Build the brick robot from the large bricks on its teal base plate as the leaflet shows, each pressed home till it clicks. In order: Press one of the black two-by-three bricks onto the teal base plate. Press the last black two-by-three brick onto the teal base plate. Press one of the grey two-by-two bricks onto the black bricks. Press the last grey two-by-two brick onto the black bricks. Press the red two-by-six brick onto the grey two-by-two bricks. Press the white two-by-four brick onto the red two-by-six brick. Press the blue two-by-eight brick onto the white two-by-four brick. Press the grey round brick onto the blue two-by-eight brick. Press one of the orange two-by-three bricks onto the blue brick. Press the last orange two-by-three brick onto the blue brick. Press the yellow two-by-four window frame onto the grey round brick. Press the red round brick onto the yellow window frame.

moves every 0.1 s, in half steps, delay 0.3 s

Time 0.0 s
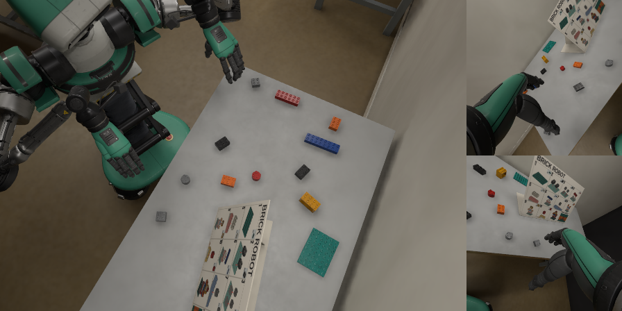C569 R426726338500600500564500423096t515488623i521606624m504606625r487607622l472604602e340711319 L492708404500600500436500576096t515512623i521394624m504394625r487393622l472396602e497721477

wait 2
Ri501500500r500489501l500498501
Ri502500500m501500500r500458494l502476507
Ri502500500m502500500r502437467l506446496
Rr503449447l507439468
Rr502476456l505461455
Rl501488464
Rr500500496l500500486
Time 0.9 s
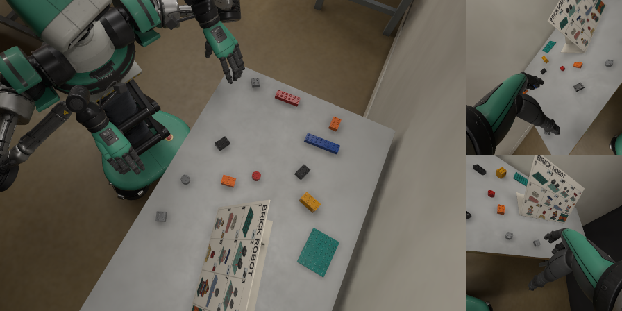C569 R426726338500600500564500423096t515488623i523605624m505606625r488563614l474577609e340711319 L492708403500600500436500576096t515512623i521394624m504394625r487393622l472396602e497721477

Rr500500498l501500497
Rr500500498l501500498 B500499501
B500495505
Rr500500498 B500490511
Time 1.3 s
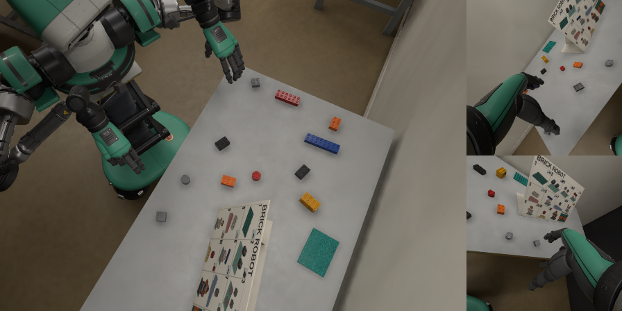C569 R426726338500600500564500423096t515488623i523606624m506606625r490539570l478538563e340711319 L492708403500600500436500576096t515512623i521394624m504394625r487393622l472396602e497721477

Rl500501499 B500484517
R496500498r500501499 L496498498 B500479522
Rr500501499l500501499 B500473527
B500469532
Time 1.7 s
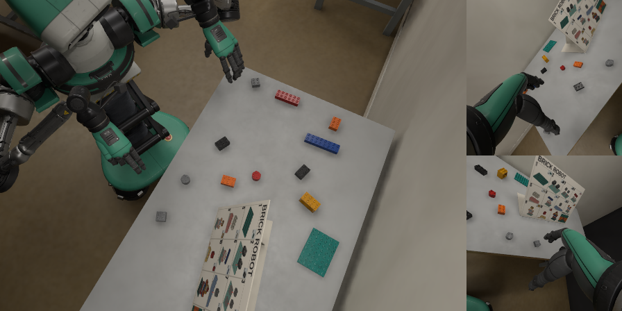C569 R426726338500600500565500424096t515488623i523606624m506606625r490539568l479538561e341711317 L492708404500600500434500575096t515512623i521394624m504394625r487393622l472396602e495721477

B500464538
B501460543
B501455547
B501451551
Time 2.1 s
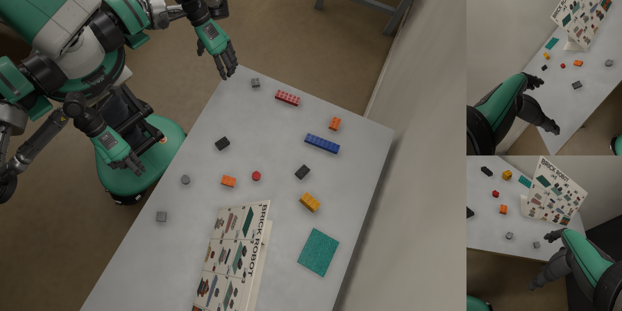C569 R425726335500600500571500429096t515488623i523606624m506606625r490540567l479539560e342711309 L486708406500600500429500570096t515512623i521394624m504394625r487393622l472396602e484721479

B501446555
B502443559
B502440562
B502438565
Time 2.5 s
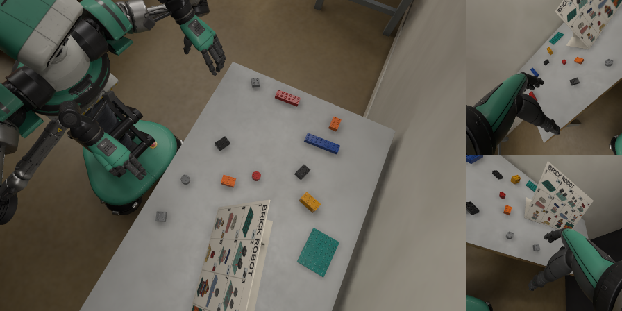C569 R425726331500600500579500439096t515488623i523606624m506606625r490540567l479539560e346711293 L476708409500600500420500560096t515512623i521394624m504394625r487393622l472396602e464721482

B502435568
B503433570
B503431572
B503430573
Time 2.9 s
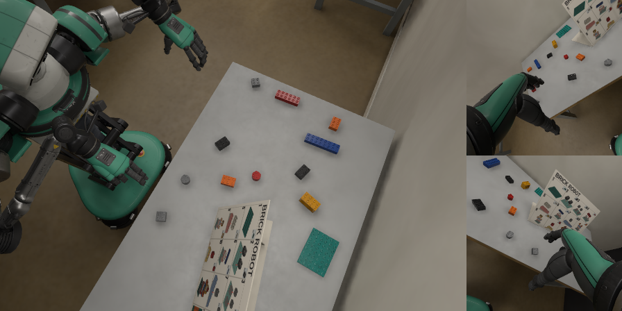C569 R426726325500600500588500452096t515488623i523606624m506606625r490540567l479539560e354711274 L464708411500600500412500548096t515512623i521394624m504394625r487393622l472396602e438721480

B503429574
B503429575
B503429575
B503429574
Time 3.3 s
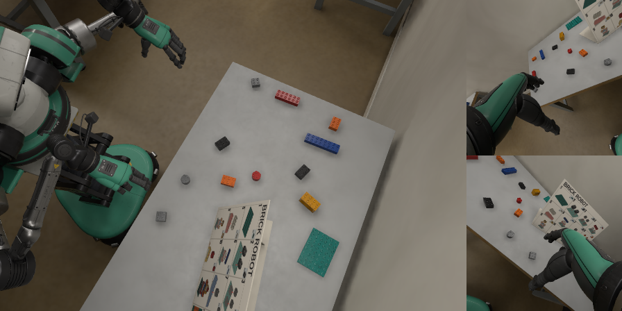C569 R428726318500600500596500473096t515488623i523606624m506606625r490540567l479539560e368711254 L446707410500600500404500527096t515512623i521394624m504394625r487393622l472396602e408721473

B503429573
B503431572
B503433570
B503435568
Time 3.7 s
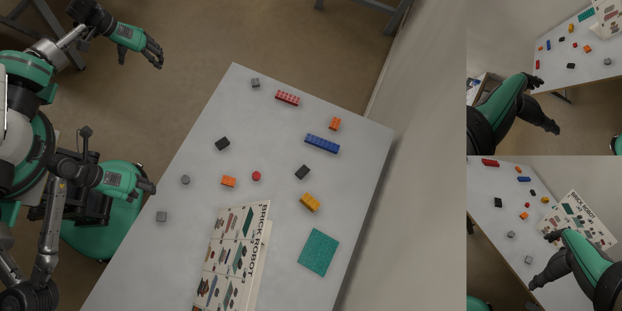C569 R432726312500600500600500494096t515488623i523606624m506606625r490540567l479539560e387711237 L429707405500600500400500505096t515512623i521394624m504394625r487393622l472396602e380721459

B502437566
B502440563
B502443560
B502446556
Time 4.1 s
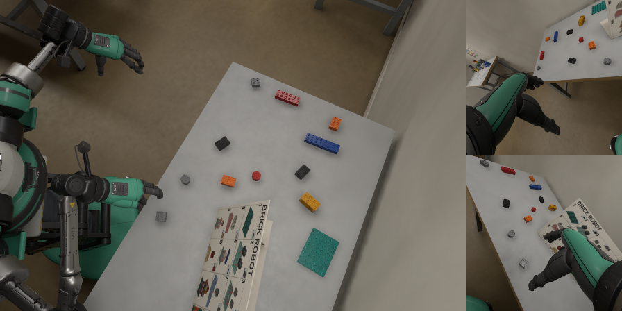C569 R436726307500600500599500514096t515488623i523606624m506606625r490540567l479539560e408711224 L416707398500600500401500485096t515512623i521394624m504394625r487393622l472396602e356721440

B501450552
B501454548
B500458543
B500463538
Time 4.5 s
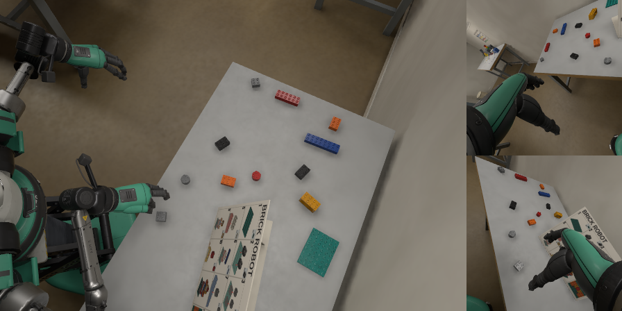C569 R441726303500600500595500531096t515488623i523606624m506606625r490540567l479539560e427711217 L405707389500600500405500468096t515512623i521394624m504394625r487393622l472396602e339721421

B500468533
B501473529
B500478523
B500484517
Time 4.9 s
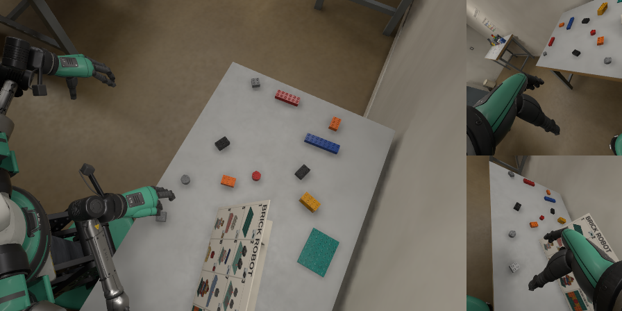C569 R445726301500600500591500542096t515488623i523606624m506606625r490540567l479539560e442711214 L399708382500600500409500458096t515512623i521394624m504394625r487393622l472396602e329721405

B500489512
B500494507
hold
hold
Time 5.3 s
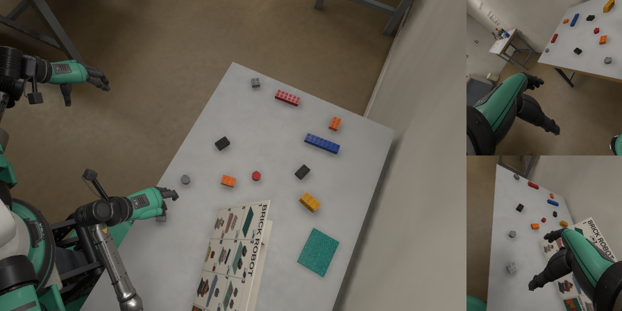C569 R448726300500600500587500549096t515488623i523606624m506606625r490540567l479539560e450711213 L395708377500600500413500451096t515512623i521394624m504394625r487393622l472396602e324721396

hold
hold
hold
R517490486503502500500t500503501i500494501m500497500
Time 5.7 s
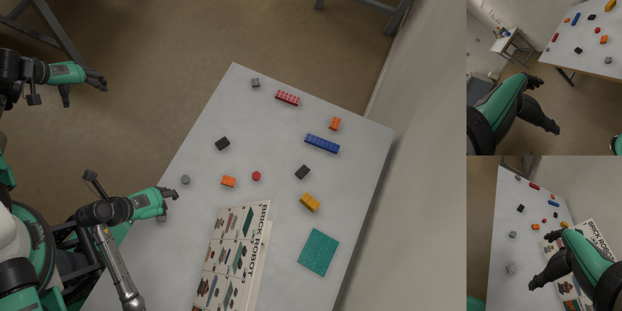C569 R448726300500600500586500550096t515488623i523606624m506606625r490540567l479539560e452711213 L394708377500600500414500449096t515512623i521394624m504394625r487393622l472396602e323721394

R536480471504506502500t500509501i500492501m500491500
R562468452507508504500t500512501i501493501m500488500
R577458441510510505500t500506500i501495500m500495500
R582454439513512505500t500504500i500495500m500495500
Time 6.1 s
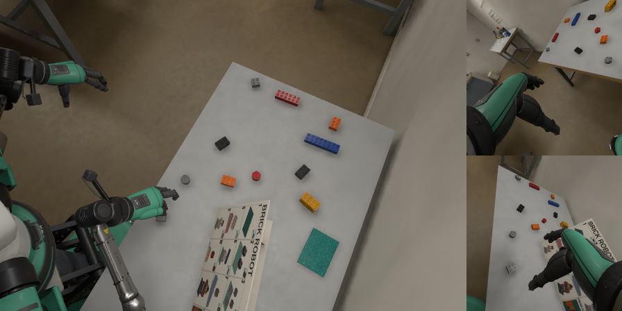C569 R449725299500600501587500550096t515488623i523604625m506606625r490540567l479539560e452711212 L394708377500600500414500449096t515512623i521394624m504394625r487393622l472396602e323721394

R582452441511512503500t500508501i500495500m500495500r500500499l500500499
R584452440511512503500t500502500i500499500m500498500
R588450436511512503500e481492460
R588454433511512503500e481490463
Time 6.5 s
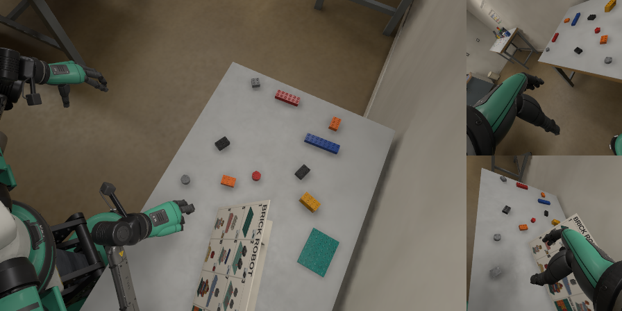C569 R463718289497600507590499544082t515498624i524595625m506596625r490540567l479539560e448711200 L394708377500600500414500450096t515512623i521394624m504394625r487393622l472396602e323721394

R584456432513512502500
R583460433513512502500
R584462434513512502500
R587464435511514500500
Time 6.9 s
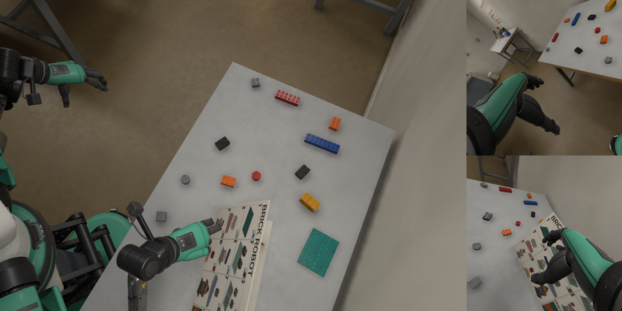C569 R481708277495599515593499536077t515501624i524593626m506594625r490540566l478539559e445710192 L394708377500600500414500449096t515512623i521394624m504394625r487393622l472396602e323721394

R588470433511514500500
R587476432511512500500
R587484429511512500500
R586494425511512500500
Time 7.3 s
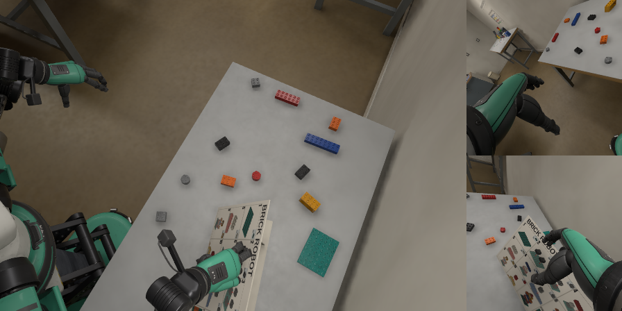C569 R496701265495597524596498529078t515501624i524593626m506594625r490540566l478539559e443709189 L394708377500600500414500449096t515512623i521394624m504394625r487393622l472396602e323721394

R581504420511514500500
R579516420513514499500e497500494
R577526422513512499500e497498494
R573540423511512500500
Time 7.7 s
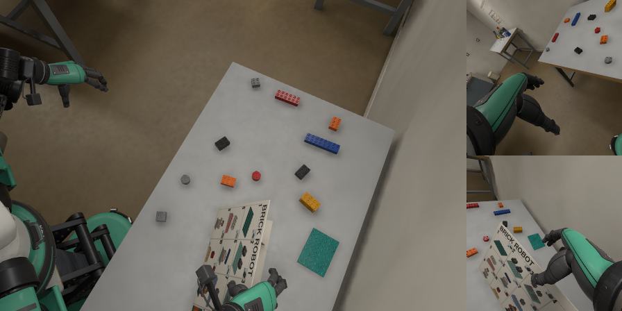C569 R516696249496594533598497520078t515501624i524593626m506594625r490540566l478539559e444708190 L394708377500600500414500449096t515512623i521394624m504394625r487393622l472396602e323721394

R570552426510514499500
R564562431511514497500
R557572432511512497500
R549584435511512497500
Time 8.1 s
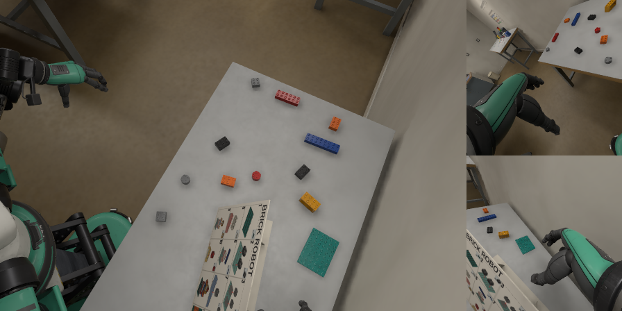C569 R532701233498591542599497511078t515501624i524593626m506594625r490540566l478539559e443708190 L394708377500600500414500449096t515512623i521394624m504394625r487393622l472396602e323721394

R543594440511514497500
R537598449511514497500
R532600458511512497500
R525604468511512497500
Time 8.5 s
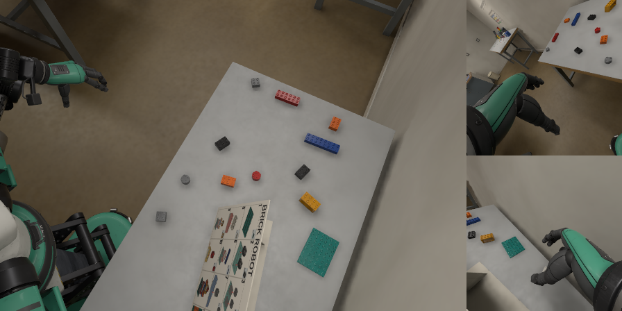C569 R543713221502588548600496503078t515501624i524593626m506594625r490540566l478539559e443712189 L394708377500600500414500449096t515512623i521394624m504394625r487393622l472396602e323721394

R518610478513512499500
R509614489513512496500e477538472
R504612499513512496500
R497596508511512497500
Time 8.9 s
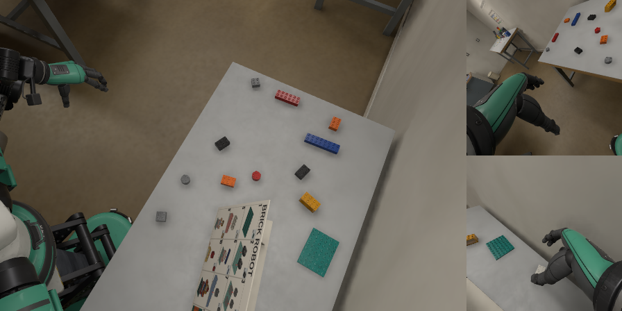C569 R551736210509583555600494493078t515501624i524593626m506594625r490540566l478539559e442720186 L394708377500600500414500449096t515512623i521394624m504394625r487393622l472396602e323721394

R494576517507508499500
R495552513504504499500
R498534507501502499500
R500516500
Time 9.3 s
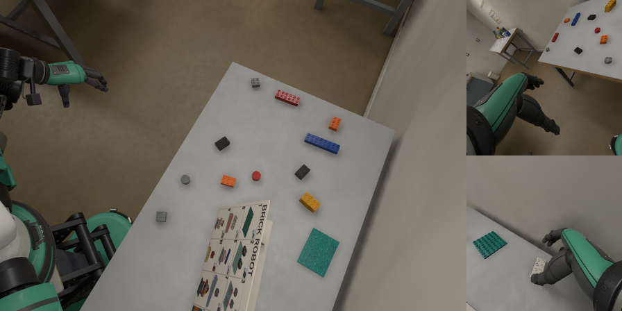C569 R553756209514578561599494485078t515501624i524593626m506594625r490540566l478539559e437728182 L394707377500600500414500449096t515512623i521394624m504394625r487393622l472396602e323721394

hold
hold
hold
hold
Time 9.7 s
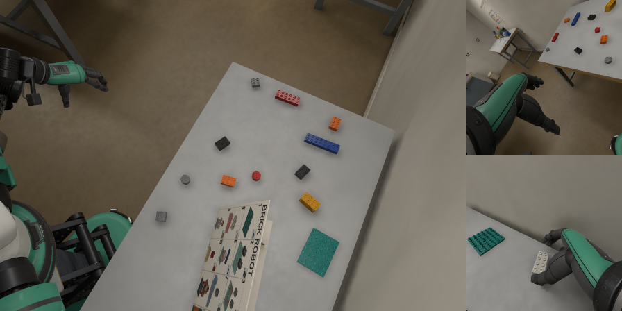C569 R552766211517576563598493482078t515501624i524593626m506594625r490540566l478539559e436730181 L394708377500600500414500449096t515512623i521394624m504394625r487393622l472396602e323721394

R508512506
R515524510
R517532512
R511532506t500501500i500498500m500498500
R506530503t500506500
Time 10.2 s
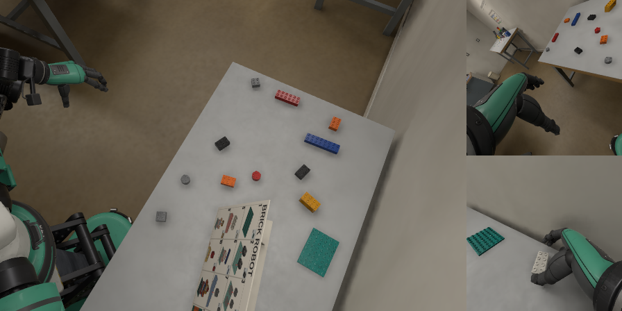C569 R553768212517576562598493482078t515501624i524593626m506594625r490540566l478539559e437731182 L394707377500600500414500449096t515512623i521394624m504394625r487393622l472396602e323721394

R500526500t500503500
R501516499t500507500i500494500m501493500
R501510499t500510500i500489500m501488500
Rt500505500i500489500m500489500
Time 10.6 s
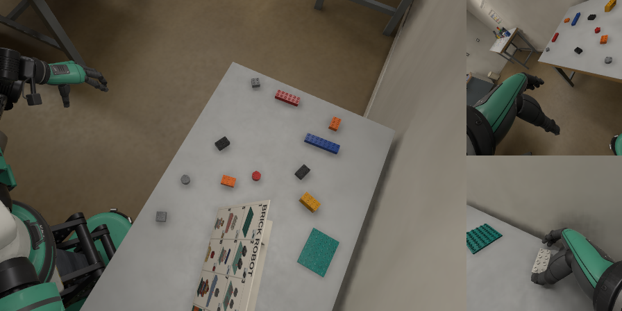C569 R556774213517576563598493482073t515504624i524592625m506592625r490540566l478539559e439734187 L394708377500600500414500449096t515512623i521394624m504394625r487393622l472396602e323721394

Rt500499500i500496500m500495500
Rt500507500i500499500m499498500
Rt501518499i499497500m500496499r500500497l501500498
Rt501525497i499493499m499493498
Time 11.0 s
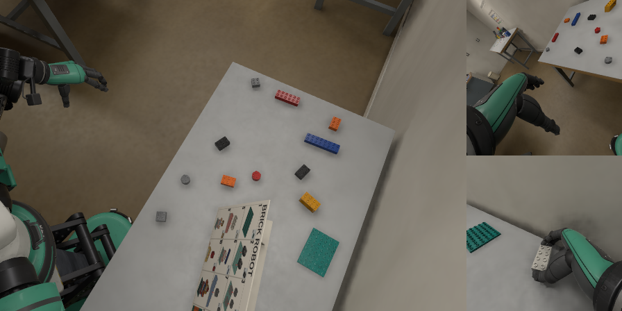C569 R556776213517576563598493482061t515508624i524583626m507583626r490540566l478539559e440735188 L394708377500600500414500449096t515512623i521394624m504394625r487393622l472396602e323721394

Rt501522497i499491499m499491498r500500497l501501497
R500498500i499488499m499488498r500500497
R496478496l500500498
R493454490m500488498r500500497l500500498
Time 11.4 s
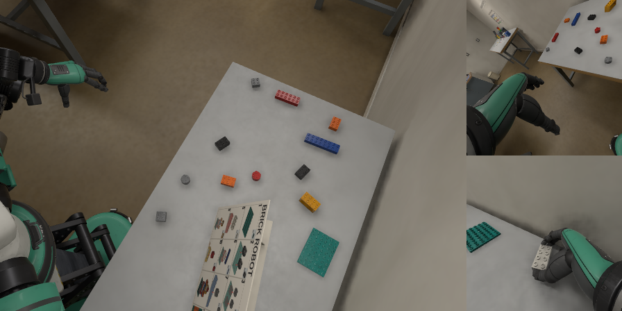C569 R556776213517576562598493482059t516511624i524585625m506584625r490540563l479539557e440735188 L394708377500600500414500449096t515512623i521394624m504394625r487393622l472396602e323721394

R492424477
R491404470t500521497m500489498r500501497l500501498
R490392466
R488392467r500501498l500501498
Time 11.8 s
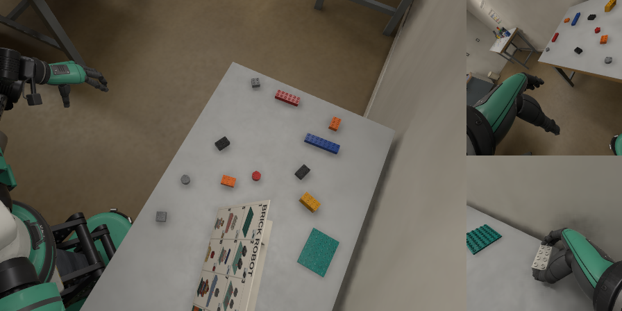C569 R555771212517576562598493482058t516510624i523584625m506584625r490540560l479540555e439733186 L395708377500600500414500449096t515512623i521394624m504394625r487393622l472396602e323721394

R488390470e498458486
R487386477
R483386485i499489499r500501499l500501499
R480388497
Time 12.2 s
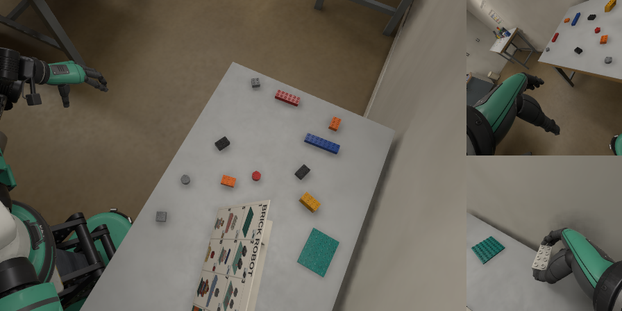C569 R553749205517576562598493482058t515511624i523584625m506584625r490541558l478541552e437726181 L394708377500600500414500449096t515512623i521394624m504394625r487393622l472396602e323721394

R476390506
R471392516r499501499
R468394527
R464396537
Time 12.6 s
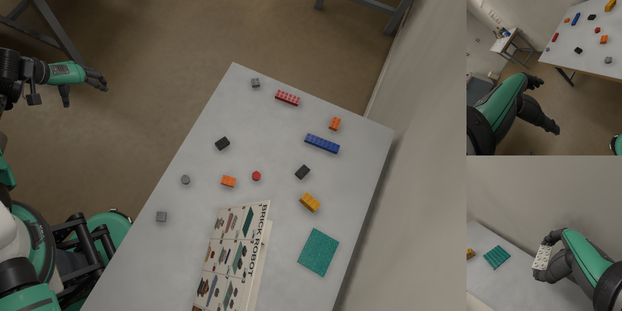C569 R549726203517576562598493482058t515510624i523584625m506584625r490541557l478542551e437719180 L394708377500600500414500449096t515512623i521394624m504394625r487393622l472396602e323721394

R458404545
R450414552
R443428562e495484491
R439440569501498501500e492490491
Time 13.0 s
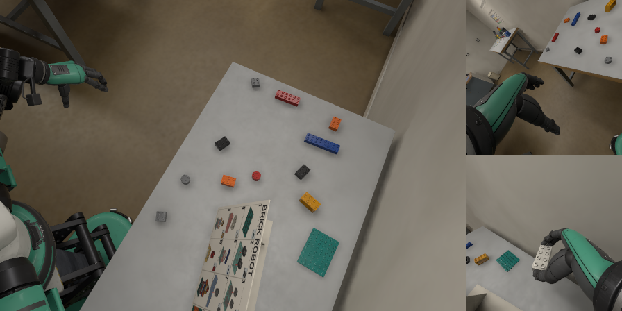C569 R542704209517576562598493482058t515510624i523584625m506584625r490542556l478542551e437714180 L394708377500600500414500449096t515512623i521394624m504394625r487393622l472396602e323721394

R436458577501492501500e490496490
R431476584500484500500
R430492586499480501500
R430500586500480503500
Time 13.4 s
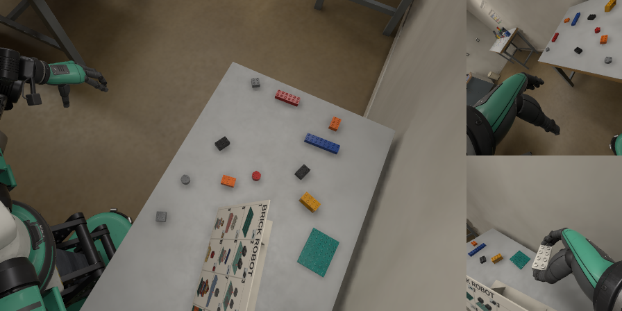C569 R532692220517576562598493482058t515510624i523584625m506584625r490542556l478542551e436711179 L394708377500600500414500449096t515512623i521394624m504394625r487393622l472396602e323721394

R431514584501480501500
R431524582501480501500
R430534580501480501500
R430538580500478500500
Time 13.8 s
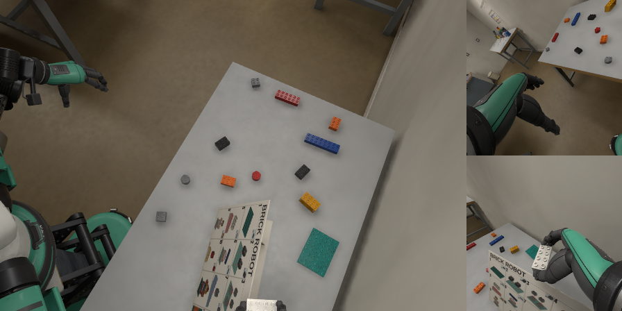C569 R516689239509577564600493494058t515510624i523584625m506584625r490542556l478542551e434712177 L394708377500600500414500449096t515512623i521394624m504394625r487393622l472396602e323721394

R431546579500478500500
R433552577501480501500
R434558573501480501500
R434562570501480501500
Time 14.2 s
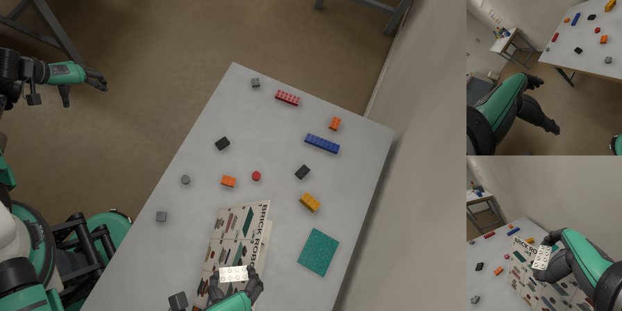C569 R501696256500577564599493508058t515510624i523584625m506584625r490542556l478542551e431713173 L394708377500600500414500449096t515512623i521394624m504394625r487393622l472396602e323721394

R435566565500480500500
R437570559500480500500
R442574552500482500500
R446576548501482501500
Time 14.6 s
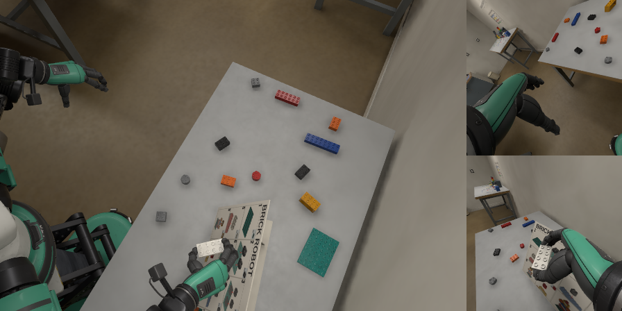C569 R487708271491576564597494522058t515510624i523584625m506584625r490542556l478542551e428714171 L394708377500600500414500449096t515512623i521394624m504394625r487393622l472396602e323721394

R448580544501480501500
R448584541500480500500
R451592538500482500500
R455596534500482500500
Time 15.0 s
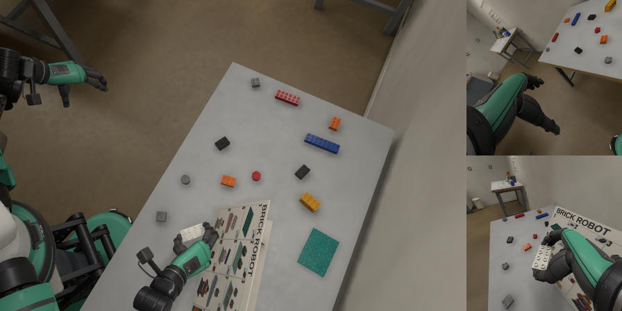C569 R475724282483576562594493534058t515510624i523584625m506584625r490542556l478542551e427715169 L394708377500600500414500449096t515512623i521394624m504394625r487393622l472396602e323721394

R461600529500482500500t502522497r500501500
R468602525500480500500
R475606518500480500500e511518512
R481608512500482500500
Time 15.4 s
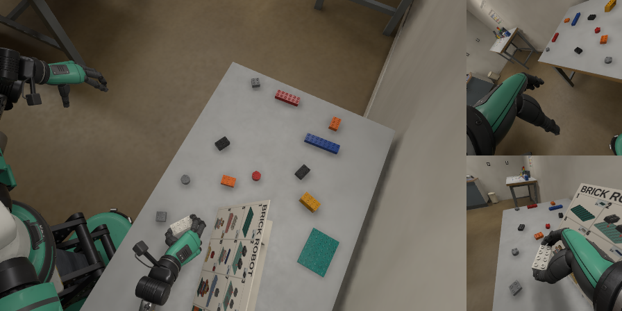C569 R466740288475577559589494545058t515510624i523584625m506584625r490542556l478542551e427718169 L394708377500600500414500449096t515512623i521394624m504394625r487393622l472396602e323721394

R489592505500486500500
R494574500500490500500
R499550496500494500500
R499534496
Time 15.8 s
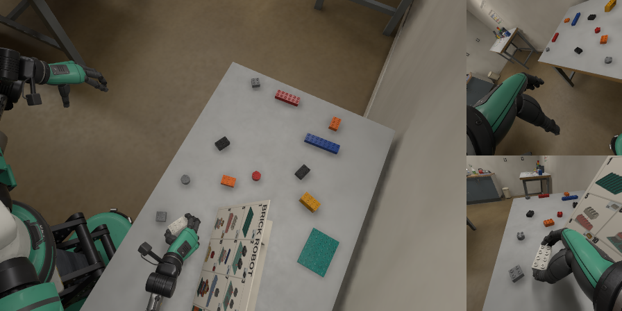C569 R460765292467577555581494558058t515510624i523584625m506584625r490543556l478542551e429722171 L394708377500600500414500449096t515512623i521394624m504394625r487393622l472396602e323721394

R499518499500500500500
hold
R500498500
hold
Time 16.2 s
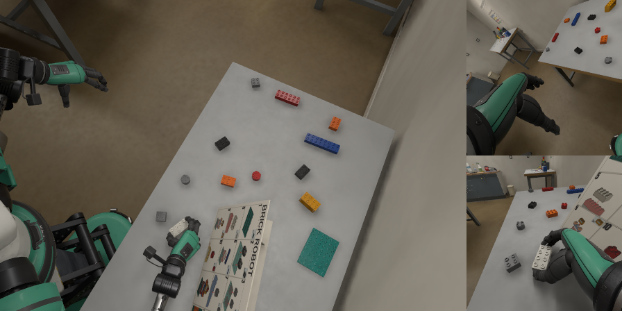C569 R459775292464576554579494561058t515510624i523584625m506584625r490543556l478542551e429725172 L394708377500600500414500449096t515512623i521394624m504394625r487393622l472396602e323721394

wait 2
R499504499
R500508497
R500510497
Rt501516499i500492500m500492499
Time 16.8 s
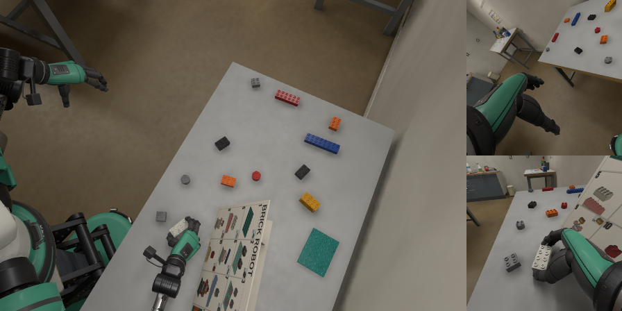C569 R459775292465576554579493561058t515510624i523584625m506584625r490543556l478542551e429725172 L394708377500600500414500449096t515512623i521394624m504394625r487393622l472396602e323721394

R500502500t500505500i500497500m500497500
Rt500499500i500501500m500501500
Rt500499500i500501500m500501500
Rt500499500i500502500m500502500
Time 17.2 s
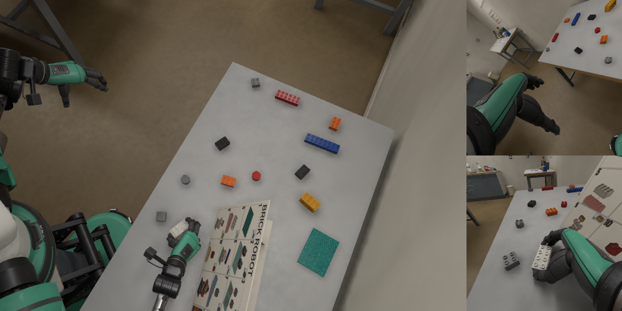C569 R459776292465576554579493561059t515510624i524584625m506584625r490543556l478542551e429725172 L394708377500600500414500449096t515512623i521394624m504394625r487393622l472396602e323721394

Rt500498500i500503500m500503500
Rt500494500i500506500m500506500r500499501l500499501
Rt500490500i500507500m500511500r500498504
Rt500490500m500510500r500499504l500498503
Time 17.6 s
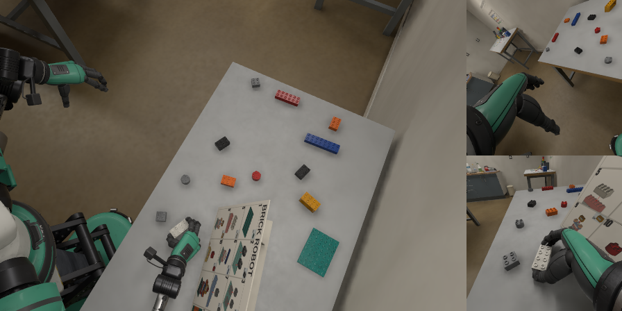C569 R459776292465576554579493561063t515508624i524586625m506585625r490543556l478542551e429725172 L394708377500600500414500449096t515512623i521394624m504394625r487393622l472396602e323721394

Rm500505500r500499507l501498506
R500498500m500499500l501499504
R502486496t499499499m500497500r500499505l500500503
R503470492t499502500r500500502l500500502
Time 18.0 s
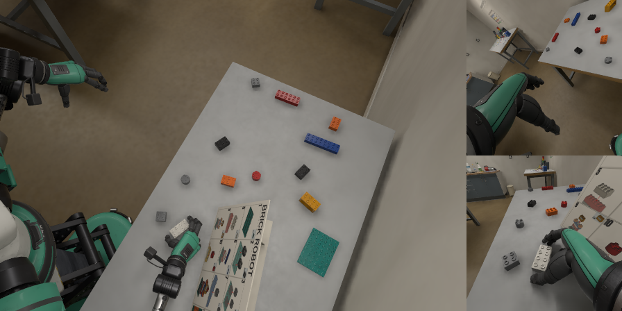C569 R459776292464576554579494561082t516498624i524593625m506596625r490541560l478541553e429725172 L394708377500600500414500449096t515512623i521394624m504394625r487393622l472396602e323721394

R507452487t500503500r500500502
R509444486t500503500
R506446489l501500501
R503460492t500501500
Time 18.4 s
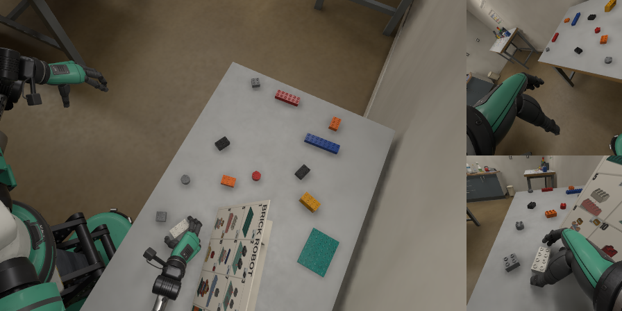C569 R460772290465576554579494561081t515497624i524593625m506594625r490540565l478540558e429724171 L394708377500600500414500449096t515512623i521394624m504394625r487393622l472396602e323721394

R502476496
hold
Rl500499500
hold
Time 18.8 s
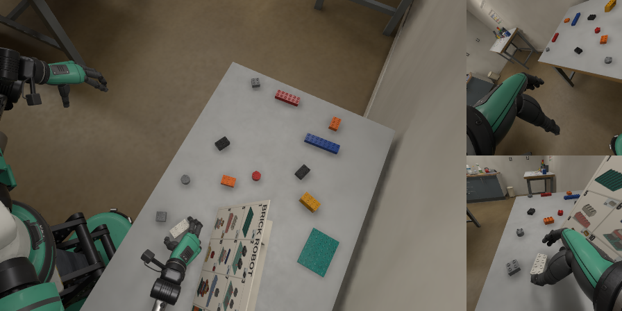C569 R461763288465577554579493561079t515500624i524593625m506594625r490540566l479540559e427721169 L394708377500600500414500449096t515512623i521394624m504394625r487393622l472396602e323721394

hold
R500500500 Lr500502500
Li501500500m501500500r500520501l501508504
Li502500500r501551487l503537506
Li502500500m502500500r502562458l507561486
Lr502542447l506554460
Lr502516462l505527456
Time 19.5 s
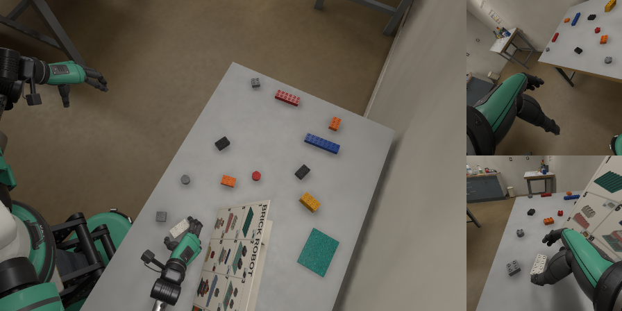C569 R461762288465576554579494561078t515500624i524593625m506594625r490540566l478539559e427720169 L394708377500600500414500449096t515512623i521394624m504394625r487399622l472397603e323721394

Lr501502486l501504474
Lr500500498l500500491
L503500500t500498501i501506501m500503500r500499496l500499494
L520508498t500492501i501511501m500508500e500492500
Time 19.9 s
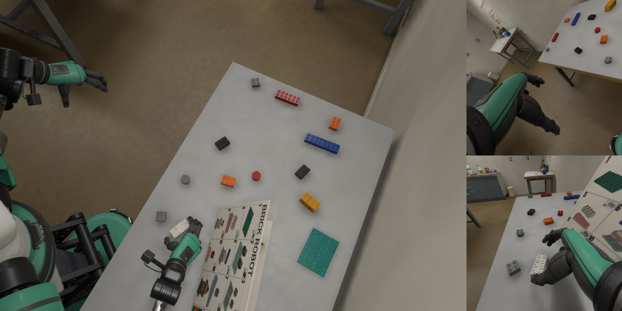C569 R461762288465576554579494561078t515500624i524593625m506594625r490540566l478539559e427720169 L394708377500600500414500449096t515512623i523394624m506394625r490460572l479462572e323721394

L545520496500498500500t500489501i500514501m500512500e501482501
L575536495t500488501i500512500m500512500e517478500
L598548496500498500500t500488500i500504500m500512500e541492500
L610550497500496500500t500495500i500504500m500505500
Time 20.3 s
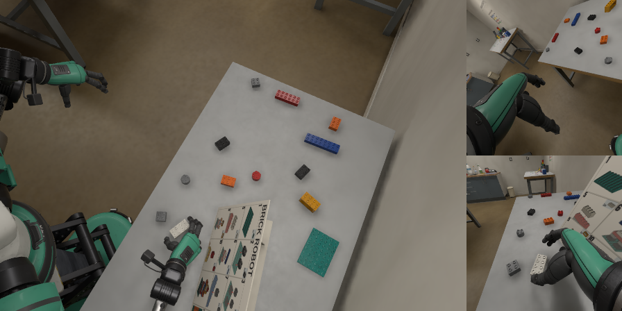C569 R461762288465576554579494561078t515500624i524593625m506594625r490540566l478539559e427720169 L396708377500600500414500450095t515509624i524401625m506397625r490460567l479461560e324721394

L612550496t500495500m500505500
L613552492500496497500t500496500i500503500m500502500
L611554489t500485500i500507500m500507499r500500498l500500498
L611556489500496497500t500498500i500501500m500502500r499500500l501500500
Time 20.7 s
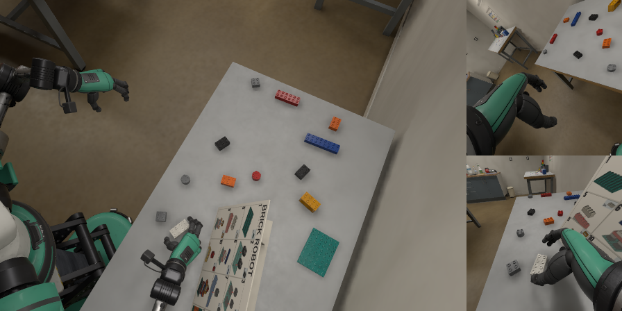C569 R461763288465576554579494561078t515500624i524593625m506594625r490540566l478539559e427720169 L414717376499600500415499448069t515495624i524411626m506411625r490460566l479461559e332718394

L611556492501496499500t500503500i500499500m500499500r500500501l500500501
L609556493
L606556493501498499500e566508465
L606560493500496497500e565506461
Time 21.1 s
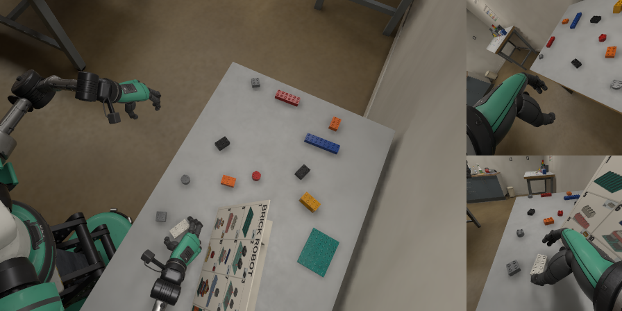C569 R461762288465577554579494561078t515500624i524593625m506594625r490540566l478539559e427720169 L437727375499600499416499446054t515486625i524417626m506416625r490460565l479461558e348722390

L608562495
L608562495500496497500
L606560493
L601562490503496497500
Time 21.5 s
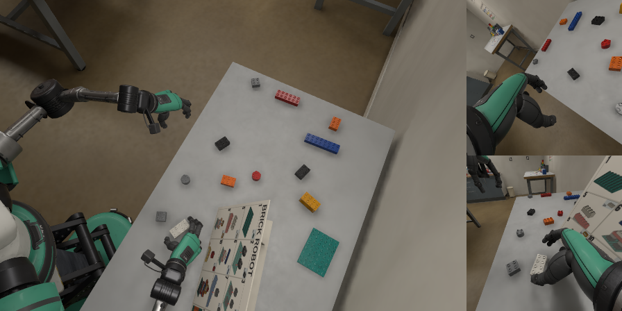C569 R461762288465577554579494561078t515500624i524593625m506594625r490540566l478539559e427720169 L456737374499600500417499444064t515493625i524414626m506414625r490460566l478461560e363724382

L595566490503496497500
L578560492
L560554493500498497500
L534544495
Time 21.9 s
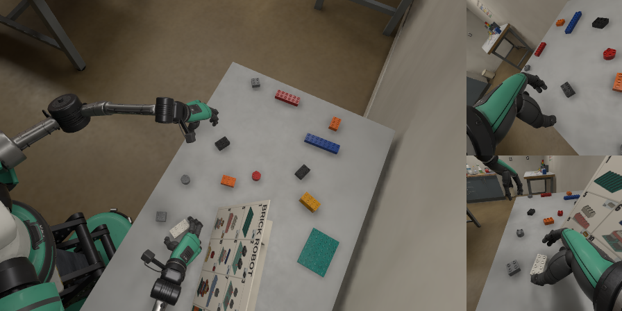C569 R461763288465577554579494561078t515500624i524593625m506594625r490540566l478539559e427720169 L480752373499600499419499442064t515493625i524414626m506414625r490460566l478461560e378724369

L514534498
L503520500
hold
hold
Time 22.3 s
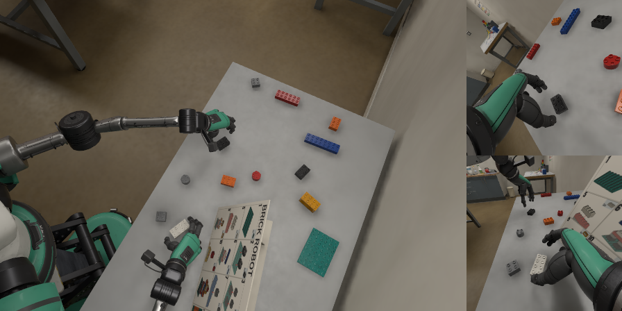C569 R461763288465576554579494561078t515500624i524593625m506594625r490540566l478539559e427720169 L493763371499600499420499441064t515493625i524414626m506414625r490460566l478461560e388723355

hold
hold
L502504496
L506508492t500498500i500502500m500502500
L506518489t500493500i500503500m500503500r500500499l501500499
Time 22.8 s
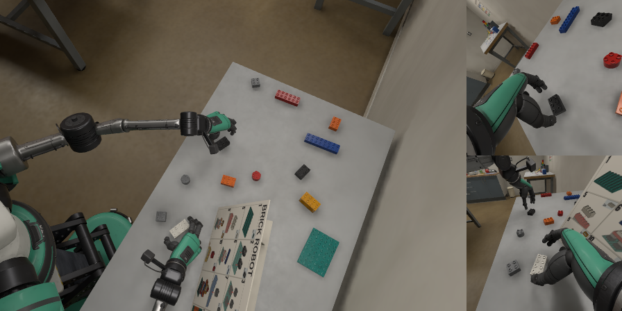C569 R461762288465576554579494561078t515500624i524593625m506594625r490540566l478539559e427720169 L493765371500600500420500441064t515493625i524414626m506414625r490460566l478461560e388725355

L506524489t500498500i500501500m500502500l501500500
L502536496t500496500i500502500m500503500
L500538500t500487498i499508499m500508499r500500498l500500498
L499530501t500496500i500504500m500504500r500500501l500501500
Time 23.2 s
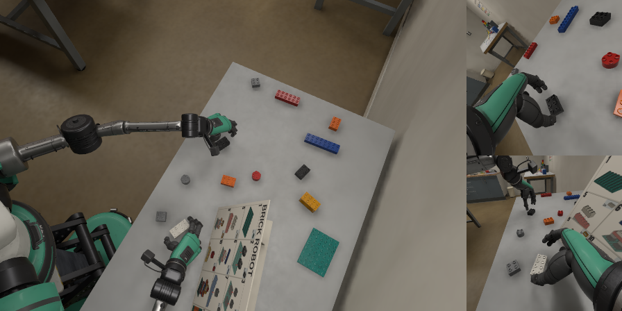C569 R461762288465576554579494561078t515500624i524593625m506594625r490540566l478539559e427720169 L494767370500600500420500441060t515491625i524416626m506415625r490460566l479461560e389725353

L500518500t500496500i500508500m500508500r500500501l500500501
Lt500497500i500502500m500501500l500500501
Lt501482497i499508499m500507499r500499498l500499498
Lt503469492i499513498m500512497r500500497
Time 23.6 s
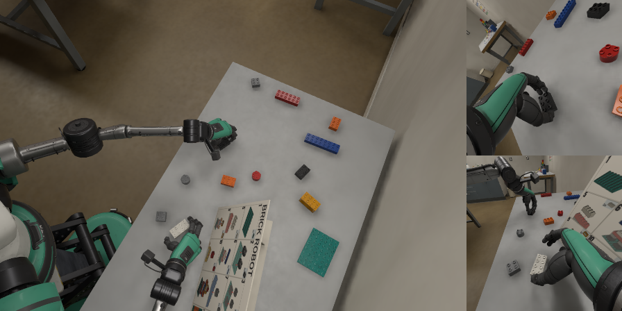C569 R461763288465576554579494561078t515500624i524593625m506594625r490540566l478539559e427720169 L494774369500600500420500441046t515482624i523421625m506421625r490460565l479461558e389728352

L500500500t503467490i499516497m500515496r500500497l501500497
Lt503466489i499519496m500518495r500500497l501500498
Li498520496r500500497l501499498
L499496501r500500497l500500498
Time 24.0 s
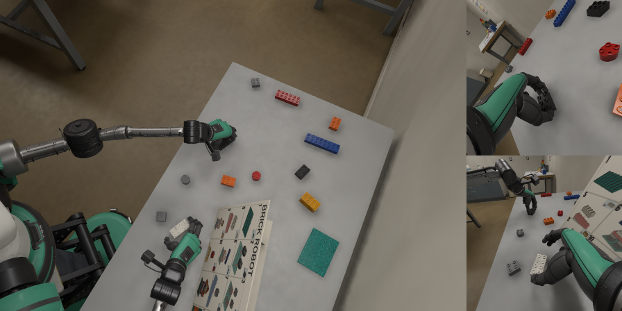C569 R461762288465576554579494561078t515500624i524593625m506594625r490540566l478539559e427720169 L494775369500600500420500441042t515480624i523423625m506423625r490459564l479460558e389728352

L496482507500498500500i498519496r500500497l500500498
L490464518500496500500
L473452545500490500500m499517495r500499497l500499498
L456452569500486500500e466488563
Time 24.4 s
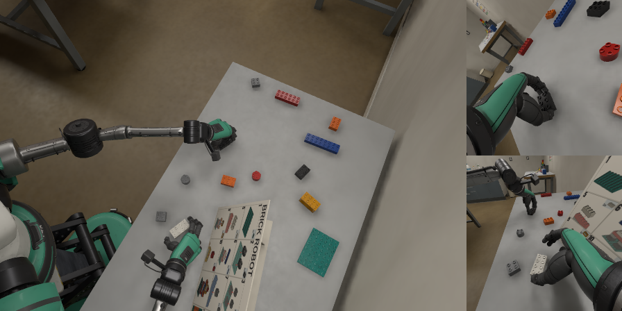C569 R461763288465576554579494561078t515500624i524593625m506594625r490540566l478539559e427720169 L494775370500600500420500441041t515480624i523424625m507424625r490460561l479460555e389728352

L442458585500484500500
L440464587500484500500r499499498l500499498
L444468592500484500500
L448472593499484501500
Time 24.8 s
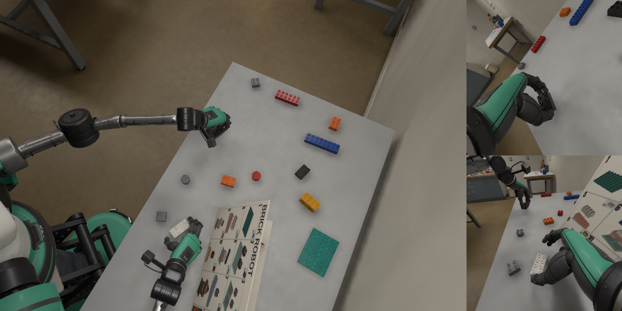C569 R461763288464576554579494561078t515500624i524593625m506594625r490540566l478539559e427720169 L488766380500600500424500435041t515480624i524424625m506424625r491459558l479459553e385726360

L451474596499484501500t503467489i499518496r500498499
L451474593501486501500
L458478581501488501500
L467486564500490500500
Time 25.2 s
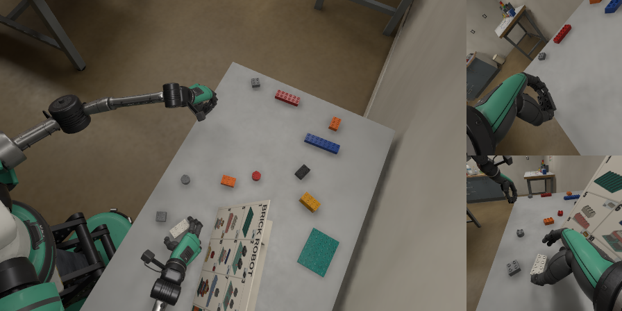C569 R461762288465576554579494561078t515500624i524593625m506594625r490540566l478539559e427720169 L478760396501600500431500427041t515480624i524424625m506424625r490458556l478458551e376726371

L476492545500492500500
L482494531500494500500
L490496515
hold
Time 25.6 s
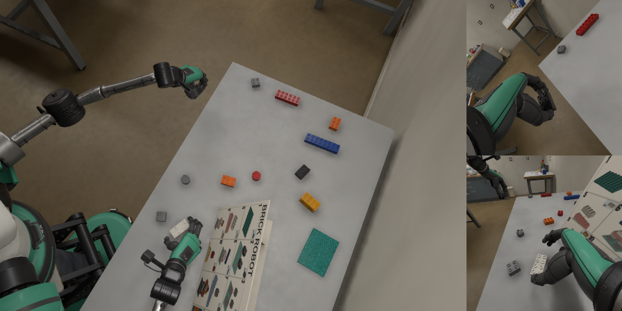C569 R461762288465576554579494561078t515500624i524593625m506594625r490540566l478539559e427720169 L469756414500600500439500421041t515480624i524424625m506423625r490457555l478458551e372724376

hold
hold
Lt504468490i498517496m499516495 B500501499
B502504494
B504509486
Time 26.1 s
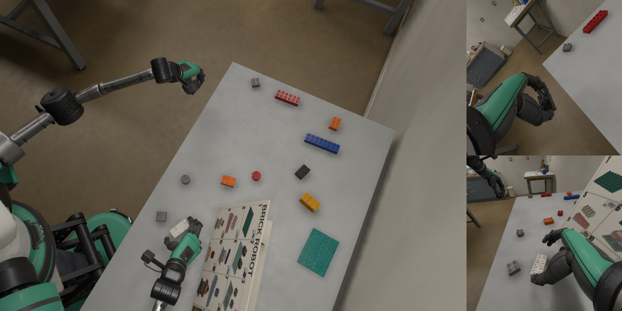C569 R461762288465576554579494561078t515500624i524593625m506594625r490540566l478539559e427720169 L467755417500600500440500420041t515480624i524424625m506423625r490457555l478458551e370723377

B506514478
B507519471
B509523464
Lt503467489i498518496 B511528457
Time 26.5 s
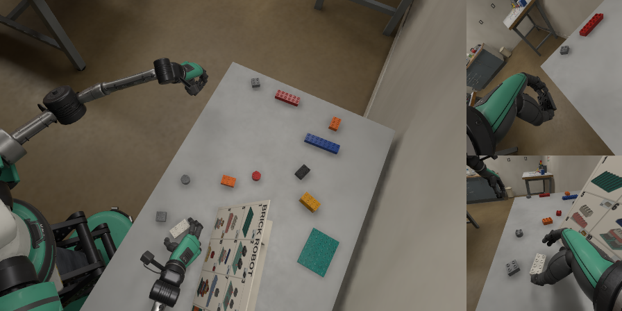C569 R462762287466576555580493559078t515500624i524593625m506594625r490540566l478539559e425720169 L471755416500600500438500422042t516480624i524424625m506424625r490457555l478458551e372723378

B514532450
B516536444
B518539438
B519543433
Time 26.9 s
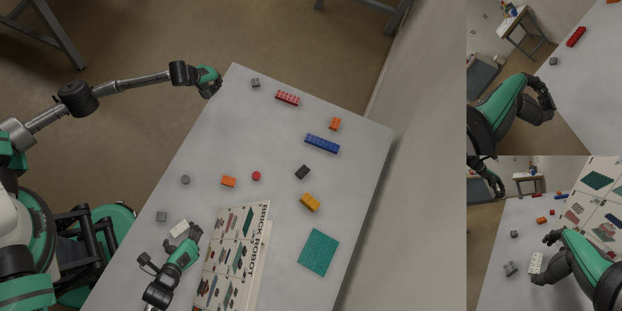C569 R462762285472576558586493550078t515500624i524593625m506594625r490540566l478539559e413720171 L484755412500600500430500429041t516480624i523424625m506424625r490457555l478458551e382723384

B520546428
B522548423
B523550419
B524553417
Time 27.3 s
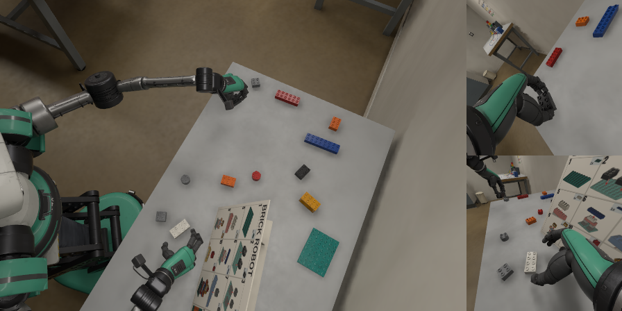C569 R462762280483576562594493534078t515500624i524593625m506594625r490540566l478539559e395720177 L507755401500600500418500443041t516480624i523423625m506424625r490457555l478458551e400723392

B525555415
B526556412
B527556411
Lt502466489m500517495 B527556411
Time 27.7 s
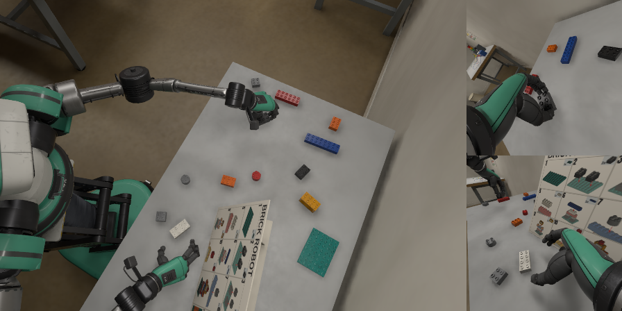C569 R461762275498576565599493511078t515500624i524593625m506594625r490540566l478539559e372720189 L532755382500600500407500463041t516480624i523423625m506424625r490457555l478458551e426723398

B527556411
B526555411
B525555413
Lt502467489m499516495 B524553415
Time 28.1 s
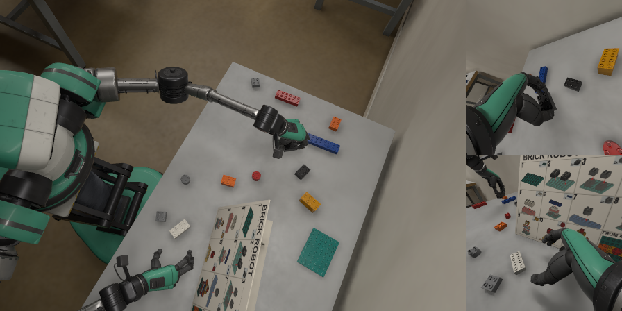C569 R458762269514576563599493486078t515500624i524593625m506594625r490540566l478539559e351720209 L555755355500600500401500487041t516480624i523424625m506424625r490457555l478458551e455723397

B524552418
B523549422
B521547426
B520544430
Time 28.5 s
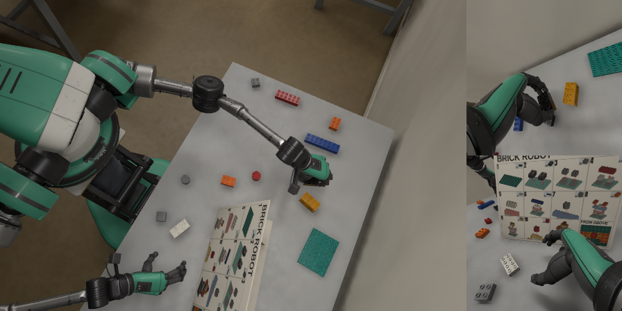C569 R454762265527576558593493465078t515500624i524593625m506594625r490540566l478539559e335720233 L567755328500600500400500509041t515480624i523424625m506424625r490457555l478458551e483723389

B519542435
B517538441
B514534447
B512529454
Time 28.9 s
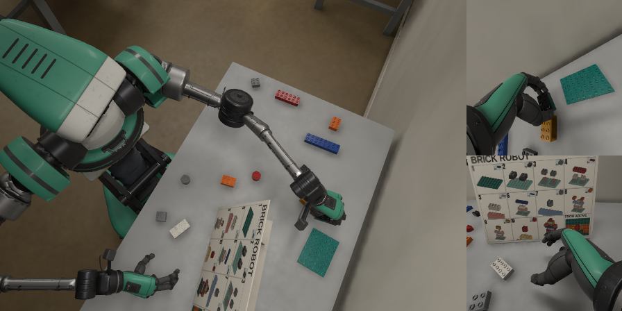C569 R450762261541576550582493443078t515500624i524593625m506594625r490540566l478539559e326720256 L574755295500600500405500533041t515480624i523424625m506423625r490457555l478458551e504723376

B510525460
B509521467
B507517475
B505512483
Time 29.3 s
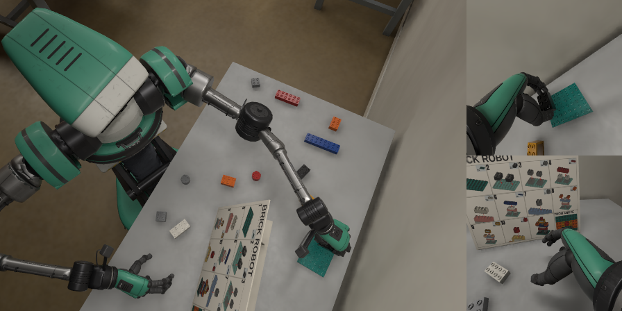C569 R447762260547577544573494432078t515500624i524593625m506594625r490540566l478539559e324720273 L575756275500600500411500546041t515480624i523424625m506423625r490457555l478458551e518723365

B502506490
hold
hold
hold
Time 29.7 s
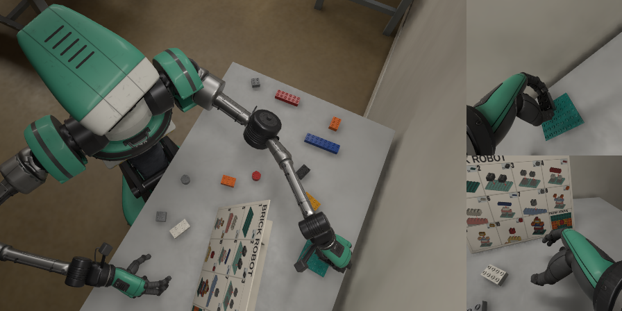C569 R446763259550577540568494427078t515500624i524593625m506594625r490540566l478539559e323720282 L575756266500600500415500552041t515480624i523424625m506423625r490457555l478458551e524723358

hold
hold
hold
hold
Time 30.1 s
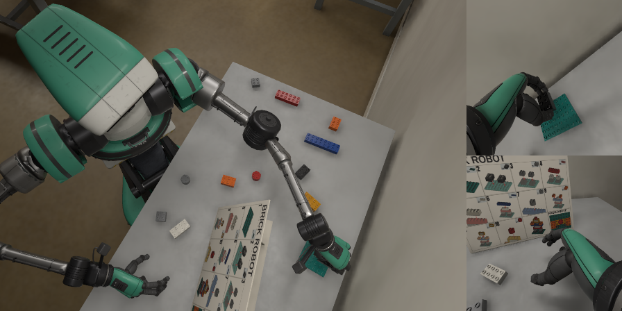C569 R445762259550576540568493427078t515500624i524593625m506594625r490540566l478539559e323720283 L574755265500600500415500552041t515480624i523424625m506423625r490457555l478458551e525723358

L505506516
L516518533
L526538553500498500500
L528550559
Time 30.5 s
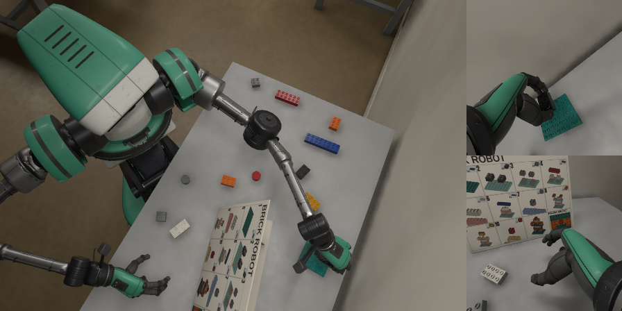C569 R445762259550576540568494427078t515500624i524593625m506594625r490540566l478539559e323720283 L574755266500600500415500552041t515480624i523424625m506423625r490457555l478458551e525723358

L522554551500498500500t503468490i499517497
L514548535
L505538516
L502526506
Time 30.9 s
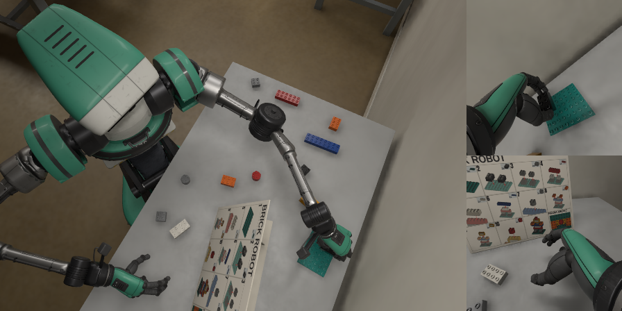C569 R445762259550576540568494427078t515500624i524593625m506594625r490540566l478539559e323720283 L579764276500600500414500551041t515480624i523424625m506423625r490457555l478458551e529729367

L498514501
hold
hold
hold
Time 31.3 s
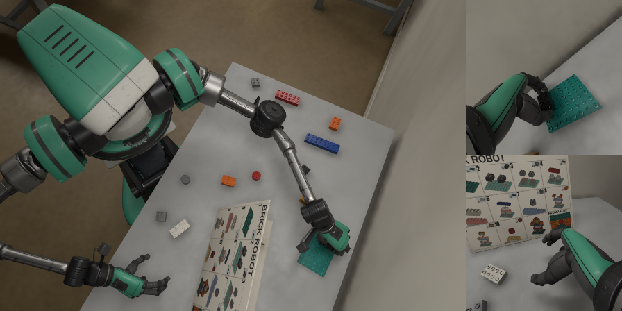C569 R445763259550576540568494427078t515500624i524593625m506594625r490540566l478539559e323720283 L580771279500600500414500551041t515480624i524423625m506423625r490457555l478458551e531733372

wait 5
L497502500498498501500t504469490
L496504498
L497506500498498501500
L500506503
L498506504
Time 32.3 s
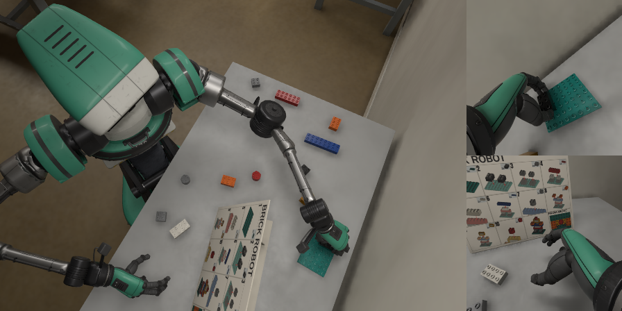C569 R445762259550576540568494427078t515500624i524593625m506594625r490540566l478539559e323720283 L580772279500600499414500550042t515480624i524423625m506424625r490457555l478458551e531733373

L496502501
L498502497
L501502494
L503502495
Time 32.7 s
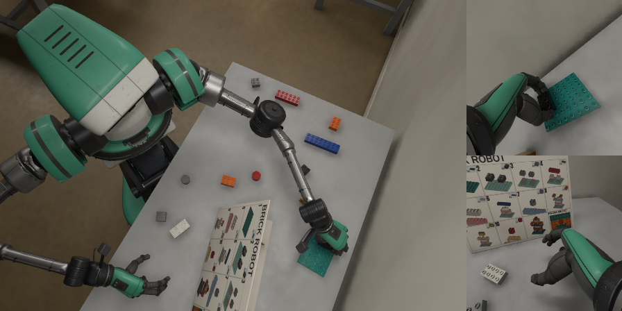C569 R445762259550576540568494427078t515500624i524593625m506594625r490540566l478539559e323720283 L579773280499600499413500550042t516480624i524423625m506424625r490457555l478458551e531734373

L504504499
L504504505
L502504509t502468490m500515496
L501504504
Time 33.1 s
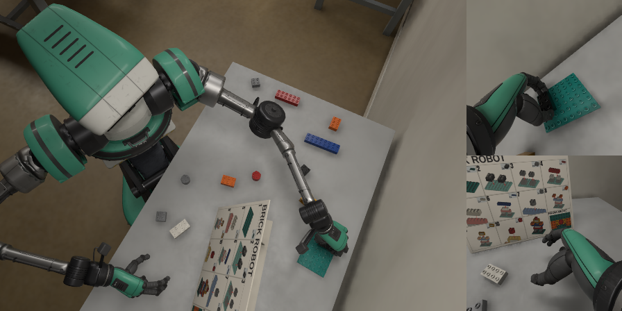C569 R445762259550576540568494427078t515500624i524593625m506594625r490540566l478539559e323720283 L579773279499600499413500550042t516480624i524424625m506424625r490457555l478458551e530734372

L500508500
L500512497
L499516498500500500500
L499522498
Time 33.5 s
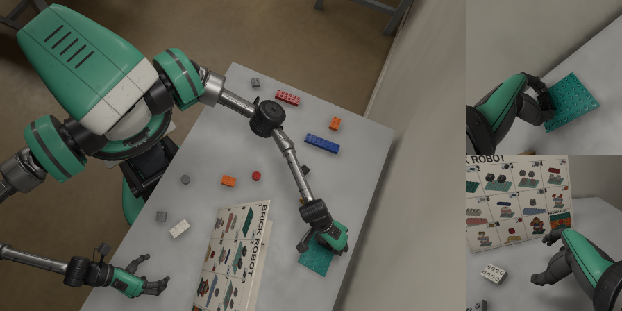C569 R445762259550576540568494427078t515500624i524593625m506594625r490540566l478539559e323720283 L580773280499600499413500550042t516480624i524424625m506424625r490457555l478458551e531734373

L500524500
L500524500
L501522502t502467489i498518496m500516496
hold
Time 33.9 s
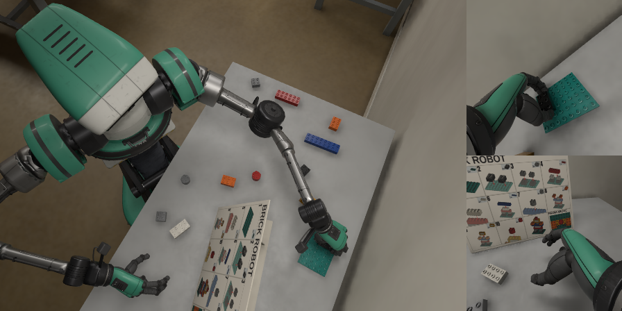C569 R445762259550576540568493427078t515500624i524593625m506594625r490540566l478539559e323720283 L579773279500600498413501550041t516480624i524424625m506424624r490457555l478458551e530735373

Lt502466489
Lt501473493i499514497m500512497
L501516502t500491498i500505499m500504499
L501510502t500501500i500499500m500499500
L501508502t500501500i500499500
Lt500502500i500498500m500499500
Lt500502500i500498500m500498500
L498502501t500507500i500494500m500494500r500501501l500501501
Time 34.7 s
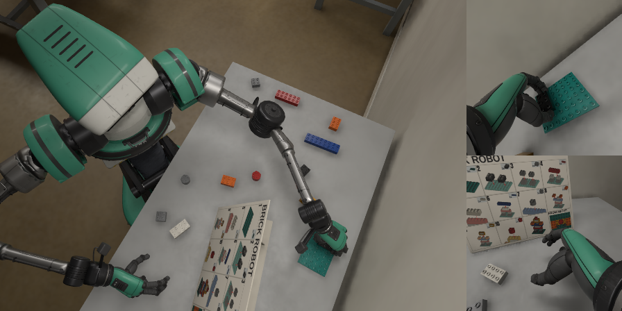C569 R445763259550576540568494427078t515500624i524593625m506594625r490540566l478539559e323720283 L579774279500600499413500550045t515482624i523422625m506422624r490457555l478458551e530735373

L500498500t500508500i500494500m500493500r500501502
L500492500t499508500i500494500r500502506l501502505
L502488499t500502500i500499500m500497501r500501504l501501504
L500488500t500499501i500503500m500501501r500502507
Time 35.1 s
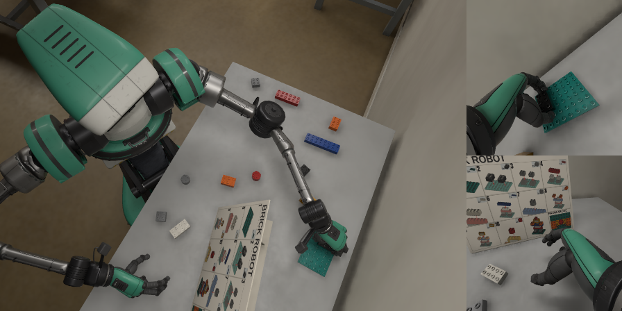C569 R445762259550576540568493427078t515500624i524593625m506594625r490540566l478539559e323720283 L579774279499600499413500550052t515486624i523418625m506419624r490457556l478459551e530735373

Lm500504500r500501505l500500502
Lt500498500
Lm500502500r500500502l500500502
Lt500495500i500505500m500504500l500501503
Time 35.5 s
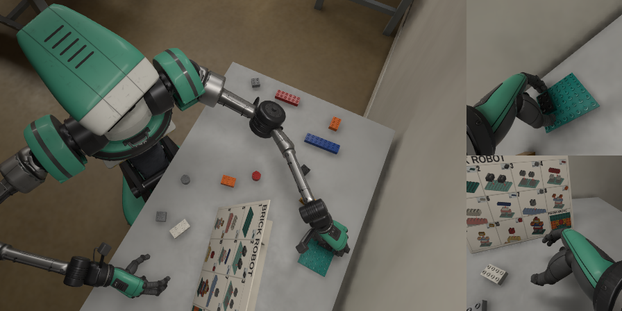C569 R445762259550576540568494427078t515500624i524593625m506594625r490540566l478539559e323720283 L579772279499600499413500550059t515490624i523417625m507415625r490460563l479460555e530734373

Lt500491500i500511500m500509500
Lt500496500i500502500m500502500
Lt501486498i500506499m500506499r500500498l501499499
Lt502473494i499511498m499510497r500500497l501499497
Lt503466490i498517496m499516495
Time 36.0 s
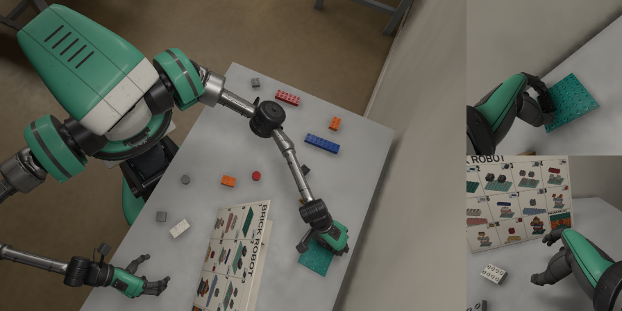C569 R445762259550576540568494427078t515500624i524593625m506594625r490540566l478539559e323720283 L579772279499600499413500550051t515486624i523421625m506420625r490460566l478461559e530734373

Lt502468490r500500497l501500498
Lt503467490i498520496m500519495r500500497l500500498
Li499520496m500518495l500500498
Lt503467489r500500497l500500498
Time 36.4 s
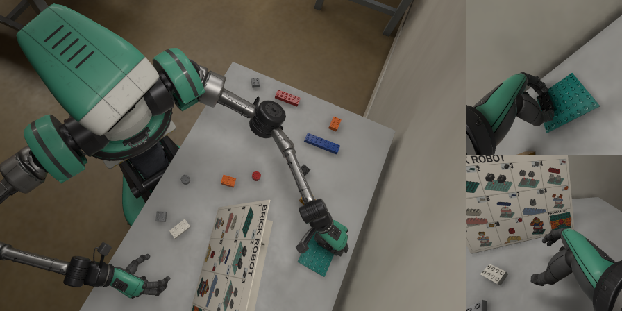C569 R445762259550576540568494427078t515500624i524593625m506594625r490540566l478539559e323720283 L579772279499600499413500550042t515480624i523423625m506423625r490460563l479460557e530734373

Lt503466489l500499498
Li498518496r500499497l500499498
hold
L500502500t503468490m499516495l500499498
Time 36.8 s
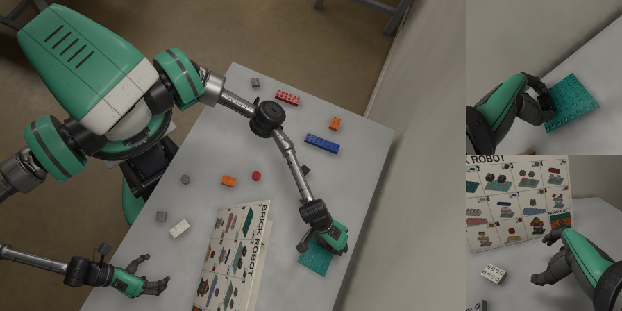C569 R445762259550576540568494427078t515500624i524593625m506594625r490540566l478539559e323720283 L579772279499600499413500550041t515481624i524424625m507425625r490460560l479460554e530734373

L500506500i499517496r499499499
L500510500
L500516500
L500520500r500499499
L500526500
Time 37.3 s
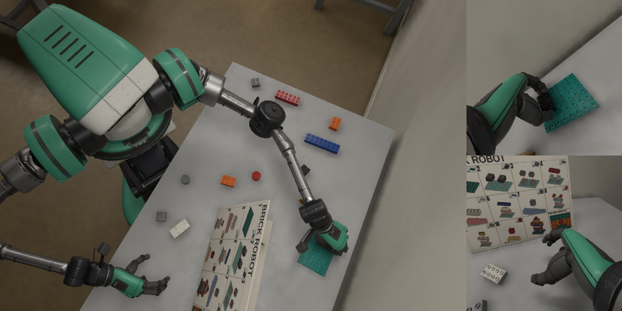C569 R445762259550576540568493427078t515500624i524593625m506594625r490540566l478539559e323720283 L579773279500600499413500550042t515481624i524424625m506425625r490459557l478459551e530734373

L500528500e500502503
Lt503466489i498518496m500516495r500499499
Lt503464488m499517495
hold
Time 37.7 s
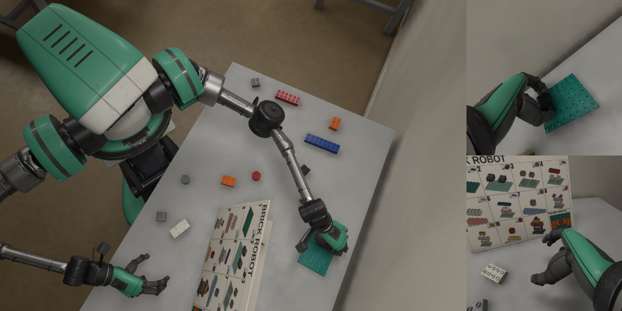C569 R445762259550576540568493427078t515500624i524593625m506594625r490540566l478539559e323720283 L579773279500600498413501550041t515481624i524425625m506425625r490458556l478459551e530735373

Lt504463488i498519496
L500528500
L501532502
L501536502
L501538502
L503540500
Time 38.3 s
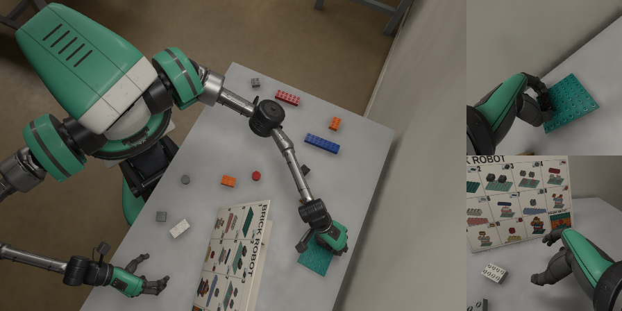C569 R445762259550576540568493427078t515500624i524593625m506594625r490540566l478539559e323720283 L579773279500600498413501550041t514481624i523425625m505425625r490457556l478459551e530734373

hold
hold
hold
L501530502t502480496i500510499m500509498
L501520502t500499500i500500501m500501500
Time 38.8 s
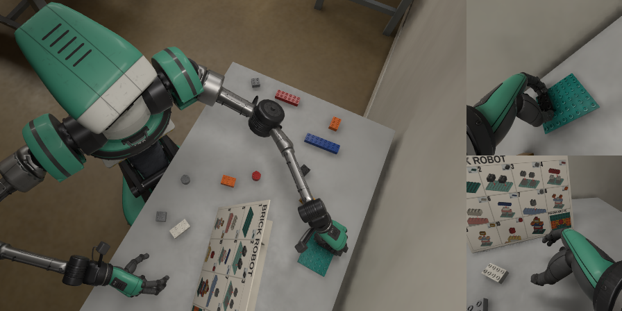C569 R444762260551576540568493427078t515500624i524593625m506594625r490540566l478539559e323720283 L579773279500600497413502550041t514481624i523425625m505425624r490457556l478459551e530734373

L500512500t500501500i500499500m500499500
L500502500t500502500i500499500m500499500
L500496503t500501500i500498499m500498500
Lt500502500i500497500m500498500
Lt500508500i500493500m500493501r500501504l500500502
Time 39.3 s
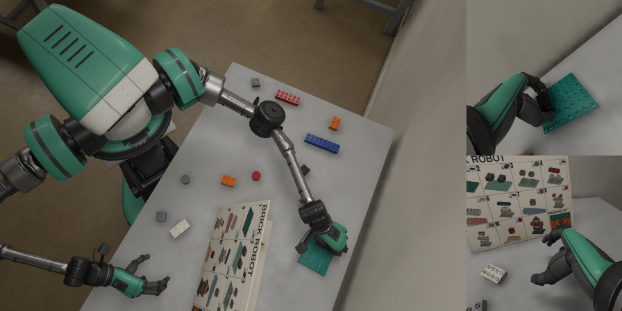C569 R445763259550576540568494427078t515500624i524593625m506594625r490540566l478539559e323720283 L579774279500600498413501550045t514483624i523423626m505424624r490457556l478459551e530734373

L500500500t501507500i500494500l500501503
Lt501504500i500497500m501496500r500502507l501502506
L500492500m501500500
L500480500r500500504l500500503
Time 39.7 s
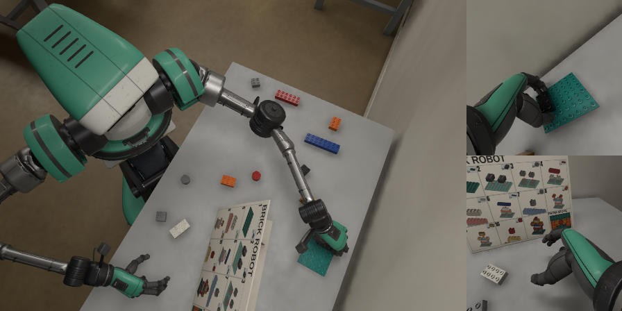C569 R445762259550576540568493427078t515500624i524593625m506594625r490540566l478539559e323720283 L579774279499600499413500550051t514486624i523419625m505420625r490458556l478459551e531734373

L500470500r500500502l500500502
L498466501r500500502l500500502
L500478503
L501492502r500500502
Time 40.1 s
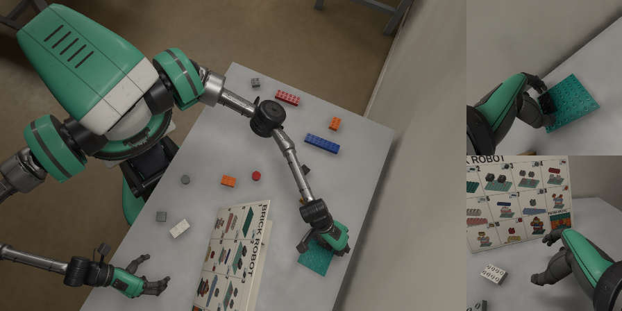C569 R445762259550576540568494427078t515500624i524593625m506594625r490540566l478539559e323720283 L580771279500600499413500550059t515490624i523416625m506417625r490459564l478460557e531733373

L503504500t500499500
hold
hold
Lt500498500i500501500m500501500
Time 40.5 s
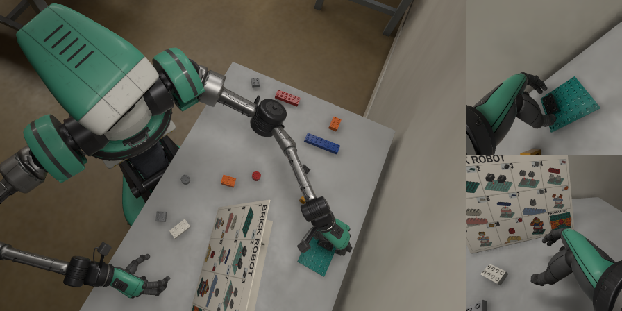C569 R445762259550576540568494427078t515500624i524593625m506594625r490540566l478539559e323720283 L580767280499600499413500550059t515490624i523416625m506417625r490459566l478460559e531732373

Lt500494500i500505500m500505500
hold
Lt500495500i501505500m500505500
Lt500496500i501505500m500505500
Lt500496500i500505500m500505500
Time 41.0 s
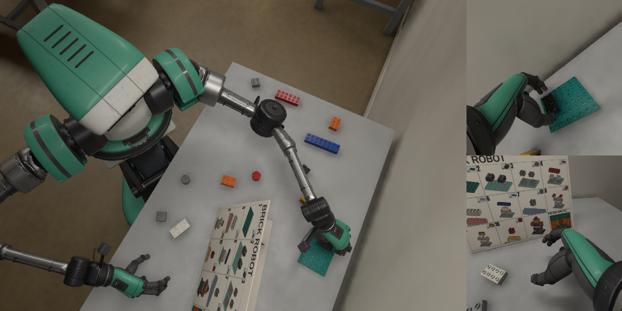C569 R445762259550576540568494427078t515500624i524593625m506594625r490540566l478539559e323720283 L580768279499600499413500550052t515487624i523419625m506420625r490459566l478460559e531732373

Li500505500m500505500
Lt500497500i500505500m500505500
Lt500497500i500505500m500505500
Lt500496500i500505500m500505500
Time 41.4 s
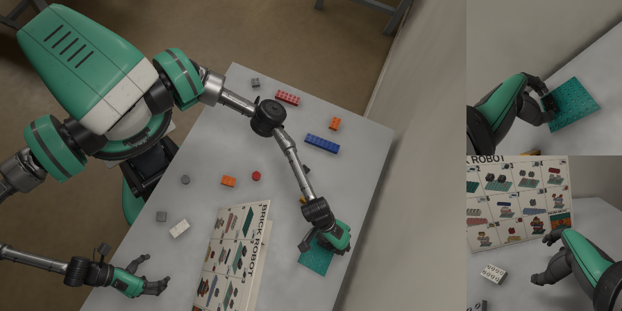C569 R445762259550576540568494427078t515500624i524593625m506594625r490540566l478539559e323720283 L580768279499600499413500550041t515481624i524425625m506426625r490459566l478460559e531732373

Lt500496500i500505500m500505500
Lt500496500i500505500m500505500
Lt499496500i500505500m500505500
Lt499496500i500505500m500505500
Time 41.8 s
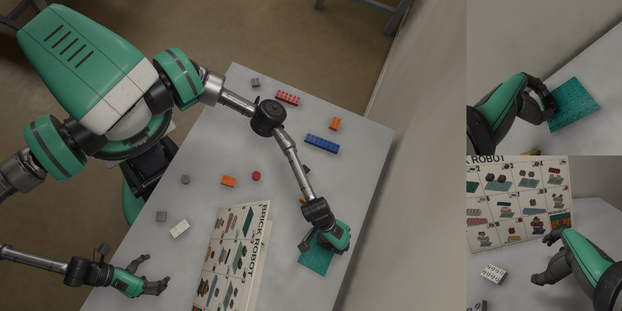C569 R445762259550576540568494427078t515500624i524593625m506594625r490540566l478539559e323720283 L580768279499600499413500550031t516478624i524431625m506432625r490459566l478460559e531732373

Lt500496500i500505500m500505500
Lt500496500i500505500m500505500
Lt500495500i500505500m500505500
Lt500495500i500505500m500505500
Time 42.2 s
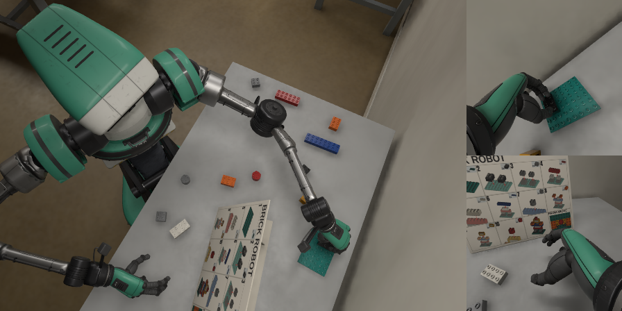C569 R445762259550576540568494427078t515500624i524593625m506594625r490540566l478539559e323720283 L580768279499600499413500550020t515473624i524438625m506438625r490459566l478460559e531732373

Lt500495500i500506500m500505500
Lt500495500i500506500m500505500
Lt500495500i500505500m500504500
Lt500495500
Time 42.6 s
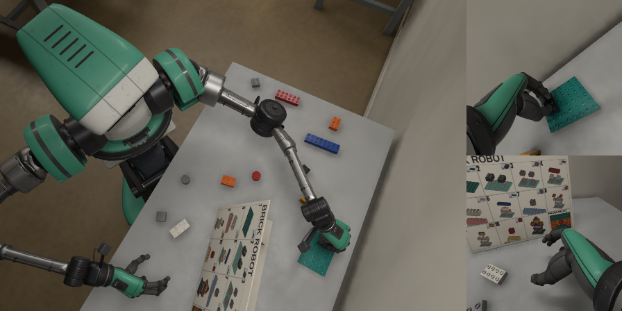C569 R445762259550576540568494427078t515500624i524593625m506594625r490540566l478539559e323720283 L580768279499600499413500550009t515468624i524444626m506445626r490459566l478460559e531732373

Lt500495500
Lt500495500
Lt500499499i499501499m500501499
Lt501488496i498506498m499506497r500500498l500500499
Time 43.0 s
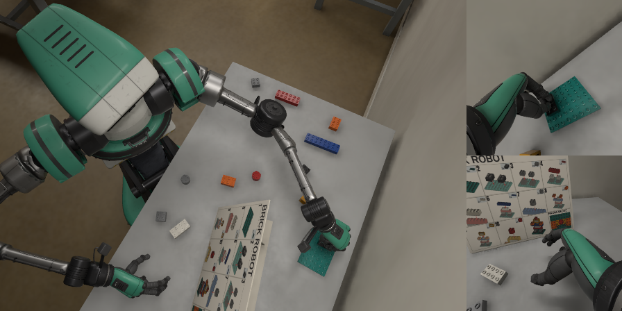C569 R445762259550576540568494427078t515500624i524593625m506594625r490540566l478539559e323720283 L580768279499600499413500550000t515462624i524449626m506449626r490459566l478460559e531732373

Lt503476488i496512494m499512493r500500497l500500498
Lt505464480i495518491m498517489l501500497
Lt505466480i495518490r500500497
Lr500500497l501499498
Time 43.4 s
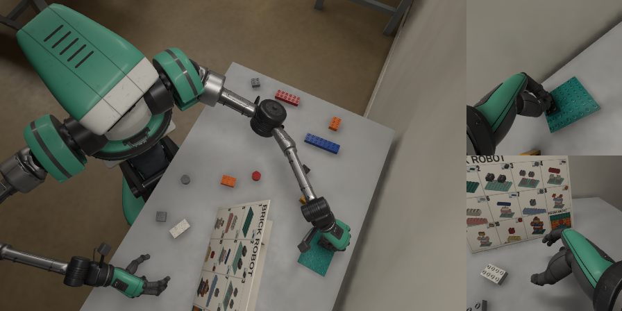C569 R445762259550576540568494427078t515500624i524593625m506594625r490540566l478539559e323720283 L580768279499600499413500550000t515458624i523450626m506451625r490459565l478460559e531732373

L498502501r500500497l500500498
L498506501t505470482i495517491r500500497l500500498
L498508501r500500497l500500498
L500508500l500499498
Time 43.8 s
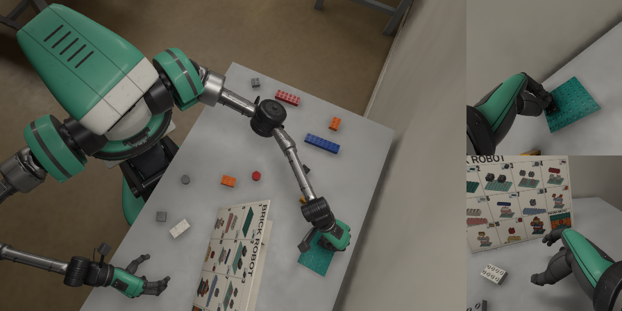C569 R445762259550576540568494427078t515500624i524593625m506594625r490540566l478539559e323720283 L580768279499600499413500550000t515454622i524451625m506452624r490459562l479460556e531732373

L500510500i495518491r500499497l500499498
L498512501l500499498
L500500500
Lr499499499l500499499
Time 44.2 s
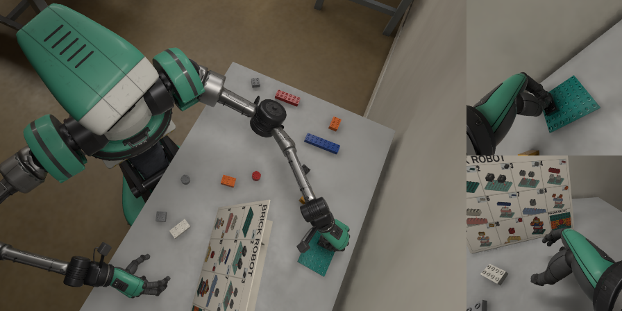C569 R445762259550576540568494427078t515500624i524593625m506594625r490540566l478539559e323720283 L580769279500600499413500550000t515454622i523450625m506453623r490459559l479459553e531733373

L500500500
Lr499499499
Lr500499499
hold
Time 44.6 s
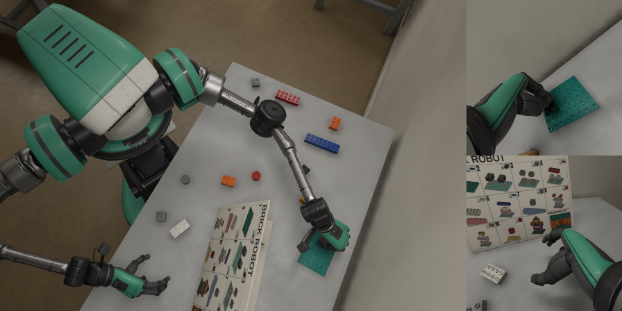C569 R445763259550576540568494427078t515500624i524593625m506594625r490540566l478539559e323720283 L580769279500600499413500550000t515454622i524451625m506453623r490458556l478458551e531733373

hold
L500504500
L500508500
L500512500
L500514500
L500518500
L500520500
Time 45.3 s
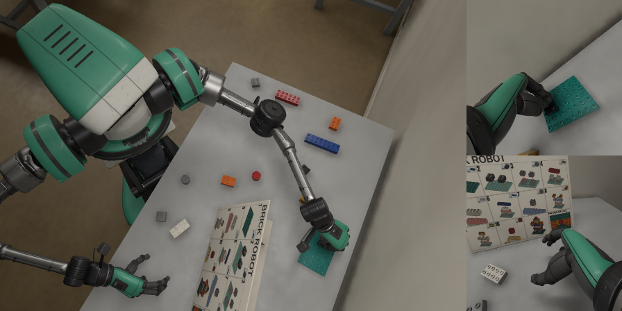C569 R445762259550576540568493427078t515500624i524593625m506594625r490540566l478539559e323720283 L579769279500600498413501550000t515454622i524451625m506453623r490457556l478458551e531733373

Li494518491m498516491
Lt504471483i494519491m498515491
Lt505470482m498516491
Li494517491m498514491
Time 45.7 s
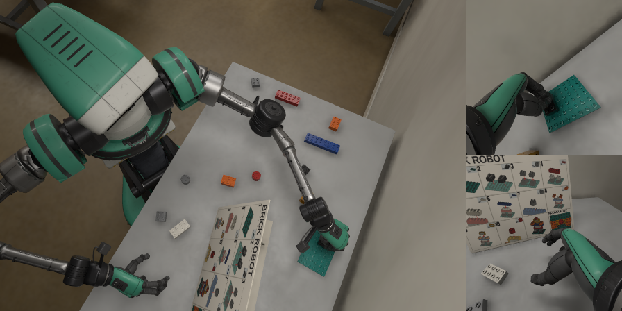C569 R445762259550576540568493427078t515500624i524593625m506594625r490540566l478539559e323720283 L580770280500600498413501550000t515454622i524451625m506453623r490457556l478458551e531733373

L499518498
L497522500
L497524500i493518491m498515491
L499528498
L499532498
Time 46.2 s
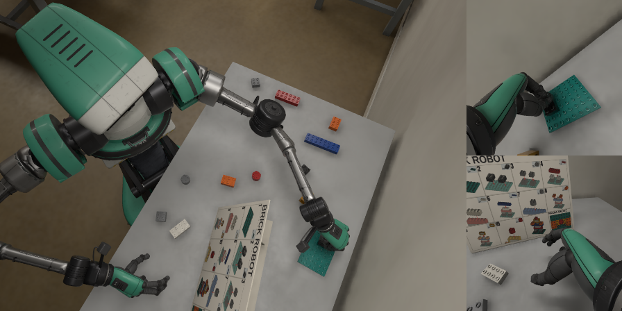C569 R445762259550576540568493427078t515500624i524593625m506594625r490540566l478539559e323720283 L580770280500600498413501550000t515454622i524452625m506453623r490457556l478458551e531733373

L497532500i494516491m498514491
L499534498i493517491m498515491
Li493518491
hold
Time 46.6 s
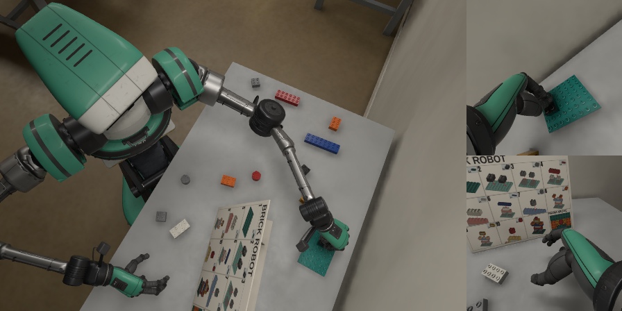C569 R444762260550576540568493427078t515500624i524593625m506594625r490540566l478539559e323720283 L580770280501600498413502550000t515454622i525452625m506453623r490457556l478458551e531733373

hold
L499522498
L498510497
L499498496
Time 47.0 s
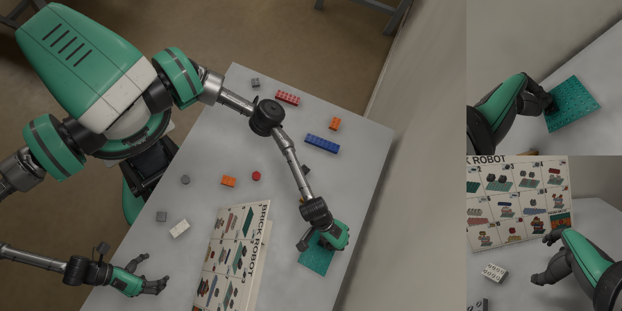C569 R444762260550576540568493427078t515500624i524593625m506594625r490540566l478539559e323720283 L580770280501600498413502550000t515453622i524452625m506453623r490457556l478458551e531734373

L498488494
L498486497t504473485i495514493m499512492
Lt504474486i495513493r500500501
Lt505470482i495516491m498514490
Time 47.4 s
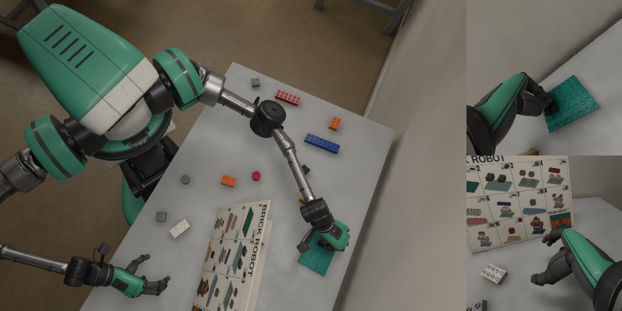C569 R445763259550576540568494427078t515500624i524593625m506594625r490540566l478539559e323720283 L580770279500600499413500550000t515454622i524453625m506453624r490457556l478458551e531733372

Lr500499500
L500496500m499514491
L498476501500504500500i495518491
L498454504500508500500t505472483i496517491m498513491
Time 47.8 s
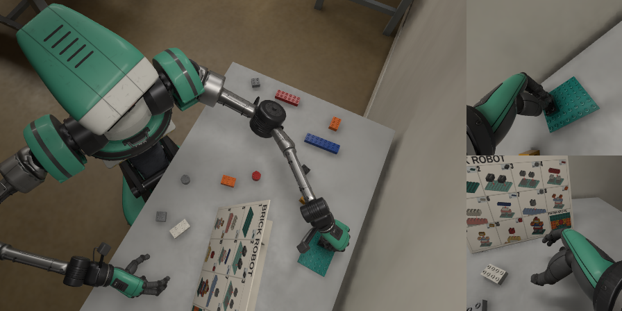C569 R445762259550576540568493427078t515500624i524593625m506594625r490540566l478539559e323720283 L579768279500600499413500550000t515453622i523451625m505453624r490457556l478458551e531733372

L495440519500526500500t503486492i498505497m500502497r500501502l500501501
L491440537500546500500t500515503i501480503m500484502r500501503l501501503
L492450557500558500500t500532504i502466501m502466503r500504507l501503506
L490464571500560500500t499539503i501471500m501470502r500502507l501502507e521492585
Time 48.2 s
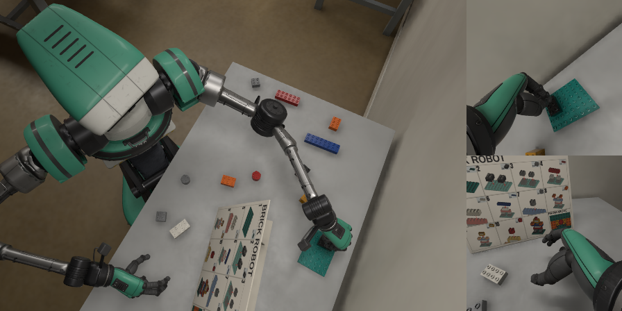C569 R445762259550576540568494427078t515500624i524593625m506594625r490540566l478539559e323720283 L579762279500600499416500554000t515453622i524451625m506453624r490457556l478458551e531731373

L488476578501560502500t499529501i499482498m500478500
L486484579501560502500i499492499m499489499r500499503
L485496578501560502500r500500502l500500501
L483504579500560500500
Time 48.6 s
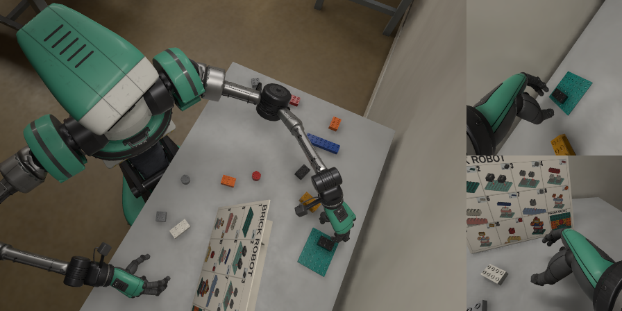C569 R445762259550576540568494427078t515500624i524593625m506594625r490540566l478539559e323720283 L577753289500600499439501579040t515478625i525422627m507424626r490460563l479461557e535729386

L482508580501560502500
L479510580501560502500
L482514580500560503500
L483518582501560502500
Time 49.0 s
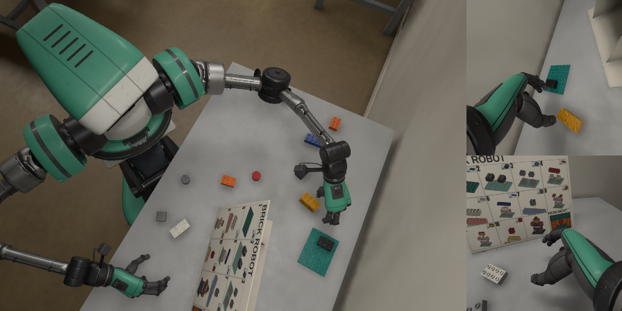C569 R445762259550576540568494427078t515500624i524593625m506594625r490540566l478539559e323720283 L574751305500600500476500597064t515493625i524414626m506414625r490460566l479461559e537729402

L483518579501560502500
L484516576501560502500
L482520575501560502500
L483526572501558502500
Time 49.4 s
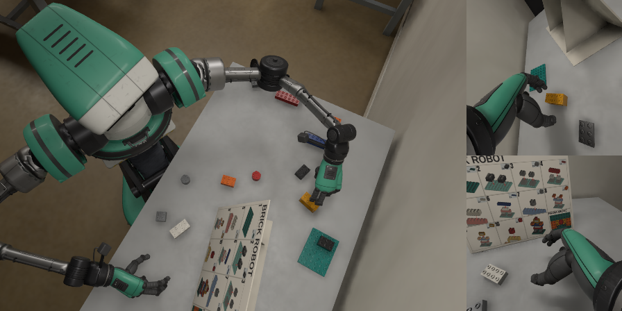C569 R445762259550576540568494427078t515500624i524593625m506594625r490540566l478539559e323720283 L570754324501600500523500597064t515493625i524414626m506413625r490460566l479461559e535728413

L487532558501550502500
L492534542501540502500
L494534522501524502500e500500503
L495528507
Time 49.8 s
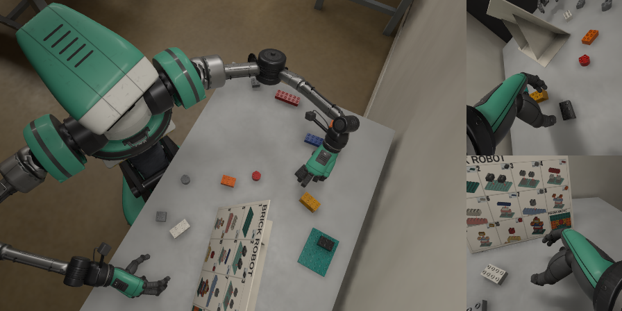C569 R445762259550576540568494427078t515500624i524593625m506594625r490540566l478539559e323720283 L566759338501600500560500580064t515493625i524414626m506413625r490460566l479461559e534728419

L498516501
hold
hold
hold
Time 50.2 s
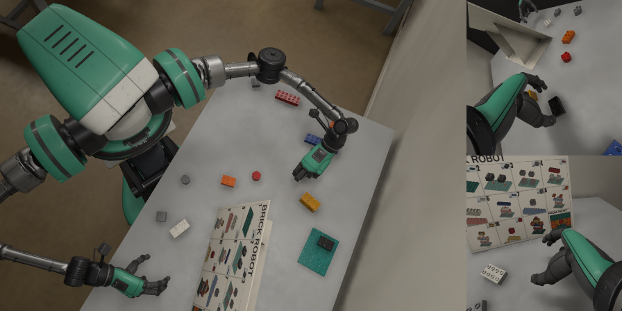C569 R445763259550576540568494427078t515500624i524593625m506594625r490540566l478539559e323720283 L565765342500600500571500571064t515493625i524414626m506413625r490460566l479461559e534728420

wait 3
L502516503m500501500
L505532506t501492500i499503500m500504500r500500499l500500499
L506544508t500499500i500501500m500502500r499500500l500500501
L505542506t500495500i500506500m500506500r499500500
L502532503t500492500i500510500m500510500r500500501l500500501
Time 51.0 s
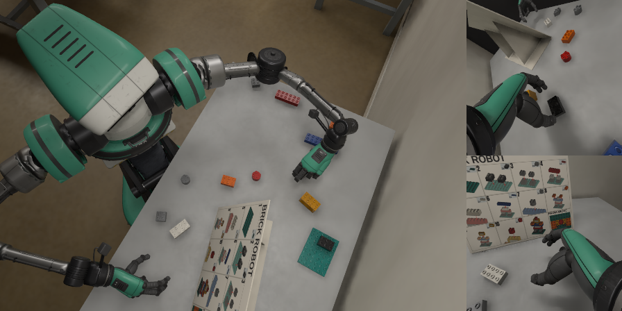C569 R445762259550576540568494427078t515500624i524593625m506594625r490540566l478539559e323720283 L565766342500600500571500571064t515493625i524414626m506413625r490460566l479461559e534728420

L500518500t500490500i500511500m500512500
L500508500t500491500i500505500m500505500
Lt500498499i500503499m500502499
Lt501484496i499508498m500507497r500500498l501500498
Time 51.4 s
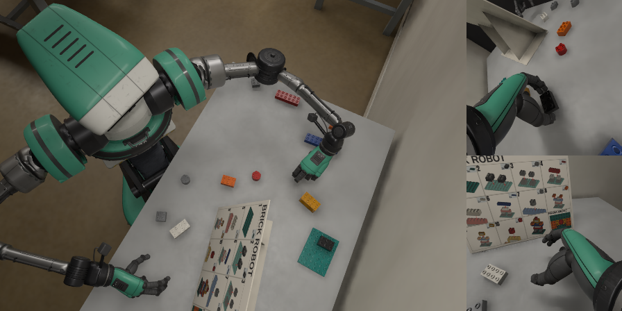C569 R445762259550576540568494427078t515500624i524593625m506594625r490540566l478539559e323720283 L566774343500600500571500571052t515487625i524420626m506420626r490460566l478461560e533730421

Lt502471492i498515496m499514495r500500497
Lt503465490i498518496m499516495l501499497
Lr500500497
L500500500500498500500t503465490i499518496m500517495r500500497l501500497
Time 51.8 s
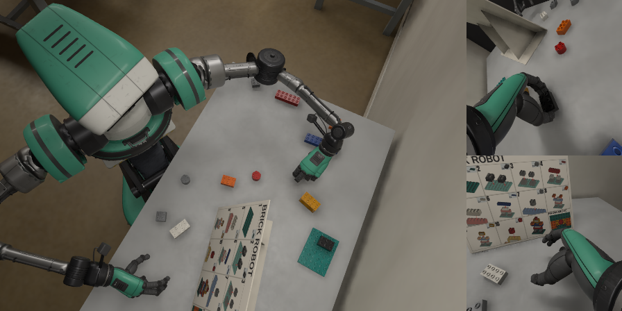C569 R445762259550576540568493427078t515500624i524593625m506594625r490540566l478539559e323720283 L566775343500600500571500571044t515483624i524425625m506425625r490460566l478461560e533730421

L509492495500494500500r500500497l500500498
L520484490500486500500r500500497l500500498
L539482475500472500500r500500497l500500498
L555482460500460500500t504466490m499516495l500499498
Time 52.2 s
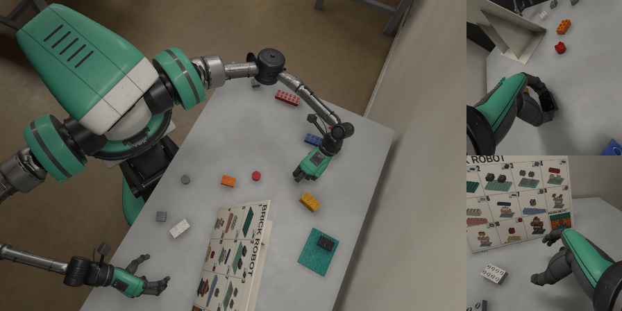C569 R445762259550576540568494427078t515500624i524593625m506594625r490540566l478539559e323720283 L566775343500600500570500571042t515482624i523426625m506426625r490460562l479460556e533730421

L562484449500454500500t504467490i498517496r500499497l500499498
L560484443499452498500
L553484438499452498500t503468491i498516497m499515496l500499498
L547482433500452497500
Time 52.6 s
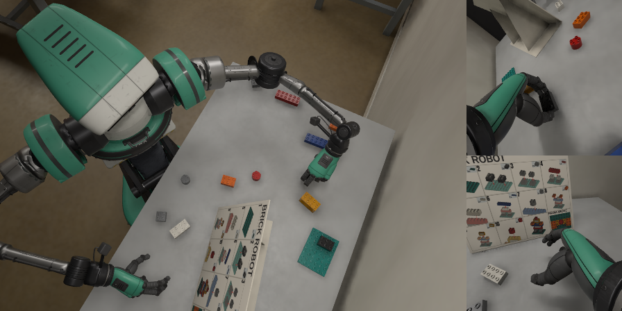C569 R445762259550576540568493427078t515500624i524593625m506594625r490540566l478539559e323720283 L574772339499600500557500582042t515482624i524426625m507426625r490460559l479460553e534731416

L533480426500452497500r500499499l500499499
L522476422500452497500t503470491
L511476420499452498500t503471492m500514496r499498499e503492465
L502480422499452498500i498515497e501492469
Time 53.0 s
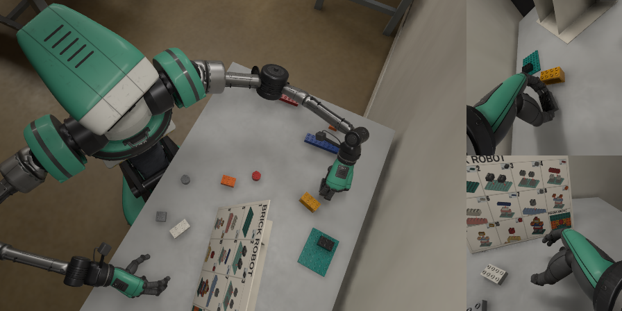C569 R445762259550577540568494427078t515500624i524593625m506594625r490540566l478539559e323720283 L585769326499600500526500596042t515482624i524425625m506426625r490459557l478459551e536732406

L495484422499452498500t502472493e501494469
L492486422499452498500t502473493m499513496
L486490420499452498500i499515497
L479490418500452497500
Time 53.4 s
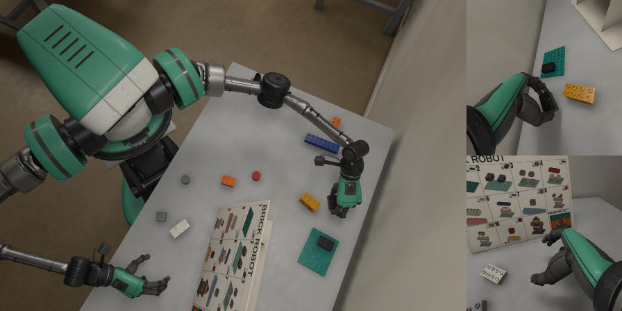C569 R445763259550576540568494427078t515500624i524593625m506594625r490540566l478539559e323720283 L588765311499600501493499600042t516482624i524425625m506426625r490457556l478458551e536731397

L471492421500452497500
L465496423499452498500
L465504426499452498500
L463508427499454498500
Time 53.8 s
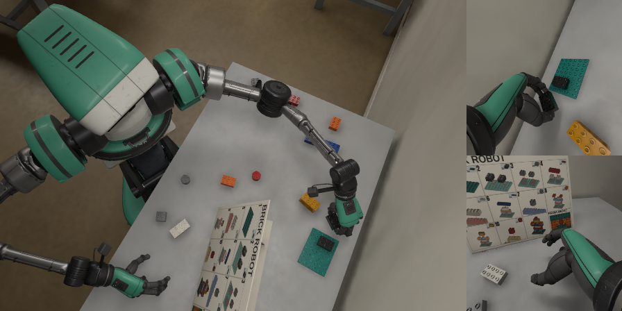C569 R445762259550576540568494427078t515500624i524593625m506594625r490540566l478539559e323720283 L585763295499600500460499592042t516482624i523425625m506426625r490457556l478458551e536730388

L463514430500454497500
L463518433502454499500
L473520443500460500500
L485524458499468498500
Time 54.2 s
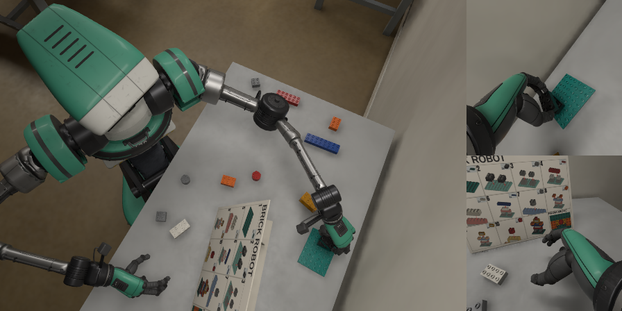C569 R445762259550577540568494427078t515500624i524593625m506594625r490540566l478539559e323720283 L578763279499600500432500573042t516482624i524425626m506426625r490457556l478458551e533730376

L493526478500482497500
L497526492
L498516501500500500500
L498506501
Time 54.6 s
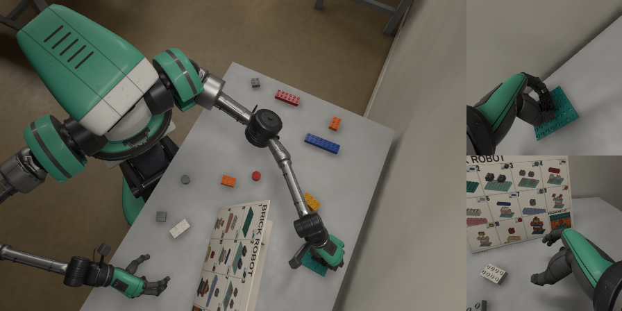C569 R445763259550576540568494427078t515500624i524593625m506594625r490540566l478539559e323720283 L573768268500600500414500551042t516482624i524425626m506426625r490457556l478458551e526730361

hold
hold
hold
Lt501473493m500513496
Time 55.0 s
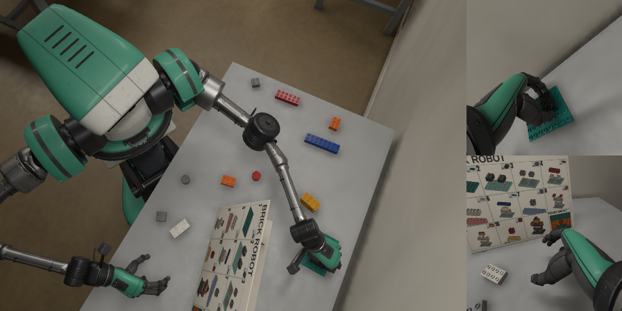C569 R445762259550576540568494427078t515500624i524593625m506594625r490540566l478539559e323720283 L573771267500600500413500549042t516482624i524425626m506426625r490457556l478458551e525731360

hold
hold
hold
L503500500
L504502499500502500500
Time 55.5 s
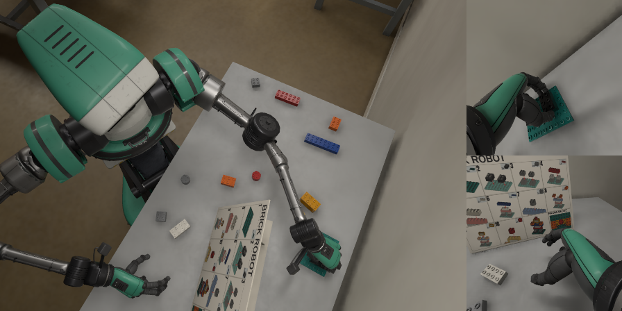C569 R445762259550576540568494427078t515500624i524593625m506594625r490540566l478539559e323720283 L572771266500600500413500549042t515482624i524425625m506425625r490457556l478458551e525731360

L503504500
L502506503
L498504504
L496502501
L496502498
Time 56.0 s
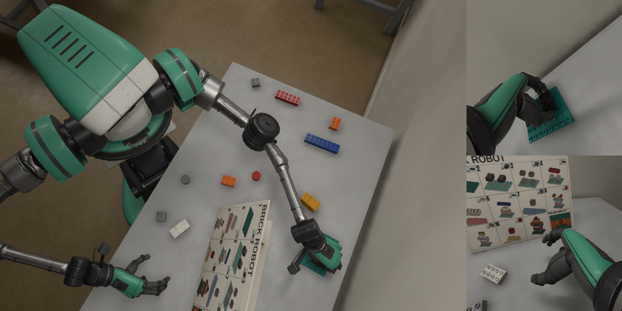C569 R445762259550576540568494427078t515500624i524593625m506594625r490540566l478539559e323720283 L573772266500600500413500550042t515482624i524425625m506425625r490457556l478458551e525731360

L501502494
L503502495
L506502498
L502502503
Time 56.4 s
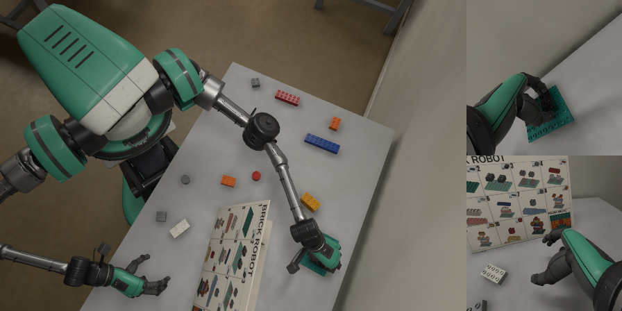C569 R445762259550576540568494427078t515500624i524593625m506594625r490540566l478539559e323720283 L573772267500600500413500550042t515482624i524426625m506425625r490457556l478458551e525732360

L501504507
L498504504
L498506501
L497512500
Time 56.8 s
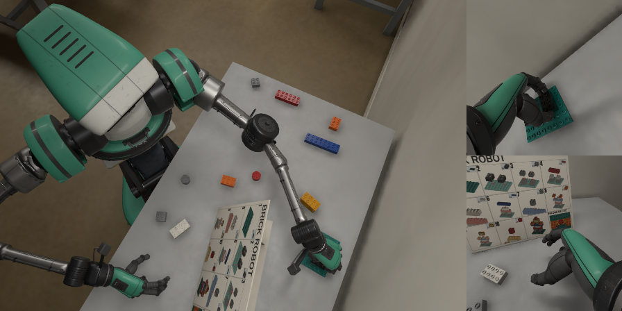C569 R445762259550576540568494427078t515500624i524593625m506594625r490540566l478539559e323720283 L573773266500600500413500550042t515482624i524426625m506426625r490457556l478458551e524731359

L497516500
L498522501t503472493m500514496
L500526500t503471492i498516496
L500526500t503470491m500515495
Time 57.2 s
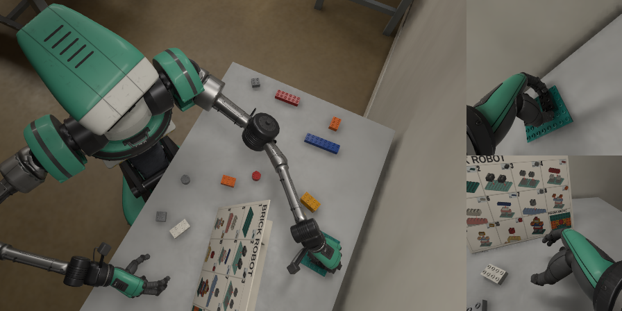C569 R445762259550576540568493427078t515500624i524593625m506594625r490540566l478539559e323720283 L573773266500600500413500550042t515482624i524426625m506425625r490457556l478458551e525732360

Lt503469491i498517496
Lt504467490i499517496m499516495
Lt504465490i499518496
Lt503473494i499513498m499513497
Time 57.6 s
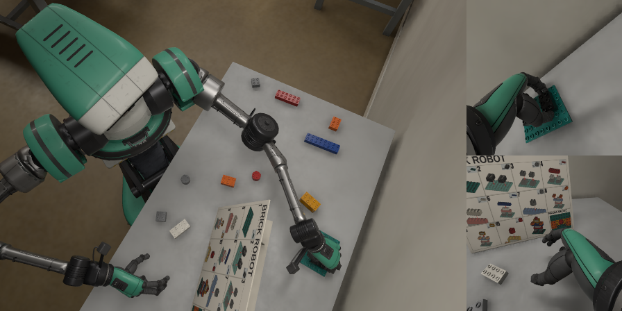C569 R445762259550576540568493427078t515500624i524593625m506594625r490540566l478539559e323720283 L573774266501600499413501550042t514482624i523426625m507426625r490457556l478458551e524732360

L498514501t501491499i499505499m500504499
L497510500t500501500i499500500m501500500
L499506498t500502500i500499500m501499500
L499500498t500502500i500499500m500499500
Lt500502500i500497500m500498500
Lt500505500i500494500m500494500r500501501l500501501
Lt501506500i500493500m500493500r500501502l500500503
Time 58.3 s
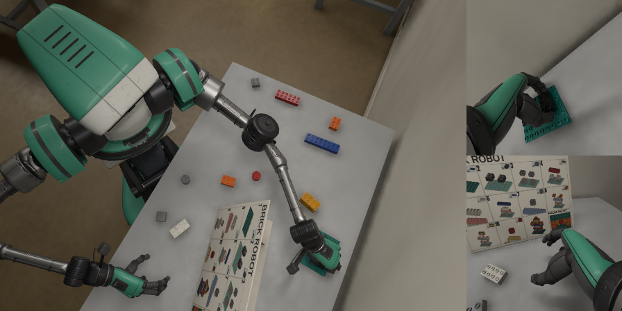C569 R445763259550576540568494427078t515500624i524593625m506594625r490540566l478539559e323720283 L573774266500600500413500550045t514485624i523425625m507424625r490457556l478458551e524732360

Lt501504500m500495500r500502506l501502505
L500494500t501501500r500501504l501501503
L500476497l501502505e502482499
L500454497r501502503
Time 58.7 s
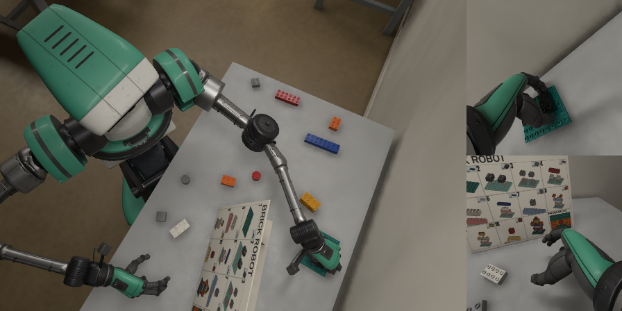C569 R445762259550576540568494427078t515500624i524593625m506594625r490540566l478539559e323720283 L573774266500600500413500550055t514489624i523419625m507419625r490458557l478459552e524732360

L500430497
L496420498500502500500t500496500i500503500m499502500r500500504l500500502
L484422502500508500500t500495500i500502500m499501500
L472432509500514500500t501484499i500507500m499507499r499499500l500500499
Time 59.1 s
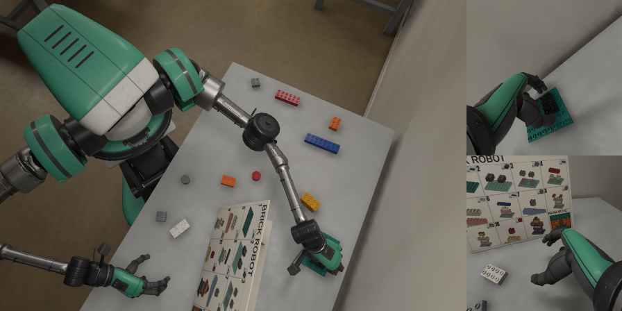C569 R445762259550576540568494427078t515500624i524593625m506594625r490540566l478539559e323720283 L573771266500600500413500550058t515490624i523417625m507417625r490459561l479461557e525729359

L457422513500524500500t500497500i500503500m500504500r500500501l501500500
L443404514500532500500t500489499i500507500m500506500r500500499l501500499
L433388515500536500500t499505501i501500500m500500501r500500501l500500501e516464520
L430386514501536502500
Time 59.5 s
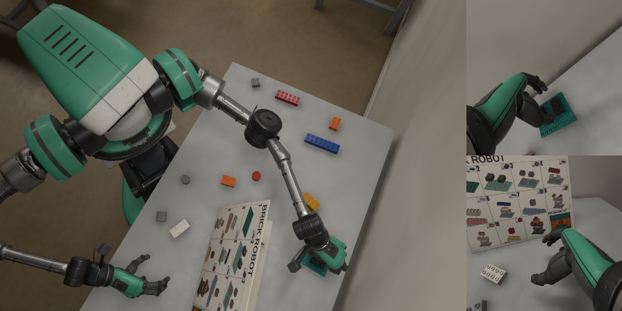C569 R445763259550576540568494427078t515500624i524593625m506594625r490540566l478539559e323720283 L570754266500600500416500554049t515484624i523420625m506419625r490460565l478461559e526724360

L431386516501536502500i500497500l500500501
L430392517501536502500t500503500
L424394516501536502500
L417398517501536502500
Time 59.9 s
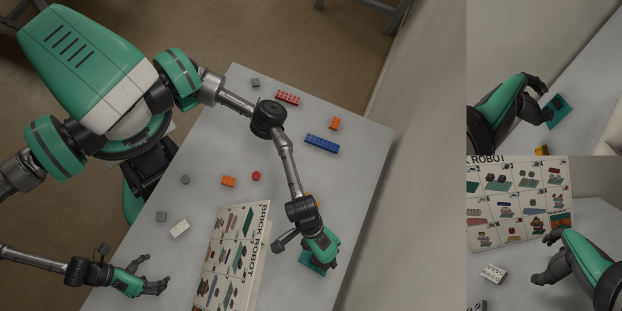C569 R445762259550576540568494427078t515500624i524593625m506594625r490540566l478539559e323720283 L557733269501600500431501572044t515482624i524423625m506423625r490460565l478461559e529718365

L410406515501538502500
L405420515501538502500e490464490
L390446522500536500500e496482498
L378476529498536501500e501504502
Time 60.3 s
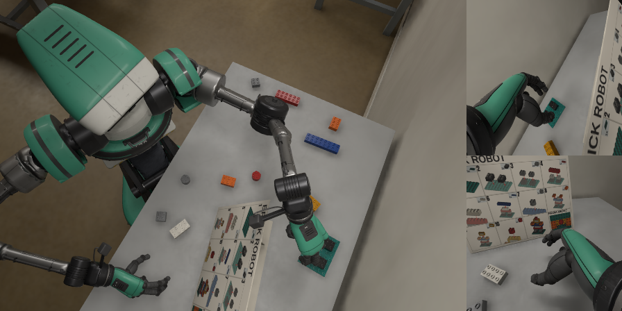C569 R445762259550576540568494427078t515500624i524593625m506594625r490540566l478539559e323720283 L544714272501600500449501586048t515484625i523422625m506422625r490460566l479461560e529711364

L375516532501536502500e505528503
L379546531501536502500
L388568529502534503500
L398576529502532503500
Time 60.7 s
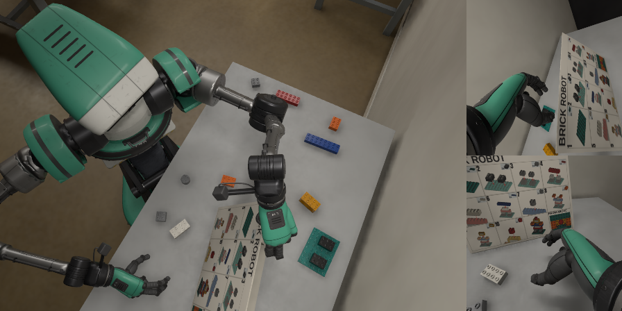C569 R445762259550576540568494427078t515500624i524593625m506594625r490540566l478539559e323720283 L523700276501600499472501596048t515485625i523421625m506422625r490460566l479461560e528707363

L404580530501522502500
L405582531
L408584531
L411584532
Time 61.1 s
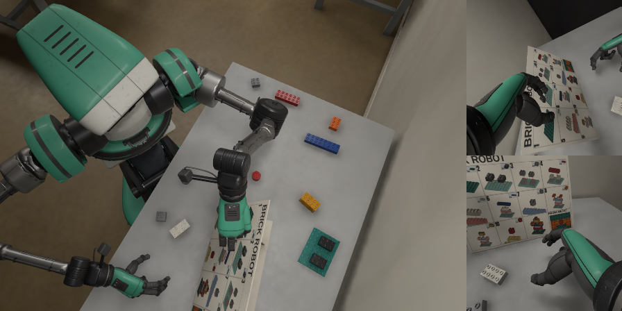C569 R445762259550576540568494427078t515500624i524593625m506594625r490540566l478539559e323720283 L497712283501600500500500600048t515485625i523421625m506422625r490460566l479461560e529717364

L412586531
L410586527
L410584527e483534485
L410584527
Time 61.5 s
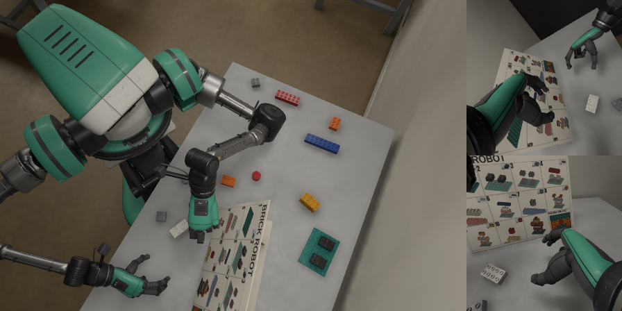C569 R445762259550576540568494427078t515500624i524593625m506594625r490540566l478539559e323720283 L478729289501600499504501600048t515485625i523421625m506422625r490460566l479461560e529726365

L408584529
L410584527
L420570524
L436554519
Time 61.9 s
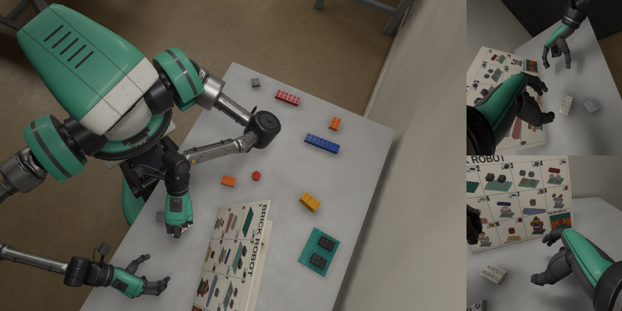C569 R445762259550576540568494427078t515500624i524593625m506594625r490540566l478539559e323720283 L460746295501600500504500600048t515485625i523421625m506422625r490460566l479461560e525734362

L464542513
L491532507
L501520504
hold
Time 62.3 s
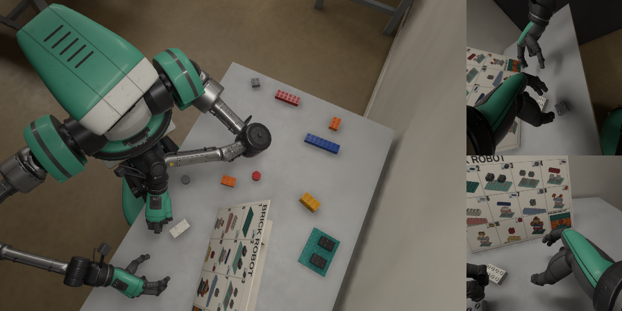C569 R445763259550576540568494427078t515500624i524593625m506594625r490540566l478539559e323720283 L444760299500600500504500600048t515485625i523421625m506422625r490460566l479461560e518741356

L500500500
hold
hold
hold
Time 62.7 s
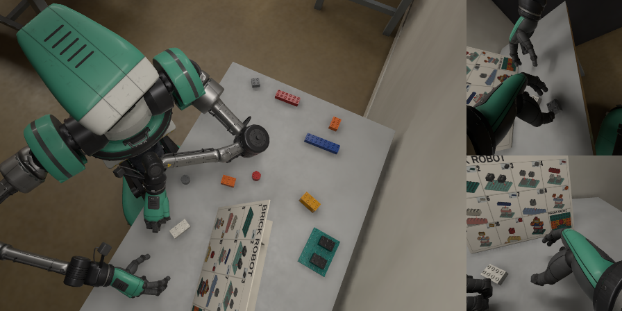C569 R445762259550576540568494427078t515500624i524593625m506594625r490540566l478539559e323720283 L442766301500600500504500600048t515485625i523421625m506422625r490460566l479461560e518744357

hold
L504514505t500497500i500501500m500501500
L507530509t501491499i500504500m500504499r500500499l500500499
L507542509t500496500m500503500r500500501l501500500
L504542505t501492499i500504500m500504500r500500499l500500499
L501530502t500500501i500502500m501501500r500500501l501500500
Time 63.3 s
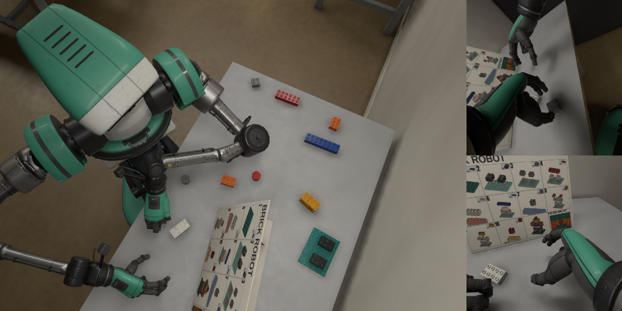C569 R445762259550576540568494427078t515500624i524593625m506594625r490540566l478539559e323720283 L442768301500600500504500600046t515483625i523422625m506423625r490460566l479461560e518744358

L498518501t500495500i500506500m501506500
Li500511500m500510500
Lt500495500i500507500
L500500500t500499500i500501500m499500500
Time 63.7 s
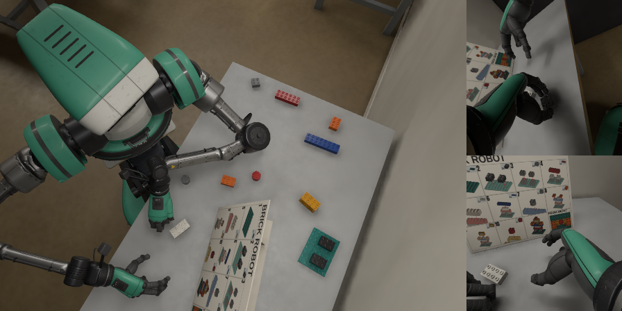C569 R445762259550576540568494427078t515500624i524593625m506594625r490540566l478539559e323720283 L443775302500600500504500600036t515477624i523426625m506427625r490460566l479461559e519747362

Lt501486496i499503498m500503498r500500498l500500499
Lt502474492i499509497m500508496r500500497l500500497
Lt503469488i498515495m500514494
L502496499t503472489r500500497l501500497e506492501
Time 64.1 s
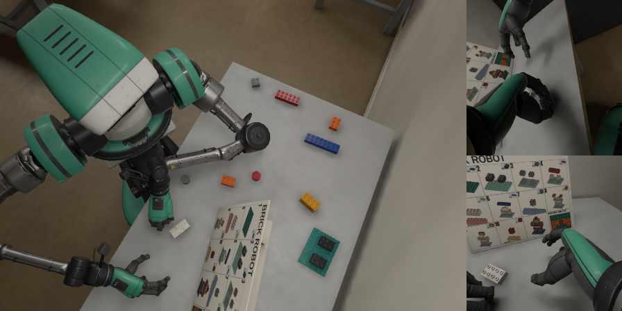C569 R445762259550576540568494427078t515500624i524593625m506594625r490540566l478539559e323720283 L443775302500600500504500600029t515476625i524432626m506432626r490460566l479461559e519748362

L512480496t503472489i498516495m499515494r500500497e511484501
L527458489t502472490l501499498
L549432482r500500497l500500498
L570412476
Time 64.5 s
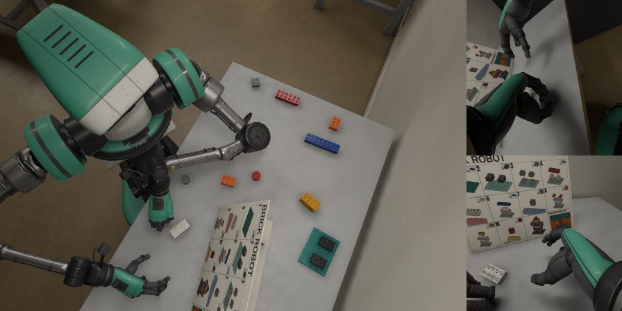C569 R445762259550576540568494427078t515500624i524593625m506594625r490540566l478539559e323720283 L443775302500600500504500600026t516472624i523432625m507432625r490460563l479461556e519747362

L584402475r500499497l500500498
L587402475
L586400476
L581400477r500499498l500499499e522448516
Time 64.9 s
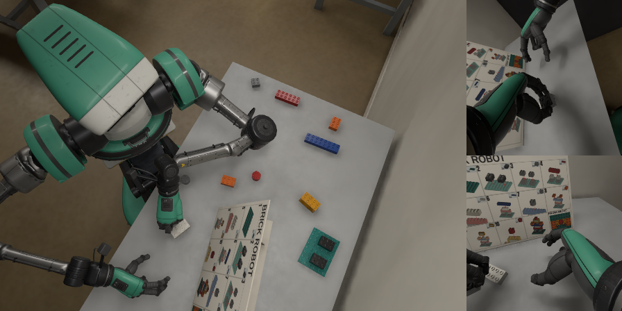C569 R445762259550576540568494427078t515500624i524593625m506594625r490540566l478539559e323720283 L454760298500600500504500600026t515473624i523432625m506432625r490460559l479461554e524741364

L581402477e518448514
L581404477
L584406478r499498499l500499499
L585406479
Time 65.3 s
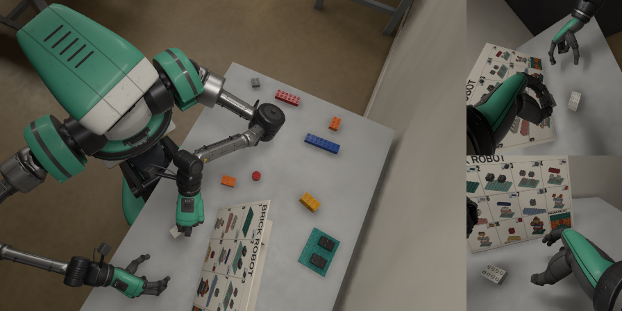C569 R445762259550576540568494427078t515500624i524593625m506594625r490540566l478539559e323720283 L472740293500600500504500600026t515473624i523432625m506432625r490459557l479460552e529731368

L586406481500494500500
L589406484500488500500
L591412480500480500500
L594422477499472498500
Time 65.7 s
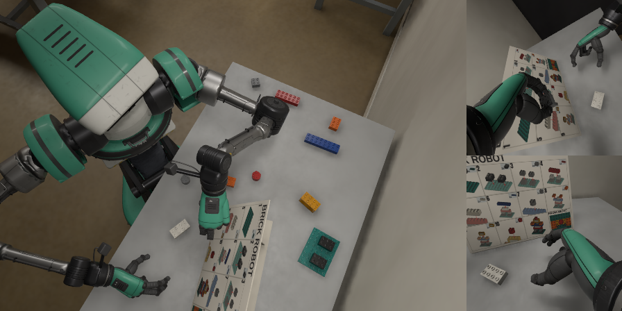C569 R445763259550576540568494427078t515500624i524593625m506594625r490540566l478539559e323720283 L489721289500600500504500600026t515473624i523432625m506432625r490457556l478459551e531722369

L602438478499466498500
L612456478499464498500
L620484475500464500500
L622514471499464498500
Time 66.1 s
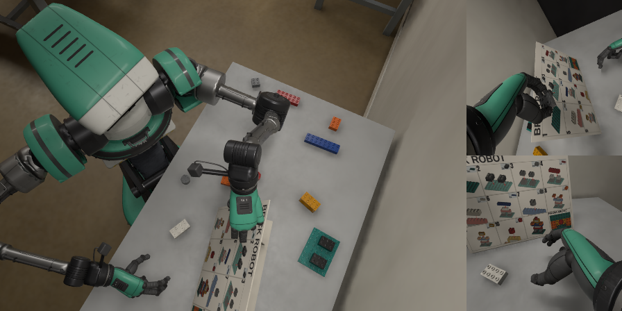C569 R445762259550576540568494427078t515500624i524593625m506594625r490540566l478539559e323720283 L508703284500600500488500599026t515473624i523432625m506432625r490457556l478458551e531712368

L615548471500464497500
L604574474500464497500e507522509
L590592475499464498500e509530511
L580602476499464498500
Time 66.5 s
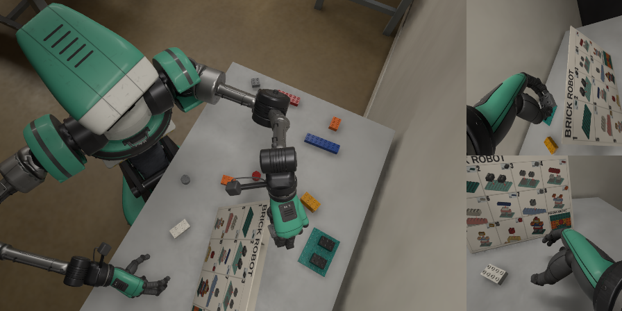C569 R445762259550576540568494427078t515500624i524593625m506594625r490540566l478539559e323720283 L532701279499600500464500593026t515473624i523432625m506432625r490457556l478458551e530707367

L570610476499464498500
L564616475500466497500
L560618476500466497500
L554620478499464498500
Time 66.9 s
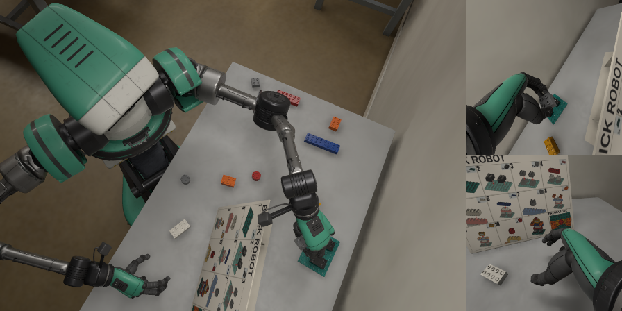C569 R445762259550576540568493427078t515500624i524593625m506594625r490540566l478539559e323720283 L549717275499600500445499583026t515473624i523432625m506432625r490457556l478458551e531712368

L548622480499464498500
L542620482499466498500e488536484
L537604489500472497500
L532584493500478497500
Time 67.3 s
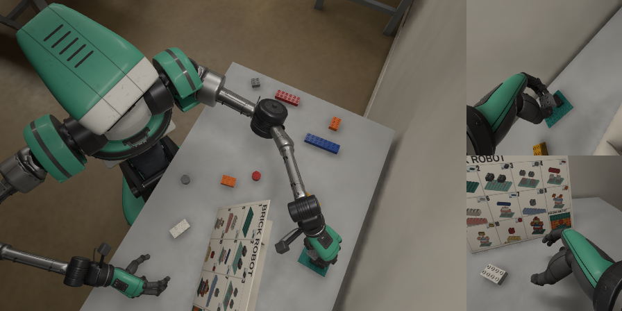C569 R445763259550576540568494427078t515500624i524593625m506594625r490540566l478539559e323720283 L563743270499600500424499565026t515473624i523432625m506432625r490457556l478458551e530720366

L518560496499486498500
L506540498
L500520500
hold
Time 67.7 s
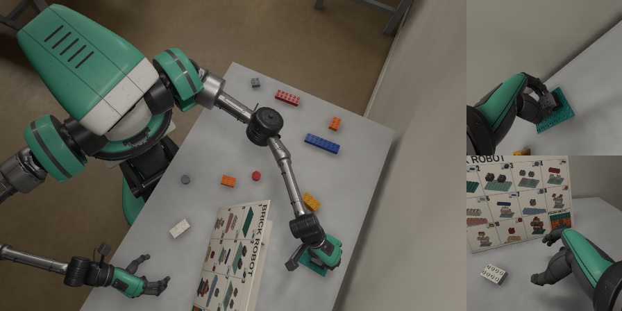C569 R445762259550576540568494427078t515500624i524593625m506594625r490540566l478539559e323720283 L570763268499600501413499550026t515473624i523432625m506432625r490457556l478458551e527726362

hold
L498500501
hold
hold
hold
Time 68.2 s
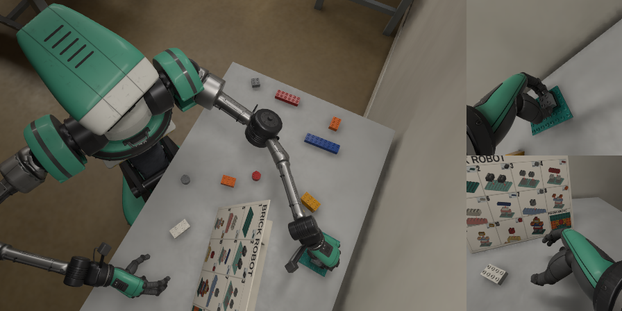C569 R445762259550576540568494427078t515500624i524593625m506594625r490540566l478539559e323720283 L570766268500600500413500549026t515473624i523432625m506432625r490457556l478458551e526729362

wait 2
L502502499500504497500
L506504498500506497500
L506508501
L504506502
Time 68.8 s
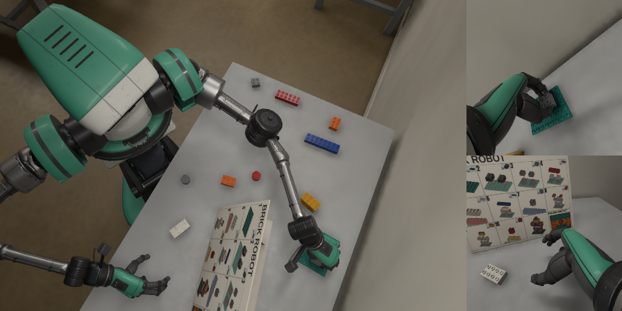C569 R445762259550576540568494427078t515500624i524593625m506594625r490540566l478539559e323720283 L570767268500600500413500549026t515473624i523432625m506432625r490457556l478458551e527729362

L498504501
hold
L498502497
L501502494
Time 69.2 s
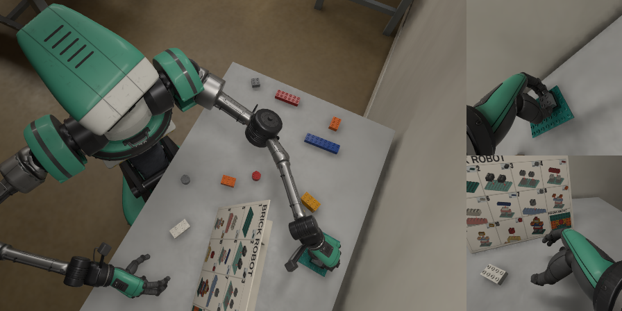C569 R445763259550576540568494427078t515500624i524593625m506594625r490540566l478539559e323720283 L571768268501600500414501551026t515473624i523432625m506432625r490457556l478458551e527729362

L503500495
L507500499
L505500503
L501502507
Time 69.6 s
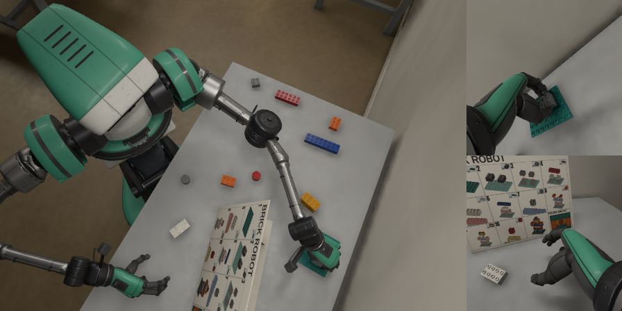C569 R445762259550576540568494427078t515500624i524593625m506594625r490540566l478539559e323720283 L571768267501600500414501551026t515473624i523432625m506432625r490457556l478458551e526729362

hold
L498504501
L499508498
L499512498
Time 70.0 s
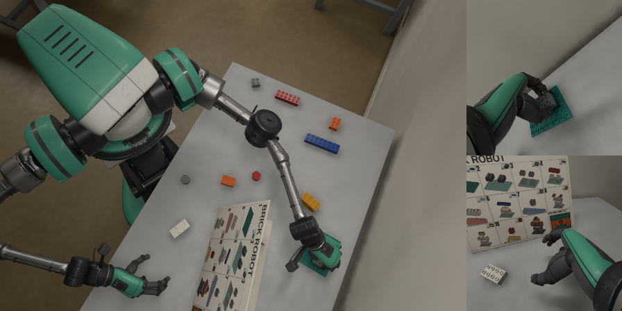C569 R445762259550576540568494427078t515500624i524593625m506594625r490540566l478539559e323720283 L572768267501600500414501551026t515473624i523432625m506432625r490457556l478458551e526729362

L500518500
L500522500
hold
L499516498
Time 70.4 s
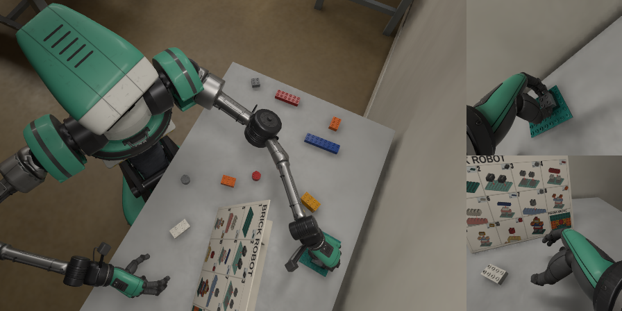C569 R445762259550576540568493427078t515500624i524593625m506594625r490540566l478539559e323720283 L572769267501600500414501551026t515473624i523432625m506432625r490457556l478458551e526730362

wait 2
L502512499t501485496i499508498m500508497
L502508499t501500500i500501500m500501500
L502504499t500501500i500499500m500499500
L499500498t500501500i500498500m500498500
Lt500501500i500497500m500498500
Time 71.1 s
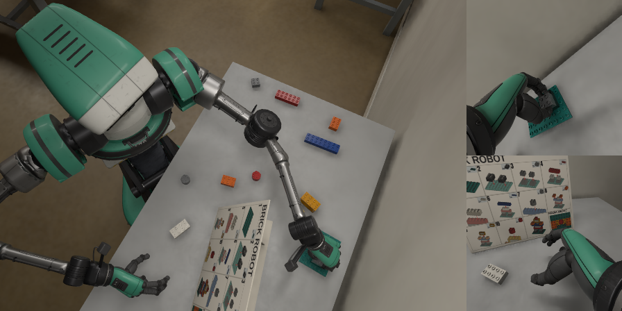C569 R445762259550576540568493427078t515500624i524593625m506594625r490540566l478539559e323720283 L572769267501600499414502551026t515473624i523432625m506432625r490457556l478458551e526730362

Lt500501500i500497500m500497500
Lt500507500i500492500m500494500r500501504l500500502
Lt500506500m500495500l500501503
L500498500r500502507l501502506
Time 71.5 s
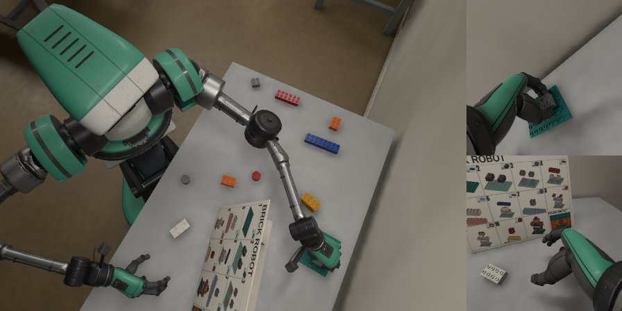C569 R445763259550576540568494427078t515500624i524593625m506594625r490540566l478539559e323720283 L572769267501600500414501551031t515476624i523430625m506430625r490457556l478458551e526730362

L500484500i501500500
L502462499500502500500t501502500m500498500r500499503l500500503
L514456517499514498500t501503500i501499500m500497500r500500502l500500502
L530466545499528498500r500500502l500500502e532490557
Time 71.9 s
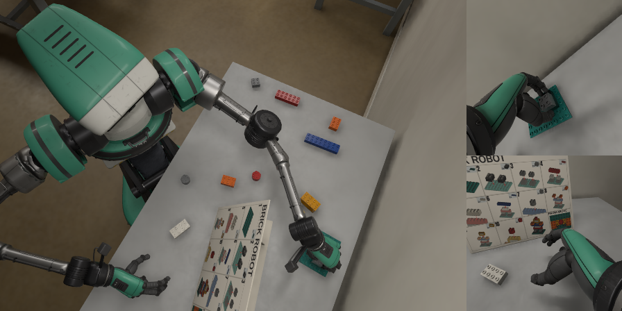C569 R445762259550576540568494427078t515500624i524593625m506594625r490540566l478539559e323720283 L572769267501600500414501551042t514481624i523423625m506425625r490458559l478459553e526730362

L532478577500536500500r500501502
L517482593500538503500
L502486600500540503500
L495486601500540500500
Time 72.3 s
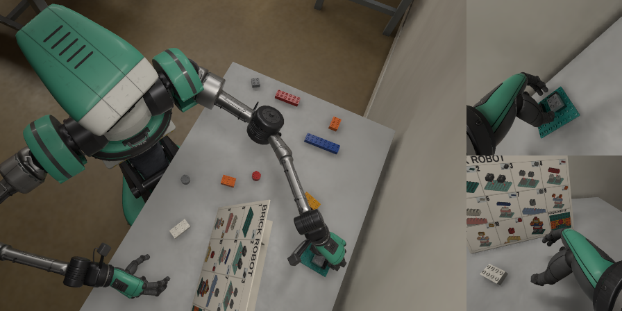C569 R445763259550576540568494427078t515500624i524593625m506594625r490540566l478539559e323720283 L574762271502600500419502559047t515484624i524422625m506422625r490459564l478460558e529728367

L490488601500540500500
L486490602501540502500
L482492600501540502500
L479496600501540502500
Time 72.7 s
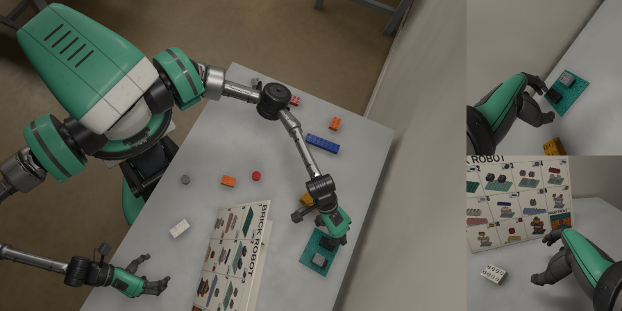C569 R445762259550576540568494427078t515500624i524593625m506594625r490540566l478539559e323720283 L576759290502600499438502579048t515485624i524422625m506422625r490460566l478460559e536729389

L475498601500540503500
L470498602501540504500
L468496601502538503500
L469496600501538502500
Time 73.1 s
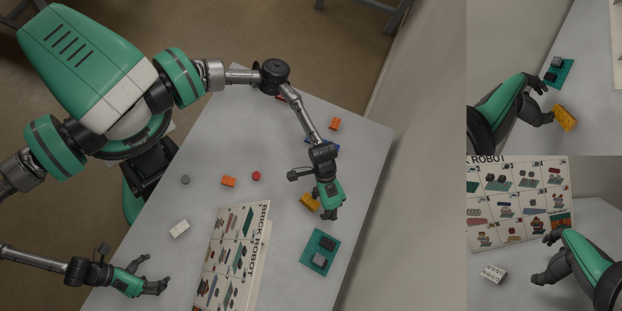C569 R445762259550576540568494427078t515500624i524593625m506594625r490540566l478539559e323720283 L573758310502600499462502593048t515485624i524422625m506422625r490460566l478460559e536727411

L470498597501540502500
L471498596501540502500
L470498595501540502500e460452559
L469496593500540503500
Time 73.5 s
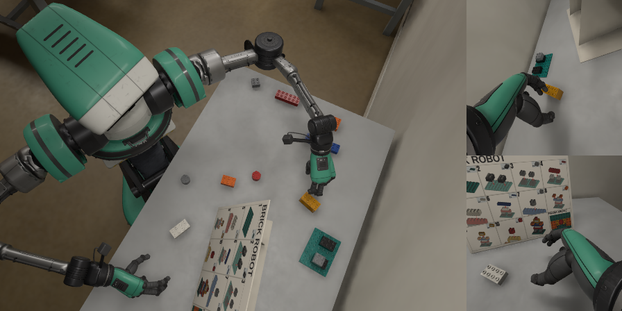C569 R445762259550576540568494427078t515500624i524593625m506594625r490540566l478539559e323720283 L566757331501600499489501599048t515485624i524422625m506422625r490460566l478460559e530718431

L466498593501540504500
L466500596502540503500
L464502600501540502500
L462500604501540502500
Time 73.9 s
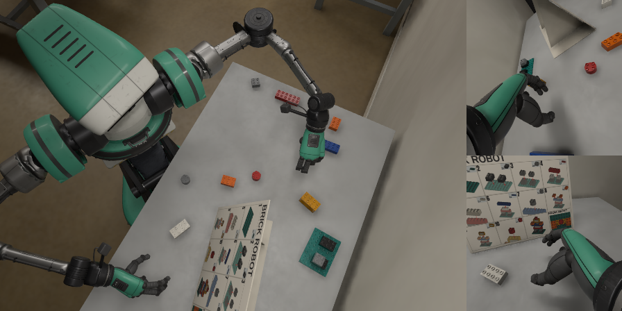C569 R445763259550576540568494427078t515500624i524593625m506594625r490540566l478539559e323720283 L560757350501600499517501599048t515485624i524422625m506422625r490460566l478460559e522708444

L462498601501540502500
L464496597501540502500
L466496596501540502500
L464498597501540502500
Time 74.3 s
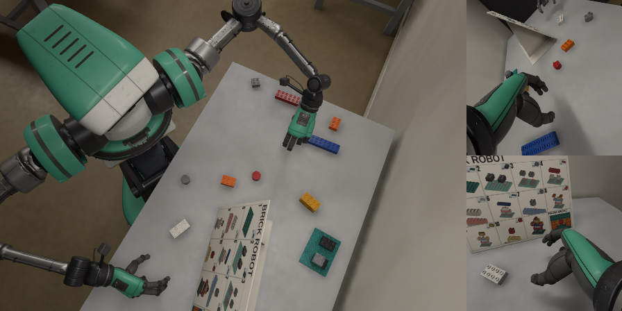C569 R445762259550576540568494427078t515500624i524593625m506594625r490540566l478539559e323720283 L554757367501600499540501592048t515485624i524422625m506422625r490460566l478460559e512701453

L461500596502540503500
L458502596502540503500
L458504596503540500500
L458508596503540500500
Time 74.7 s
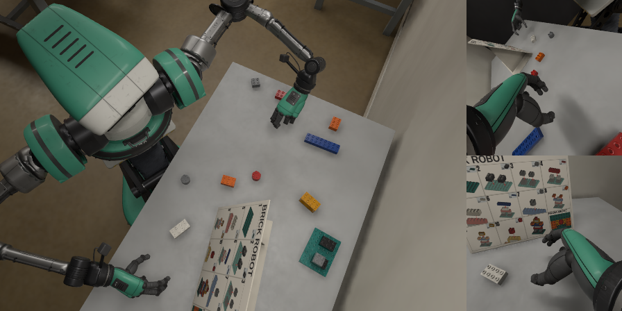C569 R445762259550576540568494427078t515500624i524593625m506594625r490540566l478539559e323720283 L546756389501600499567501575048t515485624i524422625m506422625r490460566l478460559e502697459

L458512596503540500500
L460516595501540502500
L461516594501540502500
L461514589502540503500
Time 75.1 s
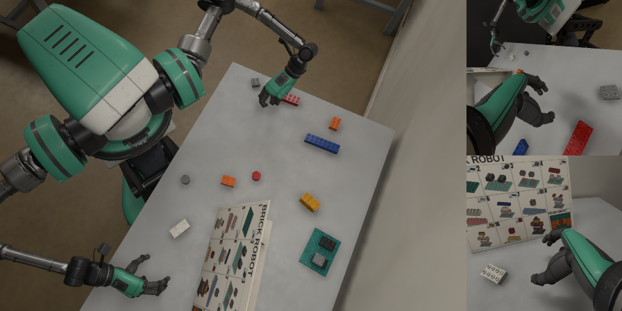C569 R445762259550576540568494427078t515500624i524593625m506594625r490540566l478539559e323720283 L537757409501600499585500553048t515485624i524422625m506422625r490460566l478460559e492695464

L466514577504534502500
L474516564503528500500
L485522540501518502500
L494524518501508502500
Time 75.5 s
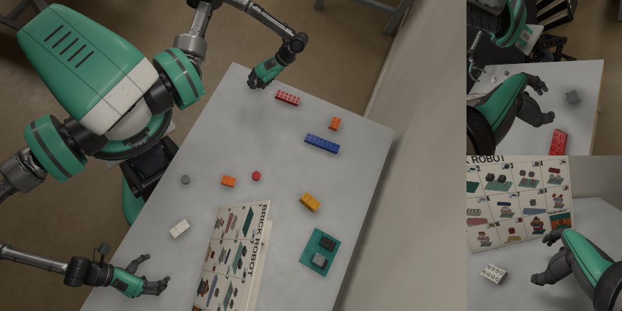C569 R445762259550576540568494427078t515500624i524593625m506594625r490540566l478539559e323720283 L529760428500600499596500528048t515485624i524422625m506422625r490460566l478460559e483694467

L500520503
hold
hold
hold
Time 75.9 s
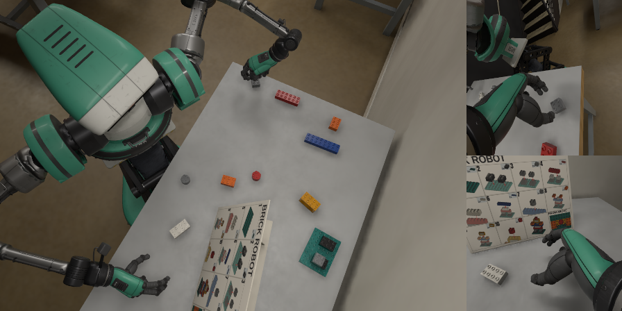C569 R445762259550576540568493427078t515500624i524593625m506594625r490540566l478539559e323720283 L525764436500600499599501514048t515485624i524422625m506422625r490460566l478460559e479694468

hold
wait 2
L504516505t500499500
L505532509t500493500i499503500m500502500
L505542509t500498500i500502500
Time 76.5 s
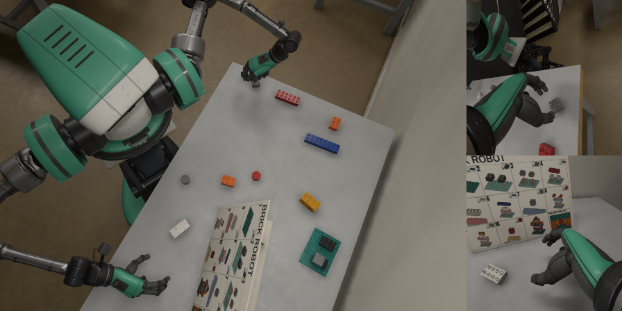C569 R445762259550576540568494427078t515500624i524593625m506594625r490540566l478539559e323720283 L525765436499600500599501515048t515485624i524422625m506422625r490460566l478460559e479694468

L503540508t500495500i500506500m500507500
L500530503t500492500i500511500m500511500
L498518501t500490500i500511500m500511500
L499508498t500497500i500502500m500501500
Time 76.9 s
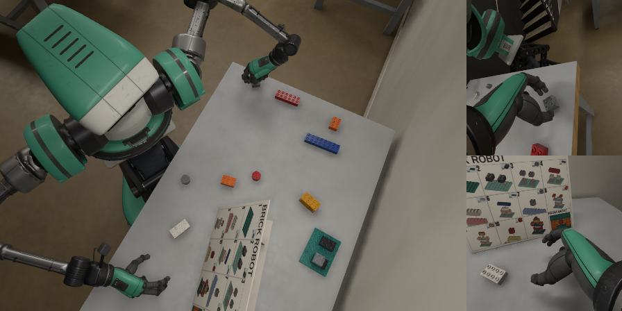C569 R445762259550576540568494427078t515500624i524593625m506594625r490540566l478539559e323720283 L526772438499600500599501515042t515481624i524424625m506423625r490460566l478460559e481695468

L500502500t501490497i499503499m500503498r500500499l501500499
Lt502478493i498508497m500508496r500500497l501500497
Lt502472490i498513496m499513495
Li499514496r500500497
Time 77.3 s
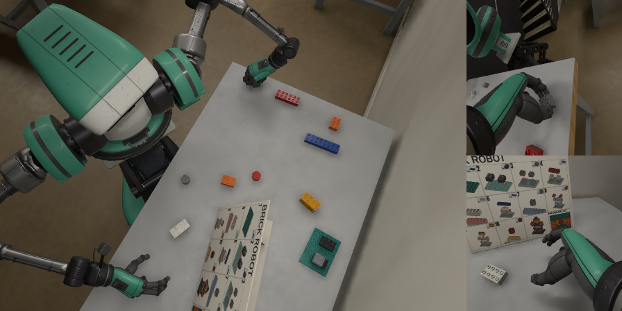C569 R445762259550576540568493427078t515500624i524593625m506594625r490540566l478539559e323720283 L526775438499600500599501515030t515476624i524431625m506431625r490460566l478460559e482696468

Lt502473491i499515496m499514495r500500497l501500498
L500498497l501499498
L501490482500494500500r500500497l500499498
L502480460500484500500l500500498
L509478430500470500500t503472490r500499497l500500498
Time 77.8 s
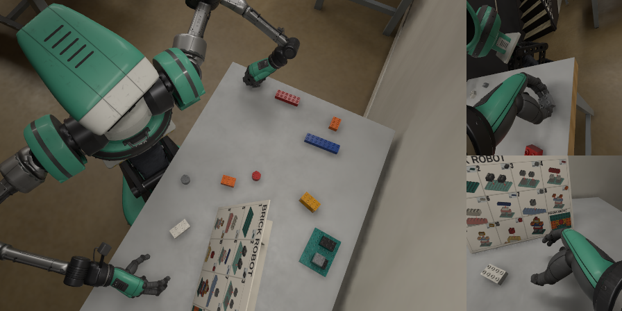C569 R445762259550576540568494427078t515500624i524593625m506594625r490540566l478539559e323720283 L526775438499600500599501515026t515473624i524432625m506432624r490460562l479460556e482696468

L519480407500458500500
L534484394500452500500
L546484396499450498500r500499498l500499499
L551482397499450498500
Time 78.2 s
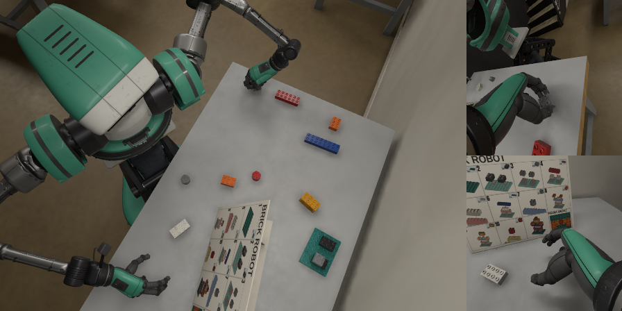C569 R445762259550576540568493427078t515500624i524593625m506594625r490540566l478539559e323720283 L527772430500600500597500526026t515473624i524432625m506432624r490460559l479460553e484696467

L554478397499450498500
L556476393499452498500r499498499l500499499
L557474392499450498500
L556474396499450498500
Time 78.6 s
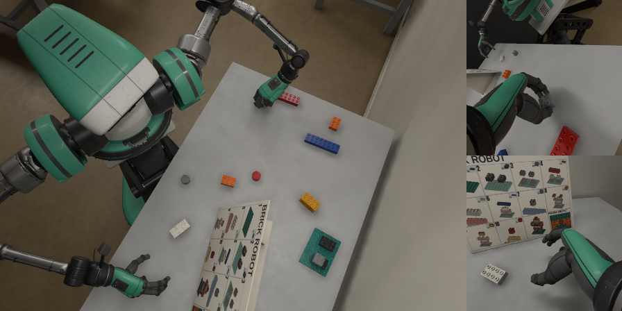C569 R445762259550576540568494427078t515500624i524593625m506594625r490540566l478539559e323720283 L535769409500600501582500557026t515473624i524432625m506432624r490458556l478459552e493698465

L551474399499450498500
L547476397499450498500
L544480394499450498500
L543484390498450497500
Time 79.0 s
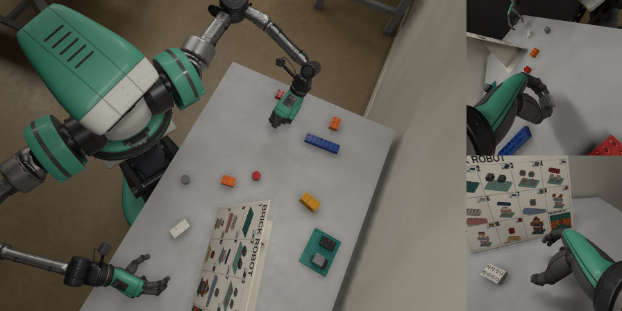C569 R445762259550576540568494427078t515500624i524593625m506594625r490540566l478539559e323720283 L546764387499600501558500581026t515473624i524432625m506432624r489457556l478458551e504701459

L541488390498450497500
L542488388498450497500
L541486387499450498500
L538486386499450498500
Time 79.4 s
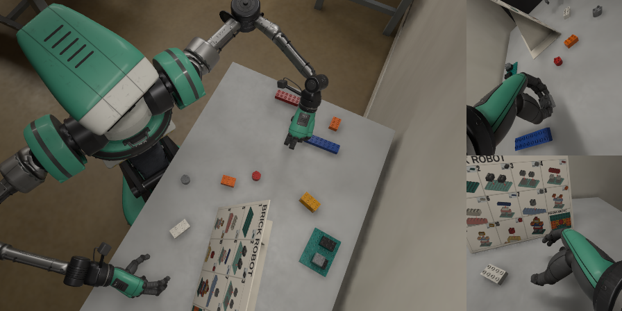C569 R445762259550577540568494427078t515500624i524593625m506594625r490540566l478539559e323720283 L555760366499600501527499596026t515473624i524432625m506432624r489457556l478458551e514704452

L534488387499450498500
L530488385499450496500
L528490384499450496500
L527494385499450496500e537546395
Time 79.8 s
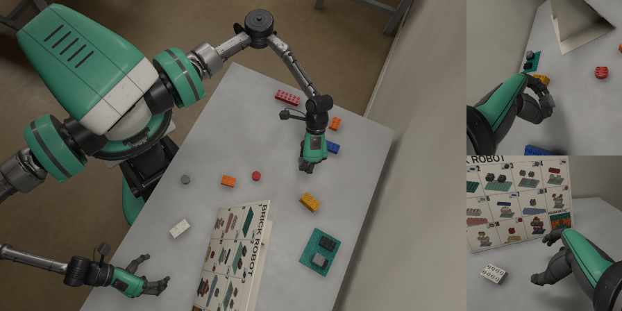C569 R445762259550577540568494427078t515500624i524593625m506594625r490540566l478539559e323720283 L563757343498600501492499600026t515473624i524432625m506432624r489457556l478458551e525711441

L528498387500450497500e530534385
L528502387500450497500
L528508384500450497500
L526516383500450497500
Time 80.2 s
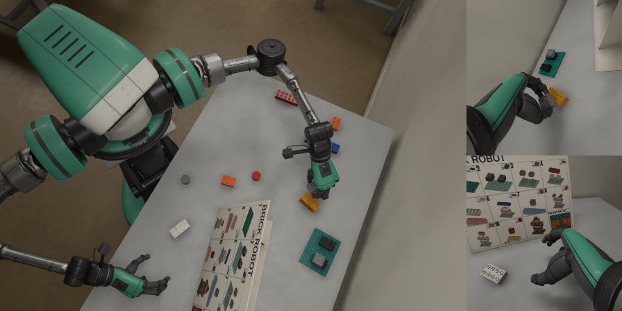C569 R445762259550577540568494427078t515500624i524593625m506594625r490540566l478539559e323720283 L569756323499600500463499593026t515473624i524432625m506432624r489457556l478458551e534723421

L524526388500450497500
L520532406499456496500
L516534426501466494500
L512532457499480496500
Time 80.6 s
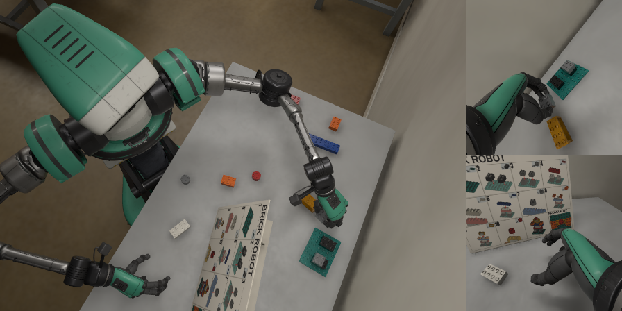C569 R445762259550577540568494427078t515500624i524593625m506594625r490540566l478539559e323720283 L575757297498600500430499571026t515473624i524432625m506432624r489457556l478458551e537728394

L508530484
L506520501
hold
L501500502
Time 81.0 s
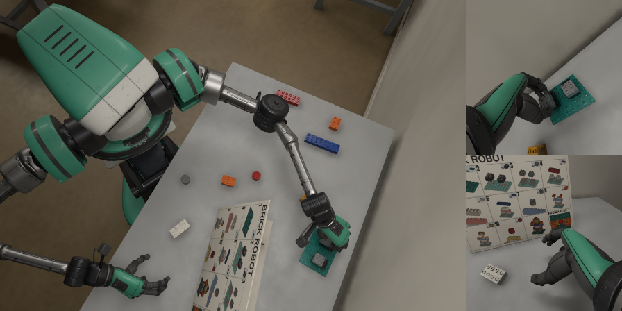C569 R445763259550576540568494427078t515500624i524593625m506594625r490540566l478539559e323720283 L578764281499600500415499553026t515473624i524432625m506432624r489457556l478458551e532729375

hold
hold
hold
hold
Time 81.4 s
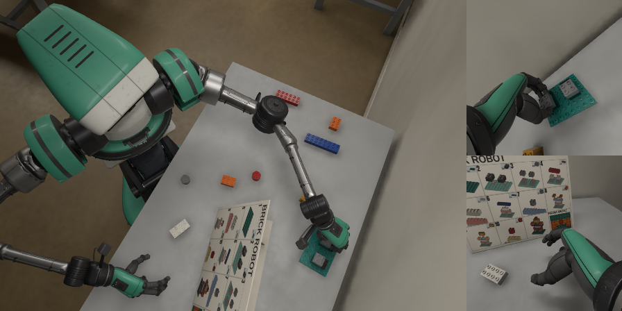C569 R445762259550576540568494427078t515500624i524593625m506594625r490540566l478539559e323720283 L579767281500600499415500552026t515473624i524432625m506432624r489457556l478458551e532730375

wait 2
L503500500
L507502499500498500500
L506504501
L502506503
L497506502
L494502499
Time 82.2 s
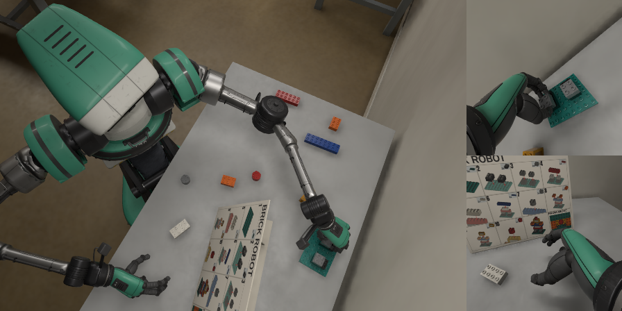C569 R445762259550576540568494427078t515500624i524593625m506594625r490540566l478539559e323720283 L579767281500600500415500552026t515473624i524432625m506432624r489457556l478458551e532730375

L498500497
L501502494i498515496m500513496
L505502496
L506502501
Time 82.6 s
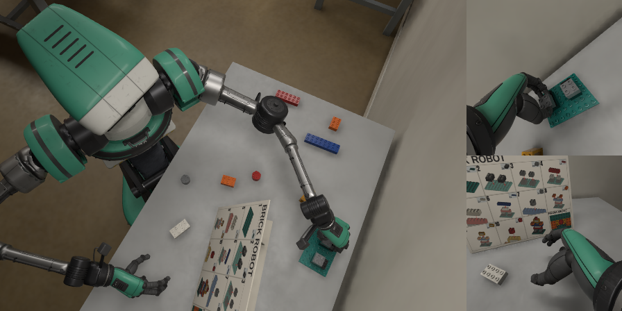C569 R445762259550576540568494427078t515500624i524593625m506594625r490540566l478539559e323720283 L579768281500600499414500551026t515473624i524432625m506432624r489457556l478458551e532731375

L504502505
L501502507
L498502504
L497504500
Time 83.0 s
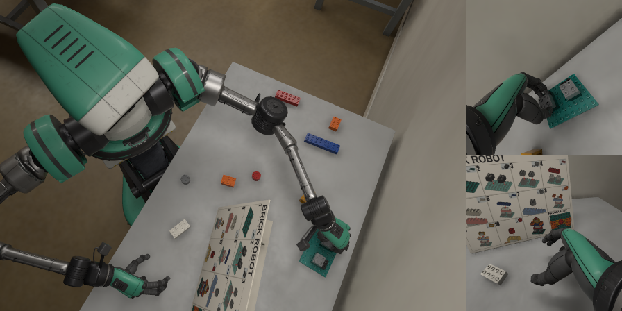C569 R445762259550576540568494427078t515500624i524593625m506594625r490540566l478539559e323720283 L580768280500600499414500551026t515473624i524433625m506432625r489457556l478458551e532731374

L498508497
L499512498
L499516498
L499520498
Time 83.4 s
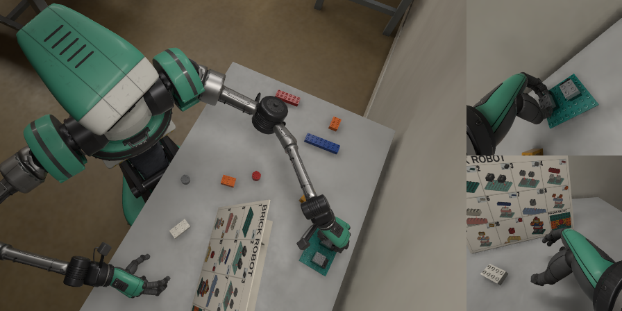C569 R445762259550576540568494427078t515500624i524593625m506594625r490540566l478539559e323720283 L580768281500600499414500551026t515473624i524432625m506432625r489457556l478458551e532731375

Le500498500
hold
hold
hold
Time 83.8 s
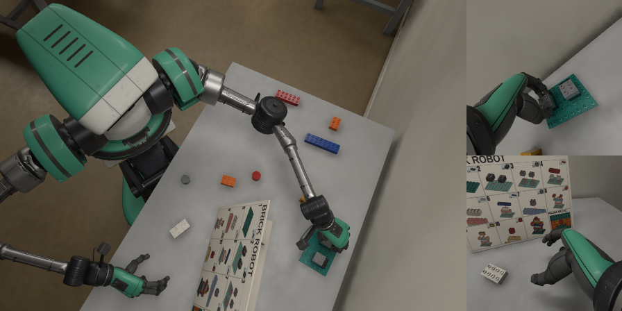C569 R445762259550576540568493427078t515500624i524593625m506594625r490540566l478539559e323720283 L580769281501600499414501551026t515473624i524433625m506433624r489457556l478458551e532731375

L499512498t502479493i498511497m500509497
L498508497t501493498i499504499m500503499
L498506497t500501500i500499500m500499500
L497506500501500502500t500501500m500499500
Lt500501500i501498500m500498500
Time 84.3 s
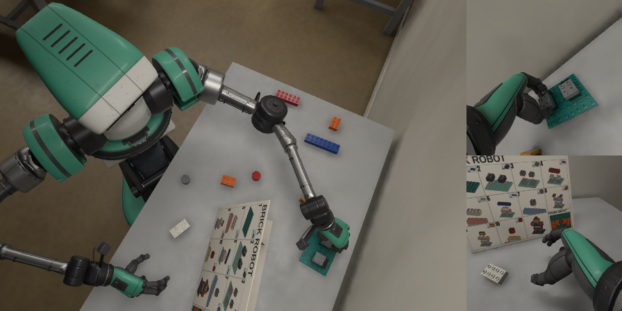C569 R445762259550576540568493427078t515500624i524593625m506594625r490540566l478539559e323720283 L580769281501600499414501551026t515473624i524433625m506432624r489457556l478458551e532730375

L500500500t500502500i500498500m500498500
L500496500t501505500i500495500m500496500r500501501l500501501
L500492500i500494500m500496500r500501502l501503503
L502490499m500498500r500502506l500501503
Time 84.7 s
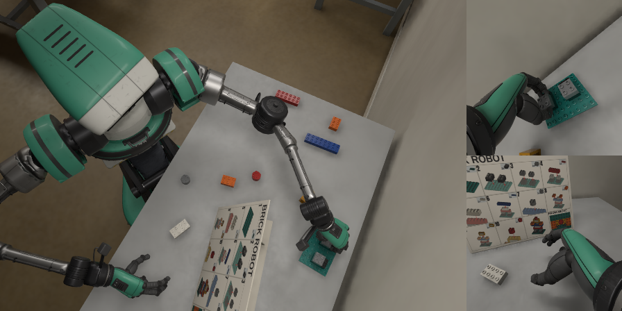C569 R445762259550576540568494427078t515500624i524593625m506594625r490540566l478539559e323720283 L579769281500600500414500551030t514476624i524430625m506430624r489457556l478458551e532730375

L502490499i500500501m500499501r500501504l501501505
Lr500501506l501501504
Lr500501505l501501502
Lt500498501i500503500m500503500r500501505l501501504
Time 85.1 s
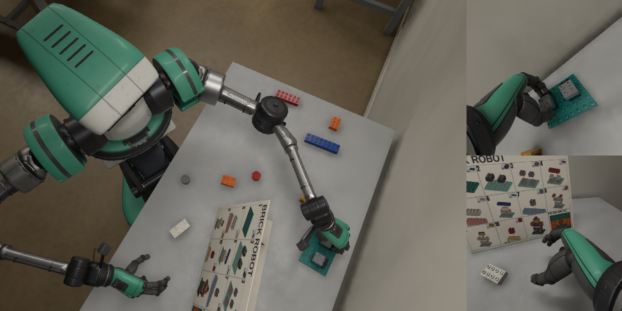C569 R445762259550576540568494427078t515500624i524593625m506594625r490540566l478539559e323720283 L580768280500600500414500551040t515480624i524425625m506426625r490459560l478460554e532730374

Lt500492501i500507500m500508500l500500503
Lt500489501m500510500
Lt500495500i500507500m500505500
Lt500495499i500504499m500503499r500500499
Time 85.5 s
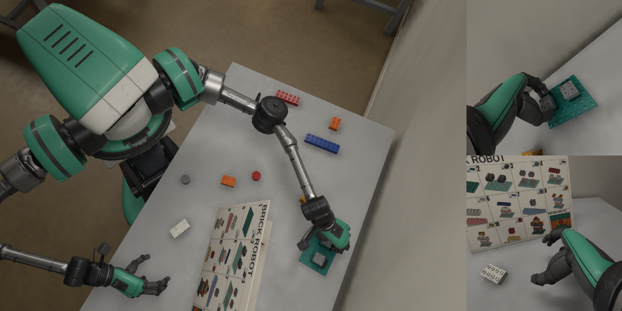C569 R445762259550576540568494427078t515500624i524593625m506594625r490540566l478539559e323720283 L580768280500600500414500551037t515480624i524428626m506428625r490460566l479461558e532730374

Lt501483494i499509497m500508496r500500497l501500498
Lt503471489i498514495m500513494
Lt503468488i498515495m499514494r500500497l501500497
Li498516495m499515494r500500497
Ll501500497
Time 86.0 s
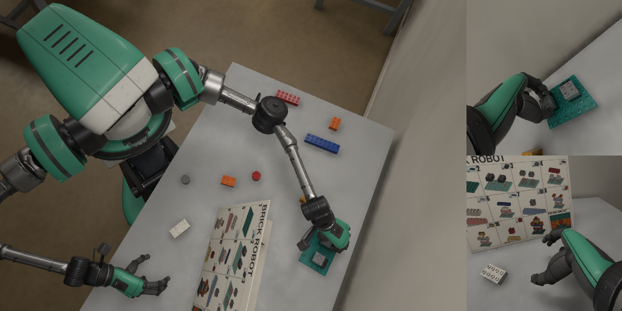C569 R445762259550576540568494427078t515500624i524593625m506594625r490540566l478539559e323720283 L580768280500600500414500551028t515476625i524433626m506432626r490460566l478461560e532730374

Lr500500497
Ll500500498
Lr500499497l500500498
hold
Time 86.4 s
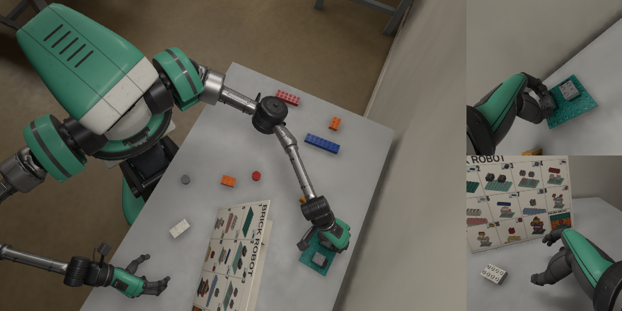C569 R445762259550576540568494427078t515500624i524593625m506594625r490540566l478539559e323720283 L580768280500600500414500551026t515474624i524433625m506433625r490460562l479461555e532730374

Lr500499497l500499498
Lt504466486i498517494m499516493
L498502501t504465485i498518494m499517493r500499498
L498508501t504464485i497519494l500499499
L500512500r500499499
L500516500
L501520502t505466486r500498499l500499499
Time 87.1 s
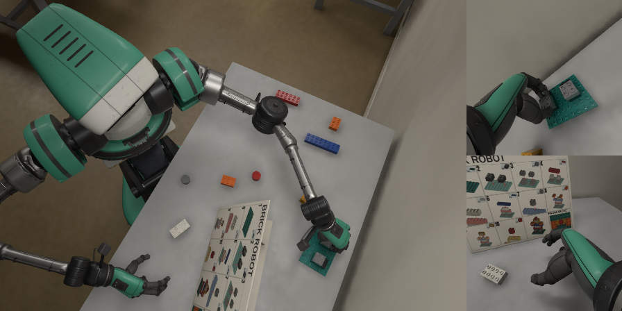C569 R445762259550576540568494427078t515500624i524593625m506594625r490540566l478539559e323720283 L580768280500600500414500551025t515474624i524433625m506433625r490459557l478460552e532730374

L501522502
L502524503t504467487i499518494m500516493
hold
L501522502
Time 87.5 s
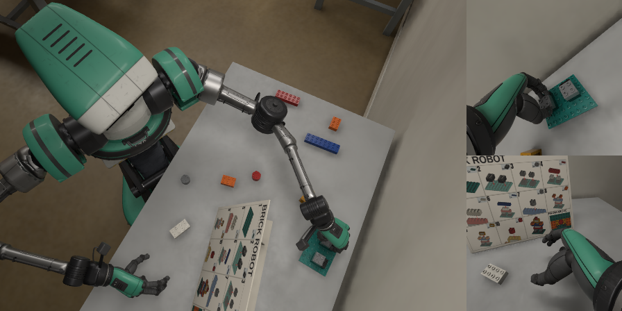C569 R445762259550576540568493427078t515500624i524593625m506594625r490540566l478539559e323720283 L579768280500600499414501551025t515473624i523433625m506433625r490458556l478459551e532730374

hold
Lt503475492i498513497m499512496
L500518500t501491498i499504499m500504499
L500512500t500501500i500499500m500499500
L500508500t500501500i500499500m500499500
L500504500t500502500i500499500m500499500
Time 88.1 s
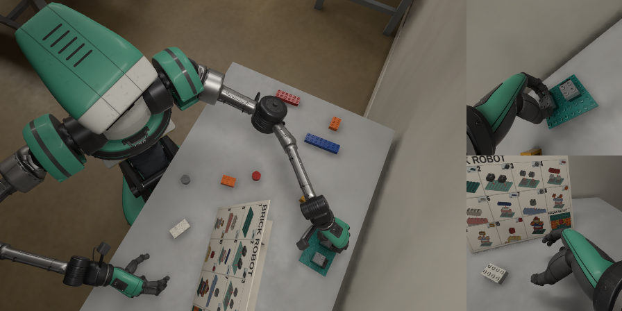C569 R445762259550576540568493427078t515500624i524593625m506594625r490540566l478539559e323720283 L580768281500600499414501551026t515474624i524433625m506433625r490457556l478458550e532730375

L500498500t500502500i500498500m500498500
Lt500505500i500494500m500494500r500501501l500501501
Lt500507500i500493500m500493500r500501502l501503503
Lt500505500i500495500m500496500r500502506l500501504
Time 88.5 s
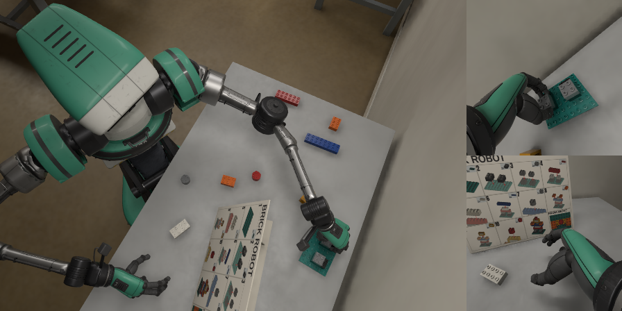C569 R445763259550576540568494427078t515500624i524593625m506594625r490540566l478539559e323720283 L580769281500600500414500551030t515476624i524432625m507431625r490457556l478458550e532731374

Lt500502500r500501504l501502504
L500484500i499500500r500502506l501501505
L501462502i499500500m500499500r500501505
L511448511t500502500i500497500m500497500l500499503
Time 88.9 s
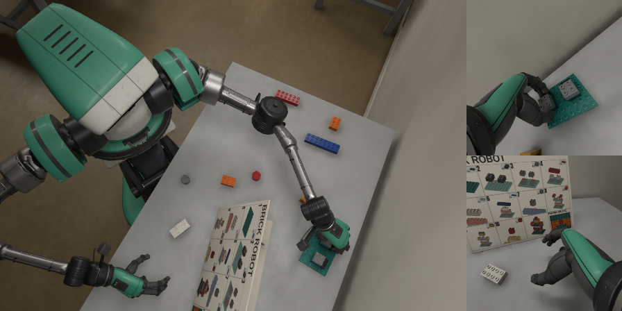C569 R445762259550576540568494427078t515500624i524593625m506594625r490540566l478539559e323720283 L580769281500600500414500551043t515483624i524424626m507425625r490458560l478460554e532730374

L522450528i500497500l500500502
L514464560r500500501
L495482591
L480496607e523502617
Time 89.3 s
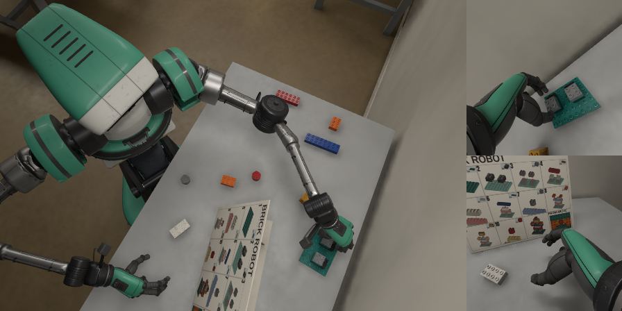C569 R445762259550576540568494427078t515500624i524593625m506594625r490540566l478539559e323720283 L581762282500600500414500551045t515483624i524423626m507423625r490460565l479461558e532728374

L475498608e514494616
L475498608e505488613
L479494610
L479498613
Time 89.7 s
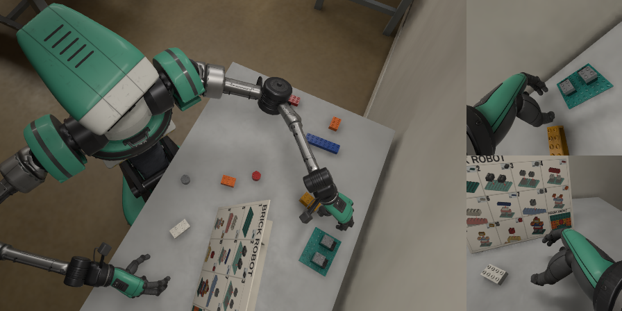C569 R445763259550576540568494427078t515500624i524593625m506594625r490540566l478539559e323720283 L580758300501600499414501551048t515484624i524422626m507422625r490460566l479461559e536728391

L479502613
L480506607501510502500
L484506599501522502500
L484504594501532502500
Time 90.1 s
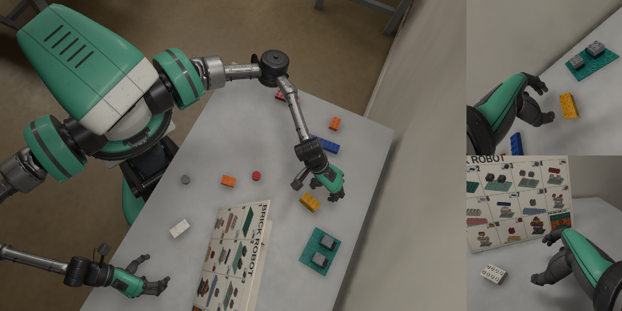C569 R445762259550576540568494427078t515500624i524593625m506594625r490540566l478539559e323720283 L576757322501600499414501551048t515484624i524422626m507422625r490460566l479461559e536724415

L483500589501536502500
L484500586501540502500
L486502582501540502500e442458563
L487502581500540503500
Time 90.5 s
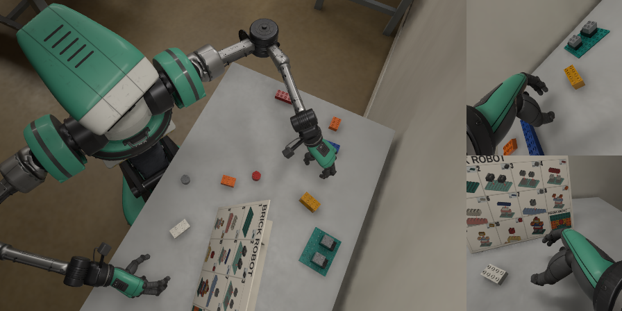C569 R445762259550576540568494427078t515500624i524593625m506594625r490540566l478539559e323720283 L572758342501600500423501564048t515484624i524422626m507422625r490460566l479461559e527714437

L484500581498540501500
L486500582498538501500
L488504583498538501500
L491506583501540502500
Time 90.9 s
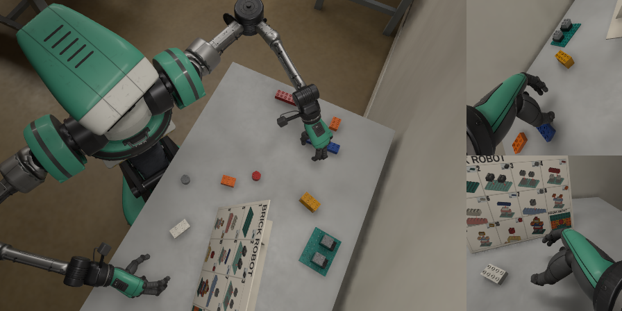C569 R445763259550576540568494427078t515500624i524593625m506594625r490540566l478539559e323720283 L569758359500600500444500583048t515484624i524422626m507422625r490460566l479461559e515704451

L490506584501540502500
L488504585501540502500
L487504584500540500500
L486504582500540500500
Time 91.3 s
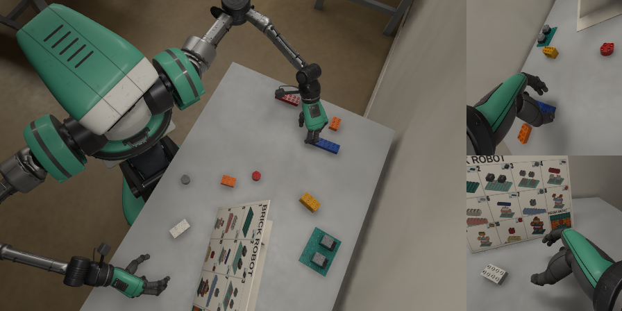C569 R445762259550576540568494427078t515500624i524593625m506594625r490540566l478539559e323720283 L566759376501600500469500595048t515484624i524422626m507422625r490460566l479461559e505702459

L487506581501540502500
L485504585501540502500
L481504586501540502500
L478506586501538502500
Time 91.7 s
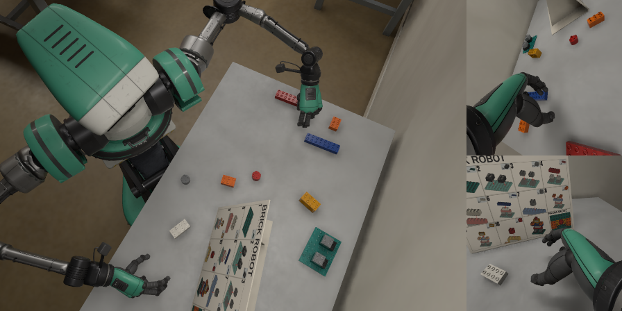C569 R445762259550576540568494427078t515500624i524593625m506594625r490540566l478539559e323720283 L564760393501600500496501600048t515484624i524422626m507422625r490460566l479461559e498704464

L474508581501538502500
L476510570501534502500
L481512553501528502500
L489518534501518502500
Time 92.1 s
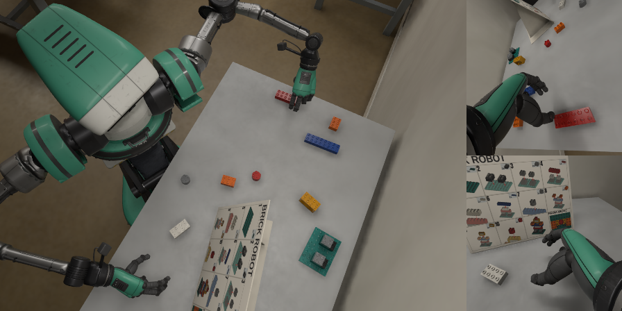C569 R445762259550576540568494427078t515500624i524593625m506594625r490540566l478539559e323720283 L559761410501600499523500597048t515484624i524422626m507422625r490460566l479461559e493707466

L497522515
L500518503
L502508499
hold
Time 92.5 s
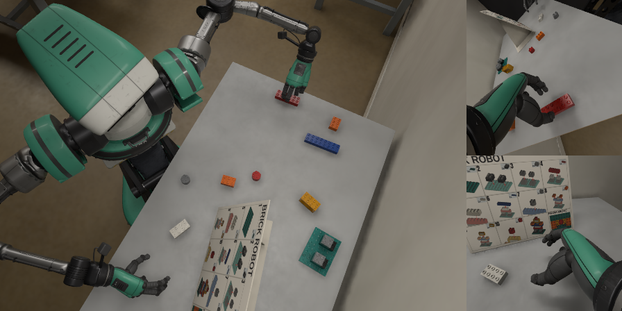C569 R445762259550576540568494427078t515500624i524593625m506594625r490540566l478539559e323720283 L556764419501600499540501592048t515484624i524422626m507422625r490460566l479461559e491707467

hold
hold
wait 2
L501516504t500499500i500501500
L502532506t500492499i500504499m500503499
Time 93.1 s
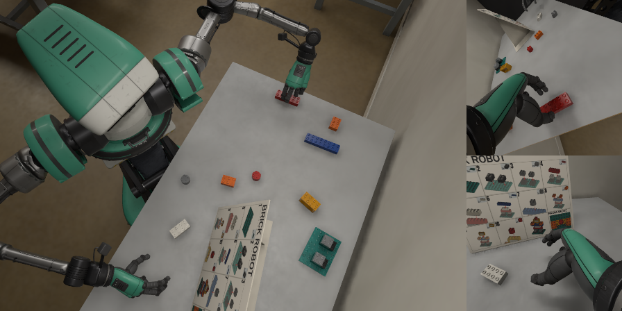C569 R445762259550576540568494427078t515500624i524593625m506594625r490540566l478539559e323720283 L556766419500600500540500592048t515484624i524422626m507422625r490460566l479461559e492708467

L501542504t500497500i500502500m500502500
L501542502t500494500i500503500m500503500
L500532500t501484497i499508499m499508499r500500498l500499498
L498518501t500497500i500504500m500504500r499500500l500499500
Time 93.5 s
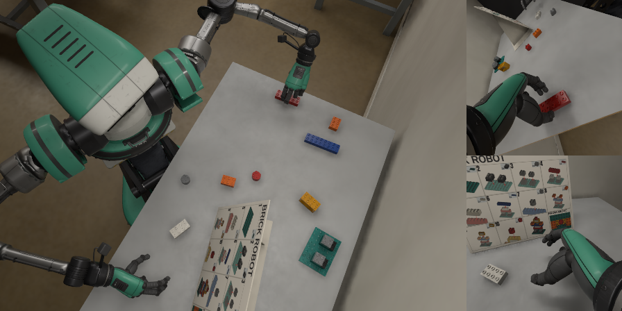C569 R445762259550576540568494427078t515500624i524593625m506594625r490540566l478539559e323720283 L556770420500600500540500592042t515481624i524424625m507423625r490460566l479461559e492708467

L498506501t500498500i500508500m500507500l500500501
Lt500497500i500502500m500502500r500500501l500500501
L500500500t502479494i499508498m500508497r500500498l501500498
Lt504465486i498513496m499513495r500500497
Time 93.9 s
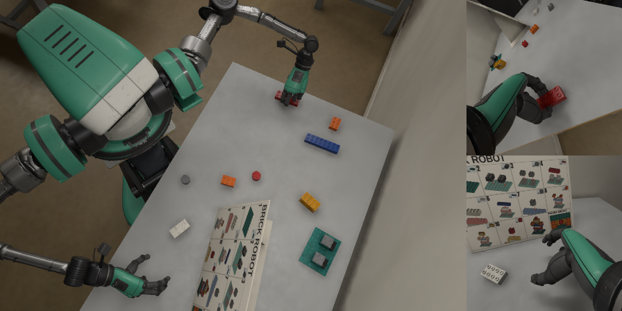C569 R445762259550576540568494427078t515500624i524593625m506594625r490540566l478539559e323720283 L556776420500600499540500592030t515474623i523428625m506428625r490460565l478461559e493709466

Lt504465485i498516495m499515494l501499497
Lt504466485i498519494m499518493r500500497l501500498
L500498497r500500497l500500498
L498488484l500500498
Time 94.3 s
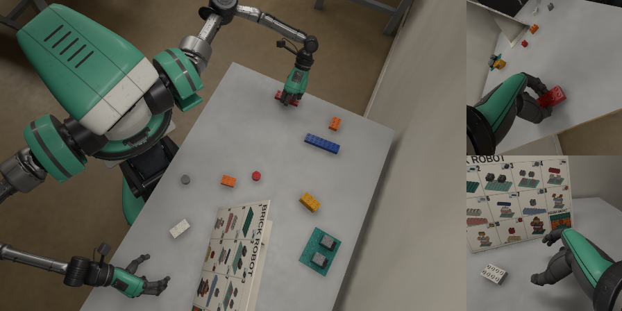C569 R445762259550576540568494427078t515500624i524593625m506594625r490540566l478539559e323720283 L556776420500600500540500592026t515471623i523430625m506430624r490460563l479461557e493709466

L494476464t504466485r500500497l500500498
L492472428
L494474395500502500500r500499497l500499498
L500478380
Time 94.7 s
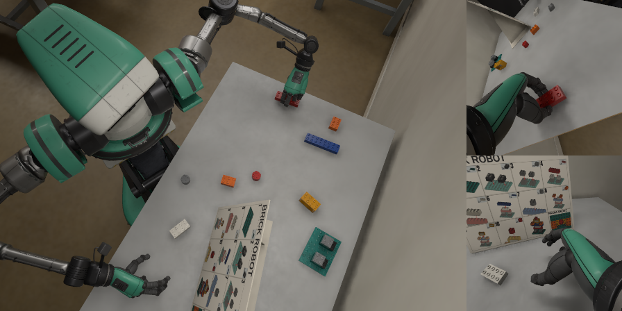C569 R445762259550576540568494427078t515500624i524593625m506594625r490540566l478539559e323720283 L556774418500600500540500592025t515471623i523430625m506430624r490460560l479460555e493709466

L508478380
L513480381r500499499l500499498
L516480378
L518480380
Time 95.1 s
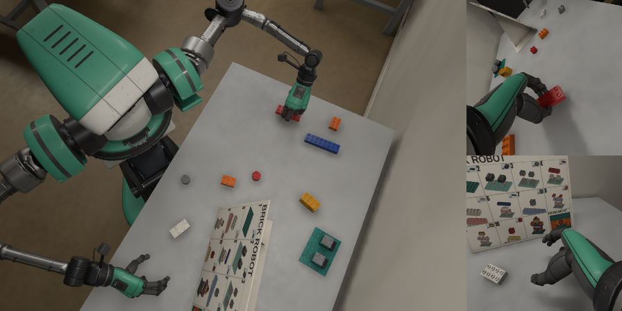C569 R445762259550576540568494427078t515500624i524593625m506594625r490540566l478539559e323720283 L556769397500600500541500591025t515471623i523430625m506430624r490459557l478459552e499709464

L520480383500496500500r500499499
L521482387500486500500
L521486387499474498500
L521490384499460498500
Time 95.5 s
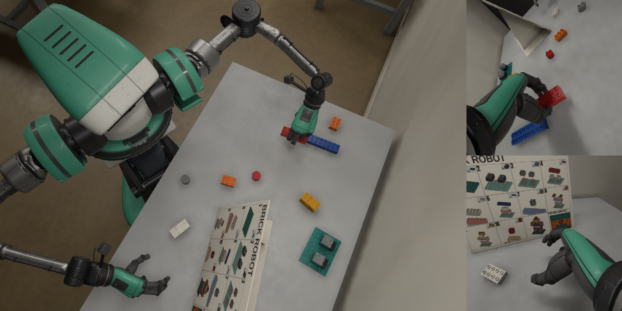C569 R445762259550577540568494427078t515500624i524593625m506594625r490540566l478539559e323720283 L559765373500600500540500592025t515471623i523430625m506430624r490458557l478458551e513710454

L524494382499448498500
L527492382499442498500
L527488382499442498500
L526484383499442498500
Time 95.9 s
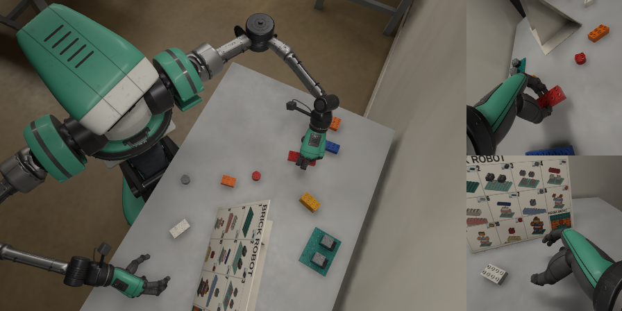C569 R445762259550577540568494427078t515500624i524593625m506594625r490540566l478539559e323720283 L563763349499600501520499598025t515471623i523430625m506430624r490458556l478458551e524714442

L527482382499442496500e535508412
L526484383499442496500e530502405
L526484383499442496500e526496391
L523488383500442497500
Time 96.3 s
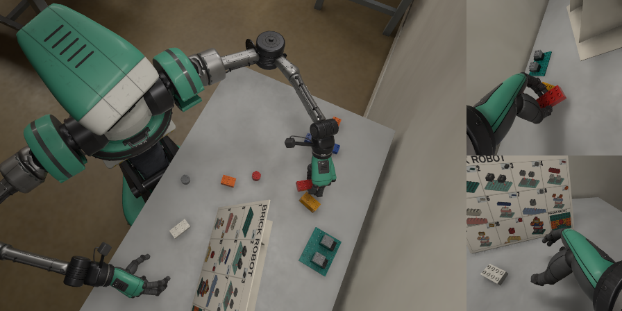C569 R445762259550577540568494427078t515500624i524593625m506594625r490540566l478539559e323720283 L568761328498600501485499599025t515471623i523430625m506430624r490458556l478458551e532717427

L522486382500442497500
L516488381500442497500
L512490382500442497500
L502500399500450497500
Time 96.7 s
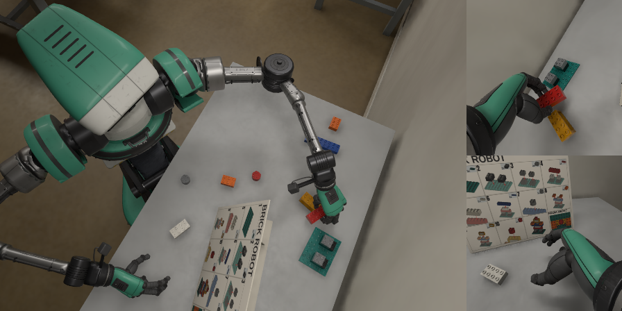C569 R445762259550577540568494427078t515500624i524593625m506594625r490540566l478539559e323720283 L574758300499600500443499582025t515471623i523430625m506430624r490458556l478458551e538717405

L498510426499462496500
L497522464499478496500
L502526493
L505520506
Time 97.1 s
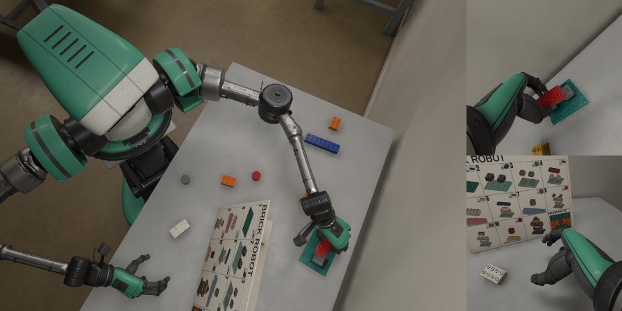C569 R445763259550576540568494427078t515500624i524593625m506594625r490540566l478539559e323720283 L575757278499600500417499556025t515471623i523430625m506430624r490458556l478458551e534716377

hold
hold
hold
hold
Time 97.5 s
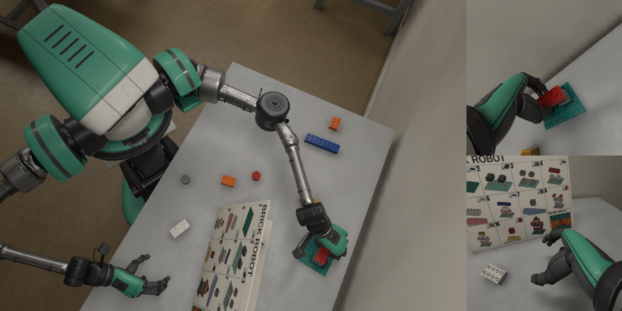C569 R445762259550577540568494427078t515500624i524593625m506594625r490540566l478539559e323720283 L575761275500600500414500551025t515471623i523430625m506430624r490458556l478458551e532718371

hold
hold
Lt503466485m500517494r499499500
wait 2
L499506496500504500500
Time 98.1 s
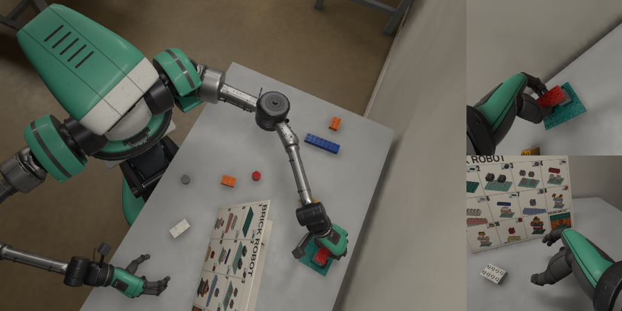C569 R445762259550576540568494427078t515500624i524593625m506594625r490540566l478539559e323720283 L575761275500600500414500551025t515471623i523430625m506430624r490458556l478458551e532718371

L499512493500506500500
L502514496
L503510500
L498506501
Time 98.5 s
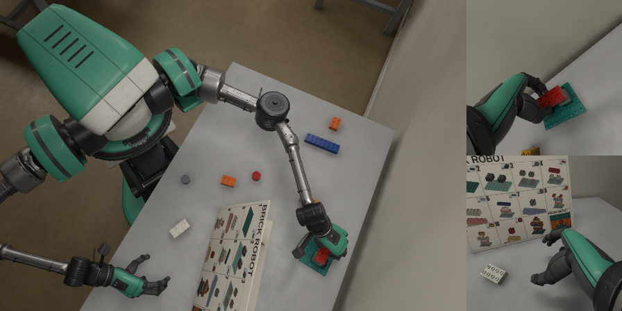C569 R445762259550576540568494427078t515500624i524593625m506594625r490540566l478539559e323720283 L575762275500600500414500552025t515471623i523430625m507430625r489457556l478458551e532718371

L496504501
L498504497
L501504494
L505504496
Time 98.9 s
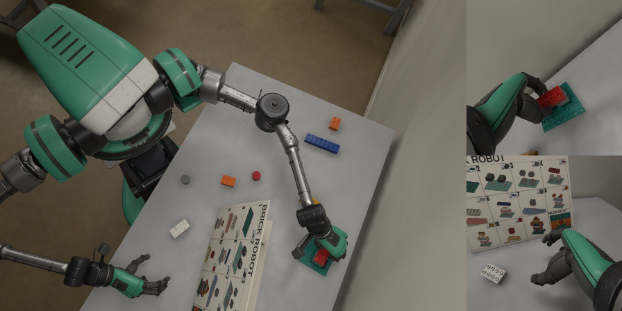C569 R445762259550576540568494427078t515500624i524593625m506594625r490540566l478539559e323720283 L575764274500600500415500553025t515471623i523430625m507430625r489457556l478458551e532719370

L506504498
L505504503
L501506507
L499508506
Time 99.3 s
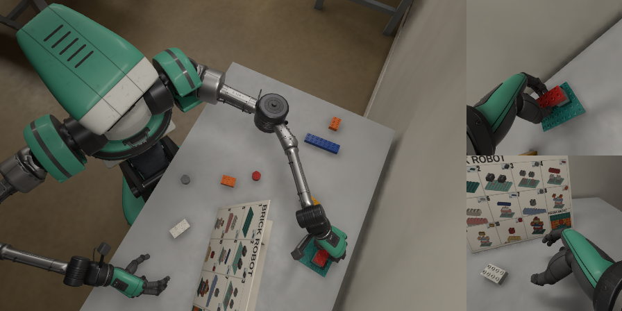C569 R445762259550576540568493427078t515500624i524593625m506594625r490540566l478539559e323720283 L575764274500600500415500553025t515471623i523430625m507430625r489457556l478458551e532719370

L497510500
L499514498
L499518498
L499522498e500500500
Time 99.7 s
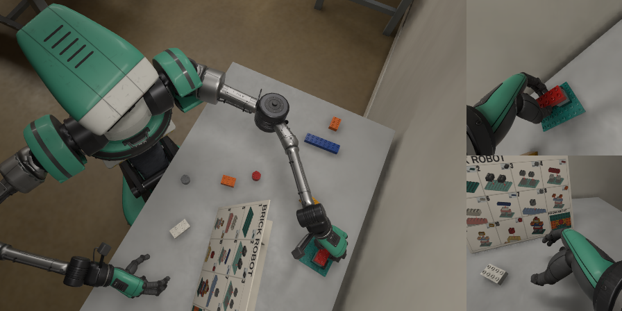C569 R445762259550576540568494427078t515500624i524593625m506594625r490540566l478539559e323720283 L575764274501600499415501553025t515471623i523430625m507430625r489457556l478458551e532719370

L499528498
L498534501
L498538501
L498538501
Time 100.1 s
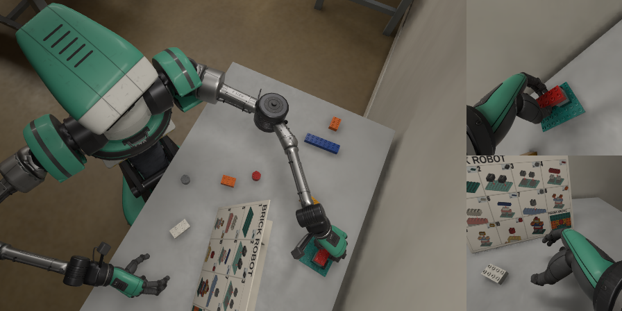C569 R445762259550576540568493427078t515500624i524593625m506594625r490540566l478539559e323720283 L575764274501600499415501553025t515471623i523431625m507430625r489457556l478458551e532719370

L498542501
hold
hold
hold
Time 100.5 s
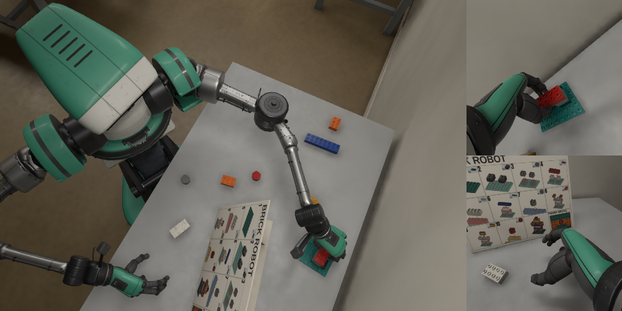C569 R444762260550576540568493427078t515500624i524593625m506594625r490540566l478539559e323720283 L575765274502600498415502553025t514470623i523430625m506430624r489457556l478458551e532719370

L500528500
L501516502t504474490i499514497m499513496
L500510500t501491498i500505499m500505499
L498504501t500501500i500499500m500499500
L498502501t500501500
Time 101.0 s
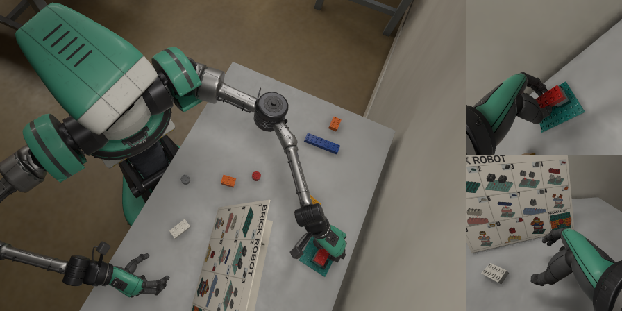C569 R444762260550576540568493427078t515500624i524593625m506594625r490540566l478539559e323720283 L575765274502600498415502553025t514470623i523430625m507430624r489457556l478458551e532720370

L498500501t500501500i500498500m500498500
Lt500502500i500498500m500498500
L498498501t500506500i500495500m500495500r500501501l500501501
Lt500508500i500494500m500495500r500500503
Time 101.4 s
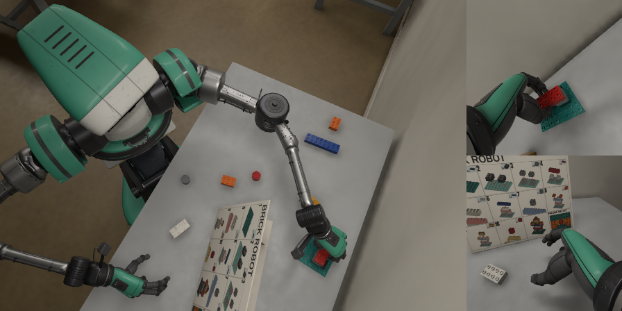C569 R445763259550576540568494427078t515500624i524593625m506594625r490540566l478539559e323720283 L575765274501600499415501553029t514472624i523429625m506429625r489457556l478458551e532719370

Li500496500m500497500r500502506l500501504
L500496500t501504501i500500501m500501501r500501504
L499474498i500502501r501503504l501501506
L491448495500502500500t501504500i501499500m500498500r501502503
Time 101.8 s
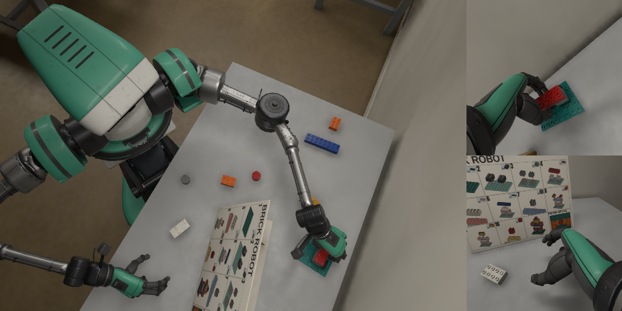C569 R445762259550576540568493427078t515500624i524593625m506594625r490540566l478539559e323720283 L575765274500600500415500553039t514478624i523424625m506424625r490458557l478459551e532719370

L466422489500504500500t500503500r500501503l501501504
L439410484500506500500e496462495
L428402485500506500500r500500502e495456494
L427398491500506500500r500499502e493456495
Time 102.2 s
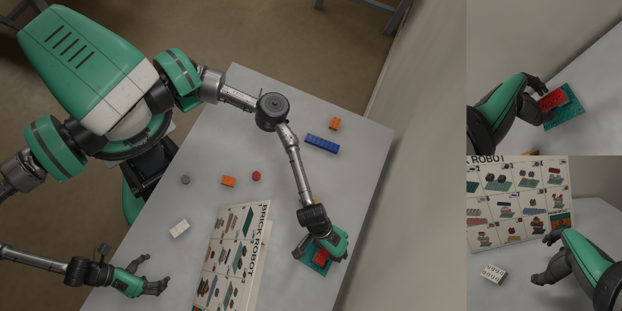C569 R445762259550576540568494427078t515500624i524593625m506594625r490540566l478539559e323720283 L575760274500600500415500553044t515482624i523424626m506424625r490460563l478461557e532717370

L430394499500506500500e493456495
L431392503501508502500
L432394507501508502500
L429394510501506502500
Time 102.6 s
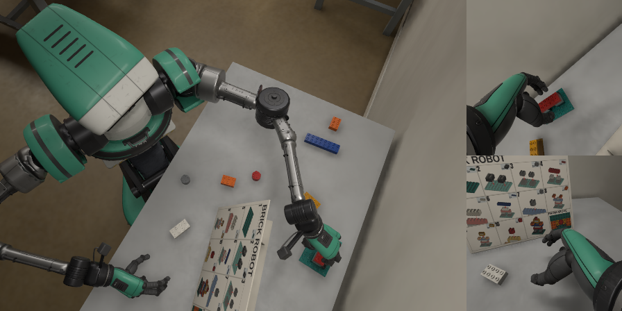C569 R445762259550576540568494427078t515500624i524593625m506594625r490540566l478539559e323720283 L561740271501600499418501557048t515485624i524421625m507421625r490460566l479461559e531709369

L425396515500506500500
L422398520501508502500e485452497
L414410524501508502500e483452498
L403426525501506502500
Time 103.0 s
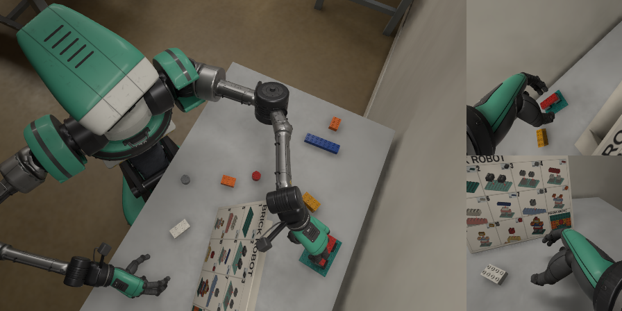C569 R445762259550576540568494427078t515500624i524593625m506594625r490540566l478539559e323720283 L547719272500600499420501561049t515485624i524421625m507421625r490460566l479461559e529700368

L389464523503506500500
L382488518500506500500
L387528515500506500500
L396556513501508502500
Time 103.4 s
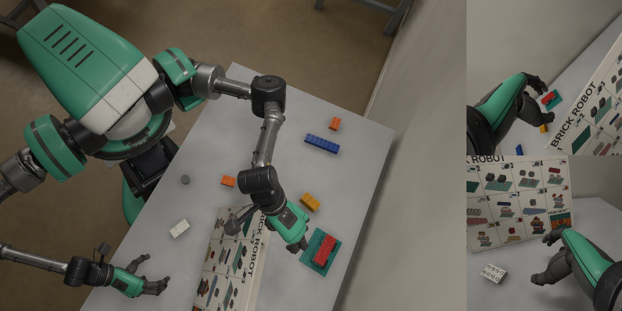C569 R445763259550576540568494427078t515500624i524593625m506594625r490540566l478539559e323721283 L530701277500600500423500564049t515485624i524421625m507421625r490460566l479461559e526692367

L402576511501508502500e503520490
L405584511501506502500e498504494
L408590516501506502500e498506491
L414594519501506502500e500522487
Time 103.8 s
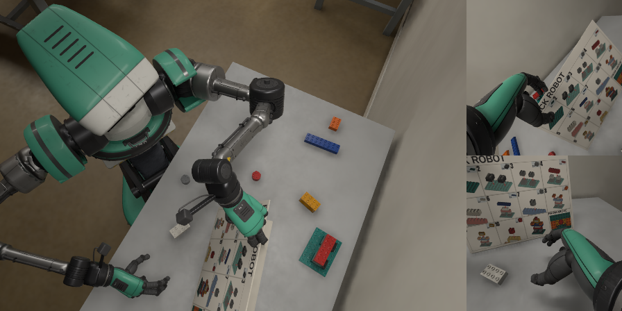C569 R445762259550576540568493427078t515500624i524593625m506594625r490540566l478539559e323720283 L509702280501600499426501567049t515485624i524421625m507421625r490460566l479461559e525692365

L418596518501508502500e494528477
L421598516501508502500e491528472
L425602518501506502500
L428604518501506502500
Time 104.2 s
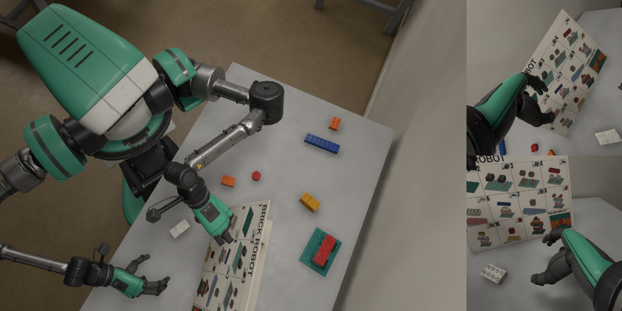C569 R445762259550576540568494427078t515500624i524593625m506594625r490540566l478539559e323720283 L490719283501600499429501571049t515485624i524421625m507421625r490460566l479461559e525695363

L432600520500508500500
L433600522500508500500
L442588520e481534469
L454572516500504503500e480524475
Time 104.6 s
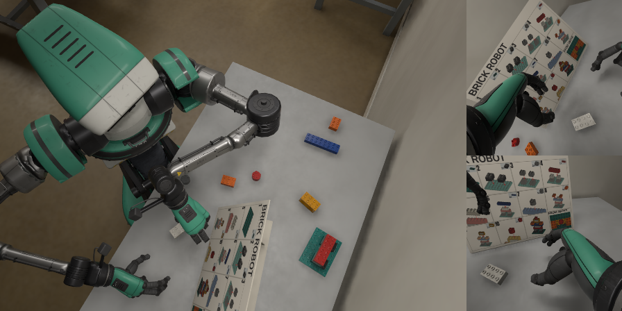C569 R445763259550576540568494427078t515500624i524593625m506594625r490540566l478539559e323720283 L472743287500600500433500574049t515485624i524421625m507421625r490460566l479461559e523702357

L473552508e489520486
L491536505
L498518501500500500500
hold
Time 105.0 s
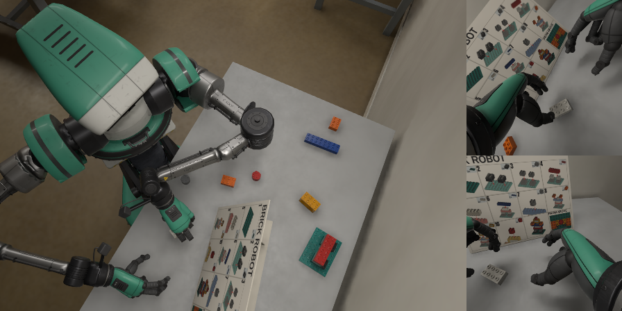C569 R445762259550576540568493427078t515500624i524593625m506594625r490540566l478539559e323720283 L460761291500600500436500577049t515485624i524421625m507421625r490460566l479461559e519709351

hold
hold
hold
hold
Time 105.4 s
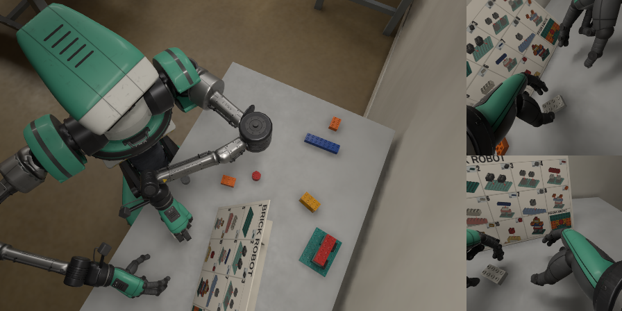C569 R445762259550576540568494427078t515500624i524593625m506594625r490540566l478539559e323720283 L459766291500600500437500577049t515485624i524421625m507421625r490460566l479461559e519711350

hold
L501514502t500497500i499501500m500501500
L504532502t501489499i499505500m500505500r500500498l500500499
L502542503500502500500t500496500i500504500m500504500r500500499l500500501
L501542502t500491499i500505500m500504500r500500499l500500499
L501530502t499501500i500501500m500501500r500500501l500500501
L501518502t500495500i500506500m500506500
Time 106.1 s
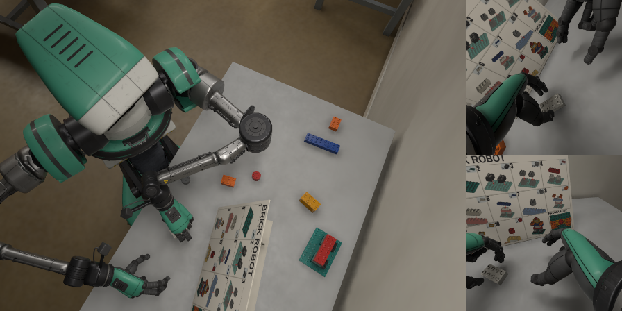C569 R445762259550576540568494427078t515500624i524593625m506594625r490540566l478539559e323720283 L459770291500600500437500577040t515479624i523424625m507424625r490460565l479461559e519713350

Lt500498500i500510500m500511500
Lt500497500
Lt500499500i500501500m499500500
Lt502481495i499504498m499504497r500500498l501500498
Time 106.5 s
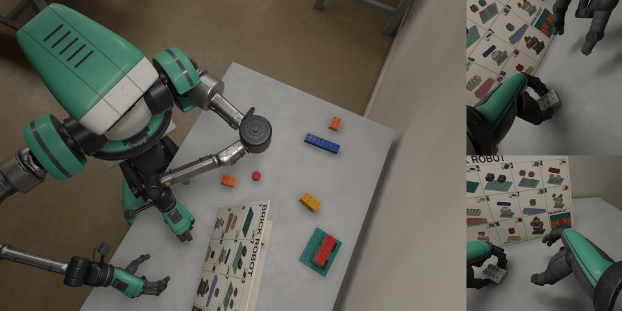C569 R445762259550576540568494427078t515500624i524593625m506594625r490540566l478539559e323720283 L459776291500600500437500578032t515476624i524429625m507429625r490460566l478461560e519716350

Lt504467489i498511496m499510495r500500497
Lt504462484i498517494m500516493l501499497
L502496499t504465486i498519494m500517493r500500497
L511478494500498500500t503465485i498521493m499519492r500500497l501500497
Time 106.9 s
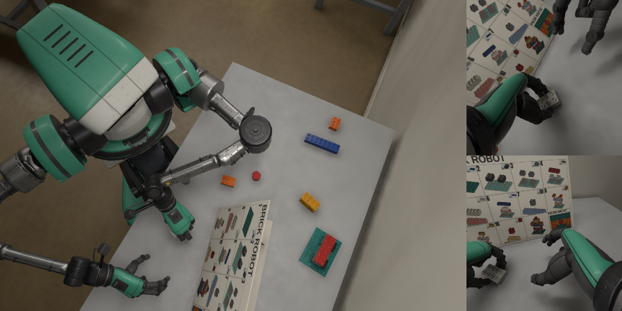C569 R445762259550576540568494427078t515500624i524593625m506594625r490540566l478539559e323720283 L459776291500600500437500578027t515474624i524432625m506432625r490460565l479461559e519716350

L524454489r500500497l500500498e510474513
L549426482500496500500r500500497l500500498e522460528
L568408480500494500500t504464484r500500497l500500498e528454539
L576400484500492500500e526454543
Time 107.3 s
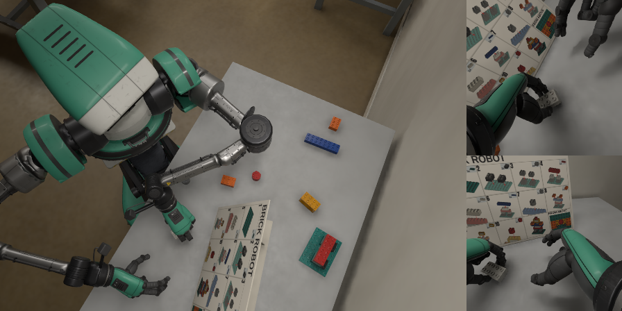C569 R445763259550576540568494427078t515500624i524593625m506594625r490540566l478539559e323720283 L461773291500600500437500577025t515473624i524432625m506432625r490460561l479460556e520716351

L571398487500492500500i497519494r500499498l500499498
L569396491500492500500
L569396494502494499500
L569392497502494499500i498520493r499499499l500499499
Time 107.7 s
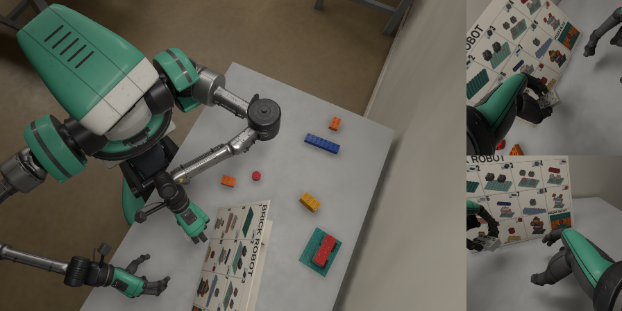C569 R445762259550576540568494427078t515500624i524593625m506594625r490540566l478539559e323720283 L474755287500600500433500575025t515473624i524432625m505432625r490460558l479460553e525707358

L565390502500494500500e507456535
L567392501500492500500
L571392500499492498500r500499499
L576398499500492500500
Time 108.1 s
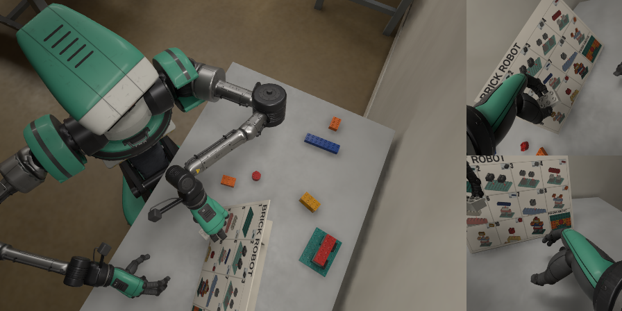C569 R445763259550576540568494427078t515500624i524593625m506594625r490540566l478539559e323720283 L488733286500600500430500571025t515472624i523432625m505432625r490459557l478459552e528700365

L581402500500492500500
L588414495500494500500
L597428490499494498500
L608456482499492498500e497486505
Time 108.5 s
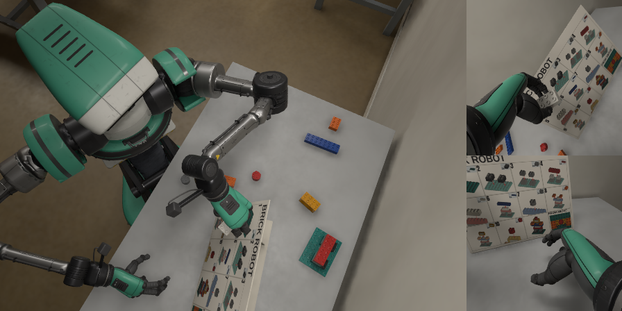C569 R445763259550576540568494427078t515500624i524593625m506594625r490540566l478539559e323720283 L503711286499600500426499567025t515472624i523432625m505432625r490458556l478458551e528692371

L618486476499492498500e500496503
L614526474499492498500
L606556476499492498500
L594580477499492498500
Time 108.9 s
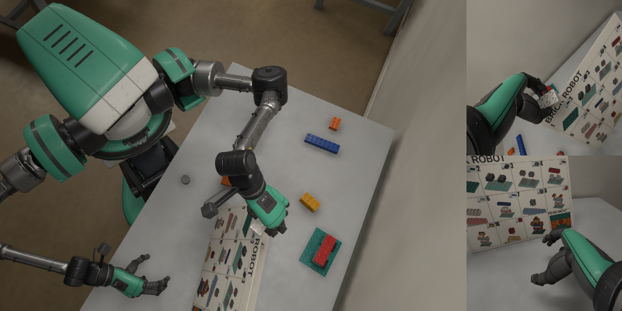C569 R445762259550576540568493427078t515500624i524593625m506594625r490540566l478539559e323720283 L521699284499600500423499564025t515472624i524432625m505432625r490458556l478458551e527688373

L588592479499494498500
L583600483499494498500
L581604487499492498500e512540503
L577608491499492498500e511540504
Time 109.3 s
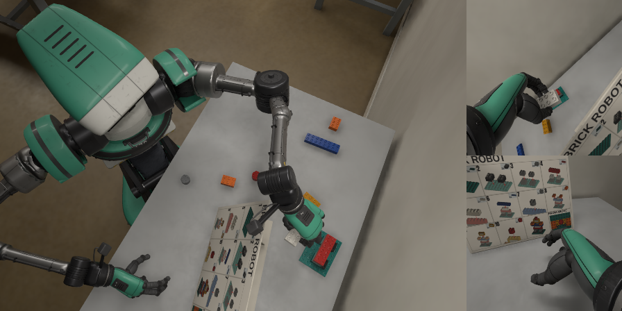C569 R445762259550576540568494427078t515500624i524593625m506594625r490540566l478539559e323720283 L545710279499600500420499560025t515472624i524432625m505432625r490458556l478458551e529693373

L573608493499492498500e508542501
L572610495499494498500e506546495
L570608496499494498500e504544492
L558592496499494498500e500536487
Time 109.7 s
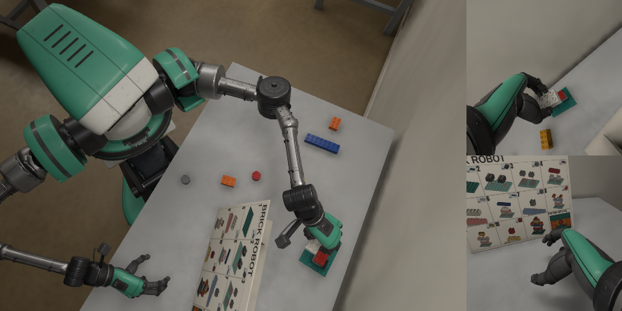C569 R445762259550576540568493427078t515500624i524593625m506594625r490540566l478539559e323720283 L560728276500600500417500556025t515472624i524432625m505432625r490458556l478458551e532702373

L541576494500494500500
L519552495
L504538499
L499520498
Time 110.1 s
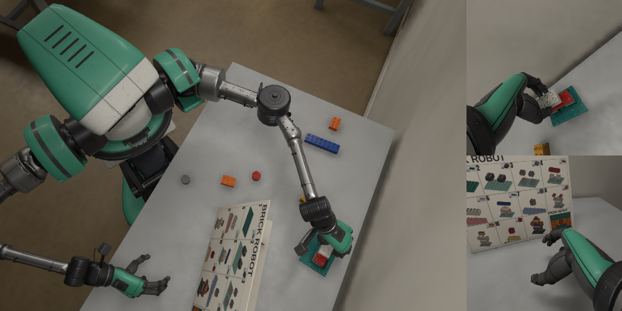C569 R445763259550576540568494427078t515500624i524593625m506594625r490540566l478539559e323720283 L575751275500600500415500552025t515472624i524432625m505432625r490458556l478458551e532710371

hold
hold
L497500500
hold
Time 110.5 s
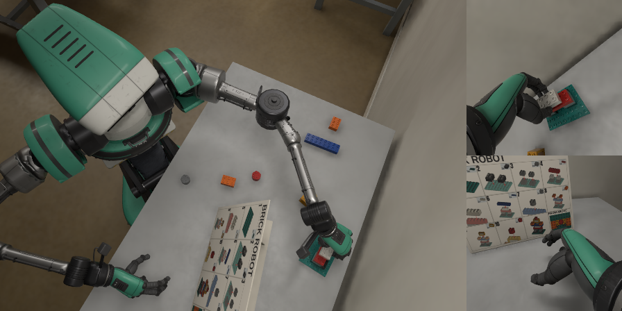C569 R445762259550576540568494427078t515500624i524593625m506594625r490540566l478539559e323720283 L577757275500600500414500551025t515472624i524432625m505432625r490458556l478458551e532713370

hold
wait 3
L498500497497504500500
L496502495496508501500
L498504497
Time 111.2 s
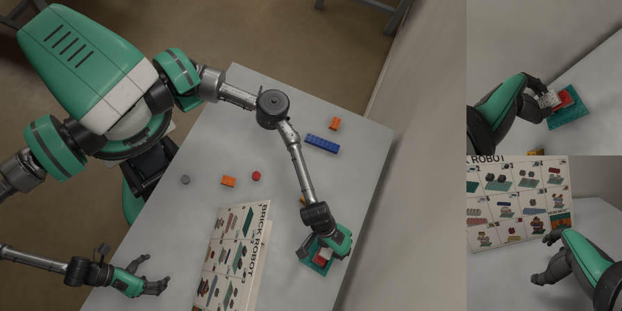C569 R445762259550576540568494427078t515500624i524593625m506594625r490540566l478539559e323720283 L577758275500600500414500551025t515472624i524432625m505432625r490458556l478458551e532714370

L498506501
hold
L496502501
L495500497
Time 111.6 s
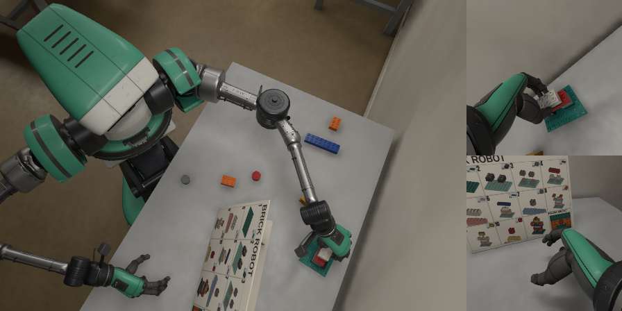C569 R445762259550576540568494427078t515500624i524593625m506594625r490540566l478539559e323720283 L576758274499600498416500554025t515472624i524432625m505432625r490458556l478458551e532714371

L498500494500502500500
L503500495
L507500499
L505500503t503464484m501518493
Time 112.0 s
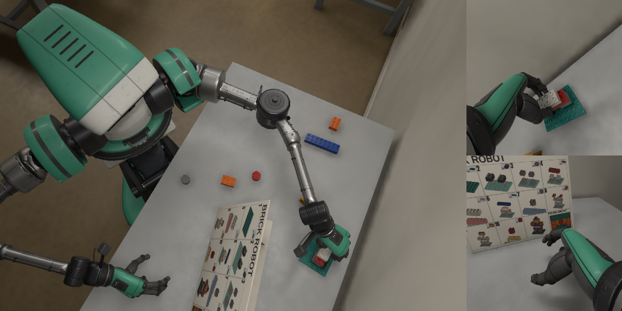C569 R445762259550576540568494427078t515500624i524593625m506594625r490540566l478539559e323720283 L575759274499600498416500554025t515472624i524432625m505432625r490458556l478458551e532715371

L502502506
L498504504
L497506500
L496510498t503465485m498517493
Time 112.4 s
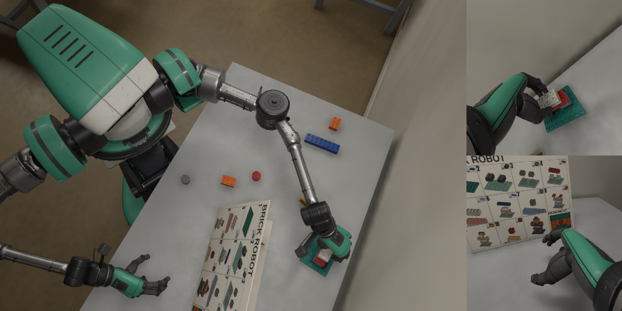C569 R445762259550576540568494427078t515500624i524593625m506594625r490540566l478539559e323720283 L576759274499600498416500555025t515472624i524432625m507432625r490458556l478458551e532715370

L498514497500500500500
L499520498
L499524498
L499530498
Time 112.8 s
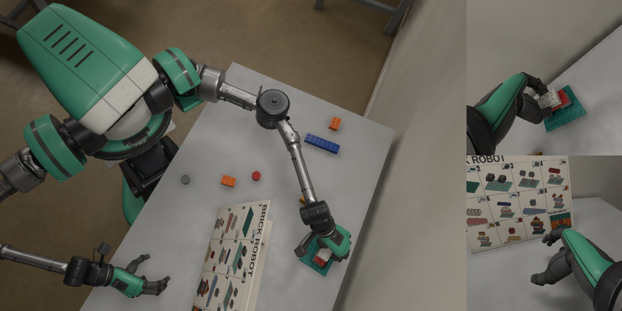C569 R445762259550576540568493427078t515500624i524593625m506594625r490540566l478539559e323720283 L576759274500600498416501555025t514472624i524433625m508432625r490458556l478458551e532715371

L499534498t506465485m499518493
L500540500
L500542500
L500542500
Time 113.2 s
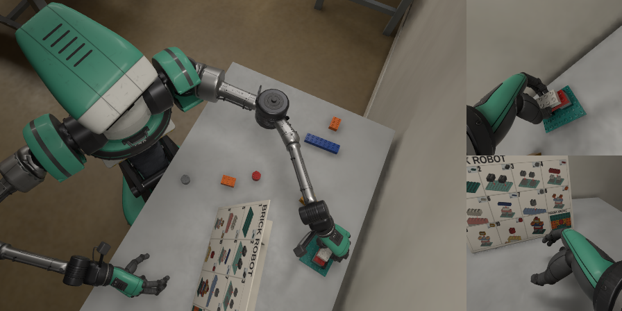C569 R445762260550576540568493427078t515500624i524593625m506594625r490540566l478539559e323720283 L576759274500600497416502554025t513472624i524433625m507432625r490458556l478458551e532715371

L499542498
hold
hold
L499522498
L500506500
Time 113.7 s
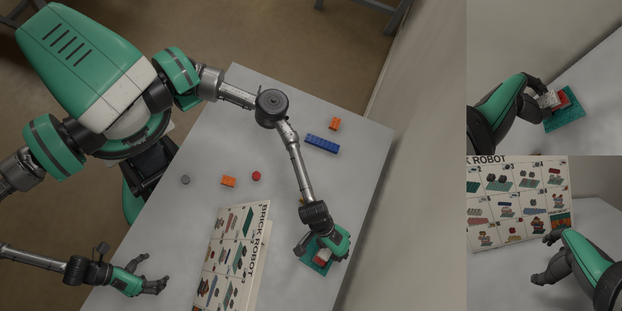C569 R444762260550576540568493427078t515500624i524593625m506594625r490540566l478539559e323720283 L576760274501600496416503554025t513473624i524433625m507432624r490458556l478458551e532716371

L499496498
L500488500501498502500e499486498
L500488503500494500500
L501490504500492500500
L501498504500494500500
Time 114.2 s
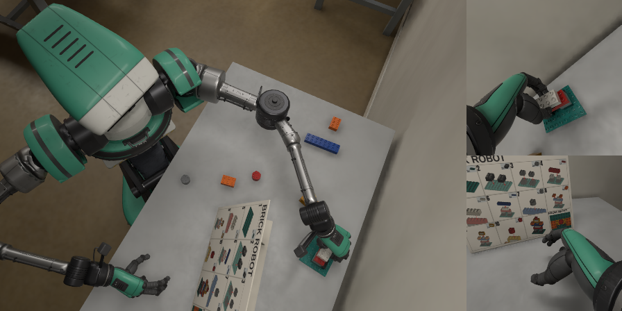C569 R445763259550576540568494427078t515500624i524593625m506594625r490540566l478539559e323720283 L576759274500600498416501555025t514473624i524433625m507432624r490458556l478458551e532715371

hold
hold
hold
L498504501
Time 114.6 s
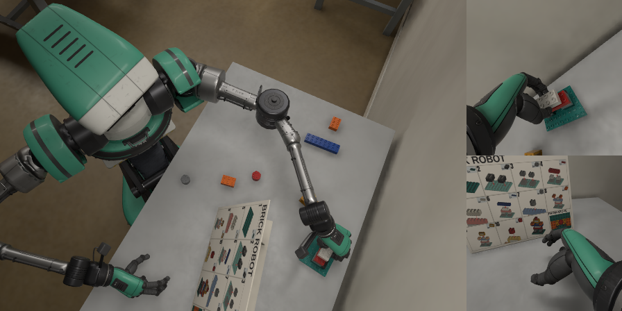C569 R445762259550576540568493427078t515500624i524593625m506594625r490540566l478539559e323720283 L576757274500600498414501551025t514473624i524433625m508432625r490458556l478458551e532714370

L500508503500498497500
L501510504
L501508507499500498500
L498504504
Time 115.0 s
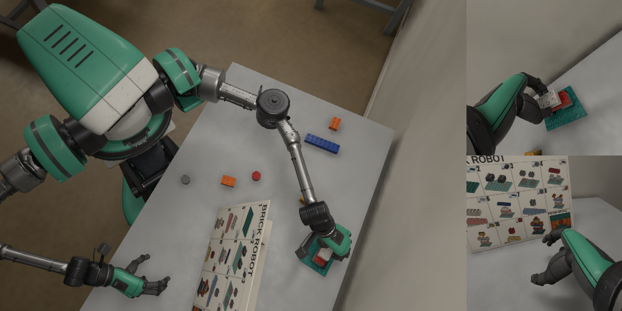C569 R445762259550576540568493427078t515500624i524593625m506594625r490540566l478539559e323720283 L576758274500600498414501551025t514473624i524433625m508432625r490458556l478458551e532714370

L499502498
L501502494
L503502495
L504502499
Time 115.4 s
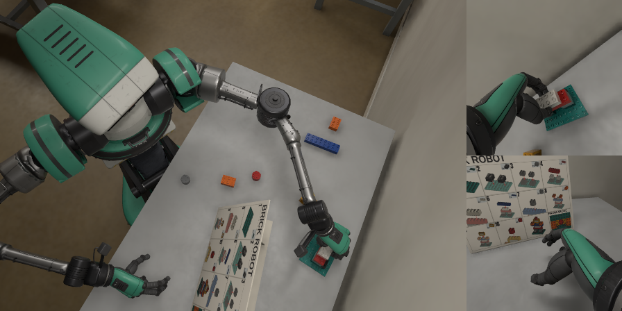C569 R445762259550576540568493427078t515500624i524593625m506594625r490540566l478539559e323720283 L576759275501600497414502550025t514473624i524433625m508432625r490458556l478458551e533714372

L502502503
L499502506
L497502502
L497504500
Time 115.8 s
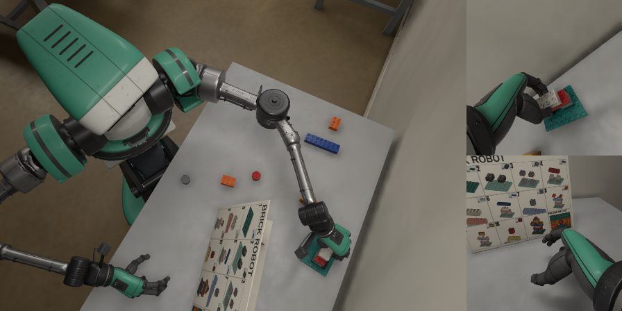C569 R445762259550576540568494427078t515500624i524593625m506594625r490540566l478539559e323720283 L577759274501600497414502550025t514473624i524433625m508432625r490458556l478458551e532714371

L499506496
L500510497
L500516497t505463484i497518494
L500520500
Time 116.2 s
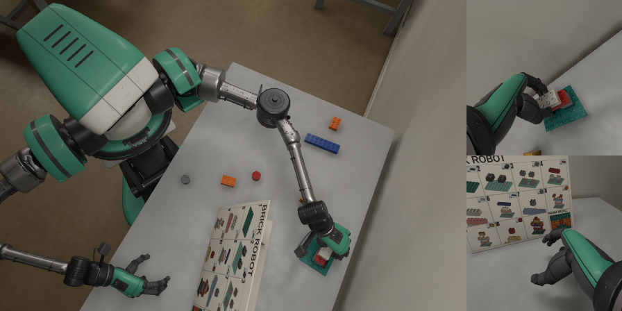C569 R445762259550576540568493427078t515500624i524593625m506594625r490540566l478539559e323720283 L577759275501600497414502550025t514473624i524433625m508432625r490458556l478458551e532715371

L500526500
L502534499
L502538499
L502540499
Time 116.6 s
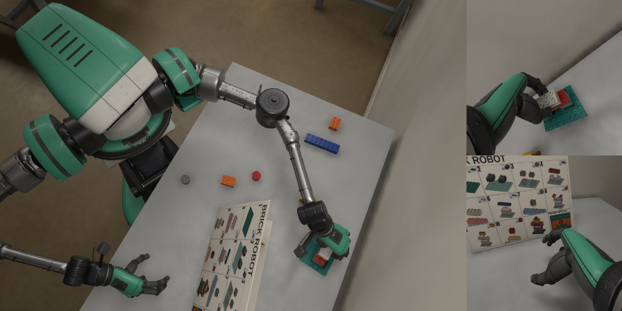C569 R445762259550576540568493427078t515500624i524593625m506594625r490540566l478539559e323720283 L576760275502600497414503550025t513473624i523433625m508432625r490458556l478458551e532715371

L500540500
L500542500
hold
hold
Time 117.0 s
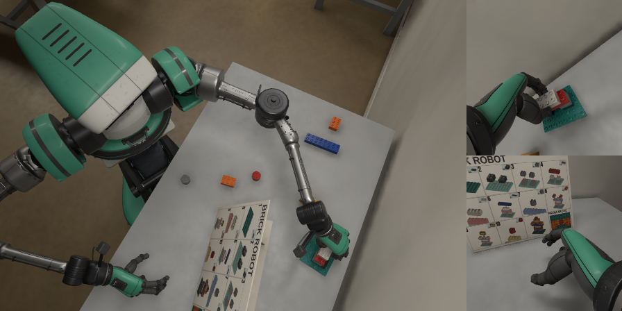C569 R444762260551576540568493427078t515500624i524593625m506594625r490540566l478539559e323720283 L576761274502600496414504550025t513473624i523433625m507432624r490458556l478458551e532716371

hold
L502528499
L503516500t505472490i499514496m498514495
L501510502t501490498i500505499m499505499
L500504500t500501500i500499500m501500500
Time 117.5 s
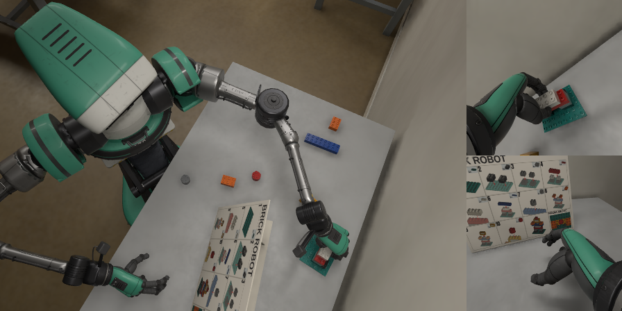C569 R444762260550576540568493427078t515500624i524593625m506594625r490540566l478539559e323720283 L576761274502600496414504550025t513473624i523433625m507432624r490458556l478458551e532716371

L500498503m501499500
L500492503t500501500i499498500m500498500
Lt500501500i500498500m500498500
L500494500t500506500i500494500m500495500r500501501l500501501
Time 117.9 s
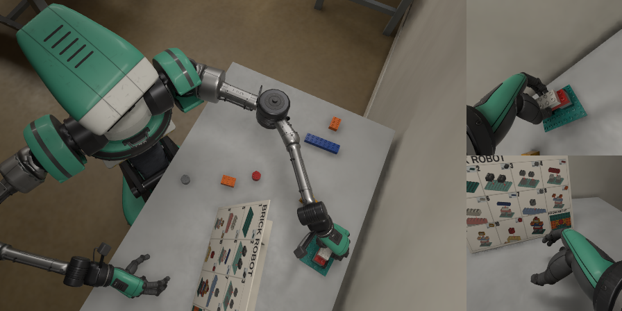C569 R445763259550576540568494427078t515500624i524593625m506594625r490540566l478539559e323720283 L576761274501600497414502550028t513475624i523432625m507431625r490458556l478458551e532716371

Lt501508500i501493500m500494500r500503503l500502504
Lt502506500i501496500m499496500r500502506l500501503
L500496500t502502500l501502503
L500478503r500500503l501501504
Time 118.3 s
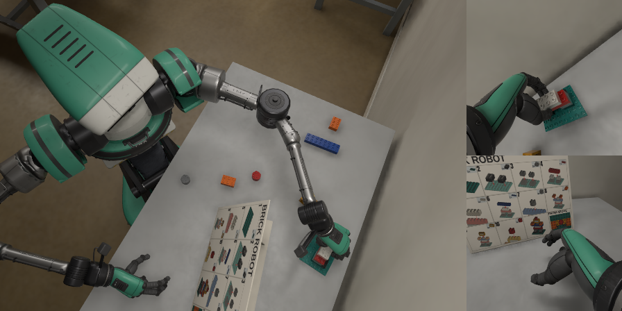C569 R445762259550576540568493427078t515500624i524593625m506594625r490540566l478539559e323720283 L576760275501600497414502550036t513478624i523427625m508427625r490458557l478459552e533715372

L500460513500506500500t501502500i500497500m500497500r500500502
L504456545500522500500r500500502l500499503e520482555
L512466580500536500500r500500502l500500502e528488597
L517486603501544502500r500500502
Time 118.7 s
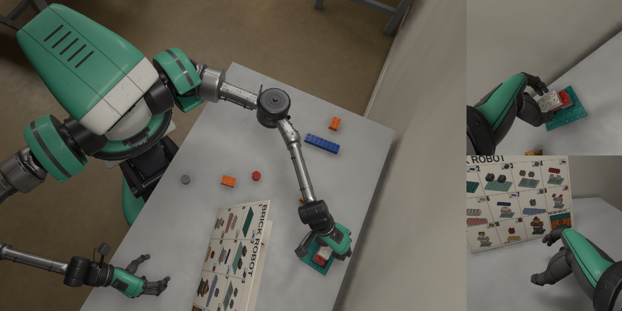C569 R445762259550576540568494427078t515500624i524593625m506594625r490540566l478539559e323720283 L577757275501600498414502551043t515482624i524424625m507424625r490460562l479461557e533715372

L516502612501548502500r500500502
L516514612501548502500
L516514612501548502500
L513516611501548502500
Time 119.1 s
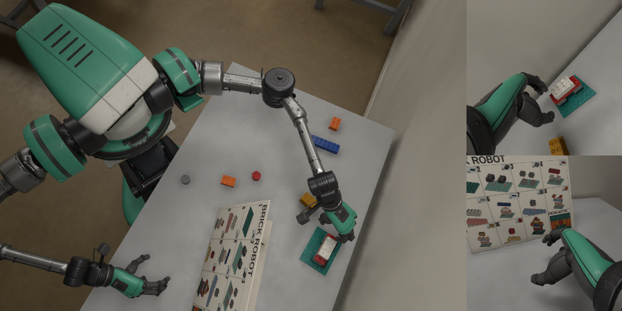C569 R445762259550576540568493427078t515500624i524593625m506594625r490540566l478539559e323720283 L579751291501600498429502571048t515484624i524422625m507421625r490460565l478461559e537712388

L512520613501548502500
L507520613501548502500
L506516615501548502500
L506514612500548500500
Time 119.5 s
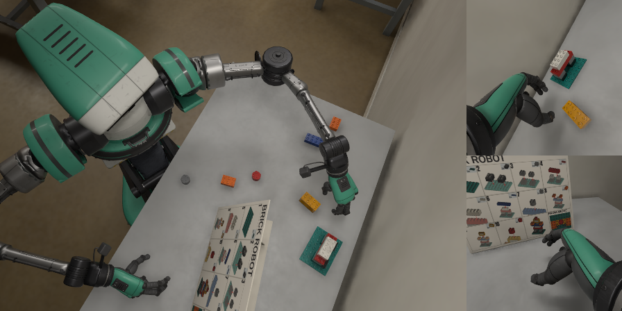C569 R445762259550576540568494427078t515500624i524593625m506594625r490540566l478539559e323720283 L581754314500600498457502590048t515484624i524422625m507421625r490460566l478461559e537715410

L508516611500548500500
L509518612501548502500
L510518614501548502500
L513516611503548500500
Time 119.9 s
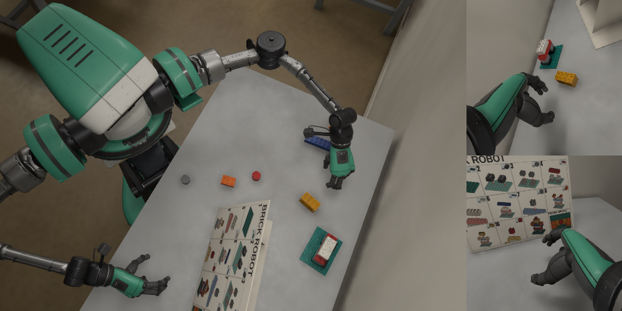C569 R445762259550576540568494427078t515500624i524593625m506594625r490540566l478539559e323720283 L583758336501600499489501599048t515484624i524422625m507421625r490460566l478461559e533716426

L513514607503546500500
L510512591501540502500
L507512573501530502500
L502516542501518502500
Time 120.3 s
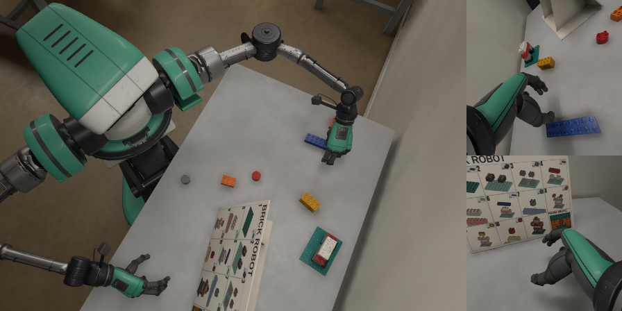C569 R445762259550576540568494427078t515500624i524593625m506594625r490540566l478539559e323720283 L585761359501600499522500598048t515484624i524422625m507421625r490460566l478461559e529715434

L501520514
L500516500
L500508500
hold
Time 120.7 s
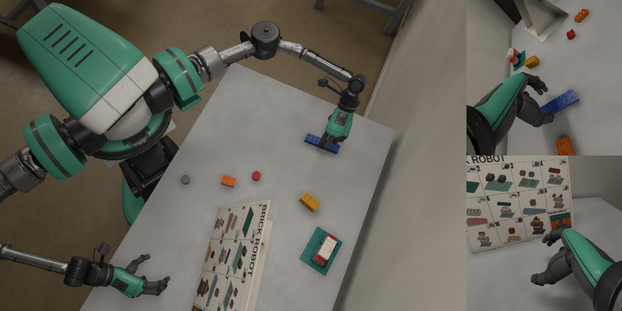C569 R445762259550576540568493427078t515500624i524593625m506594625r490540566l478539559e323720283 L586764371500600499540501592048t515484624i524422625m507421625r490460566l478461559e528715435

hold
hold
hold
hold
L500514500t500499500
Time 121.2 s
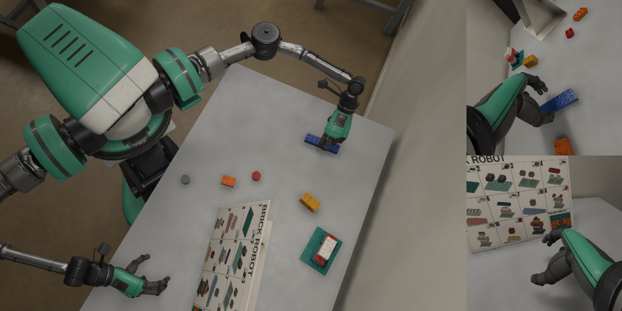C569 R445762259550576540568494427078t515500624i524593625m506594625r490540566l478539559e323720283 L586765371500600500540500592048t515484624i524422625m507421625r490460566l478461559e529715435

L497528500t500492499i500504500m499503500r500500499l501500499
L497542500t500498500i500502500m500501500r500499500l501500500
L500542500t500495501i500506501m500507501
L502534499t500493501i500510501m500511501r500500501
L500520500t500490500i500511500m500512500
L500508500t500494499i500504499m500503499r500500499
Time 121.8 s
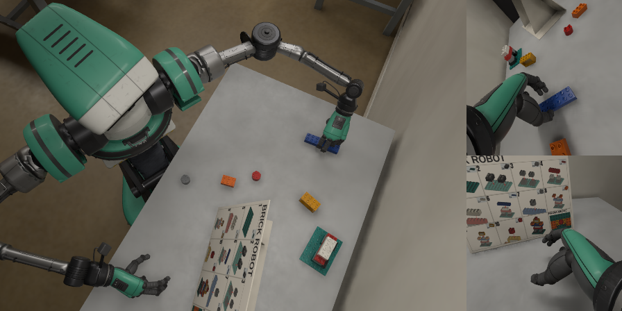C569 R445762259550576540568494427078t515500624i524593625m506594625r490540566l478539559e323720283 L586770371500600500540500592041t515480624i524424625m506423625r490460565l479461559e529716435

L500502500t501482495i499508498m500507497r500500497l500499498
Lt503468488i498515495m499514494l500500497
Lt504463484i497519494m499518492r500500497
Lr500500497l501500498
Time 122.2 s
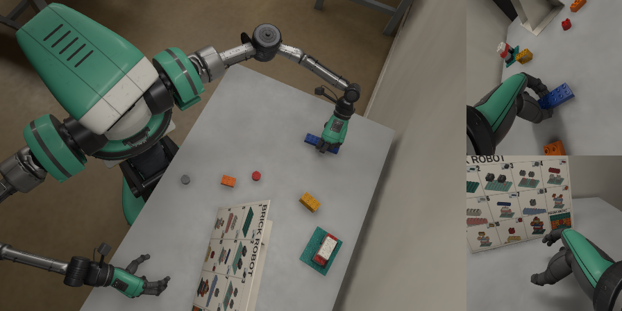C569 R445762259550576540568494427078t515500624i524593625m506594625r490540566l478539559e323720283 L586775371500600500540500592028t515475625i524432626m506432626r490460566l479461559e529717434

Lt504464484i497520493m499519492r500500497l501499498
L500498497r500500497l501499498
L499488488500496500500r500500497l500500498
L498478471500488500500
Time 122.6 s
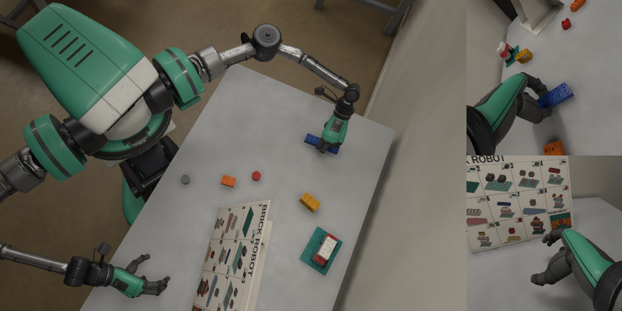C569 R445762259550576540568494427078t515500624i524593625m506594625r490540566l478539559e323720283 L586775371500600500540500592025t515472624i523432625m506432625r490460562l479461556e529717434

L495470445502476499500r500499497l500500498
L491470421500466500500
L490470406499462498500
L492472405499460498500r499499499l500499499
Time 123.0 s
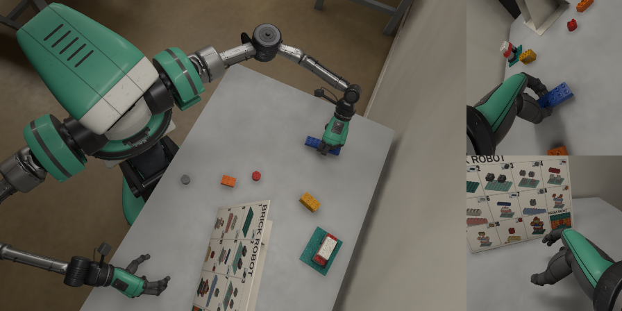C569 R445762259550576540568494427078t515500624i524593625m506594625r490540566l478539559e323720283 L586773367500600500534500594025t515472624i523432625m506432625r490460559l479461554e529716434

L490472406499460498500
L489472407500460500500
L489472407500460500500r500499499l500499499
L490472403499460498500
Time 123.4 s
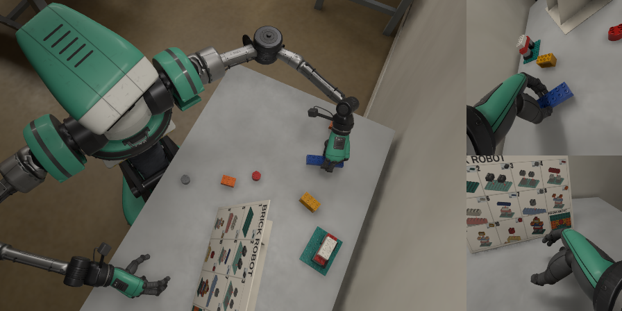C569 R445762259550576540568494427078t515500624i524593625m506594625r490540566l478539559e323720283 L584768351500600500511500599025t515472624i523432625m506432625r490459557l479460552e530717432

L492474402499460498500
L492476402499460498500
L489476402500460500500e517496431
L486478401500460500500
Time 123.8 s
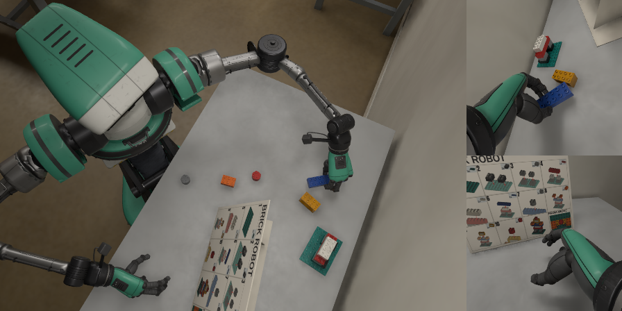C569 R445762259550576540568494427078t515500624i524593625m506594625r490540566l478539559e323720283 L582761329500600500480500598025t515472624i522432625m506432625r490458556l478458551e533718424

L485474403499460498500
L486474407502460499500
L487474406502460499500
L490476406502458499500
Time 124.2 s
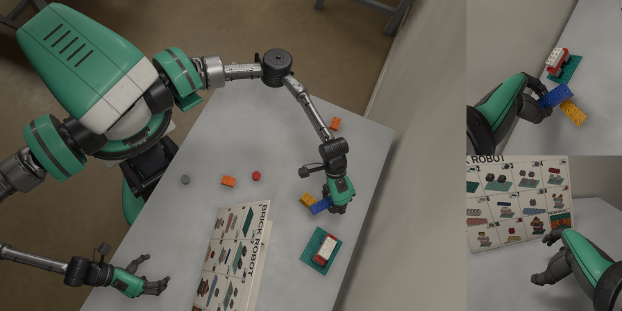C569 R445762259550577540568494427078t515500624i524593625m506594625r490540566l478539559e323720283 L580757309500600500453500588025t515472624i522432625m506432625r490458556l478458551e537718410

L490476406499458498500
L489476412499460498500e479476392
L492486425502466499500
L494496441502474499500
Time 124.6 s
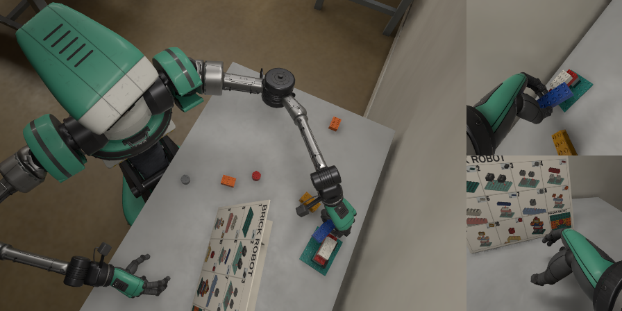C569 R445763259550577540568494427078t515500624i524593625m506594625r490540566l478539559e323720283 L578751289500600500430499572025t515472624i522432625m506432625r490458556l478458551e537716391

L497514467
L500522490
L502518503499498498500
hold
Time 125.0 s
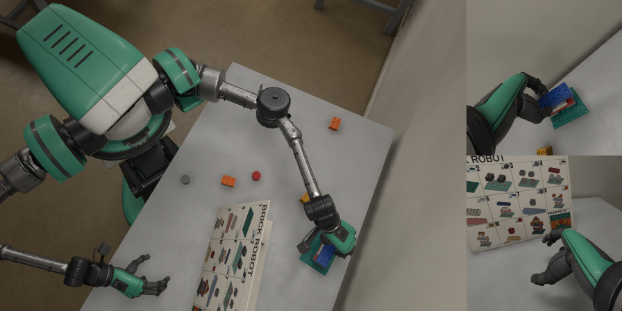C569 R445763259550576540568494427078t515500624i524593625m506594625r490540566l478539559e323720283 L576749275500600500416499555025t515472624i522432625m506432625r490458556l478458551e532712371

L498500501
hold
hold
Lt503464484i499520493r500499500
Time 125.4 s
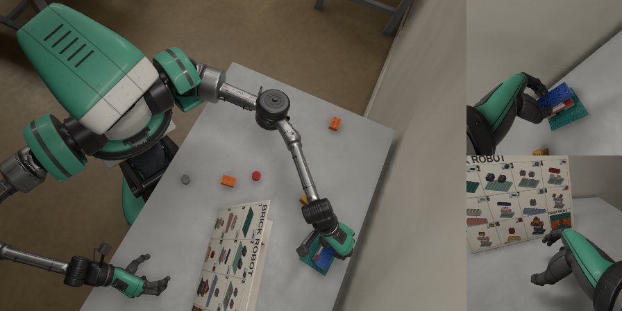C569 R445762259550576540568494427078t515500624i524593625m506594625r490540566l478539559e323720283 L576752274500600500416500554025t515472624i522432625m506432625r490458556l478458551e532714370

hold
hold
hold
L504502505500504500500
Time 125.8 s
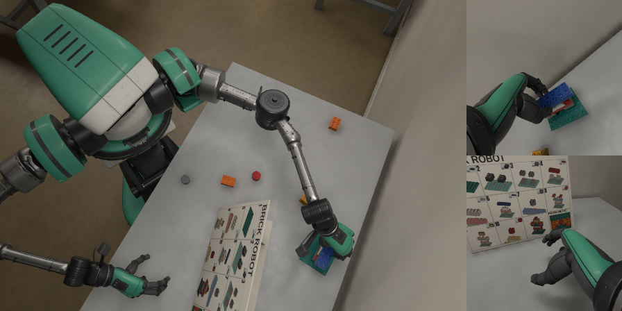C569 R445762259550576540568494427078t515500624i524593625m506594625r490540566l478539559e323720283 L576752274500600500416500554025t515472624i523432625m506432625r490458556l478458551e532714370

L506506508498506501500
L506508508
L502508506
L498506501
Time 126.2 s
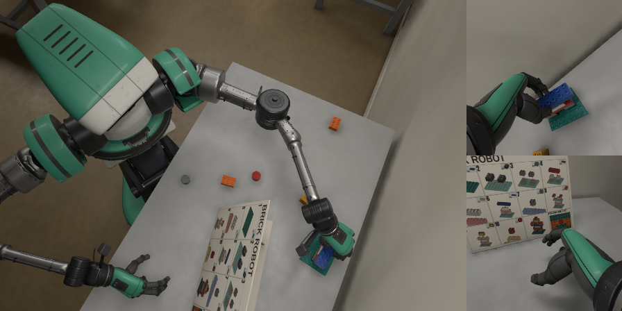C569 R445763259550576540568494427078t515500624i524593625m506594625r490540566l478539559e323720283 L576752275500600500417500555025t514472624i524432625m506432625r490457556l478458551e532714370

L496504498
L499504496
L503504495
L504504499
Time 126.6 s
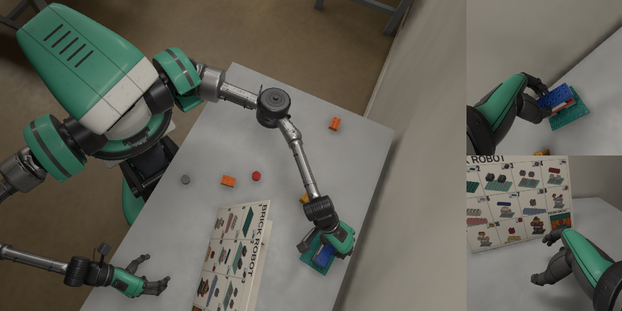C569 R445762259550576540568494427078t515500624i524593625m506594625r490540566l478539559e323720283 L577754276500600499417500556025t514472624i524432625m506432625r490457556l478458551e533715372

L505504503
L502504506
L499506508
L498506504t505464485i497519494
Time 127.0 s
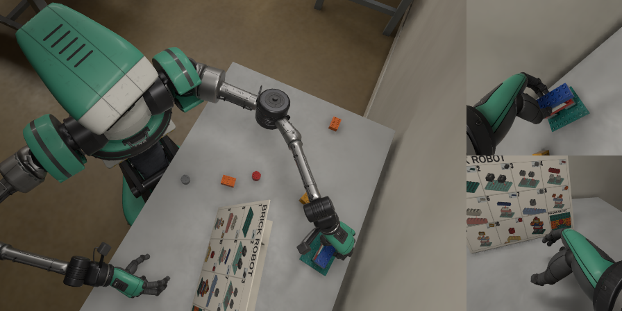C569 R445762259550576540568493427078t515500624i524593625m506594625r490540566l478539559e323720283 L577754275500600499417500556025t514472624i524433625m506432625r490457556l478458551e532715371

L499508498
L500512497
L500516497
L502522499
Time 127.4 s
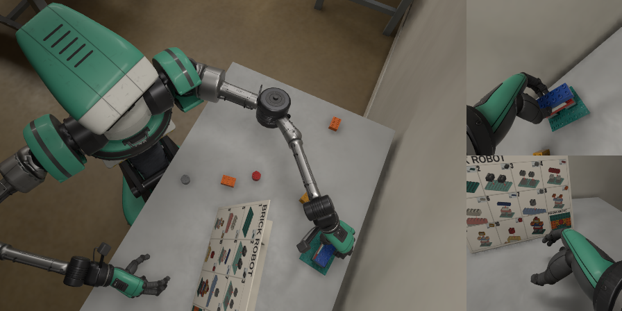C569 R445762259550576540568493427078t515500624i524593625m506594625r490540566l478539559e323720283 L577754276500600499417501556025t514472624i524433625m506432625r490457556l478458551e533715372

L502530499
L503536498t507464484m499518493
L502542496
L500546497
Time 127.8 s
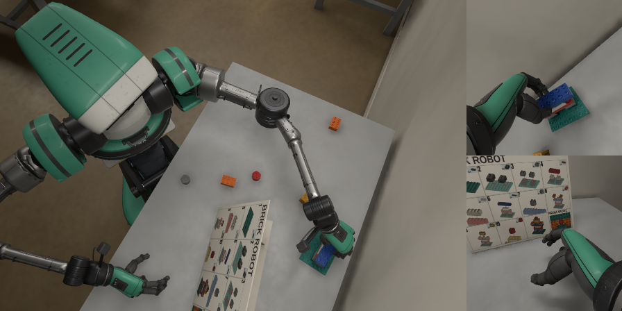C569 R445762259550576540568493427078t515500624i524593625m506594625r490540566l478539559e323720283 L577754276500600498417501556025t513472624i523433625m506432625r490457556l478458551e532715372

L502548499t506463484m500518493
hold
hold
L502536499
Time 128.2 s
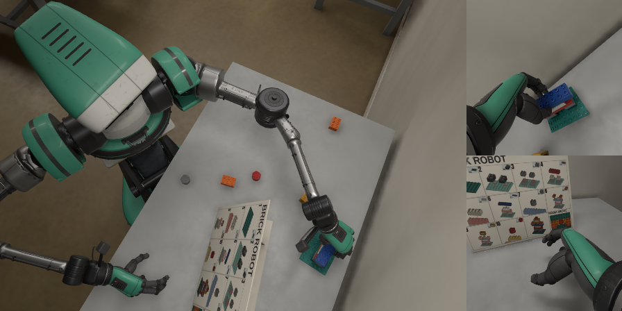C569 R444762260551576540568493427078t515500624i524593625m506594625r490540566l478539559e323720283 L577754276501600497417502556025t513473624i523433625m505432624r490457556l478458551e532716372

hold
L502534499t504471490i499514496m500514496
L502524499t501490498i500505499m500505499
L502512499t500501500i500499500m500499500
L502506499t500501500
L502496499t500501500i499498500m500499500
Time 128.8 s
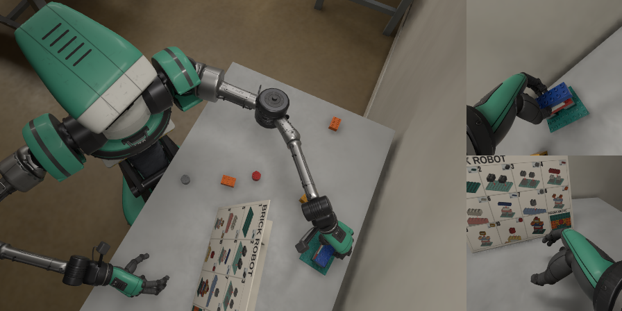C569 R444762260550576540568493427078t515500624i524593625m506594625r490540566l478539559e323720283 L577756275501600498417502556025t513473624i524433625m506432624r490457556l478458551e532716372

Lt500501500i500498500m500498500
Lt501505499i500494500m500494500r500501501l500501501
L498494501t502506500m500494500r500500503
L500492500t502504500i500497500r500501504l501502505
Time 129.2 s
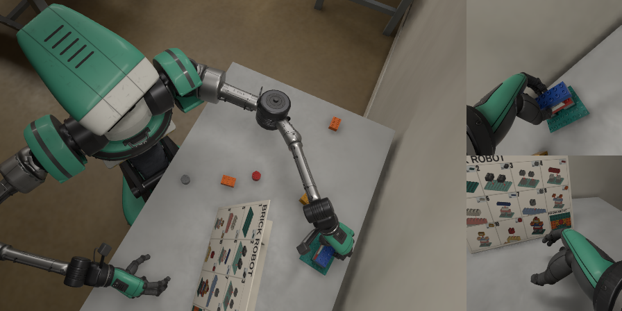C569 R445763259550576540568494427078t515500624i524593625m506594625r490540566l478539559e323720283 L577756275500600499417500556030t513476624i523431625m506431624r490457556l478458551e532716371

L500492500t501501501m500500501r500502507l501501504
L500494500l501502504
L498494501r500501504l500500504
Lr500500502l500500504
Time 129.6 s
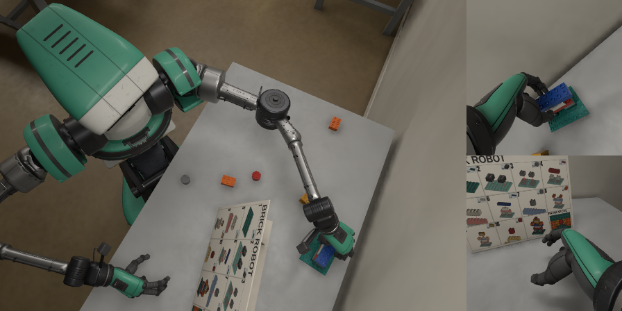C569 R445762259550576540568493427078t515500624i524593625m506594625r490540566l478539559e323720283 L577755275500600499417500556041t514481624i523426625m506424624r490458559l478460554e532716371

Lr500500502l500500502
Lt500497500i500502500m501503500l500500501
Lt500491500i500507500m501508500
Lt500495500i501505501m500505500
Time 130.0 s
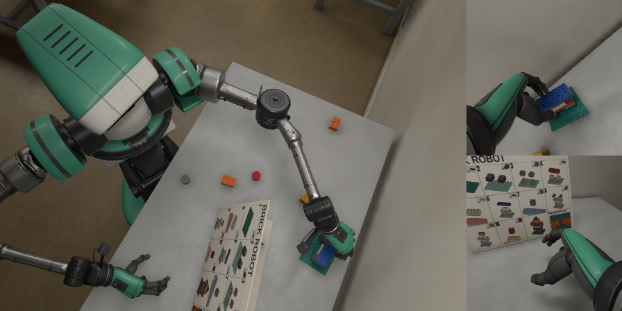C569 R445762259550576540568494427078t515500624i524593625m506594625r490540566l478539559e323720283 L577754275500600499417500556040t515481625i523426625m506426625r490460565l478461559e532715371

Lt501489498i500504500m500505499r500500499l501500499
Lt502477493i499510497m499510496r500500497l501500498
Lt504464485i498517494m499517492l501500497
Lt504464485i498518494m499518492r500500497
Lt504464484i498519494m499519492r500500497l501500497
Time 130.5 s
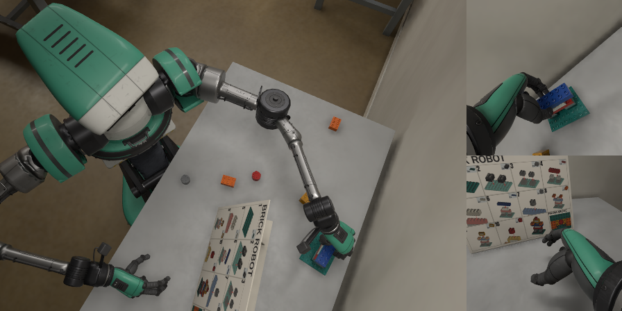C569 R445762259550576540568494427078t515500624i524593625m506594625r490540566l478539559e323720283 L577754275500600499417500556029t515475625i524431626m506431626r490460566l478461559e532715371

Lr500500497
Lr500500497l500499498
Lr500500497l500500498
hold
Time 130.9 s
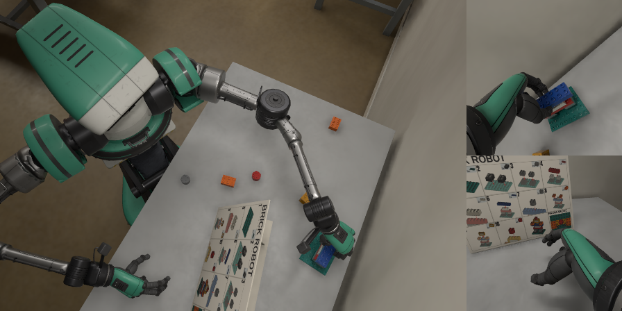C569 R445762259550576540568494427078t515500624i524593625m506594625r490540566l478539559e323720283 L577754275500600499417500556025t515472624i524432625m506432625r490460562l479461556e532715371

Lr500499498l500499498
hold
L502496499
L502494499r499499499l500499499
L499496498
L496500498500498500500
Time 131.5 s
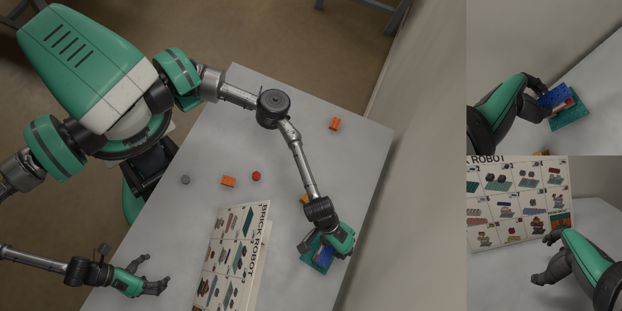C569 R445762259550576540568494427078t515500624i524593625m506594625r490540566l478539559e323720283 L577754275500600499417500556025t515472624i524432625m506432625r491459558l479460552e532715371

Lr500499499
L498500501
hold
hold
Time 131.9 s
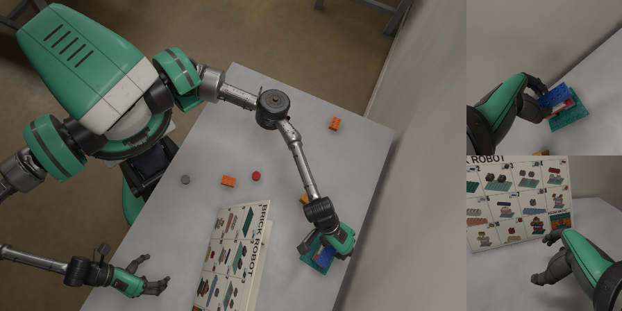C569 R445762259550576540568494427078t515500624i524593625m506594625r490540566l478539559e323720283 L577753275500600499417500556025t515472624i524432625m506432625r490458557l478459551e532715371

L496498501
L494498502499500498500
L492502503
L494506502
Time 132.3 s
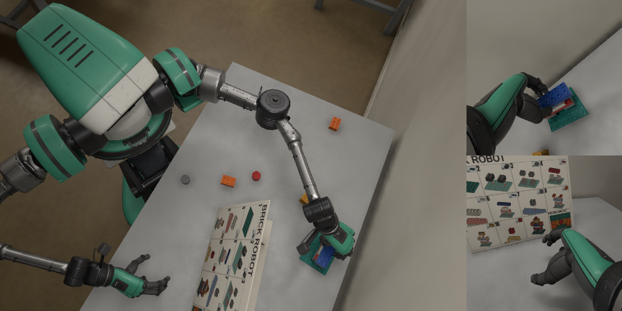C569 R445762259550576540568494427078t515500624i524593625m506594625r490540566l478539559e323720283 L577753275500600499417500555025t515472624i524432625m506432625r490458556l478459551e532715371

hold
L499502496e499492496
L503500498
L507500499
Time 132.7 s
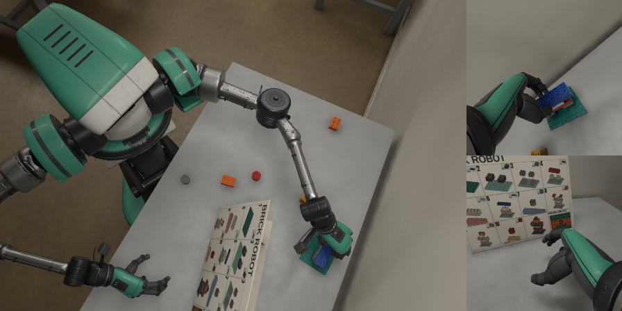C569 R445762259550576540568494427078t515500624i524593625m506594625r490540566l478539559e323720283 L576754275501600499417501555025t515472624i524432625m506432625r490458556l478459551e533716372

L505500503t503465485i497520494r500499500
L501502504
L497500505
L492500503
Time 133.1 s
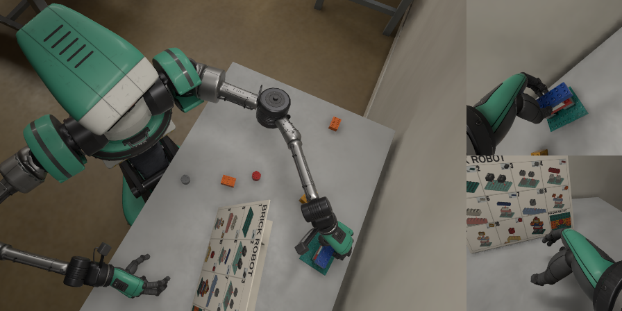C569 R445763259550576540568494427078t515500624i524593625m506594625r490540566l478539559e323720283 L576754275501600499417501555025t515472624i524432625m505432625r490458556l478459551e533715372

L494500499
L499502498
L502506499
L500510500
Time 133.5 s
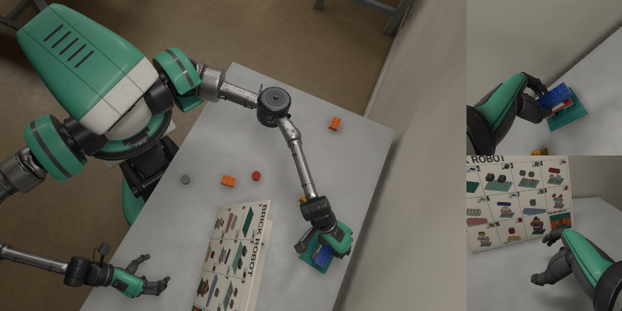C569 R445762259550576540568494427078t515500624i524593625m506594625r490540566l478539559e323720283 L575754276501600499417501555025t514472624i523432625m505432625r490457556l478459551e533715373

L502516499
L502522499
L502528499501500502500
L502532499
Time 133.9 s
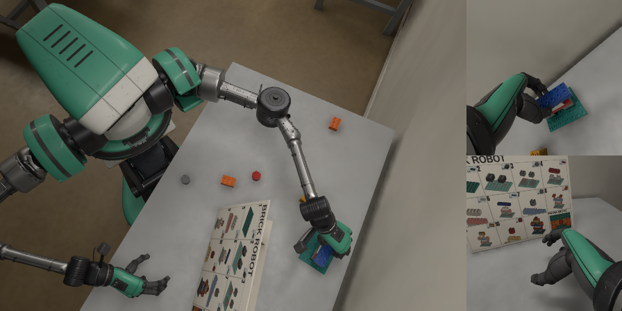C569 R445762259550576540568493427078t515500624i524593625m506594625r490540566l478539559e323720283 L575754276501600498417502555025t514472624i523432625m505432625r490457556l478459551e533715372

L503536500
L503538500t505464484i499518494m500518493
L503538500
hold
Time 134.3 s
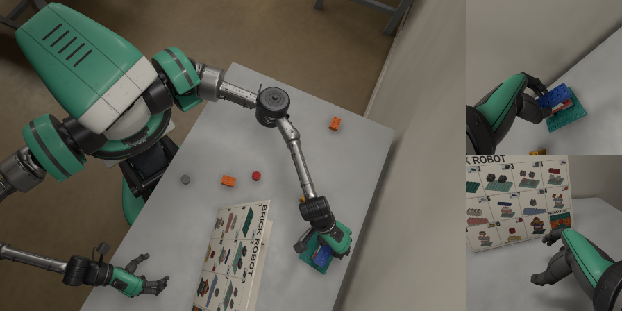C569 R444762260550576540568493427078t515500624i524593625m506594625r490540566l478539559e323720283 L575755275501600497417502555025t514472624i523432625m505432624r490457556l478459551e533716372

hold
L502526499
L503516500t504472489i499514496m500514495
L502510499t501490498i499505499m500505499
L502506499t500501500i500499500m500499500
L500502500i500498500
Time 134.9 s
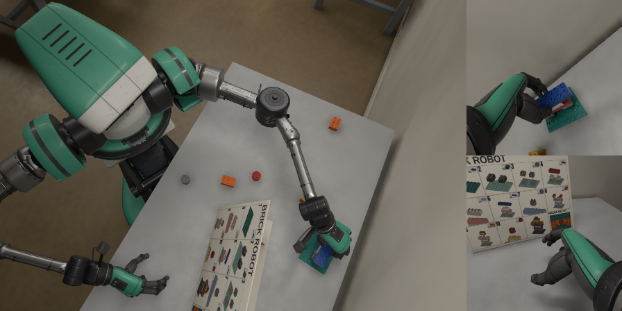C569 R444762260550576540568493427078t515500624i524593625m506594625r490540566l478539559e323720283 L575755276501600497417502555025t514472624i523432625m505432624r490457556l478459551e533716372

L501500502t500501500i500498500m500498500
L501498502t500501500i500498500m500498500
Lt500506500i500495500m500494500r500501501l500501501
L500498500t500508500i500494500m500493500r500500503l501502503
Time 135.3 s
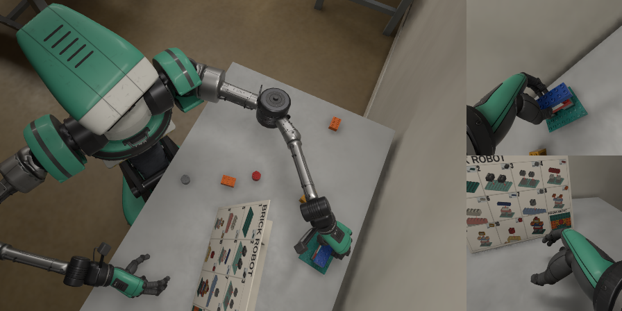C569 R445762259550576540568494427078t515500624i524593625m506594625r490540566l478539559e323720283 L576755275500600498417501555029t514475624i523431625m506431624r490457556l478459551e533716372

Lt501506500i500496500m500496500r500501504l500502505
L500496500t501502500i500499500
L502478503500502500500m501501500r500503504l500500502
L509462511500508500500t500502500i500497500m501498500r500502504l501500502
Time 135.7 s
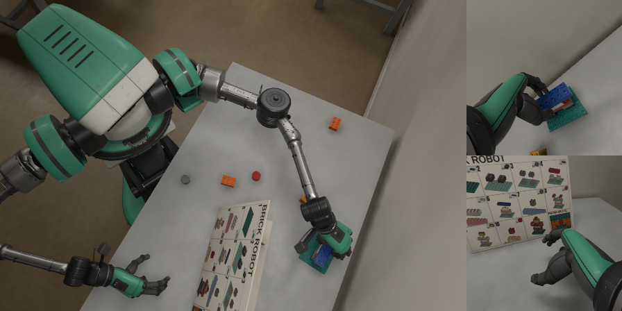C569 R445762259550576540568493427078t515500624i524593625m506594625r490540566l478539559e323720283 L576755276500600499417501555039t514480624i523426625m506425624r490458557l478460552e533716372

L528460542500526500500m501497500
L545470577500544500500m500497500r500500502l500500502
L546474601500554500500m500499500r500500502l500500502e523500601
L528474607500558500500m500500501e517498603
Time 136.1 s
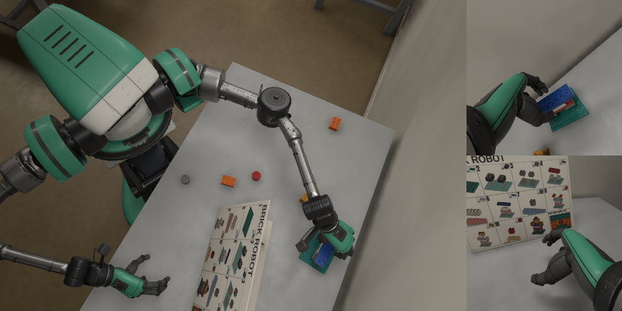C569 R445762259550576540568494427078t515500624i524593625m506594625r490540566l478539559e323720283 L577751276500600499418501557043t515482624i523424625m506424624r490460563l478461556e533714373

L498474608500558500500
L473478605501558502500
L454484597501560502500
L439492588500560503500
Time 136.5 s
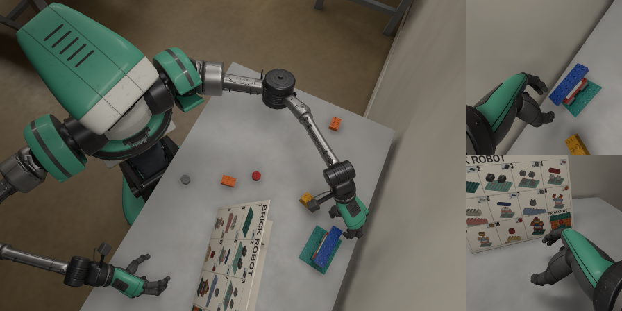C569 R445762259550576540568493427078t515500624i524593625m506594625r490540566l478539559e323720283 L584745294500600499442501582048t515484624i523422625m507421625r490460565l479461559e537714391

L424498582501558502500
L415498577501558502500
L405498570502558503500
L397500563502558503500
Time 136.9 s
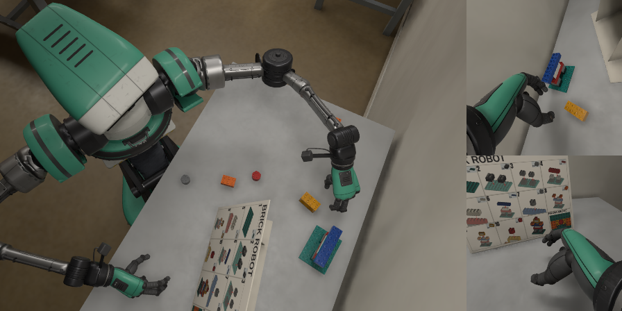C569 R445762259550576540568494427078t515500624i524593625m506594625r490540566l478539559e323720283 L576742314500600499480501598048t515484624i523422625m507422625r490460566l479461559e537715411

L393502555501560502500
L394506553502560503500
L393504548502558503500
L391504542502558503500
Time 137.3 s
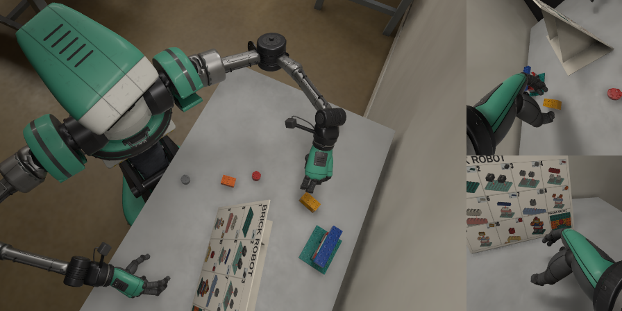C569 R445762259550576540568494427078t515500624i524593625m506594625r490540566l478539559e323720283 L558742328501600499520501598048t515484624i523422625m507422625r490460566l479461559e533715426

L390506535501558502500
L390508528501560502500
L388510522502560503500
L385512519502558503500
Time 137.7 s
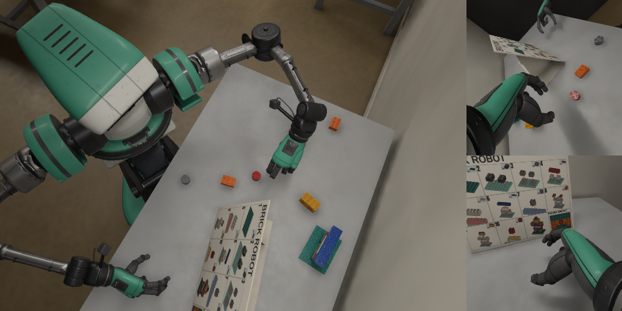C569 R445762259550576540568494427078t515500624i524593625m506594625r490540566l478539559e323720283 L536742338501600499558500582048t515484624i523422625m507422625r490460566l479461559e529714434

L384516514501558502500
L385520512501558502500e520504464
L384524504501558502500
L392524498501554502500
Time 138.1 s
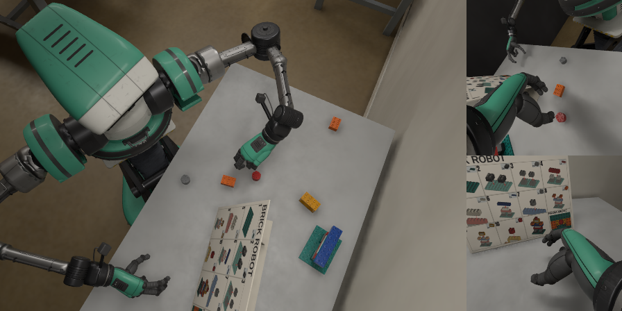C569 R445762259550576540568494427078t515500624i524593625m506594625r490540566l478539559e323720283 L513744343500600500586500551048t515484624i523422625m507422625r490460566l479461559e529714433

L429518497501536502500
hold
hold
L500500503
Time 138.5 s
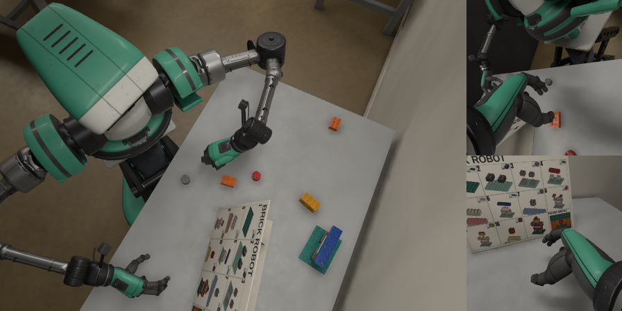C569 R445762259550576540568494427078t515500624i524593625m506594625r490540566l478539559e323720283 L490749344500600500599500514048t515484624i523422625m507422625r490460566l479461559e534716423

L492502499500504500500
L456514486500522500500
L421530473500544500500
L402540462500556500500
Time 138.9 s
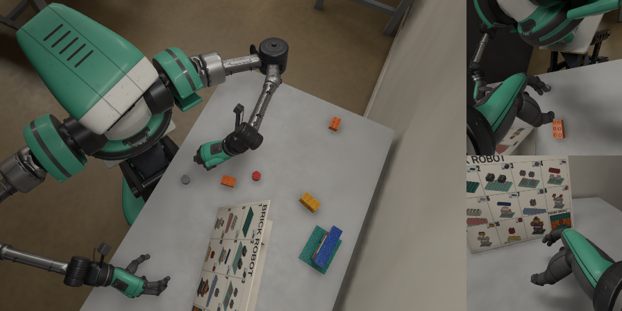C569 R445762259550576540568494427078t515500624i524593625m506594625r490540566l478539559e323720283 L487750344500600500600500507048t515484624i523422625m507422625r490460566l479461559e535716420

L405540460500556500500
L420538466498548501500e488524375
L439536477498536501500
L466534489498520501500
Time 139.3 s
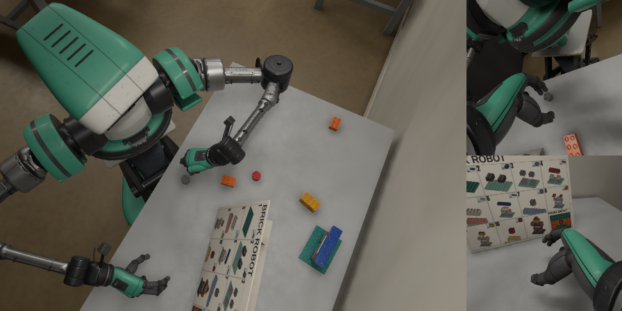C569 R445762259550577540568494427078t515500624i524593625m506594625r490540566l478539559e323720283 L474755339500600500598500482048t515484624i523422625m507422625r490460566l479461559e538721402

L489530499
L501516502
L503506500
hold
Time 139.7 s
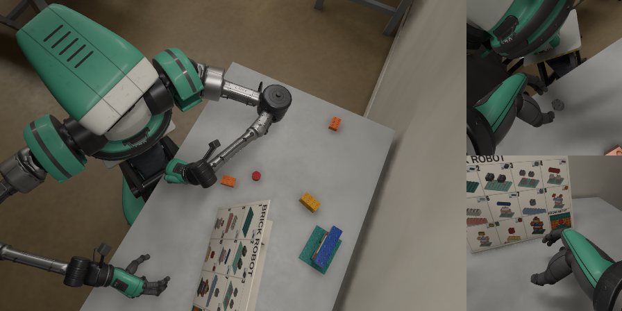C569 R445763259550576540568494427078t515500624i524593625m506594625r490540566l478539559e323720283 L461763334500600501590500456048t515484624i523422625m507422625r490460566l479461559e535726381

hold
hold
hold
hold
L502514503t500498500i500501500m500501499
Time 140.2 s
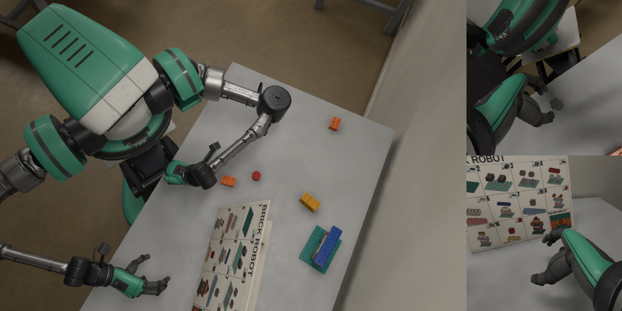C569 R445762259550576540568494427078t515500624i524593625m506594625r490540566l478539559e323720283 L461765334500600500590500456048t515484624i523422625m507422625r490460566l479461559e535727382

L507532505t501491499i500504500m500505499r500499499l500500499
L507544505500502500500t500497500m500504500r500500501l500500501
L504544502t500492500i500504500m500504500r500500499l500500499
L501532502t500501501i500501501m500501501r500500501l500500501
L498518501t500496500i500506500m500506500
L498506501t500497500i500511500m500510500
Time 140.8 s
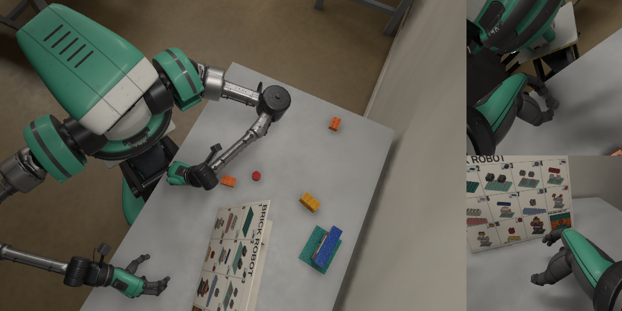C569 R445762259550576540568494427078t515500624i524593625m506594625r490540566l478539559e323720283 L462770335500600500590500456039t515479624i523425625m507425625r490460565l478461559e535729384

Li500506500m500505500
L500500500t500497500i500505500m500505500
Lt500493499i500503499m500503499r500500499l501500499
Lt501481495i499509497m499509496r500500497l501500497
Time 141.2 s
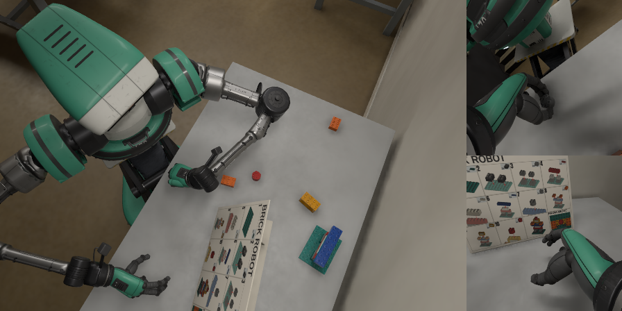C569 R445762259550576540568494427078t515500624i524593625m506594625r490540566l478539559e323720283 L462775335500600500589500455030t515476624i524431625m507431625r490460566l478461560e535731384

Lt503471490i498514495m499513494
L503498500500498500500t503470489i498514495m499513494r500500497l501500497
L512488503500492500500t503470489i498515495m500514494r500500497l501500497
L531478507500482500500
L558474513500464500500r500500497l500500498e516470582
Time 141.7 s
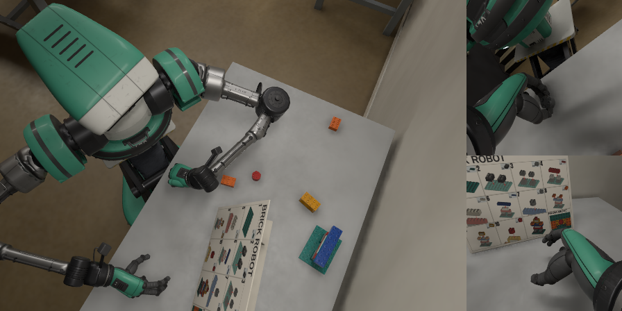C569 R445762259550576540568494427078t515500624i524593625m506594625r490540566l478539559e323720283 L462775335500600500589500455025t515474624i524434625m506434625r490460564l479461558e535731384

L580474518500448500500r500500497l500500498e512464615
L592476517500440500500e502464626
L594478513500440500500
L595478505500440500500r499499498l500499499
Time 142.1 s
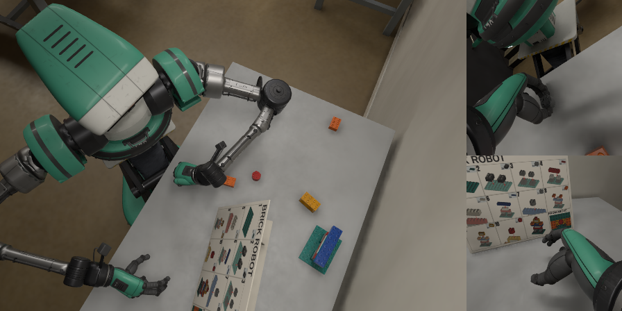C569 R445763259550576540568494427078t515500624i524593625m506594625r490540566l478539559e323720283 L466772336500600500593500463024t515473624i524435625m507435625r491460561l479461555e537728393

L594476497502440499500
L595474489502440499500
L598472482500440500500r500499499l500499499
L596470473500440500500
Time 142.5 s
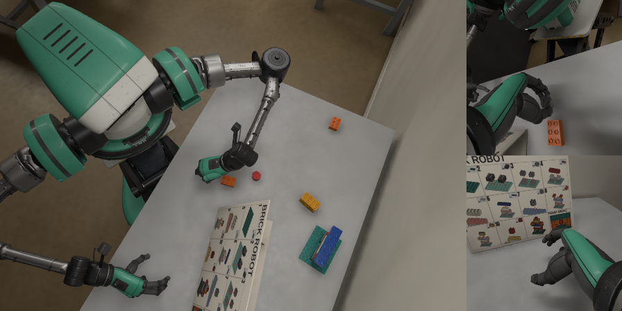C569 R445762259550576540568494427078t515500624i524593625m506594625r490540566l478539559e323720283 L487767339499600500599501510024t515473624i524435625m507435625r491460558l479461553e535721417

L591468467500440500500
L586470461499440498500r500498499l500499499
L584472458500440497500
L583470453500440497500
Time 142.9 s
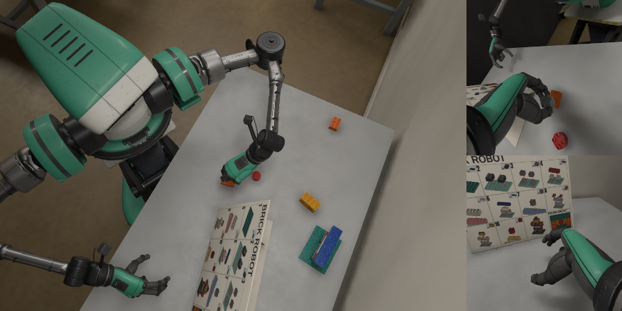C569 R445762259550576540568494427078t515500624i524593625m506594625r490540566l478539559e323720283 L507761335499600500586501551024t515473624i524435625m507435625r490459557l478459551e532717427

L579468448499440498500
L577466445499440498500
L572464443499440498500
L570466440499440498500e514492456
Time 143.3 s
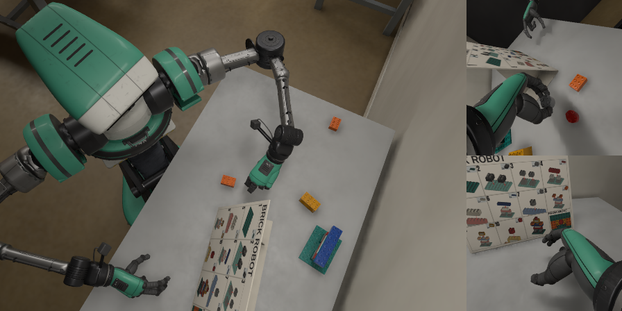C569 R445762259550576540568494427078t515500624i524593625m506594625r490540566l478539559e323720283 L525755327500600500557500582024t515473624i524435625m507435625r490457556l478458551e532717427

L570472437500440497500
L571472435500440497500
L569472433500440497500
L568472431499440498500
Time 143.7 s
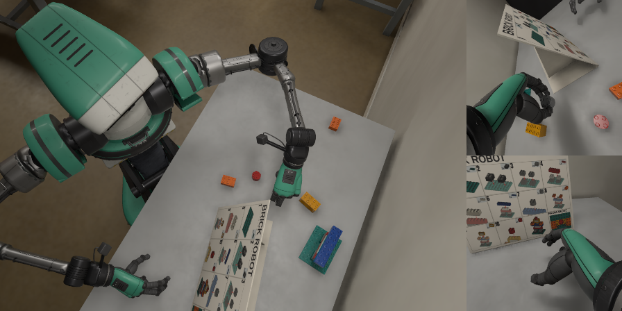C569 R445762259550576540568494427078t515500624i524593625m506594625r490540566l478539559e323720283 L540749315499600500518500598024t515473624i524435625m507435625r490457556l478458551e535716420

L567476430499440498500
L566484428500438497500e502484415
L560492430500442497500e496482414
L538496455500464497500
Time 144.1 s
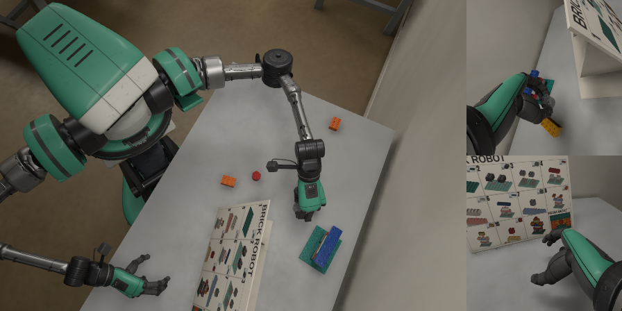C569 R445762259550577540568494427078t515500624i524593625m506594625r490540566l478539559e323720283 L555743302499600500475500597024t515473624i524435625m507435625r490457556l478458551e537715406

L512498483500486497500
hold
L497500500t504470489i497516495m499514495
L502502493499496498500
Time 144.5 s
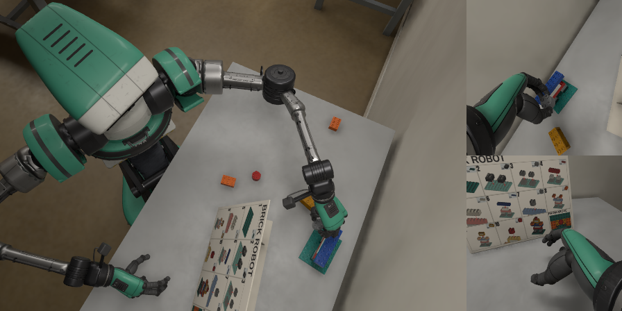C569 R445762259550576540568494427078t515500624i524593625m506594625r490540566l478539559e323720283 L566741290499600500443499582024t515473624i524435625m507435625r490457556l478458551e537712391

L524506466500476500500
L546512439500456500500
L548516432502452499500
L538520445500460497500t503472490i497515495
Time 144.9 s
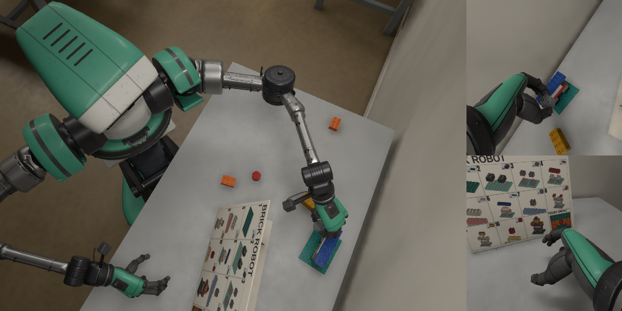C569 R445762259550576540568494427078t515500624i524593625m506594625r490540566l478539559e323720283 L567741289500600500440500580024t516473624i524435625m506435625r490457556l478458551e537712390

L518524468499476498500
L504526489
L500518500
hold
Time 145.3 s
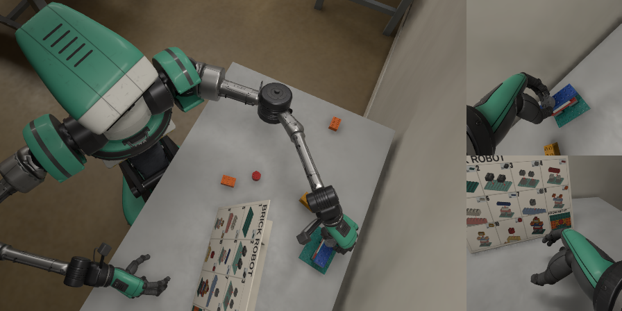C569 R445763259550576540568494427078t515500624i524593625m506594625r490540566l478539559e323720283 L576744277500600500419499559024t516473624i524434625m506435625r490457556l478458551e533712373

hold
hold
L500500500
hold
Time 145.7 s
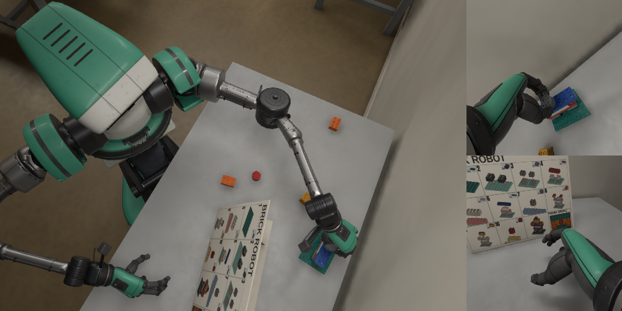C569 R445762259550576540568494427078t515500624i524593625m506594625r490540566l478539559e323720283 L577748276500600500417500556024t516473624i523434625m506435625r490457556l478458551e532713371

hold
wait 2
L498500501500506500500
L498500504500510500500
L498504507500508500500
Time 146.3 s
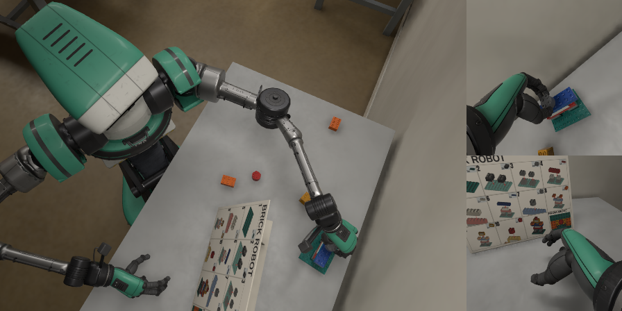C569 R445762259550576540568494427078t515500624i524593625m506594625r490540566l478539559e323720283 L577748276500600500417500556024t516473624i523434625m506435625r490457556l478458551e532713371

L495506504500504500500t501472489m500513495
L494506499
L499502496
L503502498
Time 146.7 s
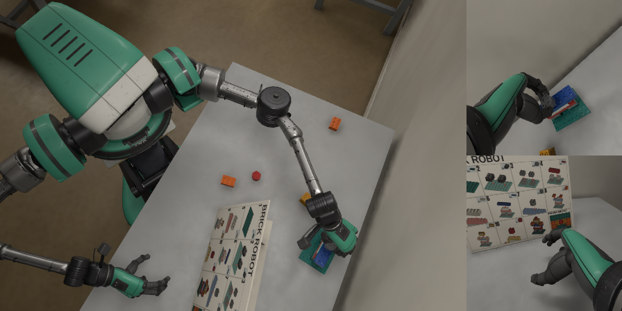C569 R445762259550576540568494427078t515500624i524593625m506594625r490540566l478539559e323720283 L576748276500600500420500560024t516473624i523434625m506435625r490457556l478458551e533713372

L504502499t502471489
L502500503
L502500506
L499498506
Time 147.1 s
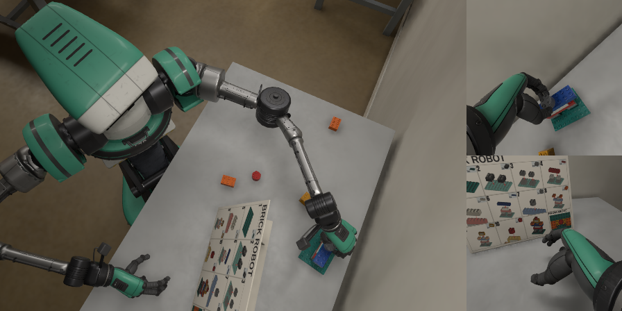C569 R445762259550576540568494427078t515500624i524593625m506594625r490540566l478539559e323720283 L576749276500600500420500560024t515473624i523434625m506435625r490457556l478458551e532714372

L495498504
L496500501
L499502498
L502506499
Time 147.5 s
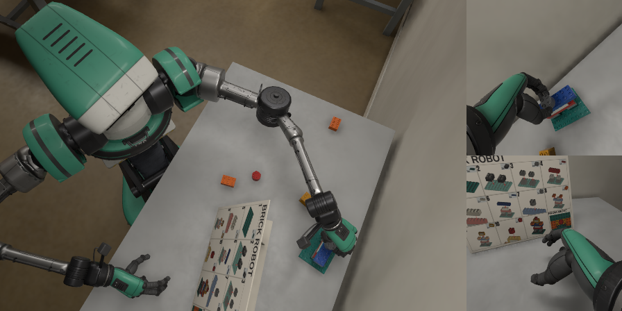C569 R445763259550576540568494427078t515500624i524593625m506594625r490540566l478539559e323720283 L577749277500600500420500560024t515473624i523434625m506435625r490457556l478458551e533714373

L502510499e501496502
L502516499
L502520499
L502522499
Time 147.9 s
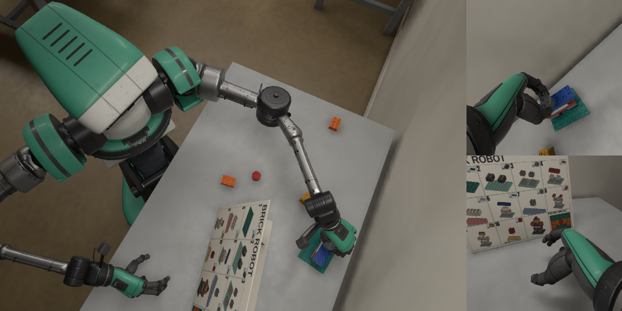C569 R445762259550576540568493427078t515500624i524593625m506594625r490540566l478539559e323720283 L576749277500600500420500560024t515473624i523434625m506435625r490457556l478458551e533714373

L503522500
L503522500
hold
hold
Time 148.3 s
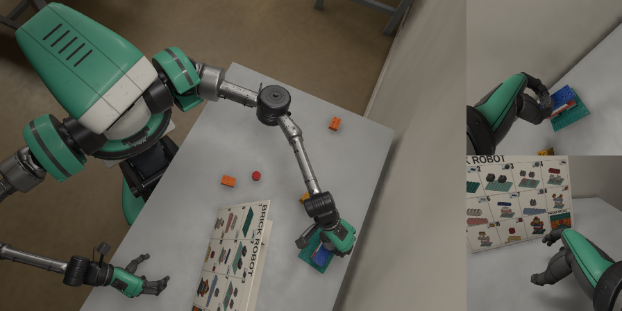C569 R445762259550576540568493427078t515500624i524593625m506594625r490540566l478539559e323720283 L576750277500600499420501560024t515473624i523435625m506435625r490457556l478458551e533714373

L502514499t501484496i499508498m500507498
L503506498t500499500i500500501m500501500
L503502498t500501500i500499500m500499500
L502498499t500501500i500498500m500498500
Lt500501500i500497500m500497500
Lt500501500i500497500m500497500
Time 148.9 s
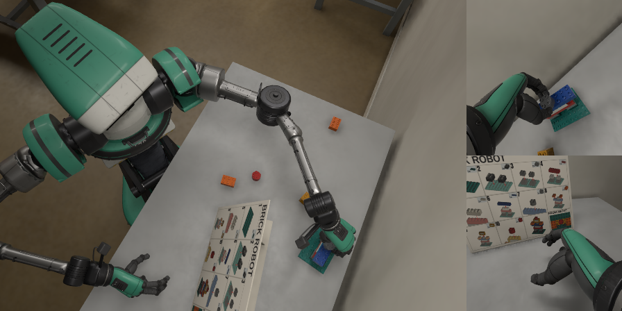C569 R445762259550576540568493427078t515500624i524593625m506594625r490540566l478539559e323720283 L576750277501600499420501560024t515474624i523435625m506435625r490457556l478458551e533714373

Lt500506500i500493500m500492500r500501504l500501503
hold
Lt501504500r500502507l501502506
Ll500501503
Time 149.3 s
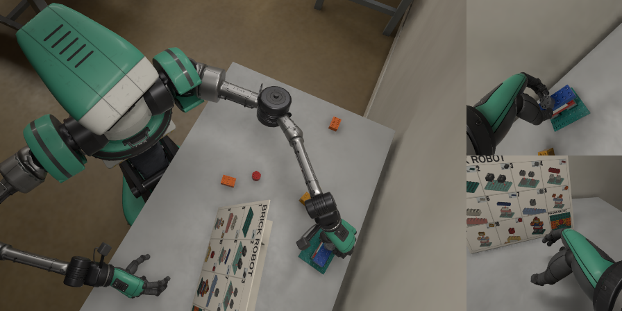C569 R445762259550576540568494427078t515500624i524593625m506594625r490540566l478539559e323720283 L576750276500600500420500560031t514477624i523431625m506432625r490457556l478458551e533714373

L503486500r500500503l501502503
L507466502500504500500i500499500r500500502l501501503
L524462504500516500500t500505500i500494500m500494500r500500502
L547476509500534500500t500511500i500488500m500489500
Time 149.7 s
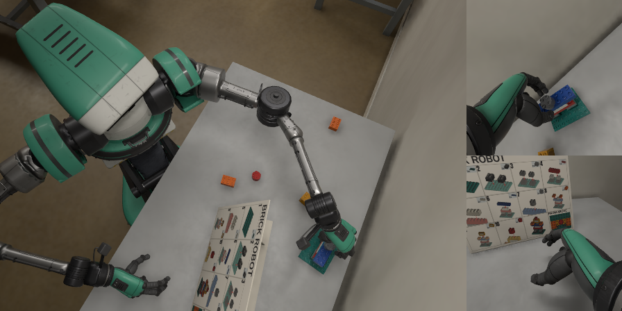C569 R445762259550576540568494427078t515500624i524593625m506594625r490540566l478539559e323720283 L576750276500600500420500560042t515482624i523426625m506425625r490459562l478460556e533714373

L550490525500546500500r500501502l500500501
L531496547500548500500t500506500
L502496564500548500500
L479496570500550500500
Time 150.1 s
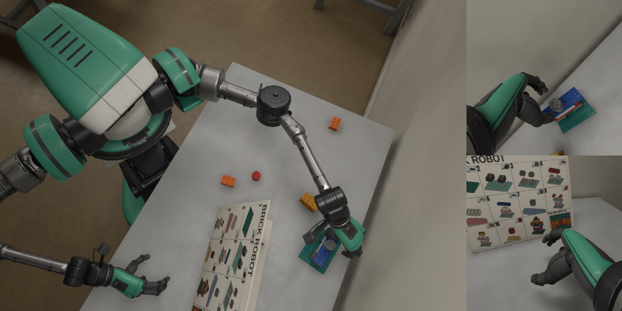C569 R445762259550576540568493427078t515500624i524593625m506594625r490540566l478539559e323720283 L581744277500600500428500569052t515486624i523420626m506419625r490459565l479461559e532712371

L465498568500550500500
L456500564498550501500e514508576
L451502561500550503500
L447504559501550502500
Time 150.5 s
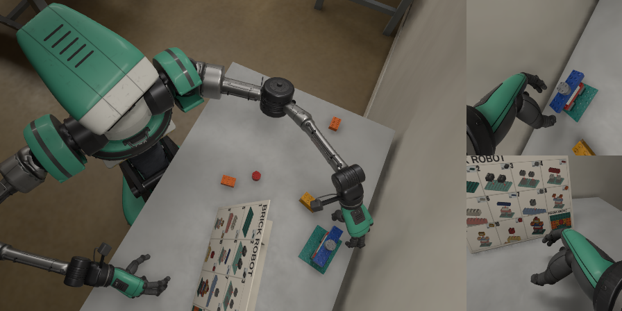C569 R445763259550576540568494427078t515500624i524593625m506594625r490540566l478539559e323720283 L584743286500600500452500588064t515493624i523414625m506414625r490460566l479461559e536714383

L445504556501550502500
L445506556501550502500
L443508557501550502500
L440506557501550502500
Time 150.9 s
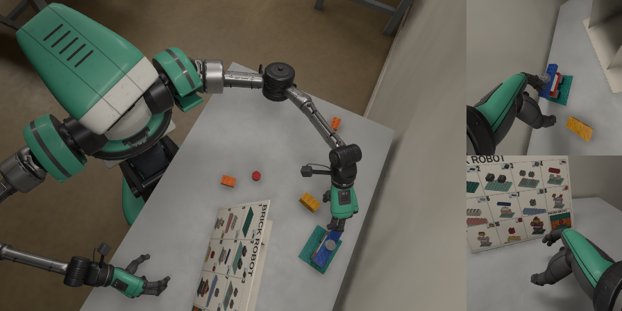C569 R445762259550576540568494427078t515500624i524593625m506594625r490540566l478539559e323720283 L575743299501600500485501599064t515493624i523413625m506414625r490460566l479461559e538716398

L438506556501550502500
L436508555502550503500
L435510551502550503500
L436510545501550502500
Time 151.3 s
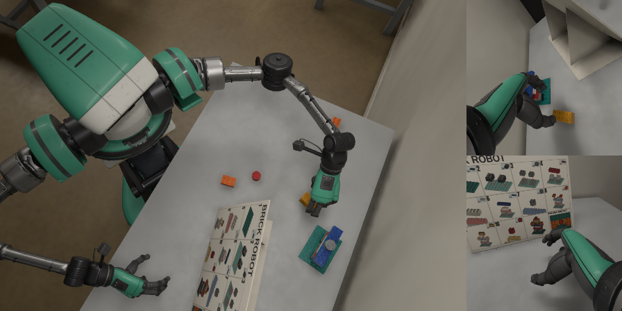C569 R445762259550576540568494427078t515500624i524593625m506594625r490540566l478539559e323720283 L563744312501600499524500597064t515493624i523413625m506414625r490460566l479461559e537718408

L433512545501550502500e496496521
L430514544501550502500e494494525
L428516541501550502500
L429518535503550500500
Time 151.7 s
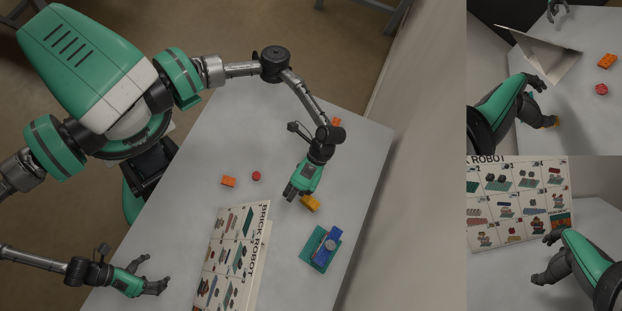C569 R445762259550576540568494427078t515500624i524593625m506594625r490540566l478539559e323720283 L550746322501600499557500582064t515493624i523413625m506414625r490460566l479461559e536719415

L431520529504550502500
L433520525504550502500
L431524519501550502500
L429524513501550502500
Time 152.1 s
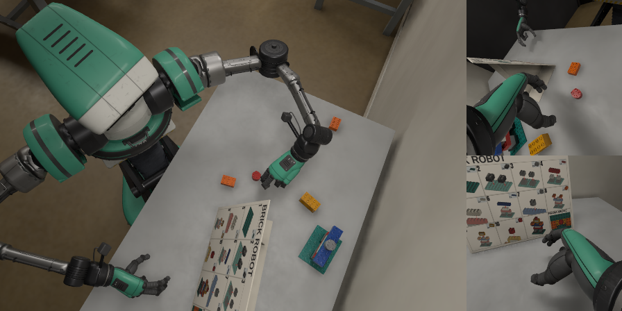C569 R445762259550576540568494427078t515500624i524593625m506594625r490540566l478539559e323720283 L536749331501600499582500558064t515493624i523413625m506414625r490460566l479461559e535718420

L427524507501550502500
L426522502501550502500
L426524499500550500500
L428528495500550500500e507512454
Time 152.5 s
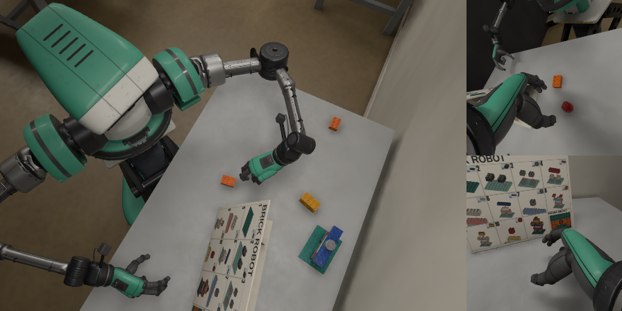C569 R445762259550576540568494427078t515500624i524593625m506594625r490540566l478539559e323720283 L522754334500600499597500526064t515493624i523413625m506414625r490460566l479461559e535720418

L435528495500544500500e505514451
L448522495500536500500e502514458
L466522496501522502500
L485526497500510500500
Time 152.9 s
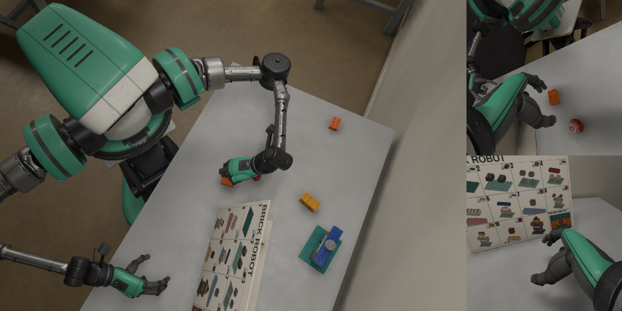C569 R445763259550576540568494427078t515500624i524593625m506594625r490540566l478539559e323720283 L506759334500600499599500490064t515493624i523413625m506414625r490460566l479461559e537723410

L497522500500502500500
hold
hold
hold
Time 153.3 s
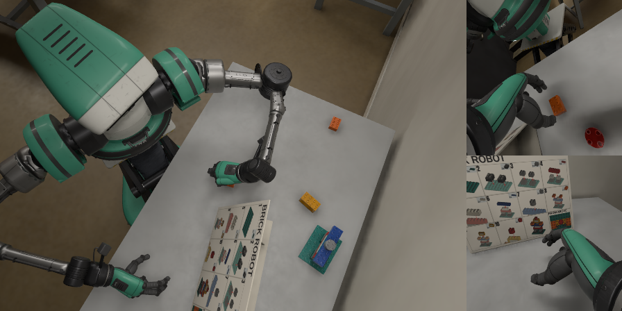C569 R445762259550576540568494427078t515500624i524593625m506594625r490540566l478539559e323720283 L499763333500600500596500473064t515493624i523413625m506414625r490460566l479461559e537726403

hold
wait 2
L502516503t500498500i500502500m500502500
L504532505t500492500m500503500r500500499
L504544505t500496500m500502500r499500500
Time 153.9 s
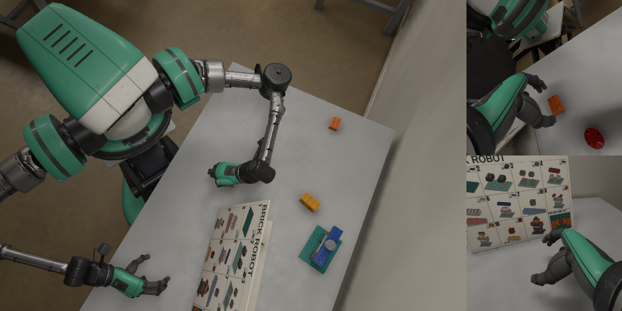C569 R445762259550576540568494427078t515500624i524593625m506594625r490540566l478539559e323720283 L499765333500600500596500472064t515493624i523413625m506414625r490460566l479461559e537727403

L502542503t500496500i500502500m500502500
L500532500t501487499i500507500m500507499r500499498l500499499
L497518500t500496500i501504500m500505500r500499500l500499500
Lt500497500i501508500m500509500l500500501
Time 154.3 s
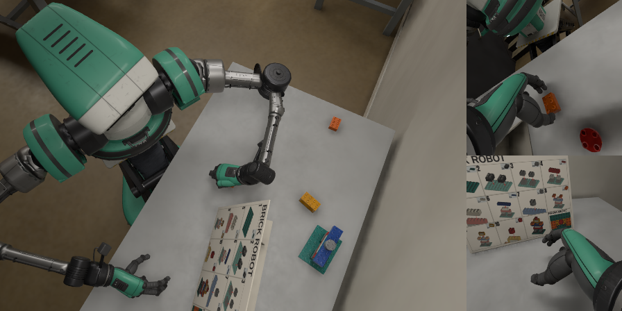C569 R445762259550576540568494427078t515500624i524593625m506594625r490540566l478539559e323720283 L500772334500600500596500472057t515487624i523415625m506416625r490460566l479461559e536728404

L498502501t499503501i500505500m500499501r500500501
Li500505500m500498500
Lt500493499m500503499l500500499
Lt502480496i499507499m500511498r500500497l501500497
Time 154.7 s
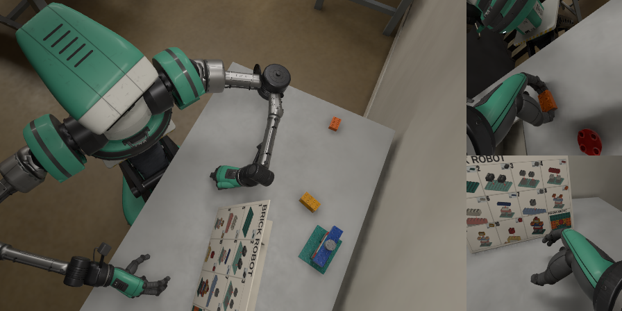C569 R445762259550576540568494427078t515500624i524593625m506594625r490540566l478539559e323720283 L499776334500600500596500472046t515483624i524422626m506423625r490459566l478461560e536730405

Lt503469491i498513497m499516496
L501498502t503469491i498515497m499515496r500500497l501499497
L503490513500492500500t503469491i499517496m499516495r500500497l501499497
L510478525500482500500
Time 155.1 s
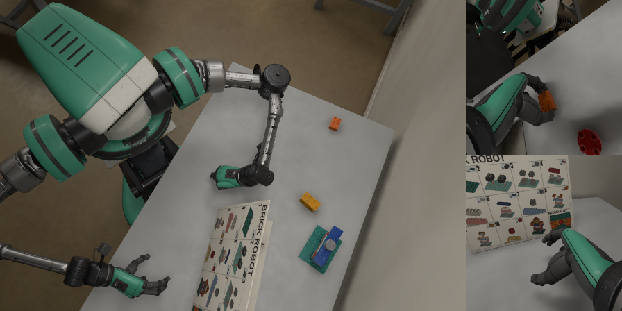C569 R445762259550576540568494427078t515500624i524593625m506594625r490540566l478539559e323720283 L499776334500600500596500472043t515481624i524424626m506424625r490459564l479461558e536730405

L531468527500466500500r500500497l500500498
L555460518500452500500r500500497l500500498
L576452499500444500500
L583446483500442500500i498516497r500499497l500499498
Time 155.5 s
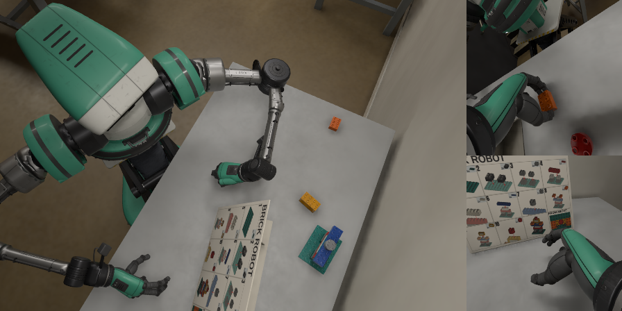C569 R445763259550576540568494427078t515500624i524593625m506594625r490540566l478539559e323720283 L501773337500600500598500480042t515481624i524424625m506424625r490460561l479460555e536728409

L584444478501442502500
L581444477500442500500
L579444481500444500500t502469491r500499499l500499499
L577444485499444498500
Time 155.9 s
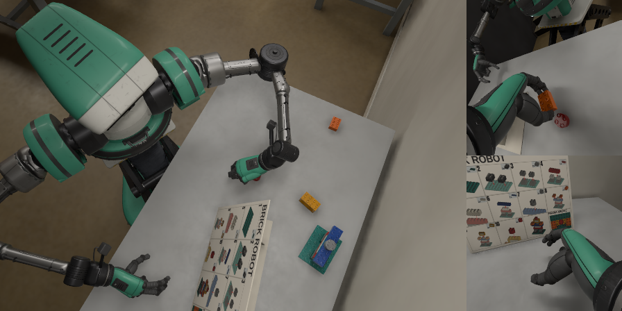C569 R445762259550576540568493427078t515500624i524593625m506594625r490540566l478539559e323720283 L514764337500600500599500515042t515481624i524424625m506424625r490459558l479460553e535722419

L578444490499444498500
L579444491500442500500m500516496r499499499
L580444488500442500500
L582446484500444497500e502484496
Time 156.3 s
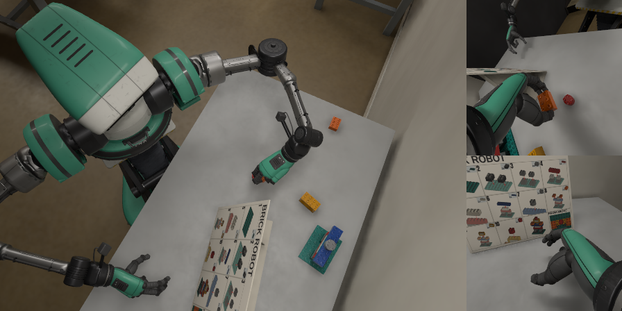C569 R445762259550576540568494427078t515500624i524593625m506594625r490540566l478539559e323720283 L532751333500600500582500557042t515481624i523424625m506424625r490458557l478458551e534719422

L583446476500444497500
L583446466499442498500
L577458452500442500500
L573470441502444499500
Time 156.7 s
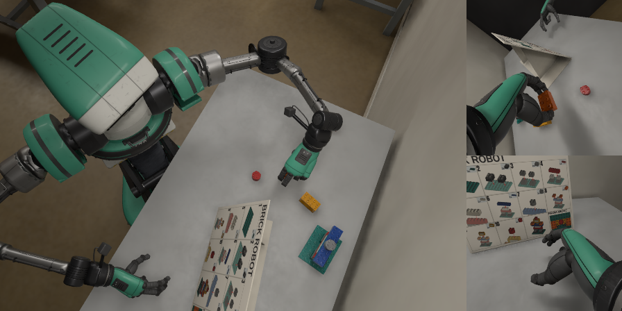C569 R445762259550576540568494427078t515500624i524593625m506594625r490540566l478539559e323720283 L549740330500600500553500585042t515481624i523424625m506424625r490457556l478458551e534717422

L562486426500444497500
L547498415500442497500
L531510407500442497500
L521518400500444497500e503492432
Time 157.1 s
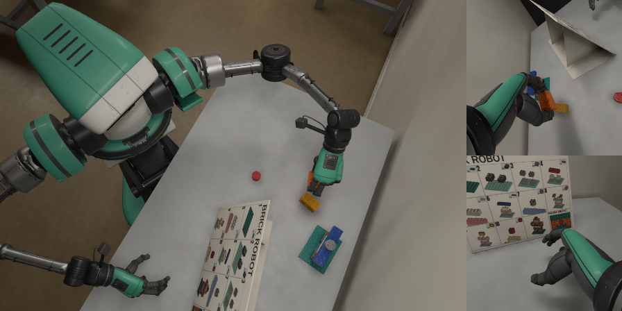C569 R445762259550576540568494427078t515500624i524593625m506594625r490540566l478539559e323720283 L563733322499600500519500598042t515481624i523424625m506424625r490457556l478458551e536715414

L514524398499444496500
L511526395499442496500
L504528395500442497500
L498528397500444497500
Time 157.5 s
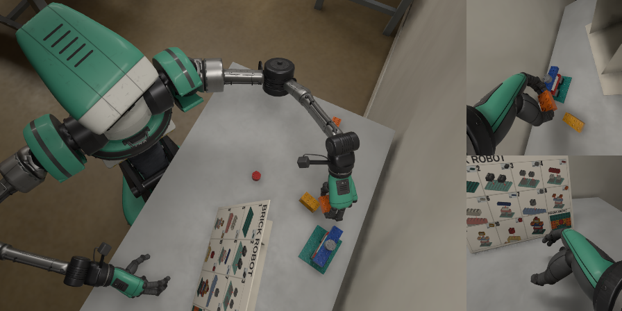C569 R445763259550577540568494427078t515500624i524593625m506594625r490540566l478539559e323720283 L572734301499600501474499596042t515481624i523424625m506424625r490457556l478458551e538715400

L491530401500444497500
L486532404500444497500
L489530417500452497500
L492524435499462496500
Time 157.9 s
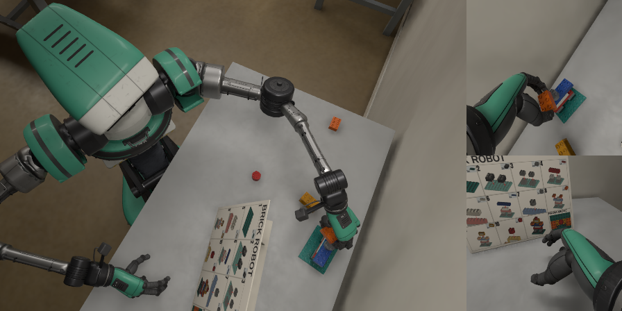C569 R445762259550577540568494427078t515500624i524593625m506594625r490540566l478539559e323720283 L573740281499600500438499578042t515481624i523424625m506424625r490457556l478458551e536713381

L496524465500478497500
L496524488
L497518500
hold
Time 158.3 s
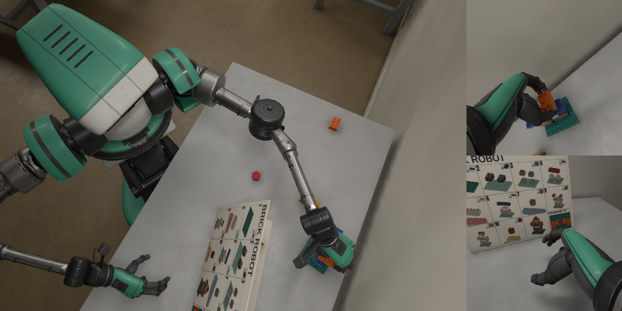C569 R445763259550576540568494427078t515500624i524593625m506594625r490540566l478539559e323720283 L572745265499600500416499555042t515481624i523424625m506424625r490457556l478458551e527712361

hold
hold
hold
hold
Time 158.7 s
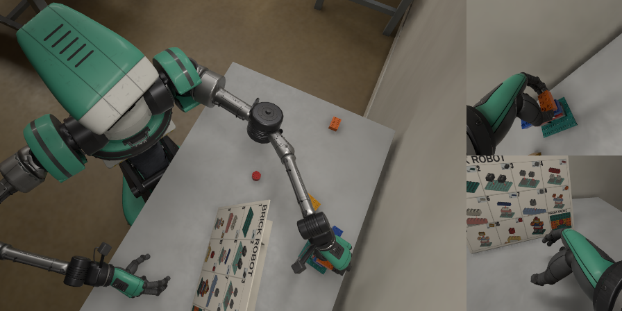C569 R445762259550576540568494427078t515500624i524593625m506594625r490540566l478539559e323720283 L572748265500600500416500554042t515481624i523424625m506424625r490457556l478458551e526713359

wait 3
L497500502500506497500
L494500505499510496500
L492504506
L494506505
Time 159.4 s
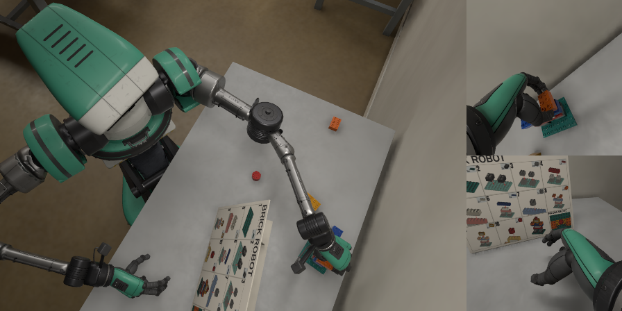C569 R445762259550576540568494427078t515500624i524593625m506594625r490540566l478539559e323720283 L571748265500600500416500554042t515481624i523424625m506424625r490457556l478458551e526713359

L497504500
L499500496
L502498496
L504500499
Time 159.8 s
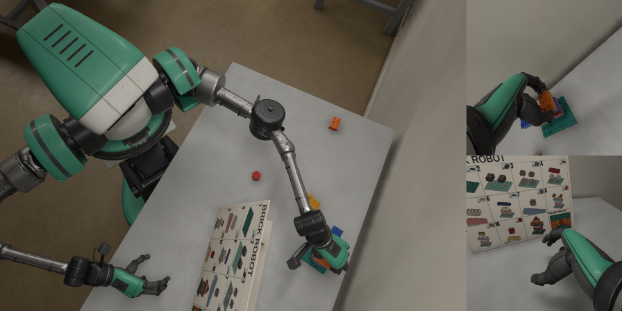C569 R445762259550576540568494427078t515500624i524593625m506594625r490540566l478539559e323720283 L570749266502600500418502557042t515481624i523424625m506424625r490457556l478458551e528715362

L505500503
L501500504
L497500505
L494500502e502496503
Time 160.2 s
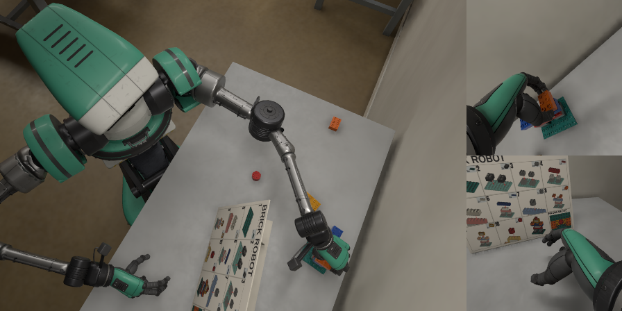C569 R445763259550576540568494427078t515500624i524593625m506594625r490540566l478539559e323720283 L571749265502600500418501557042t515481624i523424625m506424625r490457556l478458551e527714361

L497502500e500494500
L502504496
L503506498
L502510496
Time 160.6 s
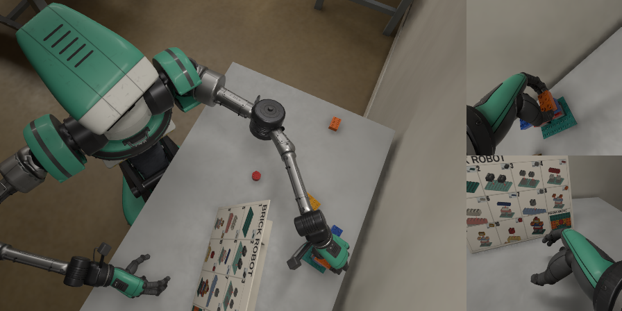C569 R445762259550576540568494427078t515500624i524593625m506594625r490540566l478539559e323720283 L570749266502600500418501557042t515481624i523424625m506424625r490457556l478458551e528714362

L502514499
L502518499
L502522499
L502524499
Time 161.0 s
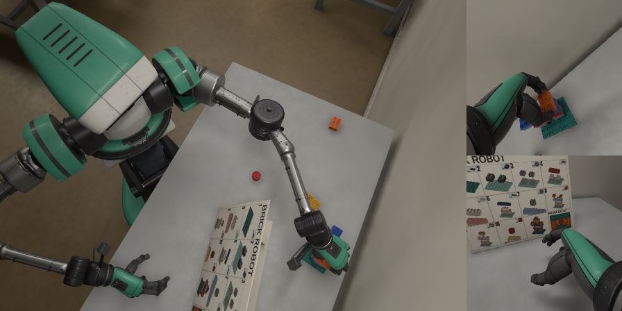C569 R445762259550576540568493427078t515500624i524593625m506594625r490540566l478539559e323720283 L571750265502600500418502557042t515481624i523424625m506424625r490457556l478458551e527714361

hold
hold
hold
L502512499t501484497i500508499m500508498
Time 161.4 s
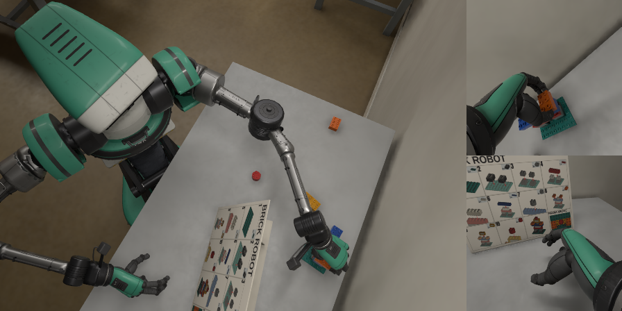C569 R445762259550576540568493427078t515500624i524593625m506594625r490540566l478539559e323720283 L571750265502600499418502557041t515481624i523424625m506424625r490457556l478458551e527715361

L502502499t501500500i500500501m500501500
L500498500t500501500i500499500m500499500
L500498500t500501500i500498500m500498500
Lt500501500i500498499m500498500
Lt500502500i500497500m500497500
L498498501t500508500i500493500m500493500r500500503l501502502
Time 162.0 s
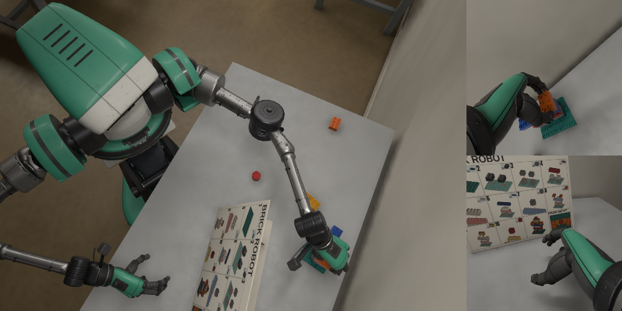C569 R445763259550576540568494427078t515500624i524593625m506594625r490540566l478539559e323720283 L571750265502600500418501557044t515483624i524423626m506424625r490457556l478458551e527714361

L500498500t500507500i500495500m500495500r500501504l501502503
Lt500504500r500502507l501502506
hold
L500488500r500499503l500501503
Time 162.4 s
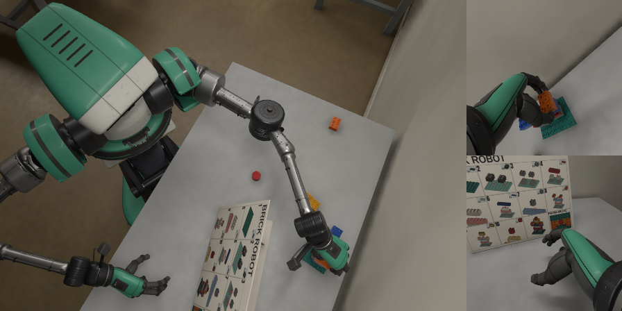C569 R445762259550576540568493427078t515500624i524593625m506594625r490540566l478539559e323720283 L570750265502600500418501557052t515486624i524419626m506419625r490458557l478459551e527714361

L501466502500502500500r500500502l500500502
L507454525500508500500t501503500i500497500m500497500r500500502l500500502
L516460569500520500500r500501502
L524474603500530500500i500498500
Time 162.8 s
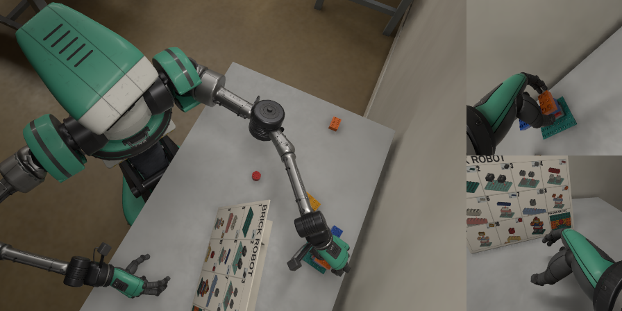C569 R445762259550576540568494427078t515500624i524593625m506594625r490540566l478539559e323720283 L571750265502600500418501557059t514490624i524416625m506416625r490459563l479461557e527714361

L529488615500534500500t500501500e545506625
L526504612501536502500r500500501
L524518606501536502500
L523526604501534502500
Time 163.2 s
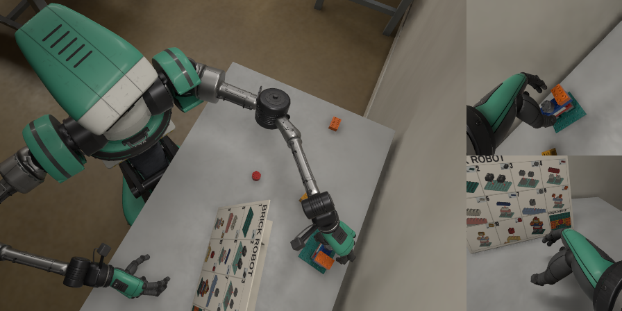C569 R445763259550576540568494427078t515500624i524593625m506594625r490540566l478539559e323720283 L573741276502600500426502567064t515493624i524414625m506414625r490459565l478461559e533713374

L524526606500534503500
L525524607500534503500
L527524609501534502500
L525524607501534502500
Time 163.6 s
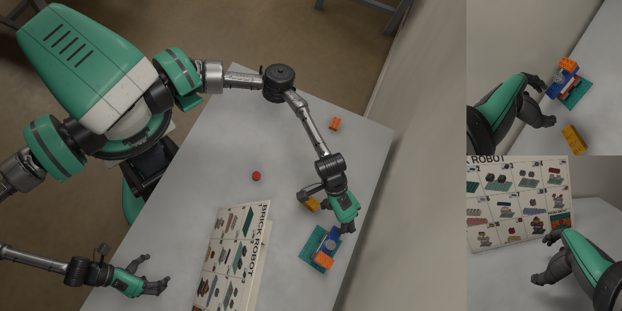C569 R445762259550576540568494427078t515500624i524593625m506594625r490540566l478539559e323720283 L578744298503600500444502583064t515493624i524414625m506413625r490460566l478461559e538716397

L524522606501536502500
L524522606501536502500
L526524604501534502500
L527524606501534502500
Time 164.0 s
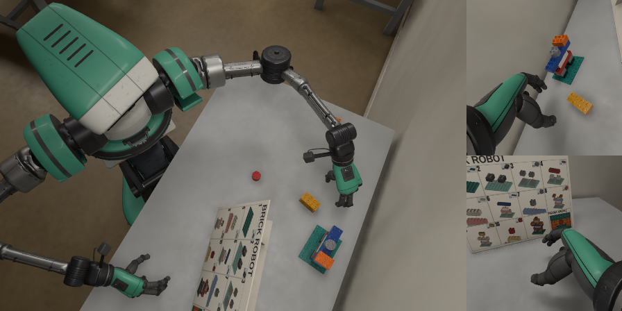C569 R445762259550576540568494427078t515500624i524593625m506594625r490540566l478539559e323720283 L584749320502600499466501594064t515493624i524414625m506413625r490460566l478461559e536718415

L523522607501534502500
L523520607501534502500
L523520607501534502500
L525518607501534502500
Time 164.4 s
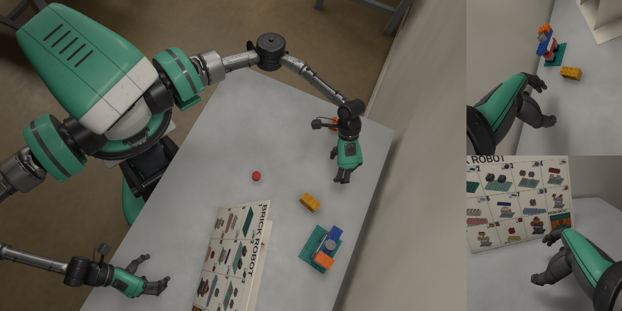C569 R445762259550576540568494427078t515500624i524593625m506594625r490540566l478539559e323720283 L589754341501600499490501599064t515493624i524414625m506413625r490460566l478461559e532717427

L528520610501534502500
L527520613501534502500
L525524613501534502500
L520522601503530500500
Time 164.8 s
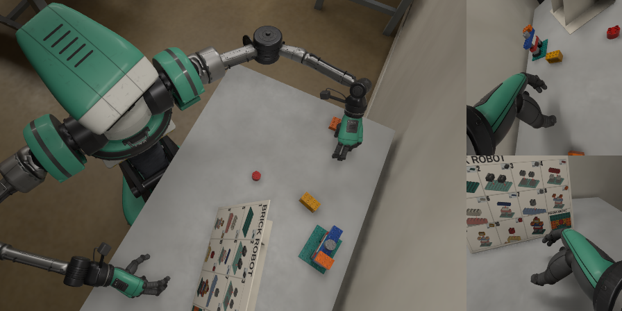C569 R445762259550576540568494427078t515500624i524593625m506594625r490540566l478539559e323720283 L593758363501600499514501599064t515493624i524414625m506413625r490460566l478461559e530716432

L520520581503526500500
L513518553503518500500
L507522522
L501518504
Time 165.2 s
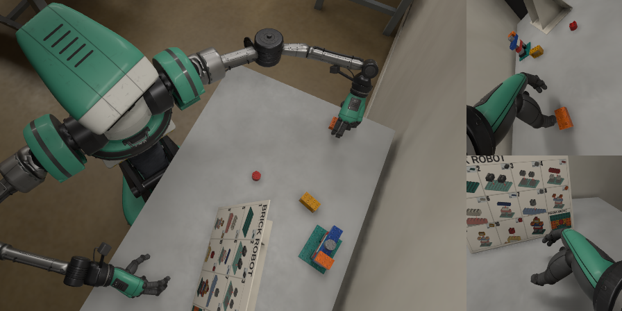C569 R445762259550576540568494427078t515500624i524593625m506594625r490540566l478539559e323720283 L598762386500600499536501593064t515493624i524414625m506413625r490460566l478461559e531717429

L500510500
L500502500
hold
hold
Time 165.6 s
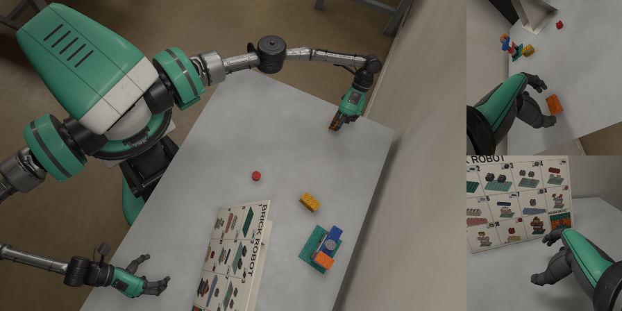C569 R445762259550576540568494427078t515500624i524593625m506594625r490540566l478539559e323720283 L600766393500600499543501590065t515493624i524414625m506413625r490460566l478461559e533719424

hold
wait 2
L499516498t500497500i500501500m500501500
L499534496t500490500i500505500m500505499r500500498l500500499
L499542496t500496500i500504500m500504500r500501500l501500500
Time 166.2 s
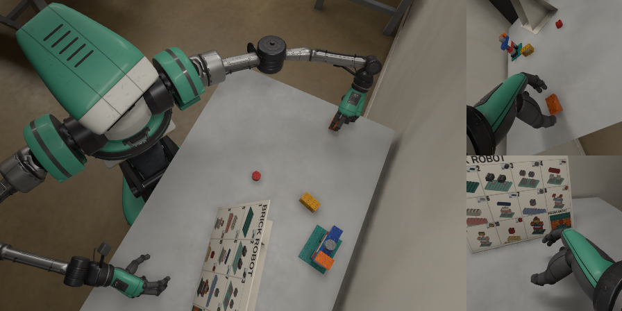C569 R445762259550576540568494427078t515500624i524593625m506594625r490540566l478539559e323720283 L600766393500600500543500590065t515493624i524414625m506413625r490460566l478461559e533719424

L500538497t500491500i500505500m500505500r500500499l501500499
L500528500t500499500i500502500m500501500r500500501l500500501
L499516498t500494500i500507500m500506500l500500501
Lt500497500i500505500m500510500
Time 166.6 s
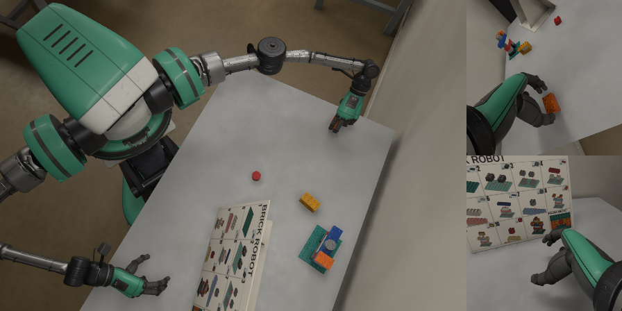C569 R445762259550576540568494427078t515500624i524593625m506594625r490540566l478539559e323720283 L600772392500600500544500590054t515487624i524417625m506417625r490460565l478461559e533721424

Li500505500m500505500
L498500501i500501500m501500500
Lt501484497i499506499m500504498r500500498l500500498
Lt502473494i499512498m500511497r500500497l501500497
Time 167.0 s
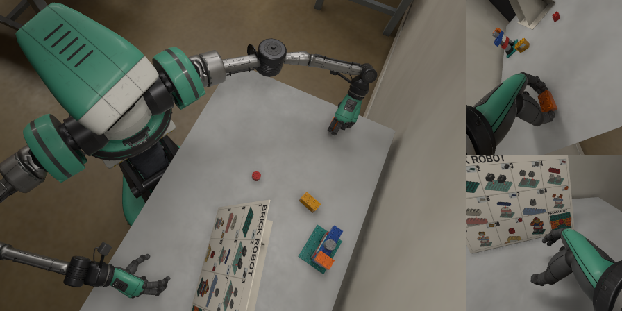C569 R445762259550576540568494427078t515500624i524593625m506594625r490540566l478539559e323720283 L600776391500600500544500590047t515483624i524422625m506421625r490460566l479461560e533722424

Lt503469491i499515497m499514496
L502498499i499516497r500500497l501499497
L506486485500494500500t502469491i498518497m500516496r500500497
L511472466500486500500i498518496l500500498
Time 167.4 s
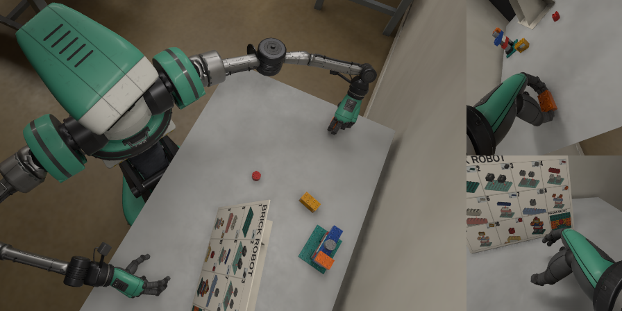C569 R445762259550576540568494427078t515500624i524593625m506594625r490540566l478539559e323720283 L600776392500600500543500590043t515481624i524424625m506423625r490460565l479461558e533722424

L513464432500474500500r500500497l500500498
L514460401500464500500
L510462386500458500500r500499497l500499498
L503464381499456498500
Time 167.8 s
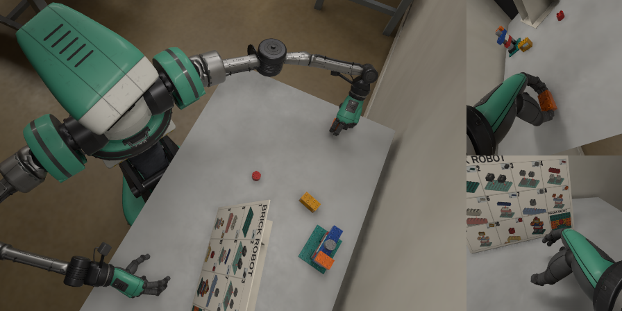C569 R445762259550576540568494427078t515500624i524593625m506594625r490540566l478539559e323720283 L601773389500600500539500592042t515481624i524424626m507424625r490460561l479460555e534721423

L496468378499454498500
L490468376499454498500t503469490r500499498l500499498
L484468378499456498500
L478466380499456498500
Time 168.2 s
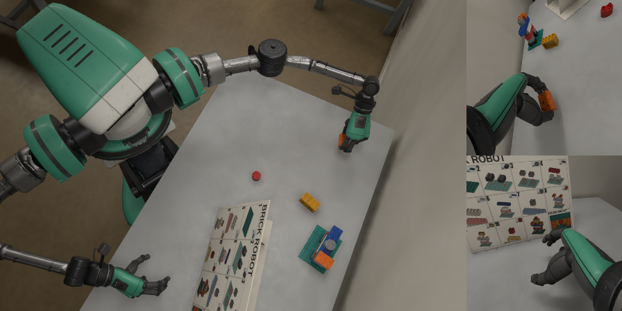C569 R445763259550576540568494427078t515500624i524593625m506594625r490540566l478539559e323720283 L603766367500600501513500599042t515481624i524424625m507424625r490459558l478460553e534720422

L472466380499456498500i499516496r500499499e508494471
L469468379499456498500
L469472382499456498500
L469476382500456500500
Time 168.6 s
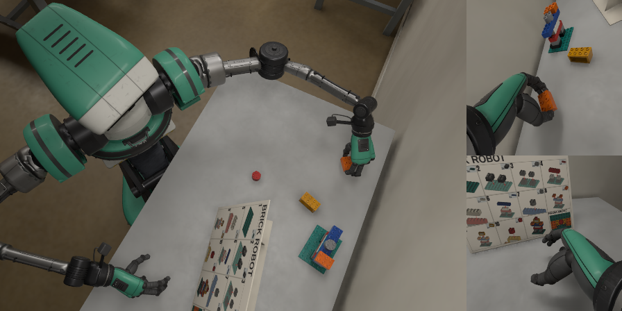C569 R445762259550576540568494427078t515500624i524593625m506594625r490540566l478539559e323720283 L600760342500600501481499598042t515481624i524424625m507424625r490458556l478459551e535721419

L467474383500456500500
L466470382499456498500
L465462380499454498500t504469491i498516497m499516495r499499500
L464460383499456498500e490474386
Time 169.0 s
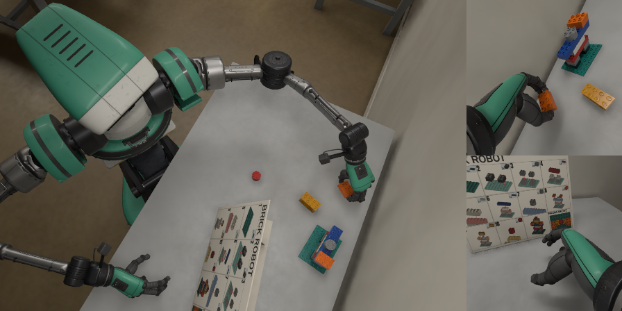C569 R445762259550576540568494427078t515500624i524593625m506594625r490540566l478539559e323720283 L594754318500600500452499588042t515481624i524424625m507424625r490458556l478459551e537720408

L472468405502462499500
L482482435502470499500
L493506468
L499520488499494498500
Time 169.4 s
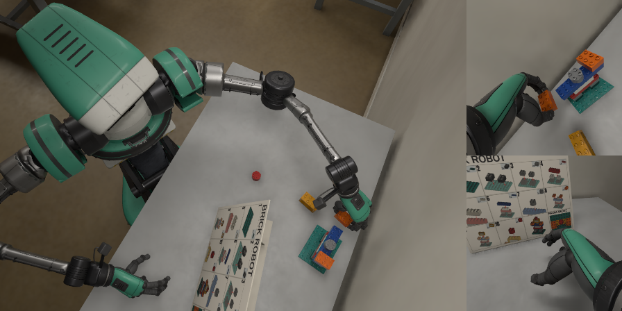C569 R445762259550577540568494427078t515500624i524593625m506594625r490540566l478539559e323720283 L587747294500600500427500568042t516481624i524424625m507424625r490457556l478459551e537717387

L501520502
hold
hold
hold
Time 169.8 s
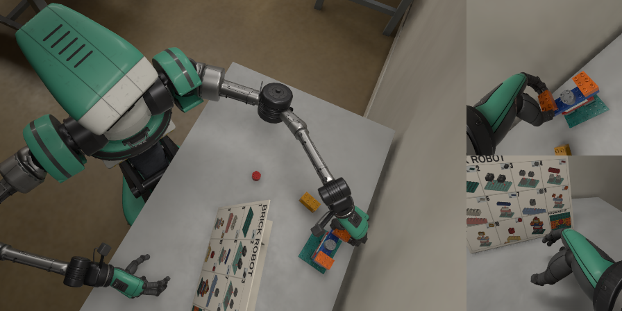C569 R445763259550576540568494427078t515500624i524593625m506594625r490540566l478539559e323720283 L585746285500600500418500558042t516481624i524424625m507424625r490457556l478459551e534716377

hold
hold
hold
hold
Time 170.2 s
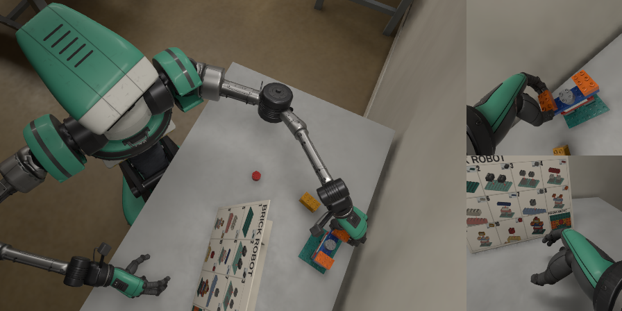C569 R445762259550576540568494427078t515500624i524593625m506594625r490540566l478539559e323720283 L585748285500600500418500558042t516481624i524424625m507424625r490457556l478459551e534716377

hold
L500502503
L498506507
L497508505
L495506504
L496504498
L500502497
L505502496
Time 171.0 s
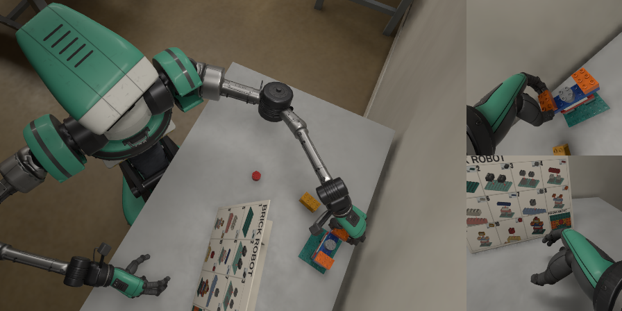C569 R445762259550576540568494427078t515500624i524593625m506594625r490540566l478539559e323720283 L585749286501600500418500558042t516481624i524424625m507424625r490457556l478459551e535717379

L506500498
L504502502
L502502506
L497502505
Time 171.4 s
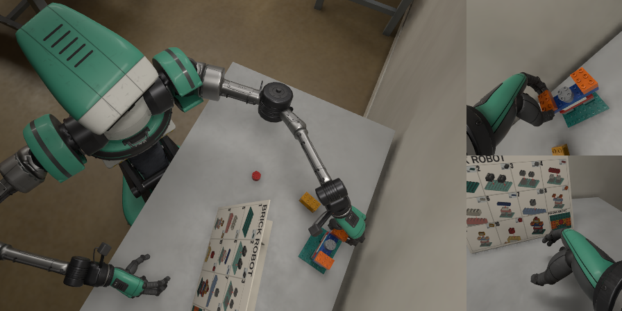C569 R445762259550576540568494427078t515500624i524593625m506594625r490540566l478539559e323720283 L585749285500600500418500558042t516481624i524424625m507424625r489457556l478459551e535717378

L494502502
L496502498
L500504497
L500508497
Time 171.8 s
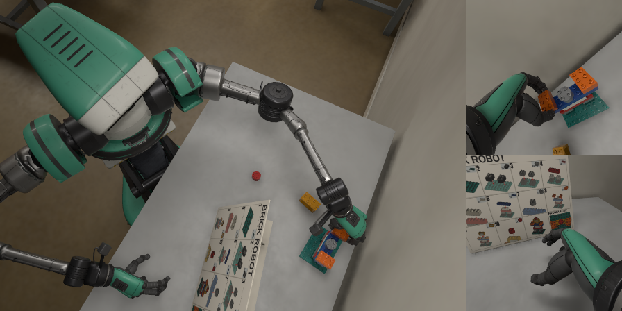C569 R445762259550576540568494427078t515500624i524593625m506594625r490540566l478539559e323720283 L585749286501600500418501558042t516481624i524424625m507424625r489457556l478459551e535717379

L500510497
L500514497
L500520497
L500522497
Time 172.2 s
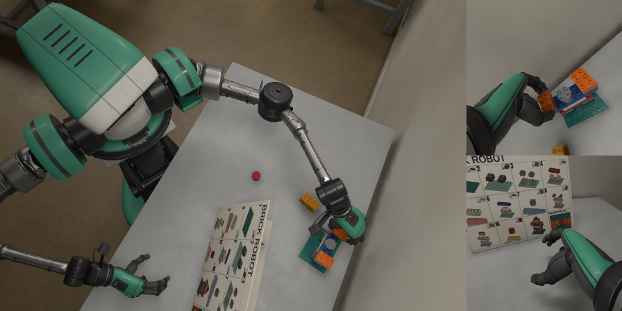C569 R445762259550576540568493427078t515500624i524593625m506594625r490540566l478539559e323720283 L585750286501600500418501558042t516481624i524424625m507424625r489457556l478459551e535717379

L500522497
L500522497
hold
hold
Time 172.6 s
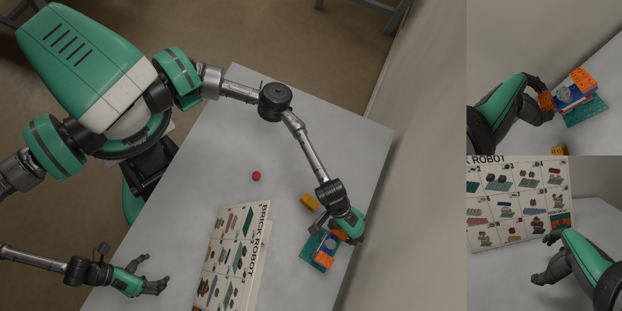C569 R445762259550576540568493427078t515500624i524593625m506594625r490540566l478539559e323720283 L585750286501600500418501558042t516481624i524424625m507425625r489457556l478459551e535718378

L500512497t501484497i500508499m499508498
L502502499t501500500i500500501m500501500
L502498499t500501500i500499500m500499500
L500496500t500501500i500498500m500498500
Lt500501500i500498500m500498500
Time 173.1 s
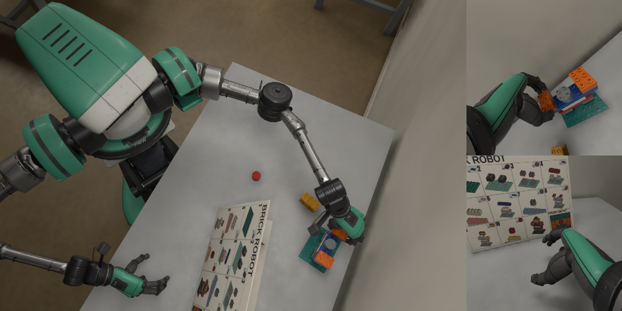C569 R445762259550576540568493427078t515500624i524593625m506594625r490540566l478539559e323720283 L585750286501600500418501558042t516481624i524424625m506424625r490457556l478459551e535718379

Lt500502500i500497500m500497500
Lt500508500i500493500m500493500r500502503l500501503
Lt499506500i500495500m500494500r501503504
Lm500497500r500502506l501502506
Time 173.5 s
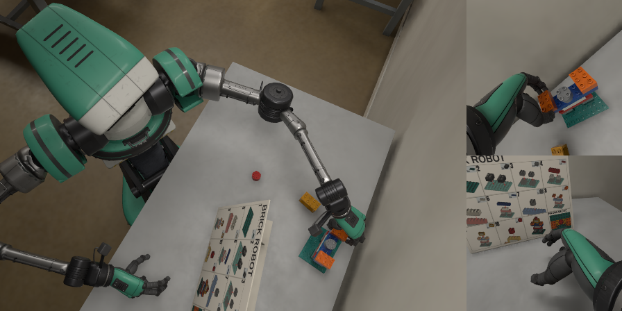C569 R445762259550576540568494427078t515500624i524593625m506594625r490540566l478539559e323720283 L585750286500600500418500558047t516484624i524422626m506422625r489457556l478459551e535718378

Lr500500504l501501504
L498484501r500500503
L498462504502502499500r500500502l500500502
L512476521506504495500t500506500i500494499m500494500r500500502
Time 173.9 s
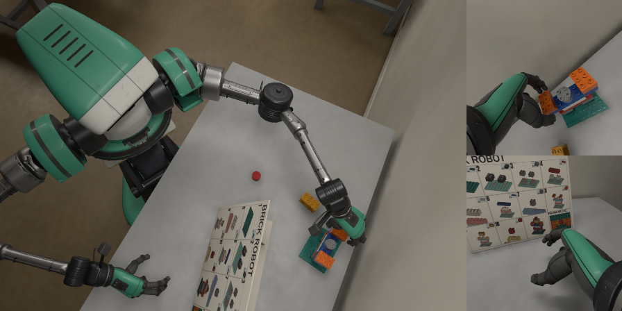C569 R445762259550576540568494427078t515500624i524593625m506594625r490540566l478539559e323720283 L585750286500600500418500558059t515490624i524416626m506416625r490460561l478460555e535718379

L530522545515506490500t500510500i500489499m500489500r500500502l500500502
L528560572520508487500i500491500r500500502e513514556
L505572588520510484500e515518585
L472562598520512484500l501500501e511518605
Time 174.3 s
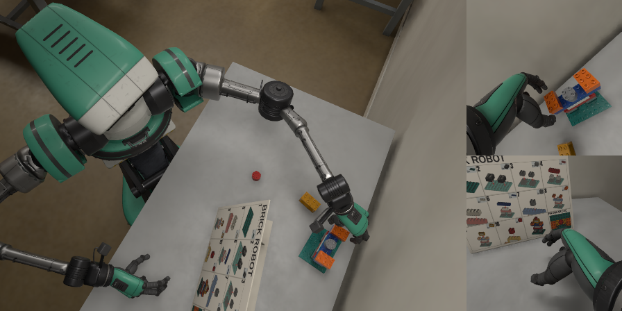C569 R445762259550576540568493427078t515500624i524593625m506594625r490540566l478539559e323720283 L586746288503600503419501559065t515493624i524413625m506413625r490459564l478461558e535716379

L442540601520512484500e506508605
L431524587517510486500e500498591
L435520566514508489500
L454520539511504494500
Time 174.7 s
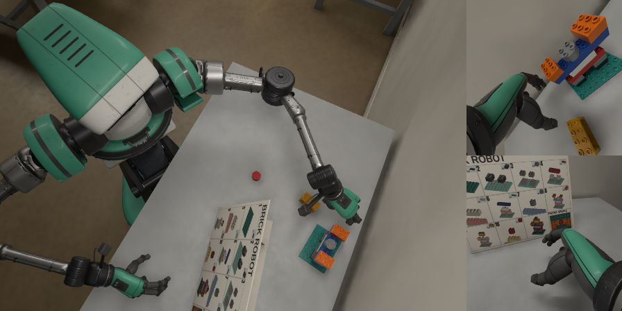C569 R445762259550576540568494427078t515500624i524593625m506594625r490540566l478539559e323720283 L586759307515597517424501565080t515500624i524406626m506406625r490460566l479461559e538719394

L475520517508502497500
L491516502
L497508500
hold
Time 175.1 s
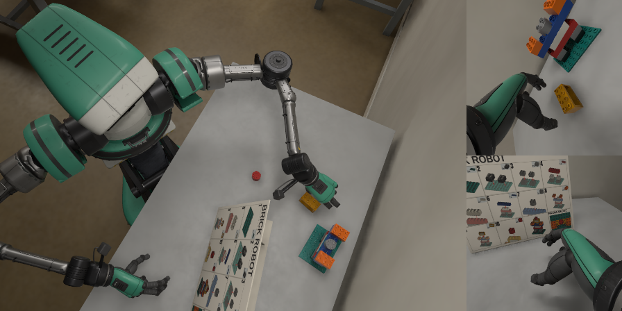C569 R445762259550576540568493427078t515500624i524593625m506594625r490540566l478539559e323720283 L574763319523594524427501569080t515501624i524406626m506406625r490460566l479461560e537719409

hold
hold
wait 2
L490510490t500498500i500502500m500502500
L482524481t500493500m500503500l500500499
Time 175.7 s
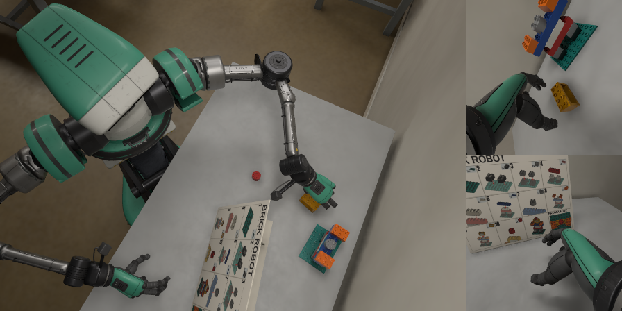C569 R445762259550576540568494427078t515500624i524593625m506594625r490540566l478539559e323720283 L574765319524594525428500569080t515501624i524406626m506406625r490460566l479461560e537720410

L479534476t500497500i500501500l500501500
L482534476t500495500i500502500m500503500
L489526486t501485500i499508500m500508500r500500498l500500498
L495516497t500498500i500504500m500504500r500500501l500499500
Lt500494500i500503500m500504500r500500501
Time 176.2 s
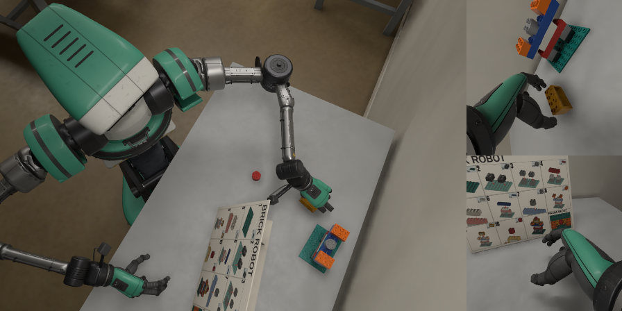C569 R445762259550576540568494427078t515500624i524593625m506594625r490540566l478539559e323720283 L571769316524594525428500569073t515496624i524408626m506408625r490460566l479461559e537721407

Lt500506500m500500501r500500501l500500501
Lt500504500
Lt500501500i500504500
L500500500t500501500i500504500m500500499
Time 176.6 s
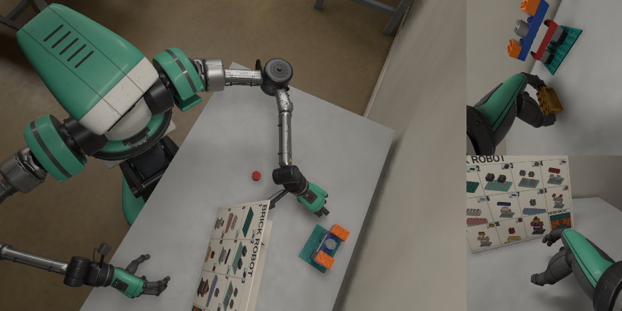C569 R445762259550576540568494427078t515500624i524593625m506594625r490540566l478539559e323720283 L570773314524594525428500569063t515490624i524412626m506413625r490460566l479461559e537723405

Li500504500
Li500505500
hold
Lt500493500i500502500m500503500
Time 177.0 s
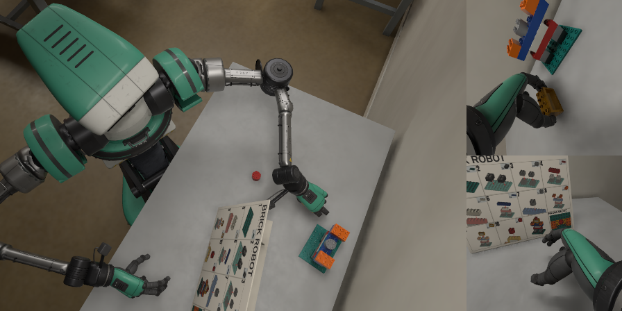C569 R445762259550576540568494427078t515500624i524593625m506594625r490540566l478539559e323720283 L570773314524594525428500569064t515493624i524415626m506413626r490460566l478461559e537723405

Lt501479498i499507499m500509499r500500497l501500498
Lt502468496i499513499m500515498
Lt502469495i498517498m500513498r500500497l501499497
Lt503468494i498520497m500516497r500500497
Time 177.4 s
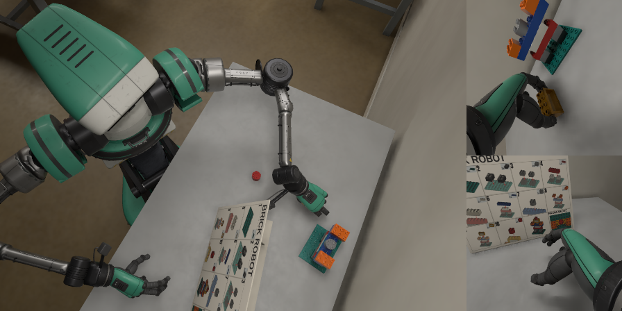C569 R445762259550576540568494427078t515500624i524593625m506594625r490540566l478539559e323720283 L570773314524594525428500569064t515494624i524418626m506413625r490460566l478461559e537723405

Ll501500498
L505492503500502500500r500500497l500500498
L516478508500506500500r500500497l500500498
L537468509500516500500
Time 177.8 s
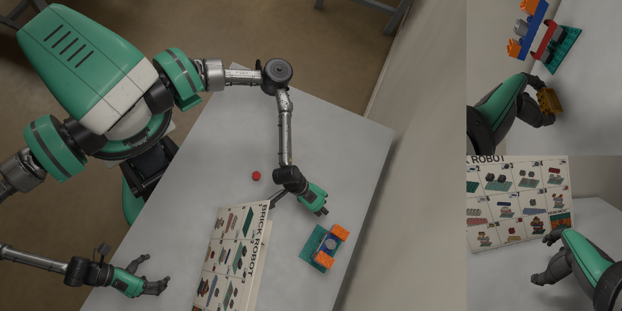C569 R445762259550576540568494427078t515500624i524593625m506594625r490540566l478539559e323720283 L570773314524594525428500569058t515490624i524418625m506417625r490460562l479460556e537723405

L561464503500528500500t502467493r500499497l500499498
L574464498500536500500
L576462496500538500500
L572460497497540500500m499515497r500499499l500499498
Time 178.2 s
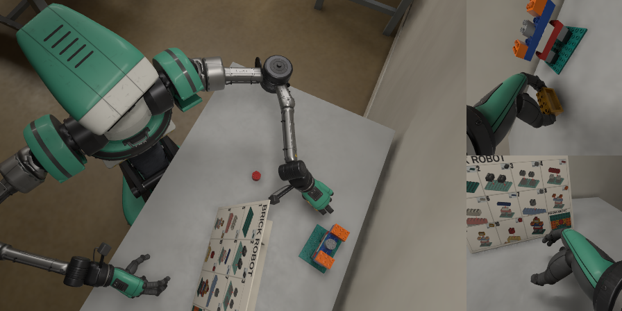C569 R445762259550576540568494427078t515500624i524593625m506594625r490540566l478539559e323720283 L575768315525594523433500574058t515490625i524418625m507417625r490460559l479460554e537722407

L569454497497540500500
L561444493499540498500t502469494i499518497m499514497
L546434484500540500500t502470495i499518498r499499499
L523428474500540500500t502471495m500513498e501478466
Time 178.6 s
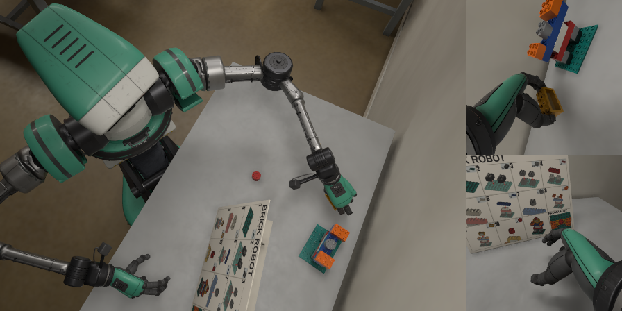C569 R445763259550576540568494427078t515500624i524593625m506594625r490540566l478539559e323720283 L590761314530594515456500590058t515490624i523418625m506417625r490459557l478459552e537720409

L494428464499540498500i499517498
L470434458499540498500t502472496m500512498
L451448457499540498500r500499500
L444460455500540500500
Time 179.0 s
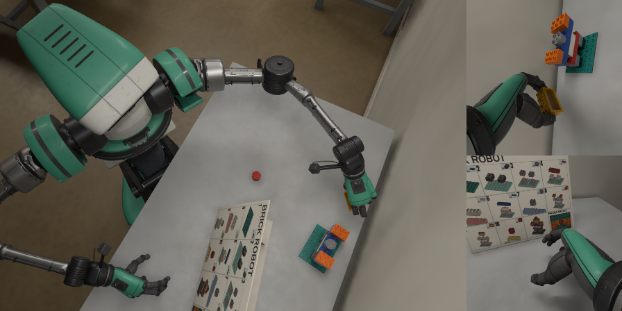C569 R445762259550576540568494427078t515500624i524593625m506594625r490540566l478539559e323720283 L598747310533594506483500598058t515490624i524418625m506417625r490458556l478458551e538717403

L438468450500540500500
L438476444500540500500t502469494i498518497m500513497
L443484440500540500500t502467494m500514497
L451492434500540500500i498519497
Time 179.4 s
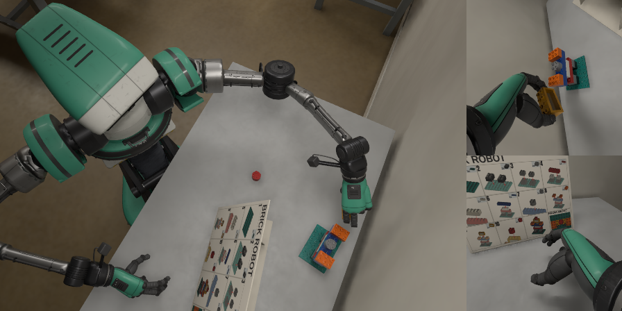C569 R445762259550576540568494427078t515500624i524593625m506594625r490540566l478539559e323720283 L588737301534594496511500599058t515490625i524418626m506417625r490457556l478458551e538714397

L459498428500540500500
L476506430500536500500t503467493
L497512444500528500500
L507518467500518500500
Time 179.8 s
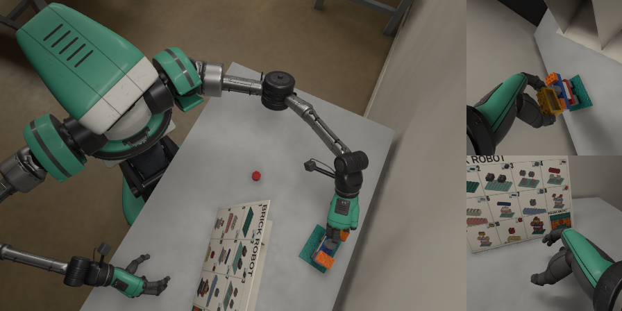C569 R445762259550576540568494427078t515500624i524593625m506594625r490540566l478539559e323720283 L577734287532594486539500592058t515490625i524418625m507417625r490457556l478458551e537713386

L506522488500508500500
L503520500
L501510502t503470495i499517498
Lt503471496m499513498
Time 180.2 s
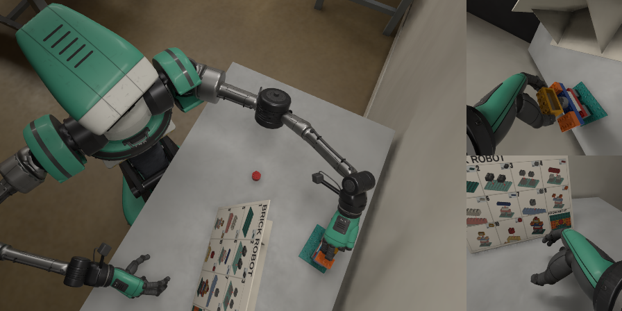C569 R445763259550576540568494427078t515500624i524593625m506594625r490540566l478539559e323720283 L576737277529594481555500584058t515490624i524418625m507417625r490457556l478458551e532712370

Lt503472496i499516498m499512498
Lt502474496i498515498m499511498
hold
Lt502472496
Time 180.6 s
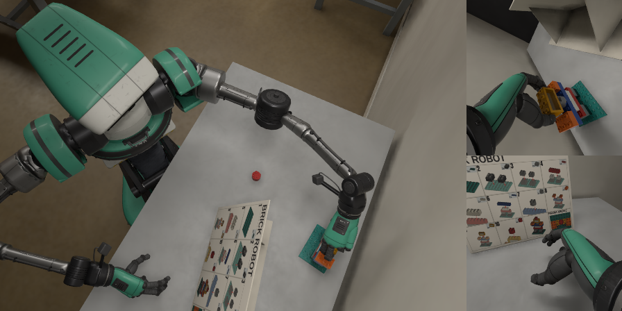C569 R445762259550576540568494427078t515500624i524593625m506594625r490540566l478539559e323720283 L576739277529594481555500583058t515491624i524418625m506418625r490457556l478458551e532713370

Lt502469495i499517498m500513497
Lt502468494i499518497m500514497
Lt502467494
hold
hold
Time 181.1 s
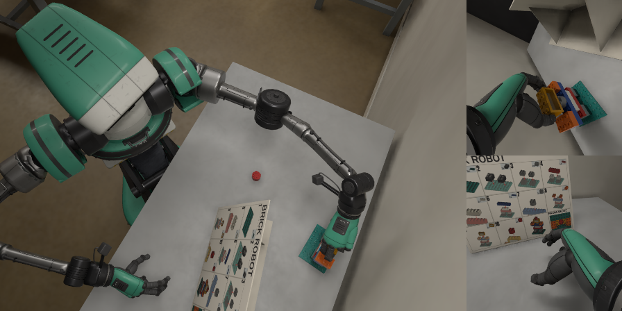C569 R445762259550576540568494427078t515500624i524593625m506594625r490540566l478539559e323720283 L576739277529594481555500584058t515491624i523418625m506418625r490457556l478458551e532713370

L500504500500502500500
L502508499499504498500t502468494i499517498m500513497
L503508500
L502506503
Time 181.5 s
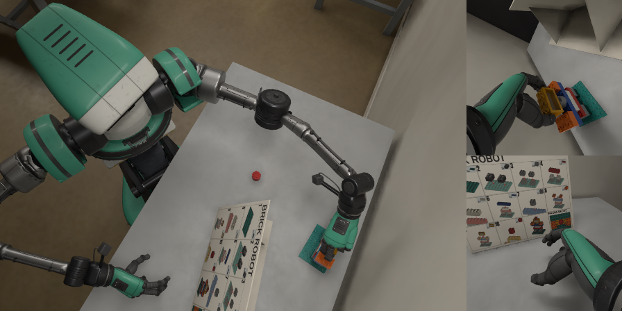C569 R445762259550576540568494427078t515500624i524593625m506594625r490540566l478539559e323720283 L576739277529594481555500583058t515491624i524418625m506418625r490457556l478458551e532713370

L498504504
L496502501t502469495e503496508
L496500498
L499500496
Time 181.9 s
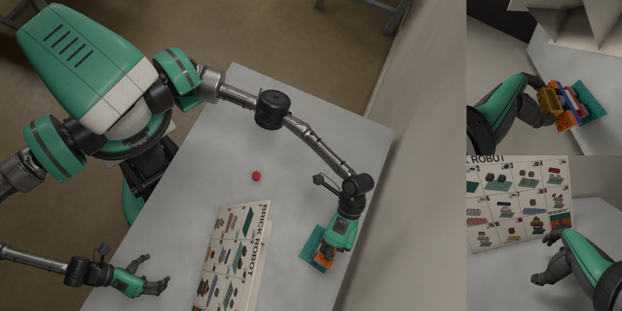C569 R445763259550576540568494427078t515500624i524593625m506594625r490540566l478539559e323720283 L577741277529594480556500583058t515490624i524418625m506418625r490457556l478458551e532714370

L502500496
L504500499
hold
L501500504
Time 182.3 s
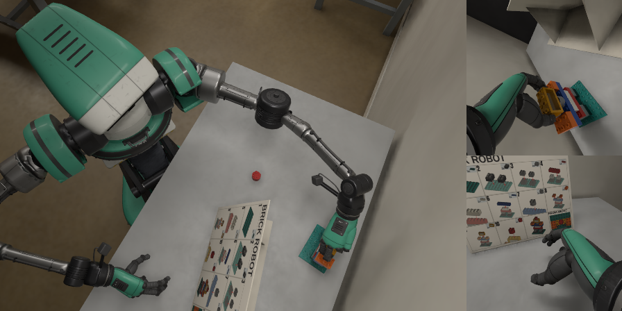C569 R445762259550576540568494427078t515500624i524593625m506594625r490540566l478539559e323720283 L576741277529594480556500583058t515491624i524418625m506418625r490457556l478458551e532713371

L500502503
L498504501
L499508498
L499512498
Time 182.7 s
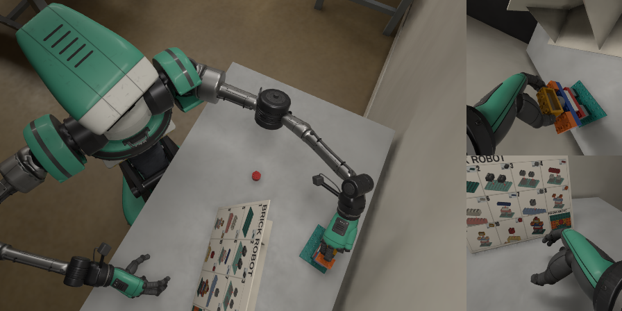C569 R445762259550576540568494427078t515500624i524593625m506594625r490540566l478539559e323720283 L577741277529594480556500583058t515491624i524418625m507418625r490457556l478458551e532713370

L499518498
L499522498t504469495
L500526497t505468495
L502526499
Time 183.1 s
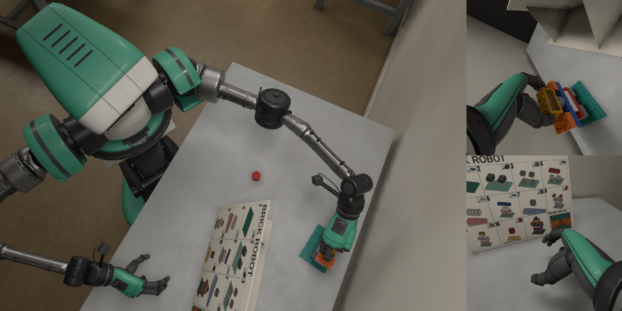C569 R445762259550576540568493427078t515500624i524593625m506594625r490540566l478539559e323720283 L576742277529593480556500583058t514491624i524419625m506418625r490457556l478458551e532714370

L502526499t506467494
Lt504466494m500513498
hold
hold
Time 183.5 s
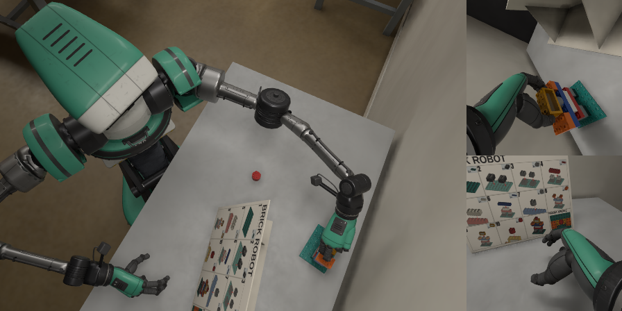C569 R445762260550576540568493427078t515500624i524593625m506594625r490540566l478539559e323720283 L576743277530593479556501583058t513491624i524419625m506418625r490457556l478458551e532714371

L502518499
L502510499t503474496i499513498m500510498
L502506499t501491500i500504500m500504500
L500502497t500501500i500499500m500499500
L500498500t500501500
L500496500t500501500i500498500m500498500
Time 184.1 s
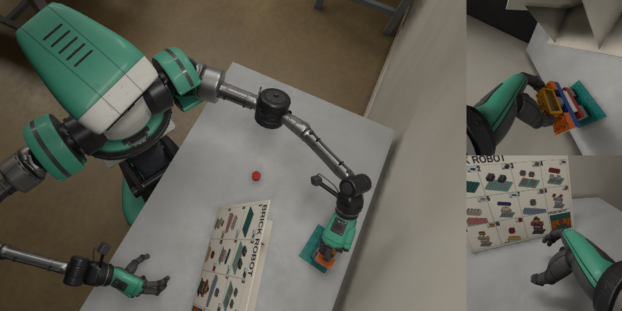C569 R445763259550576540568493427078t515500624i524593625m506594625r490540566l478539559e323720283 L576743277529593480556500583058t513492624i523419625m506418625r490457556l478458551e532714371

L501494502t500501500i500497500m500498500
L500496500t500504500i500493500m500494500r500501501l500501501
Lt501505500i500492500m500492500r500500503
Lt501503500m500494500r500502506l501502505
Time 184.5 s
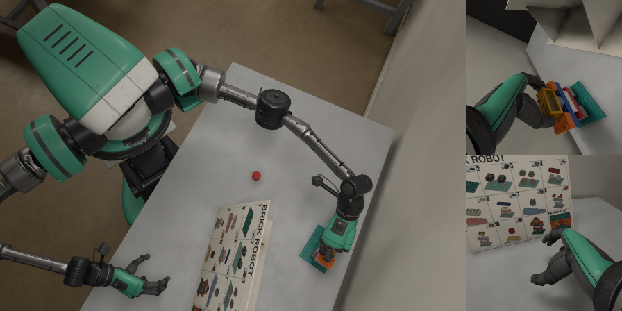C569 R445762259550576540568494427078t515500624i524593625m506594625r490540566l478539559e323720283 L576742277529594480556500583063t513494624i524417625m506416625r490457556l478458551e532714371

L500496500t502501500r500501503l501501504
L500478500r500503504l501502504
L497454500r500502504l501502503
L498428501l501501503
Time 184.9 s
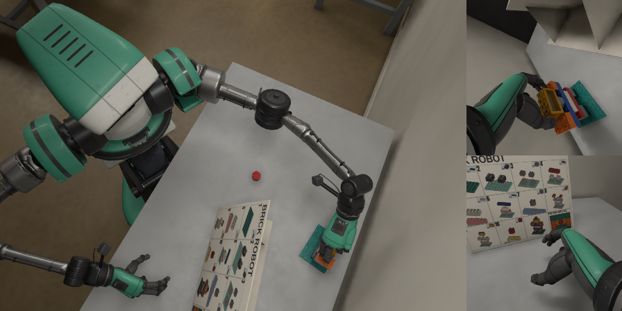C569 R445762259550576540568493427078t515500624i524593625m506594625r490540566l478539559e323720283 L576742277529594480556500583075t514498624i524409625m506409625r490458560l478460554e532714370

L497420505t500496500i500503500m500503500r500499503l500499503
L486450521502504503500t500491500i500508500m500509500r500499502l500499502
L471496538504510505500t500487500i500512500m500512500
L454530561506518508500t500495500i500502500m500502500e534532580
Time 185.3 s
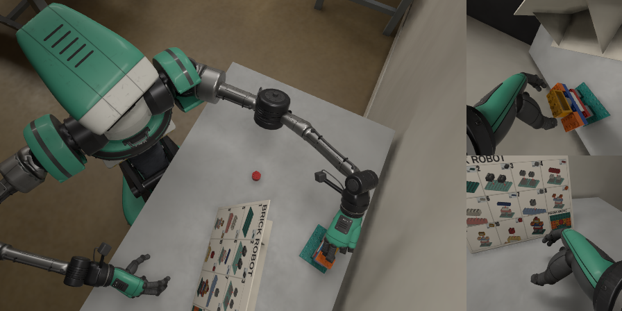C569 R445762259550576540568494427078t515500624i524593625m506594625r490540566l478539559e323720283 L576731277529594480556500583075t515498624i524409625m506409625r490461565l479462558e531710368

L439540578509524511500t501486499i500506500m500506500r500500498l500500498
L429542588511526511500t500498500m500503500r500501500l500499500
L423542590511526511500t500494500r500500499l500499500
L421542587511526511500t501484497i499510499m500510498r500499498l500500499
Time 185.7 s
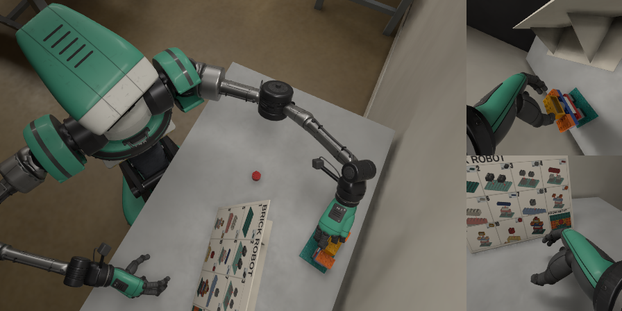C569 R445763259550576540568494427078t515500624i524593625m506594625r490540566l478539559e323720283 L570730283525595480562500579054t515488624i524418625m506418625r490460566l479461560e534710376

L420544583511526511500t500502500i501500500m500501500r500500501l500501501e503520579
L423548583511526511500i500498500r500500501e499512577
L423550586513526510500
L424550588514526512500
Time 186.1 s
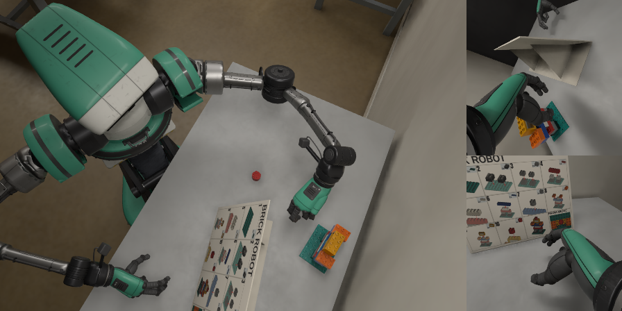C569 R445762259550576540568494427078t515500624i524593625m506594625r490540566l478539559e323720283 L553739303515598484576499564034t516475623i523426625m506426624r490459564l478461558e538717395

L425546589514528512500
L428550587515528509500
L432552581513526507500
L444554564512522506500
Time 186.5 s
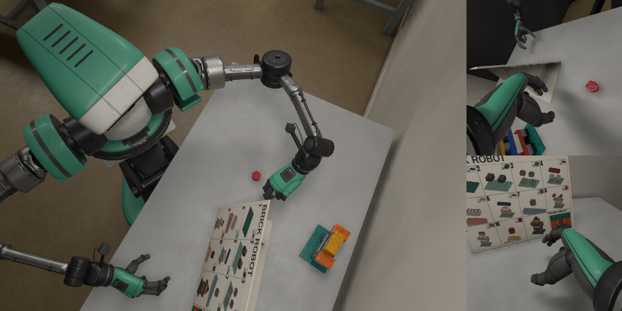C569 R445762259550576540568494427078t515500624i524593625m506594625r490540566l478539559e323720283 L537749321506599490587499550047t515484624i523422625m506422625r490460566l478461560e537720411

L463554547509516505500
L481546525507510505500
L493534511
L498516501
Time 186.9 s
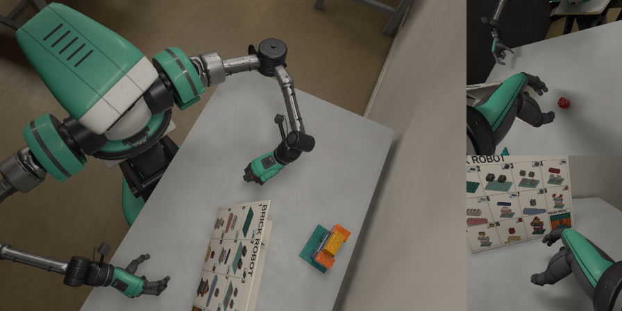C569 R445762259550576540568493427078t515500624i524593625m506594625r490540566l478539559e323720283 L525760336502600498594499534048t515485624i523422625m506422625r490460566l478461560e534720422

L500506500
hold
hold
hold
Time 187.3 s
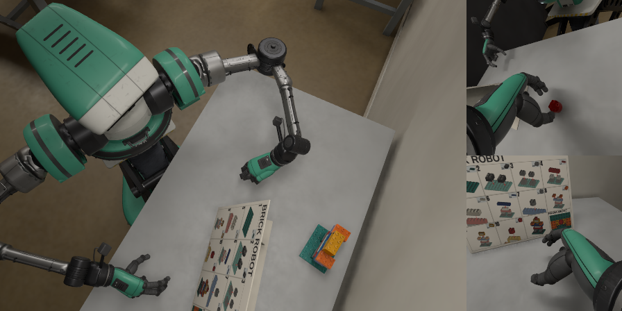C569 R445763259550576540568494427078t515500624i524593625m506594625r490540566l478539559e323720283 L523766338500600500595500531048t515485624i523422625m506422625r490460566l478461560e533721424

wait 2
L505516503t500497500i500501500
L509532505t500491500i500504500m500504500r500500499l501499498
L509544505t500499500i500501500m500501500r500500501l501500500
L506544501t500491499i500505500m500505500r500500499l500500499
L502532499t500499500i500502500m500501500r500500501l500500501
L500518500t500493500i500507500m500507500
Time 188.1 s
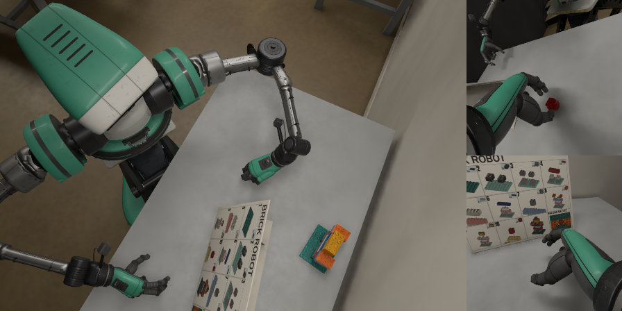C569 R445762259550576540568494427078t515500624i524593625m506594625r490540566l478539559e323720283 L524769339500600500595500531044t515482624i523423625m506423625r490460566l479461560e533721424

Lt500493500i500510500m500511500
L500502500t500492498i500505499m500504499r500500499l500500499
Lt500502500i501500500m501500500r500500499l500500499
Lt501490497i499505498m500504498
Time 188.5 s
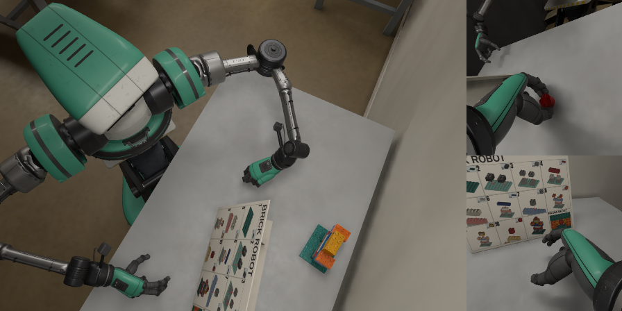C569 R445762259550576540568494427078t515500624i524593625m506594625r490540566l478539559e323720283 L525776339500600500595500531031t515475624i523429625m506429625r490460566l479461560e533723424

Lt502479494i499512497m500511496r500500497l501500497
Lt503470490i498515496m499515495
L500496500500498500500t503472490r500500497
L505478493500492500500t503472490i498515496r500500497l501499498
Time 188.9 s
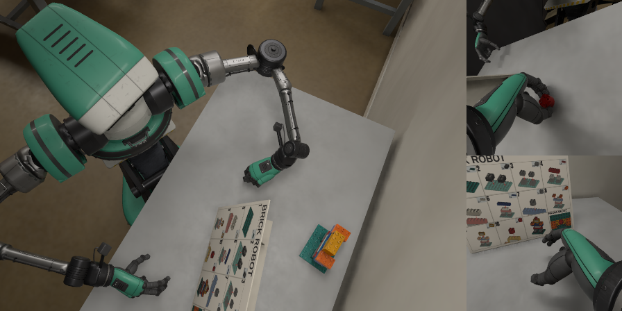C569 R445762259550576540568494427078t515500624i524593625m506594625r490540566l478539559e323720283 L525776339500600500595500531026t515473623i524432625m506432625r490460565l478461559e533723424

L513456485500482500500l501499498
L533438464500464500500r500500497l500500498
L549430446500448500500r500500497l500500498e508486481
L559428433500442500500
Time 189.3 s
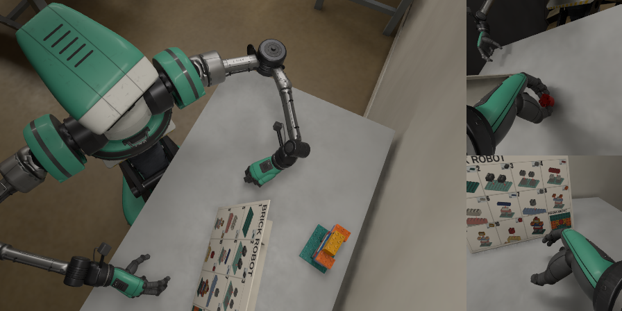C569 R445762259550576540568494427078t515500624i524593625m506594625r490540566l478539559e323720283 L526773338500600500594500535024t516472624i524433625m506433625r490460561l479460555e533722424

L563432428500440500500t503472489r500499498l500499498
L563436425500440500500
L563440425499440498500
L563444425499440498500r499499499l500499499
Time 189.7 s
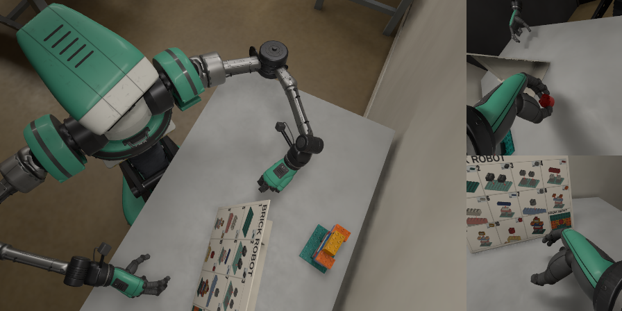C569 R445763259550576540568494427078t515500624i524593625m506594625r490540566l478539559e323720283 L536759327500600501576500565024t516472624i524433625m506433625r490460558l479460553e535720420

L563446425499440498500
L562446424500440497500
L562446421500440497500r500499499e502476435
L564448420499438498500e501468426
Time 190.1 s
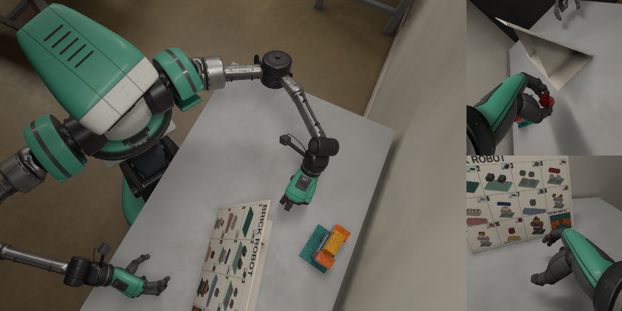C569 R445762259550576540568493427078t515500624i524593625m506594625r490540566l478539559e323720283 L549747311499600500542500591023t516471624i524433625m506433625r490459557l478459552e537719410

L566448418499438498500
L567452420500440497500
L566458423499442496500
L557476433499448496500
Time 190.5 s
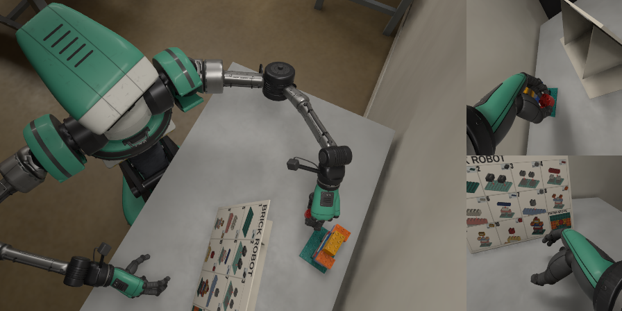C569 R445762259550576540568493427078t515500624i524593625m506594625r490540566l478539559e323720283 L560738297498600500506500600023t516471624i524433625m505433625r490458556l478458551e538715396

L545494447500460497500
L527514469500476497500
L510524487
L502522499
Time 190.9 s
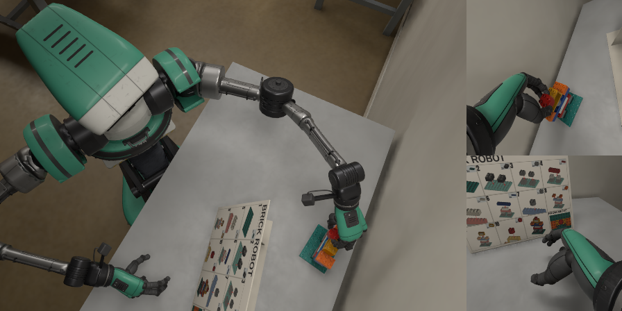C569 R445763259550576540568494427078t515500624i524593625m506594625r490540566l478539559e323720283 L574729281498600500462499593023t516471624i524433625m505433625r490458556l478458551e534708378

hold
hold
hold
hold
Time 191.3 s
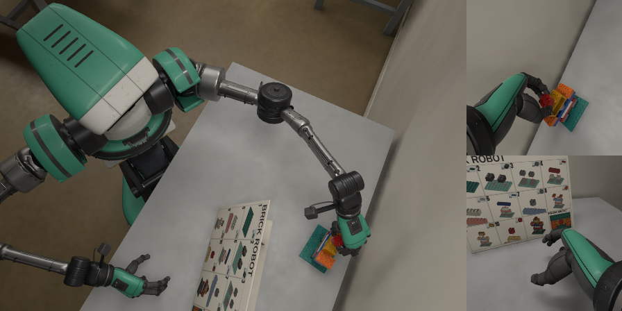C569 R445762259550576540568494427078t515500624i524593625m506594625r490540566l478539559e323720283 L577733278499600500456500590023t516471624i524433625m505433625r490458556l478458551e533709373

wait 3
Li497516495m500514494r500499500
hold
hold
L500502500499504498500
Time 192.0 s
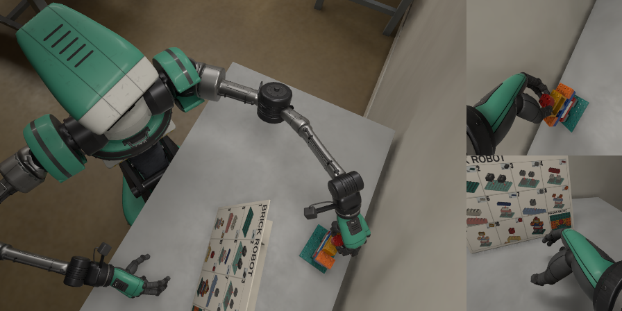C569 R445762259550576540568494427078t515500624i524593625m506594625r490540566l478539559e323720283 L577733278500600500456500590023t516471624i524433625m505433625r490458556l478458551e533709373

L500506497499506498500
L500508500
L497508502
L497504500
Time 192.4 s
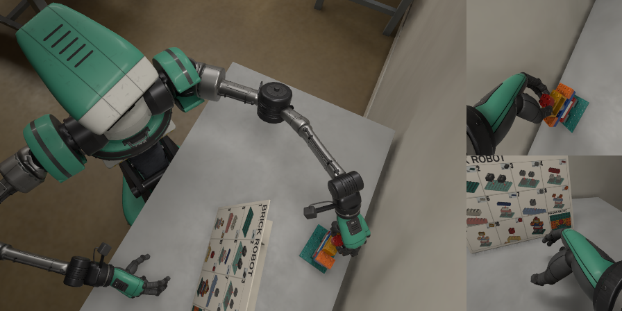C569 R445762259550576540568494427078t515500624i524593625m506594625r490540566l478539559e323720283 L577733278500600500458501591023t516471624i524433625m505433625r490457556l478458551e533709373

L498502497
L501500494
L505500496
L503498500
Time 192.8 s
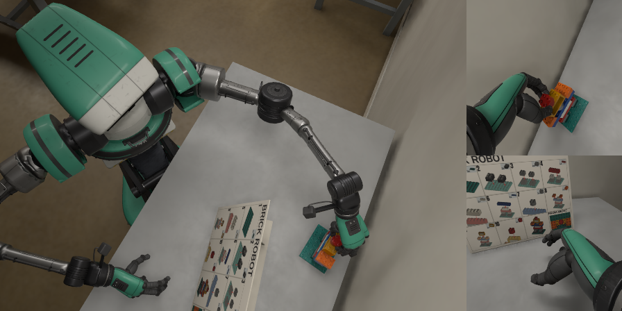C569 R445762259550576540568494427078t515500624i524593625m506594625r490540566l478539559e323720283 L576735278500600500459501591023t516471624i524433625m505433625r490457556l478458551e533710374

L501498504
L498500507
L495502504
L497502500
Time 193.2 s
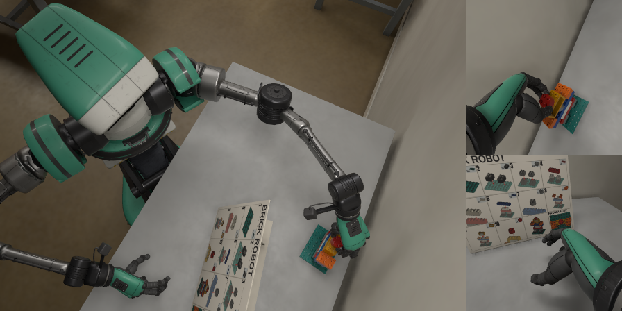C569 R445763259550576540568494427078t515500624i524593625m506594625r490540566l478539559e323720283 L577735277500600500459501591023t516471624i524433625m505433625r490457556l478458551e533710373

L499506496
L502508496
L502514496
L502518499
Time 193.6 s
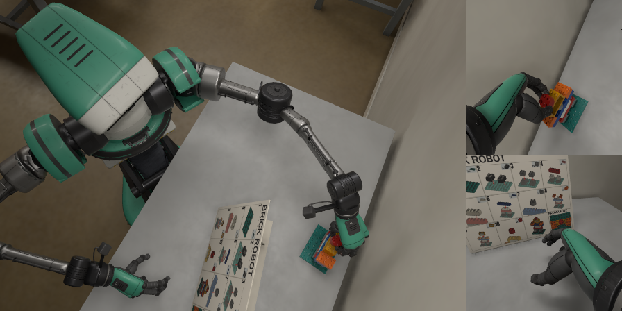C569 R445762259550576540568493427078t515500624i524593625m506594625r490540566l478539559e323720283 L576735278500600499458501591023t516471624i524433625m505433625r490457556l478458551e533710374

L499522498500500500500
L500526497e503504508
L500530497t502472490i498514496m501512496
hold
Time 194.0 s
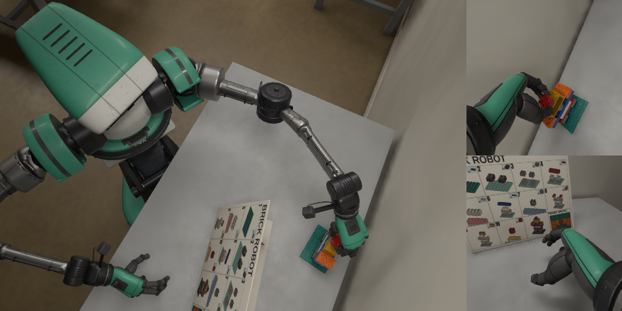C569 R445762259550576540568493427078t515500624i524593625m506594625r490540566l478539559e323720283 L576735278501600498459502591023t516472624i524434625m505434624r490457556l478458551e533710373

hold
hold
L500514497
L502502496
L502494496
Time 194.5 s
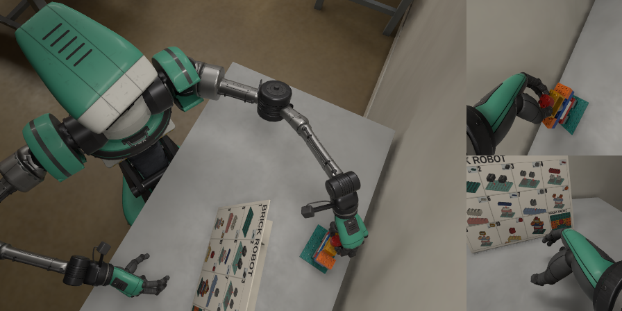C569 R445762260550576540568493427078t515500624i524593625m506594625r490540566l478539559e323720283 L576735278501600497458503591024t515473624i524434625m506434624r490457556l478458551e533710375

L502488496
L502488499t503472489m499514494
L503492500500498500500
L503498500
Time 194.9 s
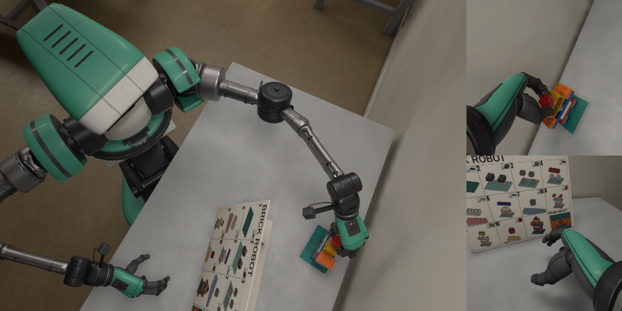C569 R445763259550576540568494427078t515500624i524593625m506594625r490540566l478539559e323720283 L577735277501600499458501591024t515472624i524434625m507433625r490457556l478458551e533710373

L502500499
hold
hold
L497502500
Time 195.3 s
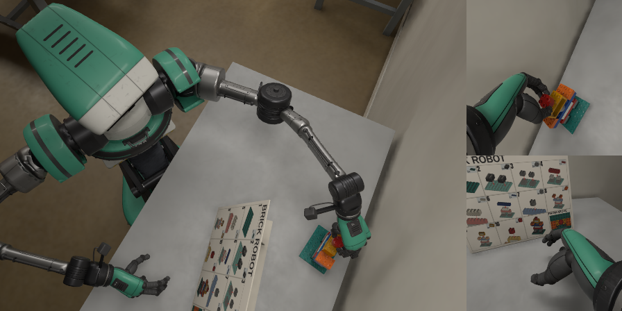C569 R445762259550576540568493427078t515500624i524593625m506594625r490540566l478539559e323720283 L577734277500600499458501591024t515472624i524434625m506433625r490457556l478458551e532709372

L494504499503502500500
L494508499
L496506501
L500504500
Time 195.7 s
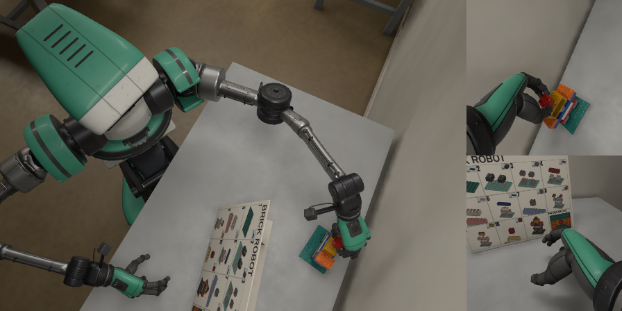C569 R445762259550576540568494427078t515500624i524593625m506594625r490540566l478539559e323720283 L577734277500600499458501591023t515472624i524434625m506433625r490457556l478458551e532709372

L502502499
L503502498
L504500499
L504500502
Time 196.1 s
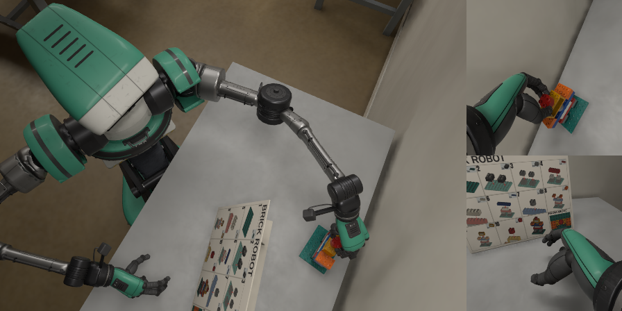C569 R445762259550576540568494427078t515500624i524593625m506594625r490540566l478539559e323720283 L576735277500600500458500591023t515472624i524434625m506433625r490457556l478458551e532709372

L501502504
L495502504
L494502502
L497504500
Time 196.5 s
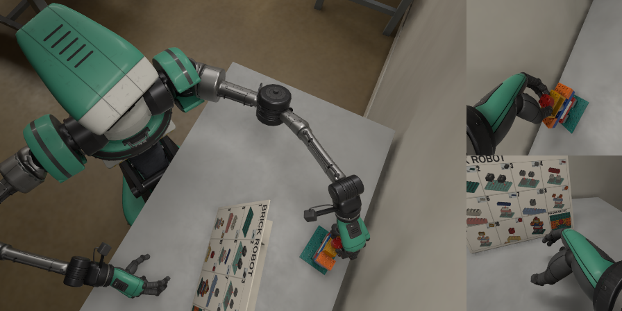C569 R445762259550576540568494427078t515500624i524593625m506594625r490540566l478539559e323720283 L577735276500600500459500591023t515472624i524433625m506433625r490457556l478458551e532709371

L503508498
L503510498
L504514499
L504520499
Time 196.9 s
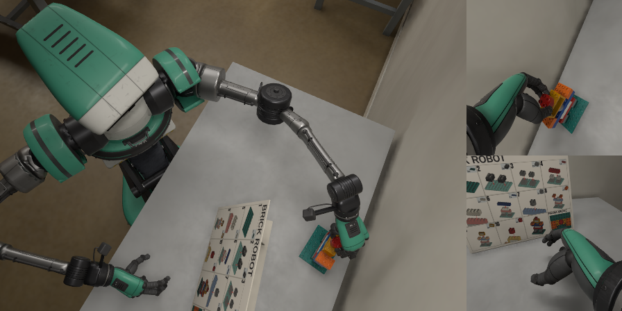C569 R445762259550576540568493427078t515500624i524593625m506594625r490540566l478539559e323720283 L576735277500600500458500591023t515472624i524434625m506433625r490457556l478458551e533709372

L503524498
L502526499
L502530499
hold
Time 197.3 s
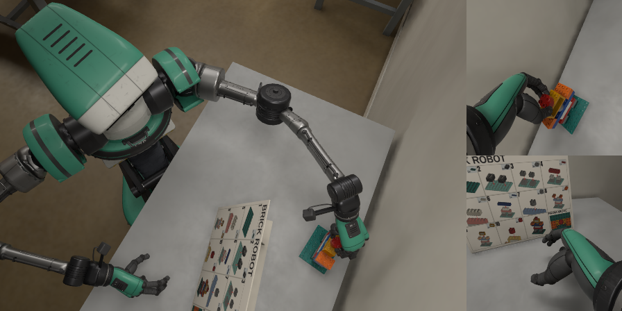C569 R445762259550576540568493427078t515500624i524593625m506594625r490540566l478539559e323720283 L577736277500600499459501591023t515472624i524434625m506434624r490457556l478458551e532710372

hold
L503532500t504466486i498516494m499515494
L503534500
Lt504465486
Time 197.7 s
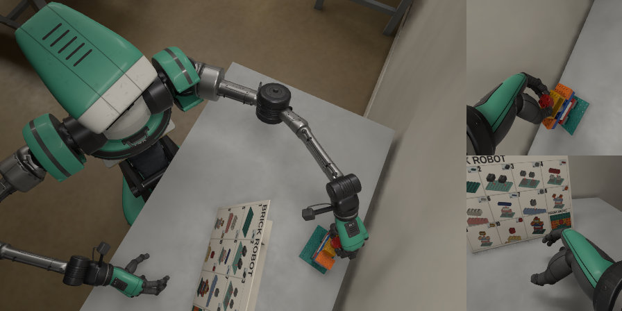C569 R445762260550576540568493427078t515500624i524593625m506594625r490540566l478539559e323720283 L577736276501600498458502591024t515473624i524434625m506434624r490457556l478458551e533710373

L502534499t504465485i497516495
hold
hold
L503536500
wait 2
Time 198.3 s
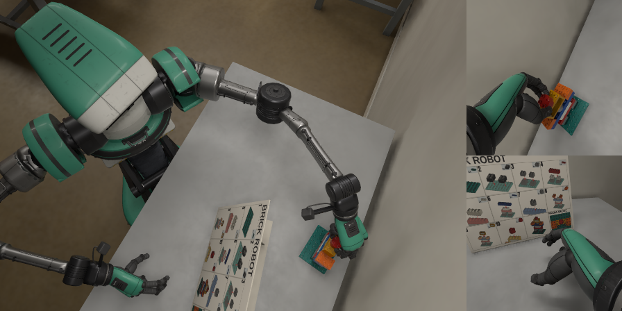C569 R444762260550576540568493427078t515500624i524593625m506594625r490540566l478539559e323720283 L576736276501600497458503591023t514472623i524434624m505434624r490457556l478458551e533711373

hold
L504538499
L504540499t505465485i498517495m501516494
L504542499
hold
L503542500
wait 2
L503528500
L503516500t503472490i497513497m499513496
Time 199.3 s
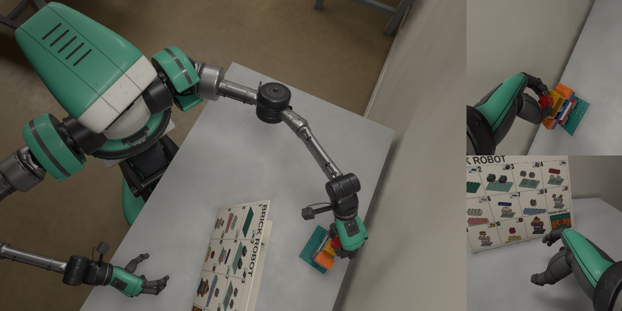C569 R444762260550576540568493427078t515500624i524593625m506594625r490540566l478539559e323720283 L576736277501600497458503591023t515472623i525434624m506434624r490457556l478458551e533711373

L504510499t501490498i499505499m500505499
L504504499t500501500i500499500m500500499
L503500500t500501500m501499500
L502496499t500501500i500498500m500498500
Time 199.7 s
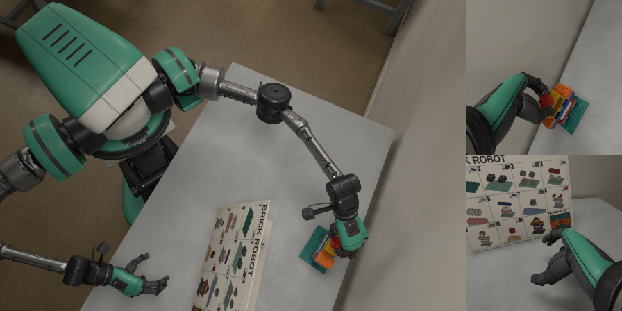C569 R445762259550576540568493427078t515500624i524593625m506594625r490540566l478539559e323720283 L577736277501600498458502591023t515472624i525434624m506433624r490457556l478458551e533711373

Lt500501499i500497500m500497500
L500496500t500506499i500494500m500494500r500501501l500501501
Lt500508500i499492501m500493501r500502504l500501504
Lt500506501i499495501m500496501r500501503l500501503
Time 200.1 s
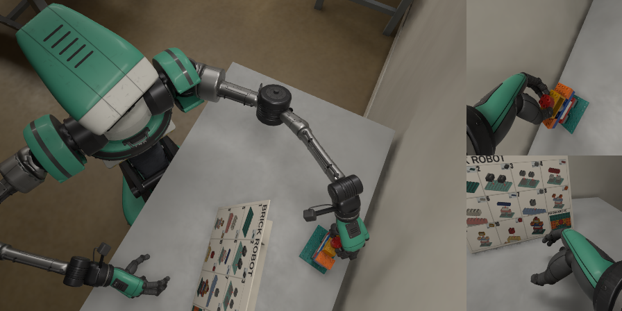C569 R445762259550576540568494427078t515500624i524593625m506594625r490540566l478539559e323720283 L577736276500600500458500591028t515475624i525433625m506432625r490457556l478458551e532710372

L500498500t500502501r500501506l501501506
L500488500r500501505
L500476500m500499500r500501505
L499468498r500500502l500500502
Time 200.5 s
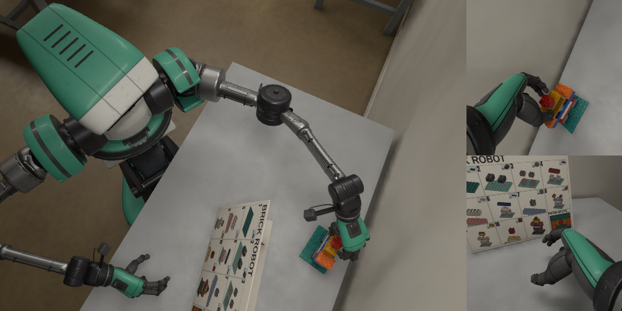C569 R445762259550576540568493427078t515500624i524593625m506594625r490540566l478539559e323720283 L577735277500600500459500591042t515482624i524425625m506425625r490459559l478460554e532710371

L499468498r500500502
hold
L500498500
hold
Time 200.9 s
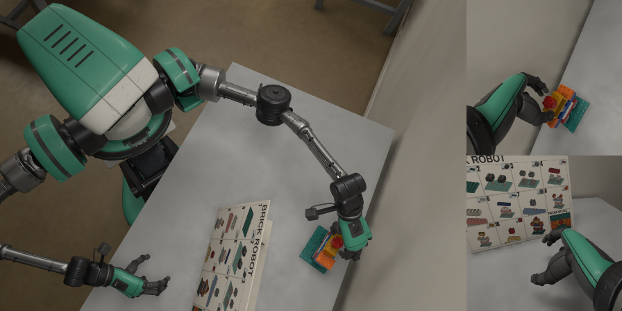C569 R445762259550576540568494427078t515500624i524593625m506594625r490540566l478539559e323720283 L577731276500600500458500591042t515482624i524425625m506425625r490460565l479460559e531708370

Lt500495500i500505500m500505500
hold
Lt500495500i500505500m500505500
L500500500t500496500i500505500m500505500
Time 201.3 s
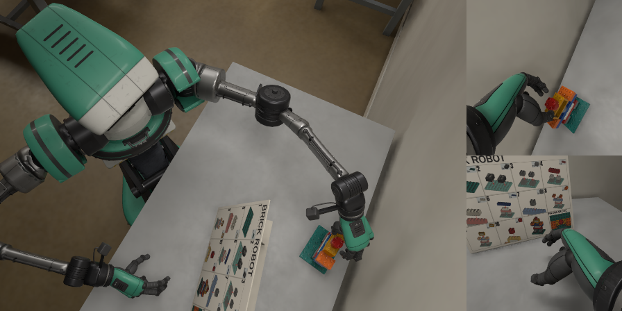C569 R445762259550576540568494427078t515500624i524593625m506594625r490540566l478539559e323720283 L577729276500600500459500591042t515482624i524425625m506424625r490460566l478460559e531707369

Lt500496500i500505500m500505500
Lt500496500i500506500m500505500
Lt499496500i500506500m500505500
Lt499496500i500506500m500505500
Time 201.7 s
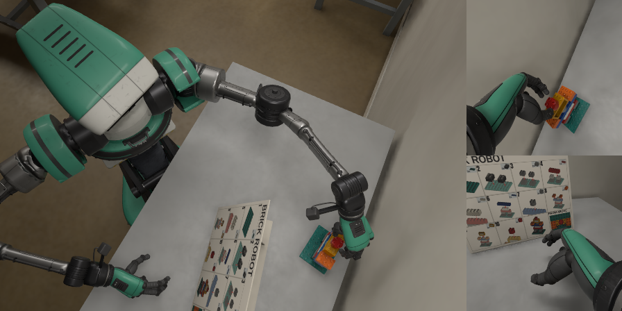C569 R445762259550576540568494427078t515500624i524593625m506594625r490540566l478539559e323720283 L577729276500600500458500591031t515476624i524431626m506430625r490460566l478460559e531707369

Lt500496500i500506500m500505500
Lt500496500i500506500m500505500
Lt500495500i500506500m500505500
Lt500495500i500506500m500505500
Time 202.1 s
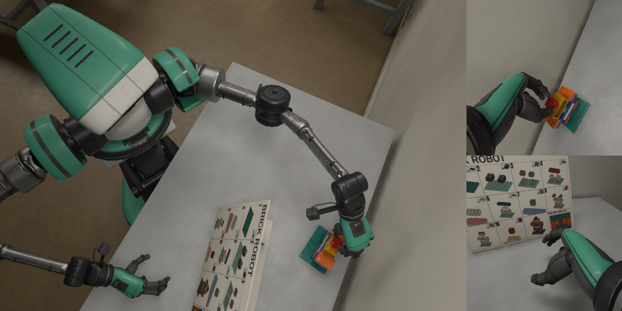C569 R445762259550576540568494427078t515500624i524593625m506594625r490540566l478539559e323720283 L577729276500600500458500591019t515472624i524438626m506437625r490460566l478460559e531707369

Lt500495500i500506500m500506500
Lt500495500m500506500
Lt500495500m500505500
Lt500495500
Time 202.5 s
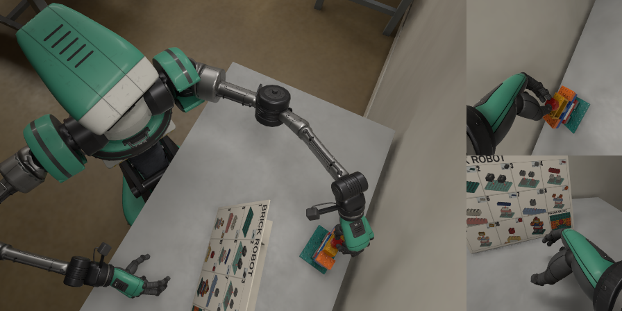C569 R445762259550576540568494427078t515500624i524593625m506594625r490540566l478539559e323720283 L577729276500600500458500591007t515466624i524446626m506443626r490460566l478460559e531707369

Lt500495500
Lt501491497i498505498m499505498r500500499l500500499
Lt501485494i497507497m499507496r500500497l500500498
Lt502479490i497510495m499510494l501500497
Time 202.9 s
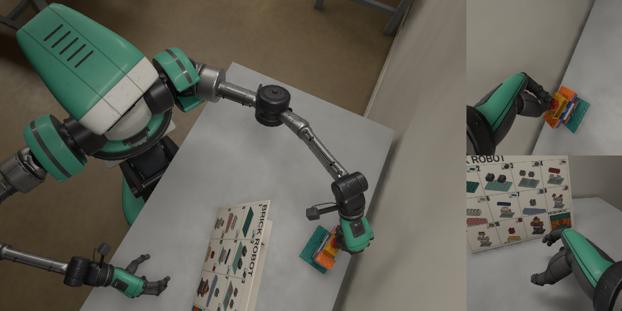C569 R445762259550576540568494427078t515500624i524593625m506594625r490540566l478539559e323720283 L577729276500600500458500591000t515461625i524450626m506449626r490460566l478460559e531707369

Lt504469483i496516492m499515490r500500497
Lt505466480i495518491m498517489r500500497l501499498
Li495518491r500500497l500500498
L498502501i496519490m499515490r500500497l500500498
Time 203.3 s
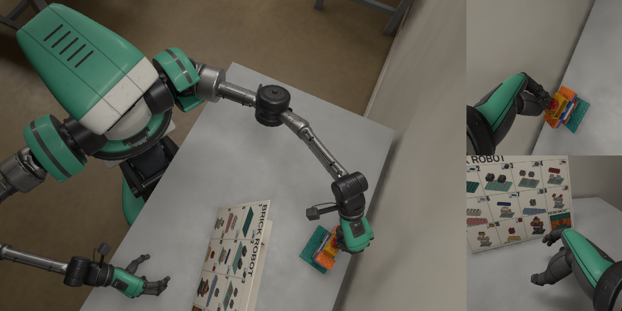C569 R445762259550576540568494427078t515500624i524593625m506594625r490540566l478539559e323720283 L577729276500600500458500591000t515457624i523450625m506451625r490460564l479460558e531707369

L498506501r500500497l500500498
L498508501l500499498
L500510500i495517491r500499498l500499498
L500510500r500499498l500499498
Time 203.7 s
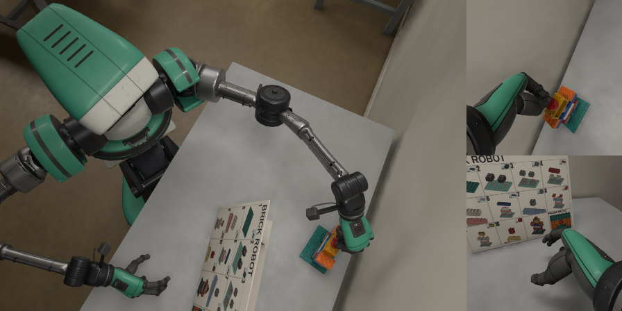C569 R445762259550576540568494427078t515500624i524593625m506594625r490540566l478539559e323720283 L577729276500600500458500591000t515453622i523451625m506452624r490460560l479460555e531707369

L498508501l500499498e502500509
L498508501r499499499e502498509
L500500500e499502498
Lr499498499
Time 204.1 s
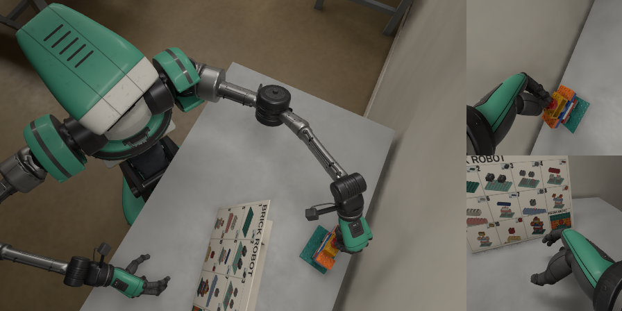C569 R445762259550576540568494427078t515500624i524593625m506594625r490540566l478539559e323720283 L577731276500600500458500591000t515453622i524451625m505453624r490459558l478459552e531708370

hold
hold
hold
hold
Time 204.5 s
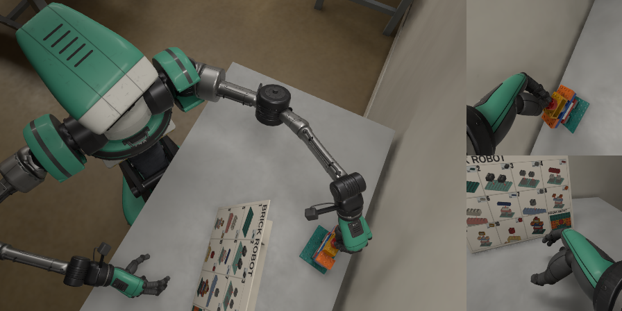C569 R445763259550576540568494427078t515500624i524593625m506594625r490540566l478539559e323720283 L577731276500600500458500591000t515453622i524451625m505453624r490458556l478458551e531708370

L500508500
L498514501
L498520501
L499526498
L500530497
L502534499
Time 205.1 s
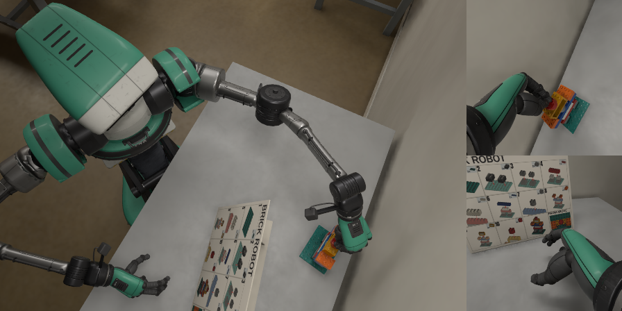C569 R445762259550576540568493427078t515500624i524593625m506594625r490540566l478539559e323720283 L577731276501600500459501591000t515453622i524451625m505453623r490457556l478458551e532708371

L502536499
hold
hold
L502522499
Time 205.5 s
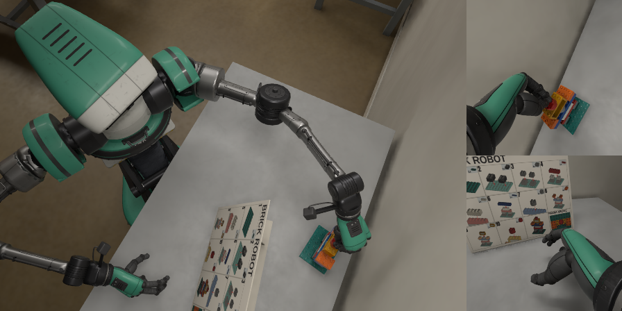C569 R445762260550576540568493427078t515500624i524593625m506594625r490540566l478539559e323720283 L576732276501600498458502591000t515453622i523451625m505453623r490457556l478458551e532709371

L502508499
L502496499
L503484500
L501482502
hold
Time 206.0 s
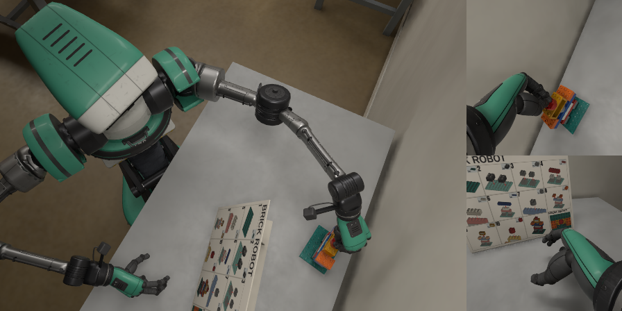C569 R445763259550576540568493427078t515500624i524593625m506594625r490540566l478539559e323720283 L576732276501600499458501591000t515453622i523451625m505453623r490457556l478458551e532708371

hold
hold
L502482499
L500462503t505471483m499514491
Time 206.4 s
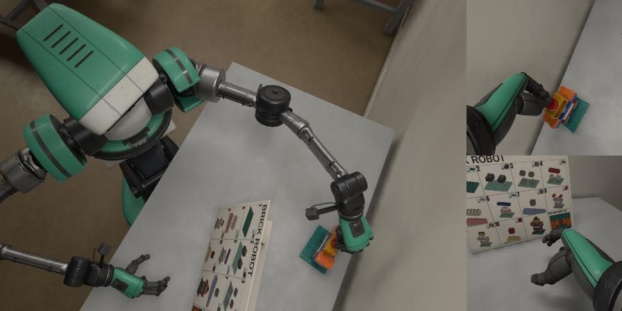C569 R445762259550576540568493427078t515500624i524593625m506594625r490540566l478539559e323720283 L577729276500600500458500591000t515453622i524451625m505453624r490457556l478458551e531707370

L490440520t503481490i497508496m500506495r500501502l500501501
L482432542t501494498i499502499m500500499r500501504l500501503
L474438564t500512502i501490501m501488501r501503507l501502507
L470452572t500519502i500490499m500486501r500502508l501501504e524494573
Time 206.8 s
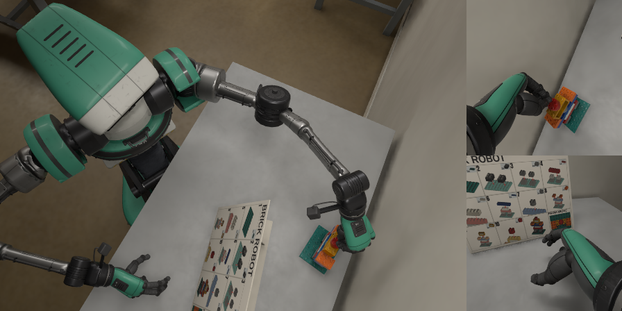C569 R445762259550576540568494427078t515500624i524593625m506594625r490540566l478539559e323720283 L577726276500600500459500591000t515453622i524451625m505453624r490457556l478458551e530705369

L472466568t499524502i500483500m500481501r500501505e518496572
L476474554t500522501i500480500m500480501r500500502l500500502e513498549
L482482539t500516500i500482500m500484500r500499501e507500535
L488494527
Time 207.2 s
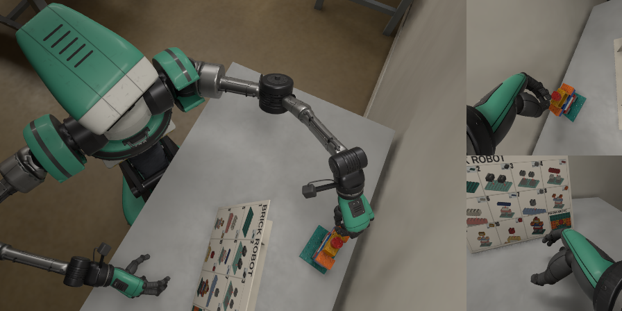C569 R445762259550576540568493427078t515500624i524593625m506594625r490540566l478539559e323720283 L572714287501600500458501591004t515462624i524443625m506442624r490460563l479460557e534703379

L495494514m500496500r500500501l500500501
L499498506
hold
hold
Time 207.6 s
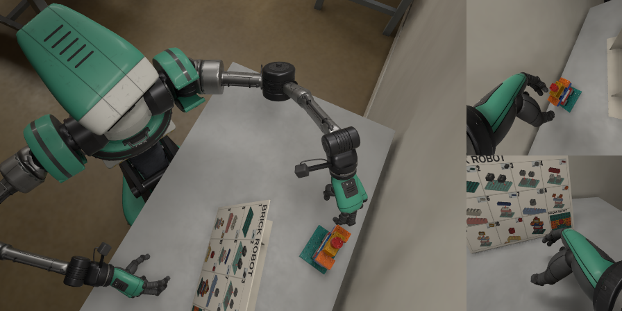C569 R445762259550576540568494427078t515500624i524593625m506594625r490540566l478539559e323720283 L568710296501600500458500591047t515484624i524422625m506422625r490460566l478460558e536703388

Ll501501501
hold
hold
hold
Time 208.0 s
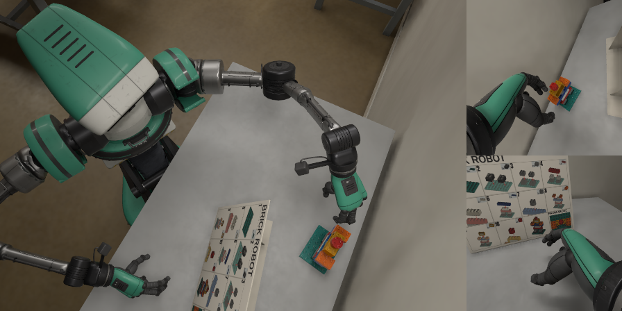C569 R445762259550576540568494427078t515500624i524593625m506594625r490540566l478539559e323720283 L568710297500600500458500591050t515485624i524421625m506421625r490460566l478460559e536703389

hold
hold
hold
hold
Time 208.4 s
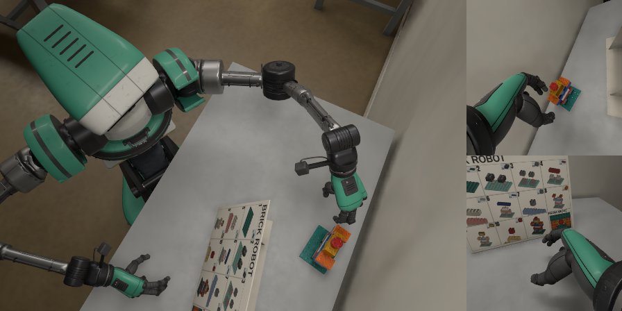C569 R445762259550576540568494427078t515500624i524593625m506594625r490540566l478539559e323720283 L568710297500600500458500591050t515486624i524421625m506421625r490460566l479461560e536703389

done
